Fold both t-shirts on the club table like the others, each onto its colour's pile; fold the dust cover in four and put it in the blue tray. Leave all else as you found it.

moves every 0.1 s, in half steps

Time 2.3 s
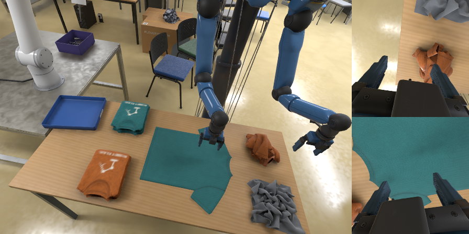C548 R566709386500600500402500519094e556655466 L684689372500600500402500519094e666655446

hold
R484490504497508501500
R459476511493522500500
R444470513490532501500
R440468516492534502500
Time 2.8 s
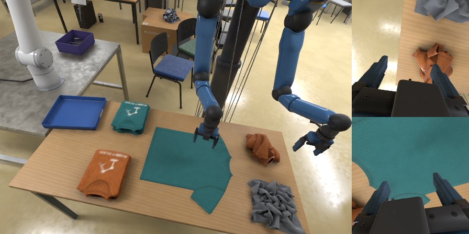C548 R557704389499600495407501536094e553657470 L684689372500600500402500519094e666655446

R440468516492534502500
R441468514489534503500
R441468514491534504500
R441466514492532502500
R441466514492532502500
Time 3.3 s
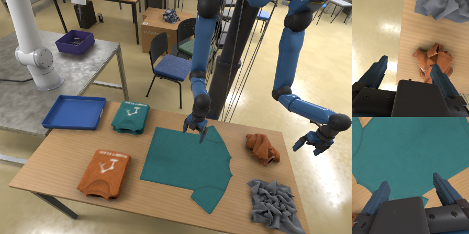C548 R540695393494599487423504564094e549660477 L684689372500600500402500519094e666655446

R439466513491534504500
R438468515489534503500
R440468516490532501500
R440466516492532502500
R440464516491534504500
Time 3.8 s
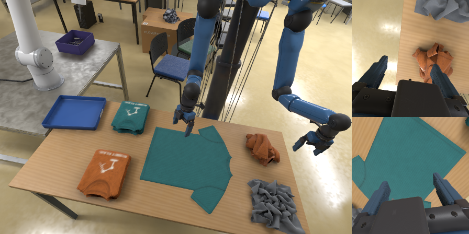C548 R523686397487597481447510584094e546660480 L684689372500600500402500519094e666655446

R440466516491534504500
R439468518492532502500
R437468517490532501500
R438468515489534503500
R438466515491534504500
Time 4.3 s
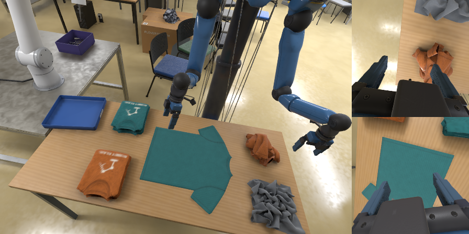C548 R508678401479595477473517595094e543660481 L684689372500600500402500519094e666655446

R440464516491532504500
R439466518492532502500
R438466519490534501500
R438466519489534503500
R441466519491532504500
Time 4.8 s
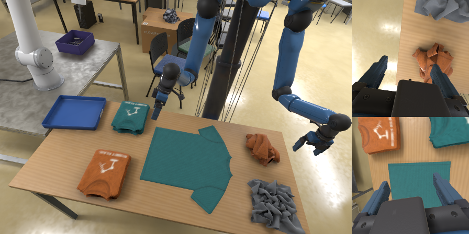C548 R489667406469592477507527596094e538659478 L684689372500600500402500519094e666655446

R457474514494524503500
R483488506
R497498501500502500500
hold
hold
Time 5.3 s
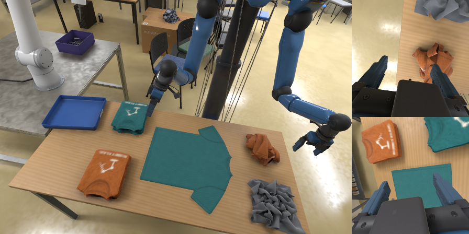C548 R485665408466591477514529595094e536659477 L684689372500600500402500519094e666655446

B501497500
B505488500
L497498501 B510476500
B515465500
B518456500
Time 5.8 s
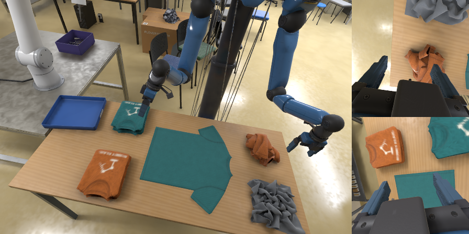C548 R474664405466591477514529595094e526659475 L673689370499600500402499519094e656655444

B521450500
B523445500
B524443500
B523444500
B522447500
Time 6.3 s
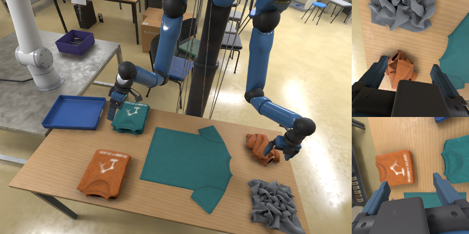C548 R440665398467591477514528595094e494659469 L639689363500600500402500519094e624655437

B520452500
B517459500
B513469500
B508480500
B503491500
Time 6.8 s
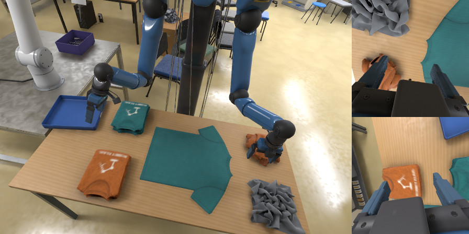C548 R420666394467592478514528595094e472659464 L619688359501600500402501519094e602655433

hold
hold
hold
hold
hold
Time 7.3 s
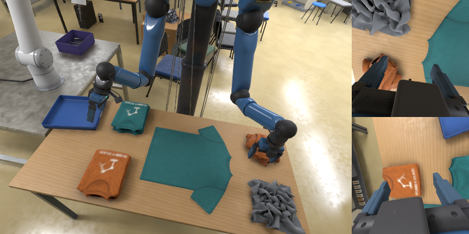C548 R422665395466591477514529595094e472659464 L621689360500600500402500519094e602655433

hold
hold
hold
hold
hold
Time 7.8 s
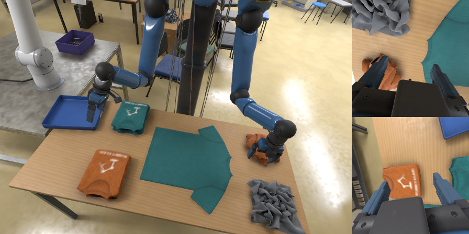C548 R422665395466591477514529595094e472659464 L621689360500600500402500519094e602655433

R498492499e500492500 L498490499e500492500
R497478501e500476500 L497476501e500476500
R499468502e500468500 L500468500e500468500
R501472503e502472501 L502472501e500472500
R502486501e500484500 L502486501e500484500
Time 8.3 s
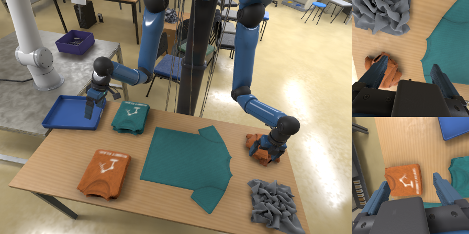C548 R421659395466591477514529595094e472653464 L620682359500600500402500519094e602650433

hold
hold
hold
hold
R512510507503486499460 L491504516500504500460
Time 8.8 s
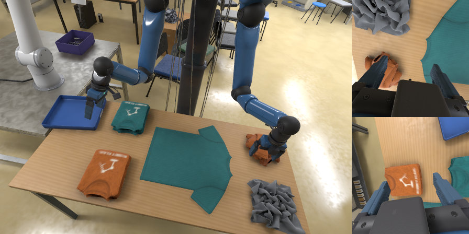C548 R421659395467592477513528595094e472652464 L620683360500600500402500520094e602649433

R527520513508472498460 L483512529500510500460
R530524515510466499460 L481516533500512500460
R530524515510466499500 L482516531500512500500
R530526515511468497460 L482516531500510500500
R531526514511468497460 L482516531500512500460
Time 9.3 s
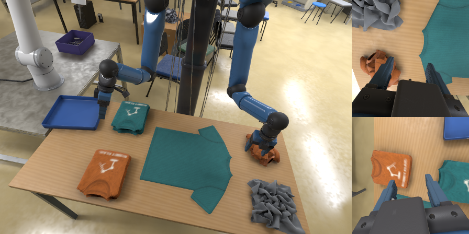C548 R430666399476594477482519597055e476655470 L615687368500600500405500530063e599653442

R530526513508466498467 L482516531500512500460
R530528513508466498500 L481516533500510500500
R531526514511468497500 L481516533500510500500
R530526515511468497500 L481514533500512500500
R530526515511466497500 L480514530502512501500
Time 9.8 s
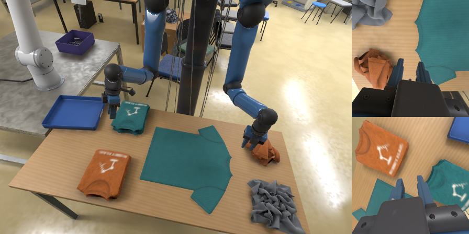C548 R438674403485597480453511587030e479656476 L610691377500600500409500540030e596656452

R530526515510466499500 L480516530502512501500
R530526513508468498500 L480516530500510500500
R529526514509468496500 L482516531500510500500
R529526514511466497500 L482516531500512500500
R530526515510466499500 L482516531500512500500
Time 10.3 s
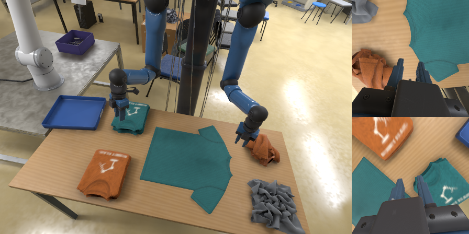C548 R447681406492599485427504568030e482657480 L604696386500600500414500550030e594657461

R529526517508468498500 L483516529500512500500
R528526516508468498500 L483516529500510500500
R529526514511466497500 L482516531500510500500
R530526515511466497500 L482516531500512500500
R528524516510468499500 L482516531500512500500
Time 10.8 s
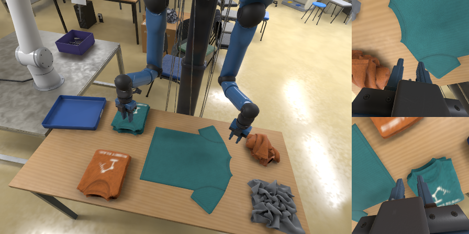C548 R454688410498600492411501545030e484657484 L600700393501600500419501558030e592658471

R528524516510468499500 L480516530500512500500
R529524517511468497500 L480516530501510503500
R528524516508468498500 L480516530501510503500
R526524515505466499500 L483516529500512500500
R526524515503466499500 L487516530500512500500
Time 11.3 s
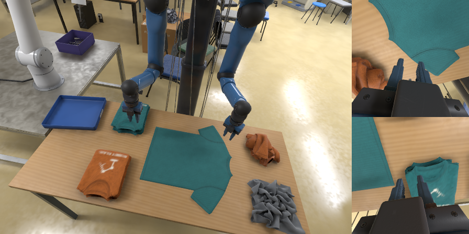C548 R462695415500600501401500512030e486658488 L594705402500600500426500568030e592657481

R526524515500466500500 L490514529500510500500
R524524514498466499500 L490514529500510500500
R524522514498466499500 L488516528500510500500
R524522514500466500500 L488516528500510500500
R524524514500466500500 L488516528500512500500
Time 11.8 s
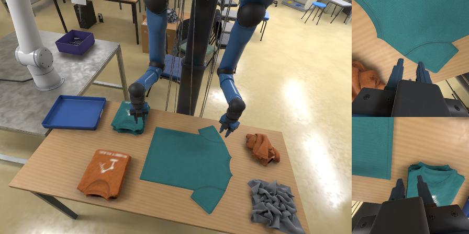C548 R469702419500600500402500479030e488658495 L591710410500600500434500575030e593656489

R522524513500466500500 L487516527500512500500
R524522514500466500500 L487516527500510500500
R524520514500466500500 L487516530500510500500
R524522514500466500500 L487514530499510502500
R522522513500466500500 L487514530500510500500
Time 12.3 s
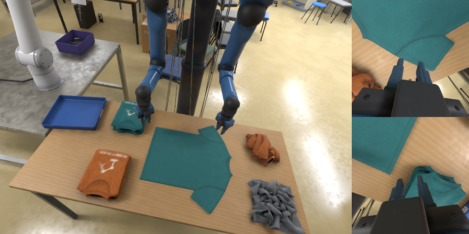C548 R476709423499600500415500448030e488657501 L588714418500600500442500581030e595654497

R522522513498466499500 L488516528500512500500
R524524514501466498500 L488516528500512500500
R526522515501466498500 L488516528500510500500
R524522514500466500500 L488516528502510501500
R524522514500466500500 L488516528502510501500
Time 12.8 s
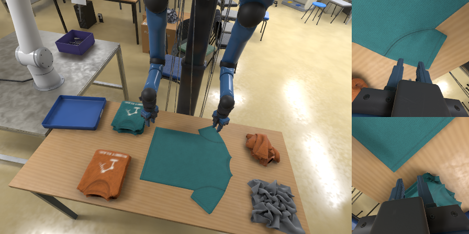C548 R483715427500600501436500423030e488656506 L584719426500600500451500587030e598651503

R525522512498466499500 L489514531500510500500
R524522514498466499500 L488514528499512502500
R524524514500466500500 L488514528499512502500
R524524514500466500500 L488516528500510500500
R524522514500466500500 L487516530500510500500
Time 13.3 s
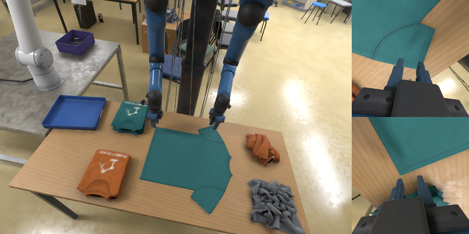C548 R489722430500600500465500406030e486656510 L581723434500600500460500592030e604649508

R524522514500466500500 L488514528500510500500
R522520513501468498500 L489514526500510500500
R514512508501482498500 L494508515
R505504503500494500500 L499502506
hold
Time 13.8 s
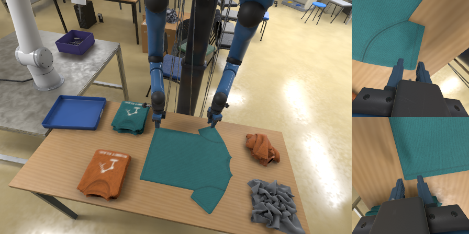C548 R493725433500600500483500401030e484655511 L580725438500600500465500594030e609647510

hold
hold
hold
R500512500 L500514500500502500500
R500526500 L501528498
R499532502 L501530498
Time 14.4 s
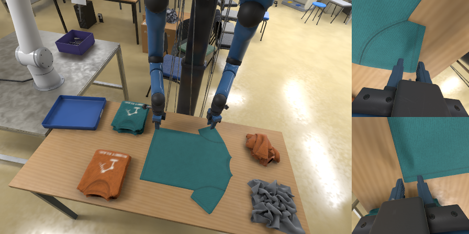C548 R493729433500600500483500401030e484655511 L580729438500600500466500594030e609647509

R501532503 L500530500
R501530503498502499500 L500530500
R501528503 L500528500
R501518503500500500500 L500516500
L500504500
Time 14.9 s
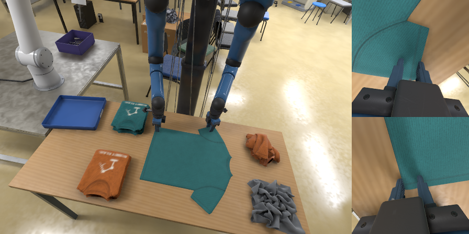C548 R493736433500600500482500402030e485656510 L580736438500600500466500594030e608648507

L500500500502500501500
hold
hold
R500504500 L500504500
R500506500 L500508500
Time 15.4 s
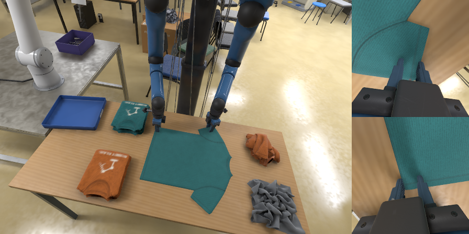C548 R493736433500600500482500402030e485656510 L580736438500600501466499594030e607649507

R500504500
hold
hold
R498504499500500500495 L501506498500500500494
R499504497500500500490 L502506497500500500490
R499502495 L501506494
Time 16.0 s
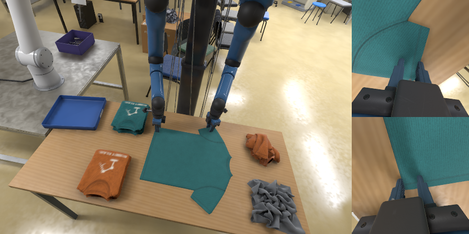C548 R493736433500600499482499402026e485656510 L580736438500600500466499594021e607649507

R500502493503500499490 L502506492500500500490
R499504495503500499495 L502506492500500500494
R499504495500500500490 L501506494500500500491
R499502495 L503506495500500500496
R499504495500500500497 L503506495500500500497
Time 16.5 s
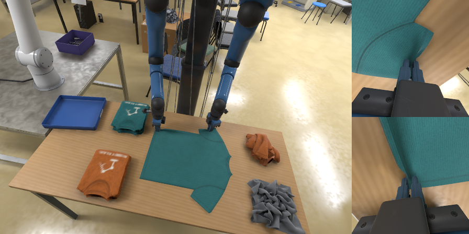C548 R493736431500600499483499402004e485656508 L580736437499600501466499594008e605649506

R499504495 L501506494
R499504495 L502506492
R500504493 L504506493
R500504493 L503506495
hold
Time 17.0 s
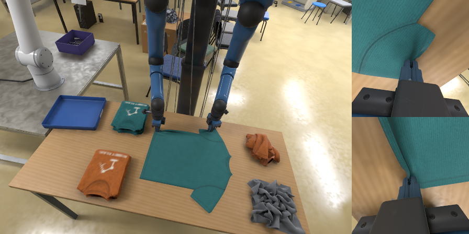C548 R493736430500600499483500402004e485656507 L580736435499600501466499594005e604649506

L502506497
L502506497498500499490
hold
hold
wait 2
R499496497 L500484496500502500500
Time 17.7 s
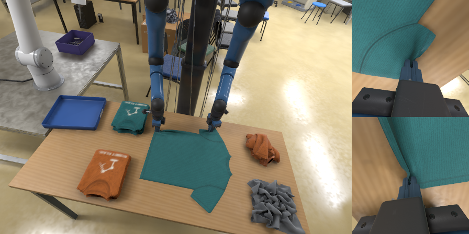C548 R493736430500600499483500402004e485656507 L581736435500600500466500594004e604649506

R498488496503500499500 L500462493503504499500
R499482495 L499450490503504499500
R499480495504500500500 L496448486503506499500
R500480493504500500500 L497452482503508499500
R499480490505500499500 L496454475504508500500
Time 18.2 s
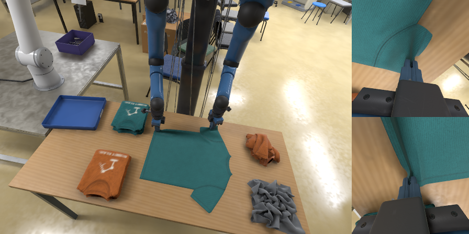C548 R493732429500600502483502402004e485657505 L580725432500600502470498595004e604650505

R497482489505500499500 L495458469505510499500
R496484486507500500500 L493460464505512499500
R497486485507500500500 L492464458505512499500
R497486485507500500500 L493466457505512499500
R497488485508500498500 L491470456505514499500
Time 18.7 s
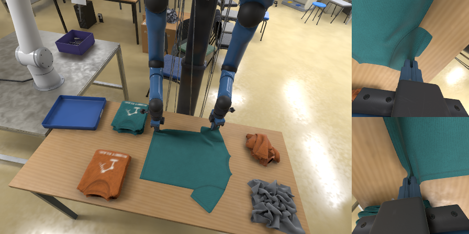C548 R492727425501600509483509402004e486657499 L578713421502600507480494598004e599654494

R498488483508500498500 L492472454505514499500
R497490482508500498500 L493478449507514500500
R497492482510500499500 L492482447507516500500
R496494479510500499500 L491486444507518500500
R496496479510500499500 L491492444507518500500
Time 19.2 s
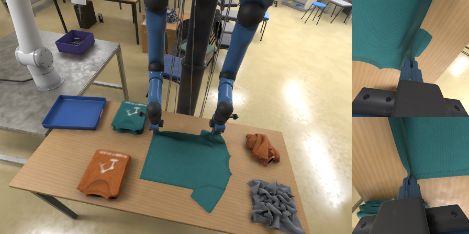C548 R491725420503598517483518403004e487658489 L576707407504599513495487599004e594657477

R496498479510500499500 L491498444508516498500
R496498479510500499500 L490502446506518497500
R495500481511500497500 L489506447505520499500
R497502482511500497500 L489510447507520500500
R497504482512500500495 L491514448508520498500
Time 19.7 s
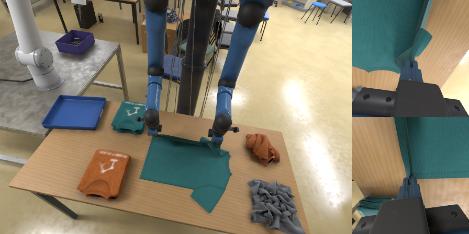C548 R490725415505596526484527405004e487657478 L573708394508598518510481598004e589657458

R497506482513500498500 L490520450508520498500
R497506482513500498500 L492524454508520498500
R498508483513500498500 L493526457507522500500
R499510486513500498500 L491530460509524501500
R498510487513500498500 L492534463510524499500
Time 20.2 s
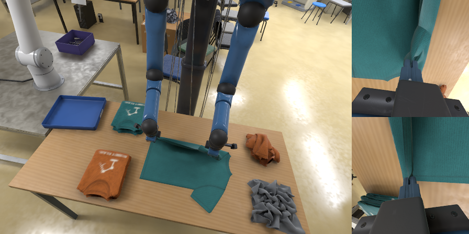C548 R489727410507592539484540410002e486654464 L571715379514596526531471590004e584652441

R497512489513500498500 L495538469508522498500
R498512492514500496500 L496540472508524498500
R498514492514500496500 L495542476510526499500
R498514492513500498500 L497542482510526499500
R499514495514500499500 L499546490510524499500
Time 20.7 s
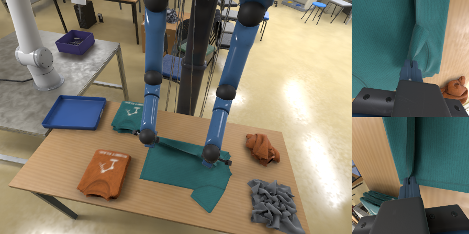C548 R489731407509586550485550415002e485648450 L570726373522593531549462579004e578645425

R501512498515500497500 L499542495510524499500
R500506500 L499524497505516499500
L500508500
L501500503
hold
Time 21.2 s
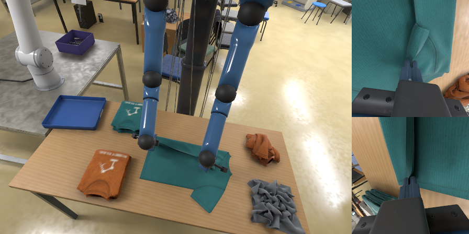C548 R488733407510582556486557419002e485644443 L569733371527591533558458569004e575639417

hold
hold
hold
R500500500500500500522 L500500500500500500520
hold
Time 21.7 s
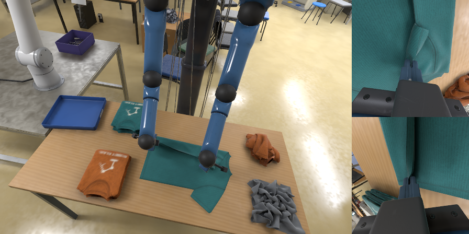C548 R489733407510582556486557419002e485644443 L569733371527591532558458569004e575639418

hold
hold
hold
hold
hold
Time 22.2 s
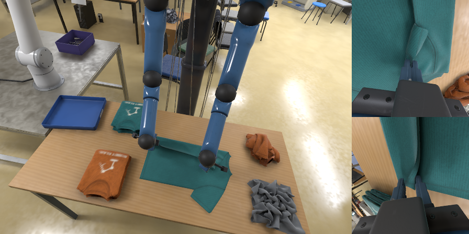C548 R489733407510582556486557419024e485644443 L569733371527591532558458569004e575639418

hold
hold
hold
hold
hold
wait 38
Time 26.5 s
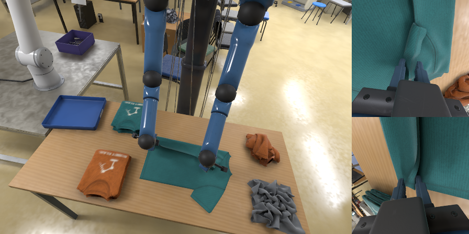C548 R489733407510582556486557419024e485644443 L569733371527591532558458569024e575639418

R500500493497500501500 L496498495498500503500
R497498482487500502500 L487498486490500508500
R495498474482500503500 L482498480486500513500
R495498474482500503500 L482498480486500513500
R494498471480500502500 L481498477484500512500
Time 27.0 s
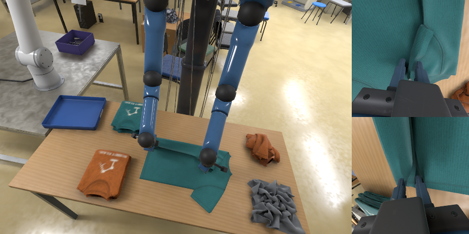C548 R488732402508588547485547413024e485646446 L566733367520595524561469573024e577642422

R494498471479500504500 L481498477484500512500
R496488475476500505506 L483488481486500513506
R500470484472500504500 L489468487486500513500
R500456493469500505500 L494454494486500513500
R499450497468500507500 L497448498486500513500
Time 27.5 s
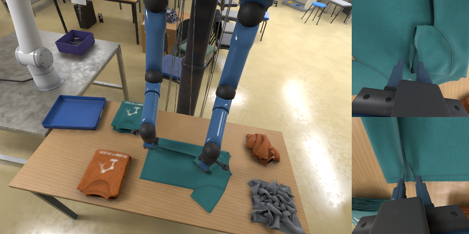C548 R487728396505596527484527405024e486652460 L562728363510599512564485576030e580648431

R499448497468502507500 L498448496486500513500
R499448495467500504500 L496448495487500511500
R500462493475500504500 L497462498490500508500
R500484496 L499484497
hold
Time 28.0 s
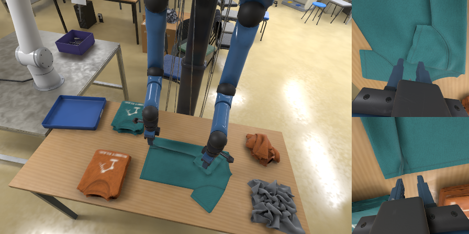C548 R487715395500600500482500402030e487656475 L561715362500600500565500576030e583651439

R500500500500500500500
R500500500
L499498502
R500498500 L499498502
R495502476 L498504487
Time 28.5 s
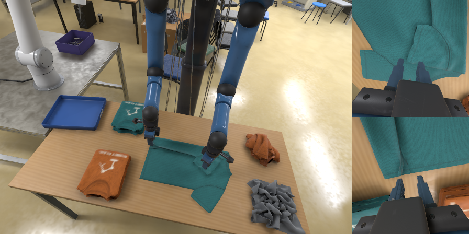C548 R487715395500600500482500402030e487656475 L561715362500600501565500576030e583651438

R491510444 L498510468
R488514426 L497514457
R486514420 L495516453
R485512419 L495514453
R485512422 L497512457
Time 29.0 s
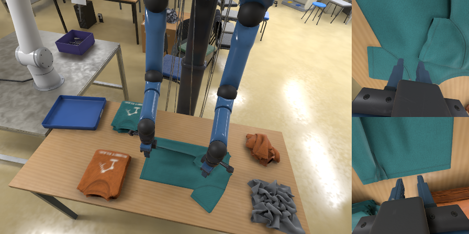C548 R483719375500600500482501402030e486650455 L560719351500600501565499576030e581646427

R485512422 L497512457
R487512423 L496512459
R492508447 L497508470
R496502479 L498504487
hold
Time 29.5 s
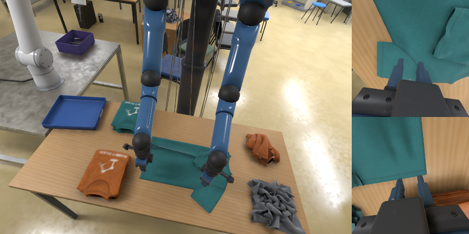C548 R480722360500600501482501402030e484639436 L559722342500600501565499576030e578638415

R501498503
hold
hold
hold
hold
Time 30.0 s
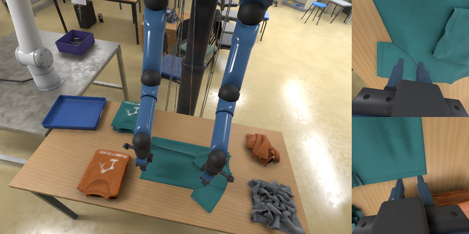C548 R480722360500600500482500402030e484639436 L559722343500600500565500576030e578638416

R498500499 L499500497
hold
hold
hold
hold
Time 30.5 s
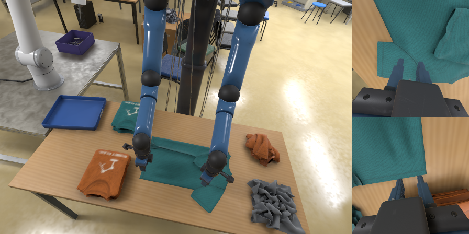C548 R480722360500600500482500402030e484639436 L559722342500600501565500576030e578638415

hold
hold
R500498500e501510503 Le501514505
Re501520505 L499498502e502522508
Re500524507 Le502526508
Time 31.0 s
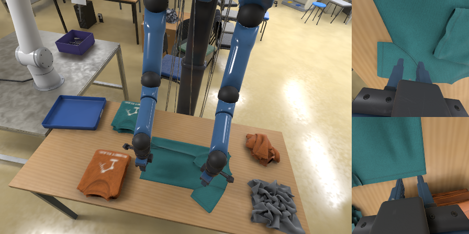C548 R480722360500600500482500402030e484641437 L559722342500600501565500576030e579640416

Re500526507 Le502528508
Re500532507 Le502532508
Re500536507 Le502536508
R500498500e500538507 Le502540508
Re500540504 Le503542506
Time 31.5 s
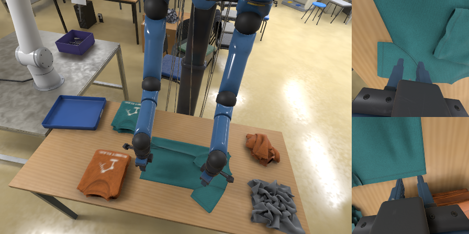C548 R480722360500600500482500402030e484650439 L559722342500600500565500576030e579650418

Re500542504 Le501542505
Re501542503 Le502542504
Re501542503 L500498500e501542503
Re500540500 Le502542501
Re500540500 Le500540500
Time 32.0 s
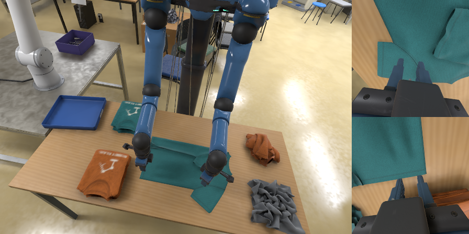C548 R480722360500600500482500402030e484662440 L559722342500600500565500576030e579662420

Re499538497 Le501540498
Re499538497 Le499540497
Re500538496 Le499538497
Re500536496 Le500538496
Re499536495 L500500500e499536495
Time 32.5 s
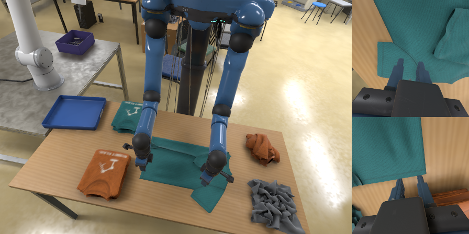C548 R480722360500600500482500402030e484673439 L559722342500600500565500576030e579672419

Re500534493 Le499534495
R500500500e500530493 Le499530495
Re500524496 Le500524496
Re500518496 Le500518496
Re500514496 Le499516497
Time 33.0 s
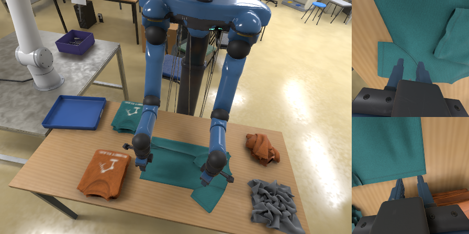C548 R480722360500600500482500402030e484681438 L559722342500600500565500576030e579680418

R502502501 L500502500
Re501508498 L500502500e500508500
hold
R500500500
hold
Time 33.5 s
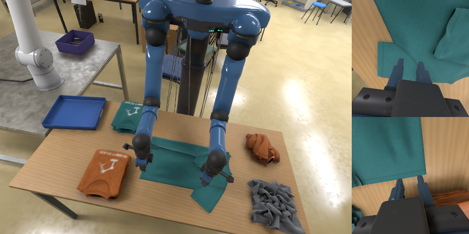C548 R480722359500600500482500402030e484682437 L559722342500600500565500576030e579682417

hold
R500512493 L498512471
R497522485 L498524441
R499526478 L497526429
R499526478 L496526431497498501500
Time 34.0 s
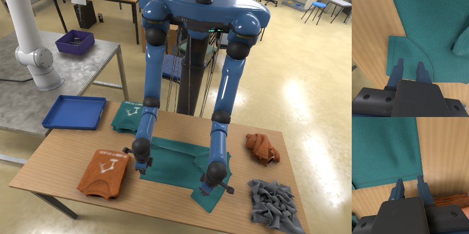C548 R480727356500600500482500402030e484681435 L559727330500600501564499577030e578675409

R499524481500498500500 L496524435497498501500
R497520485 L496520440
R500514488 L497512457
L499504481
hold
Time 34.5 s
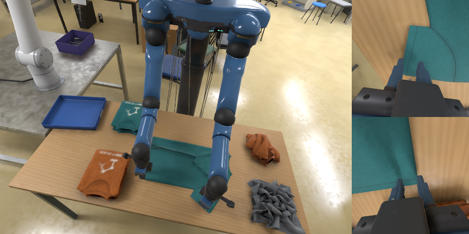C548 R480731353500600500483500401030e484679432 L558731319500600501564500577030e576659396

R499498502
hold
L500500500
hold
hold
hold
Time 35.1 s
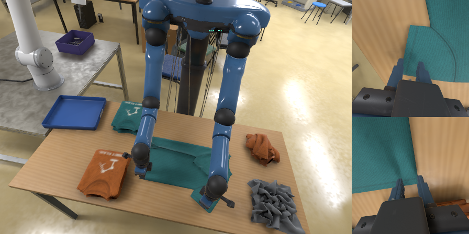C548 R480731353500600500483500401030e484679432 L558731319500600500564500577030e576659396

R501506503 L502506501
R501514505 L501514503
R501520505 L501518503
R501518503 L502518501
R502518504 L502518501
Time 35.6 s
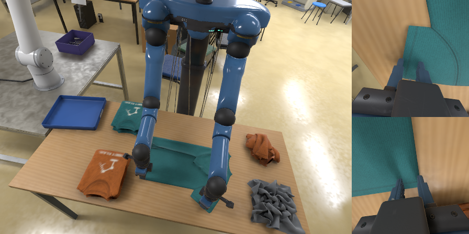C548 R480734354500600500483500401030e484680433 L558734320500600500564500577030e576658396

R502516504 L501516503
R501510503
L501508503
hold
hold
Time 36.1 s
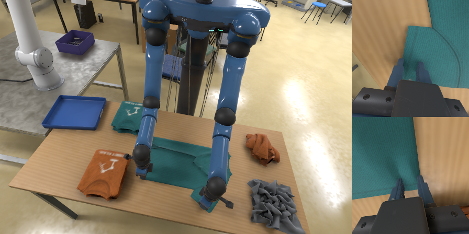C548 R480736354500600500483500401030e484680434 L558736320500600499564501577030e576658395

R501504503500500500494 L502508504500500500495
R501504505500500500490 L504508505500500500490
R500504507 L505508507
R500504507501500498490 L505508507503500499490
R501504505500500500493 L505508507
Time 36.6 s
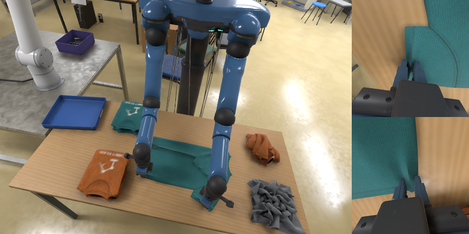C548 R480736355500600500483500401020e484681435 L559736320500600499564501577016e576660396

R501504505500500500490 L505508507500500500494
R501504505 L505508507
R501504505500500500497 L505508507503500499497
R500504507 L506508510503500499500
R501504505 L505508507
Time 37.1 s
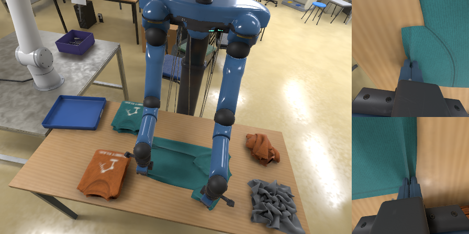C548 R480736357500600499483499401005e484682437 L560736321500600499564501577005e577663399

R500504507 L505508507
R502504508 L507508508
R501504505503500499500
hold
hold
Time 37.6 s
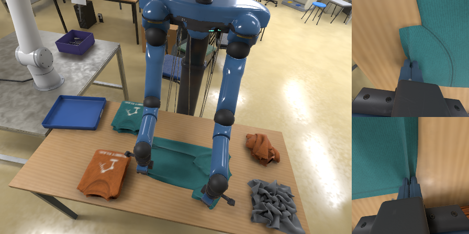C548 R481736358500600500483500401005e484683437 L561736322499600499564501577005e577665400

hold
hold
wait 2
R501498503497500501500 L501490505497494501500
R501492503493500500500 L502472508493488500500
R501488505490500501500 L503462511490486501500
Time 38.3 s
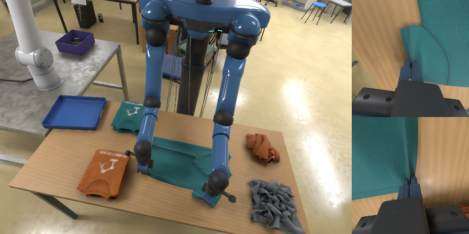C548 R481735358500600496483496402005e484684439 L561732323499600495559504580005e578669403

R501484505490500501500 L503460515490486501500
R500484507490500501500 L502462520492486502500
R500486507489500503500 L503464523490486501500
R502488508491500504500 L505466526490486501500
R502488508492500502500 L505468531490484501500
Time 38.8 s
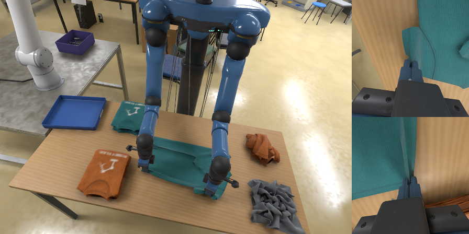C548 R481731360498599487483487402005e485688446 L562722329499599486548513587005e580679413

R501488510490500501500 L505470535489484503500
R502490513490500501500 L506474538489484503500
R502490513489500503500 L506478541490484501500
R502492513487500502500 L507480543490484501500
R503494515487500502495 L509484544490484501500
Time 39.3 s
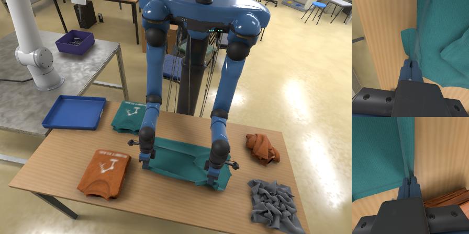C548 R482729363496597476483476404005e486692453 L564715340500597475533524591005e582688426

R503494515490500501500 L508486546489484503500
R503496515490500501500 L507490548489484503500
R503496515489500503500 L508492549490484501500
R503498515487500502500 L508496549488484500500
R503498515487500502500 L508500549487484502500
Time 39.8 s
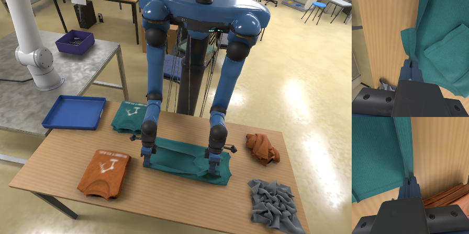C548 R482728368495594466484466407004e486696463 L566713354503593464519535592005e584695441

R503500515487500502500 L507506548489482503500
R503500515487500502500 L508508546489482503500
R503502515487500502500 L507510543487484502500
R502504513489500503500 L508514542487484502500
R502504513489500503500 L506518541487482502500
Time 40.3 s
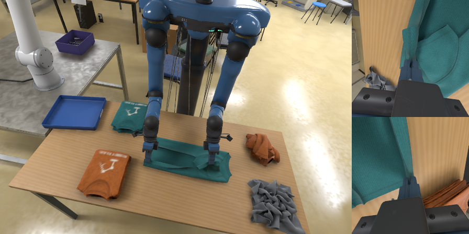C548 R483728371493590457485456411004e487698473 L568716365507589455504545589005e588699459

R502504513487500502500 L506522538487482502500
R501506510487500502500 L506524534490482501500
R501506510487500502500 L504524533489484503500
R502508508487500502500 L503528527487484502500
R502508508487500502500 L505530524487482502500
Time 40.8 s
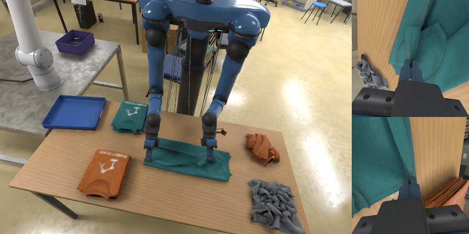C548 R484730374491584446486445417004e487700483 L569723375514583446487556582005e594700473

R501508505487500502500 L502532520487482502500
R500508504487500502500 L503534515487482502500
R501510503487500502500 L503534511487482502500
R501510503487500502500 L500530507489484503500
R500506500492500502500 L500520504493492500500
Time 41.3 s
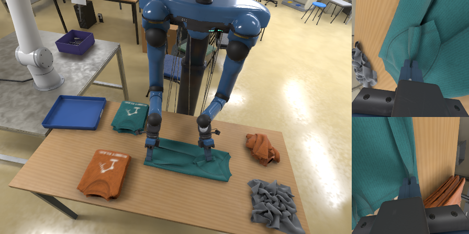C548 R484733375489577437487436424004e487700491 L570732378522577440474564572005e599699480

L500506500497498501500
L500500500
hold
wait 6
R500498500500500500520 L500500500500500500519
hold
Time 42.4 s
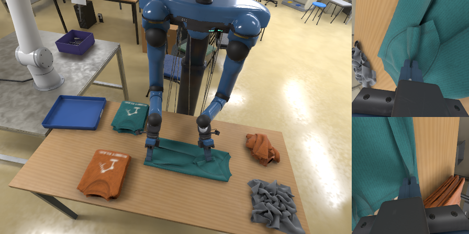C548 R484733375489577437487436424004e487700491 L570732378522577440473564572005e599699481

R500500500
hold
hold
hold
R500500504 L500500504
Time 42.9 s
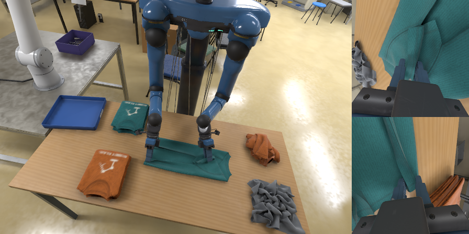C548 R484733375489577437487436424023e487700491 L570732378522577439473564572024e599699481

R503500515503500499500 L496500514503500499500
R505500524505500499500 L493500524504500500500
R504498528 L491498527505498503500
R504498528504500500500 L490498524
R505498526505500499500 L490498524504500500500
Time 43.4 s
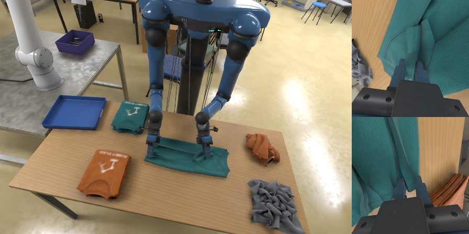C548 R485732381490579439487438422024e486700495 L568732384521579442472562573024e601699482

R504498525505500499500 L490498524506500501500
R503500527 L490500524505500503500
R503492523508500498506 L491492523505500503506
R503472515521500496500 L494472518510502503500
R500456507528500496500 L498456508516500505500
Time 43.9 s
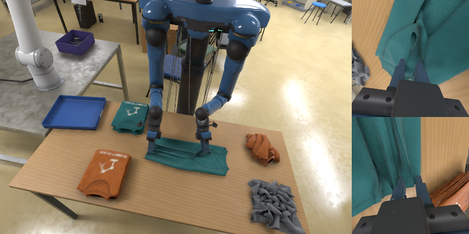C548 R486728388492586449485449415030e486700496 L566727390519583448471555578024e602699483

R501450505531500495500 L500450504518500506500
R501448505533500496500 L497448505515500506500
R501448505534500494500 L496448507515500506500
R500454507528500496500 L499456506514500504500
R500474504515500497500 L501478503508500502500
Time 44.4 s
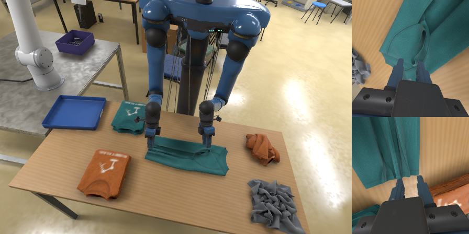C548 R486715389496596474484473405030e487699475 L565715392514590460469543585030e595700475

L499494502
hold
hold
hold
hold
R500492500e500494500 L501494498e498494499
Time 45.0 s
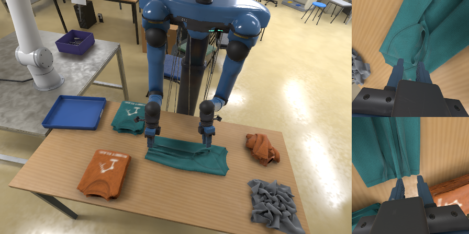C548 R486715390496597475484474405030e487698474 L565715392514591460468542585030e595700474

R500480500e500480500 L500480500e498480499
R500466500e500466500 L500464500e498466499
R502454501e499458497 L500454500e498460496
R502446501e501458494 L500448500e496458495
R500454500e499458497 L500454500e499460497
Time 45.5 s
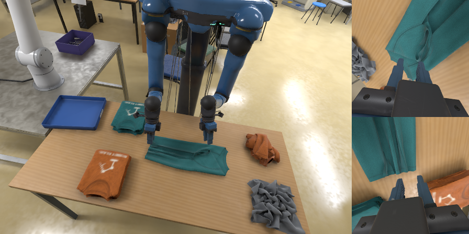C548 R486705390496597474484474405030e487690473 L565704392514591460468542585030e594691473

R500460500e500460500 L500458500e500460500
R500460500e500460500 L500460500e500460500
R500460500e500460500 L500460500e500460500
R500460500e500460500 L500462500e500460500
R499464502e499460502 L500464500e502460501
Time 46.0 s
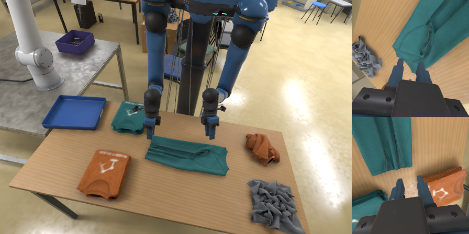C548 R486695389496597475484474405030e487678473 L565694392514591460468542585030e594680473

R500474500e500462507 L500474500e505460507
R500488500e499478506 L499488502e503476506
hold
hold
L501498498
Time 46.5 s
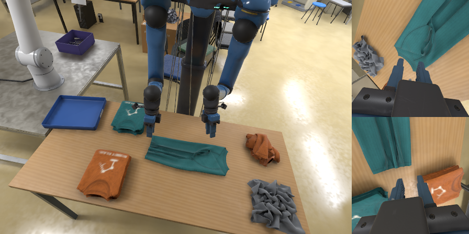C548 R486690390496597475484474405030e487674474 L565690392514591460468542585030e595675474

hold
B500500499
B499504489
B496511473
B493518457
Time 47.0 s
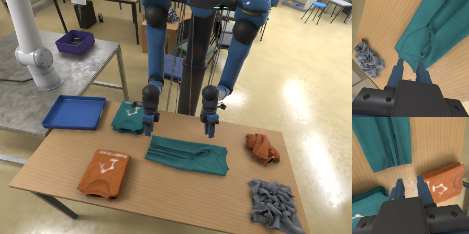C548 R483691392495597475480474406030e488674476 L562690391513591460472542586030e596675472

B492522446
L505498503 B492524441
B492523444
B494519454
B496512470
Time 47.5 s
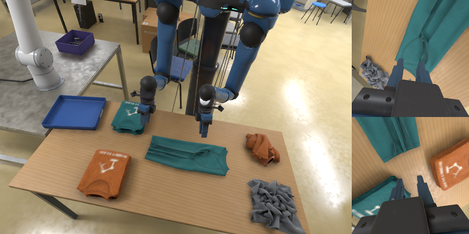C548 R477690407490597476462474411030e497674489 L554690391505591458488542590030e602675463

B499505487
hold
hold
hold
hold
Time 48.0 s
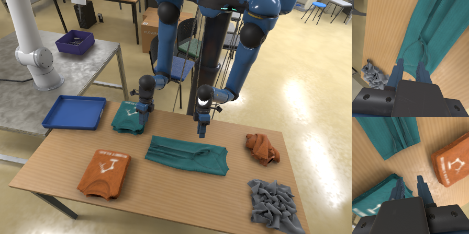C548 R475690409489597477459474412030e498674490 L552690391503591458492542590030e602675462

hold
hold
hold
hold
R500512504502510497508 L488510493505512499508
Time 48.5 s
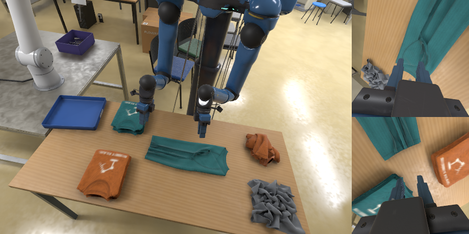C548 R475690409489597477459474412030e498674490 L552690391503591458492542590030e602675462

R501522510503520495500 L476522486512524495500
R500526512501522494500 L473526482515528495500
R501526510501522494500 L475524483515528495500
R501528510504524493500 L473522482512530495500
R501528510504524493500 L473522482512530495500
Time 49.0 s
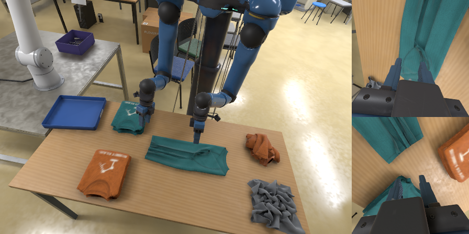C548 R476697412491598481441479422038e499674493 L545696386498595469517531594038e596675456

R500526512501522494500 L475524483515528495500
R500526512501522494500 L475524483515528495500
R501524510502524492500 L475524483512528495500
R501526510504522493500 L474524485512528495500
R502526513504522493500 L475522483514528496500
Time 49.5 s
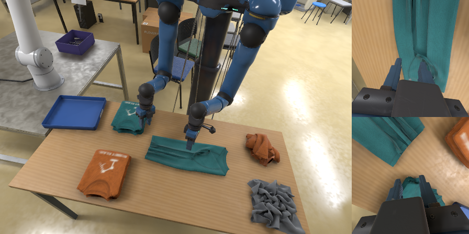C548 R476705414493599486424486437038e499674495 L538704381497598483544517588038e589674448

R503526511501522494500 L476522481514528496500
R501526510501522494500 L477522484513528494500
R501526510503524495500 L476522486513528494500
R501526510504524493500 L474522485514528496500
R503528511502522492500 L474522485514528496500
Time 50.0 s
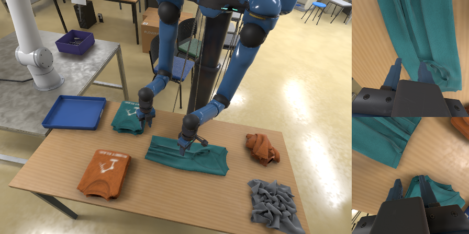C548 R476712417496599489412491453038e500675498 L532709377499600495565504576038e582671438

R509522505500522496500 L463522492506532497500
R515518497501522498500 L450520503501534498500
R518516492501522498500 L442520508500534500500
R518516492502522497500 L442520508499536502500
R518518492502522497500 L442520508499536502500
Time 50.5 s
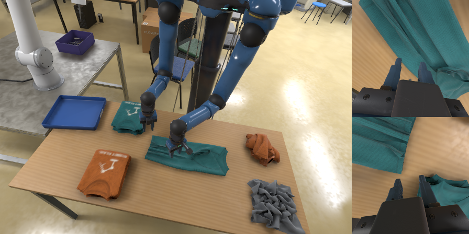C548 R480718417498600491403496475038e500675498 L518716377500600500587499549038e573668433

R520518493501522498500 L442520508500536500500
R520516493501522498500 L442520508500534500500
R520516493501522498500 L445520507499534502500
R519518495501522498500 L445518507499536502500
R517518494502522497500 L444518509500536500500
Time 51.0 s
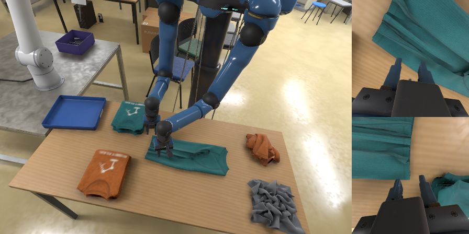C548 R485723415498600493400497496038e501675497 L502722379501600500599499517038e563663430

R518516492502522497500 L445518507500534500500
R518514492501522498500 L445520507501534503500
R520516493501522498500 L443520506501536503500
R519516495501520498500 L448516506500534500500
R511510497501514498500 L469508505500520500500
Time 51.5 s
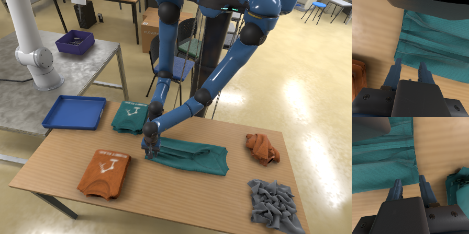C548 R491728413498600495402499517038e501674495 L487728381501600500599499483038e551654425

L489502503
R502498501 L500500500499500502500
hold
hold
hold
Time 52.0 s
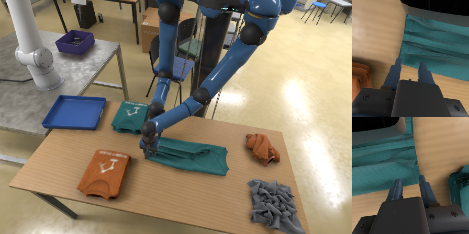C548 R491728413499600495402500520038e501674495 L485728381500600500598500481038e550653425

hold
R499508502 L497508501
R501516503 L497516501
R502518501 L497516501
R502518501 L500516500
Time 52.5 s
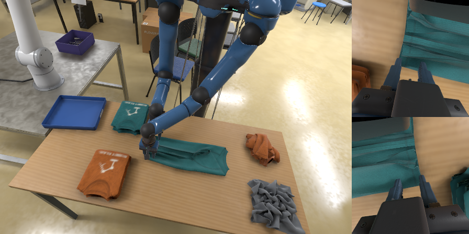C548 R491731413499600495402500520038e501674495 L485731381500600500598500481038e549652425

R502518501 L500518500
R502518501 L499518502
R500516500 L497516501
R500516500 L497516501
R500510500
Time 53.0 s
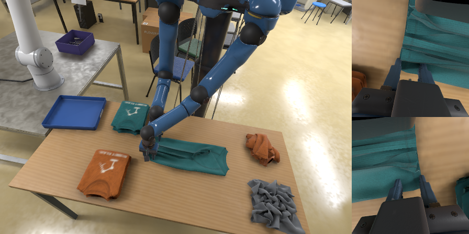C548 R491736413499600495402500520038e501674495 L484736381500600500598500481038e546649423

hold
hold
hold
R503506499500500500494 L503504499500500500494
R505504499500500500490 L505504499500500500490
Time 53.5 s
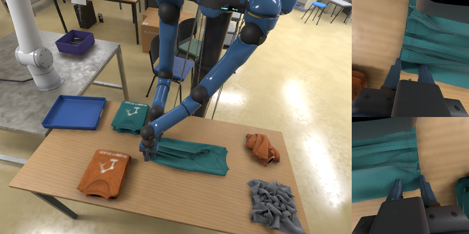C548 R492736413499600495402500520038e501674495 L484735381500600500598500481038e547650424

R507504500 L507504500
R507506500500500500490 L510506499501500498490
R507506500500500500493 L510504499501500498492
R506504501501500498490 L510504499500500500490
R504506500 L509506501500500500500
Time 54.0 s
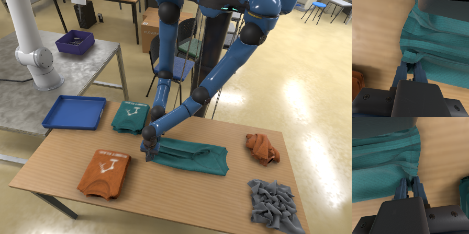C548 R493736413499600495402500520016e501674495 L486735381500600500598500481018e548651424

R505506499500500500494 L509504501501500498492
R507504500 L510504499
R507506500501500498497 L510506499500500500497
R507506500 L510506499
R509506501 L510504499
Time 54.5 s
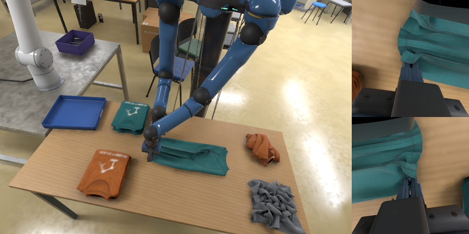C548 R495736412499600494402500520008e501674495 L488735381499600500598501481005e550653425

R509506501 L510506499501500498500
R507506500 L507506500
hold
hold
L504506500
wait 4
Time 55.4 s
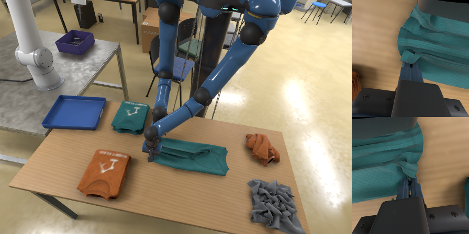C548 R496736412499600494402500520008e502674495 L489736380500600500598500481005e551653425

R508492502498500503500 L511492497502500501500
R514478504493500508500 L517478494502500504500
R517470503490500508500 L518470492501500505500
R517466503490500508500 L518466492500500504500
R516466505490500508500 L517466491501500505500
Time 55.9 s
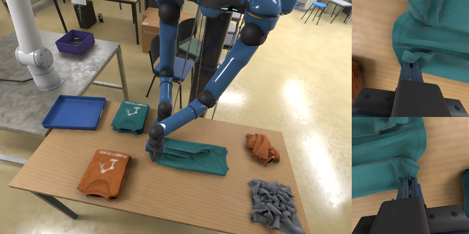C548 R499730413493599489402495520008e503675499 L492730379496600501598504481005e557658427

R515468502489500507500 L517470491501500505500
R525472501488502509500 L524472491500500507500
R536474498487502511500 L534474490502500508500
R541474496484502512500 L542474487502500508500
R541474496484504512500 L542472487502500508500
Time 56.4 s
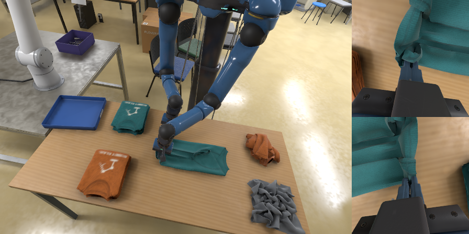C548 R507722413483596476403489522007e503675505 L500722376489599502598511481005e566663429

R541474496484504512500 L539472488502500508500
R539476497485502510500 L535476488502500508500
R523486500492500507500 L522486494
hold
L500500500500500500500
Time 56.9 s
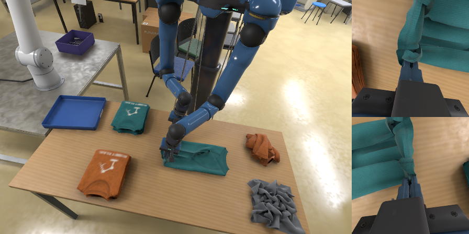C548 R515717412475591467405483525007e503675506 L507717374483599503597517481005e572666430

R498500499
hold
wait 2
L500500500
hold
hold
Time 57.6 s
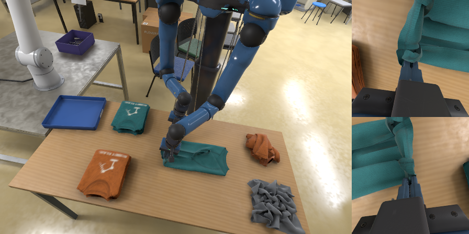C548 R515717412476591467405484525006e503675506 L507717374483599503597517481005e572666430

hold
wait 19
B500502500
B498507500
B496514500
B494522500
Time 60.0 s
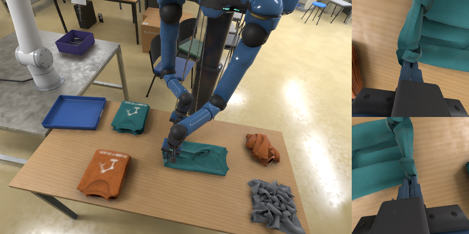C548 R518717411476591467405484525006e506675505 L511717373484599503597517481005e575666429

B492530500
B490537500
B488542500
B487545500
B487548500
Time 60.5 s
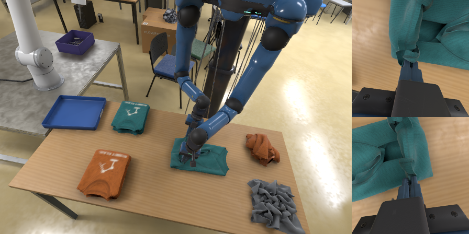C548 R539717407476591467405484525006e527675501 L532717369483599503597517481005e596666425

B487549500
B486549500
B487548501
B488546501
B489542500
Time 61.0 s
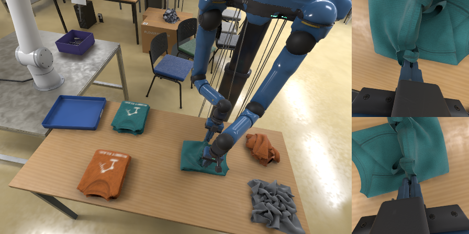C548 R569717401476591467405483525006e554675496 L562717363483598503597517481005e623666420

B490536500
B491530500
B493523500
R496500502498500499500 B496516500
B498507500
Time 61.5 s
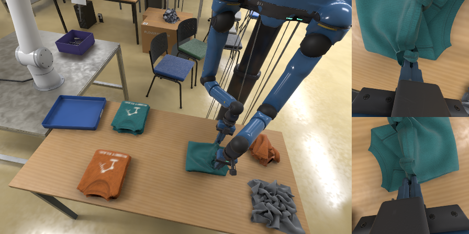C548 R583717399476591467405484525006e570675493 L575717360483598503597517481005e639666417

hold
hold
hold
hold
hold
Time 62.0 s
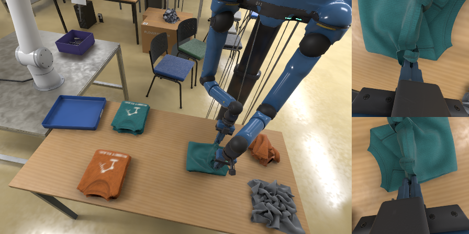C548 R582717399476591467405484525006e570675493 L575717361483599503597517481005e639666417

hold
hold
hold
R506514501501502503500 L506514501501500503500
R515526502500502507500 L512528503500500507500
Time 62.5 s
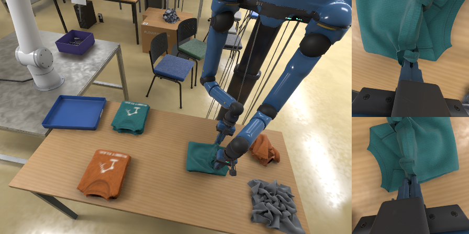C548 R583719399474591468405482526006e570675493 L576719361482598504597519482005e640666417

R521530500502502508500 L517536503501500510500
R522530499502504508500 L517534503501500510500
R516530500 L514532504
R509530501 L511528502
R507528500 L508528502
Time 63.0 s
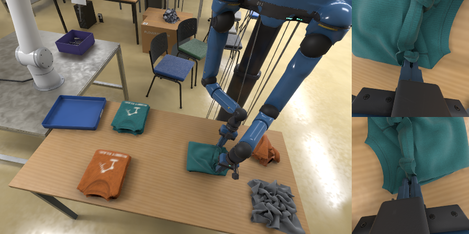C548 R587728399469590469407477528006e572675490 L580728361477597504595524482005e644668420

R507526500500500500506 L507526504500500500508
R504516500 L505516503
hold
hold
hold
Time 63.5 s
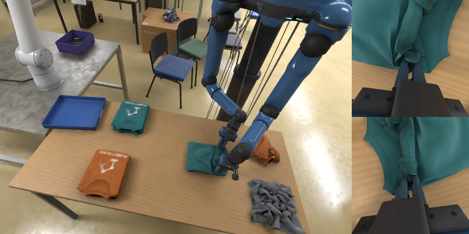C548 R588731399469590469407477528012e572675489 L580731362477597504595524482013e645669421

L500500500
hold
hold
hold
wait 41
R502500501499498497514 L500500500501500498514
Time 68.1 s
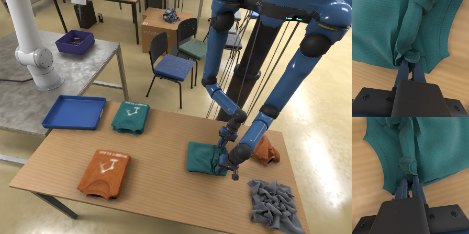C548 R588731399469590469407477528012e572675489 L580731362477597504595524482013e645669421

R503498499503496488500 L503498499497500489500
R505498499505494480500 L505498499496500479500
R508500498506492478500 L507502500497500477500
R513504498509494477500 L511504497496500479500
R513506498510494478500 L514506499497500482500
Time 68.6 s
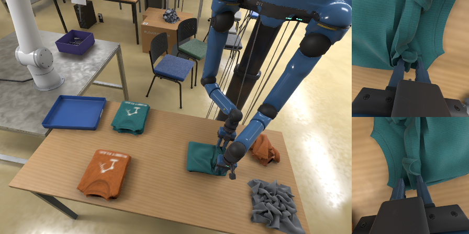C548 R590731399487595472403493522026e571675490 L582731361492600502598508481027e641667419

R514506496508494482500 L514504499497500485500
R518504497506498490500 L517502498497500489500
R521500496 L520500498
R523500497 L523500497
R522500499 L523500497
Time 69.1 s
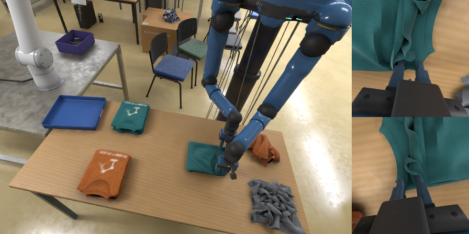C548 R595732398495597477402500520026e572675487 L587732361500600500598500481027e641667419

R523500497 L522500499
R521500496 L522500499
R521500496 L520500498
R518496497500500500524 L520496498500500500523
R507478500 L512478500
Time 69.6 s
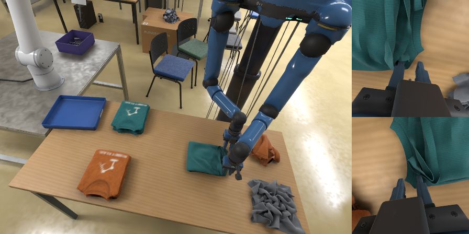C548 R601732397495597477402500520026e574675485 L593732360500600500598500481027e645669421

R499458502 L499458502
R495450501 L492448502
R493452500 L492452502
R496470500 L496470502
L499490502
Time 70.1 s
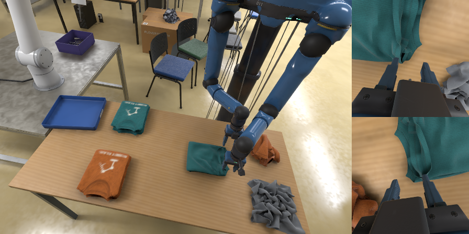C548 R600721397495597476402500519050e574675484 L592720360500600499598500481050e644669421

hold
hold
R500498500
hold
hold
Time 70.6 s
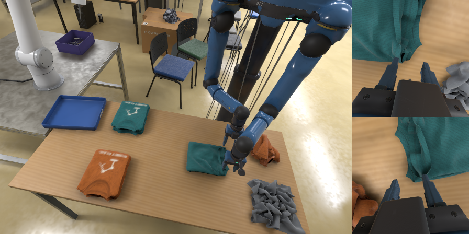C548 R600720397495597477402500520050e574675484 L592720360500600500598500481050e644669421

hold
hold
hold
R503500499 L502498501
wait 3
R485514503507496500500 L488516505501498503500
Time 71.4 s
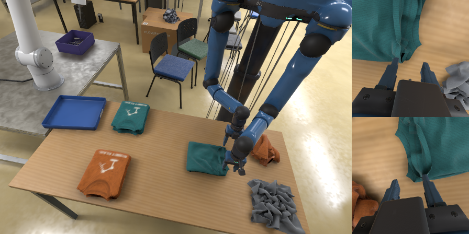C548 R600720397495597477402500520050e574675484 L592720361500600500598500481050e644669421

R468530502515494502500 L474532508501494505500
R464534502519494504500 L469536510500494507500
R466532503519496504500 L469532510500494507500
R480528502512498503500 L482528508
R495524501 L495522501
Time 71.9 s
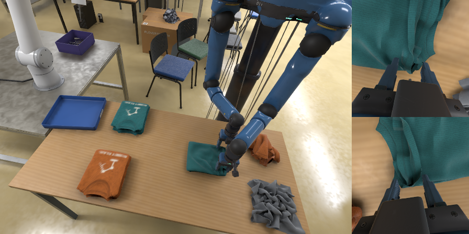C548 R592729397494599491401495515050e574674480 L585729363496600501599505486050e643668421

R499522502 L500522500
R501522503 L502522501
R500520500 L500522500
R500520500 L501520498
R500512500 L501512498
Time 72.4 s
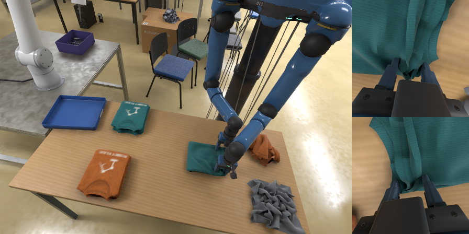C548 R592735397493599491401495515050e574674480 L585735363495600501599505486050e642668420

hold
hold
hold
hold
R500504500500500500492 L500506500500500500494
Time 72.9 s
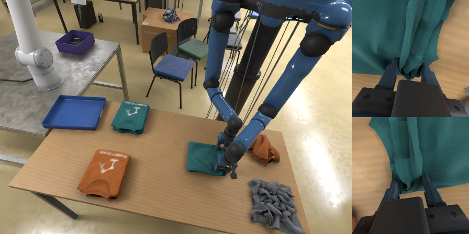C548 R592735397493599491401495515050e574674480 L585735363495600501599505486050e643668421

R497504501
R496504500501500498490 L497506501501500498490
R493504500 L496506500501500498492
R493504500500500500490 L496506500499500497490
R495504501500500500490 L495506501
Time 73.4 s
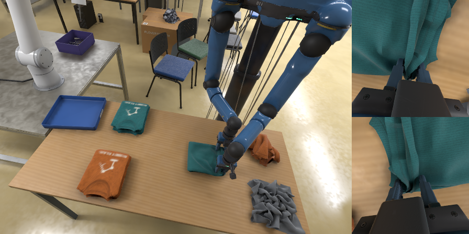C548 R591735397493599491401494515038e574674480 L584735363494600501599506486031e642668420

R495504501501500498490 L496506502501500498494
R495504501501500498493 L495506501
R495504501501500498490 L496506500500500500493
R495504501 L495506501
R495504501500500500492 L496506502501500498492
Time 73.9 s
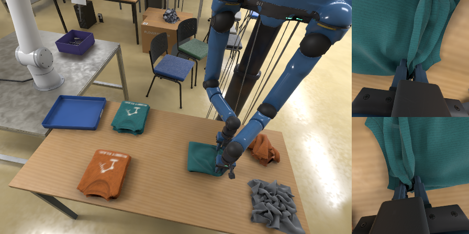C548 R589735398493599491401495515019e573674480 L583735363494600500599506486019e641667420

R495506501 L495506501
R495506501501500498496 L492506502500500500495
R492506502 L492506502
R492506502 L495508501
R492506502 L495506501
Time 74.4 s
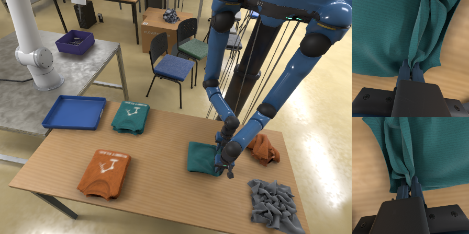C548 R588735398494599490401495515009e573674481 L581735363494600500599505486009e640667419

R492506502 L493506500
hold
hold
hold
R497506501
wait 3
R497502501 L497502501
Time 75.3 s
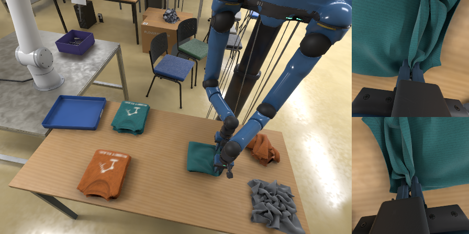C548 R587735398494599490401495515009e573674481 L581735363495600500599505486009e640667419

R497490501e499486502 L497492501e498484499
R497474501e499468502 L497476501e498466499
R498458499e500458500 L498458499e498458499
R500448500e500458500 L500446500e500458500
R502448501e499458502 L502448501e500458500
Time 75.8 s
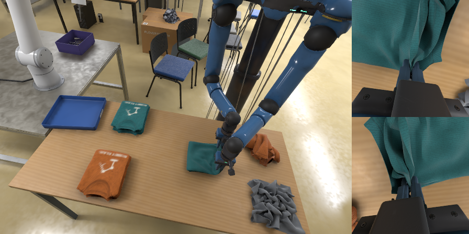C548 R587725398494599491401495515008e573666481 L580725363495600501599505486008e639659419

R501456503e499458502 L502456501e500458500
R500460500e499460502 L502460501e500458500
R500460500e500460500 L500462500e498460499
R500462500e500460500 L500462500e498460499
R500468500e500460500 L500468500e498458499
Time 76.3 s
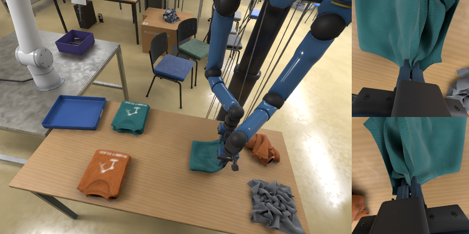C548 R587714398494599491401495515008e573655482 L580714363495600501599505486008e640647419

R500480500e500466500 L500480500e498466499
hold
hold
hold
L500498500
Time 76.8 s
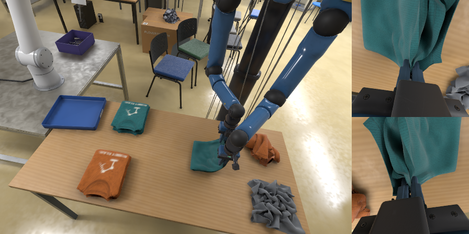C548 R587712398494599491401495515008e573651481 L580712363495600501599505486008e639643419

hold
hold
R487480506494496503500 L493480505500496500500
R475462511490494506500 L486462508501492503500
R469458514488494505500 L482456511500492504500
R469458514487492506500 L484458512500492504500
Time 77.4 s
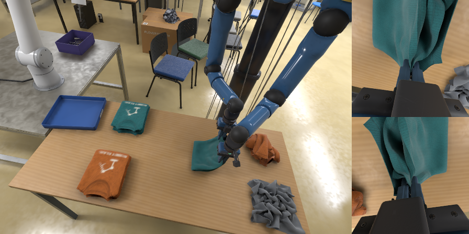C548 R582706400491598484401493512008e571651488 L578706365493600500599507490008e639643420

R469458514489492507500 L485458510501492505500
R471458513490492506500 L488458509501492505500
R478462515494490506500 L498462515500488504500
R486468520498486508500 L508468521500484504500
R490468522498482508500 L513468526500482507500
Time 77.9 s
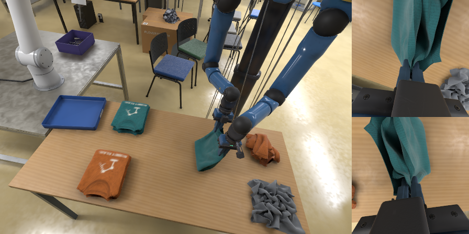C548 R576695404488596475401488502008e569652496 L576695369488599499599512501008e642645423

R491468523500482507500 L513468526500480507500
R490468522500482507500 L514468524499480506500
R490470522500482507500 L514470524499480506500
R490470522499484506500 L514470524500480507500
R491472520499482506500 L514470524500482507500
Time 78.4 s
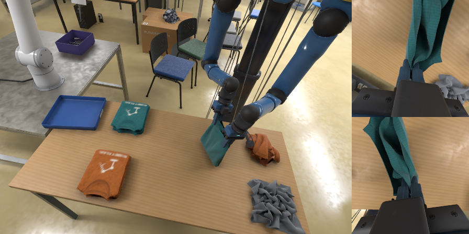C548 R573686410486595472403482486008e568651503 L580686375482598496596519520008e648648430

R496476519500480507500 L520474525499480506500
R500478516502478508500 L525480529497476505500
R503480515502478508500 L528482528498476503500
R503482515502476508500 L530482529500476504500
R503482515502476508500 L530482529499476506500
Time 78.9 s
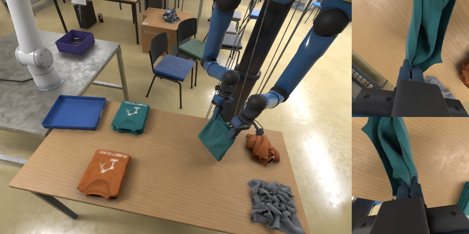C548 R573681415485594471409476468008e567651507 L586681382478597490590524537008e657651438

R503482515505478507500 L529482531497476505500
R503482515505478507500 L527482530498476503500
R503482515502476508500 L528482528498476503500
R503482515502476508500 L530482529497476505500
R504482514502478508500 L530484529497476505500
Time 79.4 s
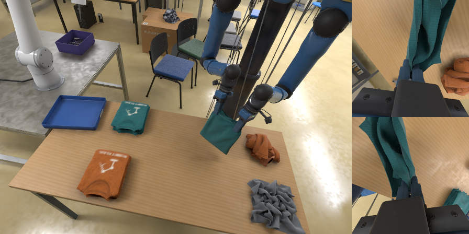C548 R573675419485594470422470445008e566650509 L595675391477595481576530558008e667652446

R505486512502478508500 L525488529498476503500
R504490509500478507500 L523490527496478502500
R505492507499480509500 L521492528496480502500
R506492506499480509500 L521492528495480504500
R506492506499480509500 L521490528495478504500
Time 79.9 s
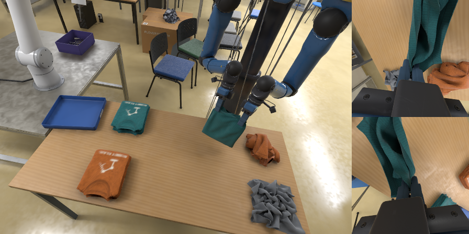C548 R575673422484593467437465431008e565650512 L601672399478594473561535571008e676651452

R506492506501480510500 L521490528496478502500
R505492507501478510500 L522492526496480502500
R505492507499478509500 L520494525496480502500
R506492506499480509500 L522492526496478502500
R506492506500482507500 L520492525495480504500
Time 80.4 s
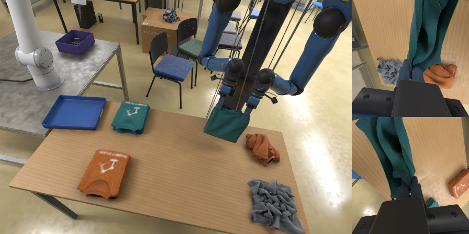C548 R576671423483592464454460421008e563649514 L606670406482592466546539580008e685649454

R502494504501488505500 L512496516498488503500
L504498505500496500500
hold
hold
hold
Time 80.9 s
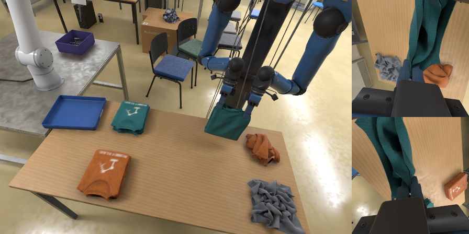C548 R576670424482591463461459417008e563649514 L609669408483591463539541583008e688649453

hold
hold
hold
hold
hold
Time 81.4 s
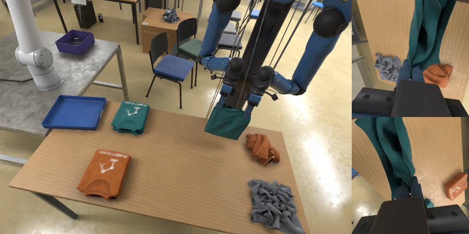C548 R576670424482591463461459418008e563649514 L609669409483591463539541583008e688649453

hold
hold
hold
hold
hold
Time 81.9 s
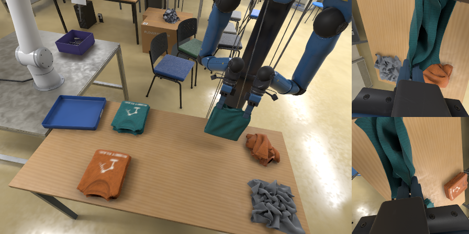C548 R576670424482591463461459418008e563649514 L609669409483591463539541583008e688649453

hold
hold
hold
hold
hold
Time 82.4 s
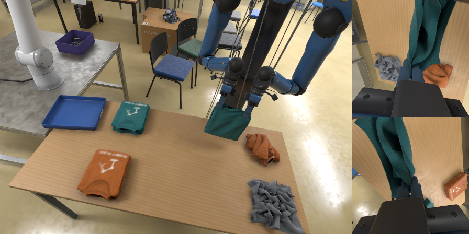C548 R576670424482591463461459418008e563649514 L609669408483591463539540583008e688649453

hold
hold
hold
hold
hold
hold
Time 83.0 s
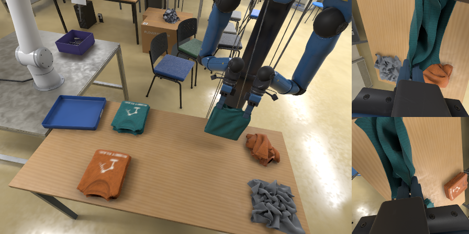C548 R576670424482591463461459418008e563649514 L609669408483591463539541583008e688649453

hold
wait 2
B500499500
B499496501
B499492502
B499488503
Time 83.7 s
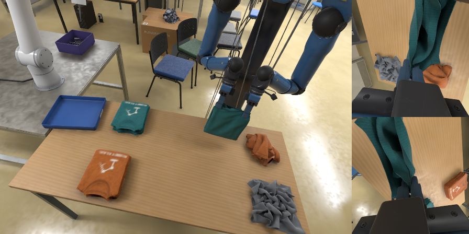C548 R576670424482591464461459417008e561649515 L608670409483591463539540583008e686649455

B498485504
B497482505
B497478506
B497474507
B496471508
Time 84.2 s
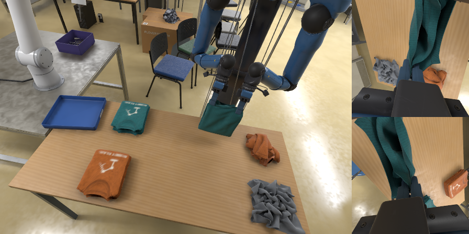C548 R567670430483591463463459417008e551649519 L600669415484591463537541583008e678649462

B496468508
B496465509
B495463510
B494460511
B495457511
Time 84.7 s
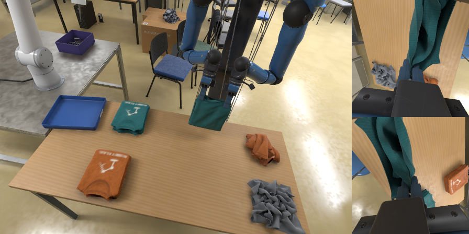C548 R553670438484591463466459415008e534649528 L586670425485591462534540585008e662649475

B495455512
B494454513
B493451513
B494449513
B494448514
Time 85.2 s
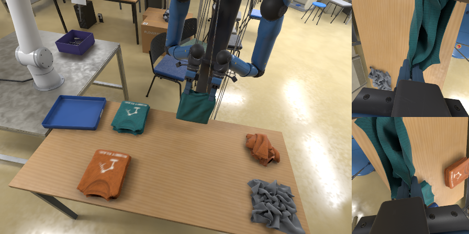C548 R531670450486591462470459414008e509649537 L564669439487591461530541586008e640649491

B493448514
B493446514
B493445514
B493445515
B493445515
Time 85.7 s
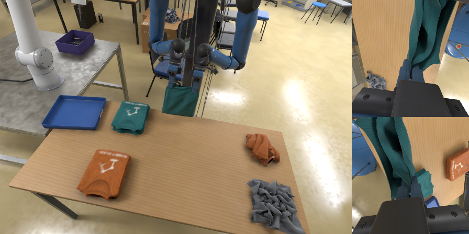C548 R507670462489591461475459412008e481649547 L542669452490591461525541588008e614649508

B494445514
L500500500 B493445514
B493446515
B493447514
B494448514
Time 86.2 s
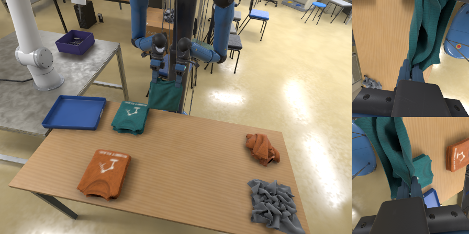C548 R483670471491591460480459411008e452649555 L518670463492591460520541589008e587649523

B494449514
B494451513
B494453512
B494454512
B494456512
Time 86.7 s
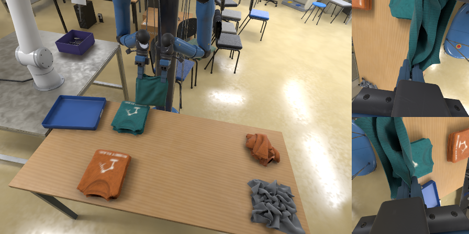C548 R461670478493591460485459410008e426649561 L497670472494591460515541590008e563649536

B495459511
B495462510
B495465509
B496468508
B497471508
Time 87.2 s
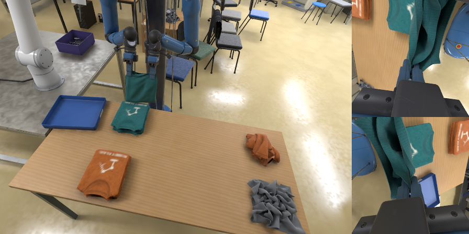C548 R445670483494591460488459409008e406649565 L480669479495591460512541591008e543649545

B497474507
B497477506
B497480505
B497484505
B498488504
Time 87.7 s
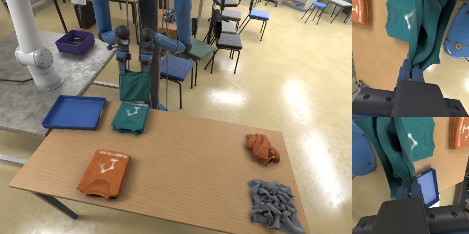C548 R436670486495591460490459409008e394649566 L471670482496591460510541591008e532649550

B499491502
B500495501
hold
hold
hold
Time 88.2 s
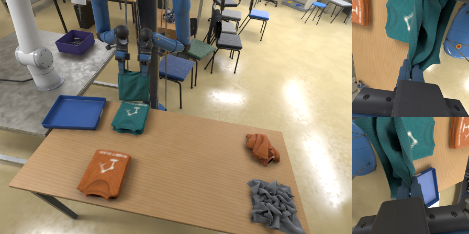C548 R434670486495591460490459409008e392649567 L470670482496591460510540591008e530649551

hold
hold
hold
hold
hold
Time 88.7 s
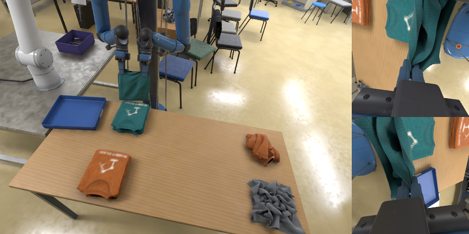C548 R434670486495591460490459409008e392649567 L470670482496591460510541591008e530649551

hold
hold
hold
hold
hold
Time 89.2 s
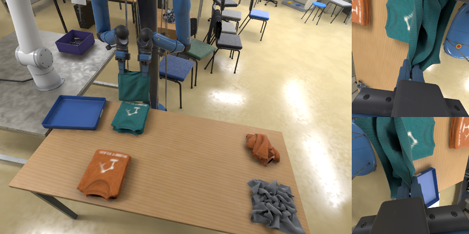C548 R434670486495591460490459409008e392649567 L470670482496591460510541591008e530649551

hold
hold
hold
R503510506502502501500 L502512504502502501500
R504522514504504500500 L504524509504504500500
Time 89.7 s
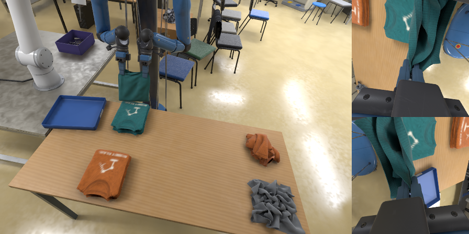C548 R435671486495592460490460409008e391649567 L470671482496592460510540591008e530649551

R504528516505504499500 L503526511504504500500
R504526514 L502526508504504500500
R499520497505502499500 L500522493504502500500
R497518477507502500500 L497516477505500499500
R496516467507500500500 L495514469507500500500
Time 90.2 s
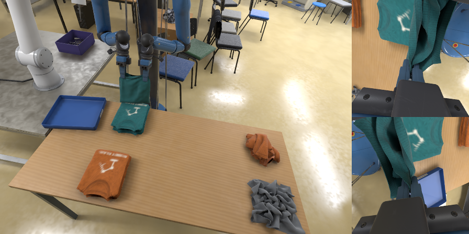C548 R435678486495594466487465407008e392649567 L470678481495594465513535593008e529649552

R496516467507500500500 L496516467507500500500
R497514470505500499500 L497516470505500499500
R496514472505500499500 L496514472505500499500
R496516472507500500500 L497514473507500500500
R496516472507500500500 L497516473507500500500
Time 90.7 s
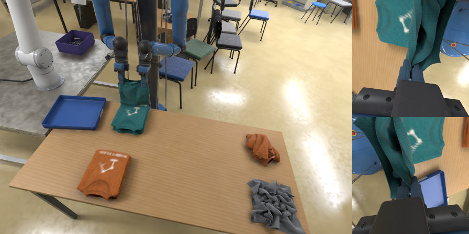C548 R434682477496596472486472405008e399651561 L469682473496596472513529595008e521651548

R496518472507500500500 L497518470507500500500
R496518472507500500500 L497520470508500498500
R496520472508498498500 L496520472508500498500
R496522472510500499500 L496520472508500498500
R496520475510500499500 L497522473508500498500
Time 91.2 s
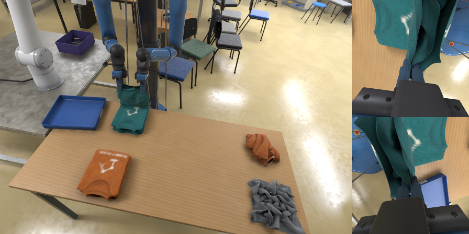C548 R432688469497598480486480403008e404652553 L468688464497598480514521597008e515652540

R496520475507500500500 L497522473510500499500
R495522474507500500500 L495520474509500501500
R497522473508500498500 L496520472507500500500
R497522473510500499500 L496524475508500498500
R496524475510500499500 L496524475510500499500
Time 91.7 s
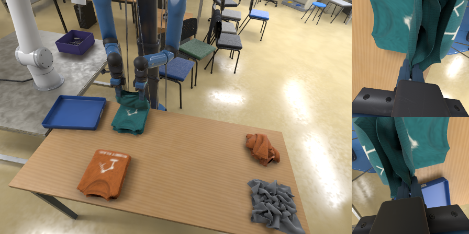C548 R431694462498599489486489402008e407651544 L467695457498599488514512598008e509651532

R496526475508500498500 L498524476510500499500
R496524475507500500500 L498524476508500498500
R496524475507500500500 L496524475507500500500
R496524475508500498500 L496524475507500500500
R498524476510500499500 L498524476508500498500
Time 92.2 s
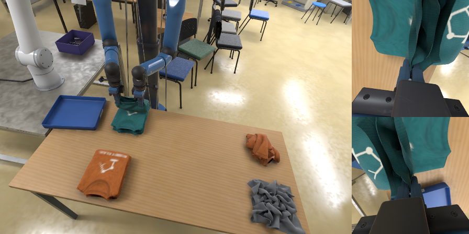C548 R430702455500600497486497401008e409650535 L466702450499600497514503599008e504650523

R498524476510500499500 L498524476510500499500
R496524475510500499500 L495524474512500500500
R497524473513500498500 L495526474513498498500
R497526470514500499500 L496526472514500496500
R495528469514500499500 L497526470515500497500
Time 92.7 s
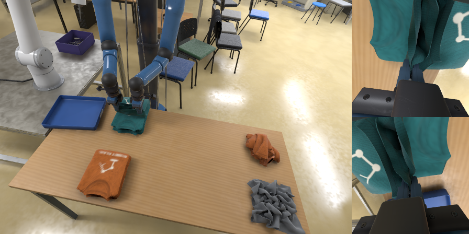C548 R429709447501600509486509401008e412647521 L465709443502600509514491599008e499647511

R496526472515500497500 L497526470514500499500
R496526472514500496500 L496526472514500499500
R496522475513500498500 L496522475513500498500
R498520476512500500500 L496520475511500497500
R498520476510500499500 L498520476510500499500
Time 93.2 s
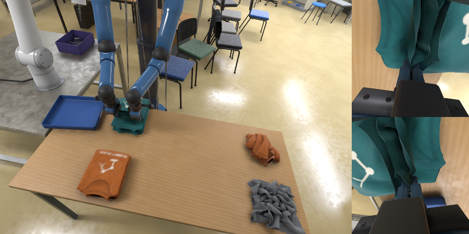C548 R429716440502597522486523404008e413639505 L464716435503597522514478596008e493639494

R497518477508500498500 L497518477510500499500
R496510486505500499500 L499510486
R499502495
hold
hold
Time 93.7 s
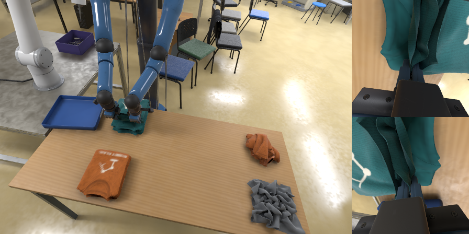C548 R428718438504597526486526404008e414634496 L464718433504597526514474596008e491633486

hold
hold
R498504492487500502500 L499506495486500501500
R497506489475500504508 L497508489475500504508
R499504490475500504500 L499504490475500504500
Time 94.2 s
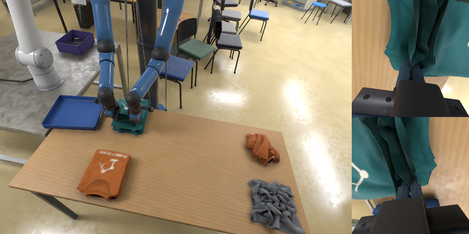C548 R428719436502599517486517402008e413638502 L463718431502598517514483597009e492637492

R497502489480500502516 L500504488480500502515
R497506482482500503500 L498508483480500502500
R496508479482500503500 L498510480480500502500
R496506479486500501500 L496508479485500503500
R499504478491500499500 L497504477490500501500
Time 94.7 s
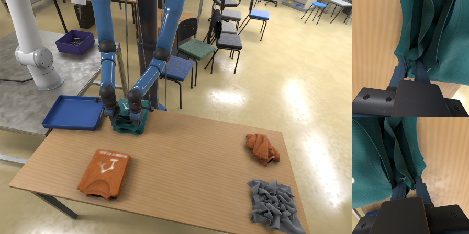C548 R427720432500600499486499401025e413641508 L463719427500600500514501599025e494641498

R497504477495500501497 L496506475493500500500
R496506475495500501509 L497508473495500501500
R496508472495500501500 L497508470495500501500
R497508470495500501500 L497510470
R496510472 L497512473496500500500
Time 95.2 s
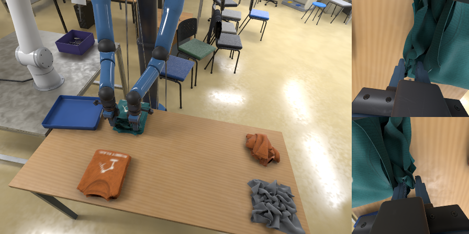C548 R427720426499600495486495401024e413639504 L462720421499600496514504599025e493638493

R493510473497500501500 L497510473
R493510473495500501500 L497512473495500501500
R494512471 L498512471
R496510472 L498512471496500500500
R495512474496500502500 L499514474494500499500
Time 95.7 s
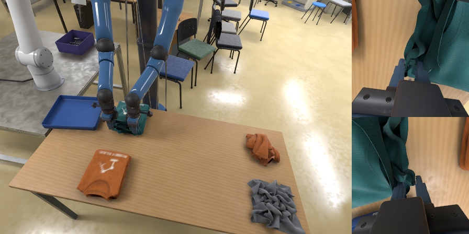C548 R426720420499600493486493401024e414635498 L461720415499600493514507599025e491634488

R495512474495500501500 L498514471
R496512475 L499514474496500500500
R496512475496500500500 L498512476
R496510479 L499510478
R497492489502500501500 L500494488500500500500
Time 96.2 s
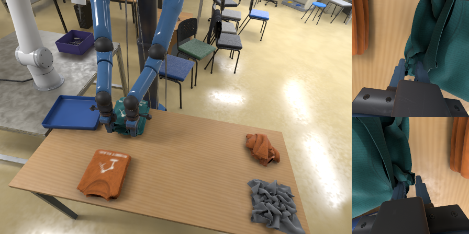C548 R425720415499600491486491401024e414631493 L460719409499600491514509599024e489629482

R499468497506500501500 L501470498504500500500
R501452503507500500500 L502452504507500500500
R501444505507500500500 L501446505508500498500
R500444507510500499500 L500446507508500498500
R500450507510500499500 L500448504508500498500
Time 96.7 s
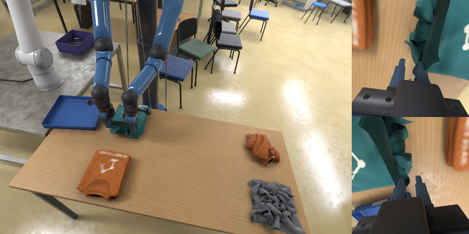C548 R425708415500600498486498401024e413632494 L460708410500600497514503599024e490631484

R499472502 L499470502
R501492498
R501500498
hold
hold
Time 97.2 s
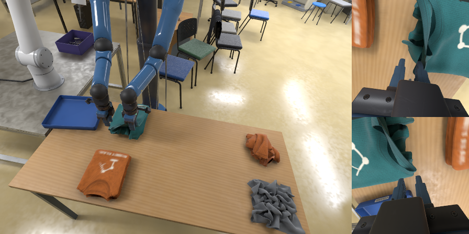C548 R425704415500600500486500401024e413631493 L460704410500600500514500599024e490631483

hold
hold
hold
hold
hold
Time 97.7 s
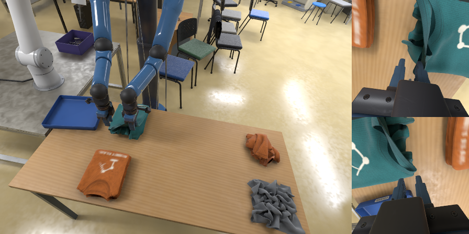C548 R425704415500600500486500401024e413631493 L460704410500600500514500599024e490631483

hold
hold
hold
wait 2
R499500502503500499500 L499500502503500499500
R493498508513500498500 L493498508514500499500
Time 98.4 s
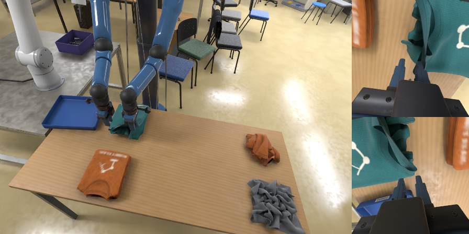C548 R425704416500600502486502401024e413631493 L460704411501600502514498599024e490630483

R488494512524502498500 L487494514524500498500
R488494512525502496500 L488492512523500497500
R489496510521500496500 L490496508521500496500
R491496511517500498500 L492496507518500497500
R494492510514500499500 L492490509514500499500
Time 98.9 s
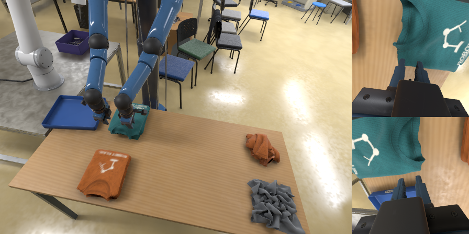C548 R422703419503597522486522404024e412621482 L457703413503598522514478597024e484614469

R497486512510500499500 L496486514510500499500
R498480515 L500480516
R500478516503500499500 L501480519503500499500
R500480516 L502480520
R499480513503500499500 L501480514503500499500
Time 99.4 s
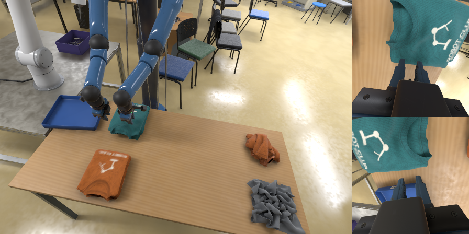C548 R421698422503597526486526404024e412623484 L457698418504597526514474596024e484619472

R500484516 L501484514
R504486516497500501500 L502486517497500501500
R507490520492500502500 L506488522492500502500
R507488523490500501500 L508488526490500501500
R508488526490500501500 L508488526490500501500
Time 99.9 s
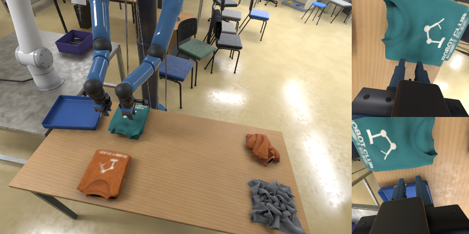C548 R423694427503598521486521403024e412632493 L458694423503598520514479597024e488629482

R506488525490500501500 L507490523490500501500
R505490524490500501500 L506490522490500501500
R506492522490500501500 L506490522490500501500
R506490522489500503500 L506490522490500501500
R506488522489500503500 L506490522489500503500
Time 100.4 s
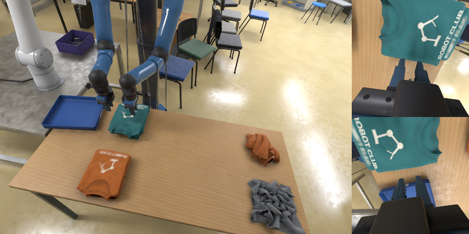C548 R424691434501599510486510402024e412640506 L460691429501599510514490598024e492638494

R505490519490500501500 L507490520490500501500
R503494511 L505494512
hold
hold
hold
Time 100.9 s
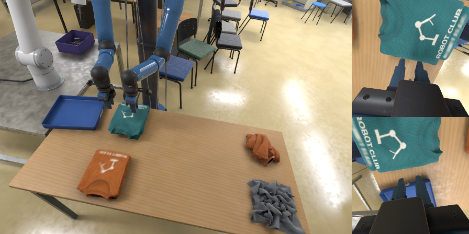C548 R425690436501600507486507401024e412642510 L460690431501600507514493599024e494641498

hold
R510514527496500500518 L507514527495500501518
R519528555490500501500 L513526554489502503500
R522534569487502502500 L516532565487502502500
R523532564487504502500 L515532562487502502500
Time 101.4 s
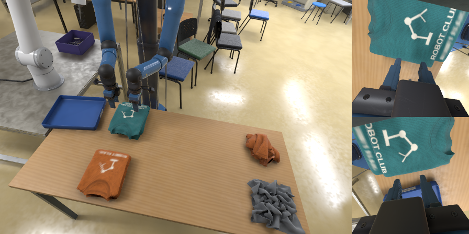C548 R429696446500600500484500401042e411647522 L463696441500600499515501599042e498646510

R522534561487502502500 L514534559487502502500
R521534559487502502500 L513534556487502502500
R521534556487502502500 L513534556487502502500
R520532553490502501500 L514534555489502503500
R513530538493500500500 L508532537
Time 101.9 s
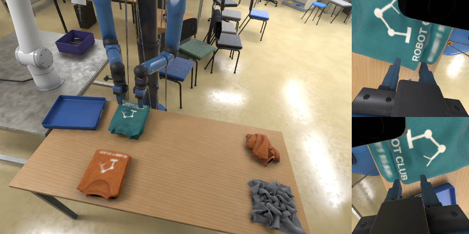C548 R434706462498599489483488402042e408651542 L467706457498599488517512598042e508651531

R506530517 L503532515
R501532505 L500532504500500500500
R500534500 L499532502
R500532500 L501532503
R501530503 L502530504
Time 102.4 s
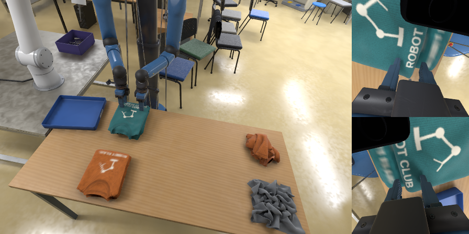C548 R435714463498599488483488402042e407651545 L467714458498599488517512598042e510652533

R501530505 L501530505
R501526505 L500528504
R500516504 L501516503
hold
hold
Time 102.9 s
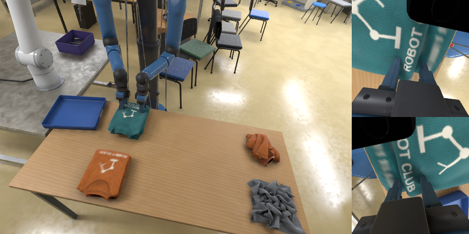C548 R435719464498599488483488402042e407651545 L467719458498599488517512598042e510652533

hold
R501500498500502500497 L500502500500500500497
L499502497
R499500497
R498500496502500501497 L500500496
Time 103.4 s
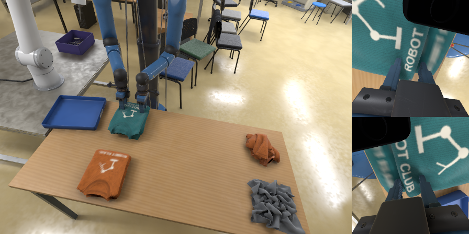C548 R435719464498599488482487402037e407651545 L467719458498599488517512598039e510652533

R500500496 L499500495500500500497
R500500496500500500497
L499500497500500500497
R499500497500500500497 L499498497
L499500497500500500497
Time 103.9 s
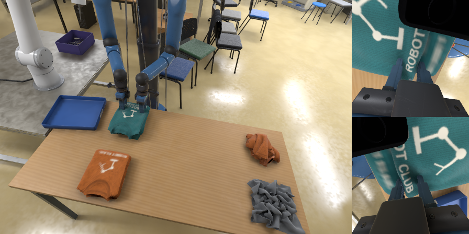C548 R435719462497599488482488402031e407651544 L467719457498599488517513598031e509651532

R499500497500500500497 L499500495
R498500496 L500500496500500500497
R498502496500500500497 L499500497
L499502497500500500497
R500500500500500500497
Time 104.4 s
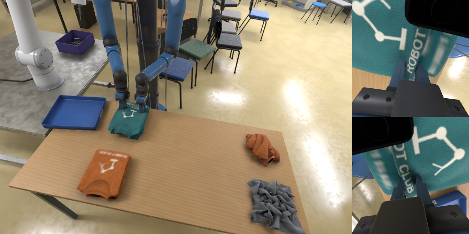C548 R434719462497599488482487402023e408651543 L467719456498599488517513598025e509651531

L500500500501500498497
R500502500500500500497
L500502500500500500497
R500500500500500500497
L502502501500500500497
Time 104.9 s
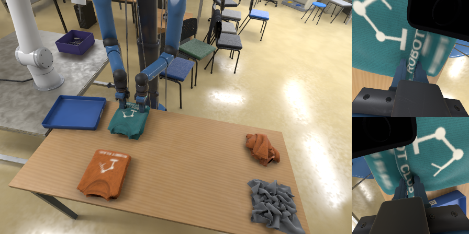C548 R434719462497599488482487402018e408651543 L466719456498599488517513598017e509651531

R500502500500500500497
L500502500500500500497
R498502499500500500497
L500502500502500501497
R500502500502500501497
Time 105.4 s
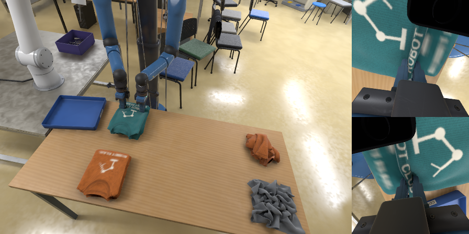C548 R434719462497599488483487402013e408651543 L467719456498599488517512598014e509651531

L500502500500500500497
R499502497500500500497
L500502500500500500497
hold
hold
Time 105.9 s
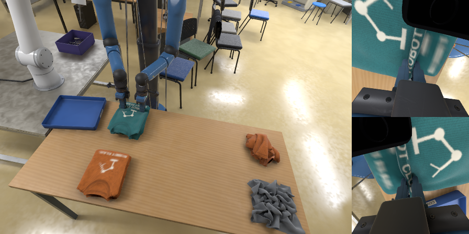C548 R434719462497599488483488402011e408651543 L467719456498599487517513598012e509651532

R500504500500500500497
R500504500500500500507 L501504498501500498497
R499504497500500500507 L500504500501500498507
L500502500500500500507
hold
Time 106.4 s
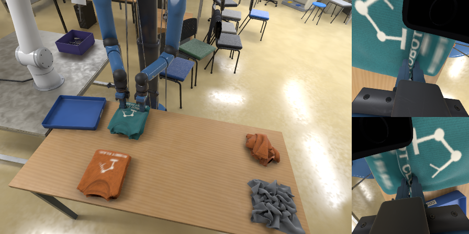C548 R434719462498599488483488402010e408651543 L466719456498599487517513598010e509651531

R500502500
hold
hold
R501496503 L501496505
R502490508 L503490511
R502486513 L503486511500500500507
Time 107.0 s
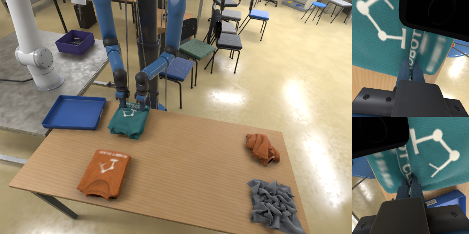C548 R435718463497599488483488402009e407651544 L467718457498599487517513598009e510652533

R501486514 L502486513
R503490515 L503490515
R504496516 L503496518500500500507
R503500518500498500500 L503500518
R502500517 L503500518
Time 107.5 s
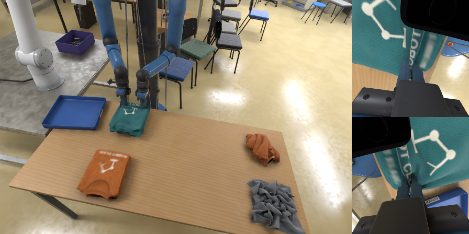C548 R435716467497599488483488402009e406652548 L468716462498599487517513598008e512652536

R502500517 L502500520502498501500
R502500517 L502500520
R502500517500498500500 L502500517500498500500
R502502517 L503500518
R503508515 L503508515
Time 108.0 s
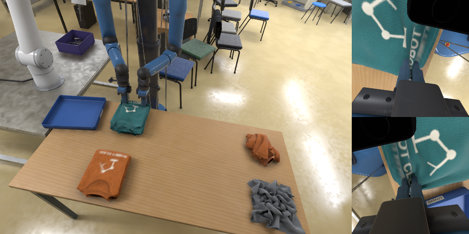C548 R436716472498599488484488402009e404652552 L468716467498599488516512598009e514652540

R503512511 L502514513
R500510507
R501504503 L501504503
hold
hold
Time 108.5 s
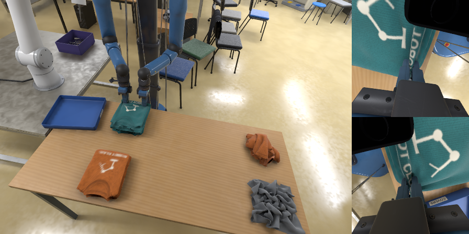C548 R436718473498599488484487402009e404652553 L468718468498599488516512598009e515651541

R499500502500500500525 L502498501500500500525
R501498503 L501498503
R501496503 L500498504
R501496503
R500498504 L501496503
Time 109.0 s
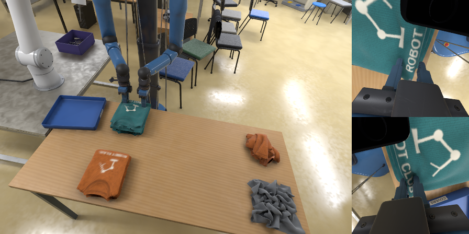C548 R436717474498599488484487402022e403652553 L469717469498599488516512598034e515651542

R501494503 L501492503
R500480500503500499500 L500480500503500499500
R498468499505500499500 L501468498
R497462498 L502462497505500499500
R496460495504500500500 L501460494
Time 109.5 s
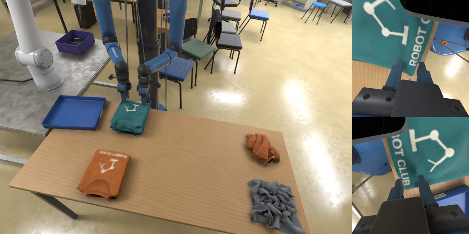C548 R436711474498599490484490402034e404652553 L469711469498600490516510598034e515652541

R492454479504500500500 L498454476503500499500
R486446460503500499500 L496448459503500499500
R484444451503500499500 L495442449504500500500
R485444450504500500500 L496444447505500499500
R484446451504500500500 L495444449
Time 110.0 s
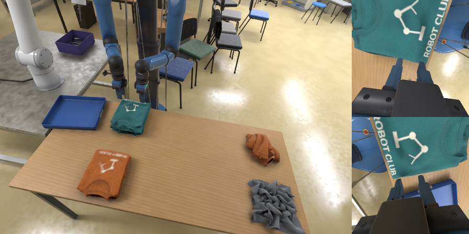C548 R433696464499600493484493401034e408651542 L468696458499600494516506599034e508651530

R487450455 L497448454503500499500
R492468474502500501500 L498466471
R497488494
R499498502500500500500
hold
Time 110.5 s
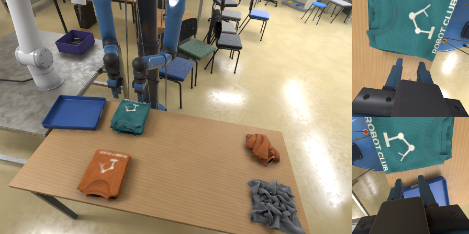C548 R430689458499600495484495401034e409650535 L468689452499600495516505599034e505650523

R502500501
hold
hold
L498500499
hold
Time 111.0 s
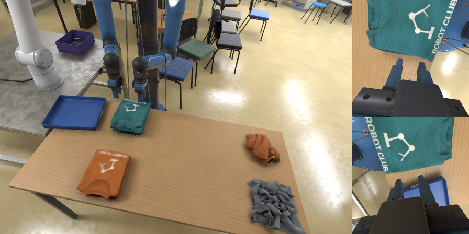C548 R431689458499600495484495401034e409650535 L468689452499600495516505599034e505650523

hold
hold
L500500500 B500501500
B501505500
R500500500 B501511499
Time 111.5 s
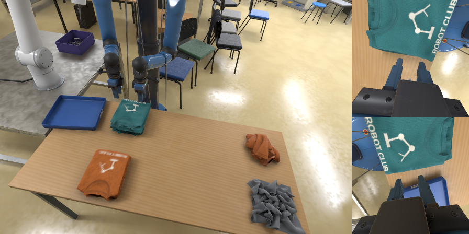C548 R431689458499600495484495401034e410650535 L468689452499600495516505599034e505650523

B502516499
B503521499
B504527498
B504532498
B504537498
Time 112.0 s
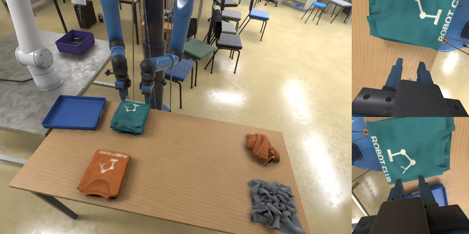C548 R441689455499600495484495401034e423650532 L478689449499600495516505599034e518650519

B505541497
B506545497
B506548497
B507553497
B507556497
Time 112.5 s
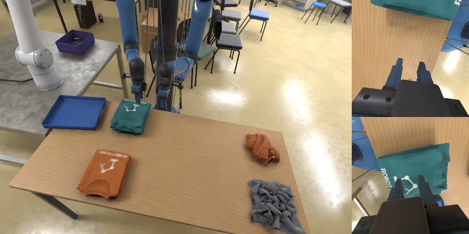C548 R467689449499600495483495402034e447650526 L504689442499600495518505598034e542650512

B508559496
B508560496
B508563496
B508565496
B508565496
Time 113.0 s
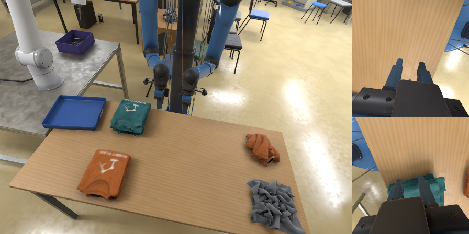C548 R499689440499600495481495402034e480650518 L535689432499600495519505598034e575650502

B509565496
B509566496
B508566496
B508565496
B508564496
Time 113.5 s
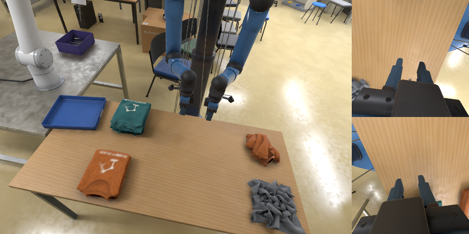C548 R533689430499600495480495402034e515650508 L569689422499600495521505598034e610650492

B508562496
B508560496
B508557497
B507554497
B506550497
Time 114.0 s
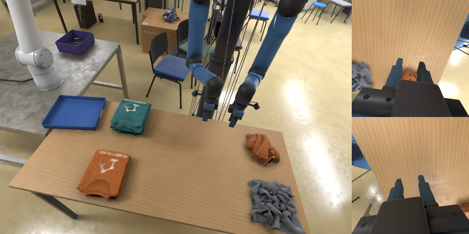C548 R563689421498600495478495403034e546650499 L599689412498600495522505597034e641650481

B506547497
B506543497
B505538498
B504534498
B503529498
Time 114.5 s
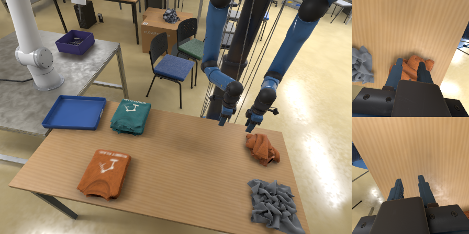C548 R583689414498600495478495403034e568650493 L619689406498600495523505597034e662650474

B503524498
B503518499
B502513499
B501508500
hold
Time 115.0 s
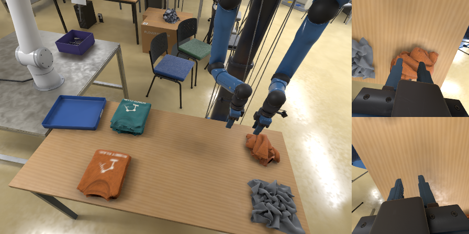C548 R593689411498600495477495403034e577650490 L629689402498600495523505597034e671650471

hold
R501500498499500497511 L516500493500514500511
R507500495498498496500 L533500482501528498500
R511500493498498496500 L543500479501532498500
R512500491498498496500 L544500477501532498500
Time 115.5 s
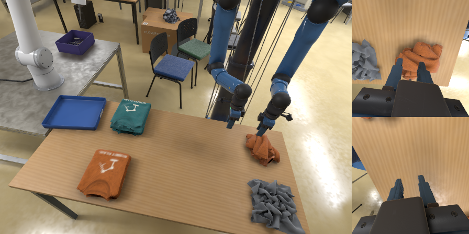C548 R594690410501600494478494403041e577650490 L634689399498600496539504592039e672650470

R511500493499500495500 L544502477501532498500
R510500494499500495500 L543502479501532498500
R507500495498498496500 L540500479501532498500
R507500495496498495500 L540500479501532498500
R508500493497498494500 L540500479501534498500
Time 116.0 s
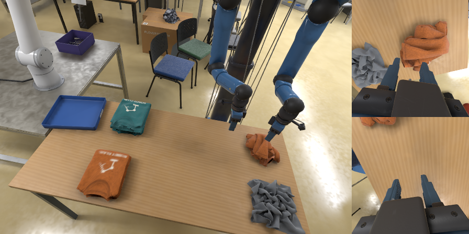C548 R596690408505600492479493403045e577650489 L646690393498600498566503576045e674650467

R510500492 L541500478501534498500
R510500492498500496500 L543502479501532498500
R511502493499498495500 L543502479501532498500
R510502494499498495500 L541500478501532498500
R508500493498500496500 L541500478501532498500
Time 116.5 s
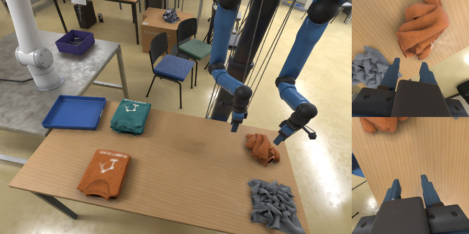C548 R599690406510599490480492402045e577650488 L658690386499600499586501551045e675649463

R508500493498500496500 L541500478501532498500
R508500493498498496500 L538500478499530497500
R506500497498498496500 L523500488499518497500
hold
L500498500500500500500
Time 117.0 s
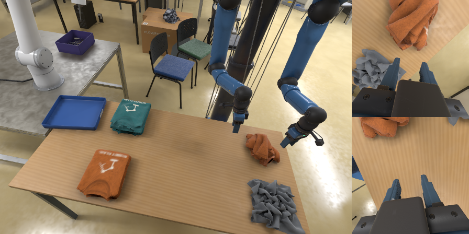C548 R601690405513598488480491402045e577650488 L665690382500600500595500532045e676648460

hold
L500500500500496500491
L500504500502484501500
L499506502504470505500
L499506502504464505500
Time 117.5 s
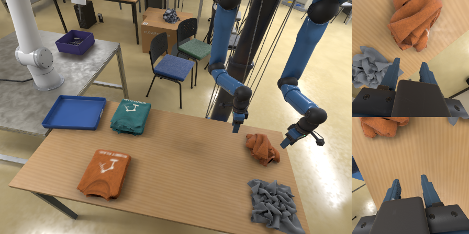C548 R601690405513598488480491402045e577650488 L665691382498600501590501544045e676648459

L501506503504462505500
L499506502504462505500
L499508502505462503500
L499508502505462503500
L499506502504464505500
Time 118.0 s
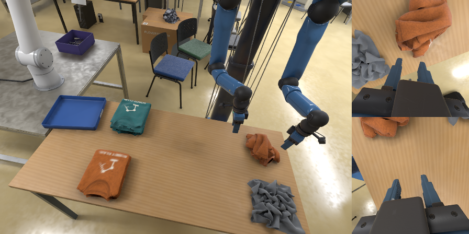C548 R601690405513598488480491402045e577650488 L665693383494600505568501573036e677648459

L499506502504464505500
L500508500504462505500
L498508499506462506500
L499506502506464506500
L499506502504464505500
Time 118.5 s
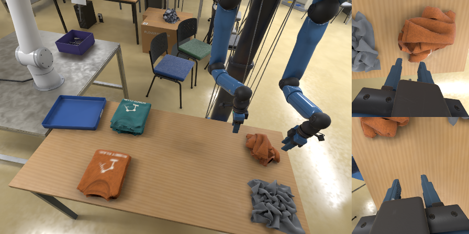C548 R601690405513598488480491402045e577650488 L665695383487599506541500591036e678648458

L499506502505462503500
L499506502505462503500
L498506499504464505500
L498508499504464505500
L499508502505464503500
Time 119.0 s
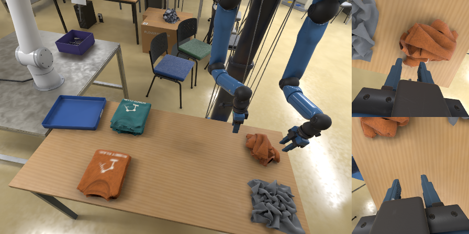C548 R601690405513598488480491402045e577650488 L664697383482598505507496600036e679648460

L499510502508464502500
L497514501513466501500
L496514502513468501500
L495512501513468501500
L495512501514468499500
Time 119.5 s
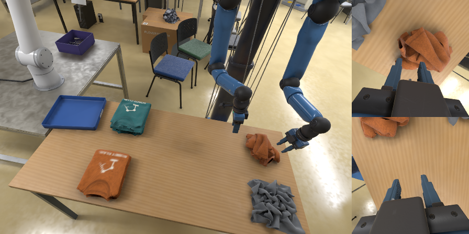C548 R601690405513598488480491402045e577650488 L664701383478597508474486596036e679648458

L497514501514468499500
L497514501513468501500
L497512501513468501500
L496512502514468499500
L496512502514468499500
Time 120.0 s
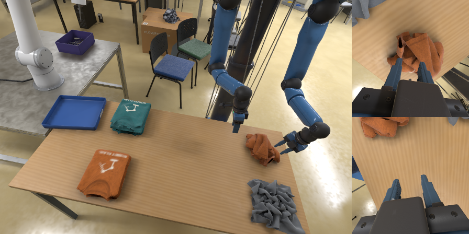C548 R601690405513598488480491402045e577650488 L662705384475596515444473578036e679647455

L497514501513468501500
L496514500513468501500
L496512500513468501500
L496512500513466501500
L495512501514466499500
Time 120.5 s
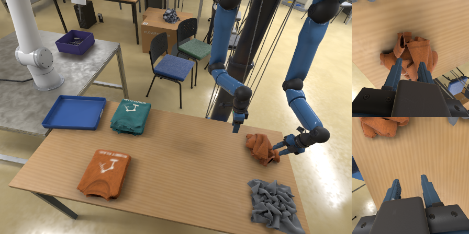C548 R601690405513598488480491402045e577650488 L662708384469593518425464555036e680646452

L495512501514468499500
L496512500513468501500
L496514500513468501500
L495514501513468501500
L497512501512470500500
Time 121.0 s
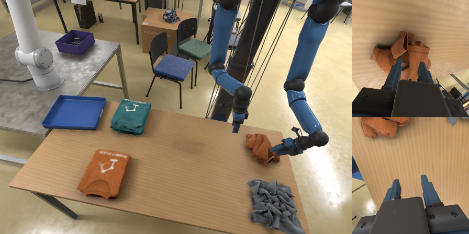C548 R601690405513598488480491402045e577650488 L660712384462590520411459520036e680645451

L498506499507482500500
hold
L499500502
L499500502500500500500
hold
L500500500
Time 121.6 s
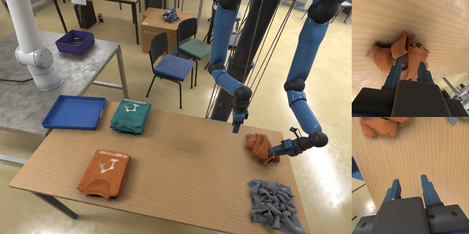C548 R601690405513598488480491402045e577650488 L660713384461590520410458511036e680645450

L498508503
L495514504
L493516505
L492516502
L493518505
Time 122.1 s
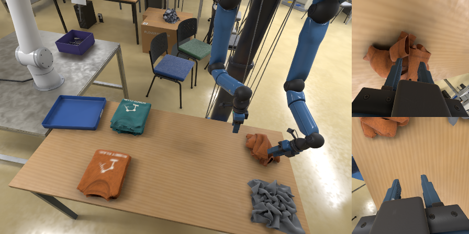C548 R601690405513598488480491402045e577650488 L658717385461590520410458512036e680645450

L494518503
L493518505
L494516503
L494516503
L494516503
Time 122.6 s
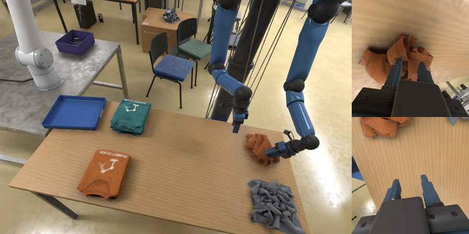C548 R601690405513598488480491402045e577650488 L656722386461590520410458512036e679645450

L495510501
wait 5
L502500501
hold
L502498501
hold
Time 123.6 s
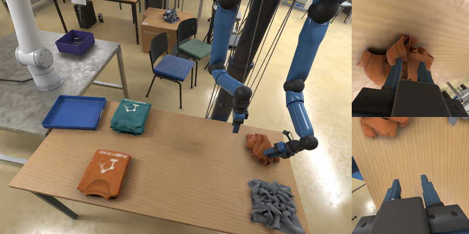C548 R601690405513598488480491402045e577650488 L656723386461590520410458512036e679645450

hold
L497504501
L495510501
L494512503
L496510502
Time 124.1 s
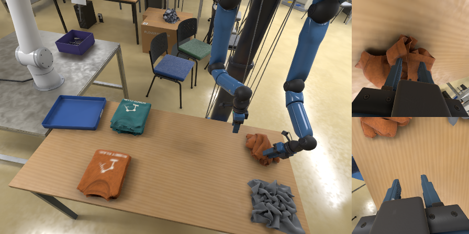C548 R601690405513598488480491402045e577650488 L655725386461590520410458512036e679645449

hold
L500500500
L499500502500500500493
hold
hold
L500500500500500500504
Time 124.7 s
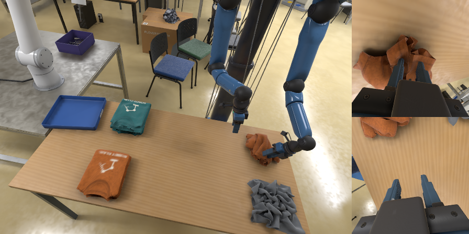C548 R601690405513598488480491402045e577650488 L655726386461590520410458512029e679645449

hold
hold
L500498500500500500495
hold
L500500500500500500495
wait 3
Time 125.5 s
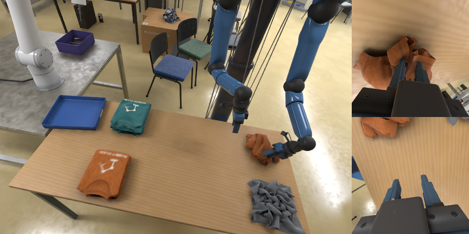C548 R601690405513598488480491402045e577650488 L655726386461590520410458512024e679645449

L499500502500500500493
hold
hold
L500498500
L500498500500500500495
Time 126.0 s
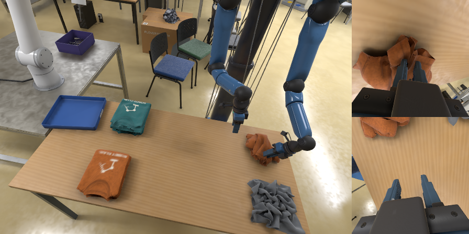C548 R601690405513598488480491402045e577650488 L655726386461590520410458512012e679645449

hold
hold
hold
L500500500500500500496
hold
hold
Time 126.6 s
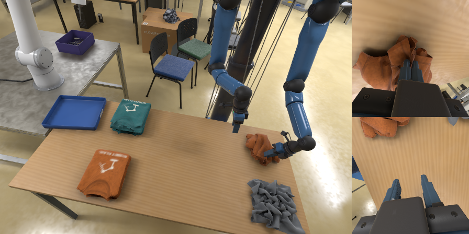C548 R601690405513598488480491402045e577650488 L655726386461590521410458512006e679645449

L499500502500500500495
hold
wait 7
L500498500
hold
hold
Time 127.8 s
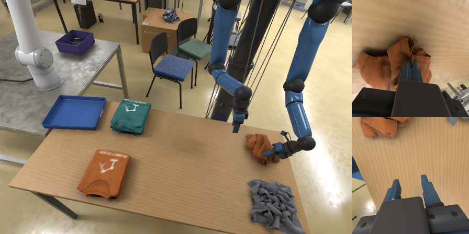C548 R601690405513598488480491402045e577650488 L654726386461590521410458511004e679645449

hold
L498482499
L495466497
L494460499
L494460499
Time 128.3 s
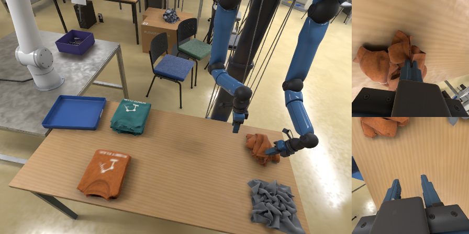C548 R601690405513598488480491402045e577650488 L654720386461590520410458511004e679646451

L495460497
L495460497
L495460497
L496462495
L498476496
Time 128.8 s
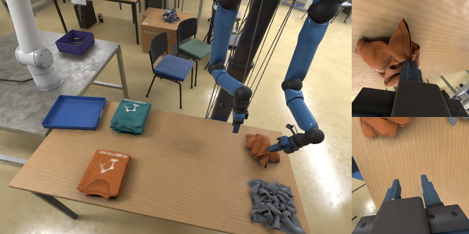C548 R601690405513598488480491402045e577650488 L652709385461590520410458511004e678646452

hold
hold
hold
hold
R472498509498502496500 L495472501487498499500
R443496515496506495500 L488444505472496500500
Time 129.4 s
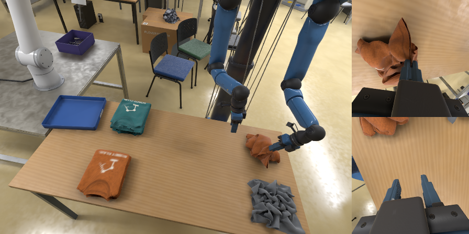C548 R597690406514598487479490403045e576650490 L652704385461591514410459513004e678647455

R432496521494506494500 L484434507468496500500
R434496522492506493500 L483434506469496501500
R434496522494506494500 L485434503469496501500
R433496519494504494500 L486434501467496501500
R434498517494506494500 L486436501467496501500
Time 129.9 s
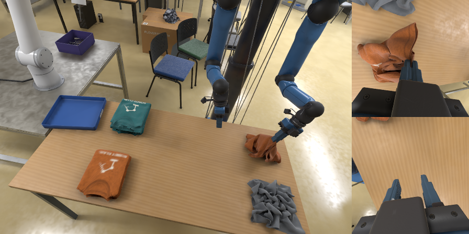C548 R578689412520596480473486405045e573651500 L647686386461591484409465521004e678651471

R437498517494506494500 L485436503469496501500
R448496514493506492500 L482434499471498502500
R456496512494508490500 L476436493471500502500
R460496509494508490500 L475438492473500503500
R461496507494508490500 L476438490473498503500
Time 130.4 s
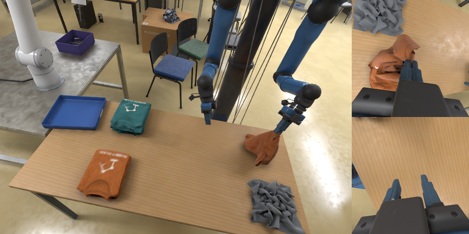C548 R565688415527592473465483408045e574652504 L642668385460582459409470529004e679652480

R461496507494510490500 L476438490473498503500
R461496507493510489500 L476436490473500503500
R461496507493508489500 L476436490471500502500
R461494507494508490500 L477436491471498502500
R460494509494508490500 L475436492473498503500
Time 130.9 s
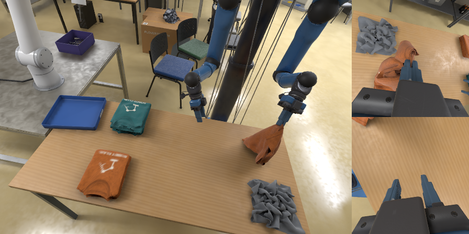C548 R555687417534588465456482412045e574652505 L636652382460570440409476534003e679652483

R463496508494508490500 L473436491474500501500
R471496506494508490500 L470436492474502501500
R479496504497508489500 L467436493478504501500
R482496503499506490500 L467438493478504501500
R482496503498506492500 L467438493478504501500
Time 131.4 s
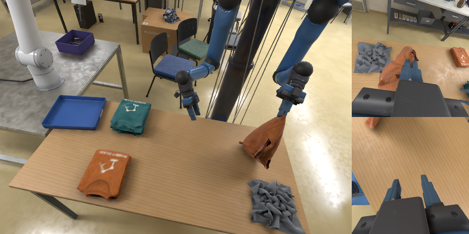C548 R547686418540582459448484416045e573652504 L626633380458552426410484540003e678652481

R482494503496508491500 L467436493478504501500
R482494503497508489500 L467436493479504500500
R482496503499508490500 L466436494479504500500
R484496504499506490500 L466436494480504502500
R484496504497506489500 L467436493480504502500
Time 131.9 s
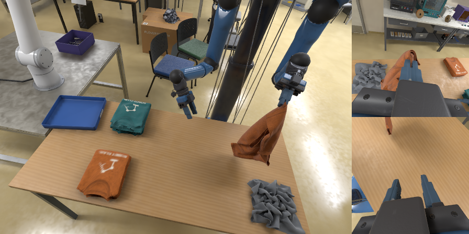C548 R542684419545576454441487421045e571652502 L617615378455537419411492546003e674651474

R483496502496508491500 L466436494478504501500
R488496500500506493500 L465432496480504502500
R492498502502504492500 L466426499481504505500
R495500501502504492500 L466426499483506506500
R495500501501502494500 L464426498483506506500
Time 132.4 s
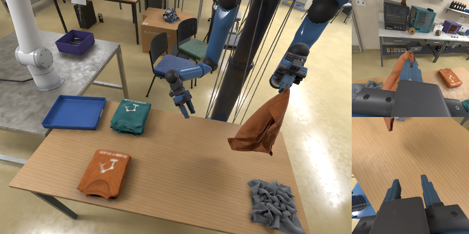C548 R539684420549573452436492424045e570651501 L607596377450521416414497550003e666649465

R495500501501502494500 L464426498482506508500
R496500502501504494500 L466426499482506508500
R496500502501504494500 L465426500483506506500
R495498501503502495500 L469432501483504506500
R497498501502502497500 L481458501
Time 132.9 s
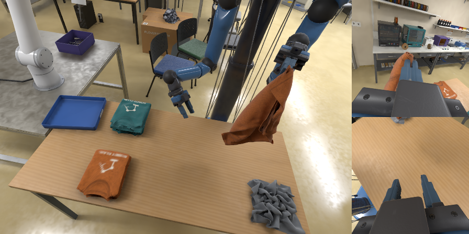C548 R537684420551571452434497425045e568651500 L598577377446504416416500554003e656644456

L495484501496502502500
R500500500
hold
hold
L500500500
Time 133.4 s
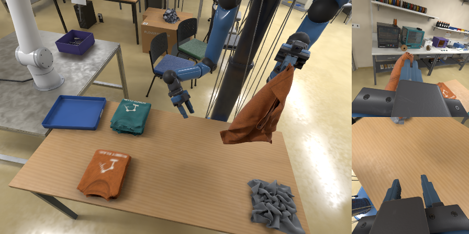C548 R537684420551571451433497426045e568651500 L598576377445503416416500555003e656644456

hold
hold
hold
hold
hold
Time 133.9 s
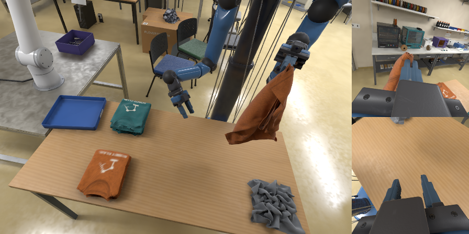C548 R537684420551571451433497426045e568651500 L598576377445503416416500555003e656644456

hold
hold
hold
hold
hold
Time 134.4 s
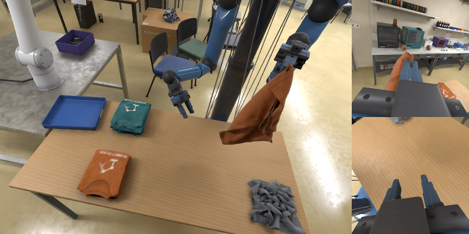C548 R537684420551571451433497426045e568651500 L598576377445503416416500555003e656644456

hold
hold
hold
hold
hold
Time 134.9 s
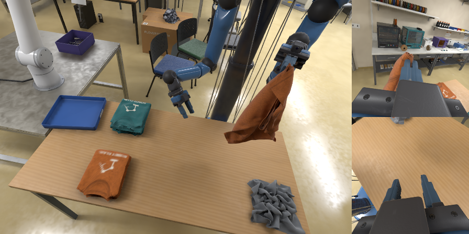C548 R537684420551571451433497426045e568651500 L598576377445503416416500555003e656644456

hold
hold
hold
hold
hold
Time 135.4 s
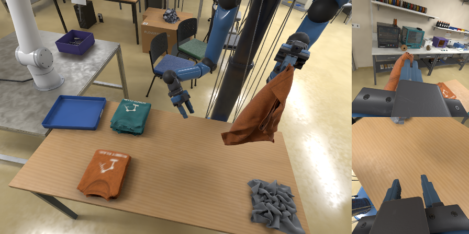C548 R537684420551571451433497426045e568651500 L598576377445503416416500555003e656644456

hold
hold
hold
hold
hold
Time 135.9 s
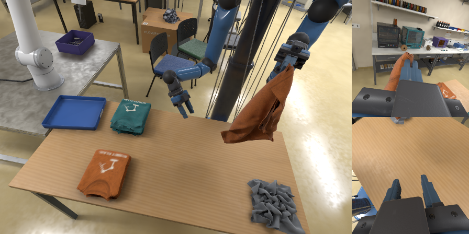C548 R537684420551571451433497426045e568651500 L598576377445503416416500555003e656644456

hold
hold
hold
hold
hold
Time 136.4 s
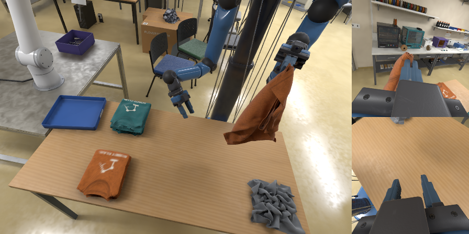C548 R537684420551571451433497426045e568651500 L598576377445503416416500555003e656644456

hold
hold
hold
hold
hold
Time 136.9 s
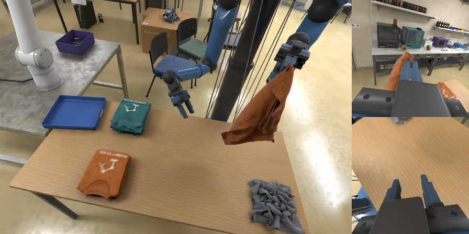C548 R537684420551571451433497426045e568651500 L598576377445503416416500555003e656644456

hold
hold
hold
hold
hold
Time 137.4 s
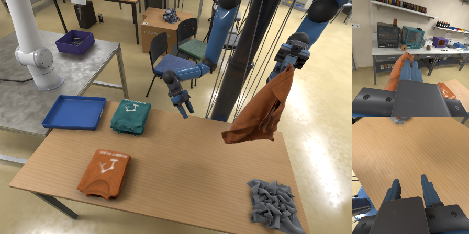C548 R537684420551571451433497426045e568651500 L598576377445503416416500555003e656644456

hold
hold
hold
hold
hold
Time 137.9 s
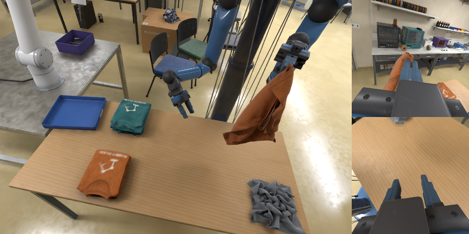C548 R537684420551571451433497426045e568651500 L598576377445503416416500555003e656644456

hold
hold
hold
hold
hold
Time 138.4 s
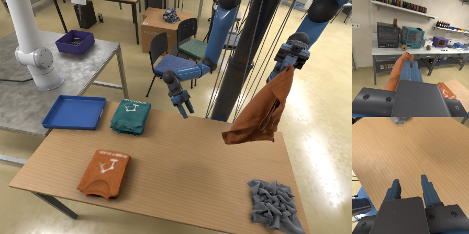C548 R537684420551571451433497426045e568651500 L598576377445503416416500555003e656644456

hold
hold
hold
hold
hold
hold
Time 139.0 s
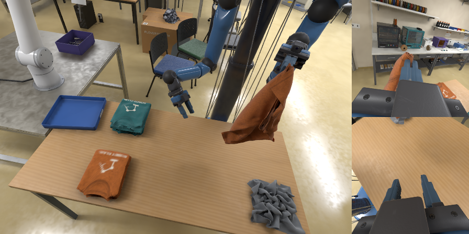C548 R537684420551571451433497426045e568651500 L598576377445503416416500555003e656644456

hold
hold
hold
hold
hold
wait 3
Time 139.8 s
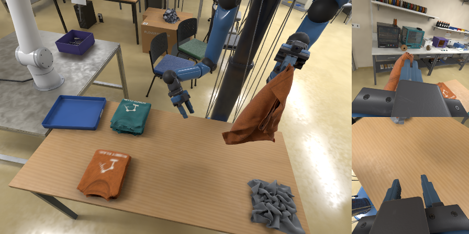C548 R537684420551571451433497426045e568651500 L598576377445503416416500555003e656644456

hold
hold
hold
hold
hold
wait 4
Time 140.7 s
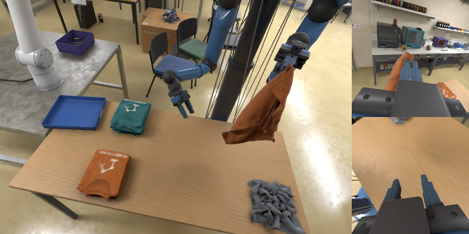C548 R537684420551571451433497426045e568651500 L598576377445503416416500555003e656644456

hold
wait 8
R498502503495498493540 L505516503501500498500
R495506509488494484540 L513532505502500497500
R492506509486494480540 L515538506504500498500
R493506508488494481540 L513538505505500496500
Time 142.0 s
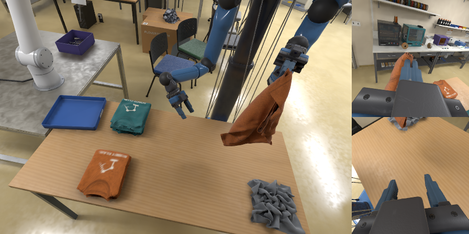C548 R536685421559562449435499424066e566651499 L600582377446506416416500555003e660646460

R493506508488494481528 L513538505505500496500
R490506508488494481500 L513538505504500498500
R490506508488496481500 L515538506504500498500
R493504508487494483500 L515538506504500498500
R493506508487494483500 L515536506504500498500
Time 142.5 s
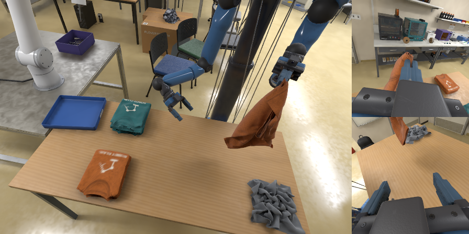C548 R534687423572544446440500420094e560650496 L604593379446511417416500554003e667649467

R492506509488494481500 L515536506504500498500
R492504509488494481500 L515538506505500496500
R490504508487496483500 L515538506505500496500
R490506508488496481500 L515538506504500498500
R492506509489494482500 L513536505504500498500
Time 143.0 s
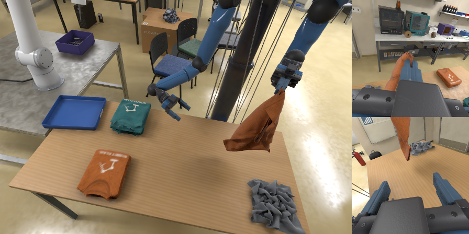C548 R532689426581523445444500417094e551648493 L608604380446516417416500554003e673651475

R494502506492496490500 L508522502
hold
hold
hold
hold
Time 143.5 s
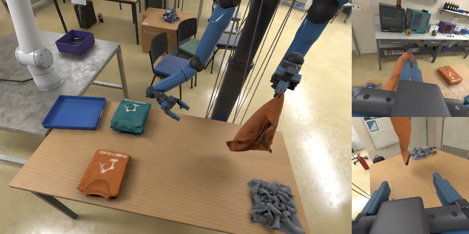C548 R531689426582517446445500416094e548647492 L609607381447517417416500554003e674651477

hold
hold
hold
hold
hold
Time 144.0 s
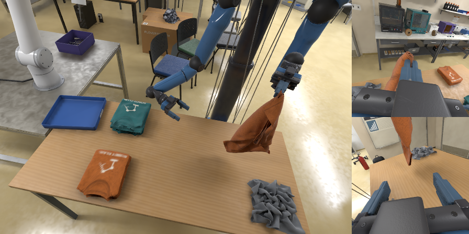C548 R531689426582517446445500416094e548647492 L609607381447517417416500554003e674651477

hold
hold
hold
hold
hold
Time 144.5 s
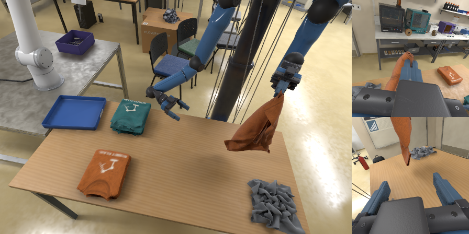C548 R531689426582517446445500416094e548647492 L609607381447517417416500554003e674651477

hold
hold
hold
hold
hold
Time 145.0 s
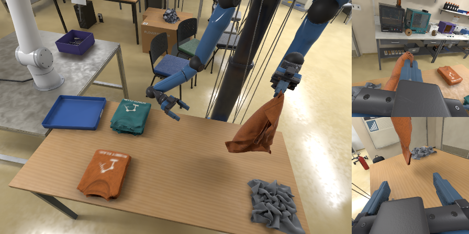C548 R531689426582517446445500416094e548647492 L609607381447517417416500554003e674651477

hold
hold
hold
hold
hold
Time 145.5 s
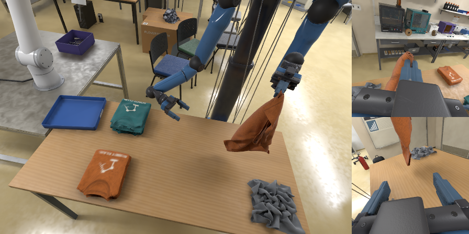C548 R531689426582517446445500416094e548647492 L609607381447517417416500554003e674651477

hold
hold
hold
hold
hold
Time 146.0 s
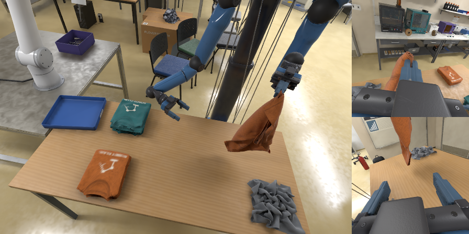C548 R531689426582517446445500416094e548647492 L609607381447517417416500554003e674651477

hold
hold
hold
hold
hold
hold
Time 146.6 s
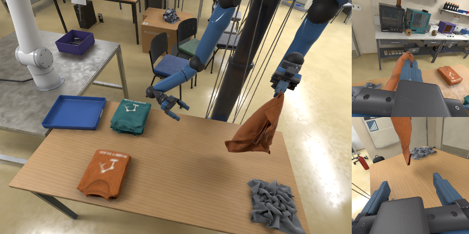C548 R531689426582517446445500416094e548647492 L609607381447517417416500554003e674651477

hold
hold
hold
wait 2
R510490494501498498460 L500500504500510500500
R519480488499496497460 L497500505500520500500
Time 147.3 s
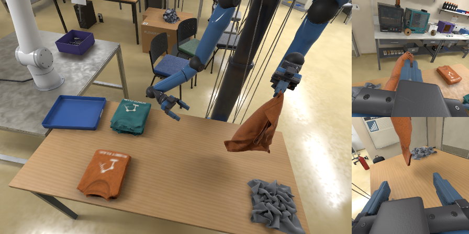C548 R532688426583517447446500416094e549647491 L609607381444517419418500557003e675651477

R520476486498496499460 L500498504500522500500
R518476485499496497462 L500498504500522500500
R518476485 L497498505500522500500
R518476485498496499500 L497498505500522500500
R518476485498496496500 L497500505500524500500
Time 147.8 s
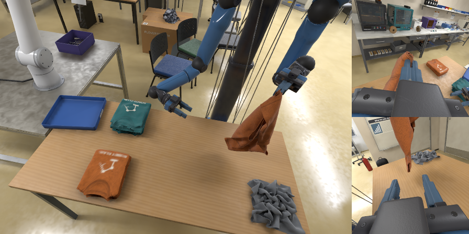C548 R537682422585515449449500414051e552648491 L609606382429518432431500573003e675651474

R520476486 L499498506498524499500
R520476486499496497500 L499498506498522499500
R520478486498496499500 L499500506500522500500
R518476485498496499500 L499500506500522500500
R517476487498496496500 L499498506500522500500
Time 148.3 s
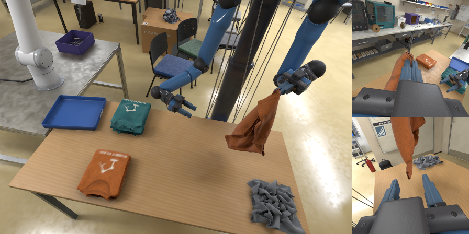C548 R542675418587513452452500412051e554648491 L608606384416517449448501586003e675650470

R518478485 L499500506502522501500
R518476485499498497500 L499500506500522500500
R520476486499496497500 L499498506500522500500
R520476486499496497500 L500498507500522500500
R520476486499496497500 L500498507500522500500
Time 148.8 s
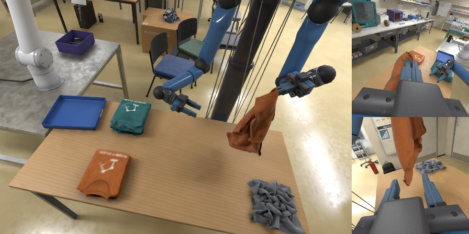C548 R548669413589510455455501411051e556649490 L608606386407517468467500594003e675649463

R519476488498496499500 L500500507500522500500
R517478487497496498500 L500500507500522500500
R520478486498496496500 L500500507500522500500
R518476485 L500498507500522500500
R518476485499498497500 L500500507500522500500
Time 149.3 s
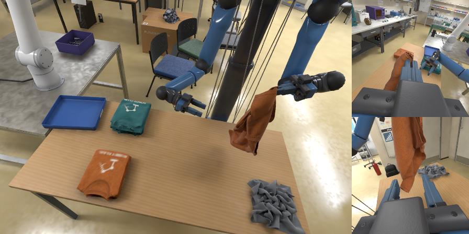C548 R553662409590508458458500409051e557649489 L608606387402517487487500599003e675647456

R518476485499496497500 L500500507500522500500
R520476486499496497500 L502498508500522500500
R519476488499496497500 L502498508500522500500
R517478487499496497500 L500500507500522500500
R518478485 L500500507500522500500
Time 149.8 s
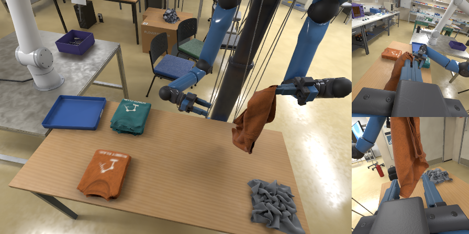C548 R558656405592506462461501408051e558648487 L608606389402517508508500600003e675644448

R518476485498498499500 L503498506500522500500
R520476486498496496500 L505498507501522498500
R517478487498496496500 L503498506500520500500
R510486492 L501500505500512500500
hold
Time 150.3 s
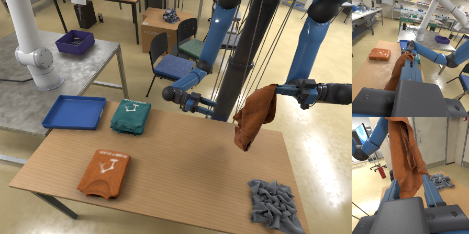C548 R562651401593504464464500407051e558648485 L609606391405518525526500597003e674641442

L499498502500502500500
hold
hold
R502500501
hold
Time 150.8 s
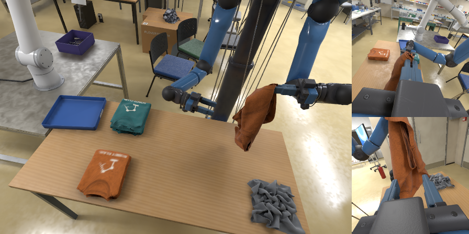C548 R562651402593503464464500407051e558648485 L609606391405518526526500596003e674641441

hold
hold
hold
hold
hold
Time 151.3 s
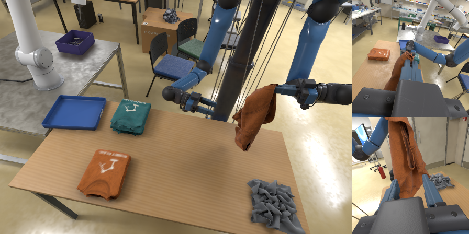C548 R562651402593503464464500407051e558648485 L609606391405518526526500596003e674641441

hold
hold
hold
hold
hold
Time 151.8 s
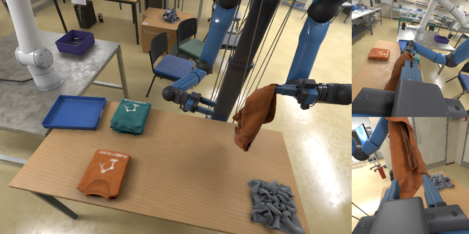C548 R562651402593503464464500407051e558648485 L609606391405518526526500596003e674641441

hold
hold
hold
hold
hold
R518500492500500500490
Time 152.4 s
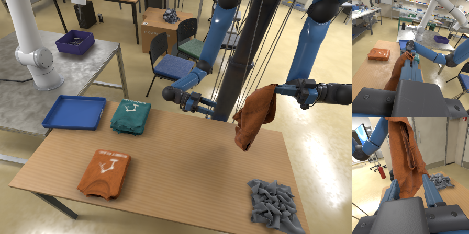C548 R563651401593503464464500407051e558648485 L609606391405518526526500596003e674641441

R540500484499502497500
R549500480499504497500
R546498481499504497500
R545500482499502497500
R542500483499502497500
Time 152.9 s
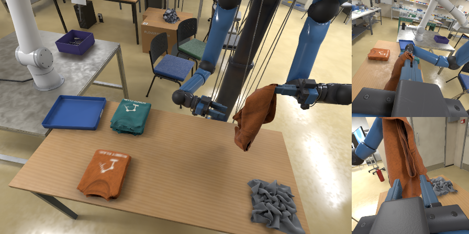C548 R574651396592501462462500408041e562649487 L609606391405518526526500596003e674641441

R535500483
R528500488498502499500
R525500489
R527500490
R527498490
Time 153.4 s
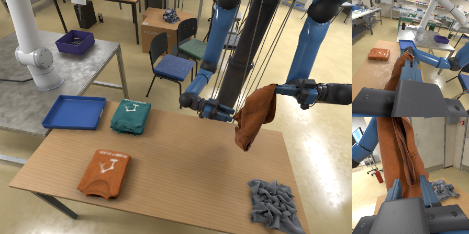C548 R584651392592500461461500408041e565649487 L609606391405518526526500596003e674641441

R524498491
R525500489
R524500491
R515500495
hold
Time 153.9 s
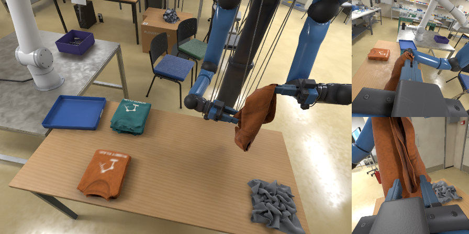C548 R589651390592500461461500408041e566650487 L609606391405518526526500596003e674641441

hold
hold
R499498502500500500460
hold
hold
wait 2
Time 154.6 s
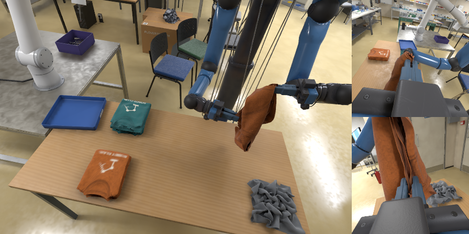C548 R589651390592500461461500408006e566650487 L609606391405518526526500596003e674641441

hold
hold
hold
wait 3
R486484504502502501500 L500500500
R474468505 L500502500
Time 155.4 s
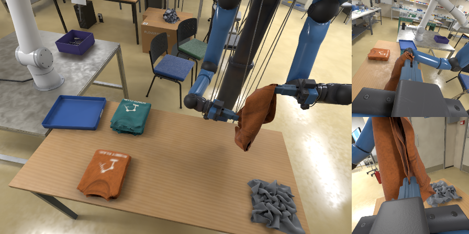C548 R588649390592500460460500408003e566650487 L609606391405518526526500596003e674641441

R470462508499504502500 L499502502
R470462508499504502500 L499502502
R469464510502504501500
R470464508 L502502501
R470462508500502500500
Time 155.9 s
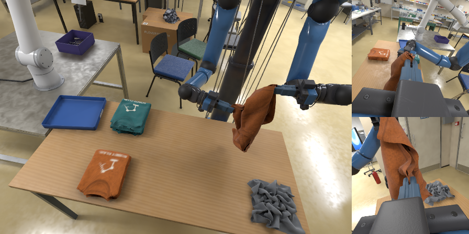C548 R579639392590502457457501410003e564649487 L609607391405518526526500596003e674641442

R470462508501504503500 L500502500
R470462508501504503500
R471460506500504500500 L499502502
R479454504502504501500 L502508501
R486448504501506503500 L503512502
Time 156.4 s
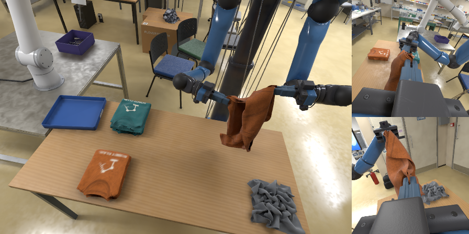C548 R572630394589504454454501411003e561649485 L609608391405518526526500596003e674641442

R489446503501506503500 L504514500
R490446501501508503500 L504514500
R490446501501508503500 L503512499
R489446503501506503500 L502512501
R489446503502506501500 L502512501
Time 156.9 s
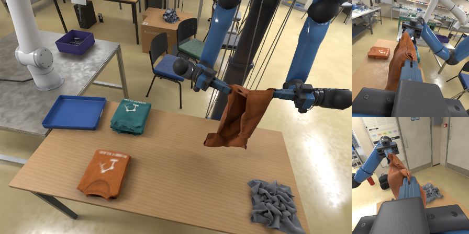C548 R568613395585508448448500415003e558648483 L610612391405517526526500596003e674642444

R490450501502506501500 L502512501500500500540
R495468501 L502508501500500500540
R499488502500502500500 L502504501500500500540
R500498500 L502500501500500500540
L500498500500500500540
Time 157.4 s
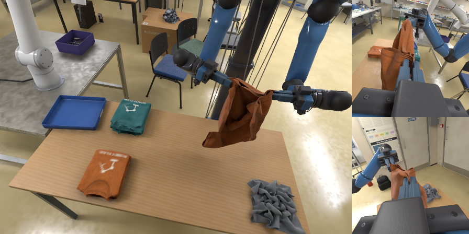C548 R567606395584509446445500416003e556647480 L610614391405517526526500597016e675643445

L500498500500500500534
hold
hold
hold
hold
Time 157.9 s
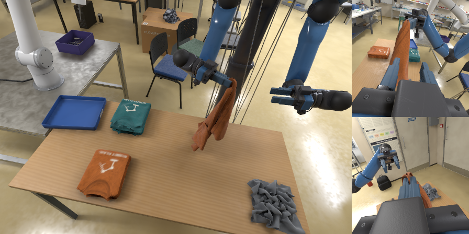C548 R567606395584509446445500416003e556647480 L610614391405517526526500597051e675643445

R502496501 L504500500
R502486501500504500500 L526502495
R503476499499506502500 L550506490
R504470498501508503500 L562506485
R506468497502508501500 L565506484
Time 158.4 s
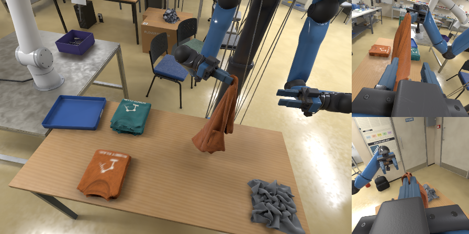C548 R567603395582509443443500418003e556646479 L617615389405517526526500597050e678643444

R505468499500508500500 L564506486
R504470498500508500500 L560510489500500500530
R505472499500508500500 L551524493500498500500
R507472500500506500500 L541540494501494503500
R507472500502506501500 L538548499500494504500
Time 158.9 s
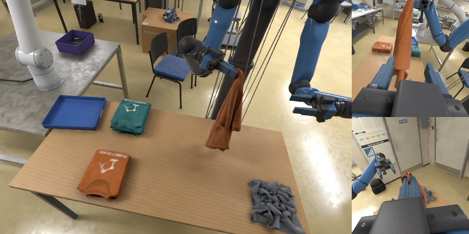C548 R569594394577511437437500423003e555645477 L634621385404516523524500597073e683643445

R505472499502506501500 L537548501501494503500
R506474497500506500500 L538548499501494503500
R508472498499506502500 L538550499501492503500
R508472498502506501500 L538548499501492503500
R507474500502506501500 L538548499501494503500
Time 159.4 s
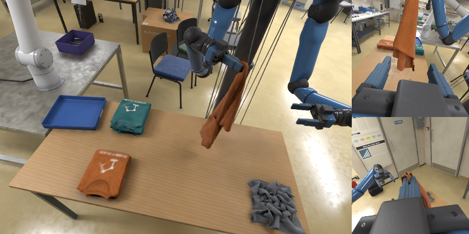C548 R571587393574512433433500426003e554643473 L644633385402513518518500598080e686645451

R505474499500506500500 L538548499501494503500
R505472499500506500500 L536548498501494503500
R508474498502506501500 L536548498501494503500
R508476498501506503500 L534546497501494503500
R504484498 L522528499501496503500
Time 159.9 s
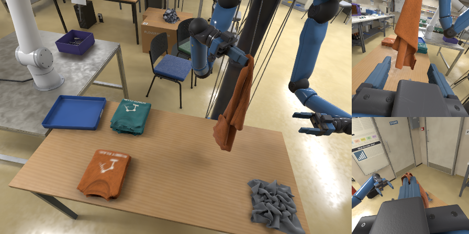C548 R573580393569514429429500430003e552641468 L655648384401509512512500599080e689646454

R500494500500502500500
L499500502
hold
hold
hold
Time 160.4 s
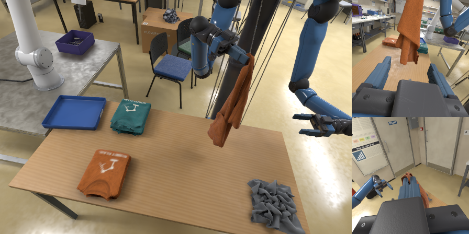C548 R573579392569514429428500431003e552641468 L656649384401509511511500599080e689646454

hold
hold
hold
hold
hold
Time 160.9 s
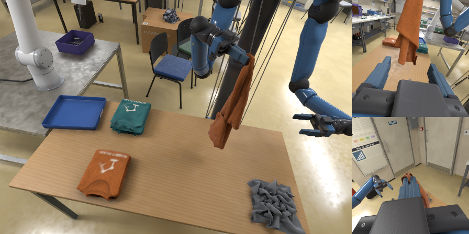C548 R573579392569514429428500431003e552641468 L656649384401509511511500599080e689646454

hold
hold
hold
hold
hold
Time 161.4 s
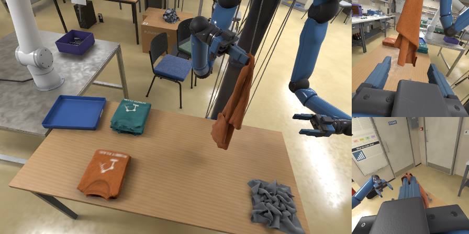C548 R573579392569514429428500431003e552641468 L656649384401509511511500599080e689646454

hold
hold
hold
hold
hold
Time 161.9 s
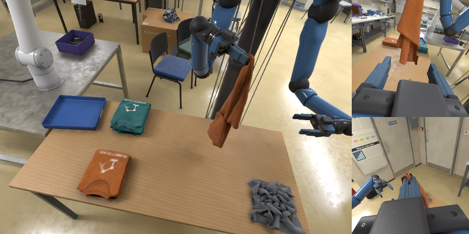C548 R573579392569514429428500431003e552641468 L656649384401509511511500599080e689646454

hold
hold
hold
hold
hold
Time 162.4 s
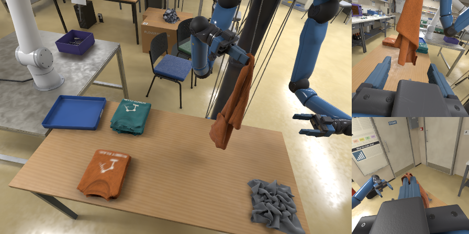C548 R573579392569514429428500431003e552641468 L656649384401509511511500599080e689646454

hold
hold
hold
hold
hold
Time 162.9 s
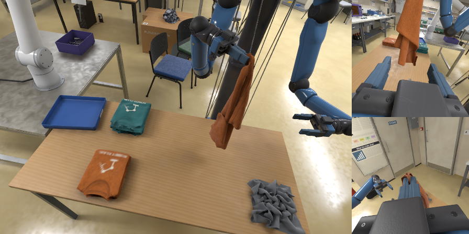C548 R573579392569514429428500431003e552641468 L656649384401509511511500599080e689646454

hold
hold
hold
hold
hold
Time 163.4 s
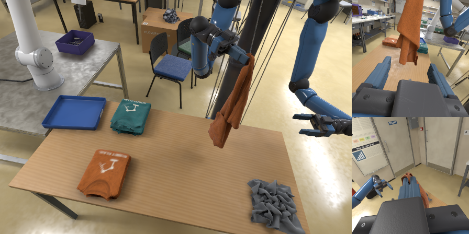C548 R573579392569514429428500431003e552641468 L656649384401509511511500599080e689646454

hold
hold
hold
hold
hold
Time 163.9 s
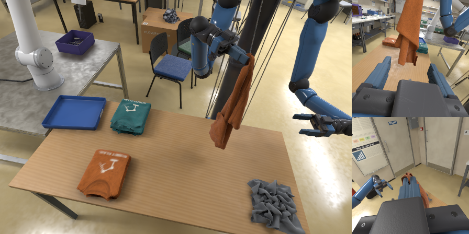C548 R573579392569514429428500431003e552641468 L656649384401509511511500599080e689646454

hold
hold
hold
hold
hold
hold
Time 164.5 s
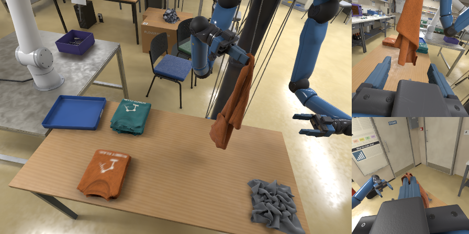C548 R573579392569514429428500431003e552641468 L656649384401509511511500599080e689646454

hold
hold
hold
hold
hold
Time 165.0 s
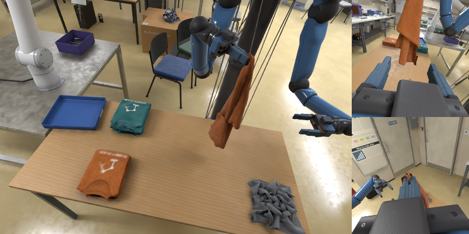C548 R573579392569514429428500431003e552641468 L656649384401509511511500599080e689646454

hold
hold
hold
hold
hold
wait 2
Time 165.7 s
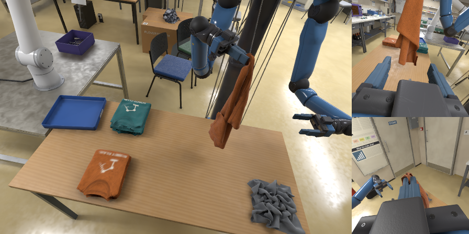C548 R573579392569514429428500431003e552641468 L656649384401509511511500599080e689646454

hold
hold
hold
hold
hold
hold
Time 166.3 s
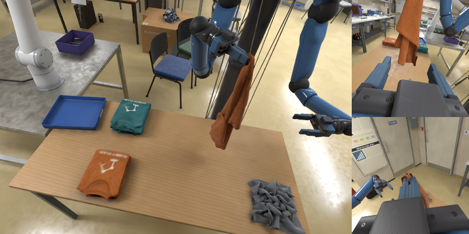C548 R573579392569514429428500431003e552641468 L656649384401509511511500599080e689646454

R501500498510504487500
R503500495519508476500
R503500495521510473500
R503500495522510471500
R501500494522510471500
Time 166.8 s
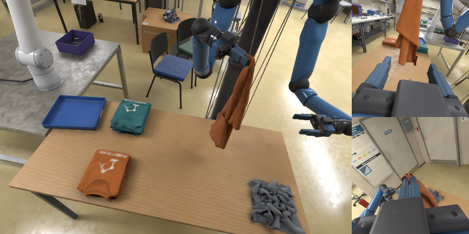C548 R573579391566511426426528439003e554642469 L656649384401509511511500599080e689646454

R501500494521508473500
R501502494521508473500
R501502494523510472500
R503500495523510472500
R503500495521508473500
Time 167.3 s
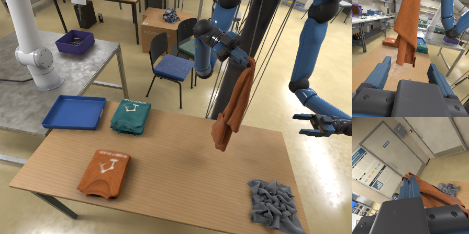C548 R574580389562510423433559454003e556643470 L656649384401509511511500599080e689646454

R503502495521508473500
R501502494522510471500
R501500494522510471500
R502500492521510473500
R502500492519508472500
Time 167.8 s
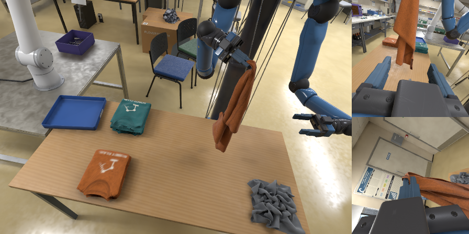C548 R574580387558510419449582474003e557643471 L656649384401509511511500599080e689646454

R501500494520508470500
R503502495518508469500
R503502495518510469500
R501500494518510469500
R501498494517508471500
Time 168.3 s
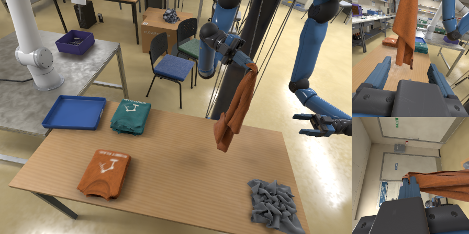C548 R575581385554508416475596493003e560644472 L656649384401509511511500599080e689646454

R503500495517508471500
R501500494518510469500
R501500494518510469500
R503500495518508469500
R503502495518508469500
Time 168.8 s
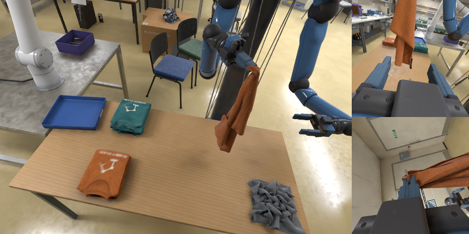C548 R576581383549508413504599511003e561645473 L656649384401509511511500599080e689646454

R501502494517508471500
R501502494517510471500
R503502495518510469500
R503502495515508470500
R503500495513506470500
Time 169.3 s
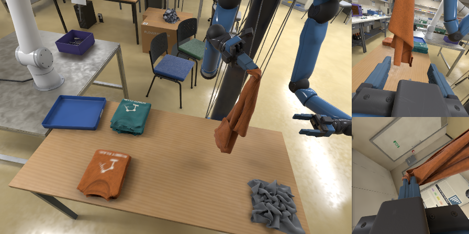C548 R576582381544509411533591525003e563645473 L656649384401509511511500599080e689646454

R503500495511508469500
R500500496511508469500
R500500496511508469500
R503500495513508470500
R505500496513506470500
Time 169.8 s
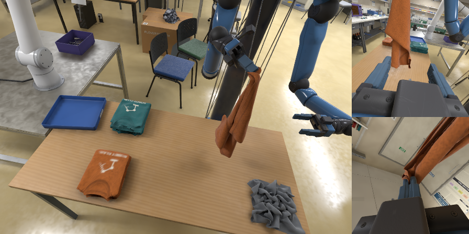C548 R577582380540507408559574531003e565646474 L656649384401509511511500599080e689646454

R502500497511506469500
R500502496511508469500
R500500496513508470500
R502500497513508470500
R503500495511508469500
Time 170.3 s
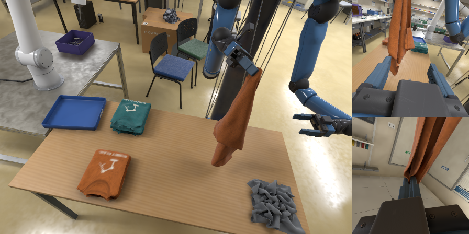C548 R577583378535507407580550533003e566646475 L656649384401509511511500599080e689646454

R503502495511508469500
R502502497511506474500
R501500498507504483500
R500498500
hold
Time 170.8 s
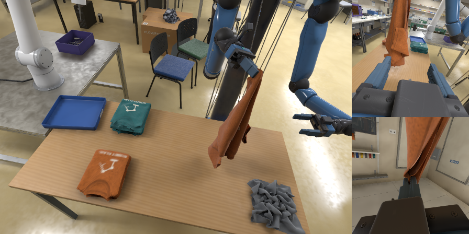C548 R578583378532507406588534533003e567646475 L656649384401509511511500599080e689646454

hold
hold
hold
hold
hold
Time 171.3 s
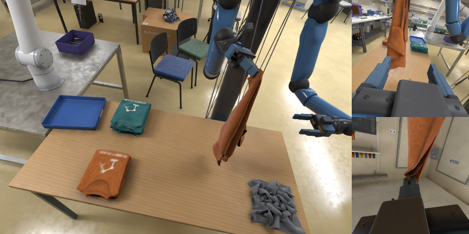C548 R578583378532507406588534533003e567646475 L656649384401509511511500599080e689646454

hold
hold
hold
hold
hold
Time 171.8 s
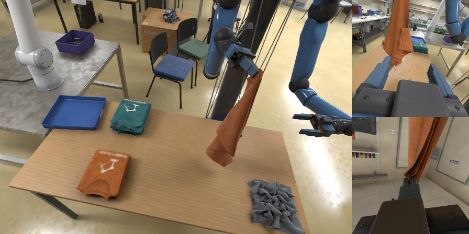C548 R578583378532507406588534533003e567646475 L656649384401509511511500599080e689646454

hold
hold
hold
hold
hold
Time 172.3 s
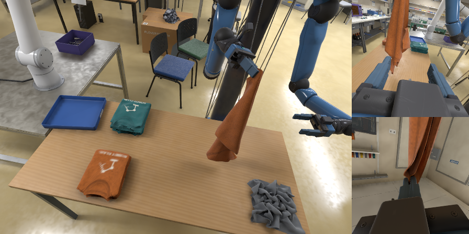C548 R578583378532507406588534533003e567646475 L656649384401509511511500599080e689646454

hold
hold
hold
hold
hold
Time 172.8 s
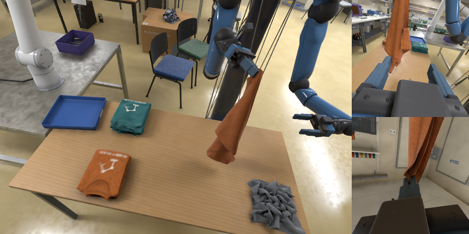C548 R578583378532507406588534533003e567646475 L656649384401509511511500599080e689646454

hold
hold
hold
hold
hold
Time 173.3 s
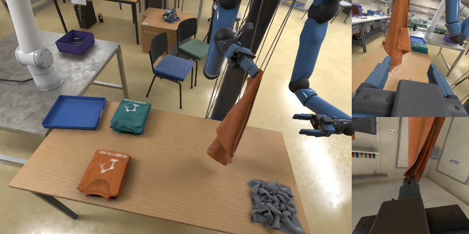C548 R578583378532507406588534533003e567646475 L656649384401509511511500599080e689646454

hold
hold
hold
hold
hold
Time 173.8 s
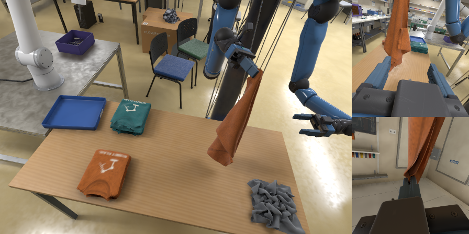C548 R578583378532507406588534533003e567646475 L656649384401509511511500599080e689646454

hold
hold
hold
hold
hold
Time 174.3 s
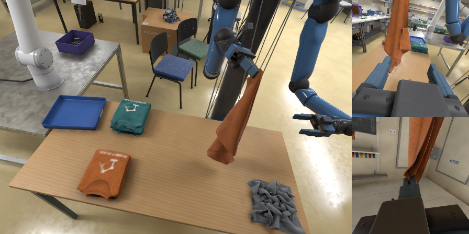C548 R578583378532507406588534533003e567646475 L656649384401509511511500599080e689646454

hold
hold
hold
hold
hold
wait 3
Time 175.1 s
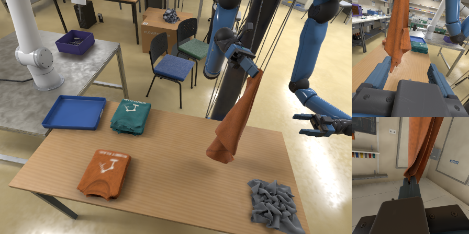C548 R578583378532507406588534533003e567646475 L656649384401509511511500599080e689646454

hold
hold
hold
hold
hold
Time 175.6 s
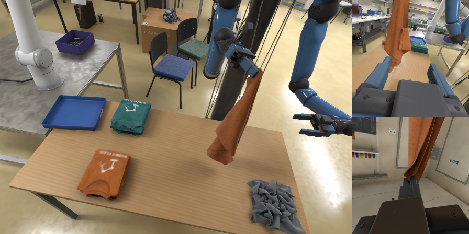C548 R578583378532507406588534533003e567646475 L656649384401509511511500599080e689646454

hold
hold
hold
hold
L492526509501492491500
L483552518500484484500
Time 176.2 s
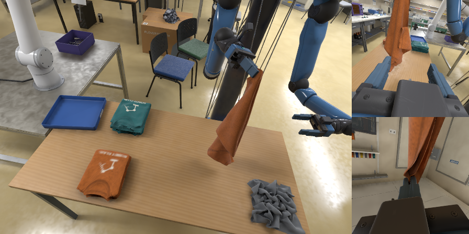C548 R578583377532507406588534533003e567646475 L655651385401511509509499600080e689647456

L480560523499482481500
L480560523500484479500
L481562521500484479500
L482562519499482481500
L483562520499482481500
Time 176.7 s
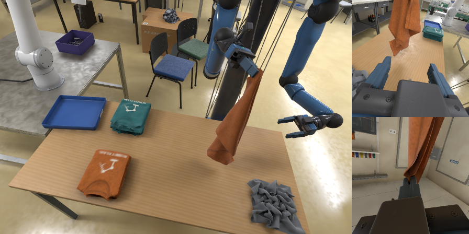C548 R578583378532507406588534533003e567646475 L650667390404528494494499600080e683651472

L485558521501484482500
L490536513500490488500
hold
hold
hold
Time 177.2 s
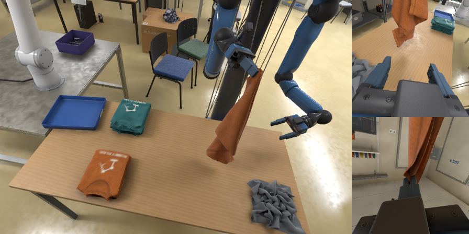C548 R578583378532507406588534533003e567646475 L648677394408538485484501599080e681652479

hold
hold
hold
hold
hold
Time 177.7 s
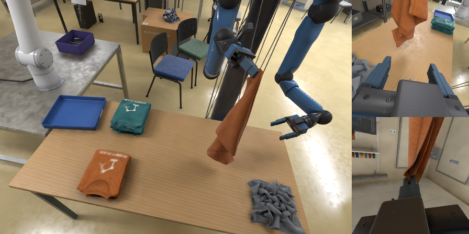C548 R578583378532507406588534533003e567646475 L648677394408537485484500599080e681652479

hold
hold
hold
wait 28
R501498503492496514500 L498494499502502501470
R499498506486492529500 L496490495501504503500
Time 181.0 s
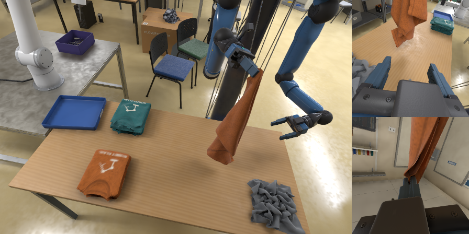C548 R578583378534506406585542533003e567646475 L647676393408537486485500599079e681651479

R496498507485492533500 L494488494500506504500
R499498506485492533500 L494488494500506504500
R500500504484492532500 L497488494500504504500
R499500506484490532500 L497488494500504504500
R498500508484490535500 L496488495498504503500
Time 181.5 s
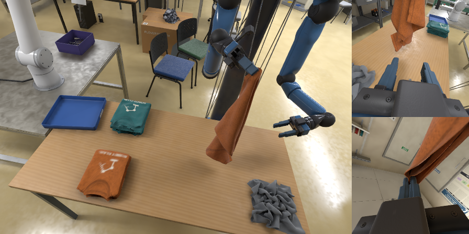C548 R577583380540504408564571531003e566647476 L646673391406533491490500599050e682651475

R499500506484492535500 L496488495498504503500
R499498506485492533500 L496488495500504504500
R499498506485492533500 L497488494500506504500
R499500506484490532500 L497488494500506504500
R499500506484490532500 L497488494501504503500
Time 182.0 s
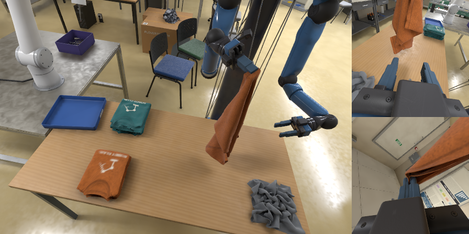C548 R577583381546504411535591523003e564646476 L645670390405529495495500600050e683651471

R498498508484492535500 L497488494501504503500
R498498508484492535500 L497488494500504504500
R498500508485492533500 L496488495500504504500
R499500506484492532500 L494488494500504504500
R499500506482490531500 L494490494
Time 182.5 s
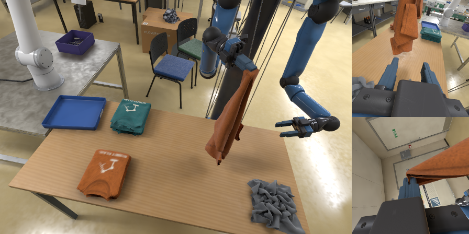C548 R576583383551507414506599511003e562646474 L644667388404526498498500600050e683650467

R499500506480490530500 L496492495499502502500
R499498506479492527500 L497492498499502502500
R499498506479492527500 L496490500501502503500
R499498506479492527500 L497490498501502503500
R499496506477492528500 L495492497501502503500
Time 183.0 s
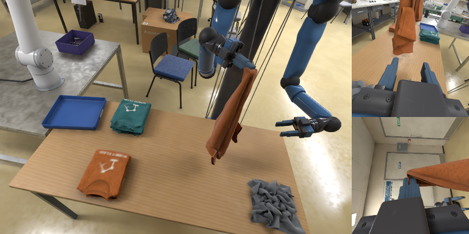C548 R576583385557505418476596489003e561646475 L643664387403524500500500600050e683650465

R499498506477492528500 L495492497500502504500
R499500506479492527500 L497492498
R499500506479490527500 L497492498499502502500
R499498506478490529500 L495492497499504502500
R499498506478492529500 L495492497501502503500
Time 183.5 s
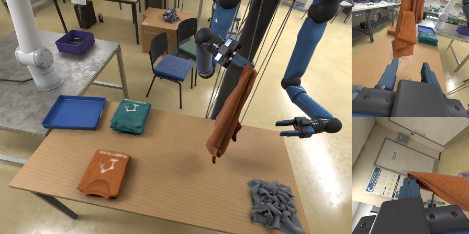C548 R575582386562504422453582467003e559645474 L641662386402521502503500600050e683649463

R500500504479492527500 L497492498501502503500
R500500504479492527500 L497492498
R499500506478492529500 L497492498501502503500
R499500506478492529500 L497490498500502504500
R497500505479492527500 L497492498
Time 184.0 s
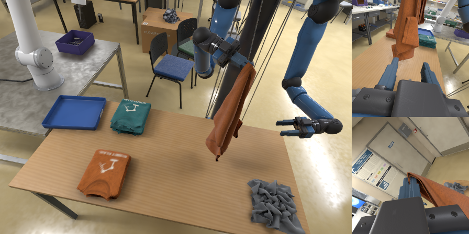C548 R575583388567507426437558449003e557644473 L640660385402519504504500600050e684649462

R497500505479492527500 L495492497499502502500
R499500506478490529500 L495492497501502503500
R499498506476490525500 L495492497501502503500
R499498506475492523500 L494494499
R499498506473492523500 L495494501501502503500
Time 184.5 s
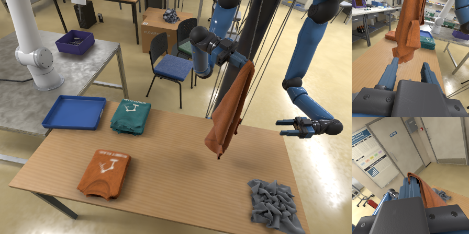C548 R574583389571508430431528433003e555643471 L639658385402517506506500600050e683648460

R500498507473490523500 L495494501
R499498506474490522500 L493494500499500502500
R499498506474492522500 L492492498498500503500
R499500506473492523500 L494492499501502503500
R499500506473490523500 L494492499501502503500
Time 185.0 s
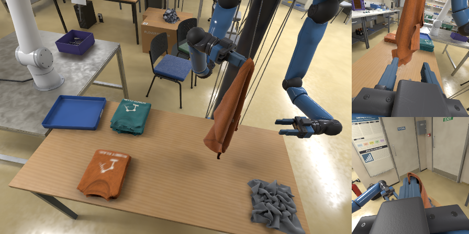C548 R574583391575506435435495424003e554643471 L637657384401514507507500600050e683648460

R499498506474490522500 L494494499
R499498506474492522500 L494494499501500503500
R497500505473492523500 L494492499501500503500
R499500506473490523500 L494492499501500503500
R499498506474490522500 L495492501499502502500
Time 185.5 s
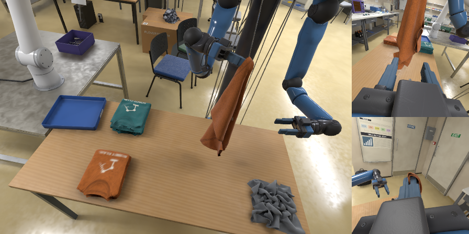C548 R574583392580507440447462425003e553642470 L635655384401512507508500600050e683648459

R499498506474492522500 L495494501499502502500
R500500504473492523500 L494494499500500504500
R499500506473490523500 L494494499
R499500506473490523500 L494492499501502503500
R499500506476492521500 L494494499
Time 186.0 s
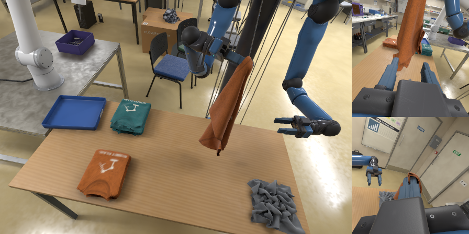C548 R573583394583510445464434434003e551640468 L633653384401509509509500600050e682648458

R500500504486496513500 L496496500
hold
hold
hold
hold
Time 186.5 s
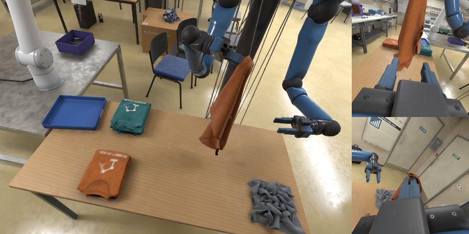C548 R573583394583510445467430437003e550640467 L633653384401509509509500600050e682648458

hold
hold
hold
hold
hold
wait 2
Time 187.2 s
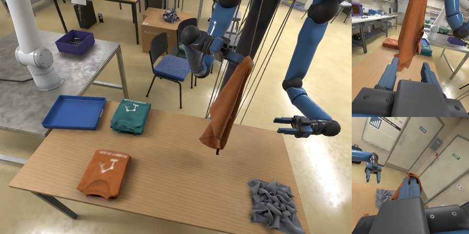C548 R573583394583510445467430437003e550640467 L633653384401509509509500600050e682648458

hold
hold
hold
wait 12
R501498491499508502500 L503500502499496502500
R503498483499518502500 L507500504499494502500
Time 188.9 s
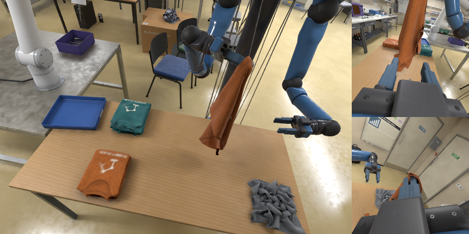C548 R573583393582511443466430437003e551640467 L633653384401509508508500600050e682648459

R504498481498522499500 L508498507500492500500
R504498481498522499500 L506498506500492500500
R503500483500522500500 L506500506500492500500
R503500483500522500500 L507498504499492502500
R502500480500522500500 L506500506501492503500
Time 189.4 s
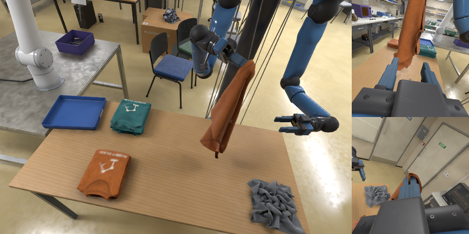C548 R574583388568511428454430446003e555643470 L635653385400508500500501600050e682649464

R502500480500522500500 L506500506502492501500
R502498480498522499500 L507500504500492500500
R501498482498522499500 L507500504500492500500
R503498483500522500500 L506500506500492500500
R503500483500522500500 L506498506499492502500
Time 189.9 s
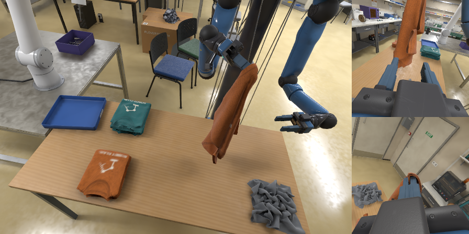C548 R574583383554510416444430455003e560644471 L636653386401508493493500600050e682650470

R501498482500522500500 L507498504499492502500
R501498482500522500500 L507498504500492500500
R501500482499522502500 L507500504500492500500
R502500485497522501500 L507500504500492500500
R505498484498522499500 L503500506499494502500
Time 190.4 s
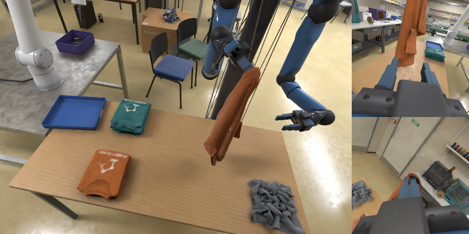C548 R575583377533510406436429469003e566645472 L638653387401507485485500599050e681651475

R509498484500522500500 L499500506499494502500
R511500485500524500500 L498498503499492502500
R511500485500524500500 L498498503501492503500
R509498484500522500500 L497500505502492501500
R509498484500522500500 L497500505500492500500
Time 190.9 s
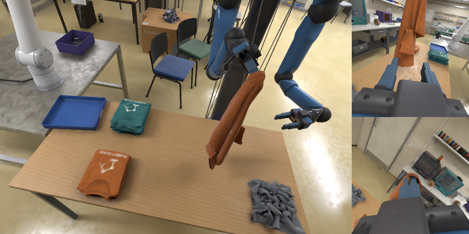C548 R578583373513511401431430483003e572645471 L638653389403506478478500597050e680652480

R509500484500524500500 L497500505499492502500
R511500485500524500500 L497500505499492502500
R511500485500522500500 L498500503499492502500
R510498487498522499500 L498500503499492502500
R510498487498524499500 L498498503499492502500
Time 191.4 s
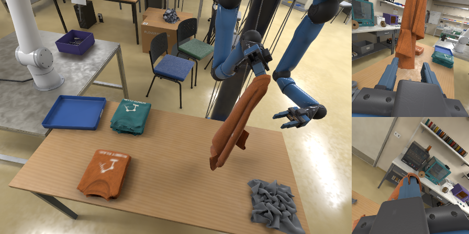C548 R580583368491511401429430499003e579644469 L637653390405505470470500595050e679652486

R510498487500524500500 L499500506500492500500
R510500487500522500500 L500500504500492500500
R510500487499522502500 L498500503499492502500
R510498492499522502500 L496498502499494502500
R509498496500522500500 L495498501500494500500
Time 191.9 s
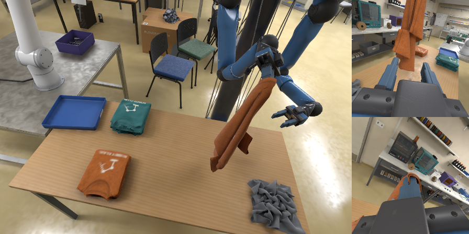C548 R583583365470510405431430515003e586642465 L637653390407504464464500593050e678651491

R510498499500522500500 L495500501500492500500
R510500499500522500500 L496500502500492500500
R508498498500522500500 L496498502500492500500
R508500498500522500500 L495500501500492500500
R510500499500522500500 L495500501500492500500
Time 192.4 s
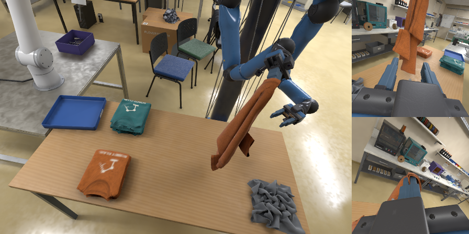C548 R585583364451510414435430529003e593638462 L635653391410504457457500590050e678651496

R510498499500522500500 L497498501500492500500
R510498499500522500500 L497500501500492500500
R510500499500520500500 L496500502500492500500
R510498499500520500500 L495498501500492500500
R512498500500522500500 L495498501500492500500
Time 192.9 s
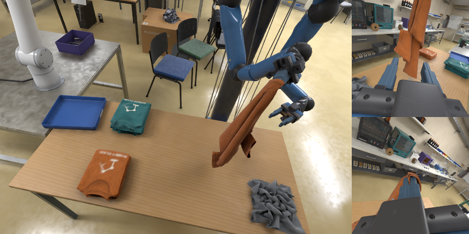C548 R588583364434511425442430541003e600634457 L634653391414504450450500587050e678650500

R511500502500522500500 L496500502500492500500
R509500501500520500500 L496500502499494502500
R505498499500512500500 L496500502499496502500
hold
hold
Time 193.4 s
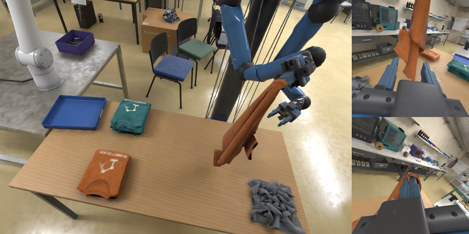C548 R590583363425511435448430549003e604629453 L633653391416503446446500584050e679650503

L500498500
hold
hold
hold
hold
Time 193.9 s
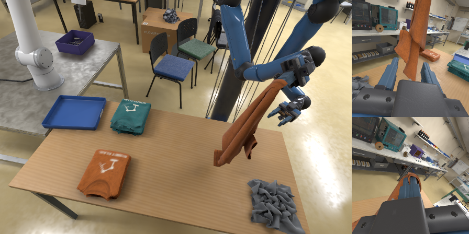C548 R590583364425511435448430548003e604629453 L633653391416503446446500584050e679650503

hold
hold
hold
hold
hold
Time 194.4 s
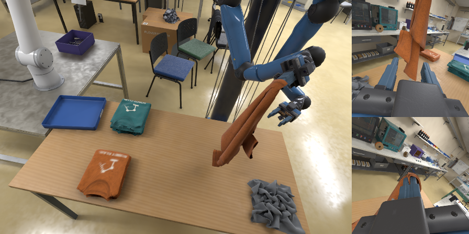C548 R590583364425511435448430548003e604629453 L633653391416503446446500584050e679650503

hold
hold
hold
hold
hold
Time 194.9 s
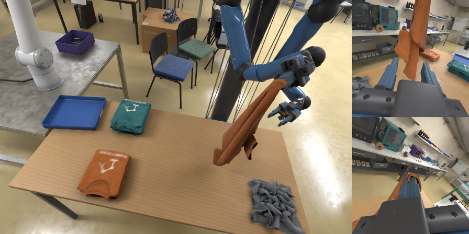C548 R590583364425511435448430548003e604629453 L633653391416503446446500584050e679650503

hold
hold
hold
hold
hold
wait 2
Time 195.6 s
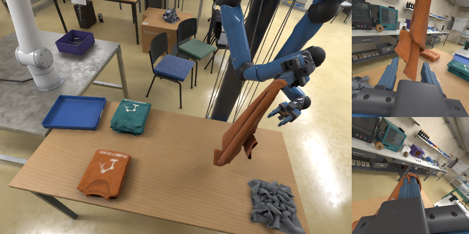C548 R590583364425511435448430548003e604629453 L633653391416503446446500584050e679650503

hold
hold
hold
hold
hold
L489502498494496506484
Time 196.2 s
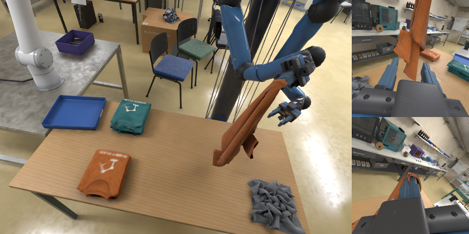C548 R590583364425511435448430548003e604629453 L633653391416503446446500584050e679650503

L480506495487494514500
L476510493485492517500
L479508492485490517500
L479508492487490518500
L479508492487492518500
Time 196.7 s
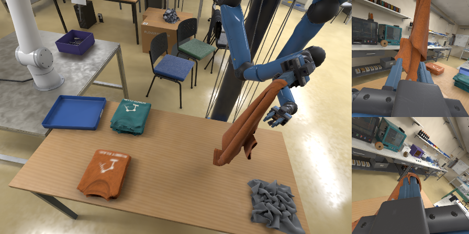C548 R590583364425511435448430548003e604629453 L627655389422482440438501579034e682650503

L478508494485492517500
L478508494485492517500
L480508495485492517500
L480508495486490515500
L481508493486490515500
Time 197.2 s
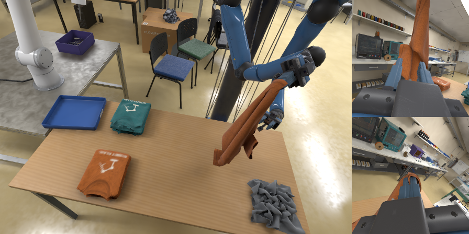C548 R590583364425511435448430548003e604629453 L621658387432462438432502573034e683651496

L480508495485492517500
L480508495485492517500
L482508494486492515500
L490504497492494509500
hold
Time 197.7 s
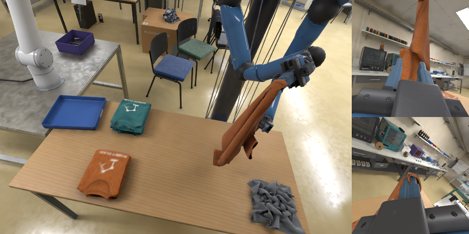C548 R590583363425511435448430548003e604629453 L616660386442447438427500568034e680652486

hold
hold
hold
hold
hold
L489498491499504502496
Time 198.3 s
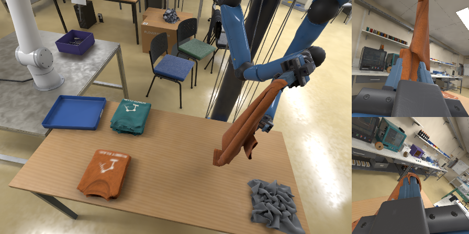C548 R590583364425511435448430548003e604629453 L617660386442447438427500568034e680652486

L481498482496508502500
L478498478495510504500
L481498477497510505506
L481498477495508504500
L481498477496508502500
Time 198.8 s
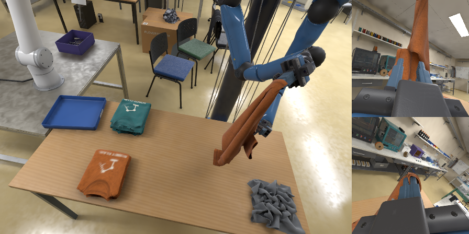C548 R590583363425511435448430548003e604629453 L611659380439443445433500574030e675651475

L481496477498510503500
L481496477497510505500
L478498478495508504500
L480496479496508502500
L484492484498506503500
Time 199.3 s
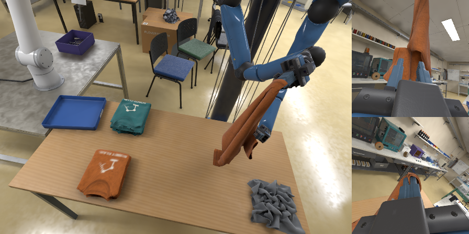C548 R590583364425511435448430548003e604629453 L606658374437439452440500580030e670648462

L490488489498504503500
L492486493499504502500
L491486495499504502500
L490484494496504502500
L490486494496504502500
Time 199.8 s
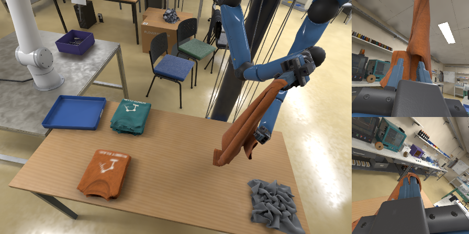C548 R590583364425511435448430548003e604629453 L603655372437436455442500582030e667647457

R500500500 L491486492
L492488493499502502500
L495492497
hold
hold
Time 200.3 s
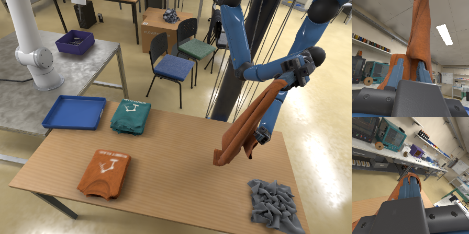C548 R590583363425511435448430548003e604629453 L601653370437435458444500583030e666646455

hold
hold
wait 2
L497492501
L496486500
L497482498
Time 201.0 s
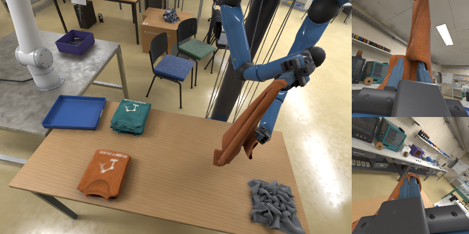C548 R590583363425511435448430548003e604629453 L601651370437435458444500583030e666646456

L497482498
L497484498
L496484500
L496484500
L497482498
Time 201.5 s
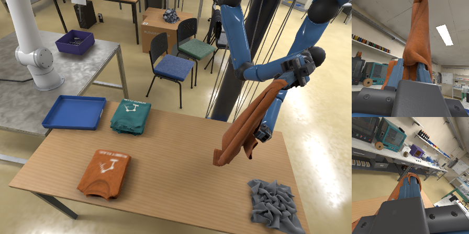C548 R590583364425511435448430548003e604629453 L600647370437435458444500583030e667647458

L497482498
L497484498
L498492499
L500496500
hold
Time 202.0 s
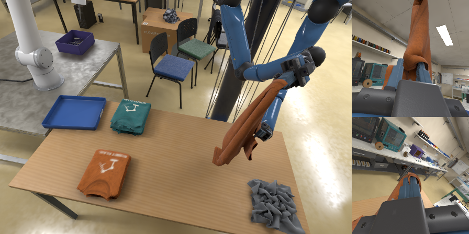C548 R590583364425511435448430548003e604629453 L599644369437435458444500583030e667647459

hold
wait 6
L500500500500500500470
hold
hold
hold
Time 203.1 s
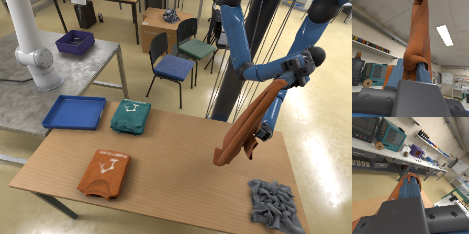C548 R590583364425511435448430548003e604629453 L599644369437435458444500583030e667647459

hold
hold
hold
hold
hold
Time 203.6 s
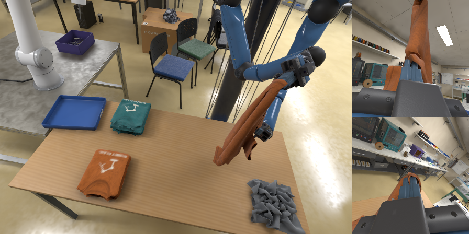C548 R590583364425511435448430548003e604629453 L599644369437435458444500583003e667647459

hold
hold
hold
hold
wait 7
R500500500501490503500 L506496506503502495500
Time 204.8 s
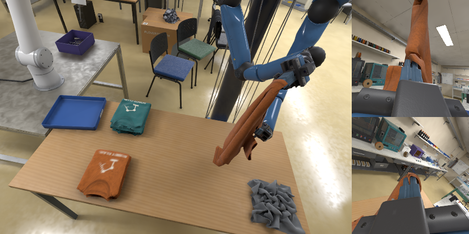C548 R590583364425511435448430548003e604629453 L599644369437435458444500583003e667647459

R501502498501478505500 L514494513509502489500
R501504498503474506500 L518494517511500485500
R502502501503474506500 L519492518508500486500
R503502499503474506500 L520492517508500486500
R502504497504474505500 L519494516510500487500
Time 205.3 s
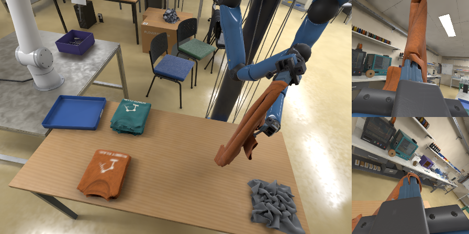C548 R591584363441509420442425534003e599635459 L604642373429447453445500583003e674651471

R502506497504474505500 L518494513510500487500
R502506497503474506500 L518494513509500484500
R501504498503474506500 L519494516509500484500
R503502499504472505500 L518492517510500487500
R503504495503472506500 L514486515509500489500
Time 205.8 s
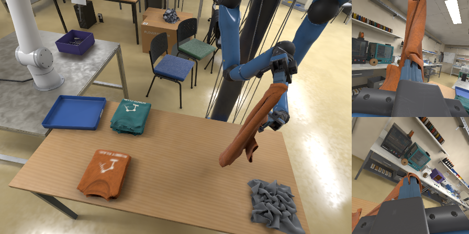C548 R591585362463510408440422516003e592640464 L609640377423462449445500583003e679652482

R503506488502472508500 L513482514507500488500
R503508483504472509500 L510482515508502486500
R503508483504472509500 L510482515508504486500
R504508486502472508500 L512482516508502486500
R505508487502472508500 L511480518507502488500
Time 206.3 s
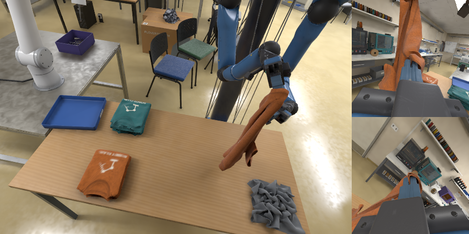C548 R592587358487511401445417498003e585642466 L612636381418476448446501584003e681651489

R504506489504470509500 L511480518509504489500
R504506489504470509500 L511482518509504489500
R503506488502472508500 L509482517508502486500
R504508486502472508500 L509480517508504486500
R503512483502472513500 L505476519507506488500
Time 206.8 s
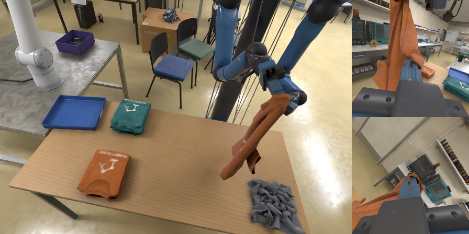C548 R593590354513514402455413482003e579642464 L615630386414491449449500586003e681651492

R504516481501474514500 L501474519507506488500
R504518481500474516500 L498472520507506488500
R504518481500474516500 L497470521505508487500
R502516480498476515500 L497470521505508487500
R502516480498476515500 L498472520508506486500
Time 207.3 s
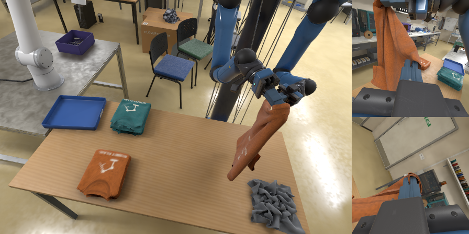C548 R594594349533517407472408473003e574640460 L615624391411503454454501589003e681651490

R502518480501474514500 L497472521508506486500
R504520481501474514500 L497472521507508488500
R503524483500476516500 L493472519506510490500
R502528485499478518500 L490470517503510490500
R502528485499478518500 L486470520502510492500
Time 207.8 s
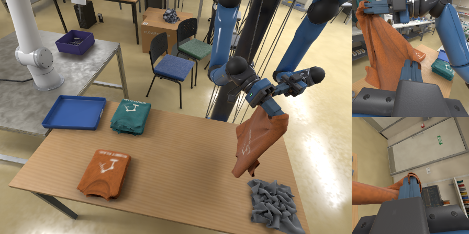C548 R595601344552523418494405470003e570637455 L613615397410517461461500592003e679652483

R503528483499478518500 L486468520502510492500
R503530483499478518500 L486468520503510490500
R502528485500480516500 L486472520504510493500
R501516491498488511500 L493482512502506497500
hold
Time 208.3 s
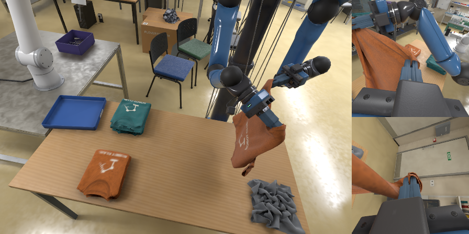C548 R596608340562531428513405471003e567633449 L610608400408524468467500594003e677651474

L500498507
R498498499
hold
hold
hold
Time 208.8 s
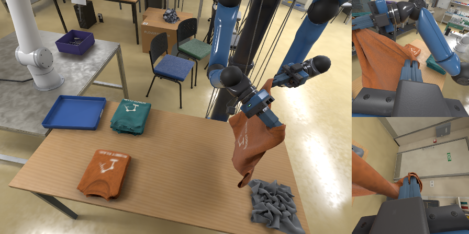C548 R596608340562531428514405471003e567633449 L610608401409525468467500594003e677651474

hold
hold
hold
hold
R499498497
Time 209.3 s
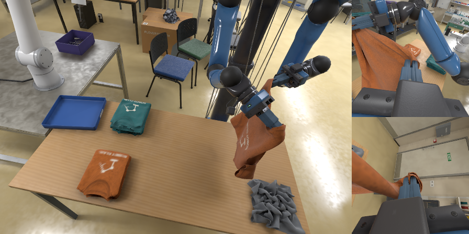C548 R596608340562531428514405471003e567633449 L610608401409525468467500594003e677651474

hold
hold
hold
hold
hold
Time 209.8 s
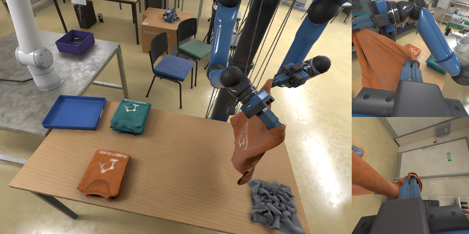C548 R596608340563531428514405471003e567633449 L609608401409525468467500594003e677651474

hold
hold
hold
hold
hold
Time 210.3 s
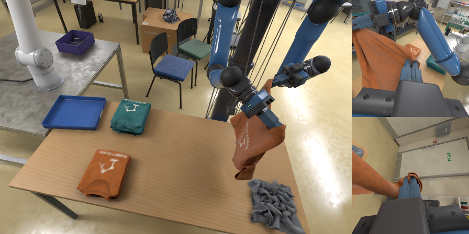C548 R596608340562531428514405471003e567633449 L610608401409525468467500594003e677651474

hold
hold
hold
hold
hold
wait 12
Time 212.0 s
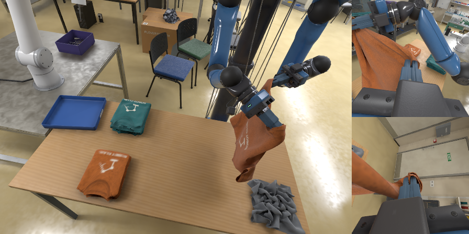C548 R596608340563531428514405471003e567633449 L610608401409525468467500594003e677651474

R498500496518510481500
R498500496534518462500
R499500497538522455500
R498500499541522454500
R498498499542520452500
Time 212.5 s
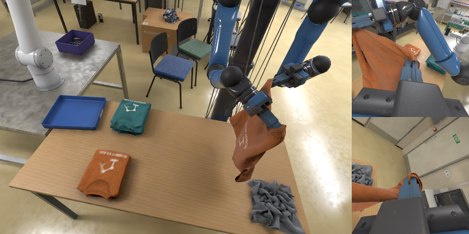C548 R596608340562531428484415449003e567633449 L609608401409525468467500594003e677651474

R499498497540522451500
R499500497542522452500 L501500503500502500500
R500500500542522452500
R500498500542522452500
R500500500539520453500 L500498500
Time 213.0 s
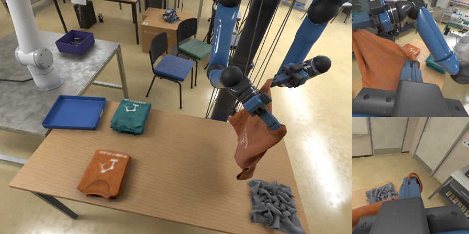C548 R596608340562531428439462431003e567632449 L610608401408525469468500595003e677651473

R500498500539520453500
R498500499541520454500
R500498500542520452500
R500498500543522451500
R500500500543522451500
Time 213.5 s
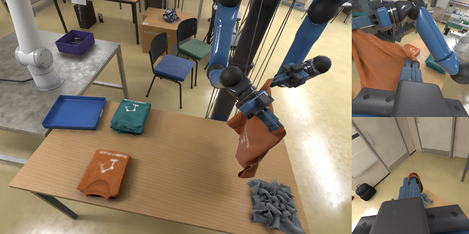C548 R595608340562531428422515439003e567632449 L610608401408525469468500595003e677651473

R502500501542522452500
R501500503543522451500
R499498502543520451500
R500498500541520450500
R500500500543522451500
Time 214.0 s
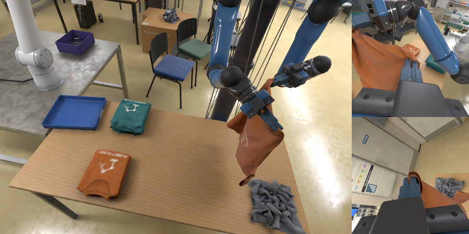C548 R595608340562531428436573476003e567632449 L610608401408525469468500595003e677651473

R500500500543522451500
R500498500543520451500
R502498501542520452500
R500500500543522451500
R500500500544522449500
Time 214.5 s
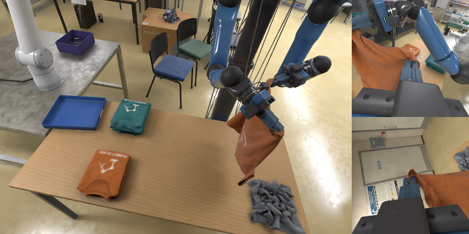C548 R596608340562531428471594516003e567632449 L610608401408525469468500595003e677651473

R499500502544522449500
R499498502544522449500
R499500502545522447500
R500500500545522447500
R502500501545524447500
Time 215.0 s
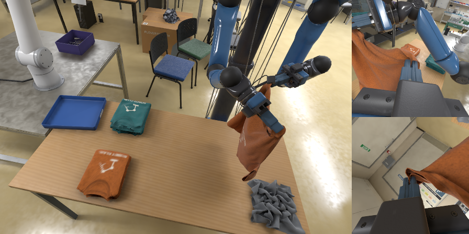C548 R595608340562531428529576558003e567632449 L610608401408525469468500595003e677651473

R502498501546524448500
R500498500545522450500
R500498500544522449500
R499500502545522447500
R499500502545522447500
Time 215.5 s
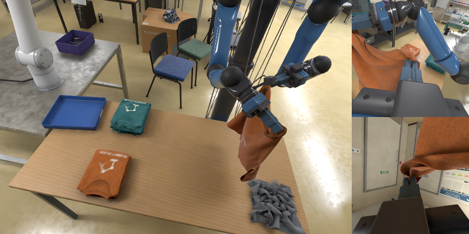C548 R595608340562531428569522569003e567632449 L610608401408525469468500595003e677651473

R500498500542520452500
R500498500526514471500
hold
R502500501501500498500
hold
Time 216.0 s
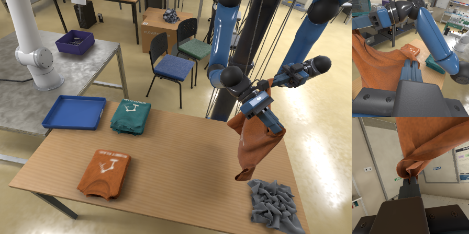C548 R595608340562531428577492563003e567632449 L610608401408525469468500595003e677651473

hold
hold
hold
hold
hold
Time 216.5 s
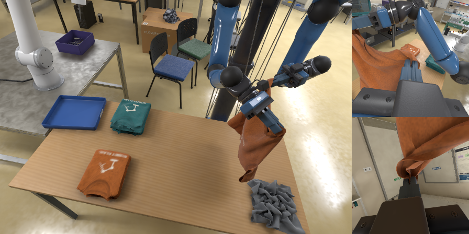C548 R595608340562531428577492563003e567632449 L610608401408525469468500595003e677651473

hold
hold
hold
hold
hold
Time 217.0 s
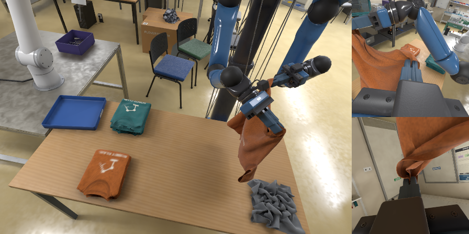C548 R595608340562531428577492563003e567632449 L610608401408525469468500595003e677651473

hold
hold
hold
hold
hold
R502502492492498509500 L500502496500496500500
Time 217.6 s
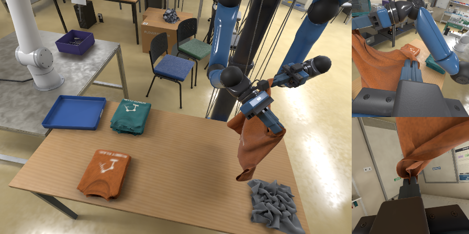C548 R595608339562531428577493563003e567632449 L610608401408525468467500595003e677651473

R503504483484494519500 L503504490501490498500
R505504480481492521500 L504504489501488498500
R505504480481494521500 L503504488501488498500
R505504480482494522500 L503506488501488498500
R505504480482492522500 L503506488499490497500
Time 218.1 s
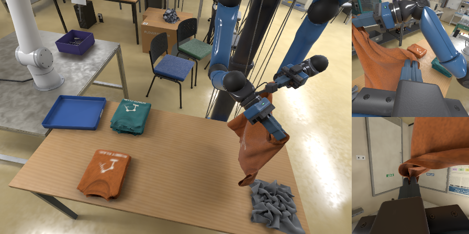C548 R597609334560531427572518567003e568630446 L610609398412526460458500591003e677651475

R505504480481492521500 L504504489501490498500
R504504481481494521500 L504504489501488498500
R502502489
R501500498497500505500 L501500498
R499498502499500502500
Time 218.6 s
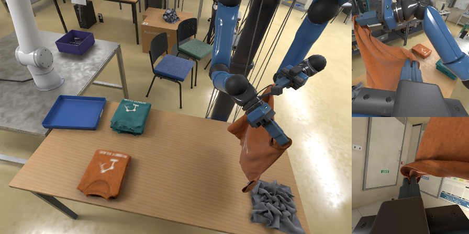C548 R597610330559531426565536567003e569629445 L611610395416528454452500588003e677651476

hold
R500500500
hold
hold
R503498502 L502500501
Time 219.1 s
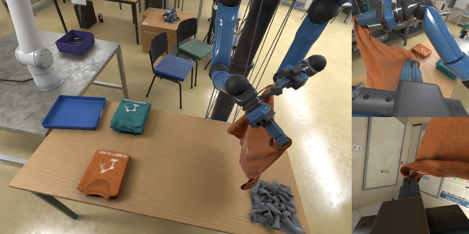C548 R597610330559531426565536567003e569629445 L611610395416528454452500588003e677651476

R504498500 L504498500 B500498500
R506500501 L506498501 B500497500
R506500501 L506500501 B501497500
R507500500 L506500501 B501496500
R510498499 L508498498 B500495500
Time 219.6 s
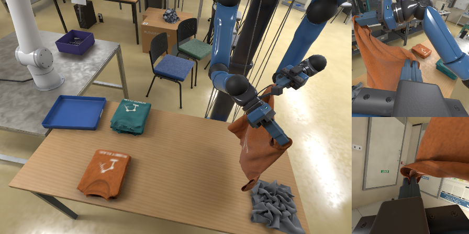C548 R598611330559531426565536567003e568629445 L611610395416528454452500588003e676651476

R510498499 L511500497 B500495500
R512498500 L512500500 B501494500
R514500499 L513498501 B501493500
R514500499 L514498499 B500493500
R514500499 L515500497 B500492500
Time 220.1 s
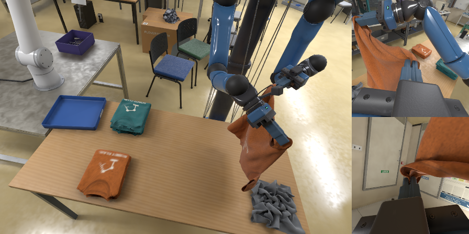C548 R598611330559531426565535567003e566629445 L611610395416528454452500588003e673651477

R516498500 L517500498 B501491500
R517498498 L517500498 B501491500
R518498497 L517500498 B501491500
R522500499 L520500498 B501490500
R523500500 L522498499 B501489500
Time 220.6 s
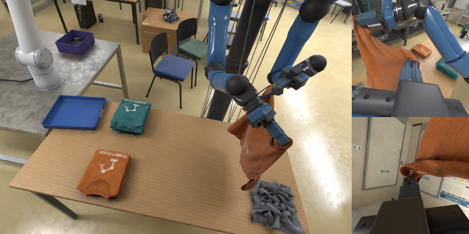C548 R598610330559531426565535567003e563628445 L611610395416528454452500588003e668651478

R522500499 L523498500 B501488500
R522498499 L523498500 B501488500
R523498500 L523500497 B501488500
R526500499 L525500496 B501487500
R527500497 L527500497 B501486500
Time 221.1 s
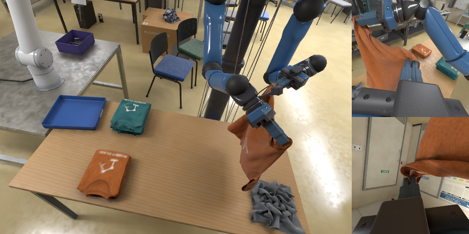C548 R598611330559531426565535567003e560628445 L611610395416528454452500588003e662651478

R527498497 L527500497 B501486500
R527498497 L527498497 B501486500
R527498497 L529498498 B501486500
R532498498 L529500498 B501485501
R532500498 L530500497 B502485501
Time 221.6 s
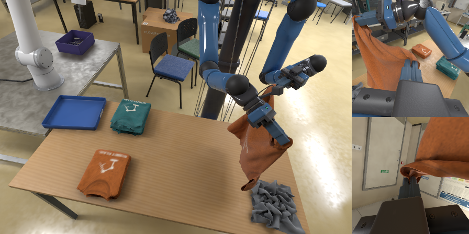C548 R598610330560531426565535567003e556627445 L611610395416528454452500588003e656651478

R530500497 L532498498 B502484500
R532500498 L530498497 B501484500
R532500498 L530500497 B501484500
R531498499 L532500498 B501484500
R533496499 L534500497 B501483500
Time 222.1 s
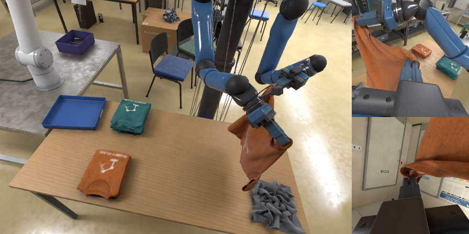C548 R598611330560531426565535567003e551626445 L611610395416528454452500588003e648651477

R534498497 L534500497 B501483500
R533500499 L532498498 B502483500
R532500498 L533500496 B502483500
R533500496 L533500496 B502483500
R534500497 L534500497 B501483500
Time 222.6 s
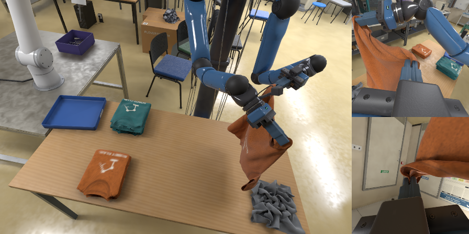C548 R598611330559531426565535567003e546624445 L611611395416528454452500588003e641651476

R534498497 L534498497 B501483500
R535498500 L533498499 B501483500
R533498499 L535498500 B502483500
R534498497 L534500497 B502483500
R533498496 L534500494 B501483500
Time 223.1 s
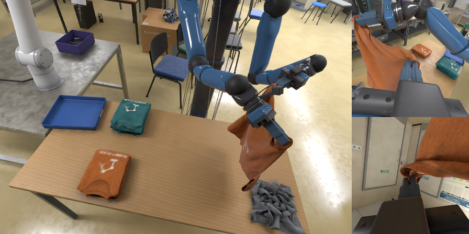C548 R598610330559531426565536567003e541621445 L611610395416528454452500588003e635650474

R533500496 L533500496 B501483500
R533500499 L532500498 B502483500
R533498499 L532498498 B502483500
R532498498 L533498496 B501483500
R532500498 L532500498 B501484500
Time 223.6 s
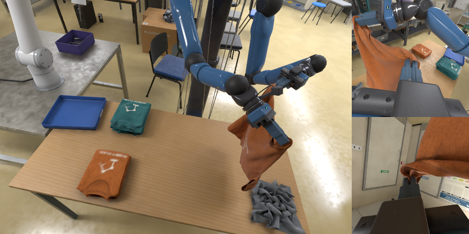C548 R598611330560531426565535567003e537618445 L611610395416528454452500588003e630649472

R532498498 L532500498 B501484500
R532498498 L532500498 B501485500
R531500499 L532498498 B502485501
R529500498 L530498497 B502485501
R530498497 L527500497 B501485500
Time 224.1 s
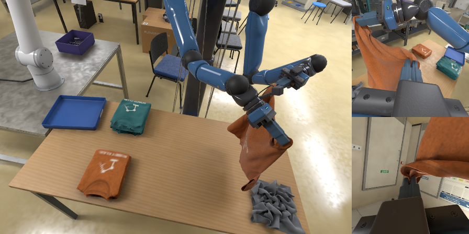C548 R598611330560531426565536567003e533614444 L611610395416528454452500588003e625648470

R527498497 L527500497 B501486500
R525498501 L526498499 B501486500
R526498499 L526498499 B501486500
R526500499 L526500499 B501487500
R524500498 L524500498 B501488500
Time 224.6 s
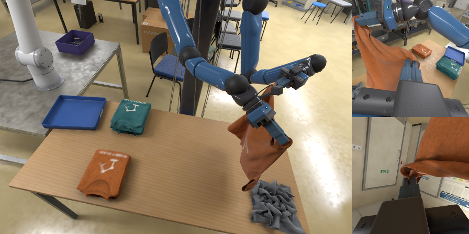C548 R598611331560531426565535567003e529610444 L611610395416528454452500588003e621646469

R523498497 L523500497 B501488500
R523500497 L523498497 B501489500
R522498499 L522498499 B501489500
R521498500 L522498499 B501490500
R519500499 L519500499 B501490500
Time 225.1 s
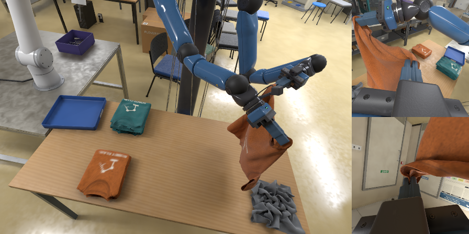C548 R598611330560531426565536567003e526606444 L611610395416528454452500588003e619645468

R517498498 L517500498 B501491500
R517498498 L517500498 B501491500
R516500500 L516498500 B500492500
R514498499 L514498499 B500493500
R513498501 L513498501 B501493500
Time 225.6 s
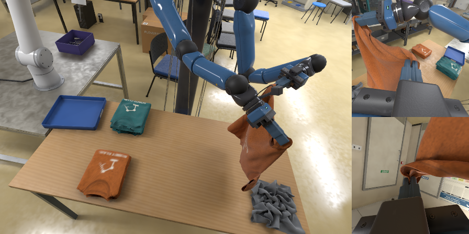C548 R598610330560531426565535567003e524602443 L611610395416528454452500588003e617644467

R512498500 L513500501 B501494500
R510500499 L510500499 B500495500
R508500498 L508500498 B500495500
R509500501 L507500500 B501496500
R506498501 L506498501 B501497500
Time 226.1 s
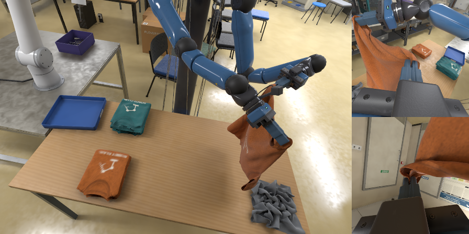C548 R598610330560531426565535567003e523599443 L611610395416528454452500588003e615643467

R504500500 L504498500 B500497500
R504500500 L504500500
hold
L502498501
R502498501
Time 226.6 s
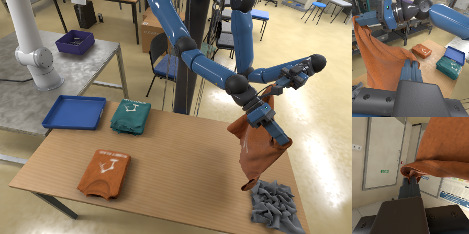C548 R598610330560531426565536567003e523598443 L611610395416528454452500588003e615643467

hold
hold
hold
hold
hold
hold
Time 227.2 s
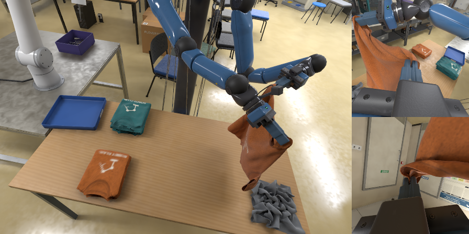C548 R598610330560531426565535567003e523598443 L611610395416528454452500588003e615643467

R502500501505502496500 L503500511500492500500
R502500501508506491500 L505500519499486502500
R502498501509508489500 L505498524499484502500
R501498503509506489500 L504498525499484502500
R501496503511506490500 L505498524499484502500
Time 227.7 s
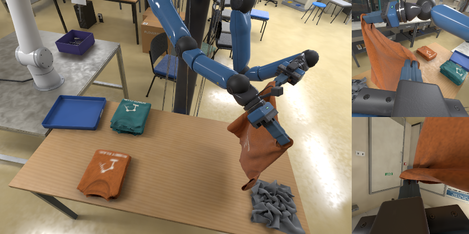C548 R598611330559532425571524566003e523598443 L613610401423527443441500580003e612646473

R502498501511508490500 L504498521498484503500
R504500500509508489500 L504500521498484503500
R503500499509506489500 L506500522499484502500
R502498501511506490500 L507498523499484502500
R500498500511508490500 L506498522499486502500
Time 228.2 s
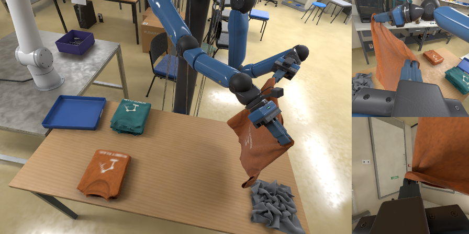C548 R599610331557533425577511563003e524597443 L614610406432524431429500570003e606649481

L502500513500492500500
L500500504
R500500500
hold
hold
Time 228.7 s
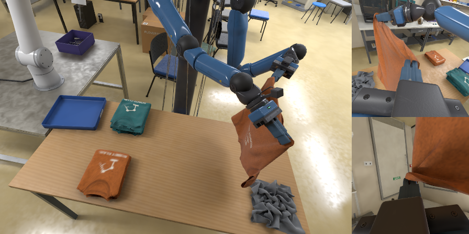C548 R599610331556534425578509562003e525596443 L614610407433525430427500569003e604649482

hold
hold
hold
hold
hold
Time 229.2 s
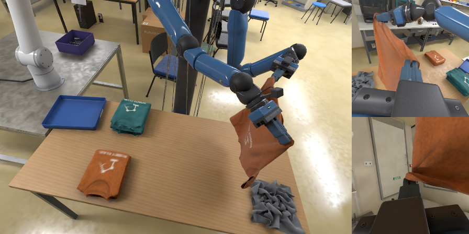C548 R599610331556534425578509562003e525596443 L614610407433524430427500569003e604649482

hold
hold
hold
hold
hold
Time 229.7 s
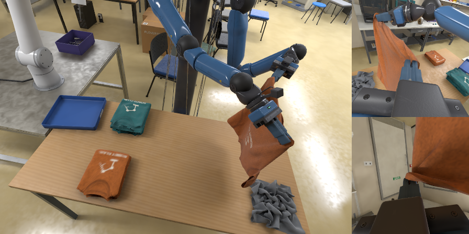C548 R599610331556534425578509562003e525596443 L614610407433524430427500569003e604649482

hold
hold
hold
hold
hold
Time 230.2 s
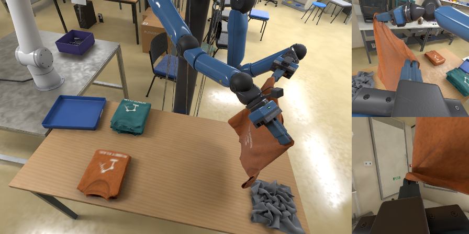C548 R599610331556534425578509562003e525596443 L614610407433524430427500569003e604649482

hold
hold
hold
hold
hold
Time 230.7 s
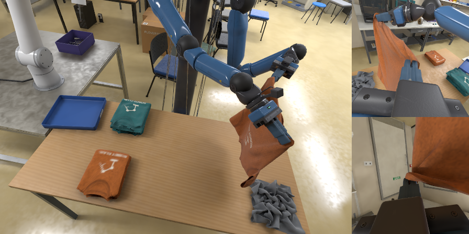C548 R599610331556534425578509562003e525596443 L614610407433524430427500569003e604649482

hold
hold
hold
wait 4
B501500500
B506500500
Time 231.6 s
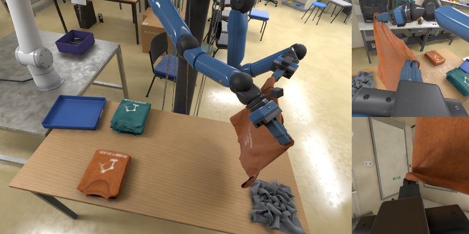C548 R599610331556534425578509562003e525596443 L614610407433524430427500569003e604649482

B514501500
B521501500
B525501499
L499502490500500500500 B524501499
B519501500
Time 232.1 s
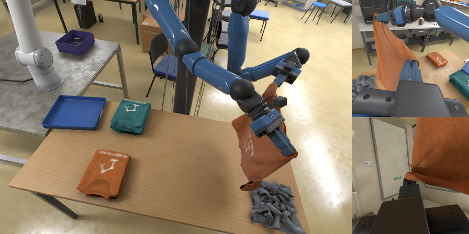C548 R598610321556534424578509562003e523596432 L613610398433524430427500569003e603649471

B510501500
hold
hold
hold
hold
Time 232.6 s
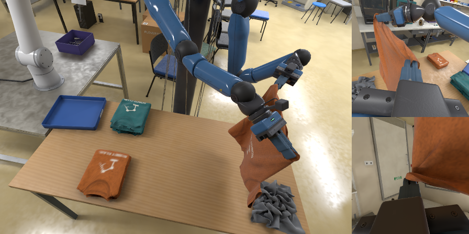C548 R598610318556533424578509562003e523596430 L613610395433524429427500569003e602649469

hold
hold
hold
hold
hold
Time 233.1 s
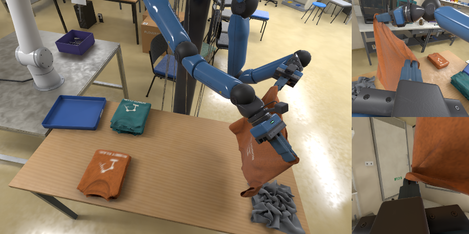C548 R597611316556534425578508562003e523596430 L612611393433524430427500569003e602649469

hold
hold
R499504497 L499504497
R498516496e500514500 L498516496e500514500
R499532497e500532500 L498530499e501532498
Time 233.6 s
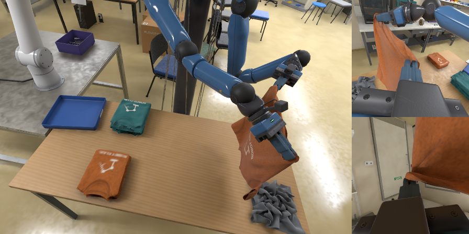C548 R597612317556534424578509562003e523597430 L612612394433524430427500569003e602650469

R500544500e500542500 L501542503e500542500
R501546503e500542500 L501548503e496542502
R501546503e500540500 L501546503e495540504
R500540500e500538500 L499540502e500540500
R498532499e501538498 L500530500e507540495
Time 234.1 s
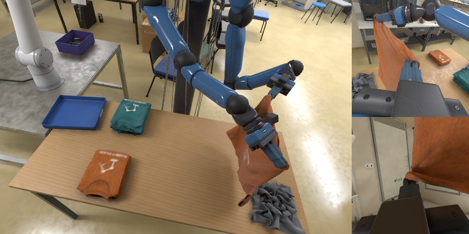C548 R597624317556533424578509562003e523609430 L612624394433524430427500569003e601662470

R498518499e500528500 L500516500e510528494
hold
hold
hold
hold
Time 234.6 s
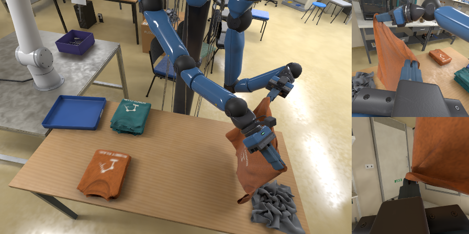C548 R597627317556534424578509562003e523613430 L612626394433524430427500569003e602665469

hold
hold
hold
hold
hold
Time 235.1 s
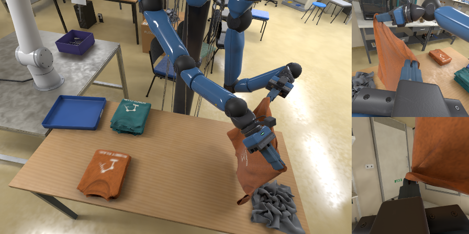C548 R597627317556534424578509562003e523613430 L612627394433524430427500569003e602665469

hold
hold
hold
hold
hold
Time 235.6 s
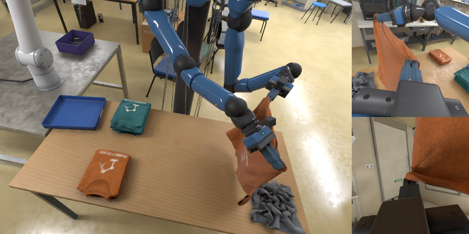C548 R597627317556534424578509562003e523613430 L612627394433524430427500569003e602665469

hold
hold
hold
hold
hold
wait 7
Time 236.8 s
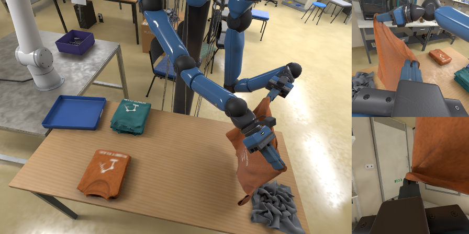C548 R597627317556534424578509562003e523613430 L612627394433524430427500569003e602665469

hold
hold
hold
hold
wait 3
R476518505504500500500 L478518506508500498500
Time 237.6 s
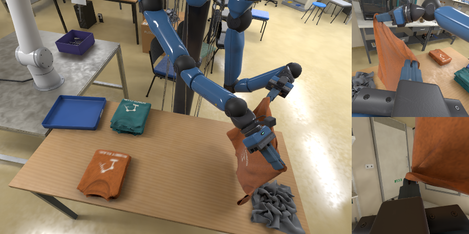C548 R597627317556534424578509562003e523613430 L612627394433524430427500569003e602665469

R455540511509502501500 L457540510516500493500
R445548512512502500500 L447546511518500492500
R445546512512502500500 L446544513518500492500
R447548511513502501500 L448544514518502492500
R452548511513502501500 L451546513518502492500
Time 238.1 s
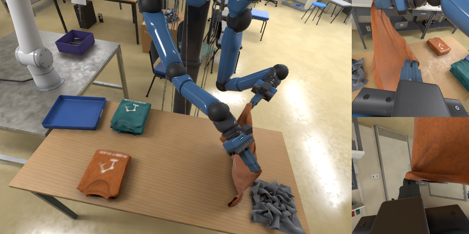C548 R582640320555543428579502561003e515625433 L597640397435541436428493569003e592667475

R452546511512504503500 L453548512520500493500
R450548510511504502500 L451548513520500493500
R450546510512502500500 L451546513520502493500
R449546512513502501500 L451544513520502493500
R449544512513504501500 L450544515520502493500
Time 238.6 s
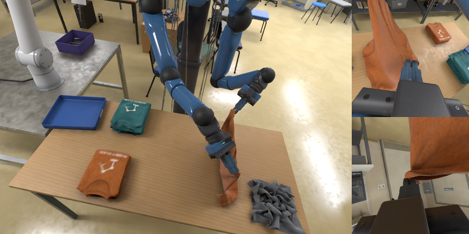C548 R569653324552552432581496559003e508634436 L584653400438557446427485567003e584668483

R449546512512504500500 L450546515520502493500
R452546511511504502500 L452546514520502493500
R452548511512504503500 L452544514520502493500
R451546513513504501500 L452546514517500491500
R448546514513506501500 L452546514515496490500
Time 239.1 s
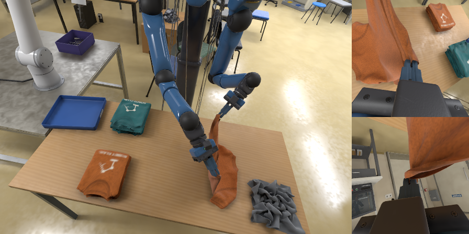C548 R555667327549560437583490555003e501640439 L570667404443571458426479564003e581667491

R451546513512506503500 L450544517513494489500
R451546513512504503500 L450544517512492488500
R451546513512504500500 L450544515510490487500
R450546515512506500500 L451544513509490489500
R451544516513506501500 L451546516509492489500
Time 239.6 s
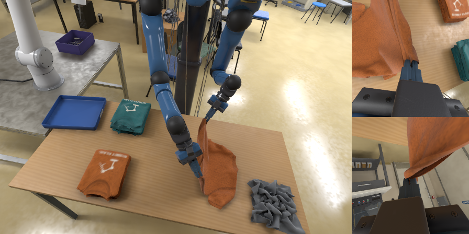C548 R541679331545567442586485550003e495644442 L556679408455581461419482556003e585665502

R451544513512506503500 L450546517509492489500
R451546513512506503500 L450544515506492490500
R450546515513506501500 L450544515506492490500
R450546515513506501500 L450544515508492491500
R451546516513508501500 L450544515508492491500
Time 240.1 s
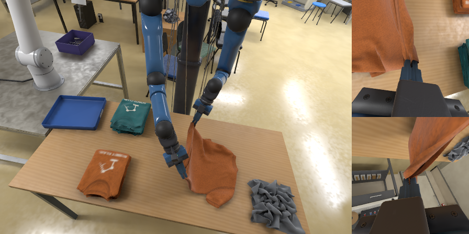C548 R527692335541575448588480542003e490647444 L543692412467588464413487548003e595665502

R451548516515508502500 L449546516506492490500
R451546516514508504500 L449546516506492490500
R451546516512508503500 L450546517505492491500
R450548517512508503500 L450544517505492491500
R450546517512506503500 L449544519505492491500
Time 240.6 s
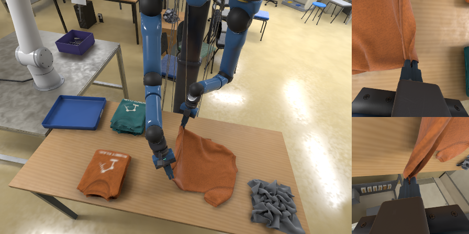C548 R513706340536582456592478533003e485648445 L529705416479592466409494541003e597666493

R451546516512508503500 L450544517505492491500
R451546516515508502500 L452546518505492491500
R454542515512508503500 L457544519505492491500
R471524511508506502500 L472526512
R490508506 L491506504501500498500
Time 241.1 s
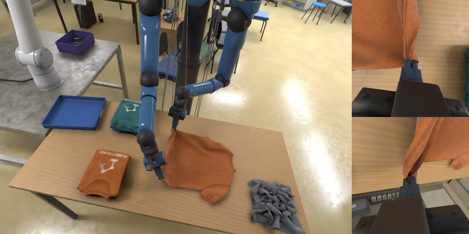C548 R503715343533587462594476526003e481647443 L518715420487594468406499535003e591668485

L502498501500500500500
hold
hold
hold
hold
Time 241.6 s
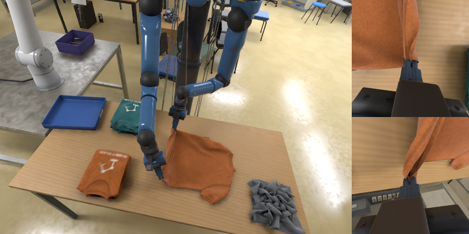C548 R503715343532587462594476525003e481647443 L518715420487594468406499535003e591668485

hold
hold
hold
hold
R487516506502502504500 L487516506504498498500
R473532510506502506500 L474532513509496496500
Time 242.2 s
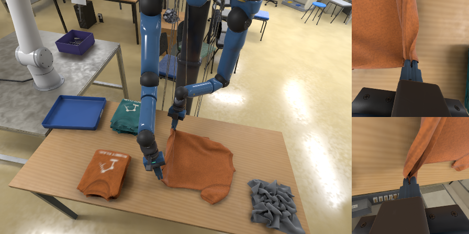C548 R501718344530588463594478524003e481647443 L517717421489595470406500534003e590668484

R468538511508504507500 L467538513512494495500
R467538513508504510500 L467538513512494495500
R469538514508504510500 L469538514510496494500
R470536515508504510500 L470536515510496494500
R470536515508504510500 L471536513511494497500
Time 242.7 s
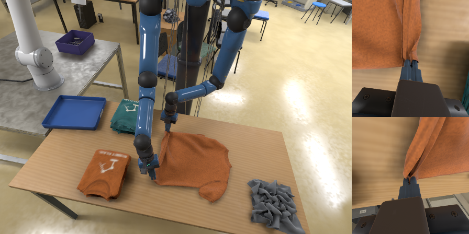C548 R492729348522593470597483520003e480644440 L508728425495598479404502529003e580668478

R473534514507504508500 L472532512511494497500
R483520509503502506500 L482520508
hold
hold
hold
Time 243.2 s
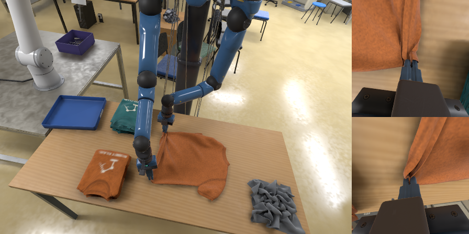C548 R489732349518594472597486518003e479642438 L505732426497598483404502528003e576667475

hold
hold
hold
R498500499500500500521 L499500502500500500521
R498502499 L501502503
L501502503
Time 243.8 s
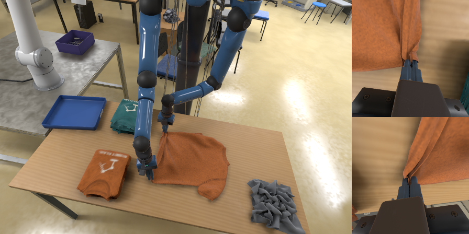C548 R489733349519594472597486518013e479642438 L505732426496598483404501528003e576667476

R500502500 L501502503
L501504503
R497502501 L498504503
R487502502 L488500509
R478500501 L480498514
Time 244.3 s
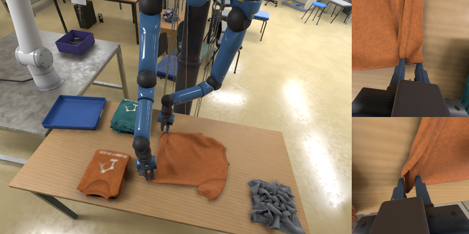C548 R488733349518594471597487518024e478641437 L504733427496598483404501528024e576667476

R471500502 L475500515
R469500501 L474502517
R472502500 L475500520
R476498502500500500506 L478496517500500500506
R485478503 L487478514
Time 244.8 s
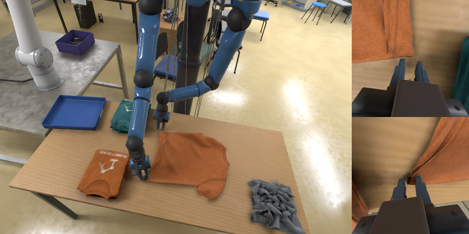C548 R481733349518594472597486518024e475641437 L497733432497598483404502528024e572667475

R494456503 L497458512
R498446503 L504450514
R499448506502500501500 L509450512502500501500
R501452510503496502500 L539452509505498499500
R505456515506492501500 L569458508508496498500
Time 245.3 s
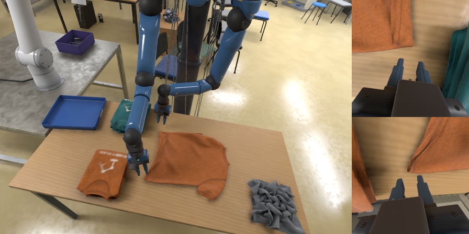C548 R479720351518594473597487519030e475648445 L500720435497599484404501527030e575667476

R508456514508492502500 L585460510508496498500
R508454514509492505500 L587460509508496498500
R505454515509492505500 L587460509510496499500
R504454516508490502500 L586460508511494497500
R504454514508490502500 L586460508509494496500
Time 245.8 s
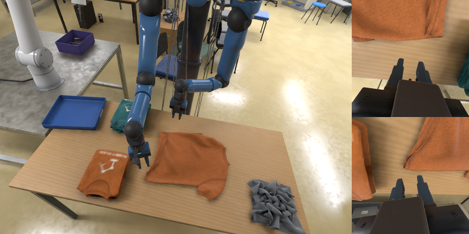C548 R481707355517597481596488526030e476649446 L524708438498600493403500523030e590668484

R504456514508492502500 L586462508508496498500
R505456515507492504500 L587462509508496498500
R504458516507492504500 L581466508508496498500
R503474511 L551480504
L518494501
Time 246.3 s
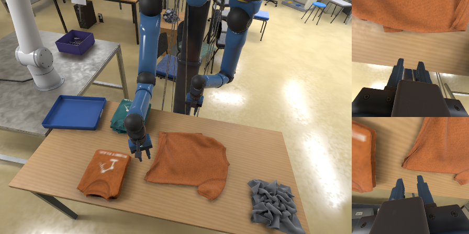C548 R482697359515598488594490532030e477648445 L544699440499600500402499520030e598666494

hold
hold
hold
hold
R512510519505486507540 L507508495501496498500
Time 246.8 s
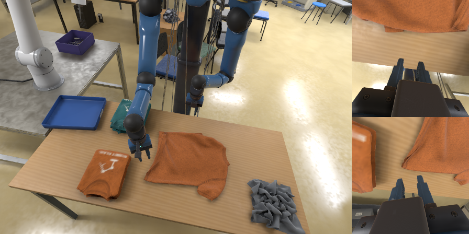C548 R482697359515598488594489532030e477648445 L544699439499600500402499520030e598666494

R523520539508472514540 L515516490501494498500
R527526546509470517540 L516520488500494500500
R525524545509470517540 L513522489500494500500
R525524545507470516535 L513524489500494500500
R523524544508470514500 L516524488500496500500
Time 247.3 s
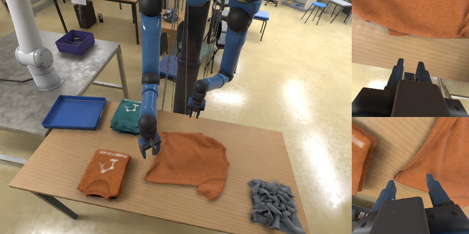C548 R489703370502600498583499556073e483653451 L548705436500600501401500514030e598666496

R523524544510470515500 L516524488500496500500
R525524545509470517500 L513522489498494499500
R527524546509470517500 L513522489498494499500
R526524543509470517500 L514522487500494500500
R524524542509470517500 L513522489500494500500
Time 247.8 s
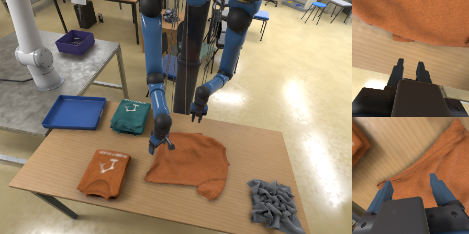C548 R496710382486599505562505578080e488656458 L552712433500600501400500509030e597665498

R526526543510470515500 L514522487
R526524543510470515500 L516524488500496500500
R524524542509470517500 L513524489500494500500
R525524540507470516500 L513522489500494500500
R525522540508470514500 L516522488498494499500
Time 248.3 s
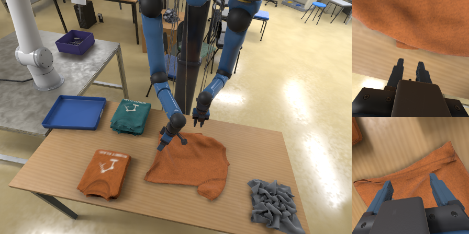C548 R503717394470595506536505593080e493659465 L556718430500600501400500504030e595665499

R524522542510470515500 L516522488498494499500
R524524542509470517500 L514522487500494500500
R524524542509470517500 L514522487500494500500
R523520536508472514500 L513520489
R516512521505482507500 L508512493500498500500
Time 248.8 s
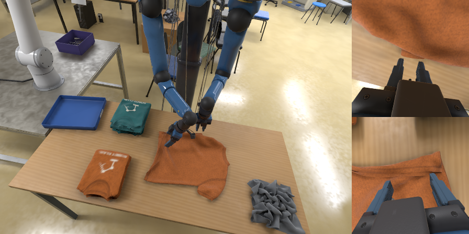C548 R510723405454589503508500600080e497661472 L560725426500600501400500499030e594666499

R505504507
R499500502500500500500
hold
hold
hold
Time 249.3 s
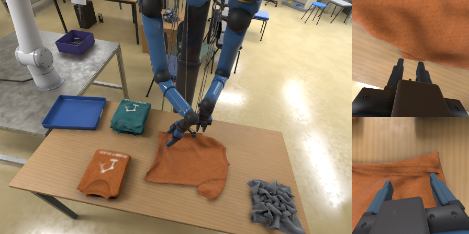C548 R510724406453588502505500600080e497661473 L560725426500600501400500499030e593666499

L503516499
L505532499
L504536498
L504534498
L501526498
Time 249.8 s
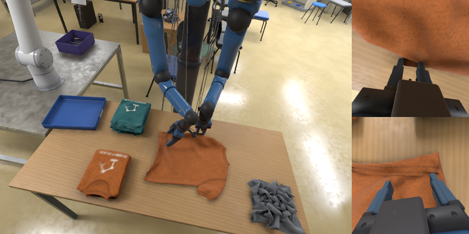C548 R510724406453588502505500600080e497661473 L562733426500600501400500499030e593666498

L500518500
L500514500
L500512500500500500494
L497508501
L496508500500500500490
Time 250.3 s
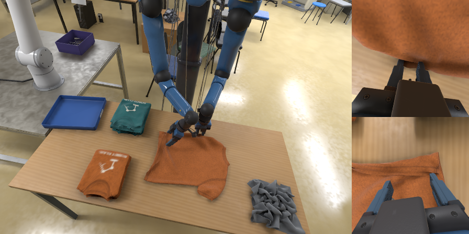C548 R510724406453588502505500600080e497661473 L561735425500600500400500499027e593666498

L495508501
L496508502501500498494
L496508502
L496508502501500498495
L495508501
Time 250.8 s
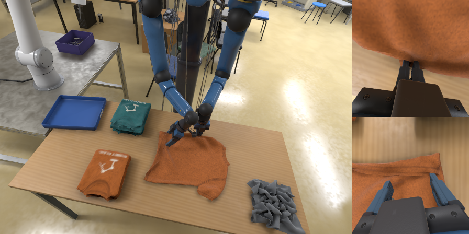C548 R510724406453588502505500600080e497661473 L559735425500600499400500499009e593666497

L496508502503500499497
L495508501
L495508501
L495508501502500501495
L495508501
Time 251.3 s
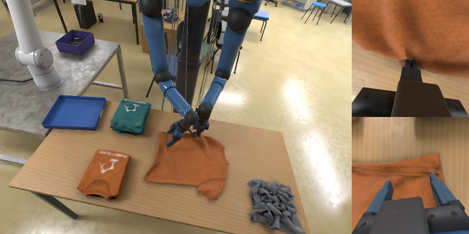C548 R510724406453588502505500600080e497661473 L558735425500600500400500499002e593666497

hold
hold
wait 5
L500502504
L500496507
L499492509
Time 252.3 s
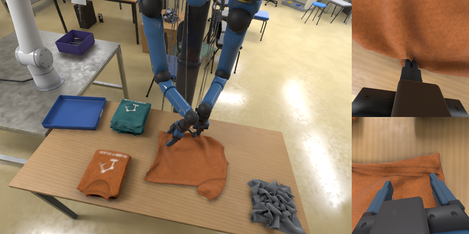C548 R510724406453588502505500600080e497661473 L558735426499600500400499499002e593666497

L501488510
L503490518
L503494530
L505498535
L506498534
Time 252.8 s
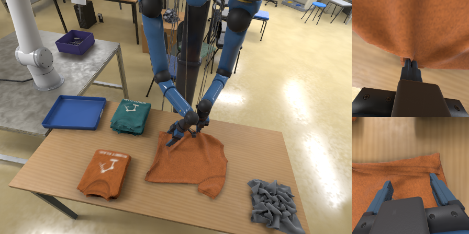C548 R510724406453588502505500600080e497661473 L559733432500600500400500499002e597665502

L505496531
L504498533
L504498533
L502498532
L502498520
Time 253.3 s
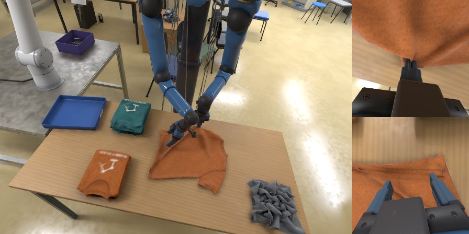C548 R510724406453588502505500600080e497661473 L560732441500600500400500499002e602662508

hold
hold
hold
hold
hold
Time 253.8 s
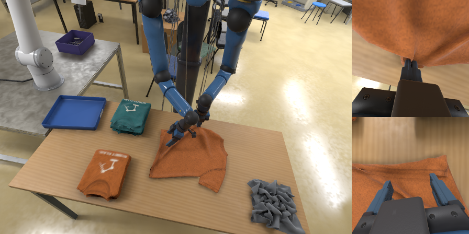C548 R510724406453588502505500600080e497661473 L560732441499600500400499499002e602662508

L497500501
hold
hold
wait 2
R507508508499502486478
R512516516497504473500
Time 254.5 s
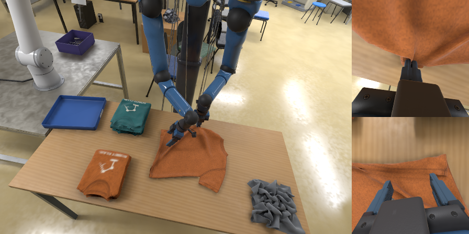C548 R511725407457590503506500600080e496662474 L560732441499600500400499499002e603662508

R509516519498504468500
R511516520498504468500
R512516519498504468500
R512516519498504468500
R512514519498506468500
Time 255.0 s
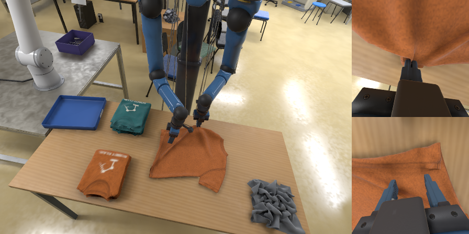C548 R514729412486599501510500600058e488666483 L560732441499600500400499499002e603662508

R513514517497504470500
R508516510499502481500
R502518504
R500520500
R497518501
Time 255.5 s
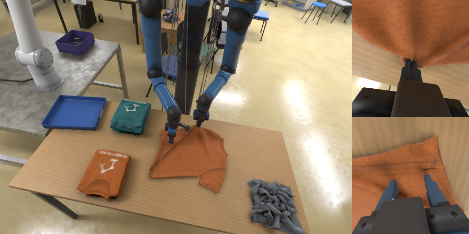C548 R516734414500600501512499599058e485667487 L560732442500600500400500499002e603662508

R490510501
R483504502
R480500502
R480500502
R480500502
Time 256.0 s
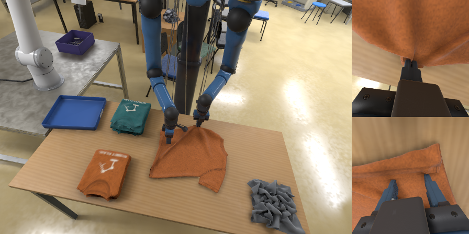C548 R512736415500600501512499599058e484667489 L560732441499600500400499499002e603662508

R480498502
R480498502
R480500502
R480500502
R480500502
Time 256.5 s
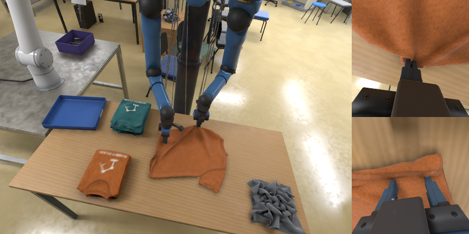C548 R506736415500600501512499599058e483667491 L560732441499600500400499499002e603662508

R478500501
R478498501
R478498501
R478498501
R478498501
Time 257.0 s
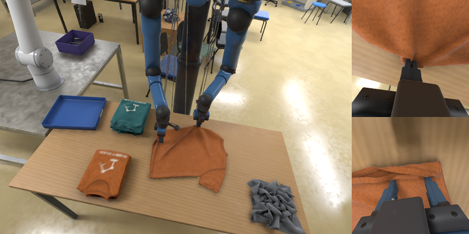C548 R501735416500600501512499599058e482667493 L560732441499600500400499499002e603662508

R478498501
hold
R497500501
hold
hold
hold
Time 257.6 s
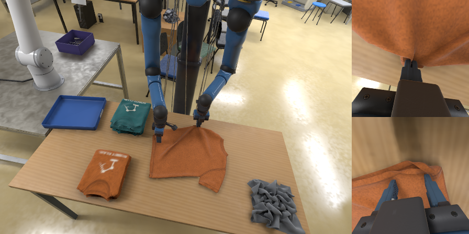C548 R497735416500600501512499599058e481667493 L560732441499600500400499499002e603662508

R497498501
R489498503498500503500
R482498503499500506500
R477498503500500507500
R477498503502500508500
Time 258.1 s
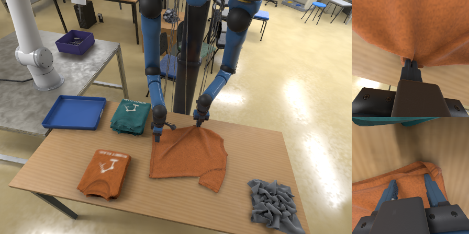C548 R495735416497600500512500599058e481668494 L560732441499600500400499499002e603662508

R478498506502500508500
R476498505500500507500
R479500504500500507500
R481500505500500507500
R481498505500500507500
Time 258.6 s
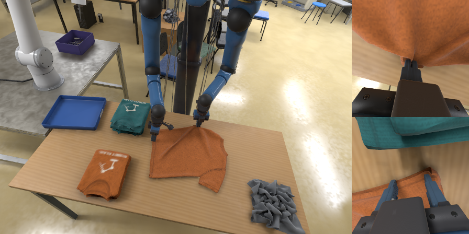C548 R488735418489599501512500599058e480668495 L560732441499600500400499499002e603662508

R481498505502500508500
R481498505502500508500
R482494503500500507500
R490480501
R503464499
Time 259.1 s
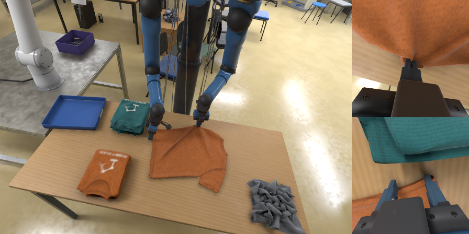C548 R483733419483599502512500599058e480668496 L560732441499600500400499499002e603662508

R508456498
R510454494500500500472
R524446482500496496500
R538440471500492488500
R543438465499492486500
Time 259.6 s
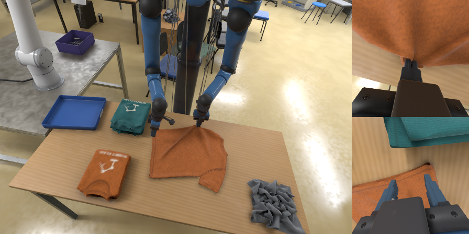C548 R488720416486599501510500600058e481667492 L560732442500600500400500499002e603662508

R543436465500492484500
R542434464500490484500
R538440467499492486500
R524464479
R508488493499498497500
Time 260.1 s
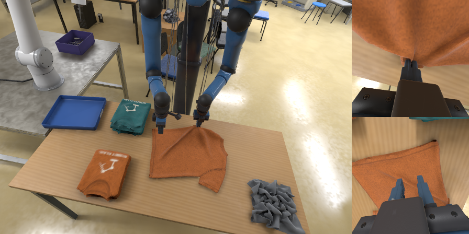C548 R499703406499600500502500600030e484666482 L560732441499600500400499499002e603662508

hold
hold
hold
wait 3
R498500499
hold
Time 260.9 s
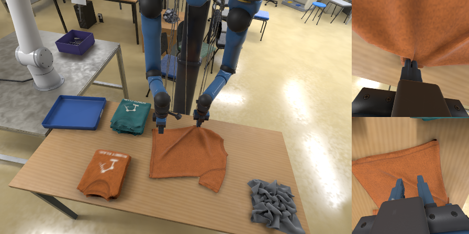C548 R499703406500600500501500600030e483666482 L560732441499600500400499499002e603662508

R500500500
hold
L499496497
L501488491
L501482487
L501480487
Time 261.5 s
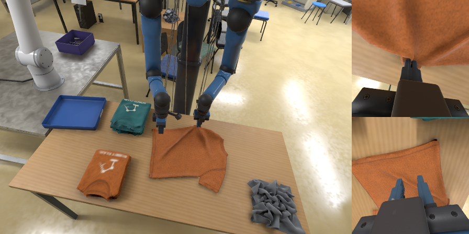C548 R499703406500600500501500600030e483666482 L560731440499600500400499499002e601662507

L499480486
L499482486
L500484484
L502488480
L501492475
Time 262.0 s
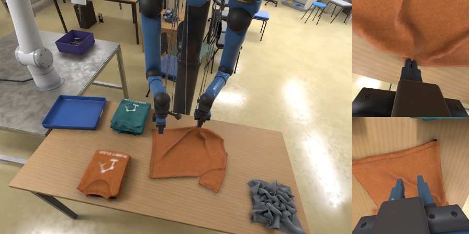C548 R499703406500600500501500600030e483666482 L560726436499600500400499499002e599663505

L501494475
L501492475
L499490474
L501492475
L501492475
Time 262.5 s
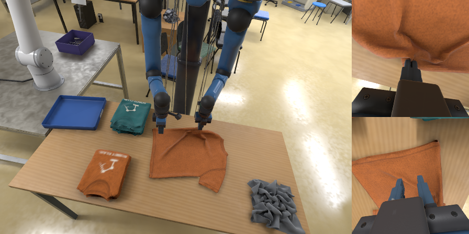C548 R499703406500600500501500600030e483666482 L560724428499600500400499499002e594665500

L501494482
L501496491
hold
hold
hold
L500510500
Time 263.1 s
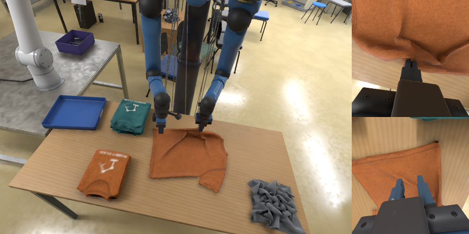C548 R499703406500600500501500600030e483666482 L560723426500600500400500499002e593666498

L499520497
L500522496
L500522496
L500522496
L500520496498500499520
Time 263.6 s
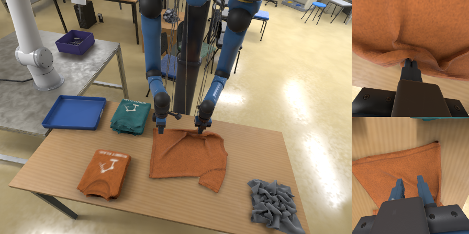C548 R499703406500600500501500600030e483666482 L560729425500600501400500499002e593666497

L499512497
L500504500500500500500
L500500500
hold
hold
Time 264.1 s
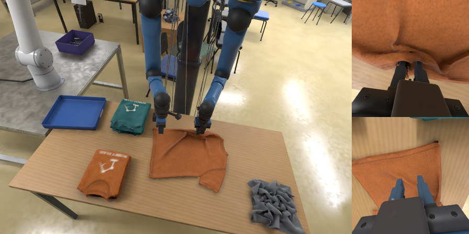C548 R499703406500600500501500600030e483666482 L560730424500600500400500499022e592666497

L500496500500500500508
L500478504
L499458509
L499450509
L498450511
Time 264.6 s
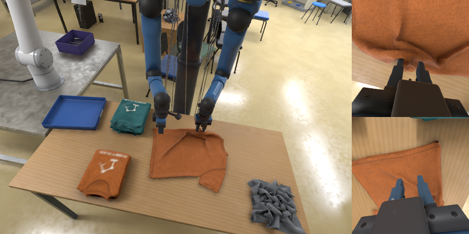C548 R499703406500600500501500600030e483666482 L560724425500600500400500499030e593666498

L498450511
L499450509
L498450508
R501498498 L493452512
R506494485500490500500 L475462527500510500500
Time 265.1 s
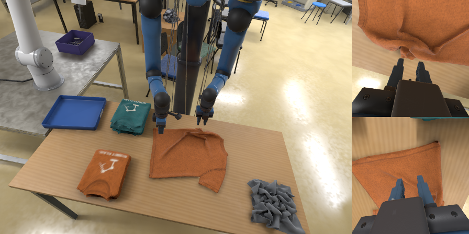C548 R499703406500600500501500600030e484666482 L559709428500600500400500499030e594666499

R513492470500480500500 L457472542500522500500
R515488462500478500500 L450478550503524499500
R516488461500478500500 L449480551502524501500
R516488461500478500500 L446478552500526500500
R515488462500478500500 L446478552500526500500
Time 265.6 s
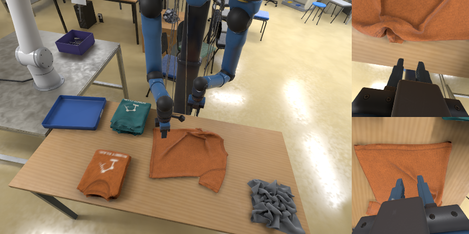C548 R503700396500600500481500598030e486663472 L546702442500600500402501521030e600665496

R514488464500478500500 L448478553502524501500
R515488467500478500500 L464486537501518503500
R509492480 L485494514
R504496493500496500500 L496500502
R500500500
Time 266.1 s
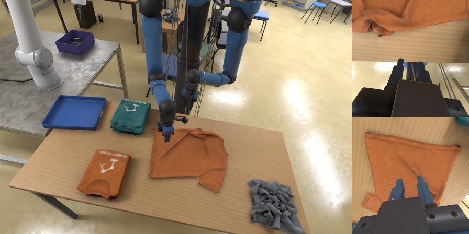C548 R506698390500600500467499594030e488660465 L538699449500600499406500533030e602666492

hold
hold
hold
B501503500
B503513500
B506528500
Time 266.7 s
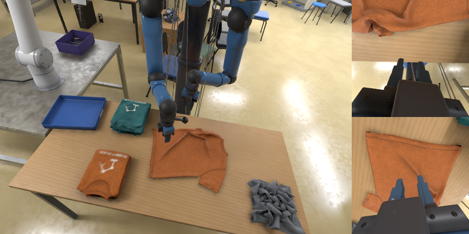C548 R507698389500600500467500594030e490660464 L540699449500600499406500533030e604666491

B509540500
B510548500
L511500497502500501500 B511553500
R504500498500500500500 B511554500
B510549500
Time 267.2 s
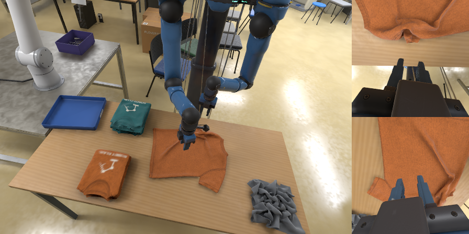C548 R531698379500600500467499594030e515660453 L563699439499600500406499533030e628666480

R494498503 B508540500
B506528500
B503515500
R494500503
hold
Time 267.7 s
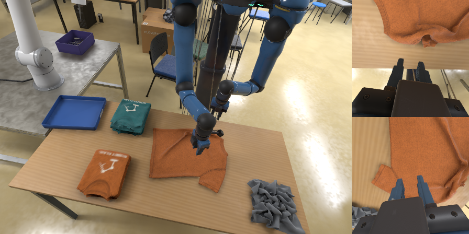C548 R546698372500600500467499594030e528660448 L579699432499600500406499533030e641666475

hold
hold
hold
R506500497500502500500 L504500498500502500506
R510500487500510500500 L496502500500514500500
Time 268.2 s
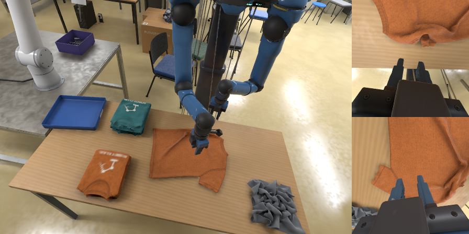C548 R546698373500600500468500595030e527660448 L578699433500600500406500534030e641666475

R516502477500518500500 L487502502500528500500
R519502472500522500500 L483502502500536500500
R519502472500524500500 L486502501500536500500
R520502470500524500500 L488502500500534500500
R522502471500524500500 L488502500500534500500
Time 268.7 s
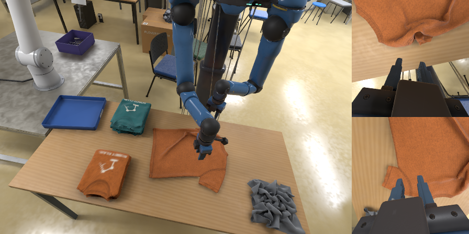C548 R550699365500600501488499599030e530656441 L574700433500600500421500561036e639666473

R522502471500524500500 L487500502500536500500
R521502473498522499500 L486500501500536500500
R521502473498522499500 L486502501500534500500
R521502473500524500500 L486502501500534500500
R520502470499524502500 L487502499500534500500
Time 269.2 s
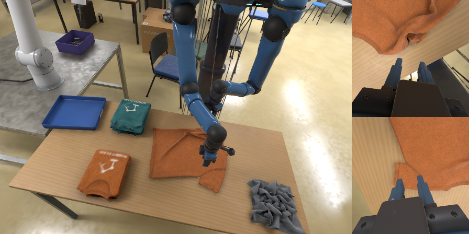C548 R556700357500600501511499599030e534650433 L570700433500600500446500584036e636667471

R520502470499522502500 L488502500500534500500
R520502470498522499500 L488502500500534500500
R521502473498524499500 L486502501500536500500
R521502473500524500500 L486502501500536500500
R519502472500524500500 L487502502500534500500
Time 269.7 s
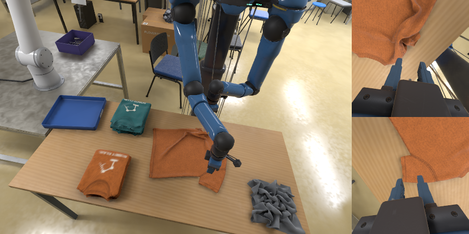C548 R562701349500600501533500595030e538643425 L567701433500600500477500597036e633667469

R519502472498522499500 L487502502500534500500
R520502474498520499500 L488500500500532500500
R512500484500514500500 L493500500500520500500
R503498495 L497500501
hold
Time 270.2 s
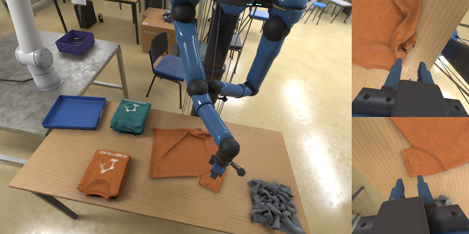C548 R565701344500600501547500589030e540636419 L564701433500600500499500600036e632667468

hold
hold
hold
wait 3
R499504502 L500504500
R499514502e499518502 L500514500e502514501
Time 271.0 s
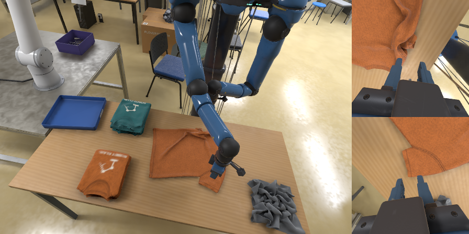C548 R565701344500600500546500589030e540636419 L564701433500600500498500600036e632667468

R500530500e499534502 L500530500e502532501
R500542500e500542500 L500542500e502542501
R501550498e500542500 L500552500e503542502
R501550498e500542500 L500550500e503542502
R500544500e500542500 L500542500e502542501
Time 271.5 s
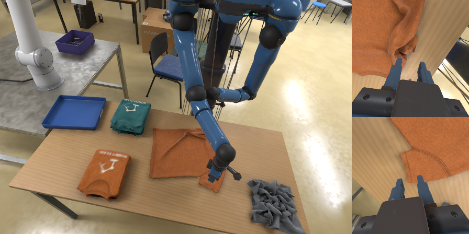C548 R565712344500600500546500589030e540647419 L564712433501600500498500600036e632678468

R499540502e499542502 L500538500e502540501
R499536502e499542502 L499538502e502540501
R500538500e499542502 L499538502e500540500
R500536500e500542500 L500534500e500542500
R500526500e499540502 L500524500e497538498
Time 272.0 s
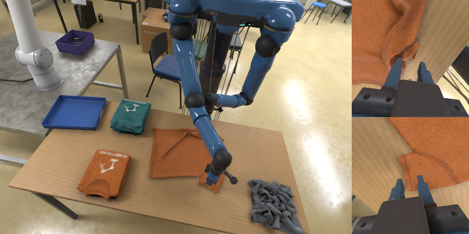C548 R565723344500600500546500589030e540658419 L564723433500600500498500600036e632689468

Re499524502 L500512500e498522499
hold
hold
hold
hold
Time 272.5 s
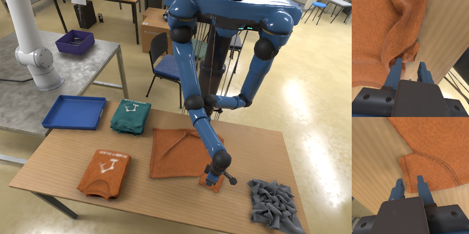C548 R565725344500600500546500589030e540661420 L564726433500600500498500600036e632692468

R500516500 L497514501502500501494
R500530500 L492528502
R500536500 L492532502
R498534499498500499500 L492530502
R500526500 L495524501
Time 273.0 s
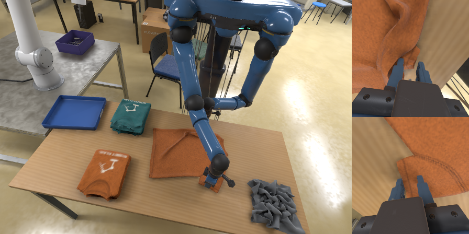C548 R565732344500600501546500589030e541660419 L563731434500600501498499600030e632692468

R500518500 L499518502
R500514500 L500516500
R500512500499500502494 L500514500500500500495
R501508503 L501508498
R501506505500500500490 L500506496500500500490
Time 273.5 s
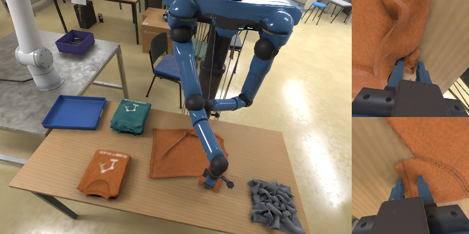C548 R565736344499600499546501589030e541659418 L562736434500600500498500600025e633692468

R503506506 L501506494
R503506506500500500490 L501506494500500500494
R501506505 L501506494
R500506507500500500496 L501506494502500501496
R502506508 L501506494
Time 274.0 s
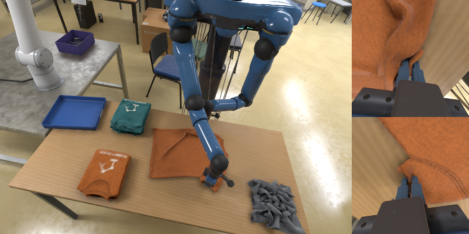C548 R566736345500600499546501589010e541661420 L562736432499600500498500600010e633692468

R502506508503500499497 L501504494501500498497
R502506508 L501506491
R503506506 L500506493
R505506507 L501506494
R502506508 L501506494
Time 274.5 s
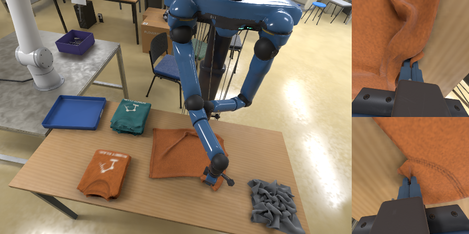C548 R567736346500600499547501588005e541662421 L562736431500600500498500600005e631692468

R501506505
hold
hold
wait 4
R500500500 L502498501
R499494497 L501492503
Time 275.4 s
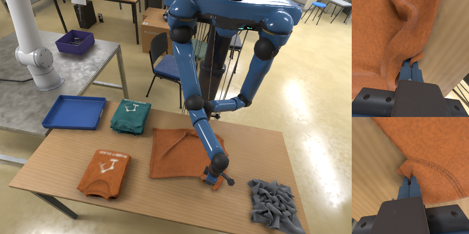C548 R567736347500600500547500589005e541663421 L562735430500600500498500600005e631692468

R499488495 L501488503500500500495
R500486493497500501500 L500484507
R495490485491500499500 L503490518
R491496476484500500500 L505496526500498500500
R488500472479500500500 L505498531
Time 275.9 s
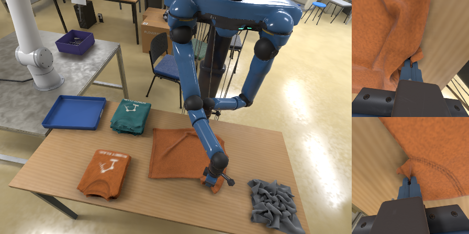C548 R565734342500600491546508588005e540664422 L563733435500600500497500600004e633692468

R489500471480500498500 L502500532
R490498469480500498500 L502500532500498500500
R489498471478500499500 L505500531
R489498471478500499500 L506500529502498501500
R488498472480500498500 L506500529502496501500
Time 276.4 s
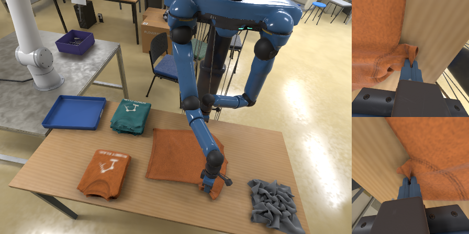C548 R563733335502597474547522586005e537668426 L564733443500600500496500600004e638691469

R494498483488500500500 L503500518
R499500495
hold
hold
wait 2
L499498502
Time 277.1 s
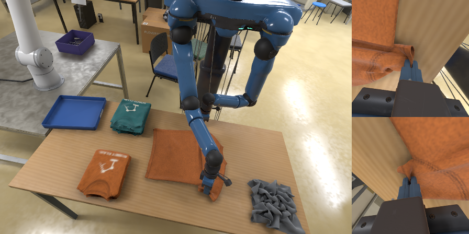C548 R562733333502595469547527584005e537669427 L565733445499600500495500600004e639691469

L498498503
hold
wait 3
R500500500500500500517 L500500500500500500519
hold
hold
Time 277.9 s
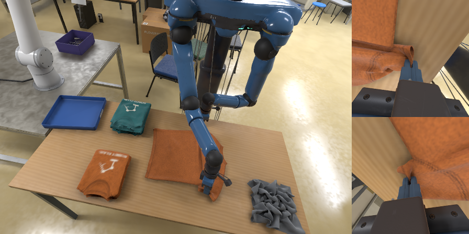C548 R562733333502595469547526584005e537669427 L565733445499600500495500600004e639691469

R500498500 L500500500
hold
hold
hold
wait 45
R499500502 L498500499
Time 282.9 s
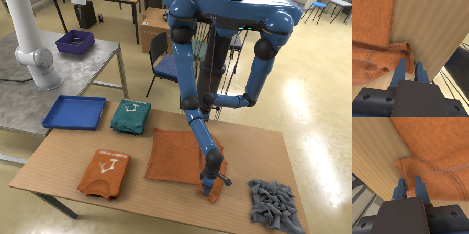C548 R562733333502595469547527584022e537669427 L565733445499600500495500600023e639691469

R501500503
hold
R497498494498500499500 L501500505505500503500
R493498484494500499500 L502500513512500507500
R491498481493500500500 L502500517514500508500
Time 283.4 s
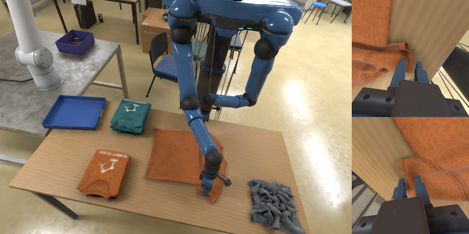C548 R561733332502595468547527584022e537669427 L565733446498600503495497600023e640691470

R491500481493500500500 L502500517517500507500
R491498481494500499500 L501500519517500507500
R492496482496500500508 L501500519516500509508
R492484490 L498492511508498510500
R493470505503500499500 L495482501500494507500
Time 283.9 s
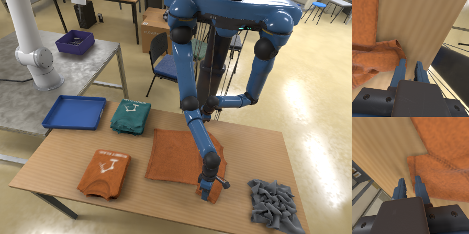C548 R559732327502593463547532582022e536668425 L565732450489598518495482598023e643690472

R493464512505500499500 L494478499495490504500
R491462511506500501500 L493476496495490504500
R490464513506500501500 L493476496494490506500
R490466513506498501500 L493478496494490506500
R471478534507492504500 L497486498
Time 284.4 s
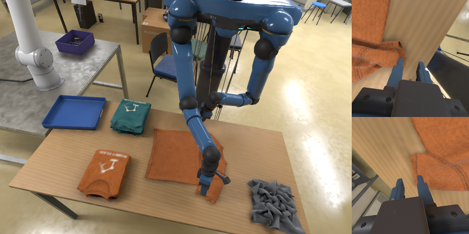C548 R556723330502594467547528584030e534669426 L563726450483598512488486598031e644690472

R445494558506486506500 L499494497499498502500
R430502573506482506500
R428504576508482507500 L499500502
R429504574508482507500
R430502573507480508500
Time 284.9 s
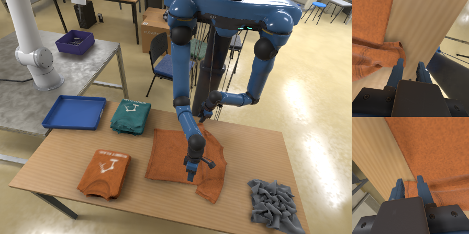C548 R539721349501596474531525592030e526681441 L562725449482598511486486598031e644690472

R430504573507480508500
R430506573508480507500
R428504572508480507500
R428504572508482510500
R430504573508482510500
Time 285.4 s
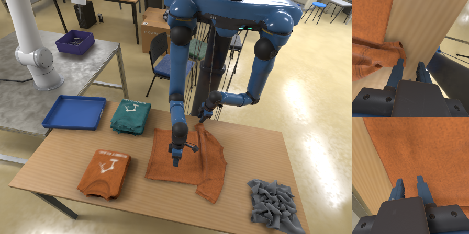C548 R521722367499598479513521597030e519688457 L563725449482598511486486598031e644690472

R431502571507482508500
R453502549504488505500
R482502519
R496500502502498501500
hold
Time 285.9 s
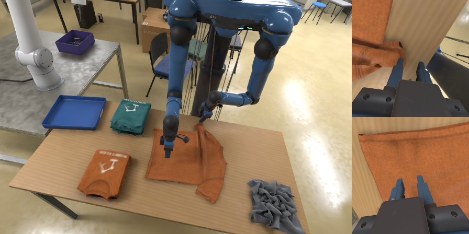C548 R510722379497598482501518598030e517690465 L563725449482598511486486598031e644690472

hold
hold
R502494501e500494500 L499494502e500494500
R502482501e500482500 L500482500e500482500
R500468500e500468500 L500468500e500468500
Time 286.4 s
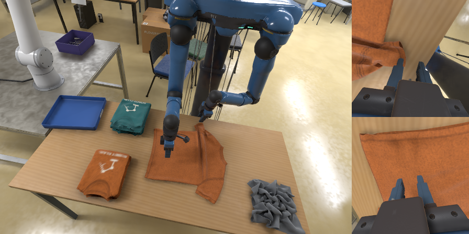C548 R510720379497598483501517598030e517688465 L563723449482598511486486598031e644688472

R500458500e500460500 L500458500e498460499
R500448500e499458497 L500448500e497458498
R500450500e499458497 L500450500e497460498
R500458500e501460498 L500458500e498460499
R500462500e500460500 L500462500e500460500
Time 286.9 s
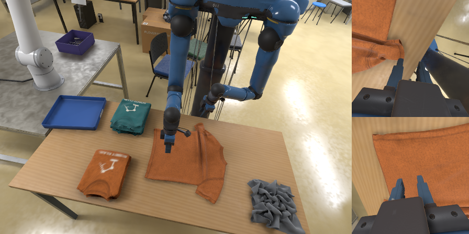C548 R510709379497598483501517598030e517677464 L563712449482598511486486598031e644677472

R500462500e500460500 L500462500e500460500
R500462500e500460500 L500462500e500460500
R500460500e500460500 L500460500e500460500
R500460500e500460500 L500460500e500460500
R500458500e500460500 L500458500e500460500
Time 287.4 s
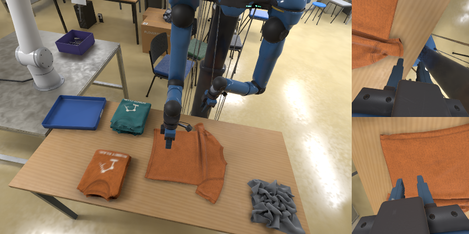C548 R510698379497598483501517598030e517666464 L563701449482598511486486598031e644666472

R500460500e500460500 L500460500e500460500
R500468500e501460503 L500468500e502460501
R500482500e501470505 L502482501e504468500
hold
L500500500
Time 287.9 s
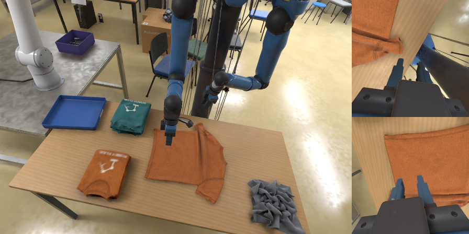C548 R510690379497598483501517598030e517658465 L563693449482598511486486598031e644657472

hold
R500498500
hold
B500497500
B500487500
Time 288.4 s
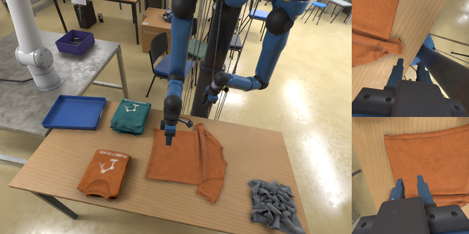C548 R509690379497598483501517598030e517658465 L562693449481598511486486598031e644657472

B500474500
B500464500
B499459499
B499459499
B500466500
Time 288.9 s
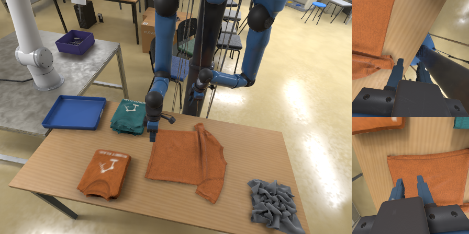C548 R490690383497598483502517598030e498658469 L543693453482598511486486598031e625657476

B500478500
hold
hold
hold
hold
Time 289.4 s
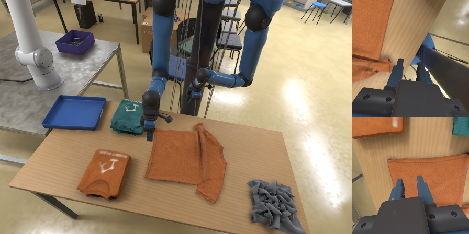C548 R487690384496598483501517598030e493658470 L540693454481598511486486598031e620657477

hold
hold
hold
hold
hold
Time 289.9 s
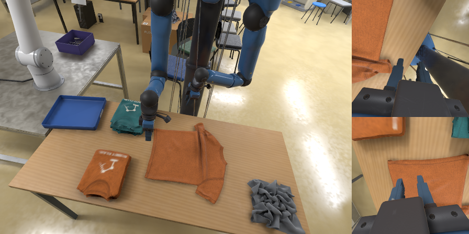C548 R485690384497598483502517598030e493658470 L538693454482598511486486598031e620657477

hold
R506522529503502499500 L517520494498500496500
R508546558505502499500 L533542487495500493500
R511554569508502498500 L541548485495502493500
R515552569508504498500 L543548486495502493500
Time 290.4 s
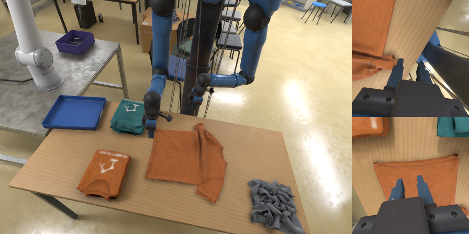C548 R487700396498599488503513599030e494659479 L546702451486599509487490599031e624656480

R516552567507504500500 L543548486495500493500
R515554566507502500500 L544548484495500493500
R513554565508502498500 L542548483493502492500
R513552565508504498500 L542546483493502492500
R512552567506504497500 L542546483493500492500
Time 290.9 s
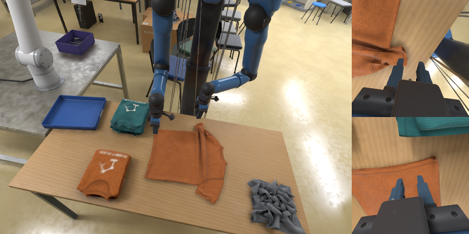C548 R492714414499600495507506600030e495660496 L558715447494600504487495599031e629654486

R511552569506502497500 L541548485495500493500
R512552567507502500500 L541546485495502493500
R513548561507504500500 L540544486495502493500
R508530537 L526526492496500495500
L509508496
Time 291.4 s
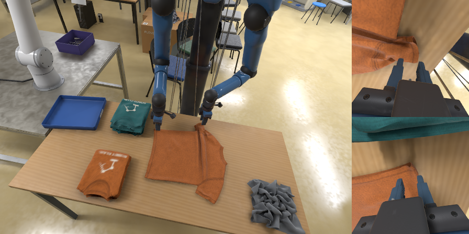C548 R494726429500600500509500600030e494658508 L567725444500600500487500599031e629652491

hold
hold
hold
hold
R500514500 L498514499
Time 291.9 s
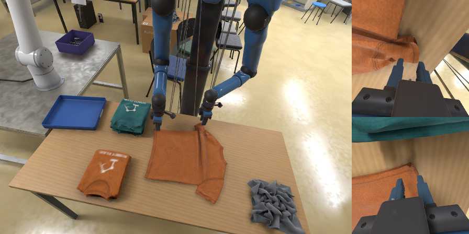C548 R494726428500600499509501600030e494658508 L567726443500600500487500599031e629652491

R500528500 L497528498
R500534500 L496534500
R500534500 L497534501
R500526500 L500526500
R500518500 L500518500
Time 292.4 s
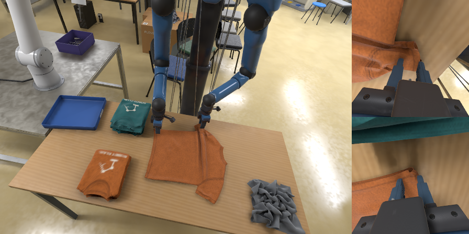C548 R494734428500600500509500600030e494659507 L566734443500600500487500599031e628653490

R502514501 L499514502
R501514503500500500495 L500514500500500500493
R500508500 L501510498
R500504496500500500490 L502508497500500500490
R500504493 L501508494
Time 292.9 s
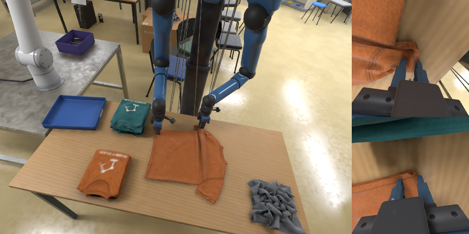C548 R494736428500600499509501600024e494659506 L566736443499600499487501599021e627654489

R500504493501500498490 L501508494503500499493
R499504495503500499494 L502508492
R498504492502500501490 L503508495500500500495
R500504493 L503508495
R499504495500500500497 L503508495501500498497
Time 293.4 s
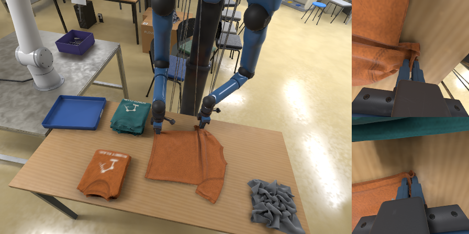C548 R494736426500600500509500600004e494659504 L566736441499600499487501599005e626654490

R499504495 L502508492
R500504493 L502508492
R500504493 L502508492
R500504493 L502508492500500500500
hold
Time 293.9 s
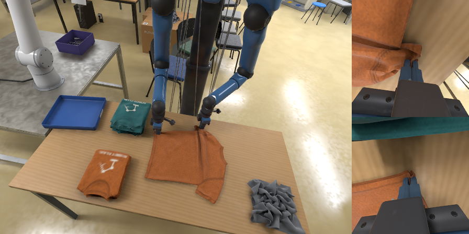C548 R494736425500600500509500600004e494659503 L566736440499600500487500599005e624654490

hold
R499504497
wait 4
R499502497 L504504500
R499500497 L507498504
R499498497 L506494506
R501496498 L506492506
R502496501 L508492507
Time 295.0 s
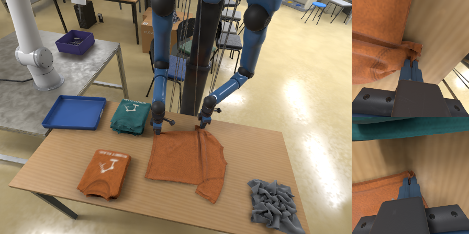C548 R494736424500600500509500600004e494659503 L567735441500600500487500599005e626654491

R501496503 L507490508
R499496502 L511492509
R498498499 L520496509
R497500498 L524498510
R496498500 L524498510
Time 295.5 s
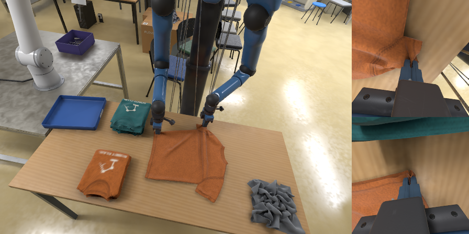C548 R494735425500600500509500600004e495659503 L571733443500600500487500599005e629652495

L524500510
R497500501 L524498510
R497500501 L526498511
R497498501 L523498511
L514498508
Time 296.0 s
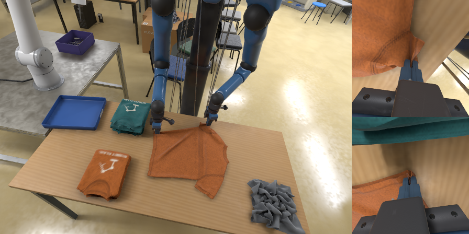C548 R493735425500600500509500600004e495659503 L577732445499600500487500599005e631649501

R498500499
hold
hold
hold
R498494499 L502484497
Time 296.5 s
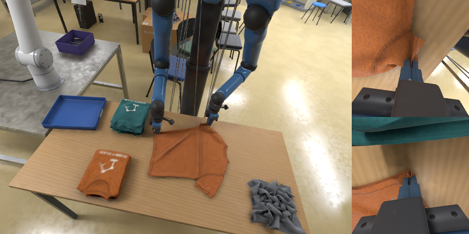C548 R493735425500600500509500600004e495659503 L578732446500600500487500599005e631648502

R498488499502500501500 L503466495503502499500
R499486497504498500500 L502460492
R499488495504498500500 L500462484503502499500
R500488493504500500500 L500466477504502500500
R500488493507500500500 L499468474505502499500
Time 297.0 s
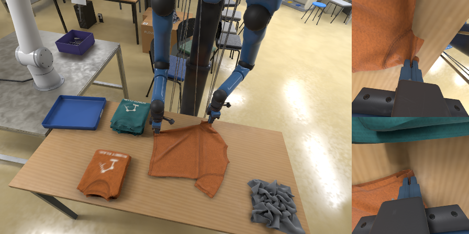C548 R493731424500600503508497600004e495659501 L579722442499600502489498599005e626649504

R500490493507498500500 L499470469505502499500
R499490490507498500500 L499470462505504499500
R500490488509498501500 L499474458505504499500
R498492487509498501500 L499480458507504500500
R498494487509496501500 L498484455507504500500
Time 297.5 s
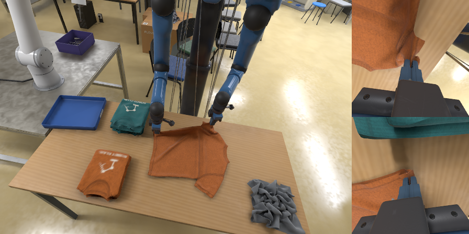C548 R493729421500599511506489599004e494660494 L578715432500600508492492599004e615654498

R500494488511496502500 L499486451507504500500
R501496487512498500500 L500490449507504500500
R499498486512498500500 L500494449507504500500
R499498486512496500500 L500498449507506500500
R501498487513496501500 L500502449508506498500
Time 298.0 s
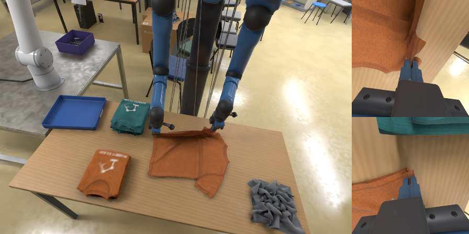C548 R493728417500598521503479598004e494660484 L578713418500599515497485599004e606659484

R499500486513498501500 L499508451510504499500
R498502487513496501500 L499512451510506499500
R500504488513496501500 L499514453509506501500
R500504488513496501500 L498518455509506501500
R499504490514496499500 L498522460510506499500
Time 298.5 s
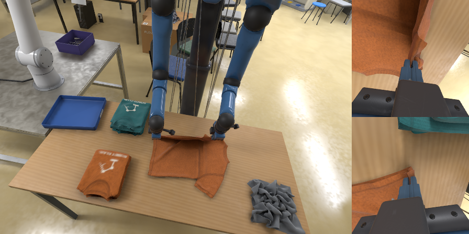C548 R493729414498594534500466594004e494658472 L577717405501597525502475597004e600660467

R501506491514496499500 L498526464510506499500
R501508491516496500500 L499530469510506499500
R500506493516496500500 L499532474510506499500
R500508493516496500500 L497532477512506500500
R500508496516496500500 L499534481512506500500
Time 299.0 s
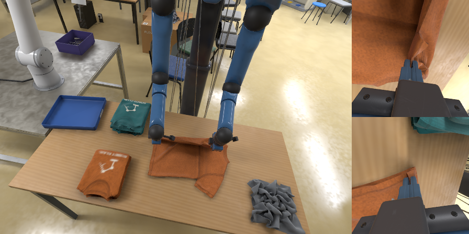C548 R493731411497588548496452588004e494655459 L577725397504594535507465593004e596658452

R499508497516496500500 L501536487511508502500
R499510497516496500500 L501536491509508501500
L500522496505504499500
hold
R499500502500500500500
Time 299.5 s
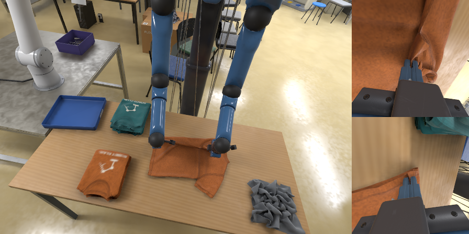C548 R493733411496582557494443582004e495651450 L577732394506591542512458590004e593656444

hold
hold
hold
R500500500487502499500 L499500497492498502500
R500500500475504499500 L499500497485494503500
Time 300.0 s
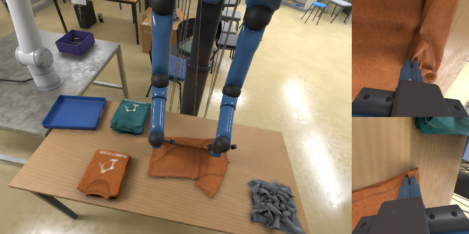C548 R493733410497584554495446584004e494652453 L577732394505592539511460591004e594657446

R499500502470504499500 L501498498481492501500
R499498502468504500500 L501496498481492501500
R500498500468504500500 L499498497480492502500
R501500498470504499500 L501498494480492502500
R499500497470504499500 L501498494481494501500
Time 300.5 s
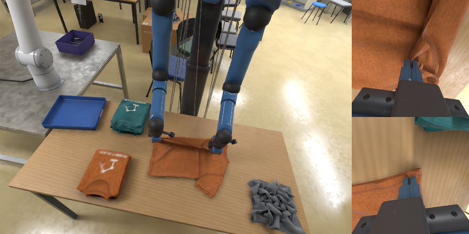C548 R493732410499596527498473596004e494658472 L577732393501597522505478597004e597659456

R499498497472504500516 L501500494482494499516
R500498500482504499500 L501500498488496500500
hold
hold
hold
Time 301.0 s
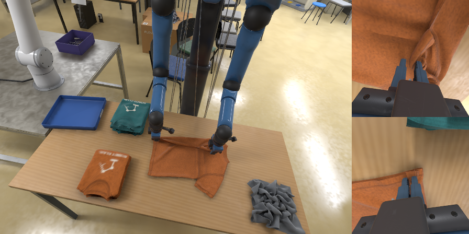C548 R493732410500599514500486599015e494660481 L577732393500599514502486599020e598660460

hold
hold
hold
hold
hold
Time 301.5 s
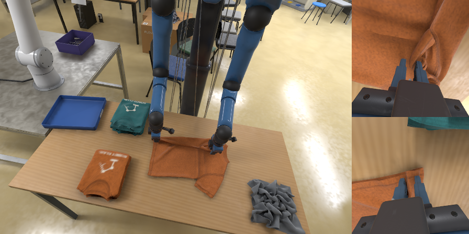C548 R493732410500599514500486599020e494660481 L577732393500599514502486599020e598660460

R499500497 L499500497
R499500490497500501500 L500500488497500501500
R499500481493500500500 L500500479493500500500
R500500479493500500500 L500500477491500499500
R500500479493500500500 L500500477493500500500
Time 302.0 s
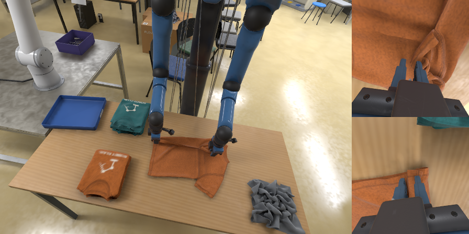C548 R492732407500599510500490599020e494659480 L577732389500600510502490600020e598659459

R501500478493500500500 L500500477493500500500
R501500478493500500500 L501500475493500500500
R500500477493500500500 L501500475493500500500
R499500478493500500500 L501500475493500500500
R500500479491500499500 L500502477494500499500
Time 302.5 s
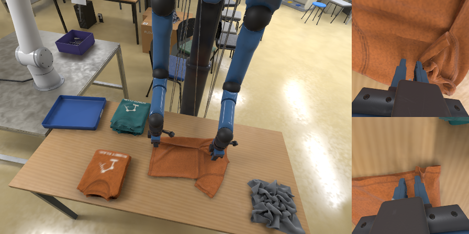C548 R492733401499600503500497600020e494659477 L577732382499600503502497600020e597659456

R500496479494500499510 L499498478494500499510
R500478484496500500500 L498478483496500500500
R500458488 L500458488
R501450491 L500448493
R500448488 L502446492500502500500
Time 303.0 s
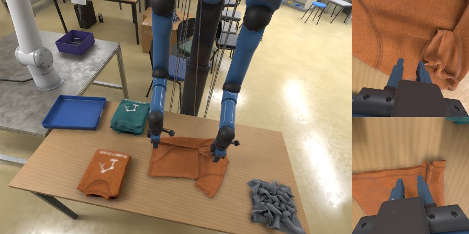C548 R492725396500600499500501600030e494659476 L577724378500600500502500600030e597659455

R503442474 L516444481500512500500
R505436459 L531438471500524500500
R508436451 L538436467500530500500
R508436451 L538434467500530500500
R508434451 L537436468500530500500
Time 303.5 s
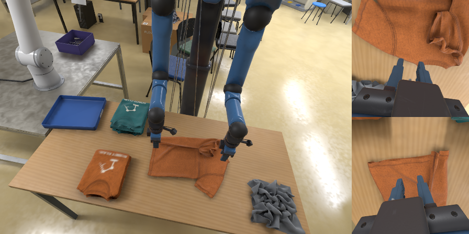C548 R494710387500600499500501600030e494657466 L583709371499600500520501598030e597658449

R506438457 L535440472500528500500
R505462475 L523464484501516498500
L507488495
hold
R499500502
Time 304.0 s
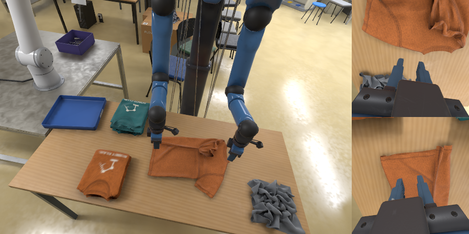C548 R495699380500600500500500600030e495655459 L589699366500600500535500594030e598657444

L496504502500500500508
L487524518500496500500
L474546536500490500500
L469554545500488500500
L467554545500490500500
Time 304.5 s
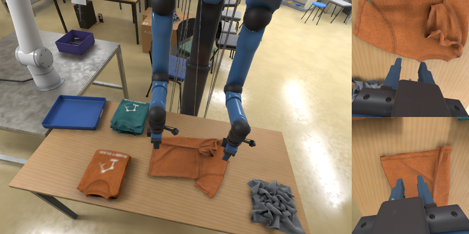C548 R495699380500600500500500600030e495655459 L585708373500600500530500595038e597658451

L467556545499490502500
L469556545499488502500
L469556545500488500500
L470554540500490500500
L481542524
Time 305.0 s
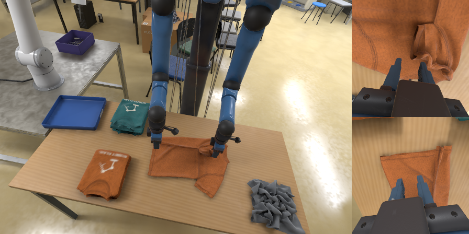C548 R495699380500600500500500600030e495655459 L577722384500600500521500598038e598660462

L495528509
L500522500
L501520498
L501520498
L500520500
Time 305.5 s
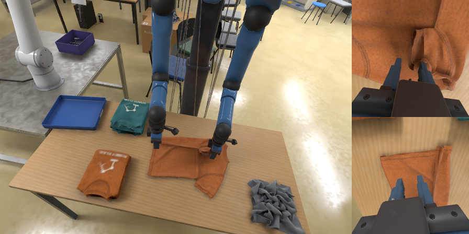C548 R495699380500600500500500600030e495655459 L575730386500600500519500598038e598660462

L500522500
L499520502
L500512500
hold
hold
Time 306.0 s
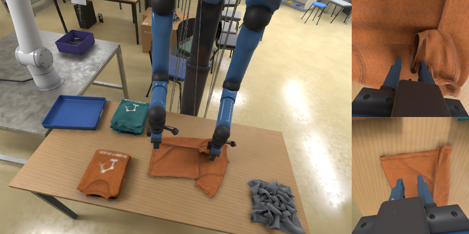C548 R495699380500600500500500600030e495655459 L575734386500600500519500598038e598660461

L499500502500498500492
hold
hold
hold
L500498500500500500493
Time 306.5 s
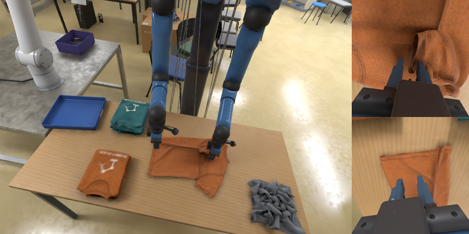C548 R495699380500600500500500600030e495655459 L575734386500600500519500598030e598660461

hold
hold
L502500501500500500492
hold
L500500500
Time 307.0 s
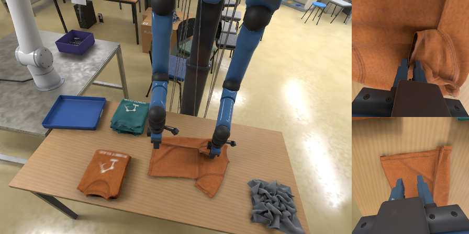C548 R495699380500600500500500600030e495655459 L575734386500600500518500598015e598660461

hold
L500500500500500500492
hold
L500500500500500500504
hold
L500500500500500500495
hold
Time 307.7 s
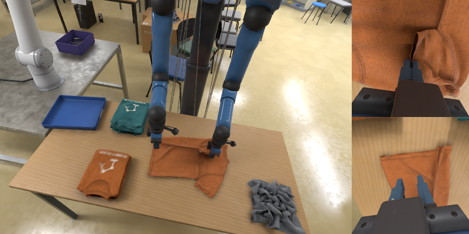C548 R495699380500600500500500600030e495655459 L575734386500600500518500598005e598660461

hold
hold
hold
hold
hold
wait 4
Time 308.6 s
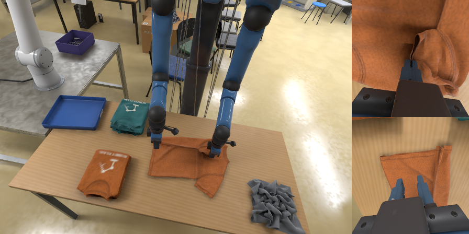C548 R495699380500600500500500600030e495655459 L575734386500600500518500598003e598660461

hold
L499498495
L495494488
L495494485
L496494486
L496494486
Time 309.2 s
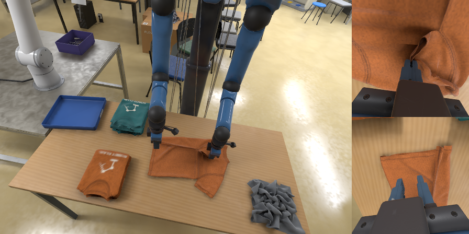C548 R495699380500600500500500600030e495655459 L574733383500600500518500598003e597659458

L496494486
hold
hold
hold
hold
L496498495
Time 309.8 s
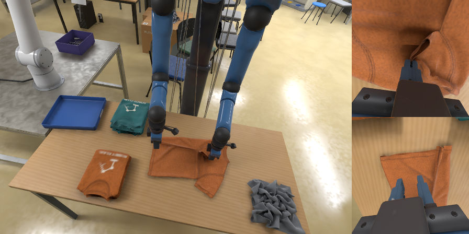C548 R495699380500600500500500600030e495655459 L574733381500600500518500598003e596659457

L493500492500500500517
L494500494
hold
hold
hold
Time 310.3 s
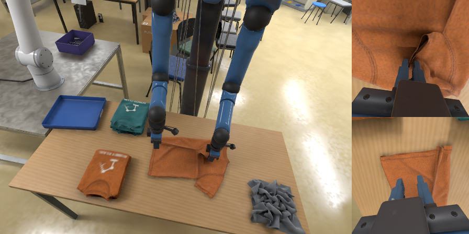C548 R495699380500600500500500600030e495655459 L573733380500600500519500598012e596659455

hold
hold
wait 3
L499500497
L498498487
L495498476
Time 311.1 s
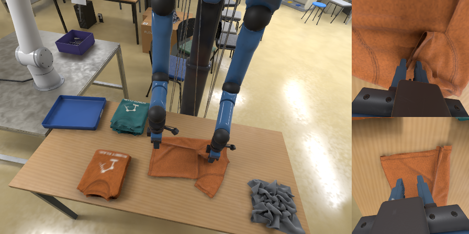C548 R495699380500600500500500600030e495655459 L573732379500600500518500598020e596659454

L491498472
L491498472
L491498472
L494494471500502500510
L495478474500508500500
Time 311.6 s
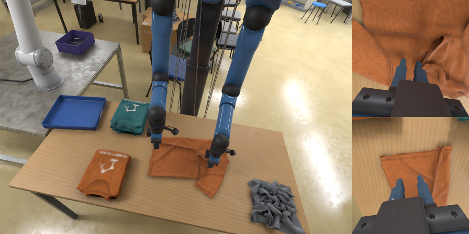C548 R495699380500600500500500600030e495655459 L570732371500600500519500598020e593657446

L495460476500514500500
L495452476498516499500
R499500497 L495454474498516499500
R494504478500502500500 L495458458500518500500
R490508457500506500500 L497460438500520500500
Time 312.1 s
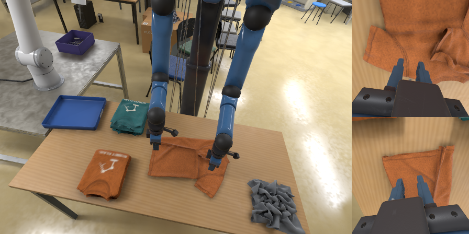C548 R494700377500600500502500600030e494654457 L569719361500600499536501593030e591655439

R491510448500506500500 L496462428500522500500
R492512447500506500500 L494464427500522500500
R490512446500508500500 L495462430500522500500
R489510447500508500500 L495460430500522500500
R490508450500506500500 L494460431500524500500
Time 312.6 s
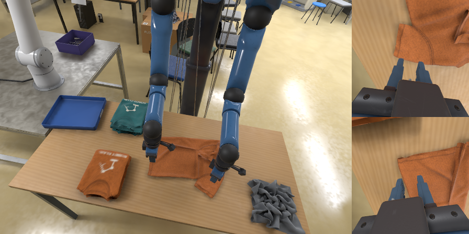C548 R492703363500600501508499600030e493647443 L568710343500600500553500585030e588645420

R491508456498506499500 L495462437500522500500
R495506474 L497476461500512500500
R498502492
hold
hold
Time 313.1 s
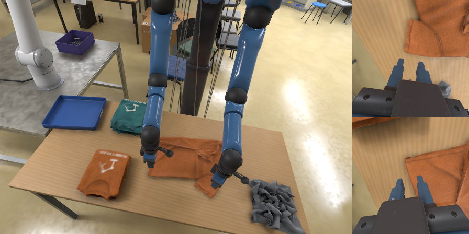C548 R490705357500600500511500599030e493643437 L567705334500600500561500579030e586638411

hold
hold
R501504498 L499504497
R500516500e500516500 L499516497e500518500
R500530500e500534500 L500530500e501538503
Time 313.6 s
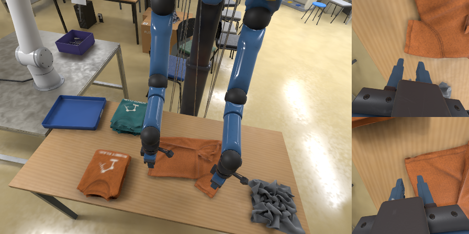C548 R490708357500600500511500599030e493644437 L567708334500600500561500579030e586639411

R499544502e500544500 L501544503e501546503
R500550500e501540498 L500550500e500542500
R500550500e501540498 L500550500e500540500
R500542500e500540500 L500542500e500542500
R500538500e500540500 L500538500e501542503
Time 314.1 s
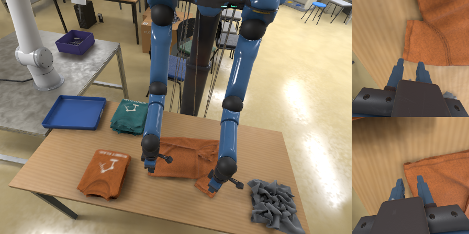C548 R490721357500600500511500599030e493656437 L567721334500600500561500579030e586651411

R500536500e500540500 L500534500e501542503
R500524500e500540500 L500524500e501542503
R500510500 L500510500
hold
hold
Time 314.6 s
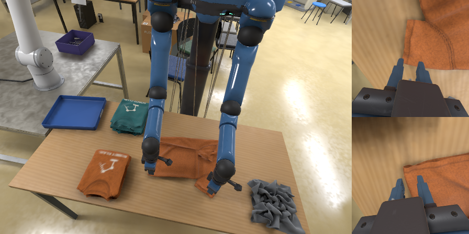C548 R490725357500600500511500599030e493663437 L567725334500600500561500579030e586658411

R501500503
hold
R500504500 L500504500
R500518500 L497518501
R499530502 L497532501
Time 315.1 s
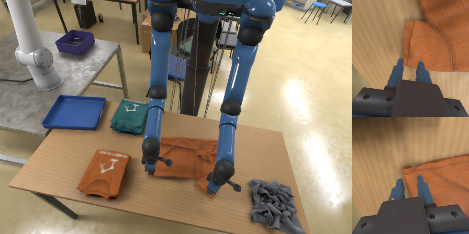C548 R490728357500600500511500599030e493663437 L566728334500600500561500579030e586658411

R499536502501500503500 L497538501
R499534502 L496536500
R500526500 L497528501
R499518502 L499518502
R499514502 L500514500
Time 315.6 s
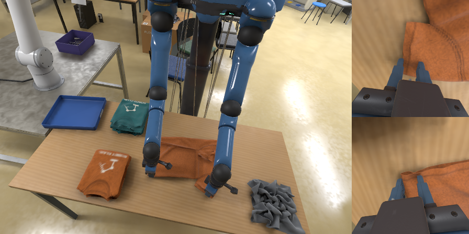C548 R490735357499600500511500599030e493662436 L566736334500600500561500579030e585656409

R499514502500500500495 L500512500500502500494
R501508503 L502506504
R501504505500500500490 L503506506500500500490
R501504505 L504506505
R501504505500500500492 L506506506500500500494
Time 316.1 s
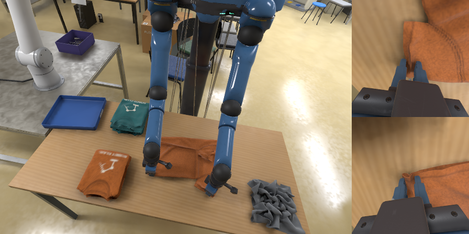C548 R490736358499600500511500599014e493663436 L566736334500600500562500579014e585656409

R500504507 L505506507
R500504507500500500496 L505506507500500500496
R500504507 L505506507
R500504507500500500497 L505506507503500499497
R500504507 L505506507
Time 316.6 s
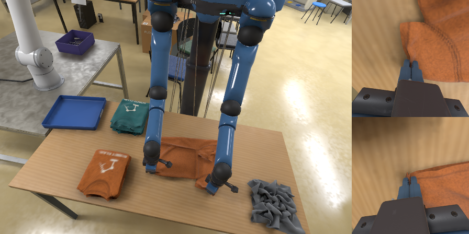C548 R490736359499600499511501599005e493664438 L567736335500600500562501579006e586658411

R500504507 L505506507
R500504507 L507506508500500500500
R500504507 L507506508
hold
hold
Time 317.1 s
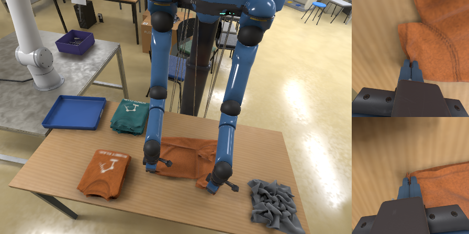C548 R490736360499600499511501599005e493665440 L568736336499600499562501579006e587660413

R501504503
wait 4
R501496503 L501488505500498500500
R502490504498500499500 L502468508500496500500
R501486505 L502456513497492501500
R500484507496498500500 L502456520496490500500
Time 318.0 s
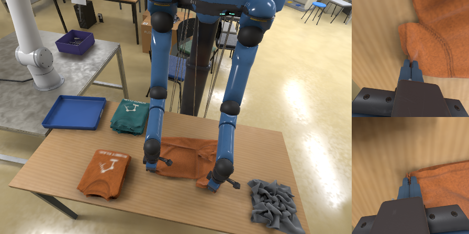C548 R491735361500600499511501599005e493667441 L568730338499600498559502581006e587663417

R499482509493498500500 L501458526494490499500
R499484509493498500500 L501460531494488499500
R499488509493498500500 L500464535493486500500
R501488510493498500500 L499466537493484500500
R500490512491498499500 L501470542493482500500
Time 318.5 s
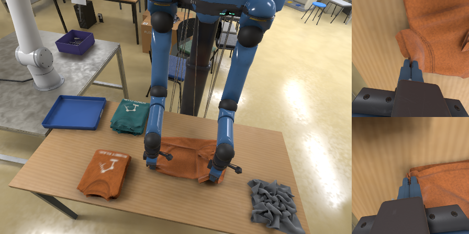C548 R491730363499600492509508599005e493670448 L568720346500600491549508587006e589670429

R499490513491496499500 L501474547491482499500
R500490516490496501500 L501478549491480499500
R502492517488498500500 L501482549490478501500
R503494515488498500500 L500488551490478501500
R501496514488496500500 L501492554488478500500
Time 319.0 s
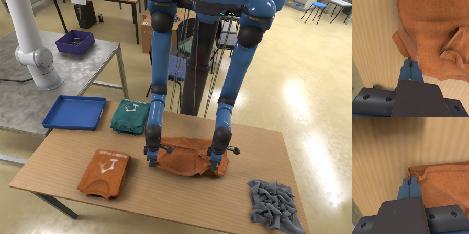C548 R491728367500598483506517598005e493675458 L569714358502598482532516593006e592677444

R500498516487496499500 L501494554488476500500
R500498516486498501500 L501498554488474500500
R500500516486496501500 L500504551487474499500
R500502516486496501500 L500510551487474499500
R501502514486496501500 L501514549486472501500
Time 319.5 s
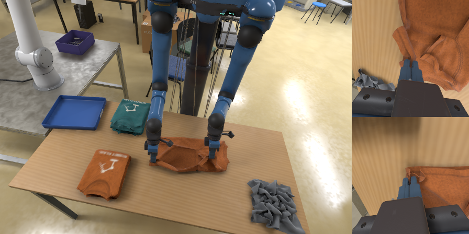C548 R491728372500595469502531595005e494678470 L569714375508595471507529595005e597680462

R502504513484496500500 L502518548486470501495
R500506512484496500500 L503520543486470501500
R498506511484496500500 L501522538484472500500
R499504509487496499500 L500520528487476499500
R500504507490498501500 L499518518490480501500
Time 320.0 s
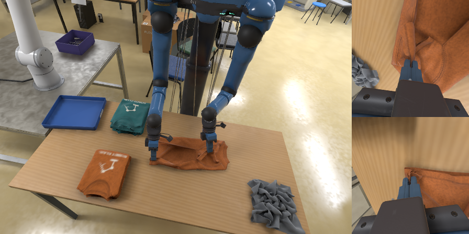C548 R491729375502590456499544590005e494680481 L569719386518590460482542589004e603680474

R500504504490498501500 L499516513492484502500
R501504503491498499500 L502514513493484500500
R501504503491498499500 L502516513493482500500
R500506504491498499500 L500518512491482499500
R500506504490498501500 L498516511491484499500
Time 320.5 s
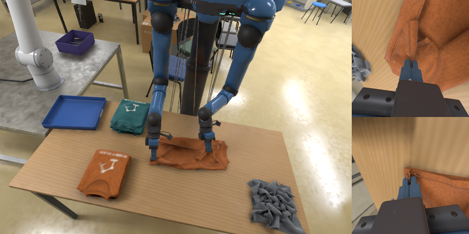C548 R491730376502585448497552585005e494680486 L569724389524587457468549581004e606680476

R501504503490498501500 L499516509490484501500
R501504503491496499500 L500518504490482501500
R499504502491496499500 L501518503490482501500
R499506502490498501500 L500516504490482501500
R500506500490498501500 L500516504493482500500
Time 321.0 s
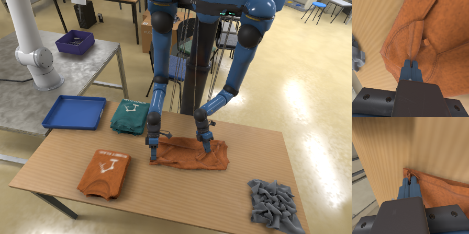C548 R491732377503581441495559581005e494680491 L569728390530583454456555571004e607680476

L499510502496488500500
hold
hold
hold
hold
R498500503512502500500 L500500500509504505500
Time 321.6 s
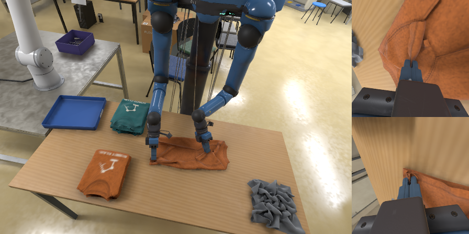C548 R491732376504579439494561579005e495680492 L569730391533582453452557566004e606680475

R495500504523504500500 L499500502516508512500
R496500502528504500500 L499498502520508514500
R496500502527504502500 L499500502522508513500
R496498502527506502500 L499498502522508513500
R495498504528506500500 L501498503521508512500
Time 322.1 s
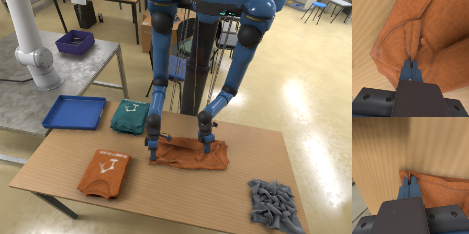C548 R490732378501591459498541591005e494680481 L569730391520593468452538579004e604680475

R496498507528504500500 L499498502521506512500
R496498507528504500500 L499498502521506512500
R495498504530504501500 L498498503522508513500
R496498502527504502500 L498498503521508512500
R499498502515502502500 L500498500512504507500
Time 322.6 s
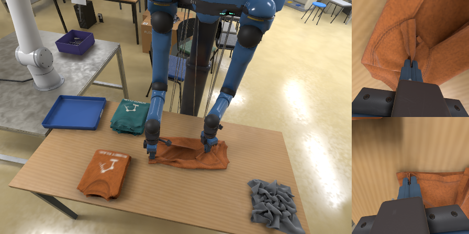C548 R489732379499599484501516599005e493678468 L569730392507599486455516588004e601680471

L502498501503502502500
hold
hold
R499500502
hold
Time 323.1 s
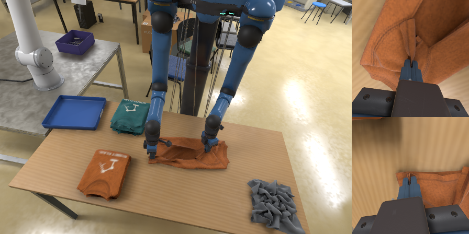C548 R489732379499599486501514599005e493678467 L569729392506599487455514588004e601680471

L501502498
hold
L500500500
hold
hold
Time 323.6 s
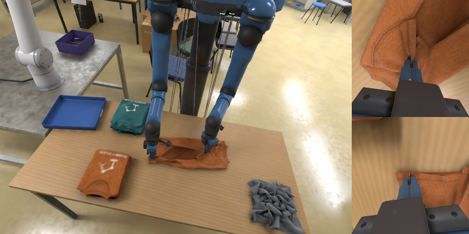C548 R489732379499599486501514599005e493678467 L569730392506599487455514588004e601680470

R500500500500500500516 L500500500500500500516
hold
hold
hold
hold
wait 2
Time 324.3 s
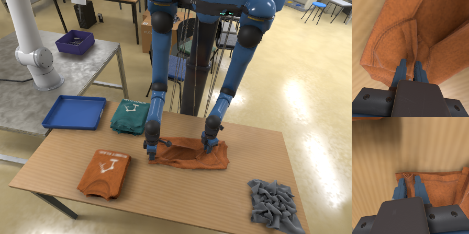C548 R489732379499599486501514599021e493678467 L569730392506599487455514588020e601680470

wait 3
R500498507503500499500 L497500505502500501500
R502498517507500500500 L494500515505500503500
R500500523509500501500 L492500521507500504500
R501500526509500501500 L490502524509500505500
R501500526509500501500 L489502523509500505500
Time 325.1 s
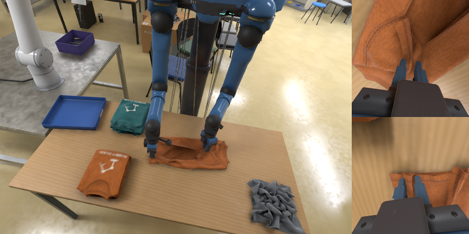C548 R489732384499600492501508600021e493678468 L567730396503600492455508589020e601680471

R501500526510500499500 L489500523507500504500
R499500525510500499500 L489500523507500504500
R498500527509502501500 L491500523510500503500
R500490523507502500509 L492488518508502502510
R501468514 L493466512503504502500
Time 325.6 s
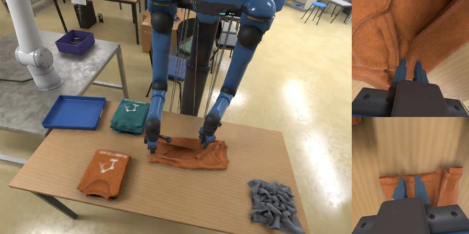C548 R489731391499600500502500600021e493678470 L564729402500600500455501589020e602680472

R500452507 L496452507502506501500
R499448506 L500446504500506500500
R502452508496496502517 L499452495495512501514
R509456512489490503500 L494462475489522503500
R513460517485486505500 L492468463485528505500
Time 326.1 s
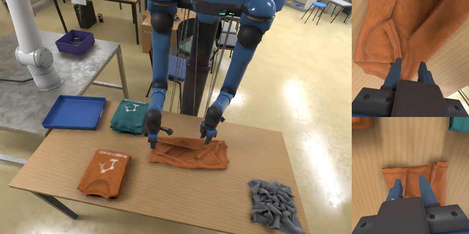C548 R489719393499600497500503600038e494679473 L564718402499600497463502593038e601680471

R512462519483484506500 L491470460484530507500
R512462519484484504500 L489470459483530506500
R513462517484484504500 L489470459483530506500
R511472513486488504500 L490476469485522505500
R504488505 L496488486494510503500
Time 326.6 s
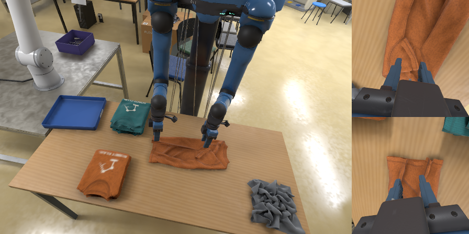C548 R493708398496598480484519597038e495680484 L561709390489598482491517598038e599680467

R500498500
hold
hold
R501504505502488501500 L477506496499514497500
R501510510503478502500 L456510493500528496500
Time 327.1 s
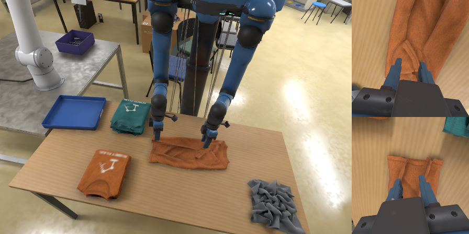C548 R493708398496598480480519596038e494680484 L559709389489598482496517598038e599680466

R498512511503474502500 L449510491500534496500
R499512509503472502500 L450510490500534496500
R499512509503472502500 L450510490500534496500
R498512511502472504500 L452510491500534496500
R500510512502474504500 L452512491500532496500
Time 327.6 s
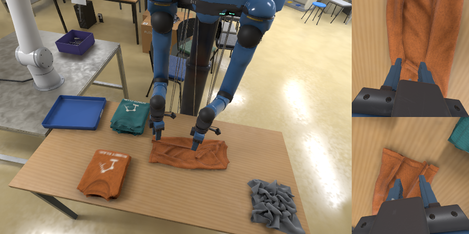C548 R493711401498598482458515589038e494680487 L546712387488598486526516595038e593680458

R500510512505474503500 L451512492500532496500
R498510511505474503500 L451510492499534495500
R498512511503472502500 L452510491498534496500
R500512512503472502500 L452512491500532496500
R500510512503474502500 L452512491500532496500
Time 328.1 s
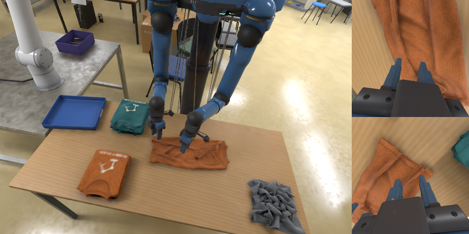C548 R493715404500599486434510574038e494680489 L531716384490599490558514580038e586677451

R500510512503474502500 L452510491499534497500
R498512511503474502500 L452508491500534496500
R498512511503474502500 L452510491500532496500
R498512511503472502500 L452510491500532496500
R498510511504472505500 L452510491500532496500
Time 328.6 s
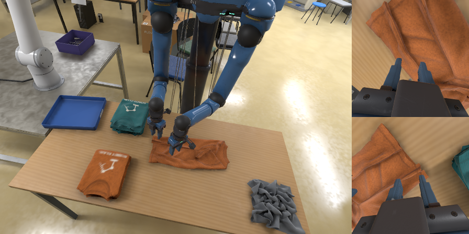C548 R493718407501599489417507555038e494680490 L518719382492599493581511558038e576673443

R498510511504474505500 L452510491500534496500
R500510512503474502500 L452510491499534497500
R500510512503474502500 L452510491499532497500
R500512512503472502500 L452508491500532496500
R500512512503472502500 L452508491499534495500
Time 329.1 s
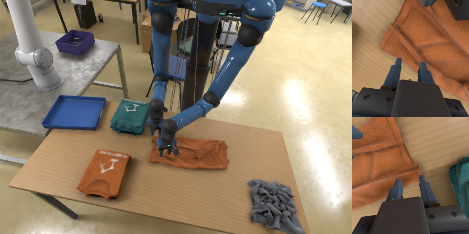C548 R493721410500600493405503531038e494680492 L505722379494600496595506529038e566667436

R498510511503474502500 L450510490498534496500
R498510511503474502500 L452510491500532496500
R498512511505474503500 L453510489500532496500
R499510509502476504500 L458508489499530497500
R499506506502484501500 L474504494499518497500
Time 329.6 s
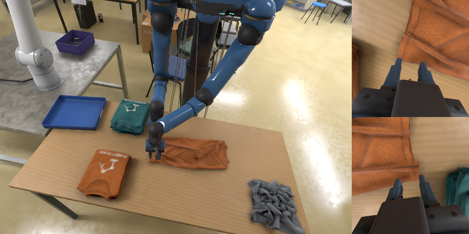C548 R492724413499600496400499507038e494680494 L491725376498600497600502498038e553657429

L492500498500506500500
hold
hold
hold
hold
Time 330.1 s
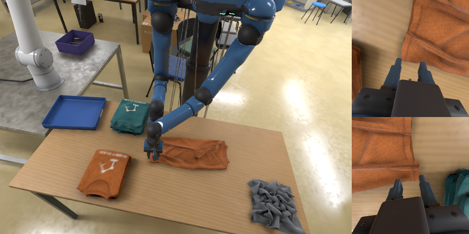C548 R492725413499600497400500504038e494680494 L491725376498600497600502496038e552656429

R504528500 L500528504
R507552500 L502552508
R504542500 L503542506
R503520499 L500520500
R502512501 L498512499
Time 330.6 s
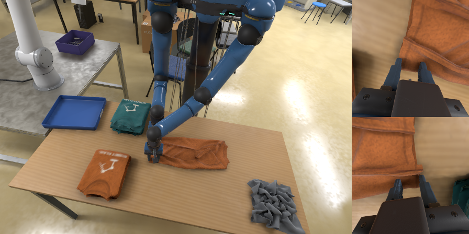C548 R493733413499600497400500505038e494680494 L491734377498600497600502496038e551654428

R502512501 L500512500
R499512502 L500512500
R499510502500500500494 L502510501500500500494
R502506501 L504508500
R504504500500500500490 L506508501500500500490
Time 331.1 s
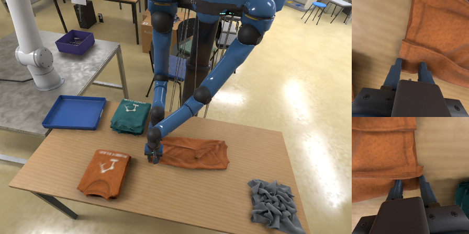C548 R493735413499600497400500505035e494680495 L491735376498600497600502496038e551653427

R507504500 L509508501
R507504500500500500493 L509508501500500500490
R507504500 L507508500500500500493
R504504500500500500494 L509508501500500500490
R504504500 L507508500
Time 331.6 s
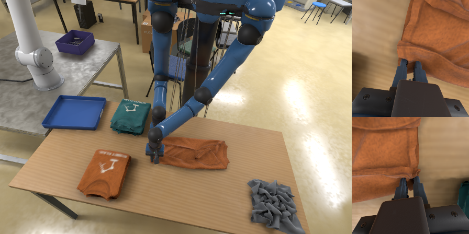C548 R495735413499600496400499505016e494680495 L492735376498600496600502496018e552655428

R507504500500500500494 L507508500500500500492
R507504500 L509508501
R507504500503500499497 L509508501500500500497
R507504500 L511508502
R507504500500500500500 L512508500
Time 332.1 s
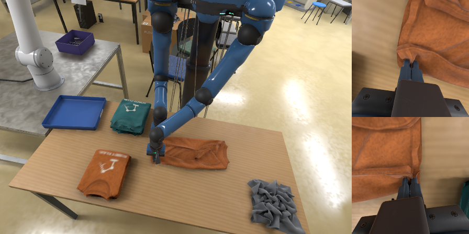C548 R497735413499600497400499505007e494680494 L494735376498600496600502496006e554657429

R507504500 L512508500
R507504500
L509508501
hold
hold
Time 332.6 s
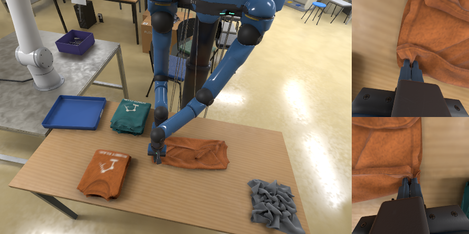C548 R498735413499600496400499505007e494680495 L495735376497600496600502496006e555658429

hold
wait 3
R504486500498502499500 L509490501504502498500
R510466499496504500500 L513470501507504495500
R517458498493502500500 L517460498505504496495
R522458501493500500495 L522458499
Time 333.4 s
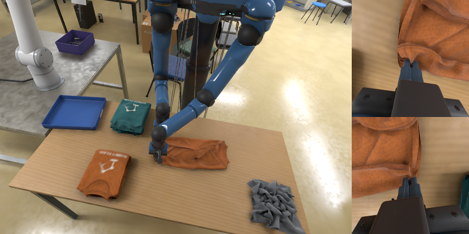C548 R500729413499600493400499506006e494680496 L498729376500600499600500493005e556659429

R525460501493500500500 L527458502500500500500
R523462500493500500500 L527460502
R526468499493500500500 L526470499502500501500
R529476498495500501500 L527478497501500503500
R530480497495500504500 L529482498
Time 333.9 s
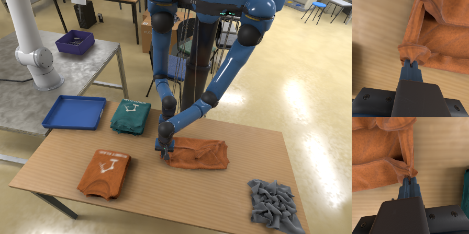C548 R508720413497599486400498506004e493680497 L505720376498600499600502493003e563664432

R532480498495502504500 L531480499501500503500
R532480500496502502500 L531480499
R528480500496500502500 L529482498501500503500
R516488500 L517490498
L504496500
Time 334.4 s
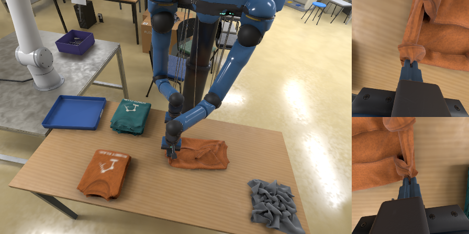C548 R514715412495598483400496507004e493680495 L512716376496600500600504493003e568667434

R500500500
hold
hold
hold
hold
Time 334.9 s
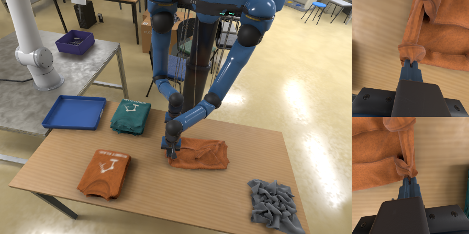C548 R514715412495598483400496507004e493680495 L512716376496600500600504493003e568667434

B499505500
B498515500
B496525500
B495534500
B494541500
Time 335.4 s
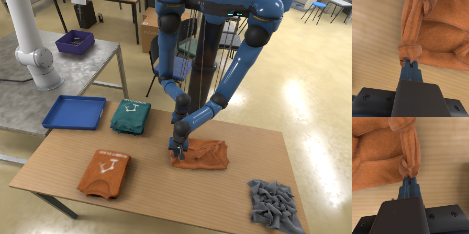C548 R524716412495598483400496507004e503680494 L521716375497600500600503493003e578667434

B493547500
B492551499
B492553499
B493552500
B493551500
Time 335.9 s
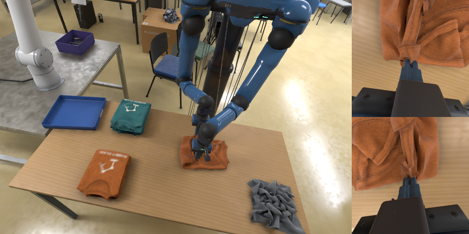C548 R555715410495598483400496507004e531680493 L553716374496600500600504493003e606667432

B493548500
B494542500
B495534500
B496526500
B497517500
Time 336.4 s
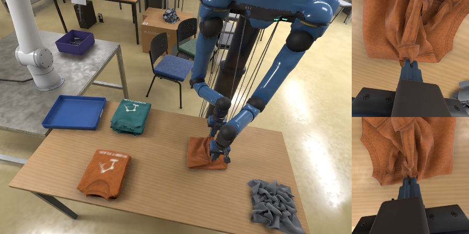C548 R576715409494598483400496507004e553680492 L573716373496600500600504493003e628667431

hold
hold
hold
hold
hold
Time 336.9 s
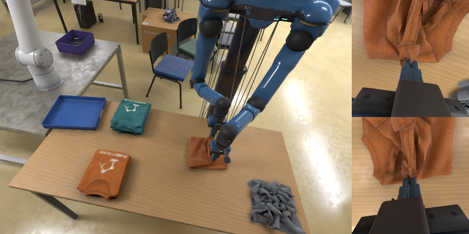C548 R575716409495598483400496507004e554680492 L573716373496600500600504493003e629667431

hold
hold
hold
hold
R504508500501500503500 L505508499501500503500
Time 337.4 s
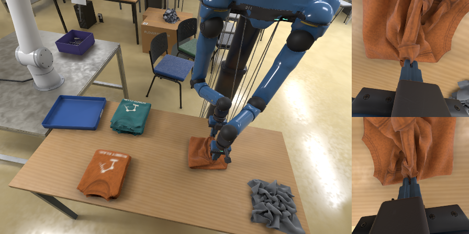C548 R576716409495598483400496507004e554680492 L573716373496600500600504493003e630667431

R513516501500500507500 L514514499500498507500
R517520498501500510500 L520518498501498510500
R517518498502500508500 L520516498499498509500
R514518499502500508500 L519518499499498509500
R513518501500500507500 L515518497499498509500
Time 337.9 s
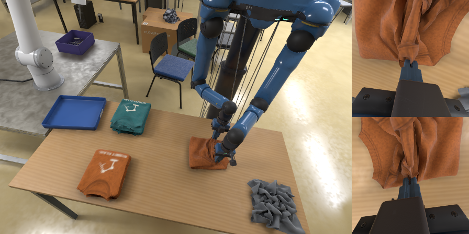C548 R580721409486598485401487507004e555680489 L578721372487599500599513495003e635670434

R513520501501500505500 L514520499500498507500
R513522501503500506500 L514520499500500507500
R513522501503500506500 L514522499501500505500
R514520499504500505500 L514522499501500505500
R514520499504502505500 L514522499499500506500
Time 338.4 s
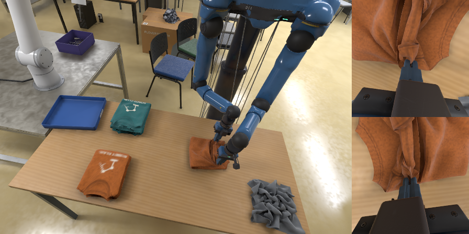C548 R584727409481597488402482507004e556680486 L582727372481598501598519495003e639672436

R513520501503502506500 L513520501499500506500
R509512501 L508512502
hold
hold
hold
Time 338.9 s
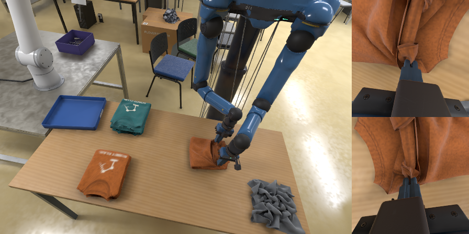C548 R585729409479597489402480507004e558680484 L584729372479598501598521495003e641673437

hold
hold
L503498499
R503500499
hold
hold
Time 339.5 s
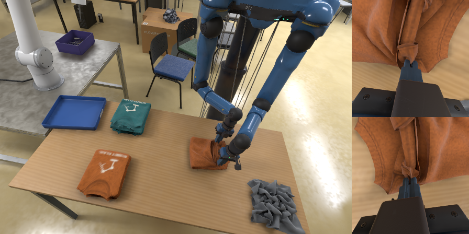C548 R586729409479597489402480507004e558680484 L584729372480598501598520495003e642673437

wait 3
R500500500501500498500 L502500501
R506500501502498489500 L507502500500500488500
R512502500502498480518 L512502500500500479519
R509502501502498485500 L507500500499500486500
hold
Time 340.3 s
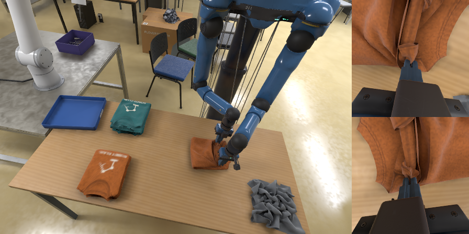C548 R587730409489599490401489506004e557680485 L585730372489599500599511495003e639672436

hold
hold
hold
hold
hold
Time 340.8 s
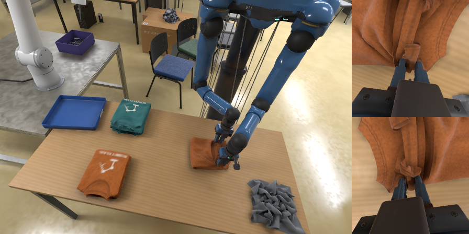C548 R587730409489599490401490506022e557680485 L586730372489599500599511495022e640672436

hold
hold
R503500499 L502500501
R510500499499500497500 L509502501499500497500
R517502498500500496500 L519502499500500496500
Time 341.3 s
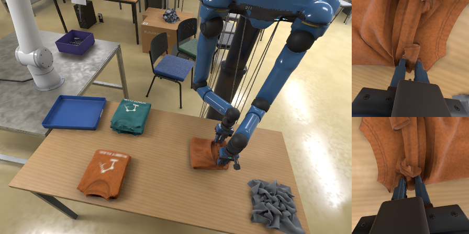C548 R588730409489599490401490506022e557680485 L586730372489599500599511495022e640673436

R521502500502500497500 L523502500500500496500
R522502501502500497500 L522502501500500496500
R522500501501500494500 L521500500500500496500
R521500500501498494500 L522500499499500495500
R522502499500498496500 L522500499499500495500
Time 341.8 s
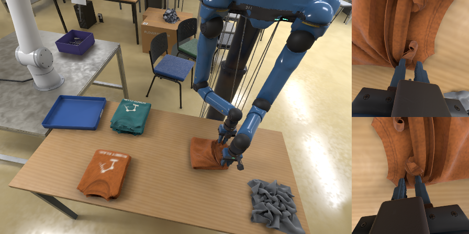C548 R594730409494599491400495505022e558680483 L592730372494600500600506495022e642673437

R522498499500500496528 L522498499500500496528
R516478500499500495500 L516478500500500496500
R511456502494500494500 L511458502500500496500
R506448501493500496500 L506448501500500496500
R504450500493500496500 L504452500500500496500
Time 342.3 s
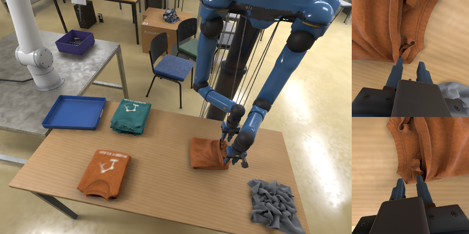C548 R598723409499599488400499505035e558680483 L596723372498600500600502495039e642674437

R503470499 L502470501
hold
hold
L501500498
hold
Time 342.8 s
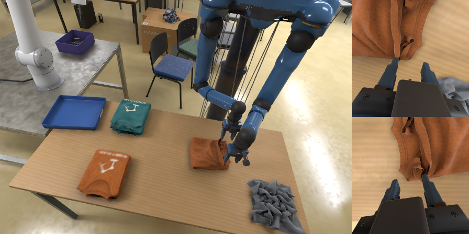C548 R598719409500599486400500505050e558680483 L597719372500600500600500495050e642673437

hold
hold
hold
R479502500500500500460 L478502501500500500460
R459504499500498500460 L459504504500500500460
R449506500500500500460 L451504504498498499460
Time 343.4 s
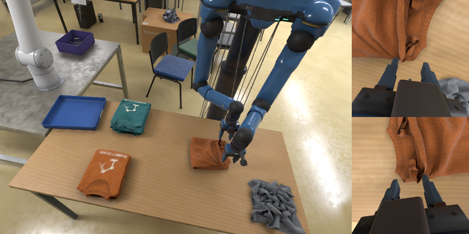C548 R594720409500599486400500504050e557680485 L592719372500600500600500495050e639672436

R449506500502500501500 L451504504
R451504501 L451504504500500500500
R452504500500500500461 L453504505502500501465
R452504500500500500500 L454504503
R456506500502500501500 L457506503
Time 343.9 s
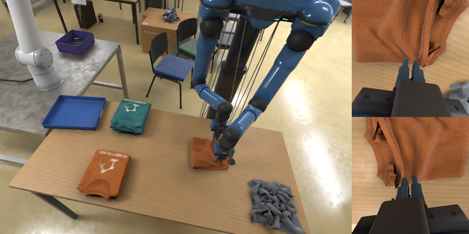C548 R580721409500599487400501504003e555680490 L579721373500600500600500496010e632669432

R472514500 L471514502
R490522501502500501500 L490520501
R499524502504500500500 L499524502
R500524500 L500524500
R499524497502500501500 L500524500
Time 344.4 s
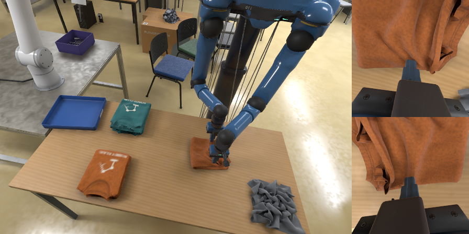C548 R576727409500599490400501504000e555680491 L575726373500600500600500496000e630667432

R500522500502500501500 L502522501
R509512501 L508514502
R518504501 L516506500
R523500500 L522500499
R526500499 L523500500
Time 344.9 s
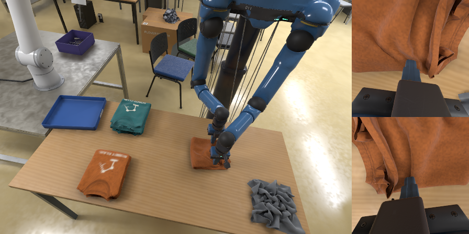C548 R579730409500600491400500504000e555680490 L578730373500600500600500496000e632669433

R523500500 L525500501
R521500500 L523500500
R521500500 L522500499
R523500500 L523502500
R522502499 L521502500
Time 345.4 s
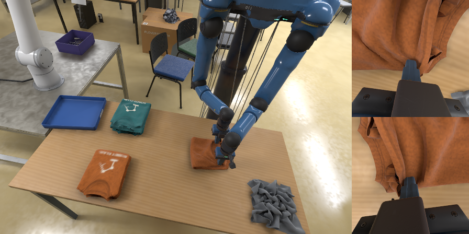C548 R586730408500600491400500504000e556680487 L585730373500600500600500496000e636671435

R522502499 L521502500
R521502500 L521502500
R519502499 L521502500
R519502499 L519502499
R521502500 L519502499
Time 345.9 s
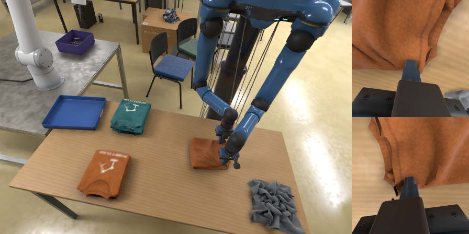C548 R591731408500600491400500504000e557680485 L590731373500600500600500496000e639672436

R521502500 L519502499
R521502500 L521502500
R521502500 L521502500
R519500499501500498540 L519500499500500500540
R509488501500500500540 L512488500500500500540
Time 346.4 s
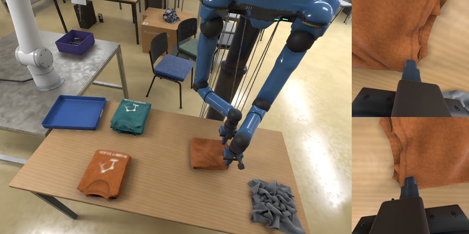C548 R597731408500600491400500504000e558680483 L596731373500600500600500496000e642674438

R500474500497500501540 L502474501498500499540
R497468501497500501540 L497470501498500499540
R496468500498500499529 L495470501500500500540
R496470500498500499500 L496468500501500498532
R498472499497500501500 L497472501
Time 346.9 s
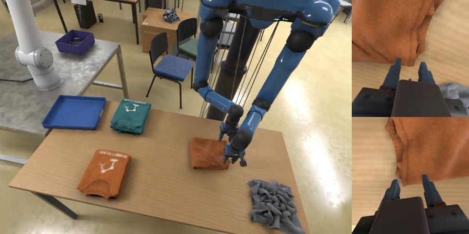C548 R596723408500599489400500504050e558680483 L595723373500600500600500496047e642674438

R500482500 L497484501
R500494500 L500494500
hold
hold
R499516502503500499500 L495516501502502501500
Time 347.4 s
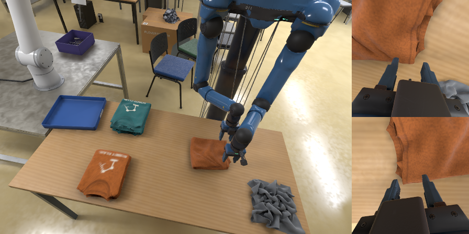C548 R596721408499599488400500504050e558680483 L595721373500600500600500496050e641673437

R497530501505502499500 L487530502
R497536501507504500500 L486534504502502501500
R497534501504504500500 L486534504502504501500
R500526500503502499500 L492526502
R499518502 L497516501
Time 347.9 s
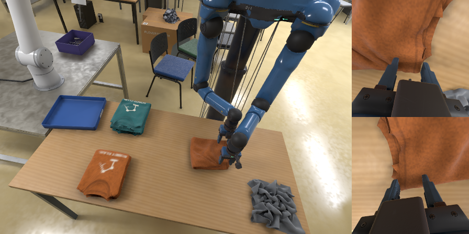C548 R596730408500600493400500506050e558680483 L592730374500600502600500493050e640673437

R500514500 L500514500
R500514500 L502514501
R500512500 L502514501
R499514502 L502514501
R499514502 L500514500
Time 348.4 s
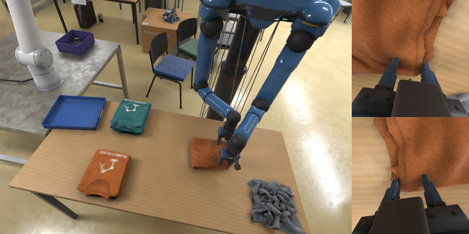C548 R596734408500600493400500506050e558680483 L592734374500600501600500493050e640673437

R499512502500500500493 L500514500500500500493
R497510501 L497510501
R495508501500500500490 L496508500501500498490
R493508500501500498494 L494508499501500498490
R493508500501500498490 L495508501501500498490
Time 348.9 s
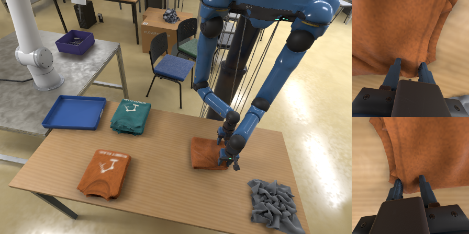C548 R595735409500600492400500506037e558680483 L591735374499600501600501493040e639672436

R493508500 L496508502501500498490
R493508500501500498494 L497508501499500497490
R492508502 L497508501
R493508500500500500493 L496510500502498497491
R490508501 L495510501
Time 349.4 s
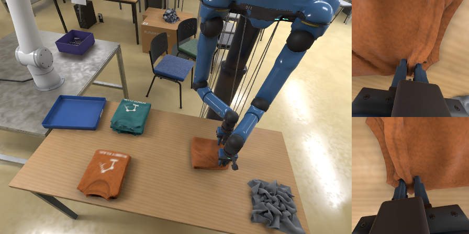C548 R593735409500600492400500506019e557680484 L589735374499600501600501493019e638672436

R490508501503500499493 L495508501501500498494
R490508501 L495508501
R490508501500500500495 L495508501501500498495
R490508501 L493508500
R488508500502500501495 L493508500
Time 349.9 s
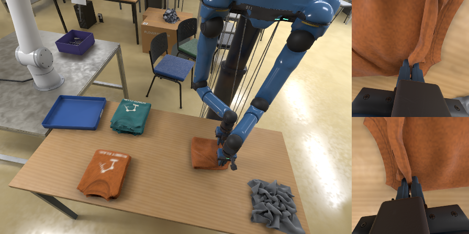C548 R592735409500600492400501506009e557680485 L588735374499600501600501494008e637672435

R487508502502500501495 L492508502
R488508500 L492508502
L495508501
R495508501
hold
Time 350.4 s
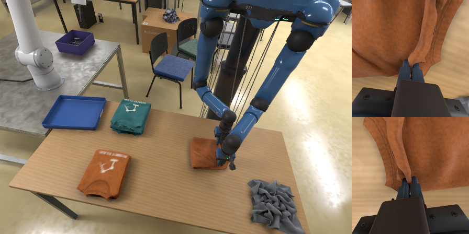C548 R590735409500600492400500506008e557680486 L586735374500600501600500494008e637671435

hold
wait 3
R493500500 L496500500
R493492500 L496492500
R493486500 L495486501
R495482501 L495482501
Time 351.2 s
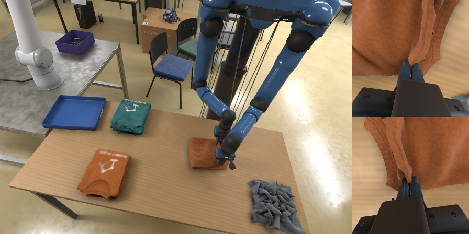C548 R589733409500600493400500506007e556681486 L585733374500600502600500494008e636671435

R496480502 L495480501
R497480501 L497480501
R496482500 L497480501
R497482498 L496482500
R497490501 L497490498
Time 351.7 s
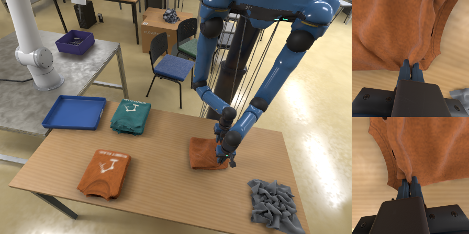C548 R588727409500600493400500506007e557680486 L584727374500600502600500494008e636671435

R500496500 L498496499
hold
hold
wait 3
L503506499
L506512501
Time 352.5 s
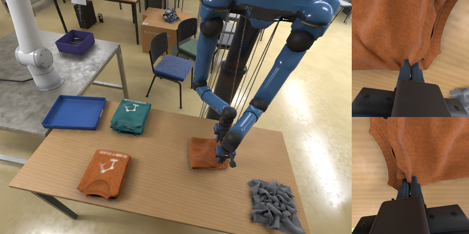C548 R588727409500600493400500506007e557680486 L584728374500600502600500494008e636671434

L508516502
L506514501500500500505
L509508501499500502500
L512504500500500504517
L512502500499500506500
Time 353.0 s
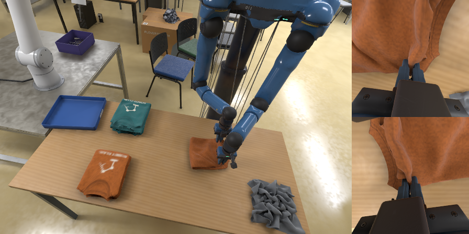C548 R588727409500600493400500506007e557680486 L587731374498600502600502494018e638672436

L510500499499500506519
L510500499499500506500
L512500500499500506511
L512500500499500506500
L510502499499500506500
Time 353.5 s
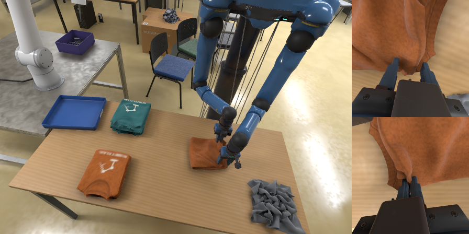C548 R588727409500600493400500506007e557680486 L590731374492600500600508494048e642674438

L506502501
hold
L500506500
L498514499
L500516500
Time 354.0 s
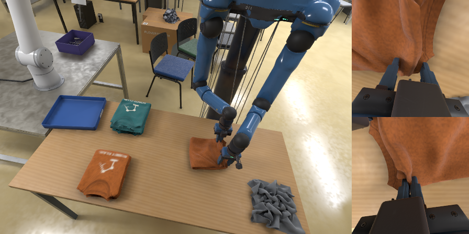C548 R588727409500600493400500506007e557680486 L591732374491600500599509494048e642674439

L500514500
L500516500
L500514500
L502510501
L502508501
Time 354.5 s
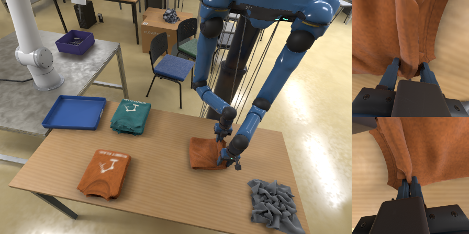C548 R588727409500600493400500506007e557680486 L590735374490600500599510493048e642674439

hold
hold
L500508500502500501494
L496508500502500501490
L495506501
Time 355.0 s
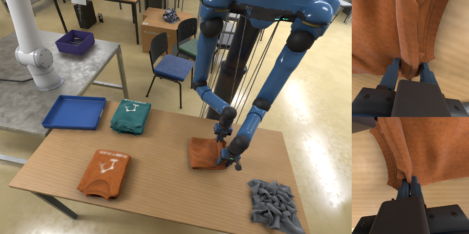C548 R588727409500600493400500506007e557680486 L590735374489599501599511493040e642674439

L495508501500500500490
L495508501501500503500
L497508501501500503496
L496508502501500503500
L496508502501500503494
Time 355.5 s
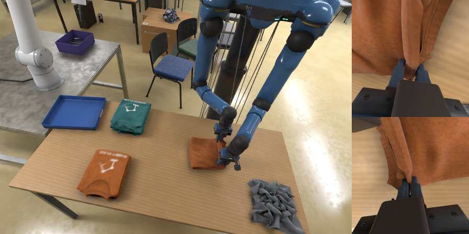C548 R588727409500600493400500506007e557680486 L588735374486599501599514493026e643674439

L495508501500500504500
R498500499 L495508501501498505494
L495508501500500507500
L495508501500500507493
L494508503502500508500
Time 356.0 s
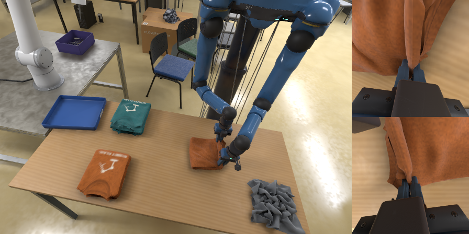C548 R588727409500600493400500506007e557680486 L587735374480598501598520494012e644675439

L494510503502500508495
L495510501
L496510502500500500495
L498510503500500500495
L499510502
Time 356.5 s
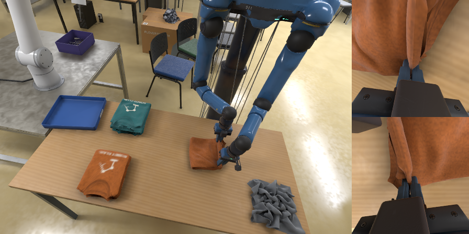C548 R588727409500600493400500506007e557680486 L586735374476597501597524494008e644675440

hold
hold
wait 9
L499500502500500496500
L499492502501500491500
L497486501500500488500
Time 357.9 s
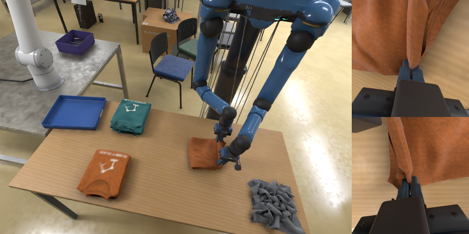C548 R588727409500600493400500506007e557680486 L586734374479598501597521494008e643675439

L497482501500500488500
L499480502499500490500
L499480502499500490500
L497480501499500490500
L498480499499500490500
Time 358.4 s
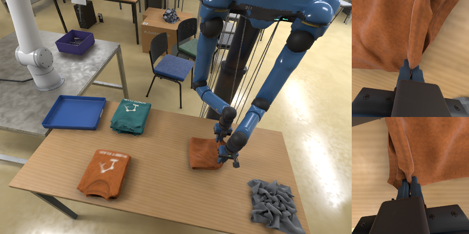C548 R588727409500600493400500506007e557680486 L585729374488599500599512494008e640673438

L498486499501500494500
hold
hold
hold
hold
R487480502495502501500 L487482502493502496500
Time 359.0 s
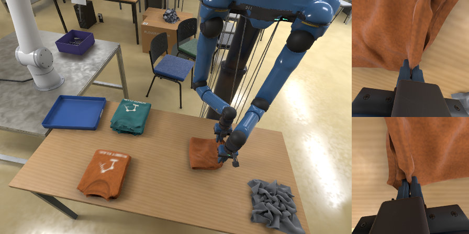C548 R588727409500600493400500506007e557680486 L585727374491600501599509494008e639673437

R472462504489502503500 L472462504486502492500
R465456505487502502500 L465454505483502490500
R465456505487502502500 L465454505483502493500
R467458504487502502500 L468458502486500496500
R471462502486500504500 L471464502487500499500
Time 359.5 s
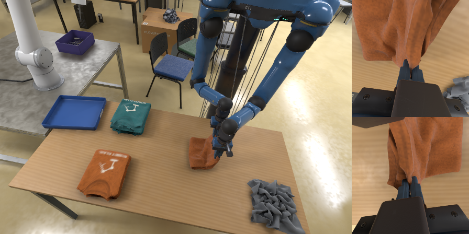C548 R579716410498598481400499509007e554680493 L576716375497599487600502492008e634672438

R474466501488500505500 L471466502487500502500
R473466503489500503500 L473466503489500503500
R470466503489500503500 L473464503489500503500
R471464502487500502500 L470464503487502502500
R472456500486500504500 L469456501486502501500
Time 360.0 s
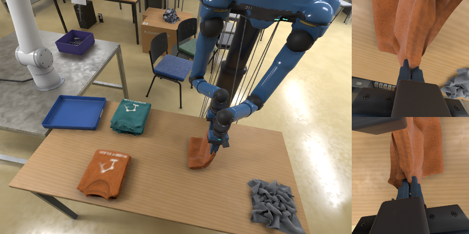C548 R571706411495595470400498508007e552680499 L568706376495597475600503491008e631671440

R469446498485500503500 L469448498485500503500
R467444497485500503500 L468444495485500503500
R470448496485500505500 L471446495485498503500
R475456492489494507500 L484456491487492506500
R480466486492486509500 L500468488492484509500
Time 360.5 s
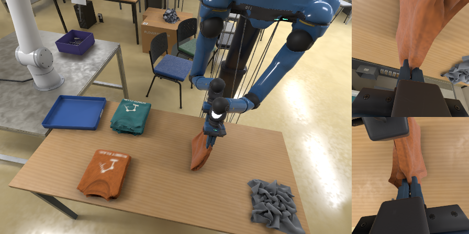C548 R563692410493590458400495507007e553679502 L561692375492592462600505493008e625669440

R482472483494482510500 L508472486494482510500
R482472483494480510500 L508472486492482509500
R481472484494480510500 L508472486492480509500
R483474485493482512500 L507472488492480509500
R488478484496480514500 L515476490496480511500
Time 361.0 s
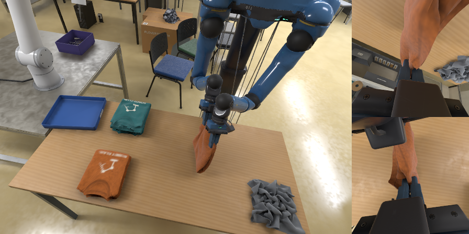C548 R558685405492587451402485490007e555680498 L563684371491589454598515510008e626669440

R498482480498478515500 L526484492496478514500
R503486479500478516500 L533488491498476515500
R504486477501476514500 L534486490498476515500
R503486479501476514500 L534486490499476513500
R500486479500478516500 L531486490499476513500
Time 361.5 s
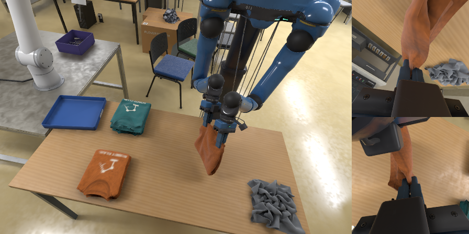C548 R558680399491586449409471469007e556680491 L571680368490586451591529531008e630671440

R500486479498478515500 L530486492496476514500
R502486480498476515500 L532486493496476514500
R502486480500476516500 L533486491498476515500
R503486479501478514500 L533486491498476515500
R510490476500476516500 L533490496501474514500
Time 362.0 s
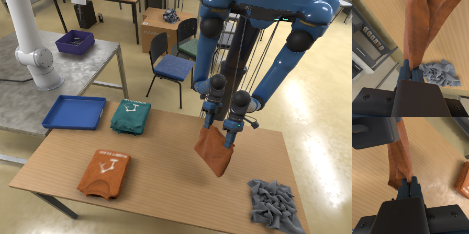C548 R558677393490584447423459451007e556680484 L580677366489584446577541549008e635673442

R516492472502476517500 L535492500502474517500
R519492472502476517500 L537494503502476517500
R519490472502474517500 L539494504500476516500
R521492473502474517500 L537494503500474516500
R520494474499474518500 L536494502502474517500
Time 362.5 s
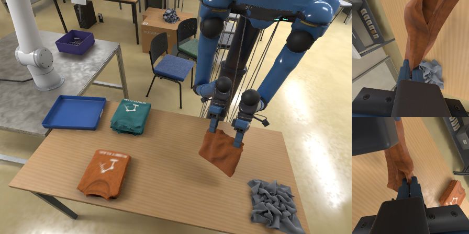C548 R563675385489583445445449434007e558680475 L590675366489582445555552566008e641675444

R518494473499474518500 L536494502502474517500
R519492472502476517500 L537494503502474517500
R519492472502476517500 L537494503502474517500
R519494472502474517500 L537494503502476517500
R519494472500474516500 L538494502502476517500
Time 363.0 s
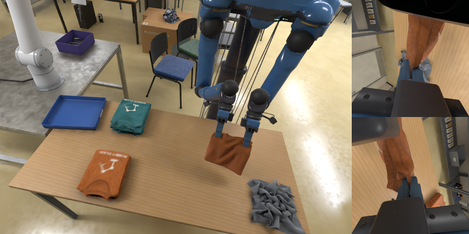C548 R568673377489582443471443423007e561678469 L600673367489582443529557577007e646677447

R517494475500476516500 L534492501500476516500
R509496484501486510500 L520496502499484509500
L506498501
hold
hold
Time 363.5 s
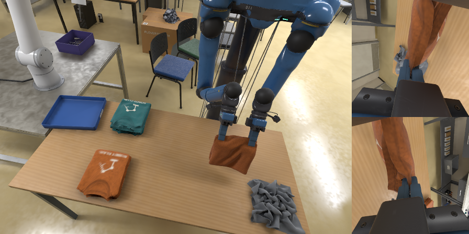C548 R571672374489581443484442420007e562678465 L605673367489581442516559579007e648678449

L500500500501500503500
hold
hold
hold
hold
hold
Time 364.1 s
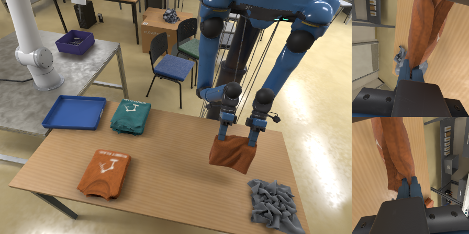C548 R571672374489581443484441421007e562678465 L605673367488581442515559580007e649678449

B500499500
R502498501499498502500 B500493500
B500484500
R495500501500500500500 B500474500
B501466500
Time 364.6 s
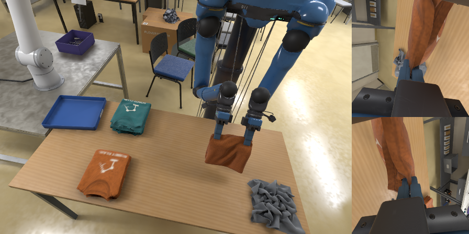C548 R566672375488581442485441421007e555678467 L600673368488581443515559580007e642678450

B501459500
B501453500
B501448501
B501445501
B500443500
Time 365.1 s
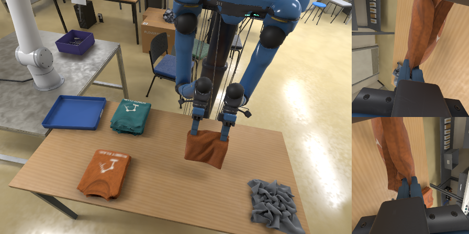C548 R535672380489581442484441421007e529678471 L570673374488581442515559580007e616678455

L499498502 B500442500
B501442500
B501443500
B501447500
B501452500
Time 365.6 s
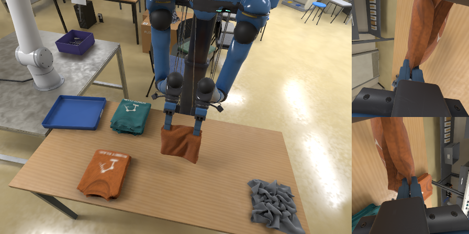C548 R504672386489581442484441421007e498678477 L539673379489581442515559580007e585678460

B501457500
B500464501
B500472500
B500481500
B500490500
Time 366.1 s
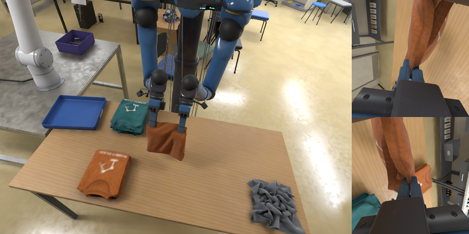C548 R488672389489581442484441421007e480678480 L523672383489581442515559579007e567678464

B500495500
B502490500
B503480500
B504469500
B505459500
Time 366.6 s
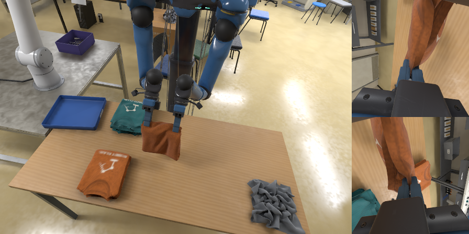C548 R480672389488581442485441421007e472678481 L514673383488581443515559580007e559678464

B506450500
B507445500
B508442500
B508441500
L503500499500500500500 B507442500
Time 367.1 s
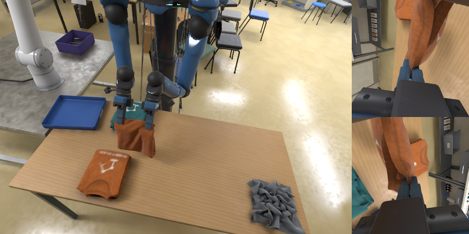C548 R447672391489581442484441421007e441678483 L482673385489581442515559580007e528678466

B507446500
B506450500
L502498501 B505457500
B504466500
B503476500
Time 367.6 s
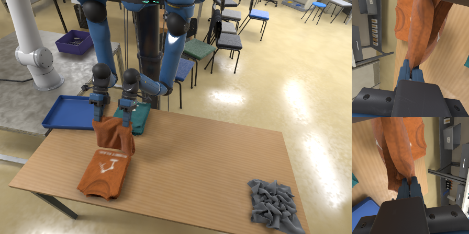C548 R422672393489581442484441421007e415678485 L457672387489581442516559579007e502678468

B502487500
hold
hold
hold
hold
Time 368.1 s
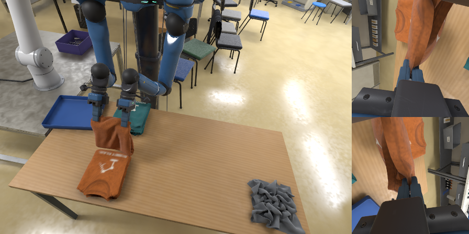C548 R422672393489581442485441421007e412678485 L456673387488581442515559580007e499678468

hold
hold
hold
hold
hold
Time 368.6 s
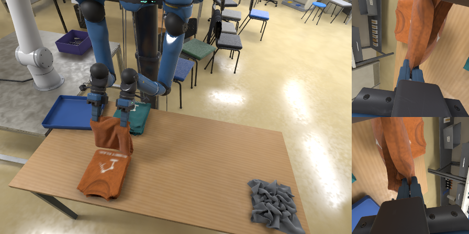C548 R421672393489581442484441421007e412678485 L455673387489581442515559579007e499678468

hold
hold
hold
hold
hold
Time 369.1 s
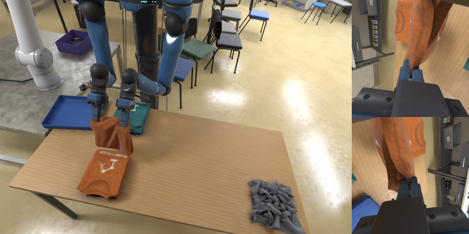C548 R421672393489581442484441421007e412678485 L455673387489581442515559579007e499678468

R500498500
R493496496501498503500 L496496495499498502500
R486494492501496503500 L490494489501496503500
R490496494 L491494492
hold
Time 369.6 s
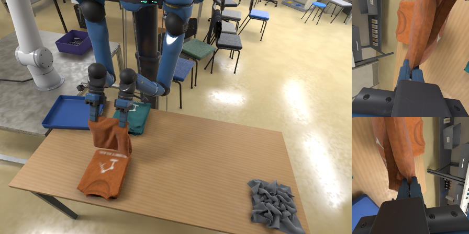C548 R419672392489581442486441420007e412677484 L454672385489581443514559580007e497677467

R500500500
hold
hold
hold
hold
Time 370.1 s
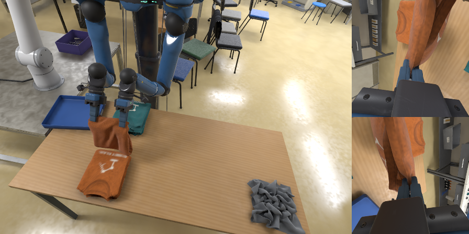C548 R419672392489581442486441420007e412677484 L454672386489581443514559580007e497677467

L499500502
hold
hold
hold
hold
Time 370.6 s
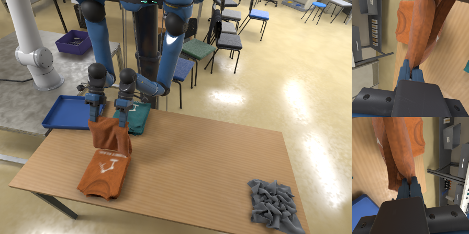C548 R419672392489581442486441420007e412677484 L454672386489581443514559580007e497677467

R500506500 L500506500
R500520500e500518500 L500518500e502518501
R500532500e501536498 L500532500e498536499
R500536500e500540496 L500536500e499542497
R500526500e502530497 L500526500e498530499
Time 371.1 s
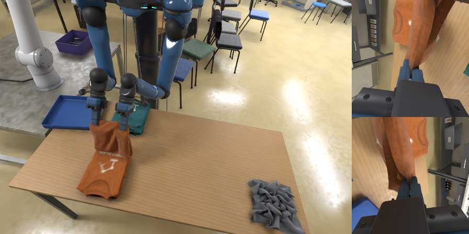C548 R419678392489581442486441420007e412684484 L454678386489581443514559580007e497683467

Re501514498 L500510500e500514500
hold
hold
hold
hold
hold
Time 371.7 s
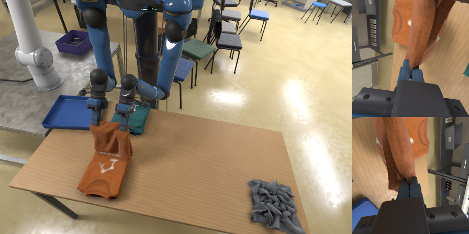C548 R419679392489581442486441420007e412685484 L454679386489581442514559580007e497685467

hold
R497508494 L499508495
R495516485499498502500 L496516486
R493516477501498503500 L494516478
R494512471 L495512474
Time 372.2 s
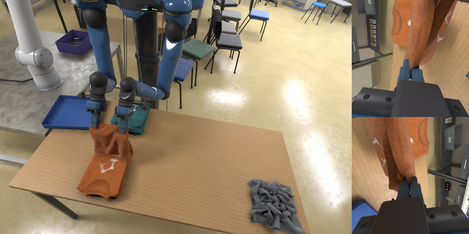C548 R418682389489581442487441420007e411685483 L453682383489581443514558580007e497685466

R495510469 L497510470502498501500
R497510470 L497508470
R497510470502500501500 L497508470
R496510472 L497508470
R496508472 L497510470502500501500
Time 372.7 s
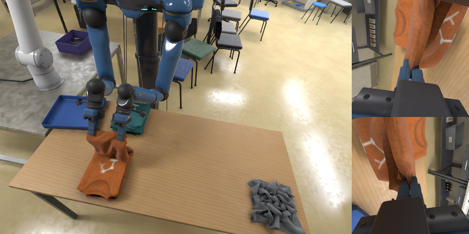C548 R417685381488582443487442419007e412683478 L452685374489582443513558581007e495683461

R496510472 L496510472
R496514472503500499500 L496514472503500499500
R496518472504500498500 L497518473503500499500
R496518472505498499500 L497518473503500499500
R495518474 L496518472504500500500
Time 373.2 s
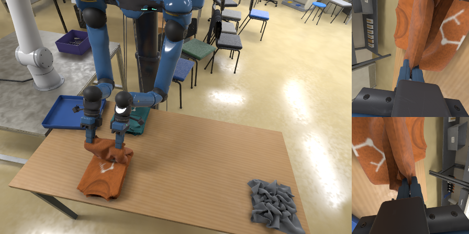C548 R416689373489583445486444418007e411681472 L451689367489583445514556582007e494682457

R496520475504500500500 L496518472504500500500
R497518473 L497518473504498500500
R498518471503500499500 L497518473504498500500
R496518475505500499500 L498518476503500499500
R497510485 L498510487503500499500
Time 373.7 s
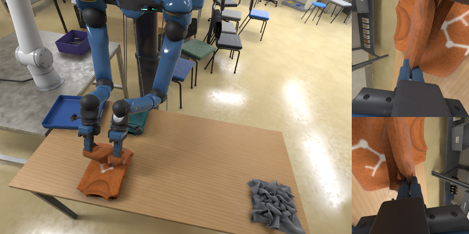C548 R415695365490586449486448416007e411679466 L450695359490586449514552584007e492679451

L499502497
hold
hold
hold
hold
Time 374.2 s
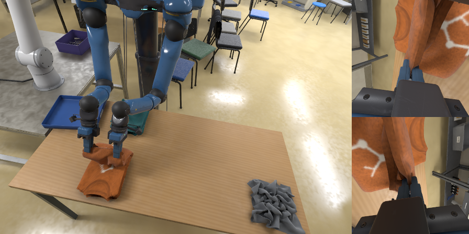C548 R415695364490586450486449415007e411678466 L450695358490586450514551585007e492679451

R498508492503498499500 L499508490503500499500
R497514482504498500500 L498514480505500499500
R497518477507500500500 L497518477505500499500
R496518479507500500500 L498518480505500499500
R496516479505500499500 L498518480507500500500
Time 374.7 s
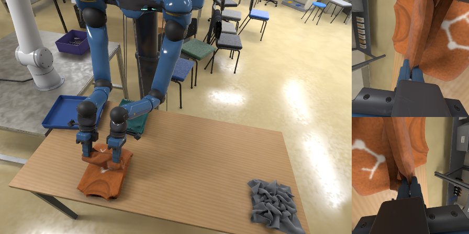C548 R414699360491588454486453413007e411676461 L449699354491588453515548587007e490677446

R498516480505500499500 L499516481507500500500
R498516480505500499500 L499516478505500499500
R496516479507500500500 L499516478505498499500
R496516479507500500500 L499516478507498500500
R496518479505500499500 L498518480507500500500
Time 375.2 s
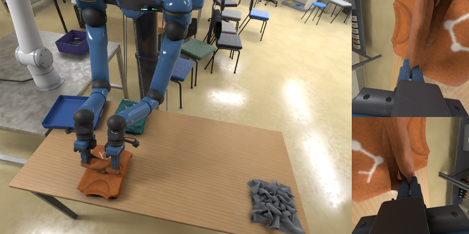C548 R413704354491591459485458410007e411672455 L449704348492591459515542590007e488672440

R496520479505498499500 L496518479507500500500
R496520479508498498500 L497520477508500498500
R498522480510500499500 L499522478508500498500
R499524478510500499500 L499524478508500498500
R497524477508500498500 L499522478508500498500
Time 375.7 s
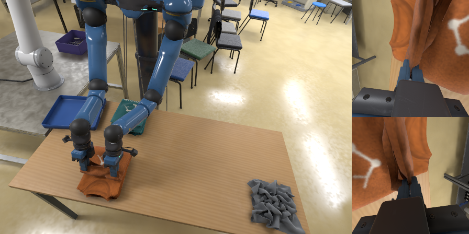C548 R412710348493594466485466407007e410666447 L448710342493594466516534593007e486667433

R496522479508500498500 L498520480508500498500
R497518485507500500500 L497518482507500500500
R498514487507500500500 L498514487507500500500
R500512488507500500500 L500512488507500500500
R500510488505500499500 L500512488505500499500
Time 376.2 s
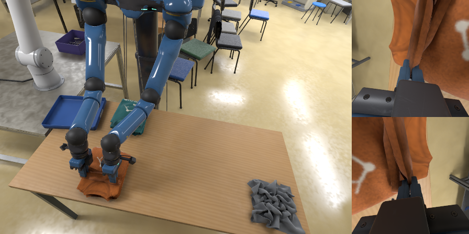C548 R411715343494596472484472405007e410658439 L447715337494596473516528595007e484659425

hold
R498502499
hold
R500502500502498501500
hold
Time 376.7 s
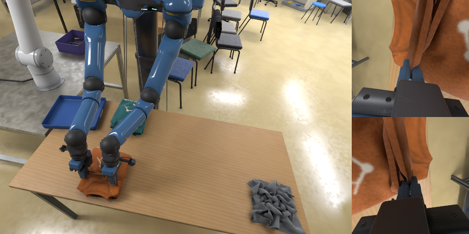C548 R411716343495597474484474405007e410656437 L447716336495597475516526595007e483658424

R501500498500500500500 L499502497
hold
hold
R499500497500500500505 L499500497500500500515
R499500495500500500509 L500500496500500500509
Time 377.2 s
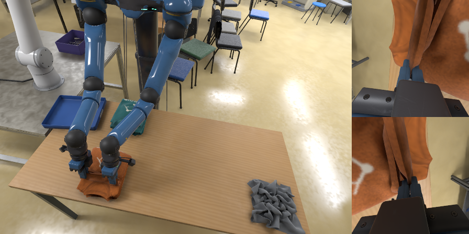C548 R411716342495596474484474405007e410656437 L447716336495597475516526595007e483657424

R499500495 L500500493
R499500495502500501517 L500502493500500500508
R499498495 L500500496
R499498497 L500498496
R498498499
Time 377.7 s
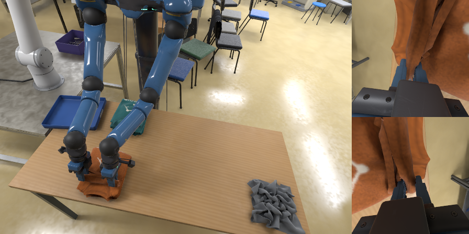C548 R411716341495597475484474405024e410654435 L447716334495597475517526595024e483656422

R499498497498500499500
R498500492496500500500 L500500493497500501500
R495502485492500502500 L500500484493500500500
R492500482492500502500 L500500479490500501500
R492500482492500502500 L500502479492500502500
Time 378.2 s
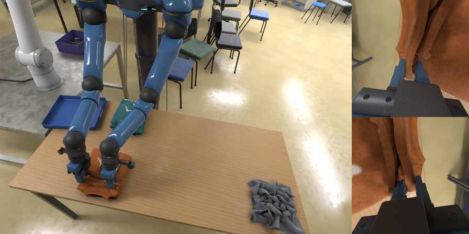C548 R410716338494595470484470406024e410653435 L447716332494595470516530594024e483655422

R492500482490500501500 L500502479492500502500
R491500483490500501500 L501498482490500501500
R493488492492500502500 L503488490492500502500
R496474500495500501500 L504476498495500501500
R496468502 L504470500496500500500
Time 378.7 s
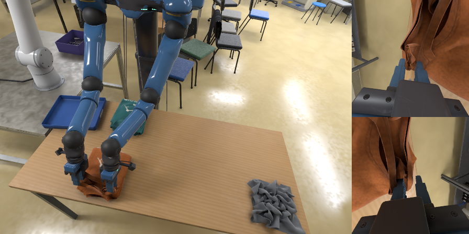C548 R408713335493593463485463409024e409655436 L447713328492593464516537592024e484656422

R496468502496500500500 L503468502495500501500
R496470502495500501500 L503470502495500501500
R499470506496500502500 L504470505
R501470526 L508468526
R504470549503500499500 L513470545
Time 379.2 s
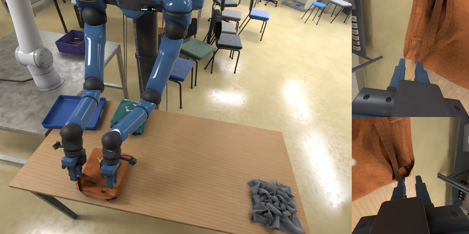C548 R407705337492591460485459410024e409660440 L449705330492592461516540590024e485661426

R506470557 L514470555503500499500
R506470557503500499500 L516470556
R505472559 L516470556503500499500
R506474552504500500500 L516472551505500499500
R504484533 L511484529
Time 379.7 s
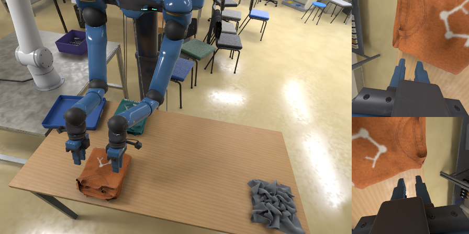C548 R409697353492592462485462409024e409669450 L453696345492593463516538591024e489669435

L504496509
hold
hold
hold
hold
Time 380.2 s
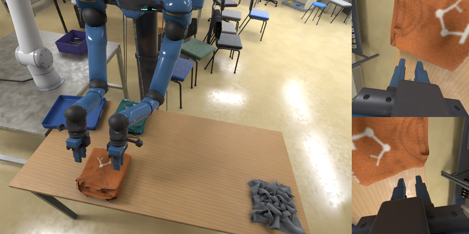C548 R409696354492593463485462409024e409669451 L454696346493593464516537592024e489670436

hold
R499498502
hold
hold
hold
R520502514503510495506 L524502514502486504506
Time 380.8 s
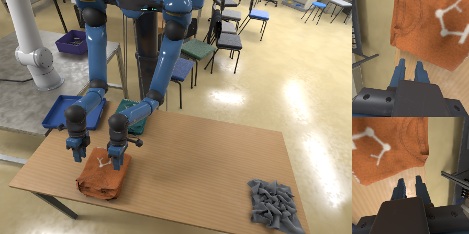C548 R409696354492593463485462409024e409669451 L454696346493593464516537592024e489670436

R539506528505520491500 L548506528505472507500
R548508533505524491500 L560510535507468508500
R548506533505526491500 L560508535507468508500
R547508534505526491500 L559508534505468507500
R545510533506524490500 L556510535506468506500
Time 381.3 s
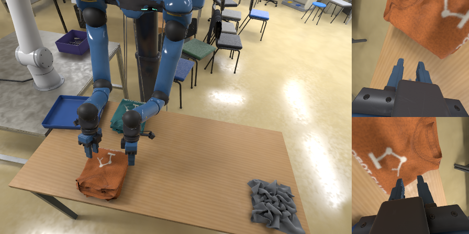C548 R420698361492595468464468412030e414671454 L467698354495594467489533594030e496676443

R545510531506524490500 L556510535508468507500
R545508531506524490500 L557508533507468508500
R548510533506524490500 L559508534507468508500
R549510531505524491500 L559506534508468507500
R547508530505524491500 L557508533508468507500
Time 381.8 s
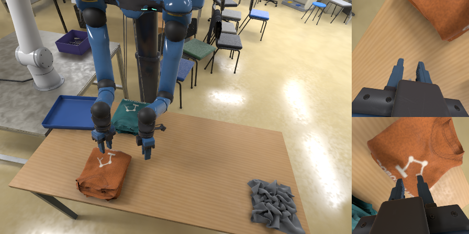C548 R434701371495597476440478423030e418673458 L485701364498596472456524586030e503681450

R546506532506524490500 L556510535507468508500
R545508531506524490500 L556508535507468508500
R545508531505524491500 L557508533508468507500
R546508532505524491500 L557508533508468507500
R548508533506524490500 L557508533508468507500
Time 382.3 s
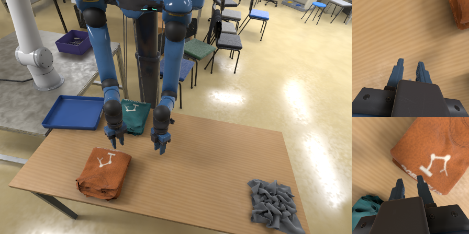C548 R447703380498598481422487439030e422674461 L500703374498597478430515570030e509684457

R548508533506524490500 L557510533505468507500
R546508532506524490500 L556510535507468508500
R546508532506524490500 L556508535508468507500
R544508528505522491500 L552508530506472506500
R528506516503512495500 L530506520504482505500
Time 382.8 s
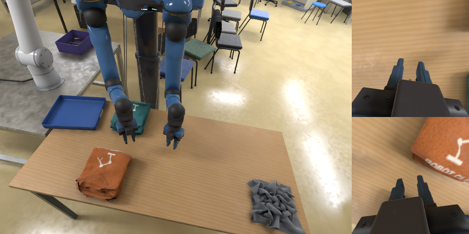C548 R460706388504599486409497458030e426675464 L516706383497598483412505546030e513685463

hold
L500500500
hold
hold
hold
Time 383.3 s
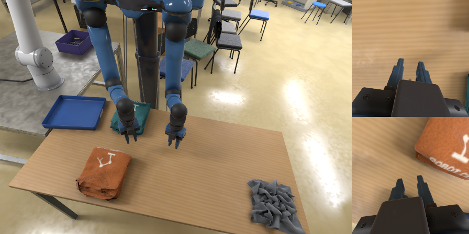C548 R461706389504599486409499459030e426675464 L517706384496599483410504544030e514686464

B500501500
B500504500
B500509500
R502500501502502501500 B500514500
B499519500
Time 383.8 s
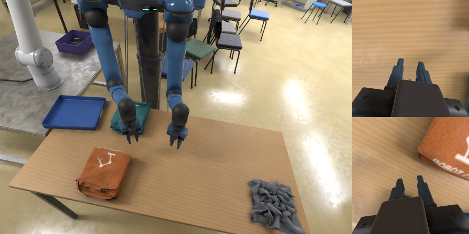C548 R464706388504599487409499460030e430675464 L520706383497599483410504544030e517686463

R504500500500500500500 B499524500
B499529500
B499532500
B499536499
B500540499
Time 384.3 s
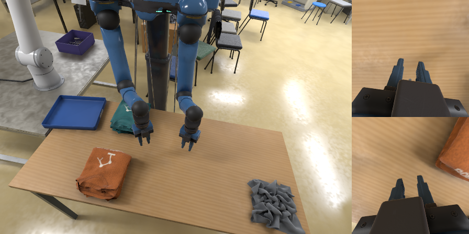C548 R480706386505599487409499460030e446675461 L536706380497599483410504544030e533686460

B499544500
L503500499 B499547500
B499549500
R502498501 B499552500
B498554500
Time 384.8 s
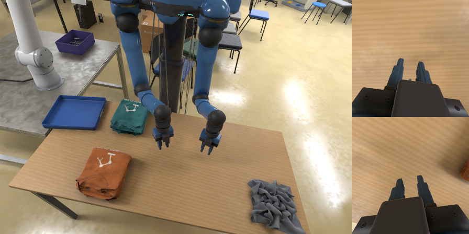C548 R506706381504599487409499460030e472675456 L563706376496599483410504544030e559686456

B499556500
B499558500
B499559500
B498559500
B498559499
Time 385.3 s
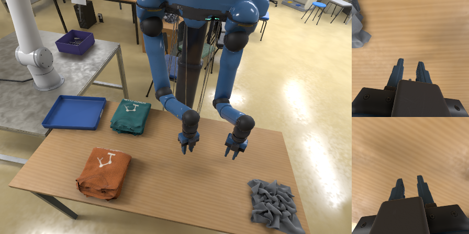C548 R538706375504599487409499460030e503675451 L594706370496599483410504544030e591686450

B499559499
B499558500
B499557500
B499556500
B499554500
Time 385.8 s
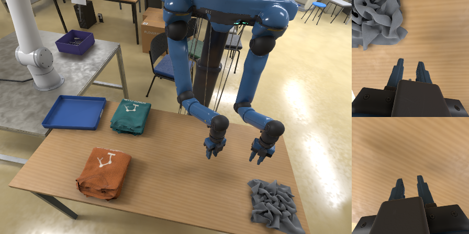C548 R570706370504599487408499460030e535675445 L626706364496599483410504544030e623686444

B498552500
B498550500
B499547500
B499543499
B499540500
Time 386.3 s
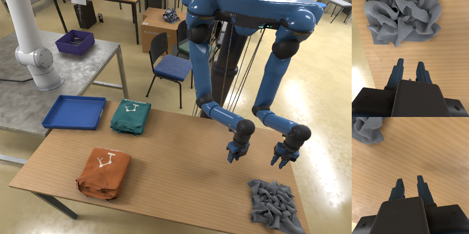C548 R596706365504599487408499460030e562675441 L653706360496599483410504544030e649686440

B499536500
B500532500
B500528500
B499524500
B499519500
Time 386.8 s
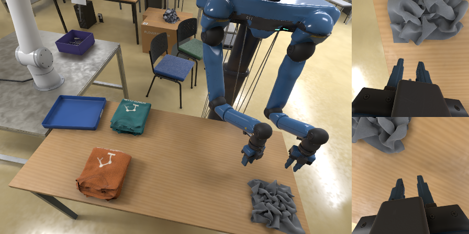C548 R613706362504599487408499460030e579675438 L669706357496599483410504544030e666686437

B500514500
B500509500
hold
hold
R500504496500486500503 L498502496501512498503
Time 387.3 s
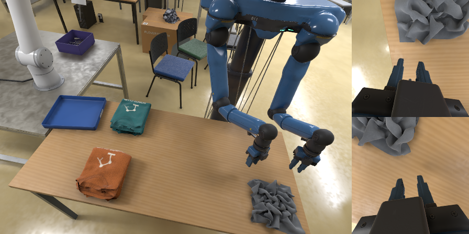C548 R617706361504599487408499460030e583675437 L674706356496599483410504544030e670686436

R503508490501470503500 L501508491502522497500
R507510488501464503500 L503510488502526497500
R510510487501464503495 L504512489503526499495
R509510489501466503500 L503512490503526499500
R506508490501466503500 L501510491502526497500
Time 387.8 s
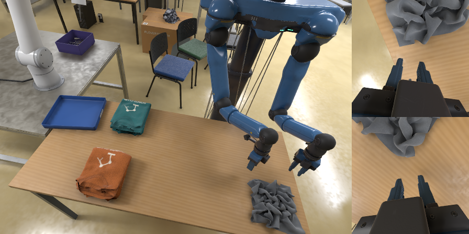C548 R619709358506599489425497433030e584674434 L674709353495599487423504564033e671685433

R504508489501466503500 L499508490502526497505
R504510489501466503500 L500510488502526497500
R506510490501466503500 L503510488502526497500
R507510488501466503500 L503510488502524497500
R507510488501464503500 L502510489502524497500
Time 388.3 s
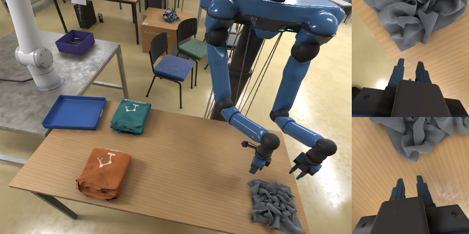C548 R620711355506600492448496414028e585671431 L674711350495599490440505580028e671684429

R506510490501464503500 L502508489501526498500
R506510490501466503500 L503508490501526498500
R507510488501466503500 L503510490502526497500
R507510488501466503500 L502510489502526497500
R504510489501466503500 L502510489502526497500
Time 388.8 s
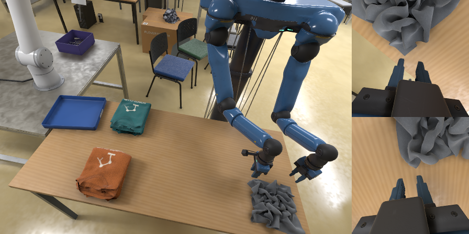C548 R622715352505600496483496401028e587667426 L675715347496600493464505593028e671682426

R504508489501466503500 L502510489502526497500
R506510490501466503500 L502508489502524497500
R506510490501466503500 L502508489502524497500
R504510489501466503500 L502510489504526498500
R504508489501466503500 L503510488504526498500
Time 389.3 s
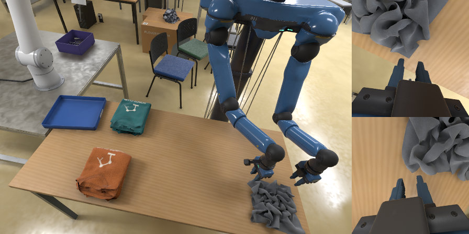C548 R623718349504600498513497401028e589663422 L675717344497600496485503599028e671681422

R507510488501466503500 L503510488501526498500
R507510488501464503500 L502510489501526498500
R504508489500464504500 L503510490502526497500
R504508489500466504500 L502508489502526497500
R505510491501468503500 L501508491502522497500
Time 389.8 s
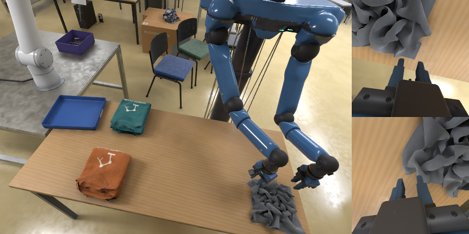C548 R625720345501600500546499411028e591658418 L676720341499600499511501599028e671679419

R504506493500480500500 L500506496501514498500
hold
L500498500
hold
hold
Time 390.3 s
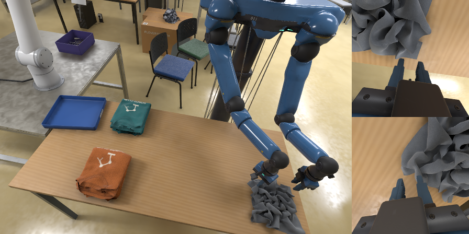C548 R626721344500600500556500417028e592657417 L676721340500600500519500598028e671679418

hold
hold
R501500498
hold
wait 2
R495510509500500500496 L500512500
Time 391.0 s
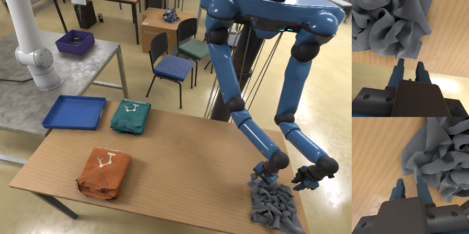C548 R626722344500600500556500417028e592656416 L676721340500600500519500598028e671679418

R493522517 L500526500
R491528520 L497530501
R490526517 L497526501
R494524510 L499524502
R499520502 L500522500
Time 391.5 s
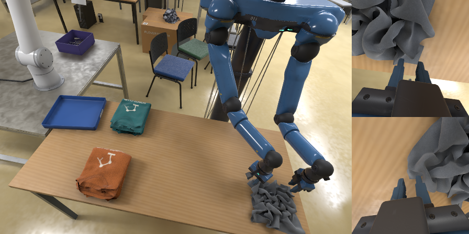C548 R624728348500600500556500417024e590661420 L676728340500600500519500598028e671679419

R503520499 L500520500
R502520497 L500518500
R503514495 L499514502
R504508493 L500508500
R506508494 L500506500
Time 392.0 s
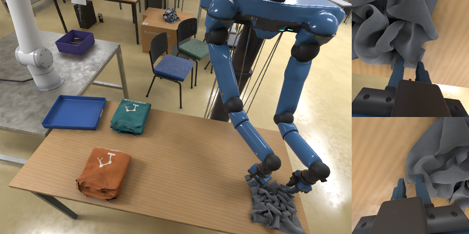C548 R624733347500600500556500417024e591658418 L676733340500600500519500598028e671680419

R507508492 L500506500
R507506492 L500506500
R505506491 L500506500
R503508495 L500508500
R501510498 L500508500
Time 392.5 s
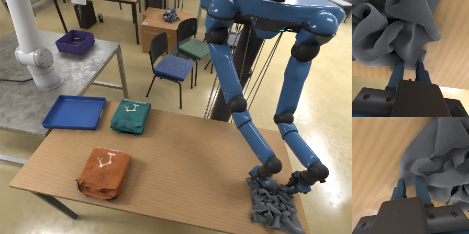C548 R626735345500600500556500417024e593653414 L676735340500600500519500598028e671680419

R500510500 L500506500
R499508502 L502506501
hold
L500502500
hold
hold
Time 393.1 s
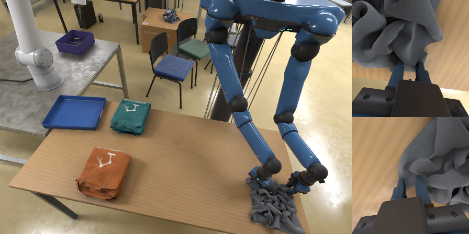C548 R626736345500600499556499417024e594652414 L676736340500600500519500598028e671680419

R499506502493500496500 L500502500
R499506502487500490496 L500504500500500500496
R499506502489500491500 L498502499
R500506500495500497492 L499502497500500500490
R501508498498500499500 L500504493500500500490
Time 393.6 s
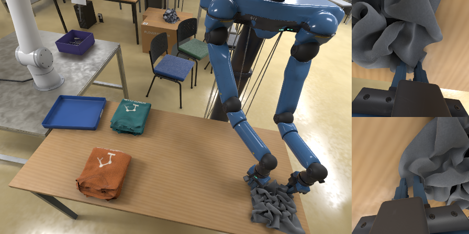C548 R626736345506600492556490418016e590661420 L676736339500600500519500598018e671680419

R504506498498500499497 L500504493500500500496
R502506497497500498500 L499504495
R502506497497500498497 L499504495500500500496
R502506497497500498500 L500504493
R502506497497500498497 L500504493500500500497
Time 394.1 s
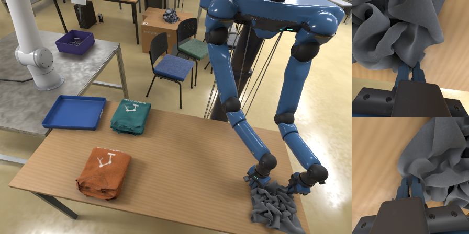C548 R627736344507599489556487418004e590662421 L675736338500600500519500598008e671679418

hold
R501506498 L499504495500500500497
L500504493
R500506500500500500495 L500504493
L500504493
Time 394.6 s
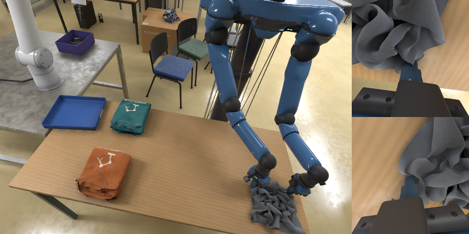C548 R627736343508599489556486418000e590662421 L675736337500600500519500598003e671678416

R500506500 L500504493
hold
hold
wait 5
R495506504507508504500
R490504506514514508500
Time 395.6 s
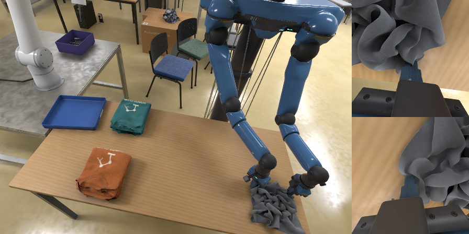C548 R627736344508599489555487418000e590661420 L675736336500600500519500598003e671678416

R489504507516516509500
R488504509516514509500
R485504510510508506500
R484504512
R484504512
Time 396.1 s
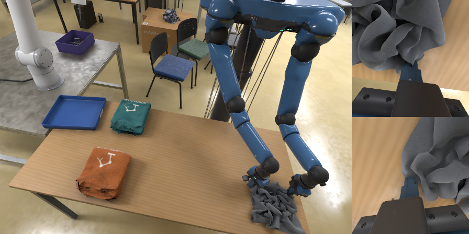C548 R623736346501600500546500411000e591656416 L675736336500600500519500598003e671678416

R484504512
R486504513
R486504513
R484502512
R485502510
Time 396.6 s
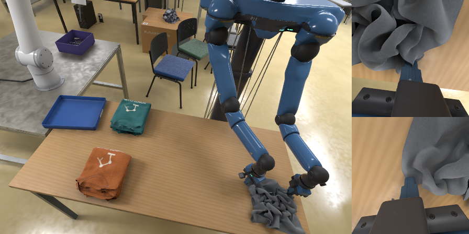C548 R620736349501600500546500411000e588662421 L675736336500600500519500598003e671678416

R491496504
R497488501
R500484500
R500482500500500500530
R501480498
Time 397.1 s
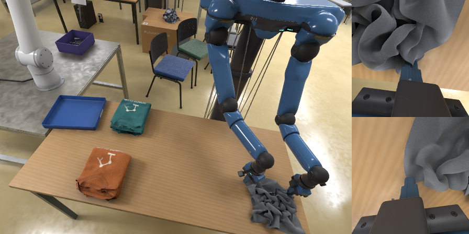C548 R618734350500600500546500411000e587664423 L675736336500600500519500598003e671678416

R501478498
R503478499
R503478499
R501478498
R501478498
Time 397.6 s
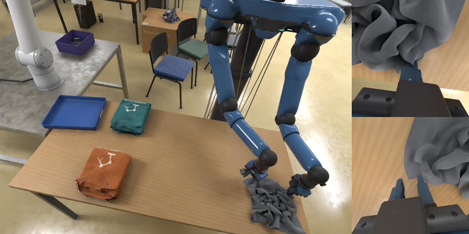C548 R619727350501600500546500411030e587664423 L675736336500600500519500598003e671678416

R500486500
R500496500
hold
hold
R503504499500486500503
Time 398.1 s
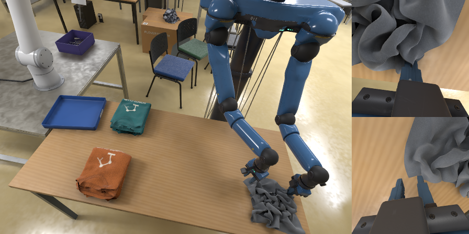C548 R619725350501600500547500412030e587664423 L675736336500600500519500598003e671678416

R504508500500472500500
R504508500500468500500
R504508498500466500500
R504510498500466500495
R505510499500468500500
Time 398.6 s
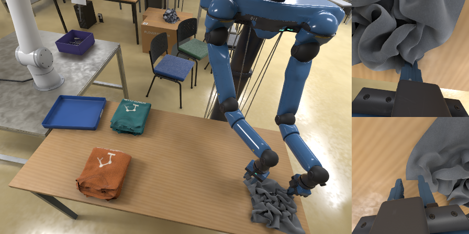C548 R620728349500600500572500431033e588664422 L675736336500600500519500598003e671678416

R504508500500468500500
R503508499500466500505
R503508499500466500500
R504508500500468500500
R504510500500468500500
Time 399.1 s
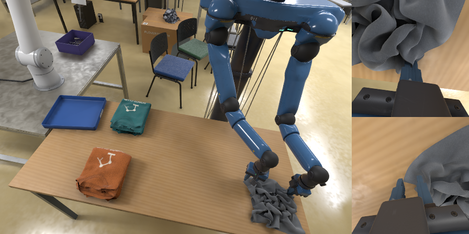C548 R621730349500600501589500454028e588663422 L675736336500600500519500598003e671678416

R504510500498466499500
R504508500498466499500
R504508500500468500500
R504508500500468500500
R504510500500470500500
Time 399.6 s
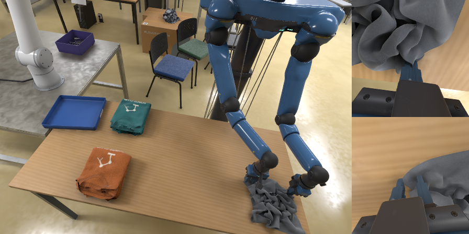C548 R622732350500600500599500485028e589663422 L675736336500600500519500598003e671678416

R503510499500482500500
R501510498500494500500
R501510498
R500512500
R500512500
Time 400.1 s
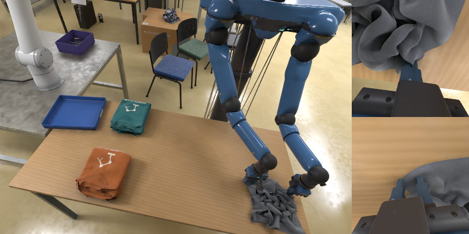C548 R622736350500600500600500493028e590662421 L675736336500600500519500598003e671678416

R500512500500500500496
R501508498
R503506499500500500490
R504506500500500500490
R504506500500500500490
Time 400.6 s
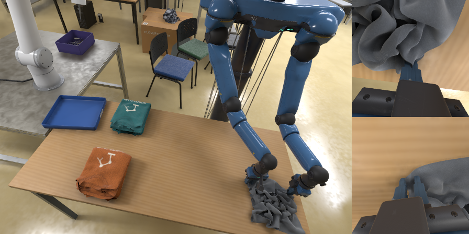C548 R623736349500600500600500493018e590661420 L675736336500600500519500598003e671678416

R504506500500500500497
R504506500500500500493
R506506501
R505506503502500501497
R504506500
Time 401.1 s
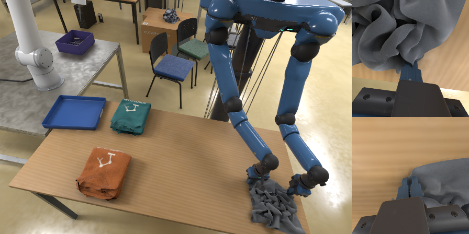C548 R624736349500600500600500493008e591660420 L675736336500600500519500598003e671678416

R504506500500500500497
R504506500
R503506502
R504506500
R504506500
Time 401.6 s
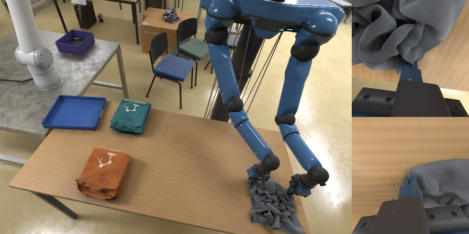C548 R625736349500600500600500493003e592659419 L675736336500600500519500598003e671678416

R503506502
hold
hold
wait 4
R498498503501506498500 L499494502
R494488506501510498500 L501486503
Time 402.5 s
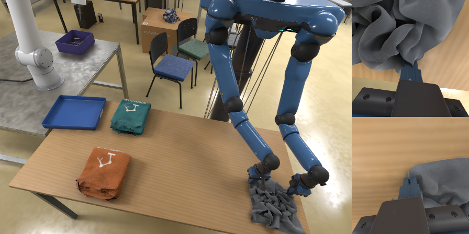C548 R625736350500600500600500490003e592660420 L675735336500600500519500598003e671678416

R491480504500510500500 L501480503
R491478504500510500500 L498478503
R493478505500510500500 L498478503
R493476505500510500500 L500480504
R494478503500510500500 L500480504
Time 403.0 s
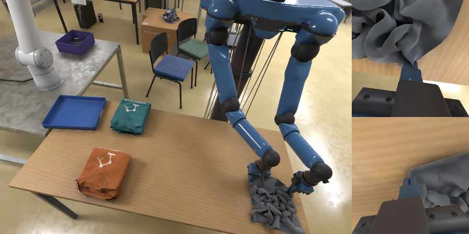C548 R623730351500600500598499481003e589663423 L675730337500600500519500598003e671678417

R492480502500512500500 L498478503
R479474500497514501500 L494474499497500501500
R466470499493518500500 L490470497492500502500
R463470499491520499500 L489468498490500501500
R463470499491520499500 L491468499492500502500
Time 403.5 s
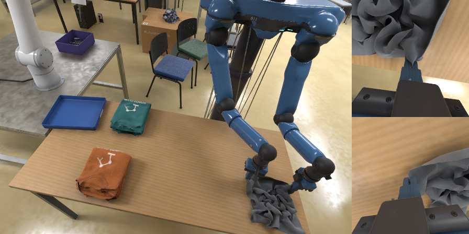C548 R616722350500600494594498466003e585668427 L673722337499600494519506598003e670679418

R463468497491518499500 L492468498492500502500
R463468497493518500500 L491468495492500502500
R464468498492520502500 L491470495492500502500
R463470497490520501500 L490468497490500501500
R462468498491520499500 L490468497490500501500
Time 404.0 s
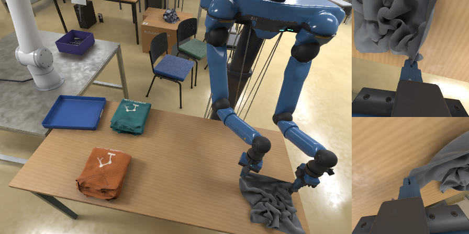C548 R607714350499599486587494451003e581672431 L671714336498599487519513597003e670680420

R463468499491520499500 L490468497492500502500
R463468497491520499500 L490468497492500502500
R461468496491518499500 L490466497490500501500
R459460495487516499500 L491460492486500504500
R458450492481516501500 L489452487482500503500
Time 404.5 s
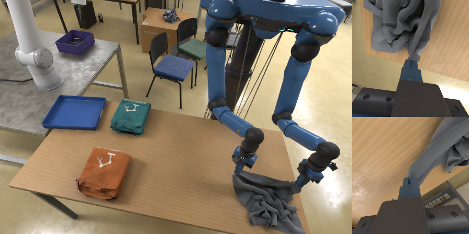C548 R596705349497597477577488437003e576675434 L668704335495597477519524595003e669680421

R457446491479514500500 L487446486479500504500
R457448491479514497500 L487446486481500505500
R458448489479514497500 L488446484481500505500
R458448489479514500500 L488446481479500504500
R458446489479516500500 L489446482479500504500
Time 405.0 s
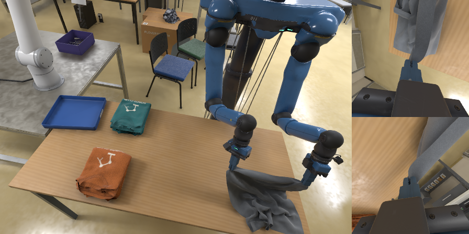C548 R583688346493590457566471431003e572677437 L664688330492590457517544588003e669680421

R457444491478516499500 L488446484479500504500
R457444491478514499500 L487446486479500504500
R458450492480512498500 L487450486482500503500
R473470496488508500500 L493468492487500502500
hold
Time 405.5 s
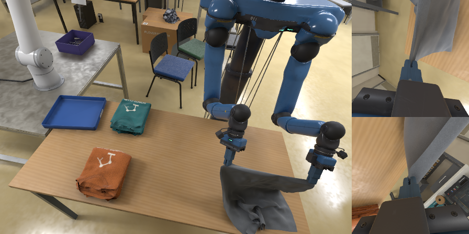C548 R574677344490582444559459430003e570678438 L661676327488582444516558580003e668680420

R496500500
hold
hold
R496500502500502500500
hold
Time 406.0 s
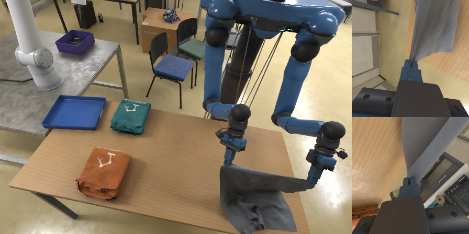C548 R574676344490582443558458430003e570678438 L661676326488582444516558580003e668680421

R497502501
hold
hold
hold
hold
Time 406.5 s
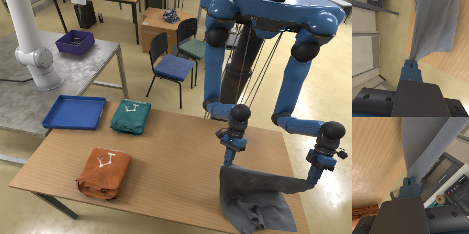C548 R574677344490582443558458430003e570678438 L661677326488582444516558580003e668680421

hold
hold
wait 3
R496500502 L504500500
R496492502e500490500 L504492500e501490498
R497478501e500476500 L505478499e500476500
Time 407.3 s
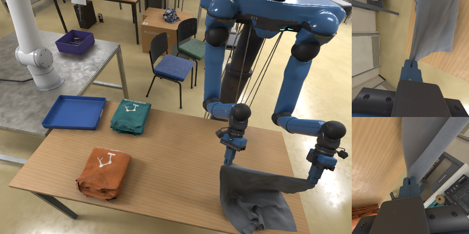C548 R574675344490582443558458430003e570678438 L661675326488582444516558580003e668679420

R497464501e501462498 L505464499e500464500
R496456502e502458497 L506456501e500458496
R496450502e501456494 L506450501e500456493
R496456502e500458496 L504454500e500458496
R496462500e501460498 L504460500e501460498
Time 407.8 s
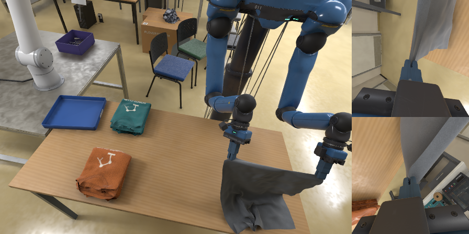C548 R574662344490582443558458430003e570666438 L661662326488582444516558580003e668668419

R496464500e500460500 L504462500e500460500
R497462501e500458500 L505460499e500458500
R496458502e501458498 L505458499e501458498
R496460502e501460498 L506460501e501460498
R497462501e500460500 L506462501e500462500
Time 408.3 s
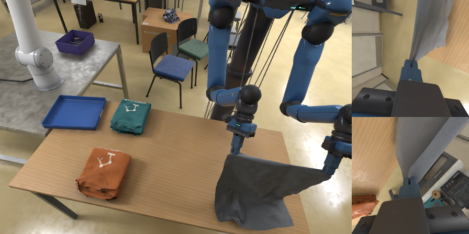C548 R574651344490582443558458430003e570655437 L661651326488582444516558580003e668657419

R497464501e500460500 L504462500e500460500
R497464501e500460500 L505462499e500460500
R497464501e500460500 L505464499e500460500
R496468502e501462503 L504466500e501462503
R496478502e498466508 L504476500e500466507
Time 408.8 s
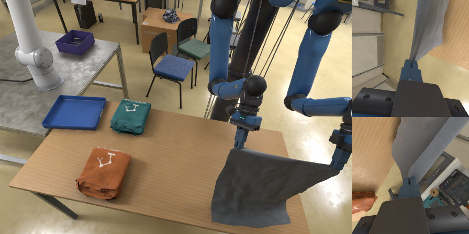C548 R574641344490582443558458430003e570644438 L661641326488582444516558580003e668646420

R496490502e500480504 L504490500e500480507
hold
hold
R497500498
hold
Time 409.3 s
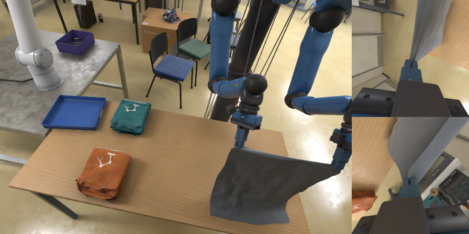C548 R574640344490582443558458430003e570642439 L661641326488582444516558580003e668644421

hold
hold
R495496501 L504494500
R488476493493500505500 L500474493493498500500
R481454484484500507500 L494454483483498502500
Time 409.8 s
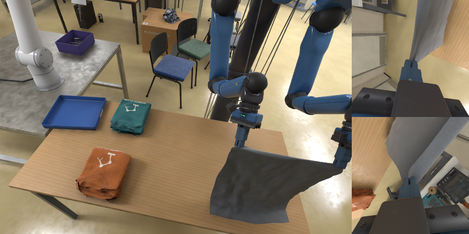C548 R573637342489579440559456432003e570642438 L660637325487579440515561578003e668644420

R475444483481502505500 L492444479480498502500
R472440484481502505500 L490440478478498501500
R472440484480502507500 L491440481478498501500
R472442481480502507500 L493440480480498502500
R472442481480502507500 L493440480480498502500
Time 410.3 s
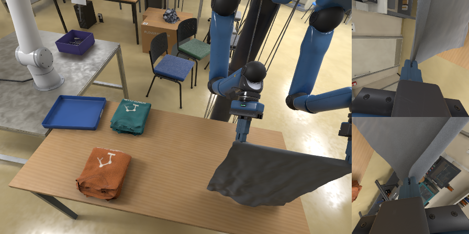C548 R567621337487566426561446441003e569640435 L656621320484566426513575565003e667642416

R472440481480502507500 L493440477478498501500
R471440483480504507500 L493442477478496501500
R472444484480504507500 L495444481481496501500
R480466491 L503464488487496499500
R487488499 L507488495
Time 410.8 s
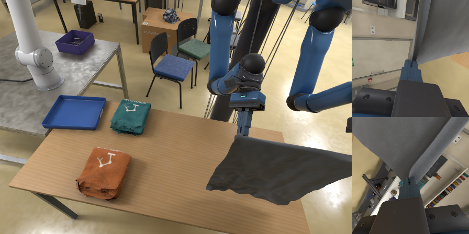C548 R563608333485554417563440450003e567639432 L652608316483554418511584553003e665640413

R490498501
hold
L513500498
hold
hold
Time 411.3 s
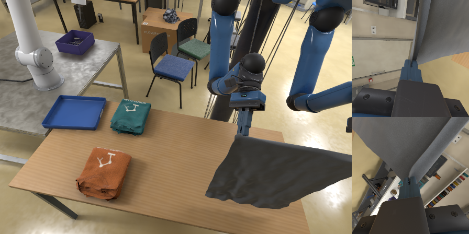C548 R563608333485554417563440450003e567639432 L652608315483553417511585552003e665640413

hold
hold
hold
hold
hold
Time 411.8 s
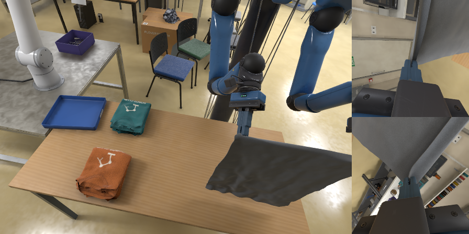C548 R563608333485554417563440450003e567639432 L652608315483553417511585552003e665640413

hold
hold
hold
hold
hold
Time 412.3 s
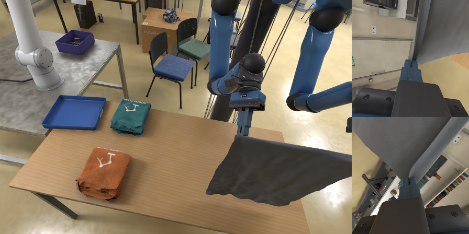C548 R563608333485554417563440450003e567639432 L652608315483553417511585552003e665640413

hold
hold
hold
hold
hold
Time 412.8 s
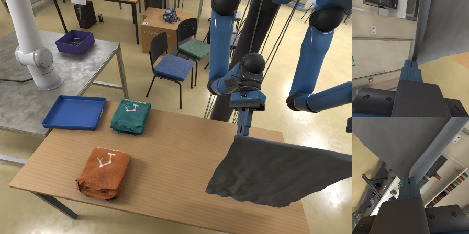C548 R563608333485554417563440450003e567639432 L652608315483553417511585552003e665640413

hold
hold
hold
hold
hold
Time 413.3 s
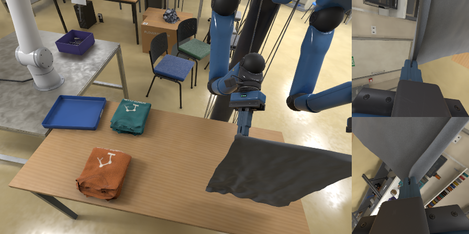C548 R563608333485554417563440450003e567639432 L652608315483553417511585552003e665640413

hold
hold
hold
hold
hold
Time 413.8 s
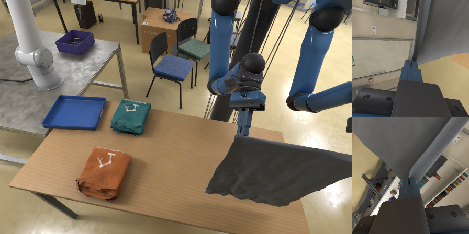C548 R563608333485554417563440450003e567639432 L652608315483553417511585552003e665640413

hold
hold
hold
hold
hold
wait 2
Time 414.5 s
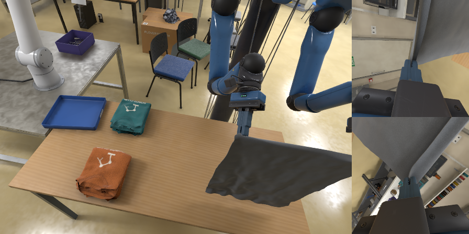C548 R563608333485554417563440450003e567639432 L652608315483553417511585552003e665640413

hold
hold
hold
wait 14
R490504501 L512504500
R490514501e499514502 L512514500e502514501
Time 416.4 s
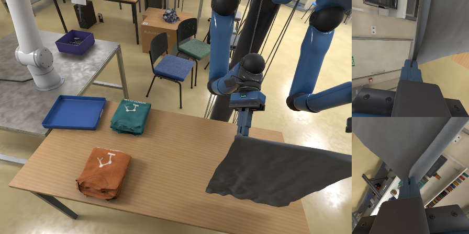C548 R563608333485553417563440450003e567639432 L652609316483553417511585552003e665640413

R490530501e499532502 L511530497e501530498
R490544501501504503500e500544504 L511544497e502542501
R490552501e498546508 L511550497e501544505
R490550501e499544506 L513550498e501544505
R490542501e499542502 L512542500e502542501
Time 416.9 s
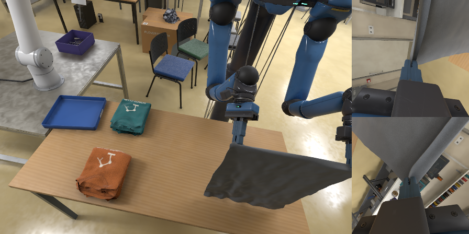C548 R563621333485553417563440450003e567649433 L652621315483553417511585552003e665651414

R490530501e500536493 L512530500e501536491
Re501520491 Le501520491
hold
hold
R491502504
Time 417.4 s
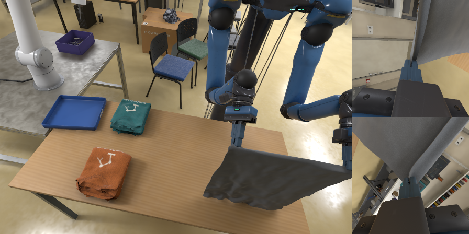C548 R563623333485553417563440450003e567654432 L652623315483553417511585552003e665655413

hold
hold
hold
hold
hold
hold
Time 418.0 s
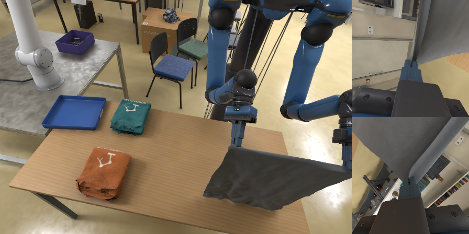C548 R563623333485553417563440450003e567654432 L652623316483553417511585552003e665655413

R497516526503506502500 L514514524504494498500
R503530550507506500500 L517528550506494497500
R507536560509504501500 L519536559508494498500
R507540560509504501500 L519540559508496498500
R503544558510504499500 L518544557509496496500
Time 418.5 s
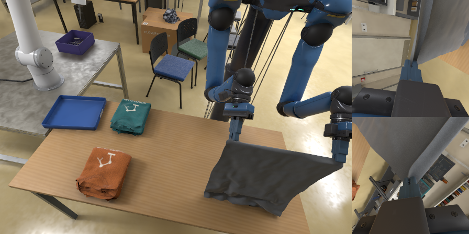C548 R566631345484558420561442446003e568659441 L654630327485558420511582557003e666660423

R504546556512502500500 L517544554511496497500
R504546556512502500500 L518544552511498497500
R505544554512502500500 L518546552509498496500
R505544551511502502500 L517544550509496496500
R504544549509502501500 L518542548509496496500
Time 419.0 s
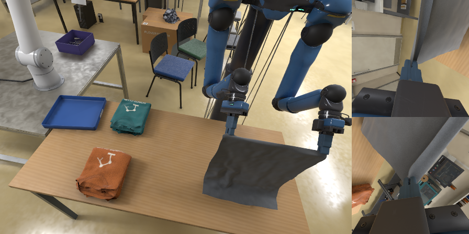C548 R568641358485564425560446441003e567664455 L656641340486564425512577563003e668665438

R502542548510504499500 L517542547509498496500
R503542546512504500500 L516544544511498497500
R503544546512502500500 L514544543511498497500
R503544546512502500500 L516544544509498496500
R505544547509502501500 L516544544510498494500
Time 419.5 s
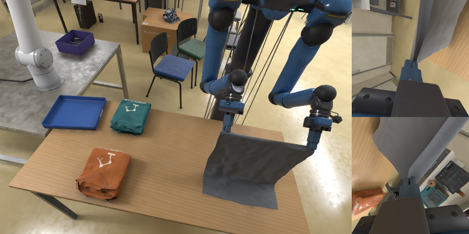C548 R571653371486571432559450436003e566667468 L659654354486571431513570570003e668667452

R504544549509502501500 L517542547510496494500
R505548551512502500500 L517546550511496497500
R506552552514502499500 L516550551512498495500
R505554554514502499500 L516552551512498495500
R505554554514502499500 L516552551514498496500
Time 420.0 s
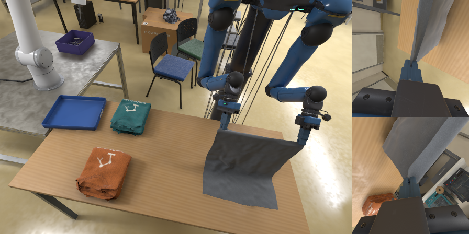C548 R573666385487578439558456431003e562667483 L662666368488578439514563577003e669667469

R508554553514500499500 L516552551514498496500
R508552553513500501500 L516552551512498495500
R506550552513502501500 L515550550512498495500
R506550550513502498500 L514548548512498495500
R507550548513500498500 L514548548512498495500
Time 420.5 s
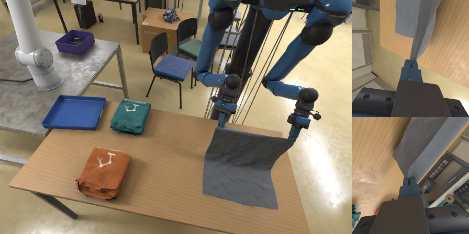C548 R577680399489585448557462427003e556666496 L664680381490585448515553583003e668663484

R504548549514500499500 L514548548512498495500
R506548550514502499500 L514548548514498496500
R506546545514502499500 L513544542514498496500
R502528529 L510528527
hold
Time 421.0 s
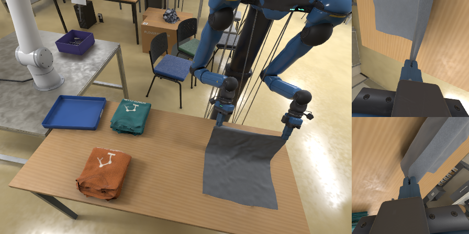C548 R579690410491590457556469423003e551663503 L666690392492590456516544588003e666660494

hold
R497504501
L504502500
hold
hold
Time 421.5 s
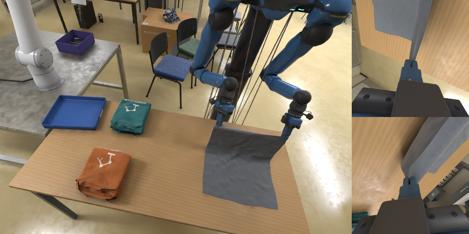C548 R579691410491590457556469423003e551663503 L666691392492590457516544588003e666660495

hold
hold
hold
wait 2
R491508483503506499500 L500506479504500498500
R484514463505512496500 L495512460506500497500
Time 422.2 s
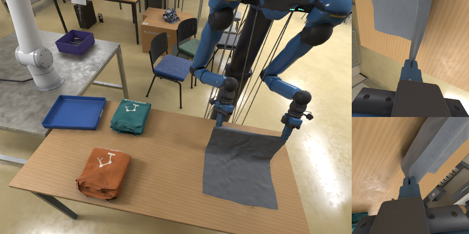C548 R578691408491590457554468422003e553664502 L666691391492590457516543589003e667661492

R483516453506514494500 L493514452506500497500
R484516451507514495500 L494516450506498497500
R485514454507516495500 L493514452506498497500
R485514459505516496500 L494514455506500497500
R485516461505516496500 L495514458505500496500
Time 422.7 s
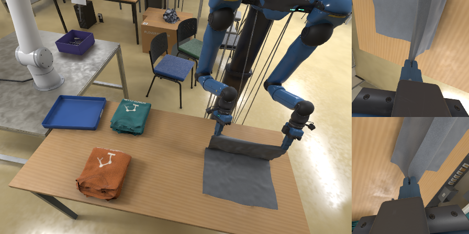C548 R575695395492593463541469414003e560667490 L663695378493593463517538591003e669666476

R485518461506518494500 L497516461505498496500
R488518461506520494500 L498516460506498497500
R488518461505520496500 L498518460506498497500
R487518462505520496500 L498518460506500497500
R487518462506520494500 L499518462506500497500
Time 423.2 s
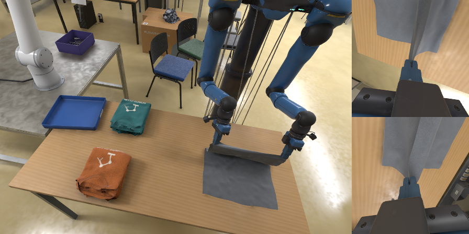C548 R573699386493594467526470408003e563667478 L661699368494594467517533593003e669667462

R485518461506520494500 L499518462
R485518466505518496500 L500516465504498498500
R489510480501512498500 L500510479504498498500
R494504494 L504504493
hold
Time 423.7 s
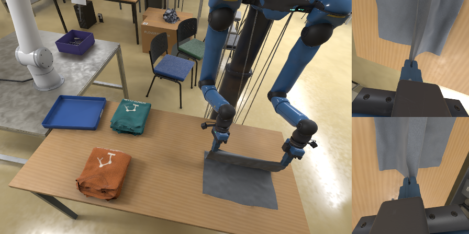C548 R571702377494595471511472405003e564667471 L659703360494596471517529594003e668667454

hold
hold
hold
L505500499
Re501510494 Le500512496
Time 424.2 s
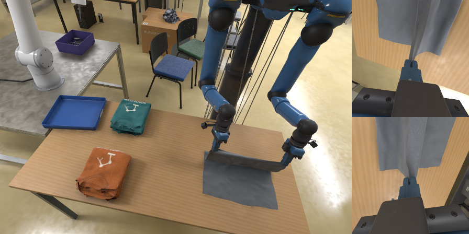C548 R571702377494595471511471405003e564667471 L659702360494596471517530594003e668667454

R495500501e501520491 Le500520493
Re502524489 Le500526493
Re503528488 L506498501e499528490
R496500502e501532487 Le498532487
Re503534483 Le498536483
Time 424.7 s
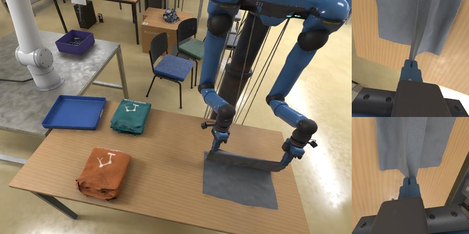C548 R571702377494595471511471405003e564674469 L659702360494595471517530594003e668675452

Re502536480 Le499538481
Re502538480 Le498538480
Re503538479 Le499538478
Re503536479 Le499538478
Re503534479 Le499536478
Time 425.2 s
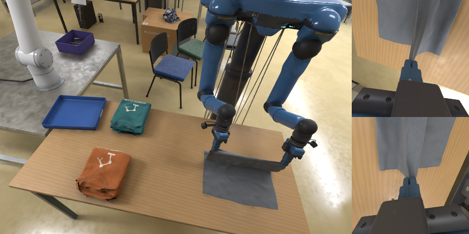C548 R571702377494595470512471405003e565685464 L659702360494595471517530594003e668685447

R495502501e503530479 Le499532478
Re502526480 Le499526481
Re503520483 L507502500e498522483
Re501516487 Le498516487
R495502501
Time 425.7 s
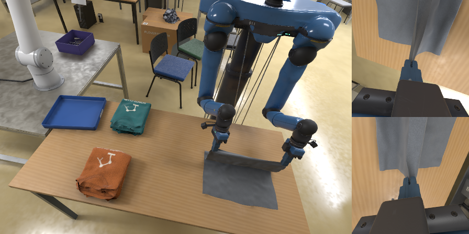C548 R571702377494595471512471405003e565692460 L659703360494595471517530594003e667692443

hold
hold
hold
R493512489505510499500 L503510488505500496500
R490520473509518496500 L499520474509500496500
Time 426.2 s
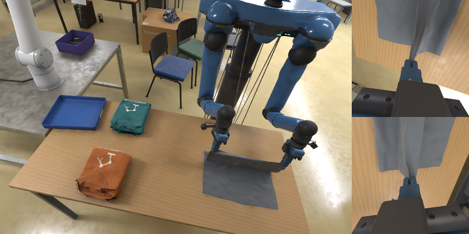C548 R570704375495596473507473404003e566691459 L659704359495596473518527595003e667692441

R487522467511522497500 L497522466509500496500
R488520465511522497500 L497522466510500494500
R489520468511522497500 L499520467510498494500
R489518471511520497500 L498518468509498496500
R489518471510520494500 L498516471509500496500
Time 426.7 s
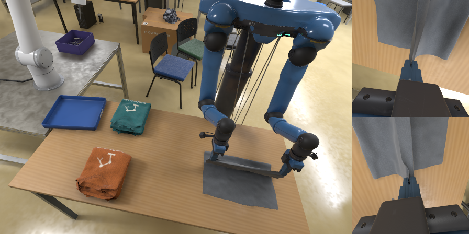C548 R568709366495598483488483402003e566688448 L657709350497598482518518597003e666690431

R489520471510522494500 L498516471512500495500
R490520469509522496500 L497516470512500495500
R489520468511522497500 L497518470509500496500
R489520471511522497500 L500520472509500496500
R491522476509522496500 L501520475512498495500
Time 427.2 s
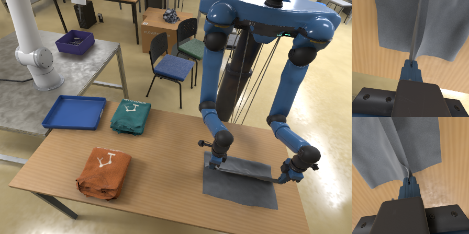C548 R567714358499600493468493406003e565684438 L655714342499600493519508598003e664686421

R492522479510524494500 L500522477512498495500
R491522476510524494500 L500522477509500496500
R492524474510524494500 L501522475509500496500
R493522477509524496500 L502522476511500497500
R493522477509522496500 L501522475511500497500
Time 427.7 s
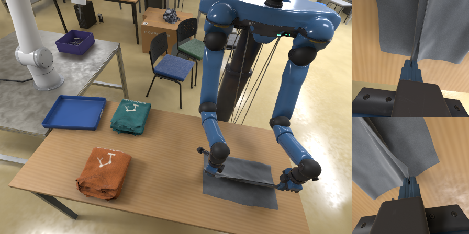C548 R565720351504600501447504415003e563679429 L654720335501600503519497598003e663681412

R492522474510522494500 L501520475512498495500
R491522476510524494500 L501520475510498494500
R491522476510522494500 L500522477509500496500
R491520481509520496500 L499522481509500496500
R493518484509518496500 L502520485509500496500
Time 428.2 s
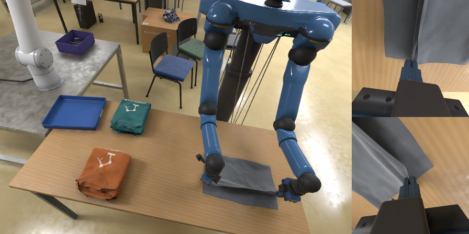C548 R564726344512599509432514428003e561672420 L652726329503599513519487597003e661674402

R494520487507516495500 L502518485509500496500
R494520487507516495500 L502518485508500498500
R494520487510516494500 L501518487508500498500
R491520488510516494500 L501520487509500496500
R492520486507516495500 L500520484509500496500
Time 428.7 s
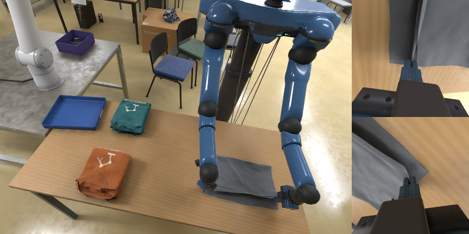C548 R563732340520597515423524441003e558663411 L651731325504598522518478596003e660665392

R494518487507514495500 L503516488507500495500
L504508493504500498500
R496502500502504501500 L505504499501500498500
L506500501
hold
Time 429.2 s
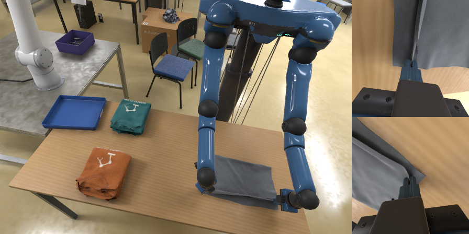C548 R562734339523596516421528446003e556657407 L651733323505597524518475595003e659658387

hold
R496502500495500509500 L505502499493500500500
R496504500491500516500 L505504499486500501500
R496506502490500517500 L507506500483500502500
R496504500490500517514 L507504500483500502513
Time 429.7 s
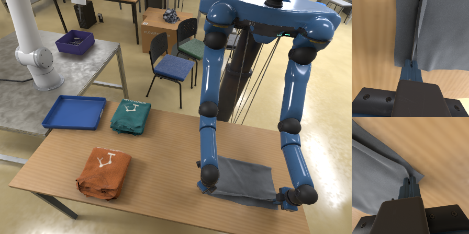C548 R562734338513599509419516444003e558663411 L651734323503599514518486597003e660665393

R495504501495500513500 L505502499488500500500
R495502501498500508500 L505502499494500499500
R493502500499500506500 L505504499497500498500
hold
R500500500498498503500 L500500500497500501500
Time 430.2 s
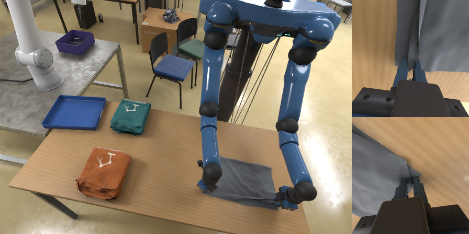C548 R561735338508600506418510444017e560666414 L651734322503600509518491598016e660669396

R500500500 L499498497496500500500
R499502497498498503500 L499500495496500500500
R495502493497496505500 L499502490495502501500
R494502490496494507500 L498502487495500501500
R494502490496494507500 L496502486495500501500
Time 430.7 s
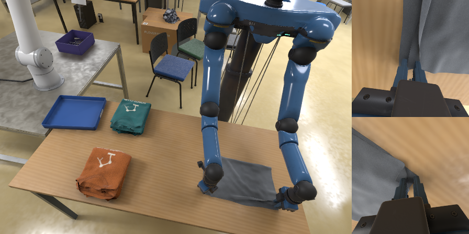C548 R560735337503600504419505441017e561666413 L651735320502600504518495598016e660670397

R493502492494494506500 L496502486495500501500
R492500490494494506500 L497502485493500500500
R490500489495494504500 L497500482493500500500
R487498486495496501500 L495498481495500501500
R485500482495498501500 L496498479495500501500
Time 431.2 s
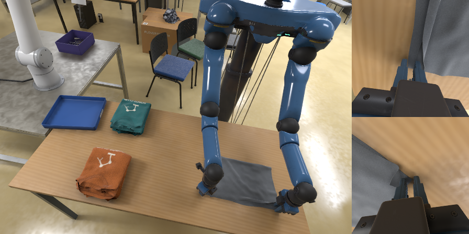C548 R557736333499600499423498437017e561665413 L650735315501600498519502598016e660668395

R485500482495498501500 L497500477493500500500
R484500484495496501500 L497500477493500500500
R486496485492496502514 L496496479495500501514
R492486493492498502500 L499486490492500502500
R500474504492500502500 L500472500490500501500
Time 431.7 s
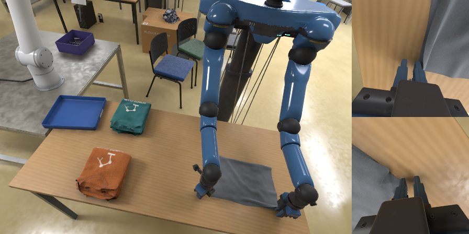C548 R554734329497600492424493435025e559665413 L649733310500600491519509598016e660667394

R502468508490500501500 L500468507492500502500
R502468508490500501500 L500468507492500502500
R502468508492500502500 L501470505492500502500
R503470511492502502500 L501470505493502500500
R509478540496508500500 L508476514496508500500
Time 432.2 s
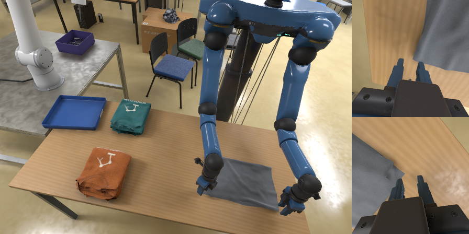C548 R555725333496599484423486437031e560672421 L649725312498599484520516597030e661673400

R514484571499516497500 L517484526499514497500
R519486587502520497500 L522484529501518498500
R519486587502520497500 L522484529502518497500
R519486587502520497500 L521486528502518497500
R519488587502520497500 L521488528502518497500
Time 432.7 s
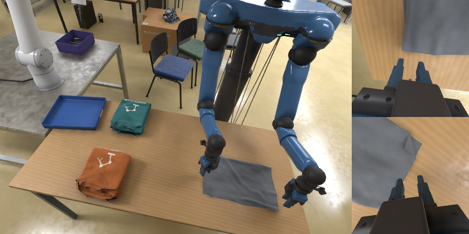C548 R560721356496599485413489452031e562685440 L655720320498599485536515592030e663677406

R520488586502520497500 L521488528502518497500
R518488585504520498500 L521486528502518497500
R517486586504520498500 L522484529502518497500
R517486582502518497500 L522486526502516497500
R510492550502512497500 L512492516501510498500
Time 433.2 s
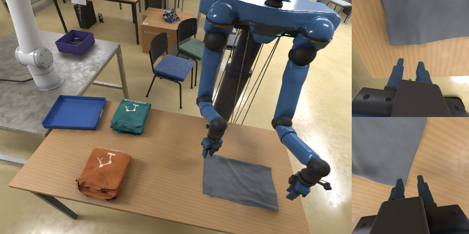C548 R565717378496599486406492468031e564691458 L661717327499599486551512585030e666681411

R502500517
R499502502
hold
R501500498
hold
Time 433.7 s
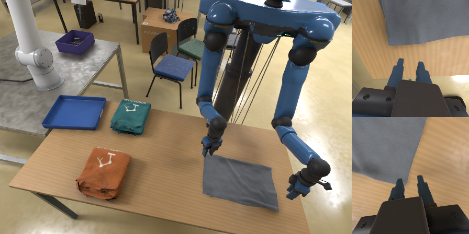C548 R565717379496599487405493469031e564692459 L661717327499599487551512585030e666681412

L502498501
L502498501
hold
hold
hold
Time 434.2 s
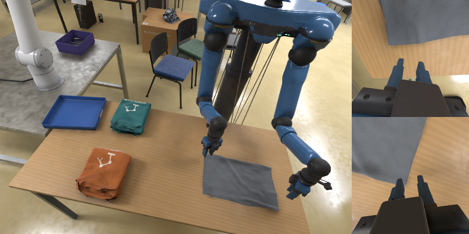C548 R565717379496599487405493469031e564692459 L661717327499599487551512585030e666681412

B502491500
B505476501
B508466502
B508466501
B505476500
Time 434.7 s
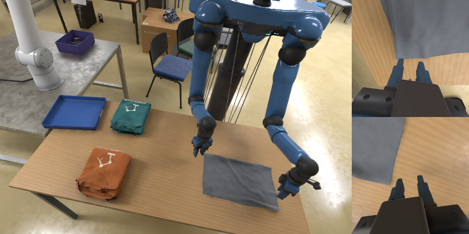C548 R550718378497599487405493468031e551692459 L646717327499599487551512585030e654681412

hold
hold
hold
hold
hold
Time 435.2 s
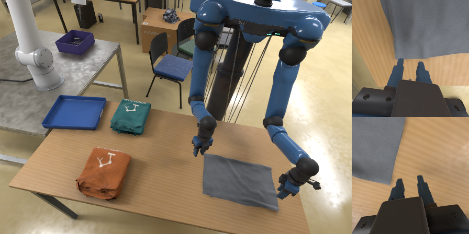C548 R552717378496599487406492468031e549692459 L649717327498599487551512585030e652681412

hold
hold
hold
hold
hold
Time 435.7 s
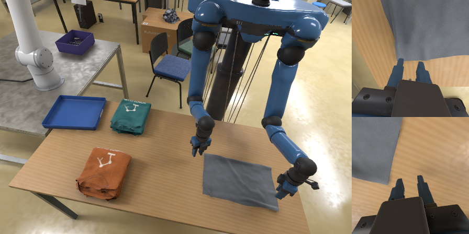C548 R550717378496599487405492468031e549692459 L647717327499599487551512585030e651681412

R514508476503496499470 L473508523503510499470
R527516453505490499500 L445516547504520498500
R534516446505488499500 L437520553506524497500
R535516444505488499500 L441518554505522499500
R538516443504488500500 L443518555505522499500
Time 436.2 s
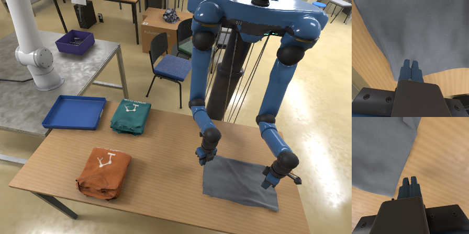C548 R558722365498600492409495459000e551688447 L633721340499600491566508575000e647685420

R538516446504488500500 L442520556507522500500
R536516447504488498500 L440520555507524500500
R533516447504490498500 L439518553505524499500
R534518446505490499500 L438518554506522497500
R537516445505488499500 L439518553505522499500
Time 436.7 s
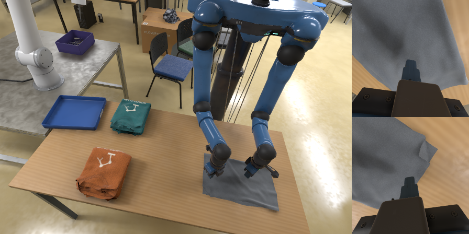C548 R568727350499600498414498450000e555680432 L616727355500600497581502559000e643688428

R537516445504488500500 L441518554505524499500
R533516447503490499500 L446516549505522499500
R521514468501494498500 L466516531504512500500
R506514490 L489516510
R500514500 L500516500
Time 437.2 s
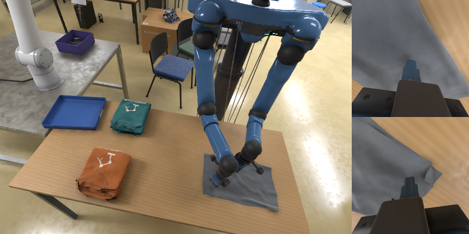C548 R574731341500600500417500444000e559671420 L607731363500600500588500548000e641690433

R499514502 L500516500
R500516500 L500516500
R500516500 L500514500
R500514500 L500514500
R500514500 L500516500
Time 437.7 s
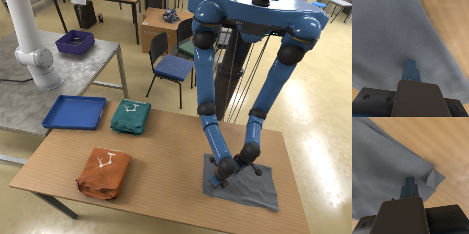C548 R574735341500600500417500444000e559671420 L607735363500600500588500548000e642690434

R493508496
R484502491
R482500487497500501500
R484500488
R483500490
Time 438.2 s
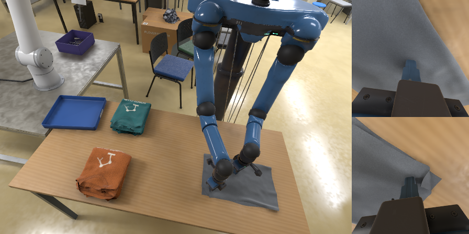C548 R570736339500600499417499444000e558670419 L607736363500600500588500548000e642690434

R482500487
R482498487
R482500487497500501500
R484500488
R484500488
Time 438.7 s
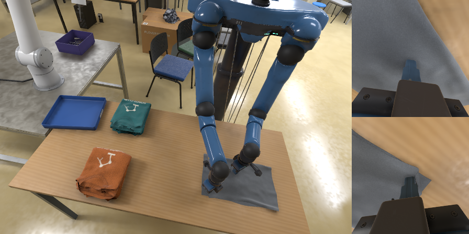C548 R566736336500600498417498444000e556668416 L607736363500600500588500548000e642690434

R482500487498500499500
R482498487
R483500490
R483500490497500501500
R482500487
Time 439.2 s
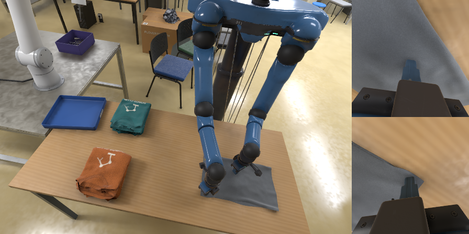C548 R561736333500600496417498444000e554666414 L607736363500600500588500548000e642690434

R482500487
R484500488
R484500488
R482502487497500501500
R484498488 L502500501
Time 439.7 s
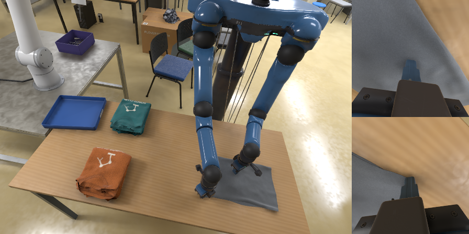C548 R556736329500600495417497444000e552663411 L607736363500600500588500548000e642690434

R490486494497500501500 L502488501
R497472498496500500500 L500472500
R502464501496500500500 L500462500
R502462501496500500500 L500462500
R502464501496500500500 L500464500
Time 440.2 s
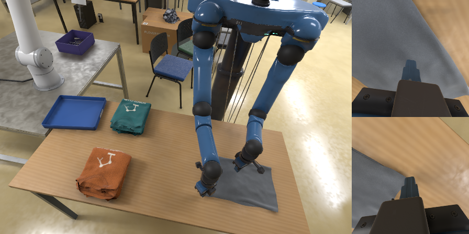C548 R555728329500600491417495445000e551666413 L607728363500600500588500548000e641689433

R501466498496500500500 L500466500
R500480500 L500478500
hold
hold
hold
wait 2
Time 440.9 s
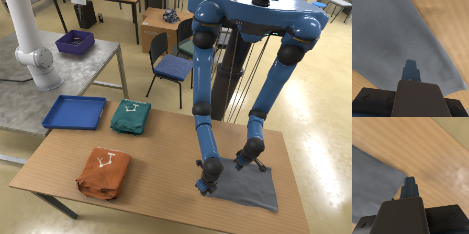C548 R555724329500599490417494445000e551667415 L607725363500600500588500548000e641689432

R498500499 L497500501
R497500501 L496502500
R497498501
hold
hold
hold
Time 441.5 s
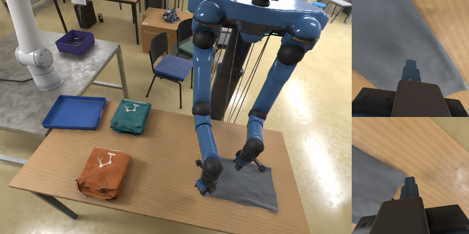C548 R554724329500599490417494445000e551667415 L606725363500600500588500548000e641689432

R507498536500512500530 L497498489498508499530
R515496574501524498500 L492496479497516501500
R518498589502530497500 L491494476497518501500
R516496588502530497500 L493494477496518500500
R517498586504530498500 L492496474496518500500
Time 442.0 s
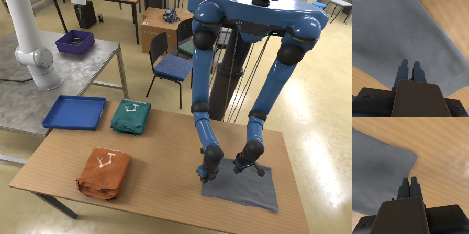C548 R558723346500600490407496463013e552679430 L605724358500600498593501537021e639687428

R518498585504530498500 L493496473496518500500
R519498583502530497500 L495496474496518500500
R518496585502530497500 L492494474496518500500
R517496586504530498500 L492494474496518500500
R515498581504530498500 L485496475497518501500
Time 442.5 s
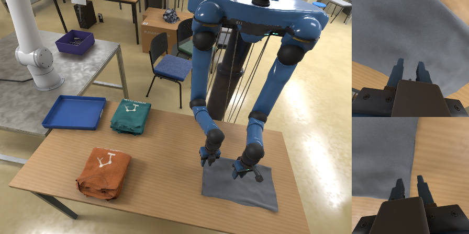C548 R563722369500600492400499490030e552689449 L602723350499600494598502520030e637685423

R514500559503524499500 L457500470497520501500
R514504536503516499500 L424504467497520501500
R515506522503512499500 L409504465498520499500
R516506521501512498500 L409504465498522499500
R515506522501512498500 L411504466497522501500
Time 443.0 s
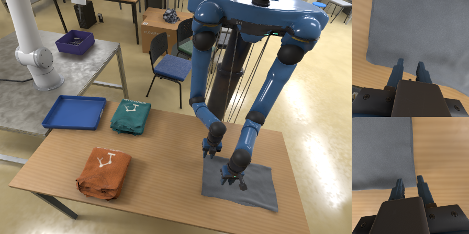C548 R567723379500600493400500507030e552691457 L583724341499600493600501500030e626677413

R515506522503512499500 L411502466497522501500
R516506523503512499500 L411502466497520501500
R513506521501512498500 L416504469499520502500
R506504513 L447502480499512502500
R502500504500502500500
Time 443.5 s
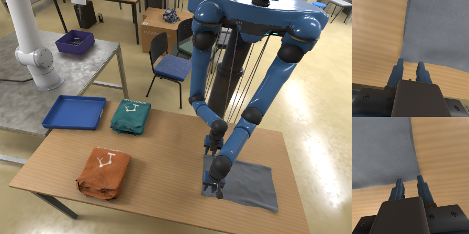C548 R570725385500600494401501517030e552692462 L562725334497600493598501483030e611660402

hold
hold
hold
R500500500
R500510500 L500508500
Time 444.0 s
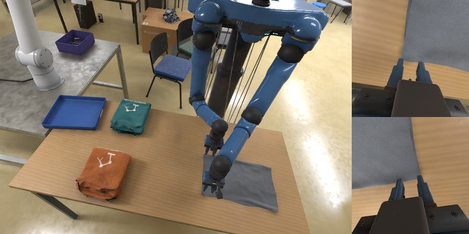C548 R570725385500600494402501517030e552692461 L562725333497600492598502483030e612661402

R501524498 L502524501
R501534498 L505536503
R499538497 L505538503
R499532497 L503530502
R501518498 L500518500
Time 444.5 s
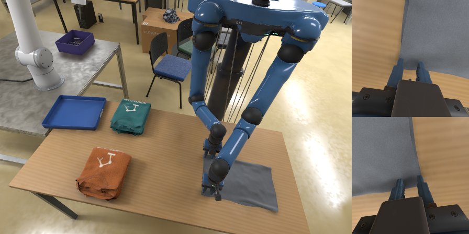C548 R570733384500600495402501517030e552692463 L563734334497600492598502483030e612661402

R500510500 L500512500
R500510500 L500510500
R500510500 L502508501
R502510501 L502508501
R503508499500500500495 L502508501500500500495
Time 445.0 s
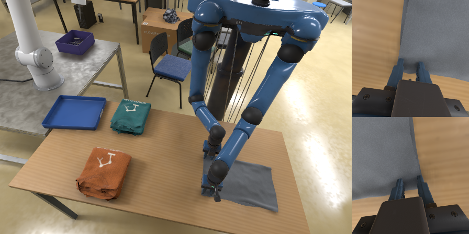C548 R570736384500600494402501517030e552692463 L563736334497600492598502483030e611660401

R503506499
R505506499501500498490 L504510500500500500490
R505506499 L507508500
R505506499500500500490 L509508501501500498494
R505506499500500500495
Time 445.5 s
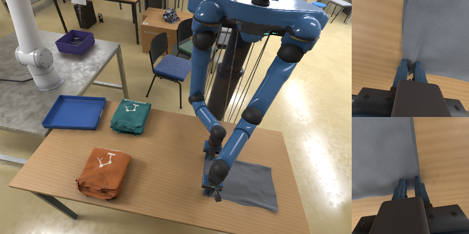C548 R571736384500600495402500517021e552692463 L563736334497600491598502483016e612660401

R508506498499500497490 L507510500500500500496
R507506500499500497490 L509510501
R505506499 L509508501501500498497
R505506499500500500495 L509510501
R505506499500500500496 L507510500500500500497
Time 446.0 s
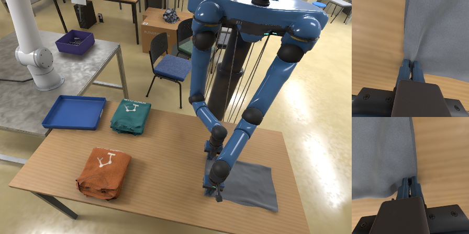C548 R573736384500600494401501517008e552692463 L565736334497600492598502483009e612661401

R505506499 L507508500
R507506500501500498495 L509510501
R507506500 L509510501501502498500
R505506499 L509510501
L507510500501500498500
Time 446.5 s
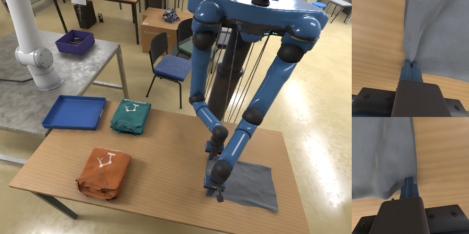C548 R574736383500600494401501517000e553692462 L566736333496600492598502482004e613662402

L504510500
hold
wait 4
R493504500502500501500
R487504502
R485504503504500500500
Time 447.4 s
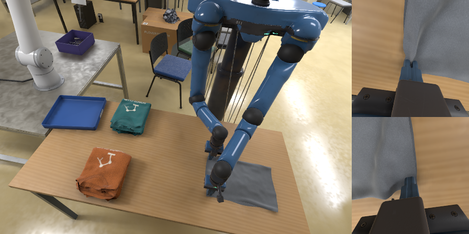C548 R573736384500600495401501517000e552692462 L566736333496600492598502482004e613662402

R484504504
R483504502504500500500
R483504502504500500500
R483504502504500500500
R485502503
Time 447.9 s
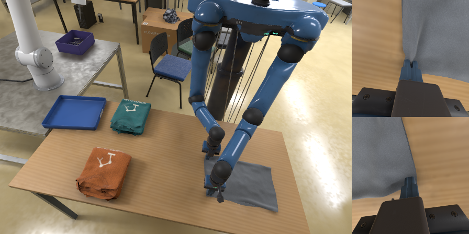C548 R569736384500600499401500517000e552692462 L566736333496600492598502482004e613662402

R489496503503502499500
R495490501
R498486499
R502484497500500500538
R506486494
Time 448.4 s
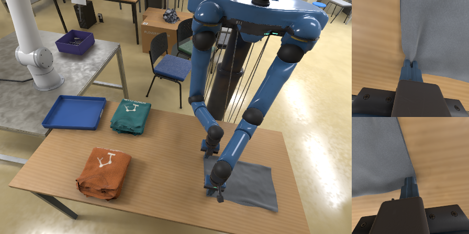C548 R567734385500600500402500518000e552692461 L566736333497600492598502482004e613662402

R510490494
R513492494
R511490493
R511490493
R511492493
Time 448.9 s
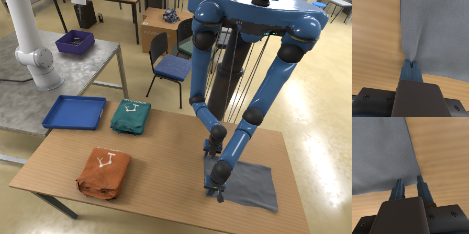C548 R570730383500600499402500518036e553691459 L566736333497600492598502482004e613662402

R507496495
hold
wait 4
R499502497
hold
hold
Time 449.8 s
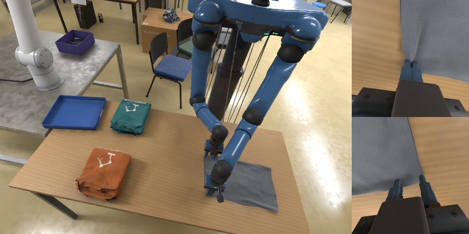C548 R571730383500600500402500518038e553691458 L566736333497600492598502482004e613662402

hold
R499522497501500503500
R499542497
R501534498
R501516498
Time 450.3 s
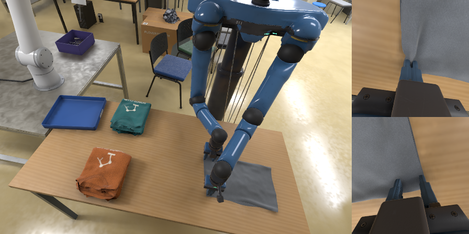C548 R571736382499600500402499518038e553691458 L566736333497600492598502482004e613662402

R501508498
R501508498
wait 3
R501508498500500500494
R503508499500500500490
R505508499
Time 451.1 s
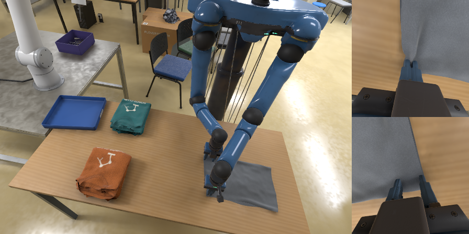C548 R571736382499600500402499518038e553691458 L566736333497600492598502482004e613662402

R505508499500500500490
R504508498
R504508498
R504508498
R504508498501500498490
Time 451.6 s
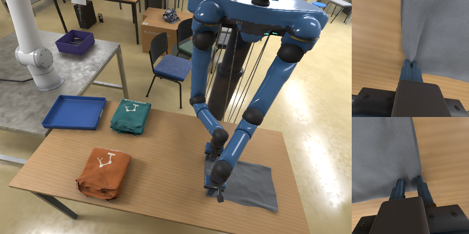C548 R573736382499600499402499518029e553691458 L566736333497600492598502482004e613662402

R504508498501500498490
R504508498500500500490
R505508499500500500490
R504508500500500500492
R504508500
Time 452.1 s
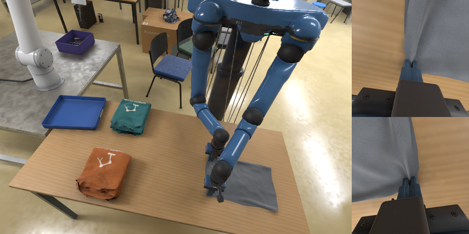C548 R574736382499600499402499517005e554691458 L566736333497600492598502482004e613662402

R505508499501500498495
R505508499
R504508500
hold
hold
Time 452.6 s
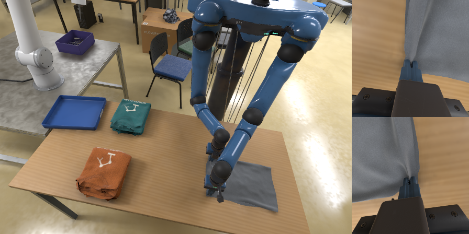C548 R574736382499600499402499518003e554691458 L566736333497600492598502482004e613662402

hold
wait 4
R503502499 L507496500
R503500499 L512486500
L508486498500500500495
hold
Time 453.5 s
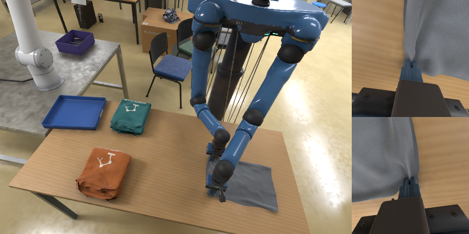C548 R575736381499600500402499517003e554691457 L568734333497600492598502482003e615664403

hold
hold
hold
hold
R494482503495486501500 L509490501500486500500
R484464507489474503500 L520478502498474499500
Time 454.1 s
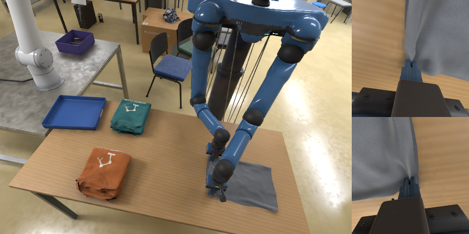C548 R575736381499600499401499516003e554691458 L568734333497600492599502484003e615664403

R482460508488472505500 L526472503497470501500
R483464506488472505500 L529466505496472502500
R487464502488474505500 L530464504494476503500
R491466499487478506500 L530466504490478506500
R494464499487480506500 L527466504488478505500
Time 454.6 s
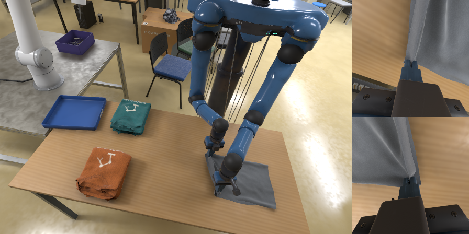C548 R570724383497599485401495488002e552692464 L576724334497599485599505511003e622673409

R496466500490482506500 L525466505488482505500
R499480502494490503500 L516478505494490503500
L506494501497496501500
hold
hold
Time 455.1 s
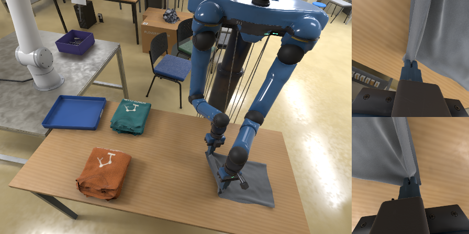C548 R570720383496598480402492481002e552693466 L580719335496598479598508520003e625676413

hold
hold
R499498502
hold
hold
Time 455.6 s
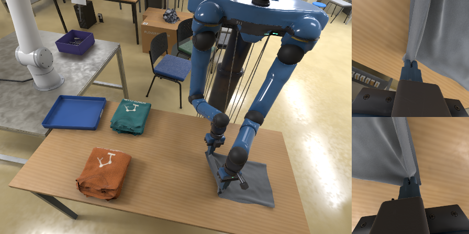C548 R570719383496598480402492481002e552693466 L579719335496598479598508520003e624676413

hold
hold
R502494501 L500496500
R502486501e500486500 L500486500e500486500
R499474502e499472502 L500472500e500472500
R499462502e500462500 L500462500e500462500
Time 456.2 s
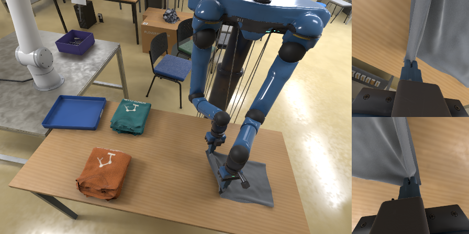C548 R570715383496598480402492481002e552690465 L579715335496598479598508520003e624673413

R501454503e501460498 L501454503e500460500
R502448501e500458496 L502448501e498458499
R500454500e502458497 L500454500e498458499
R500458500e500460500 L500460500e500458500
R500460500e500460500 L500462500e500460500
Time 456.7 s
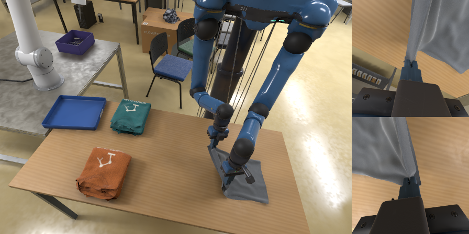C548 R570702383496598480402492481002e552678465 L579702335496598480598508520003e624662413

R500460500e500460500 L500460500e500460500
R500460500e500460500 L500458500e500460500
R499458502e500460500 L500458500e500460500
R499462502e499460502 L500462500e500460500
R500460500e500460500 L500460500e500460500
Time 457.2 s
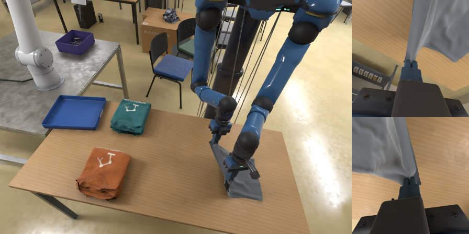C548 R570691383496598480402492481002e552667465 L579691335496598479598508520003e624651413

R500460500e500460500 L500460500e500460500
R500460500e500460500 L500460500e500460500
R502462501e500460500 L500460500e500460500
R502458501e500460500 L500458500e500460500
R499462502e499460502 L502464501e500460500
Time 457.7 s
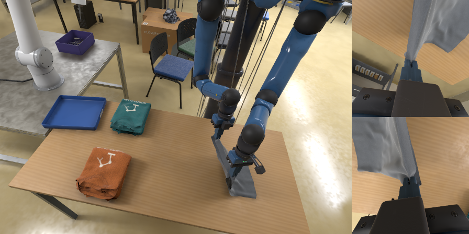C548 R570680383496598480402492481002e552656465 L579680335496598479598508520003e624639413

R499472502e499460506 L502474501e501462503
R500486500e500476504 L500486500e502476501
hold
hold
R500498500
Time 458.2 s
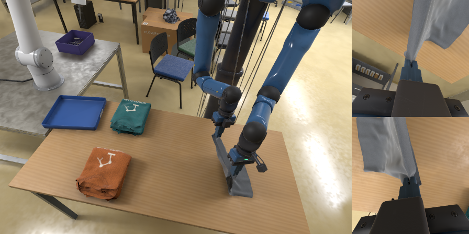C548 R570678383496598480402492481002e552651466 L579678335496598479598508520003e624634413

hold
hold
hold
hold
R494474499494494503500 L503476502494494503500
R486452496488488505500 L508454502487488506500
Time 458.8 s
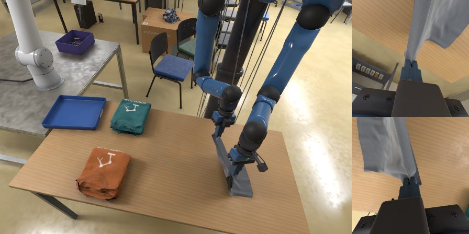C548 R569677383495598479402491480002e552651466 L580677335496598479598508520003e625635414

R481444496484484507500 L510446503484486507500
R480446495483482509500 L509446505484484507500
R476448493485482510500 L507448504486480508500
R472450488487480511500 L508450502487478511500
R468450484487478511500 L506452501487478511500
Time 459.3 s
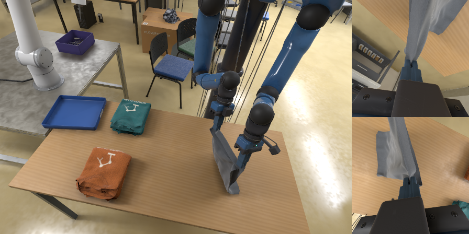C548 R564662381493593464408480467002e551651467 L582662336493593464592520533003e627638418

R466450483487476514500 L505452503488476512500
R464452482487474514500 L506454506487474514500
R463454481487474514500 L506454506487474514500
R462454478488474516500 L504454509489472515500
R462454478488472516500 L503456511488472516500
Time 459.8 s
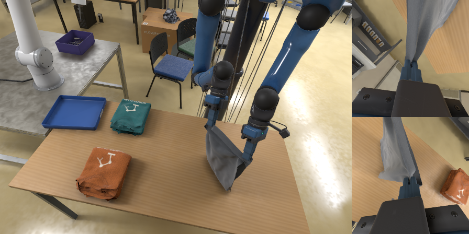C548 R553648375492587451424463447002e550650463 L583648337492587451576537553003e628640421

R461454475488472516500 L501458510488472516500
R462456471488472516500 L500458512489470515500
R461458468488470516500 L499458513489470515500
R461460468488470516500 L496460514489470515500
R463460469488470516500 L494460515489470515500
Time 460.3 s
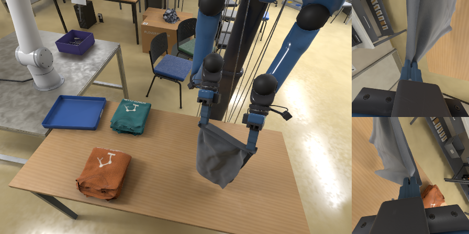C548 R543637368495580441445448435002e547649456 L583638340494580441555552565003e626641424

R465462468489470515500 L493460517489470515500
R468462467489472515500 L492464518489470515500
R471464467489472515500 L492466518489472515500
R474466466488472512500 L489466519490472513500
R476466465488474512500 L487468518488472512500
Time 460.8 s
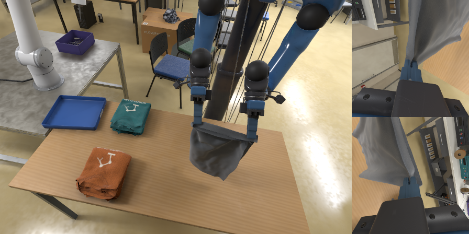C548 R533626358503573432475434429002e541646447 L581626346502573431525566571003e621639426

R478468466488474512500 L487468518489474510500
R479470469489474510500 L486470520489476510500
R482470471489476510500 L484472519490476508500
R487472471489478510500 L485474517490476508500
R490476473490480508500 L486474515490480508500
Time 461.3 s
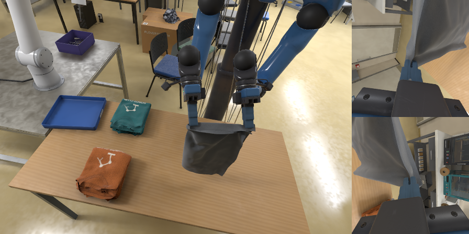C548 R528618349513567427499426433002e535642439 L577618351513566426502574567003e614637428

R491478476492482507500 L488476516493482508500
R493478480492484507500 L489480515493484508500
R496482484492486507500 L490482513493486508500
R496486486493488508500 L494486510493488508500
R500490488494492506500 L497488510494490506500
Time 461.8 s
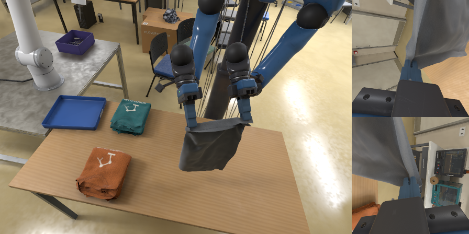C548 R526613343520562424514422439002e532639435 L574613354519562424487578561003e609635429

R501494494
R501498498499498502500
L500500500
hold
hold
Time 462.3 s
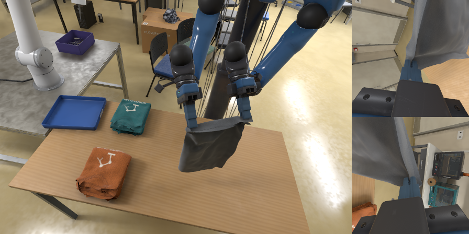C548 R526613342520562424516421441002e531638434 L574613355520562424485579560003e608634429

hold
hold
R502498501
hold
hold
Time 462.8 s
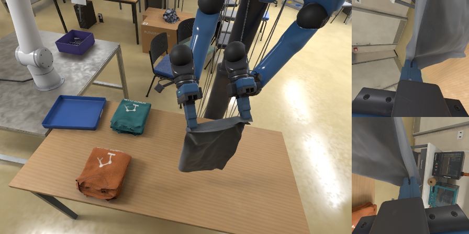C548 R526612342520562424516421440002e532638434 L574613355520562424485579560003e608634429

hold
hold
hold
hold
hold
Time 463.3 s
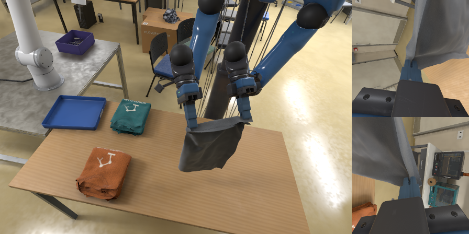C548 R526612342520562424516421440002e532638434 L574613355520562424485579560003e608634429

hold
hold
hold
hold
hold
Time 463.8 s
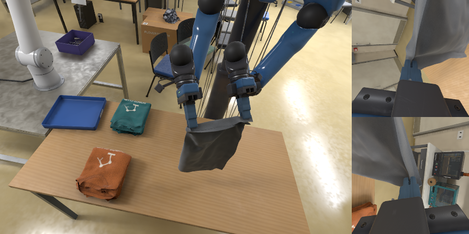C548 R526612342520562424516421440002e532638434 L574613355520562424485579560003e608634429

B500498499
B500496499
B499492499
B499488498
B499484497
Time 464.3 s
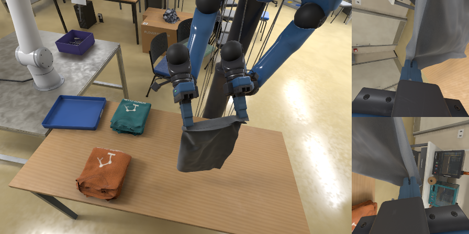C548 R522612344520562424516421440002e528638435 L569613356519562424485579560003e605634430

B499481496
B498477495
B497474494
B497470494
B497467493
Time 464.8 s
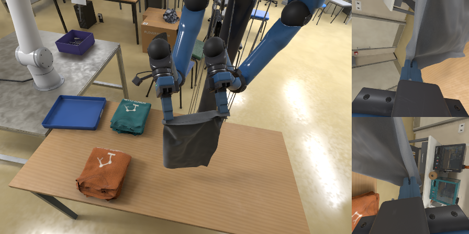C548 R505612349518562423514421440002e514638441 L553613361518562423486579560003e591634434

B497463492
B496461491
B496458491
B496455491
B496453491
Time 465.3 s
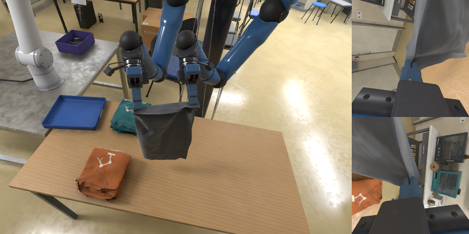C548 R478612360516562423512421440002e491638450 L526613370515562423488579561003e567634441

B495451490
B495449489
B495448489
B495447489
B495445488
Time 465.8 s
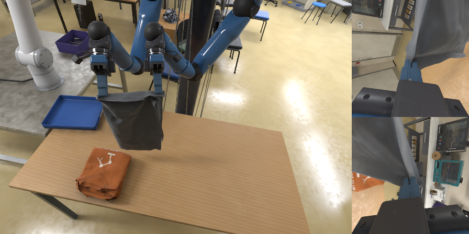C548 R445612374512562422510421439002e462638463 L493613382512562422491579561003e538634451

B495444488
B494444488
B494444488
B495444488
R501498503 B495444489
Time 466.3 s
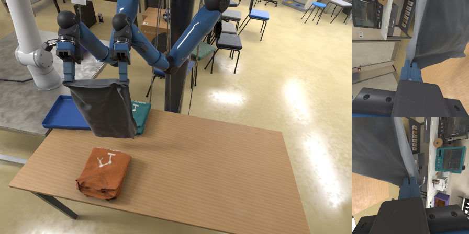C548 R410612391509562422507421439002e432638479 L458613396508562422494579561003e507634463

B495445489
B495446489
B495447489
B495448489
B495451489
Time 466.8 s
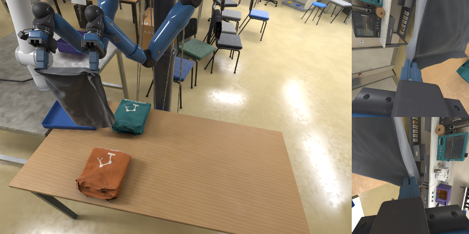C548 R377612408506562421504421439002e403638496 L426613412505562421496579562003e477634477

B495453490
B496455491
B496457491
B496460491
B497463492
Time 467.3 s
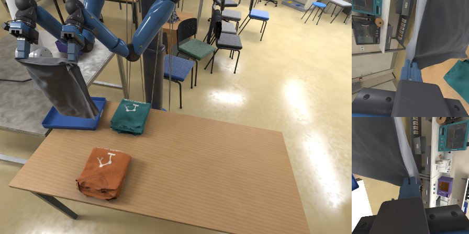C548 R354612422503562421502421438002e379638510 L403613424503562421498579562003e453634489

B497466493
B497469494
B498473494
B498476495
B498480496
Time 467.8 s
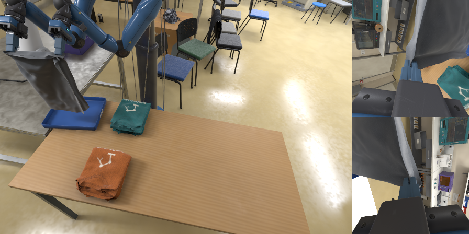C548 R336612433501562421501421438002e364638520 L385613434501562421500579562003e437634497

B499483497
B499487497
B499491498
hold
hold
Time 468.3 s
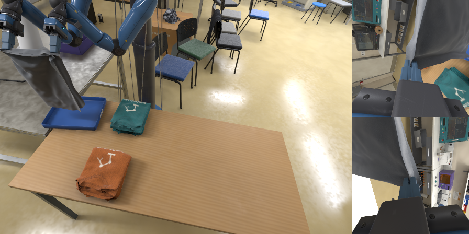C548 R329612437501562421500421438002e358638524 L378613437500562421500579562003e432634500

hold
hold
hold
hold
hold
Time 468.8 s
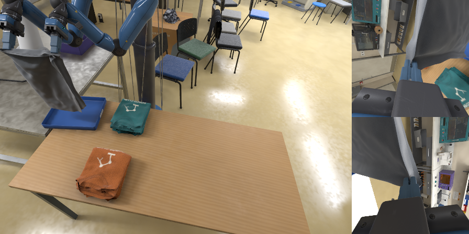C548 R330612437500562421500421438002e359638524 L379613437500562421500579562003e432634500

hold
hold
hold
hold
hold
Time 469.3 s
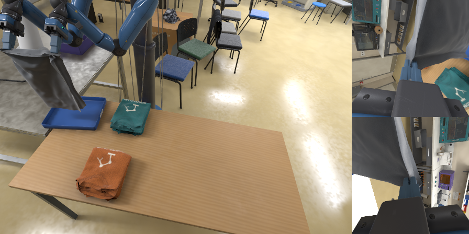C548 R330612437500562421500421438002e359638524 L379613437500562421500579562003e432634500

hold
hold
hold
hold
hold
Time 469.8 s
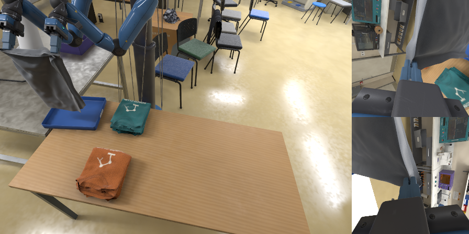C548 R330612437500562421500421438002e359638524 L379613437500562421500579562003e432634500

hold
hold
hold
hold
hold
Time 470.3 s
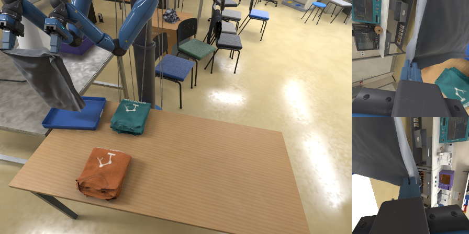C548 R330612437500562421500421438002e359638524 L379613437500562421500579562003e432634500

hold
hold
hold
hold
hold
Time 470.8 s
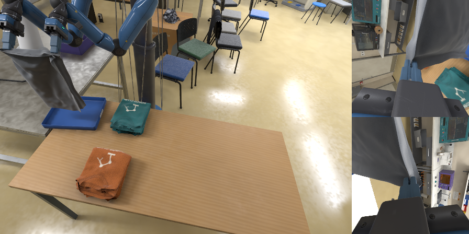C548 R330612437500562421500421438002e359638524 L379613437500562421500579562003e432634500

hold
hold
hold
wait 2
R501504503 L501504503
R501510505502502501500 L501508503502500501500
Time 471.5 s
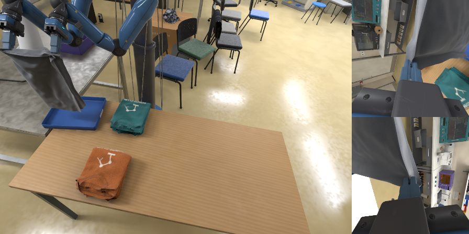C548 R330613437500562421500421438002e359639525 L379613437500562421500579562003e432635500

R502520504504502500500 L502516501504500500500
R505528499507502500500 L504524498507500500500
R503534495509500501500 L503534495509500501500
R501538494511500502500 L503540495509500501500
R503542495512500500500 L503544495511500502500
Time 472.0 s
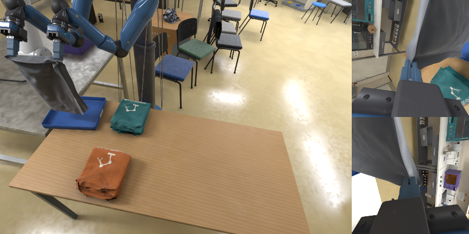C548 R331621437499567426500426433002e361640526 L380621436500567426500574567003e435636499

R505546496512500500500 L503546495512500500500
R505546496512500500500 L505546496512500500500
R503546495512500500500 L505546496512500500500
R503542495510500499500 L505544496512502500500
R502540497509500501500 L503542495512502500500
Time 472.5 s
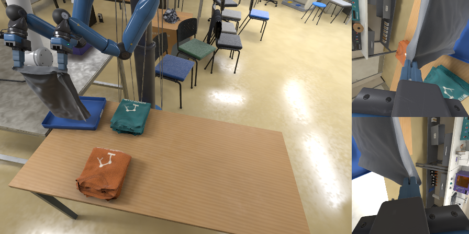C548 R332634435500575434500434425002e364641526 L381634435500575433500567575003e439639498

R504536498509500501500 L502536497509500501500
R504530498509500501500 L503528499506500501500
R503520499 L503520499504500500500
R502510501503500499500 L503512499504500500500
R502506501 L502506501
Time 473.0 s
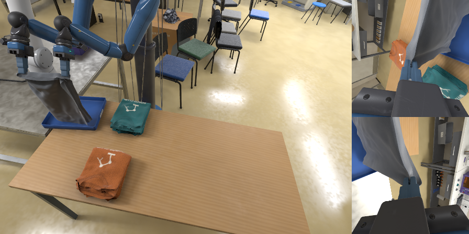C548 R332641434500579438500438421002e365642527 L381641434499578438500562578003e442640498

hold
hold
R500498500 L500498500
hold
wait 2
R502498501 L503498499
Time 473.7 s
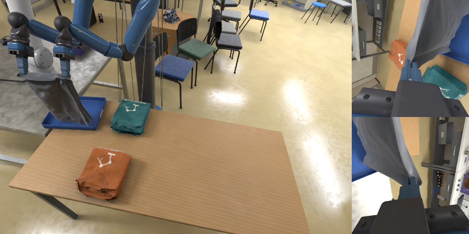C548 R332641434500579438500438421002e365642527 L381641434499579438500562579003e442640498

hold
hold
hold
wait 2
R500504496 L499504497
R500508493502500501500 L500508493
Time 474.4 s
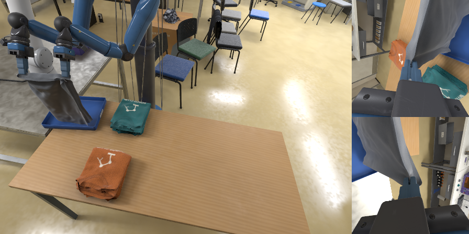C548 R332642434500579439500439421002e365641527 L381642434500579438500562579003e442640498

R501510491 L502510489
R501510491 L502512489503500499500
R500512493503500499500 L501512494
R500512496 L500512496502500501500
R502512501 L500512500502500501500
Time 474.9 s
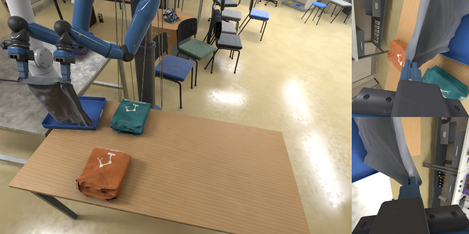C548 R333645432500580440500440420002e365641526 L382645431500579439500561579003e443640497

R500514507 L500512507
R499514513502500501500 L501514514
R500516521 L501514519503500499500
R501516526504500500500 L499514525504500500500
R502514529504500500500 L501516531504500500500
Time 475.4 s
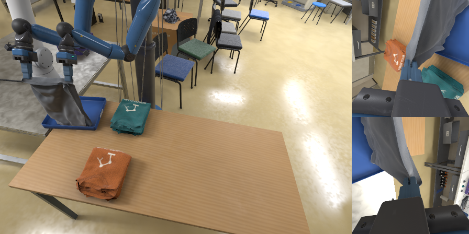C548 R333650437500581441500441419002e367643530 L382649436500581441500559581003e445642499

R500516532504500500500 L501516533504500500500
R500520535504500500500 L500518535506500501500
R501526538507500500500 L501524538507500500500
R501530538510500499500 L501530538508500498500
R500532535510500499500 L500532535510500499500
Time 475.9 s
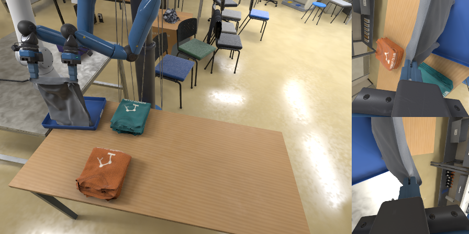C548 R333656447500585447500447415002e369646536 L382656446500584446500554584003e448644503

R500534535509500501500 L499534534511500502500
R499534537509500501500 L500534535509500501500
R499534537509500501500 L500534535509500501500
R500534535509500501500 L499532537509500501500
R500534535509500501500 L499534537510500499500
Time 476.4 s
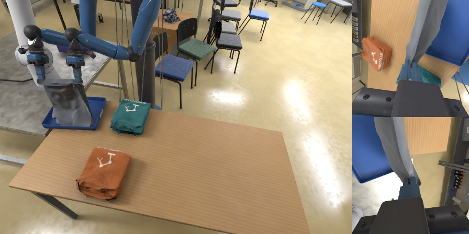C548 R333666456500589454500454411002e372649543 L382666456500589453500547589003e451646506

R500532535510500499500 L499534537510500499500
R502532536510500499500 L499534537509500501500
R501532538509500501500 L500534535509500501500
R501532538509500501500 L502534536511500502500
R500532535509500501500 L501532538511500502500
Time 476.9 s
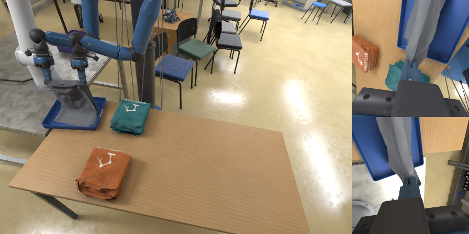C548 R333675466500592461500461408002e376650549 L382675466500592462500538592003e454647508

R502534536511500502500 L500532535509500501500
R499532537509500501500 L500534535510500499500
R499532537510500499500 L499534537510500499500
R499532537510502499500 L499532537509500501500
R500532535509500501500 L499534537509500501500
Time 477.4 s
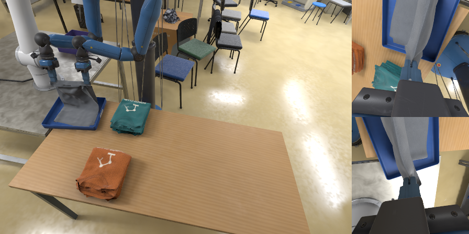C548 R333684475500595469499469405002e379651555 L382684475500595469500531595003e457648511

R500534535509500501500 L500534535509502501500
R499534537509500501500 L499532537509502501500
R499534537509500501500 L499532537509500501500
R500530532509500501500 L500530535509500501500
R501520522 L501520522507500500500
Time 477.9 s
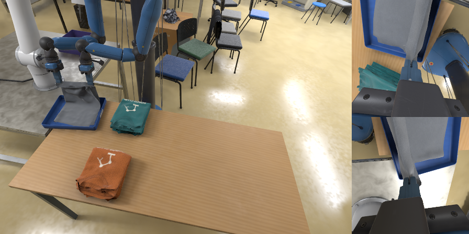C548 R333694486500597477499477403002e383652559 L382694485500597477501523597003e459649512

R500508512 L501508510
hold
hold
hold
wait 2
R501500494 L500502493
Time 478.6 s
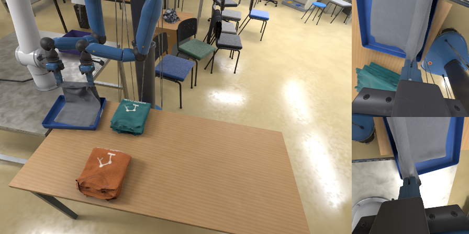C548 R333694486500597477499477403002e383652560 L382694486500597478500522597003e460649512

R501502487 L500504484
R501506478500502500500 L501504475
R501506470 L499504469500502500500
R500510465 L501508463
R498512460 L501512459497502501500
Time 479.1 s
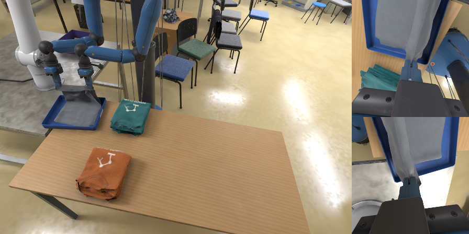C548 R333696479499597477499477403002e381651556 L382696478500597477501523597003e459648511

R501514454498502499500 L499514453
R502516453 L500516449
R500518452 L501518447
R499520451 L501522450500502500500
R501524450 L501524450
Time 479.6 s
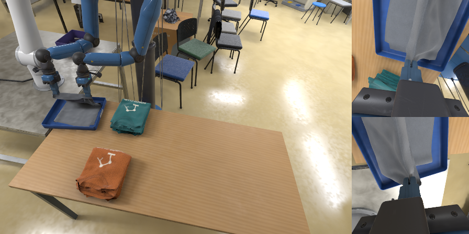C548 R333701467500597477498477403002e376650547 L382701465500597477502523597003e457648507

R502526453500502500500 L501526450
R501530454 L502530453
R500532456 L501532454498502499500
R500530461498502499500 L501530459
R500530465 L501530463
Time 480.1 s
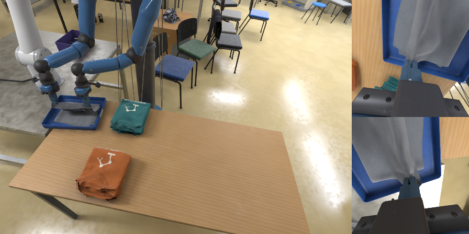C548 R333711453500597477496477403002e372647537 L382710451500597476504524597002e453646502

R499530469 L500530468
R501528475 L502528473
R500524479 L500526479500502500500
R501520487499502502500 L500520484
R500510493 L501512491
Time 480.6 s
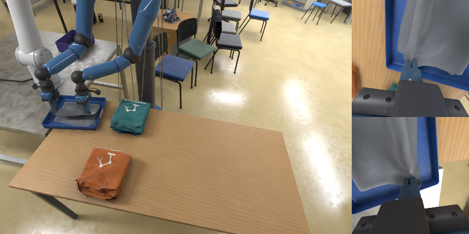C548 R333717447499597476495476403002e369644531 L382717445500597476505524597002e450644498

hold
hold
R502500501
hold
R500502500 L500500500
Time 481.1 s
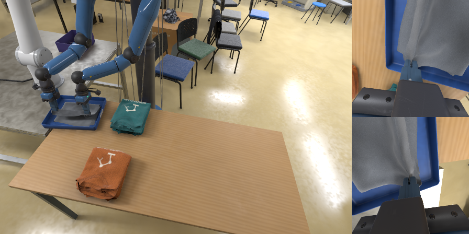C548 R333718447499597476495476403002e369644531 L382718444500597476504524597002e450644497

R500512500e500514500 L500512500e502514501
R500528500e499532502 L500528500e502532501
R500542500e499542502 L500542500e502542501
R500544500e500542500 L500544500e500542500
R500540500e500540500 L500540500e502542501
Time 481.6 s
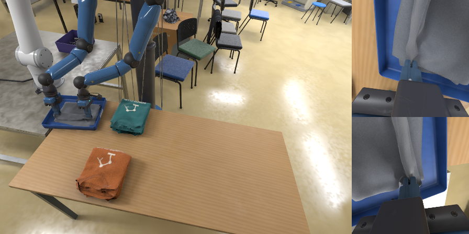C548 R333727447499597476495476403002e369652531 L382727444500597476504524597002e450652497

R500530500e499534502 L500530500e502536501
hold
hold
hold
hold
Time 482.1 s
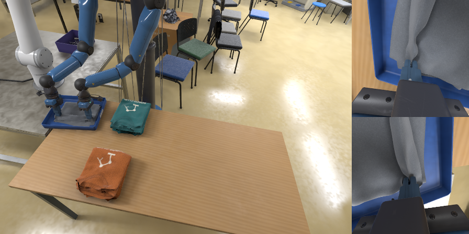C548 R333730447499597476495476403002e369657531 L382730444500597476504524597002e450656497

hold
R499506497501500498500 L499508497
R498512492 L499516495
R498512492501500498500 L500514493503502499500
R500510493501500498514 L501510494503502499514
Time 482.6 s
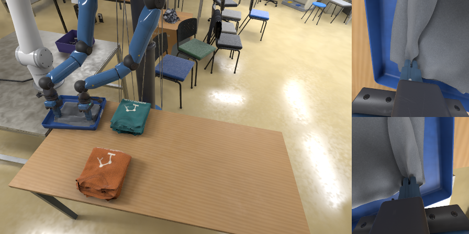C548 R333732445500597477495477403002e368655528 L382732443500597477505523597002e449655496

R501506494500500500507 L501506494500500500507
R502500492500500500511 L501500494500500500511
R500498493 L501498491
R500500493500500500504 L501500491500500500513
R500500493 L500498493
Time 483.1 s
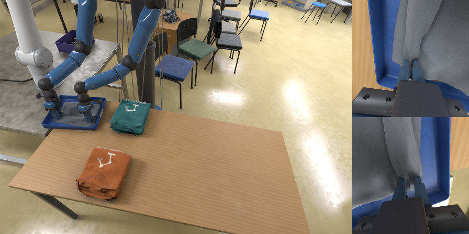C548 R333733443501597477495477403020e367654526 L382733441500597477505523597013e448655495

R500498493502500501507 L500498493500500500518
R501498491 L501498491
R502500492500500500507 L501498491500500500507
R500498493 L500498493
R500498493 L499498495
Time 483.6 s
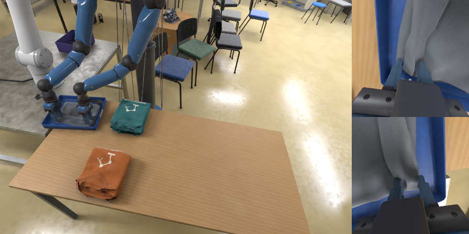C548 R333732441500597477495477403034e366653524 L382732439500597477505523597034e447654494

L499500497
L501500498
hold
hold
hold
R498490499 L501490498
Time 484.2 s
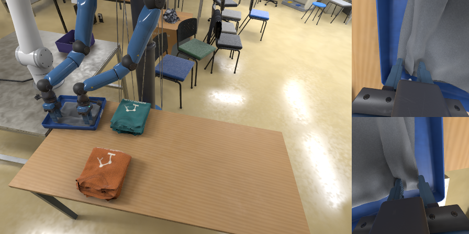C548 R333732441500597477495477403034e366653523 L382732438500597477505523597034e447654493

R498480496500500500504 L504478498500500500504
R497468498 L505466499
R496456502500500500521 L506458501500500500521
R493444508498500499500 L506446506498500499500
R491434511496500500540 L508436510496500500540
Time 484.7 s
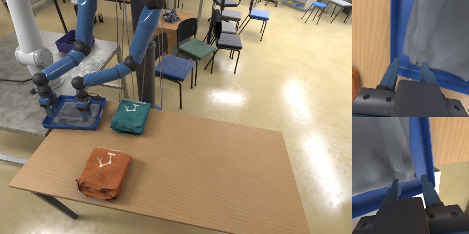C548 R331720441500597476495476403053e367654526 L383720439500597476505524597054e450656495

R490428517493500500530 L510430515493500500529
R489426523493500500534 L508426521491500499533
R489424526491500499500 L508426526491500499500
R489428526491500499500 L510428527491500499500
R491434527491500499500 L509434528491500499500
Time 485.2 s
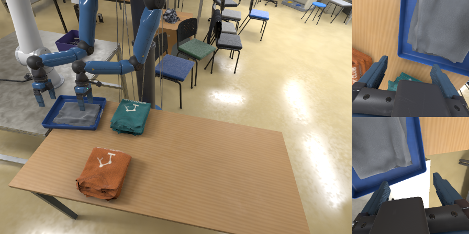C548 R328702447500595469495469405094e368658534 L386702444499595469505531595094e455659501

R492440525492500498500 L507440527492498498500
R494452522494500499500 L506450525494498499500
R495464516496498500500 L503462518496500500500
R498480511 L501480510
R500494504500500500500 L501494503
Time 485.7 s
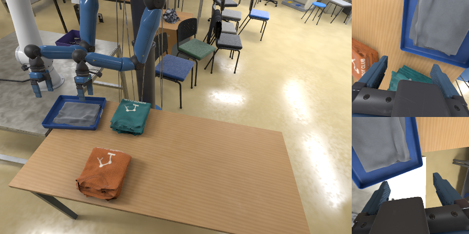C548 R327690453501593464495464407094e369659538 L387690450500593464505536593094e456659504

hold
hold
hold
hold
hold
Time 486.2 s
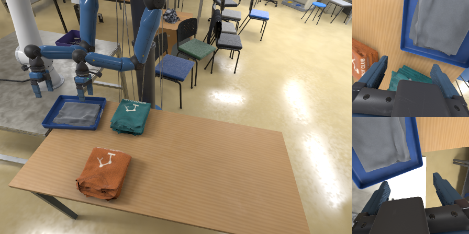C548 R327690453501593464495464407094e369659538 L387690450500593464505536593094e456659504

hold
hold
hold
hold
hold
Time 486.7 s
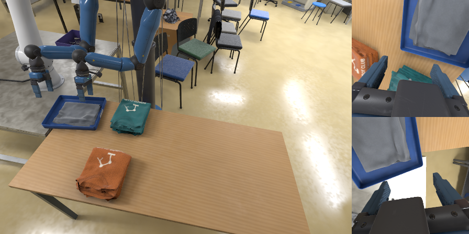C548 R327690453501593464495464407094e369659538 L387690450500593464505536593094e456659504

done
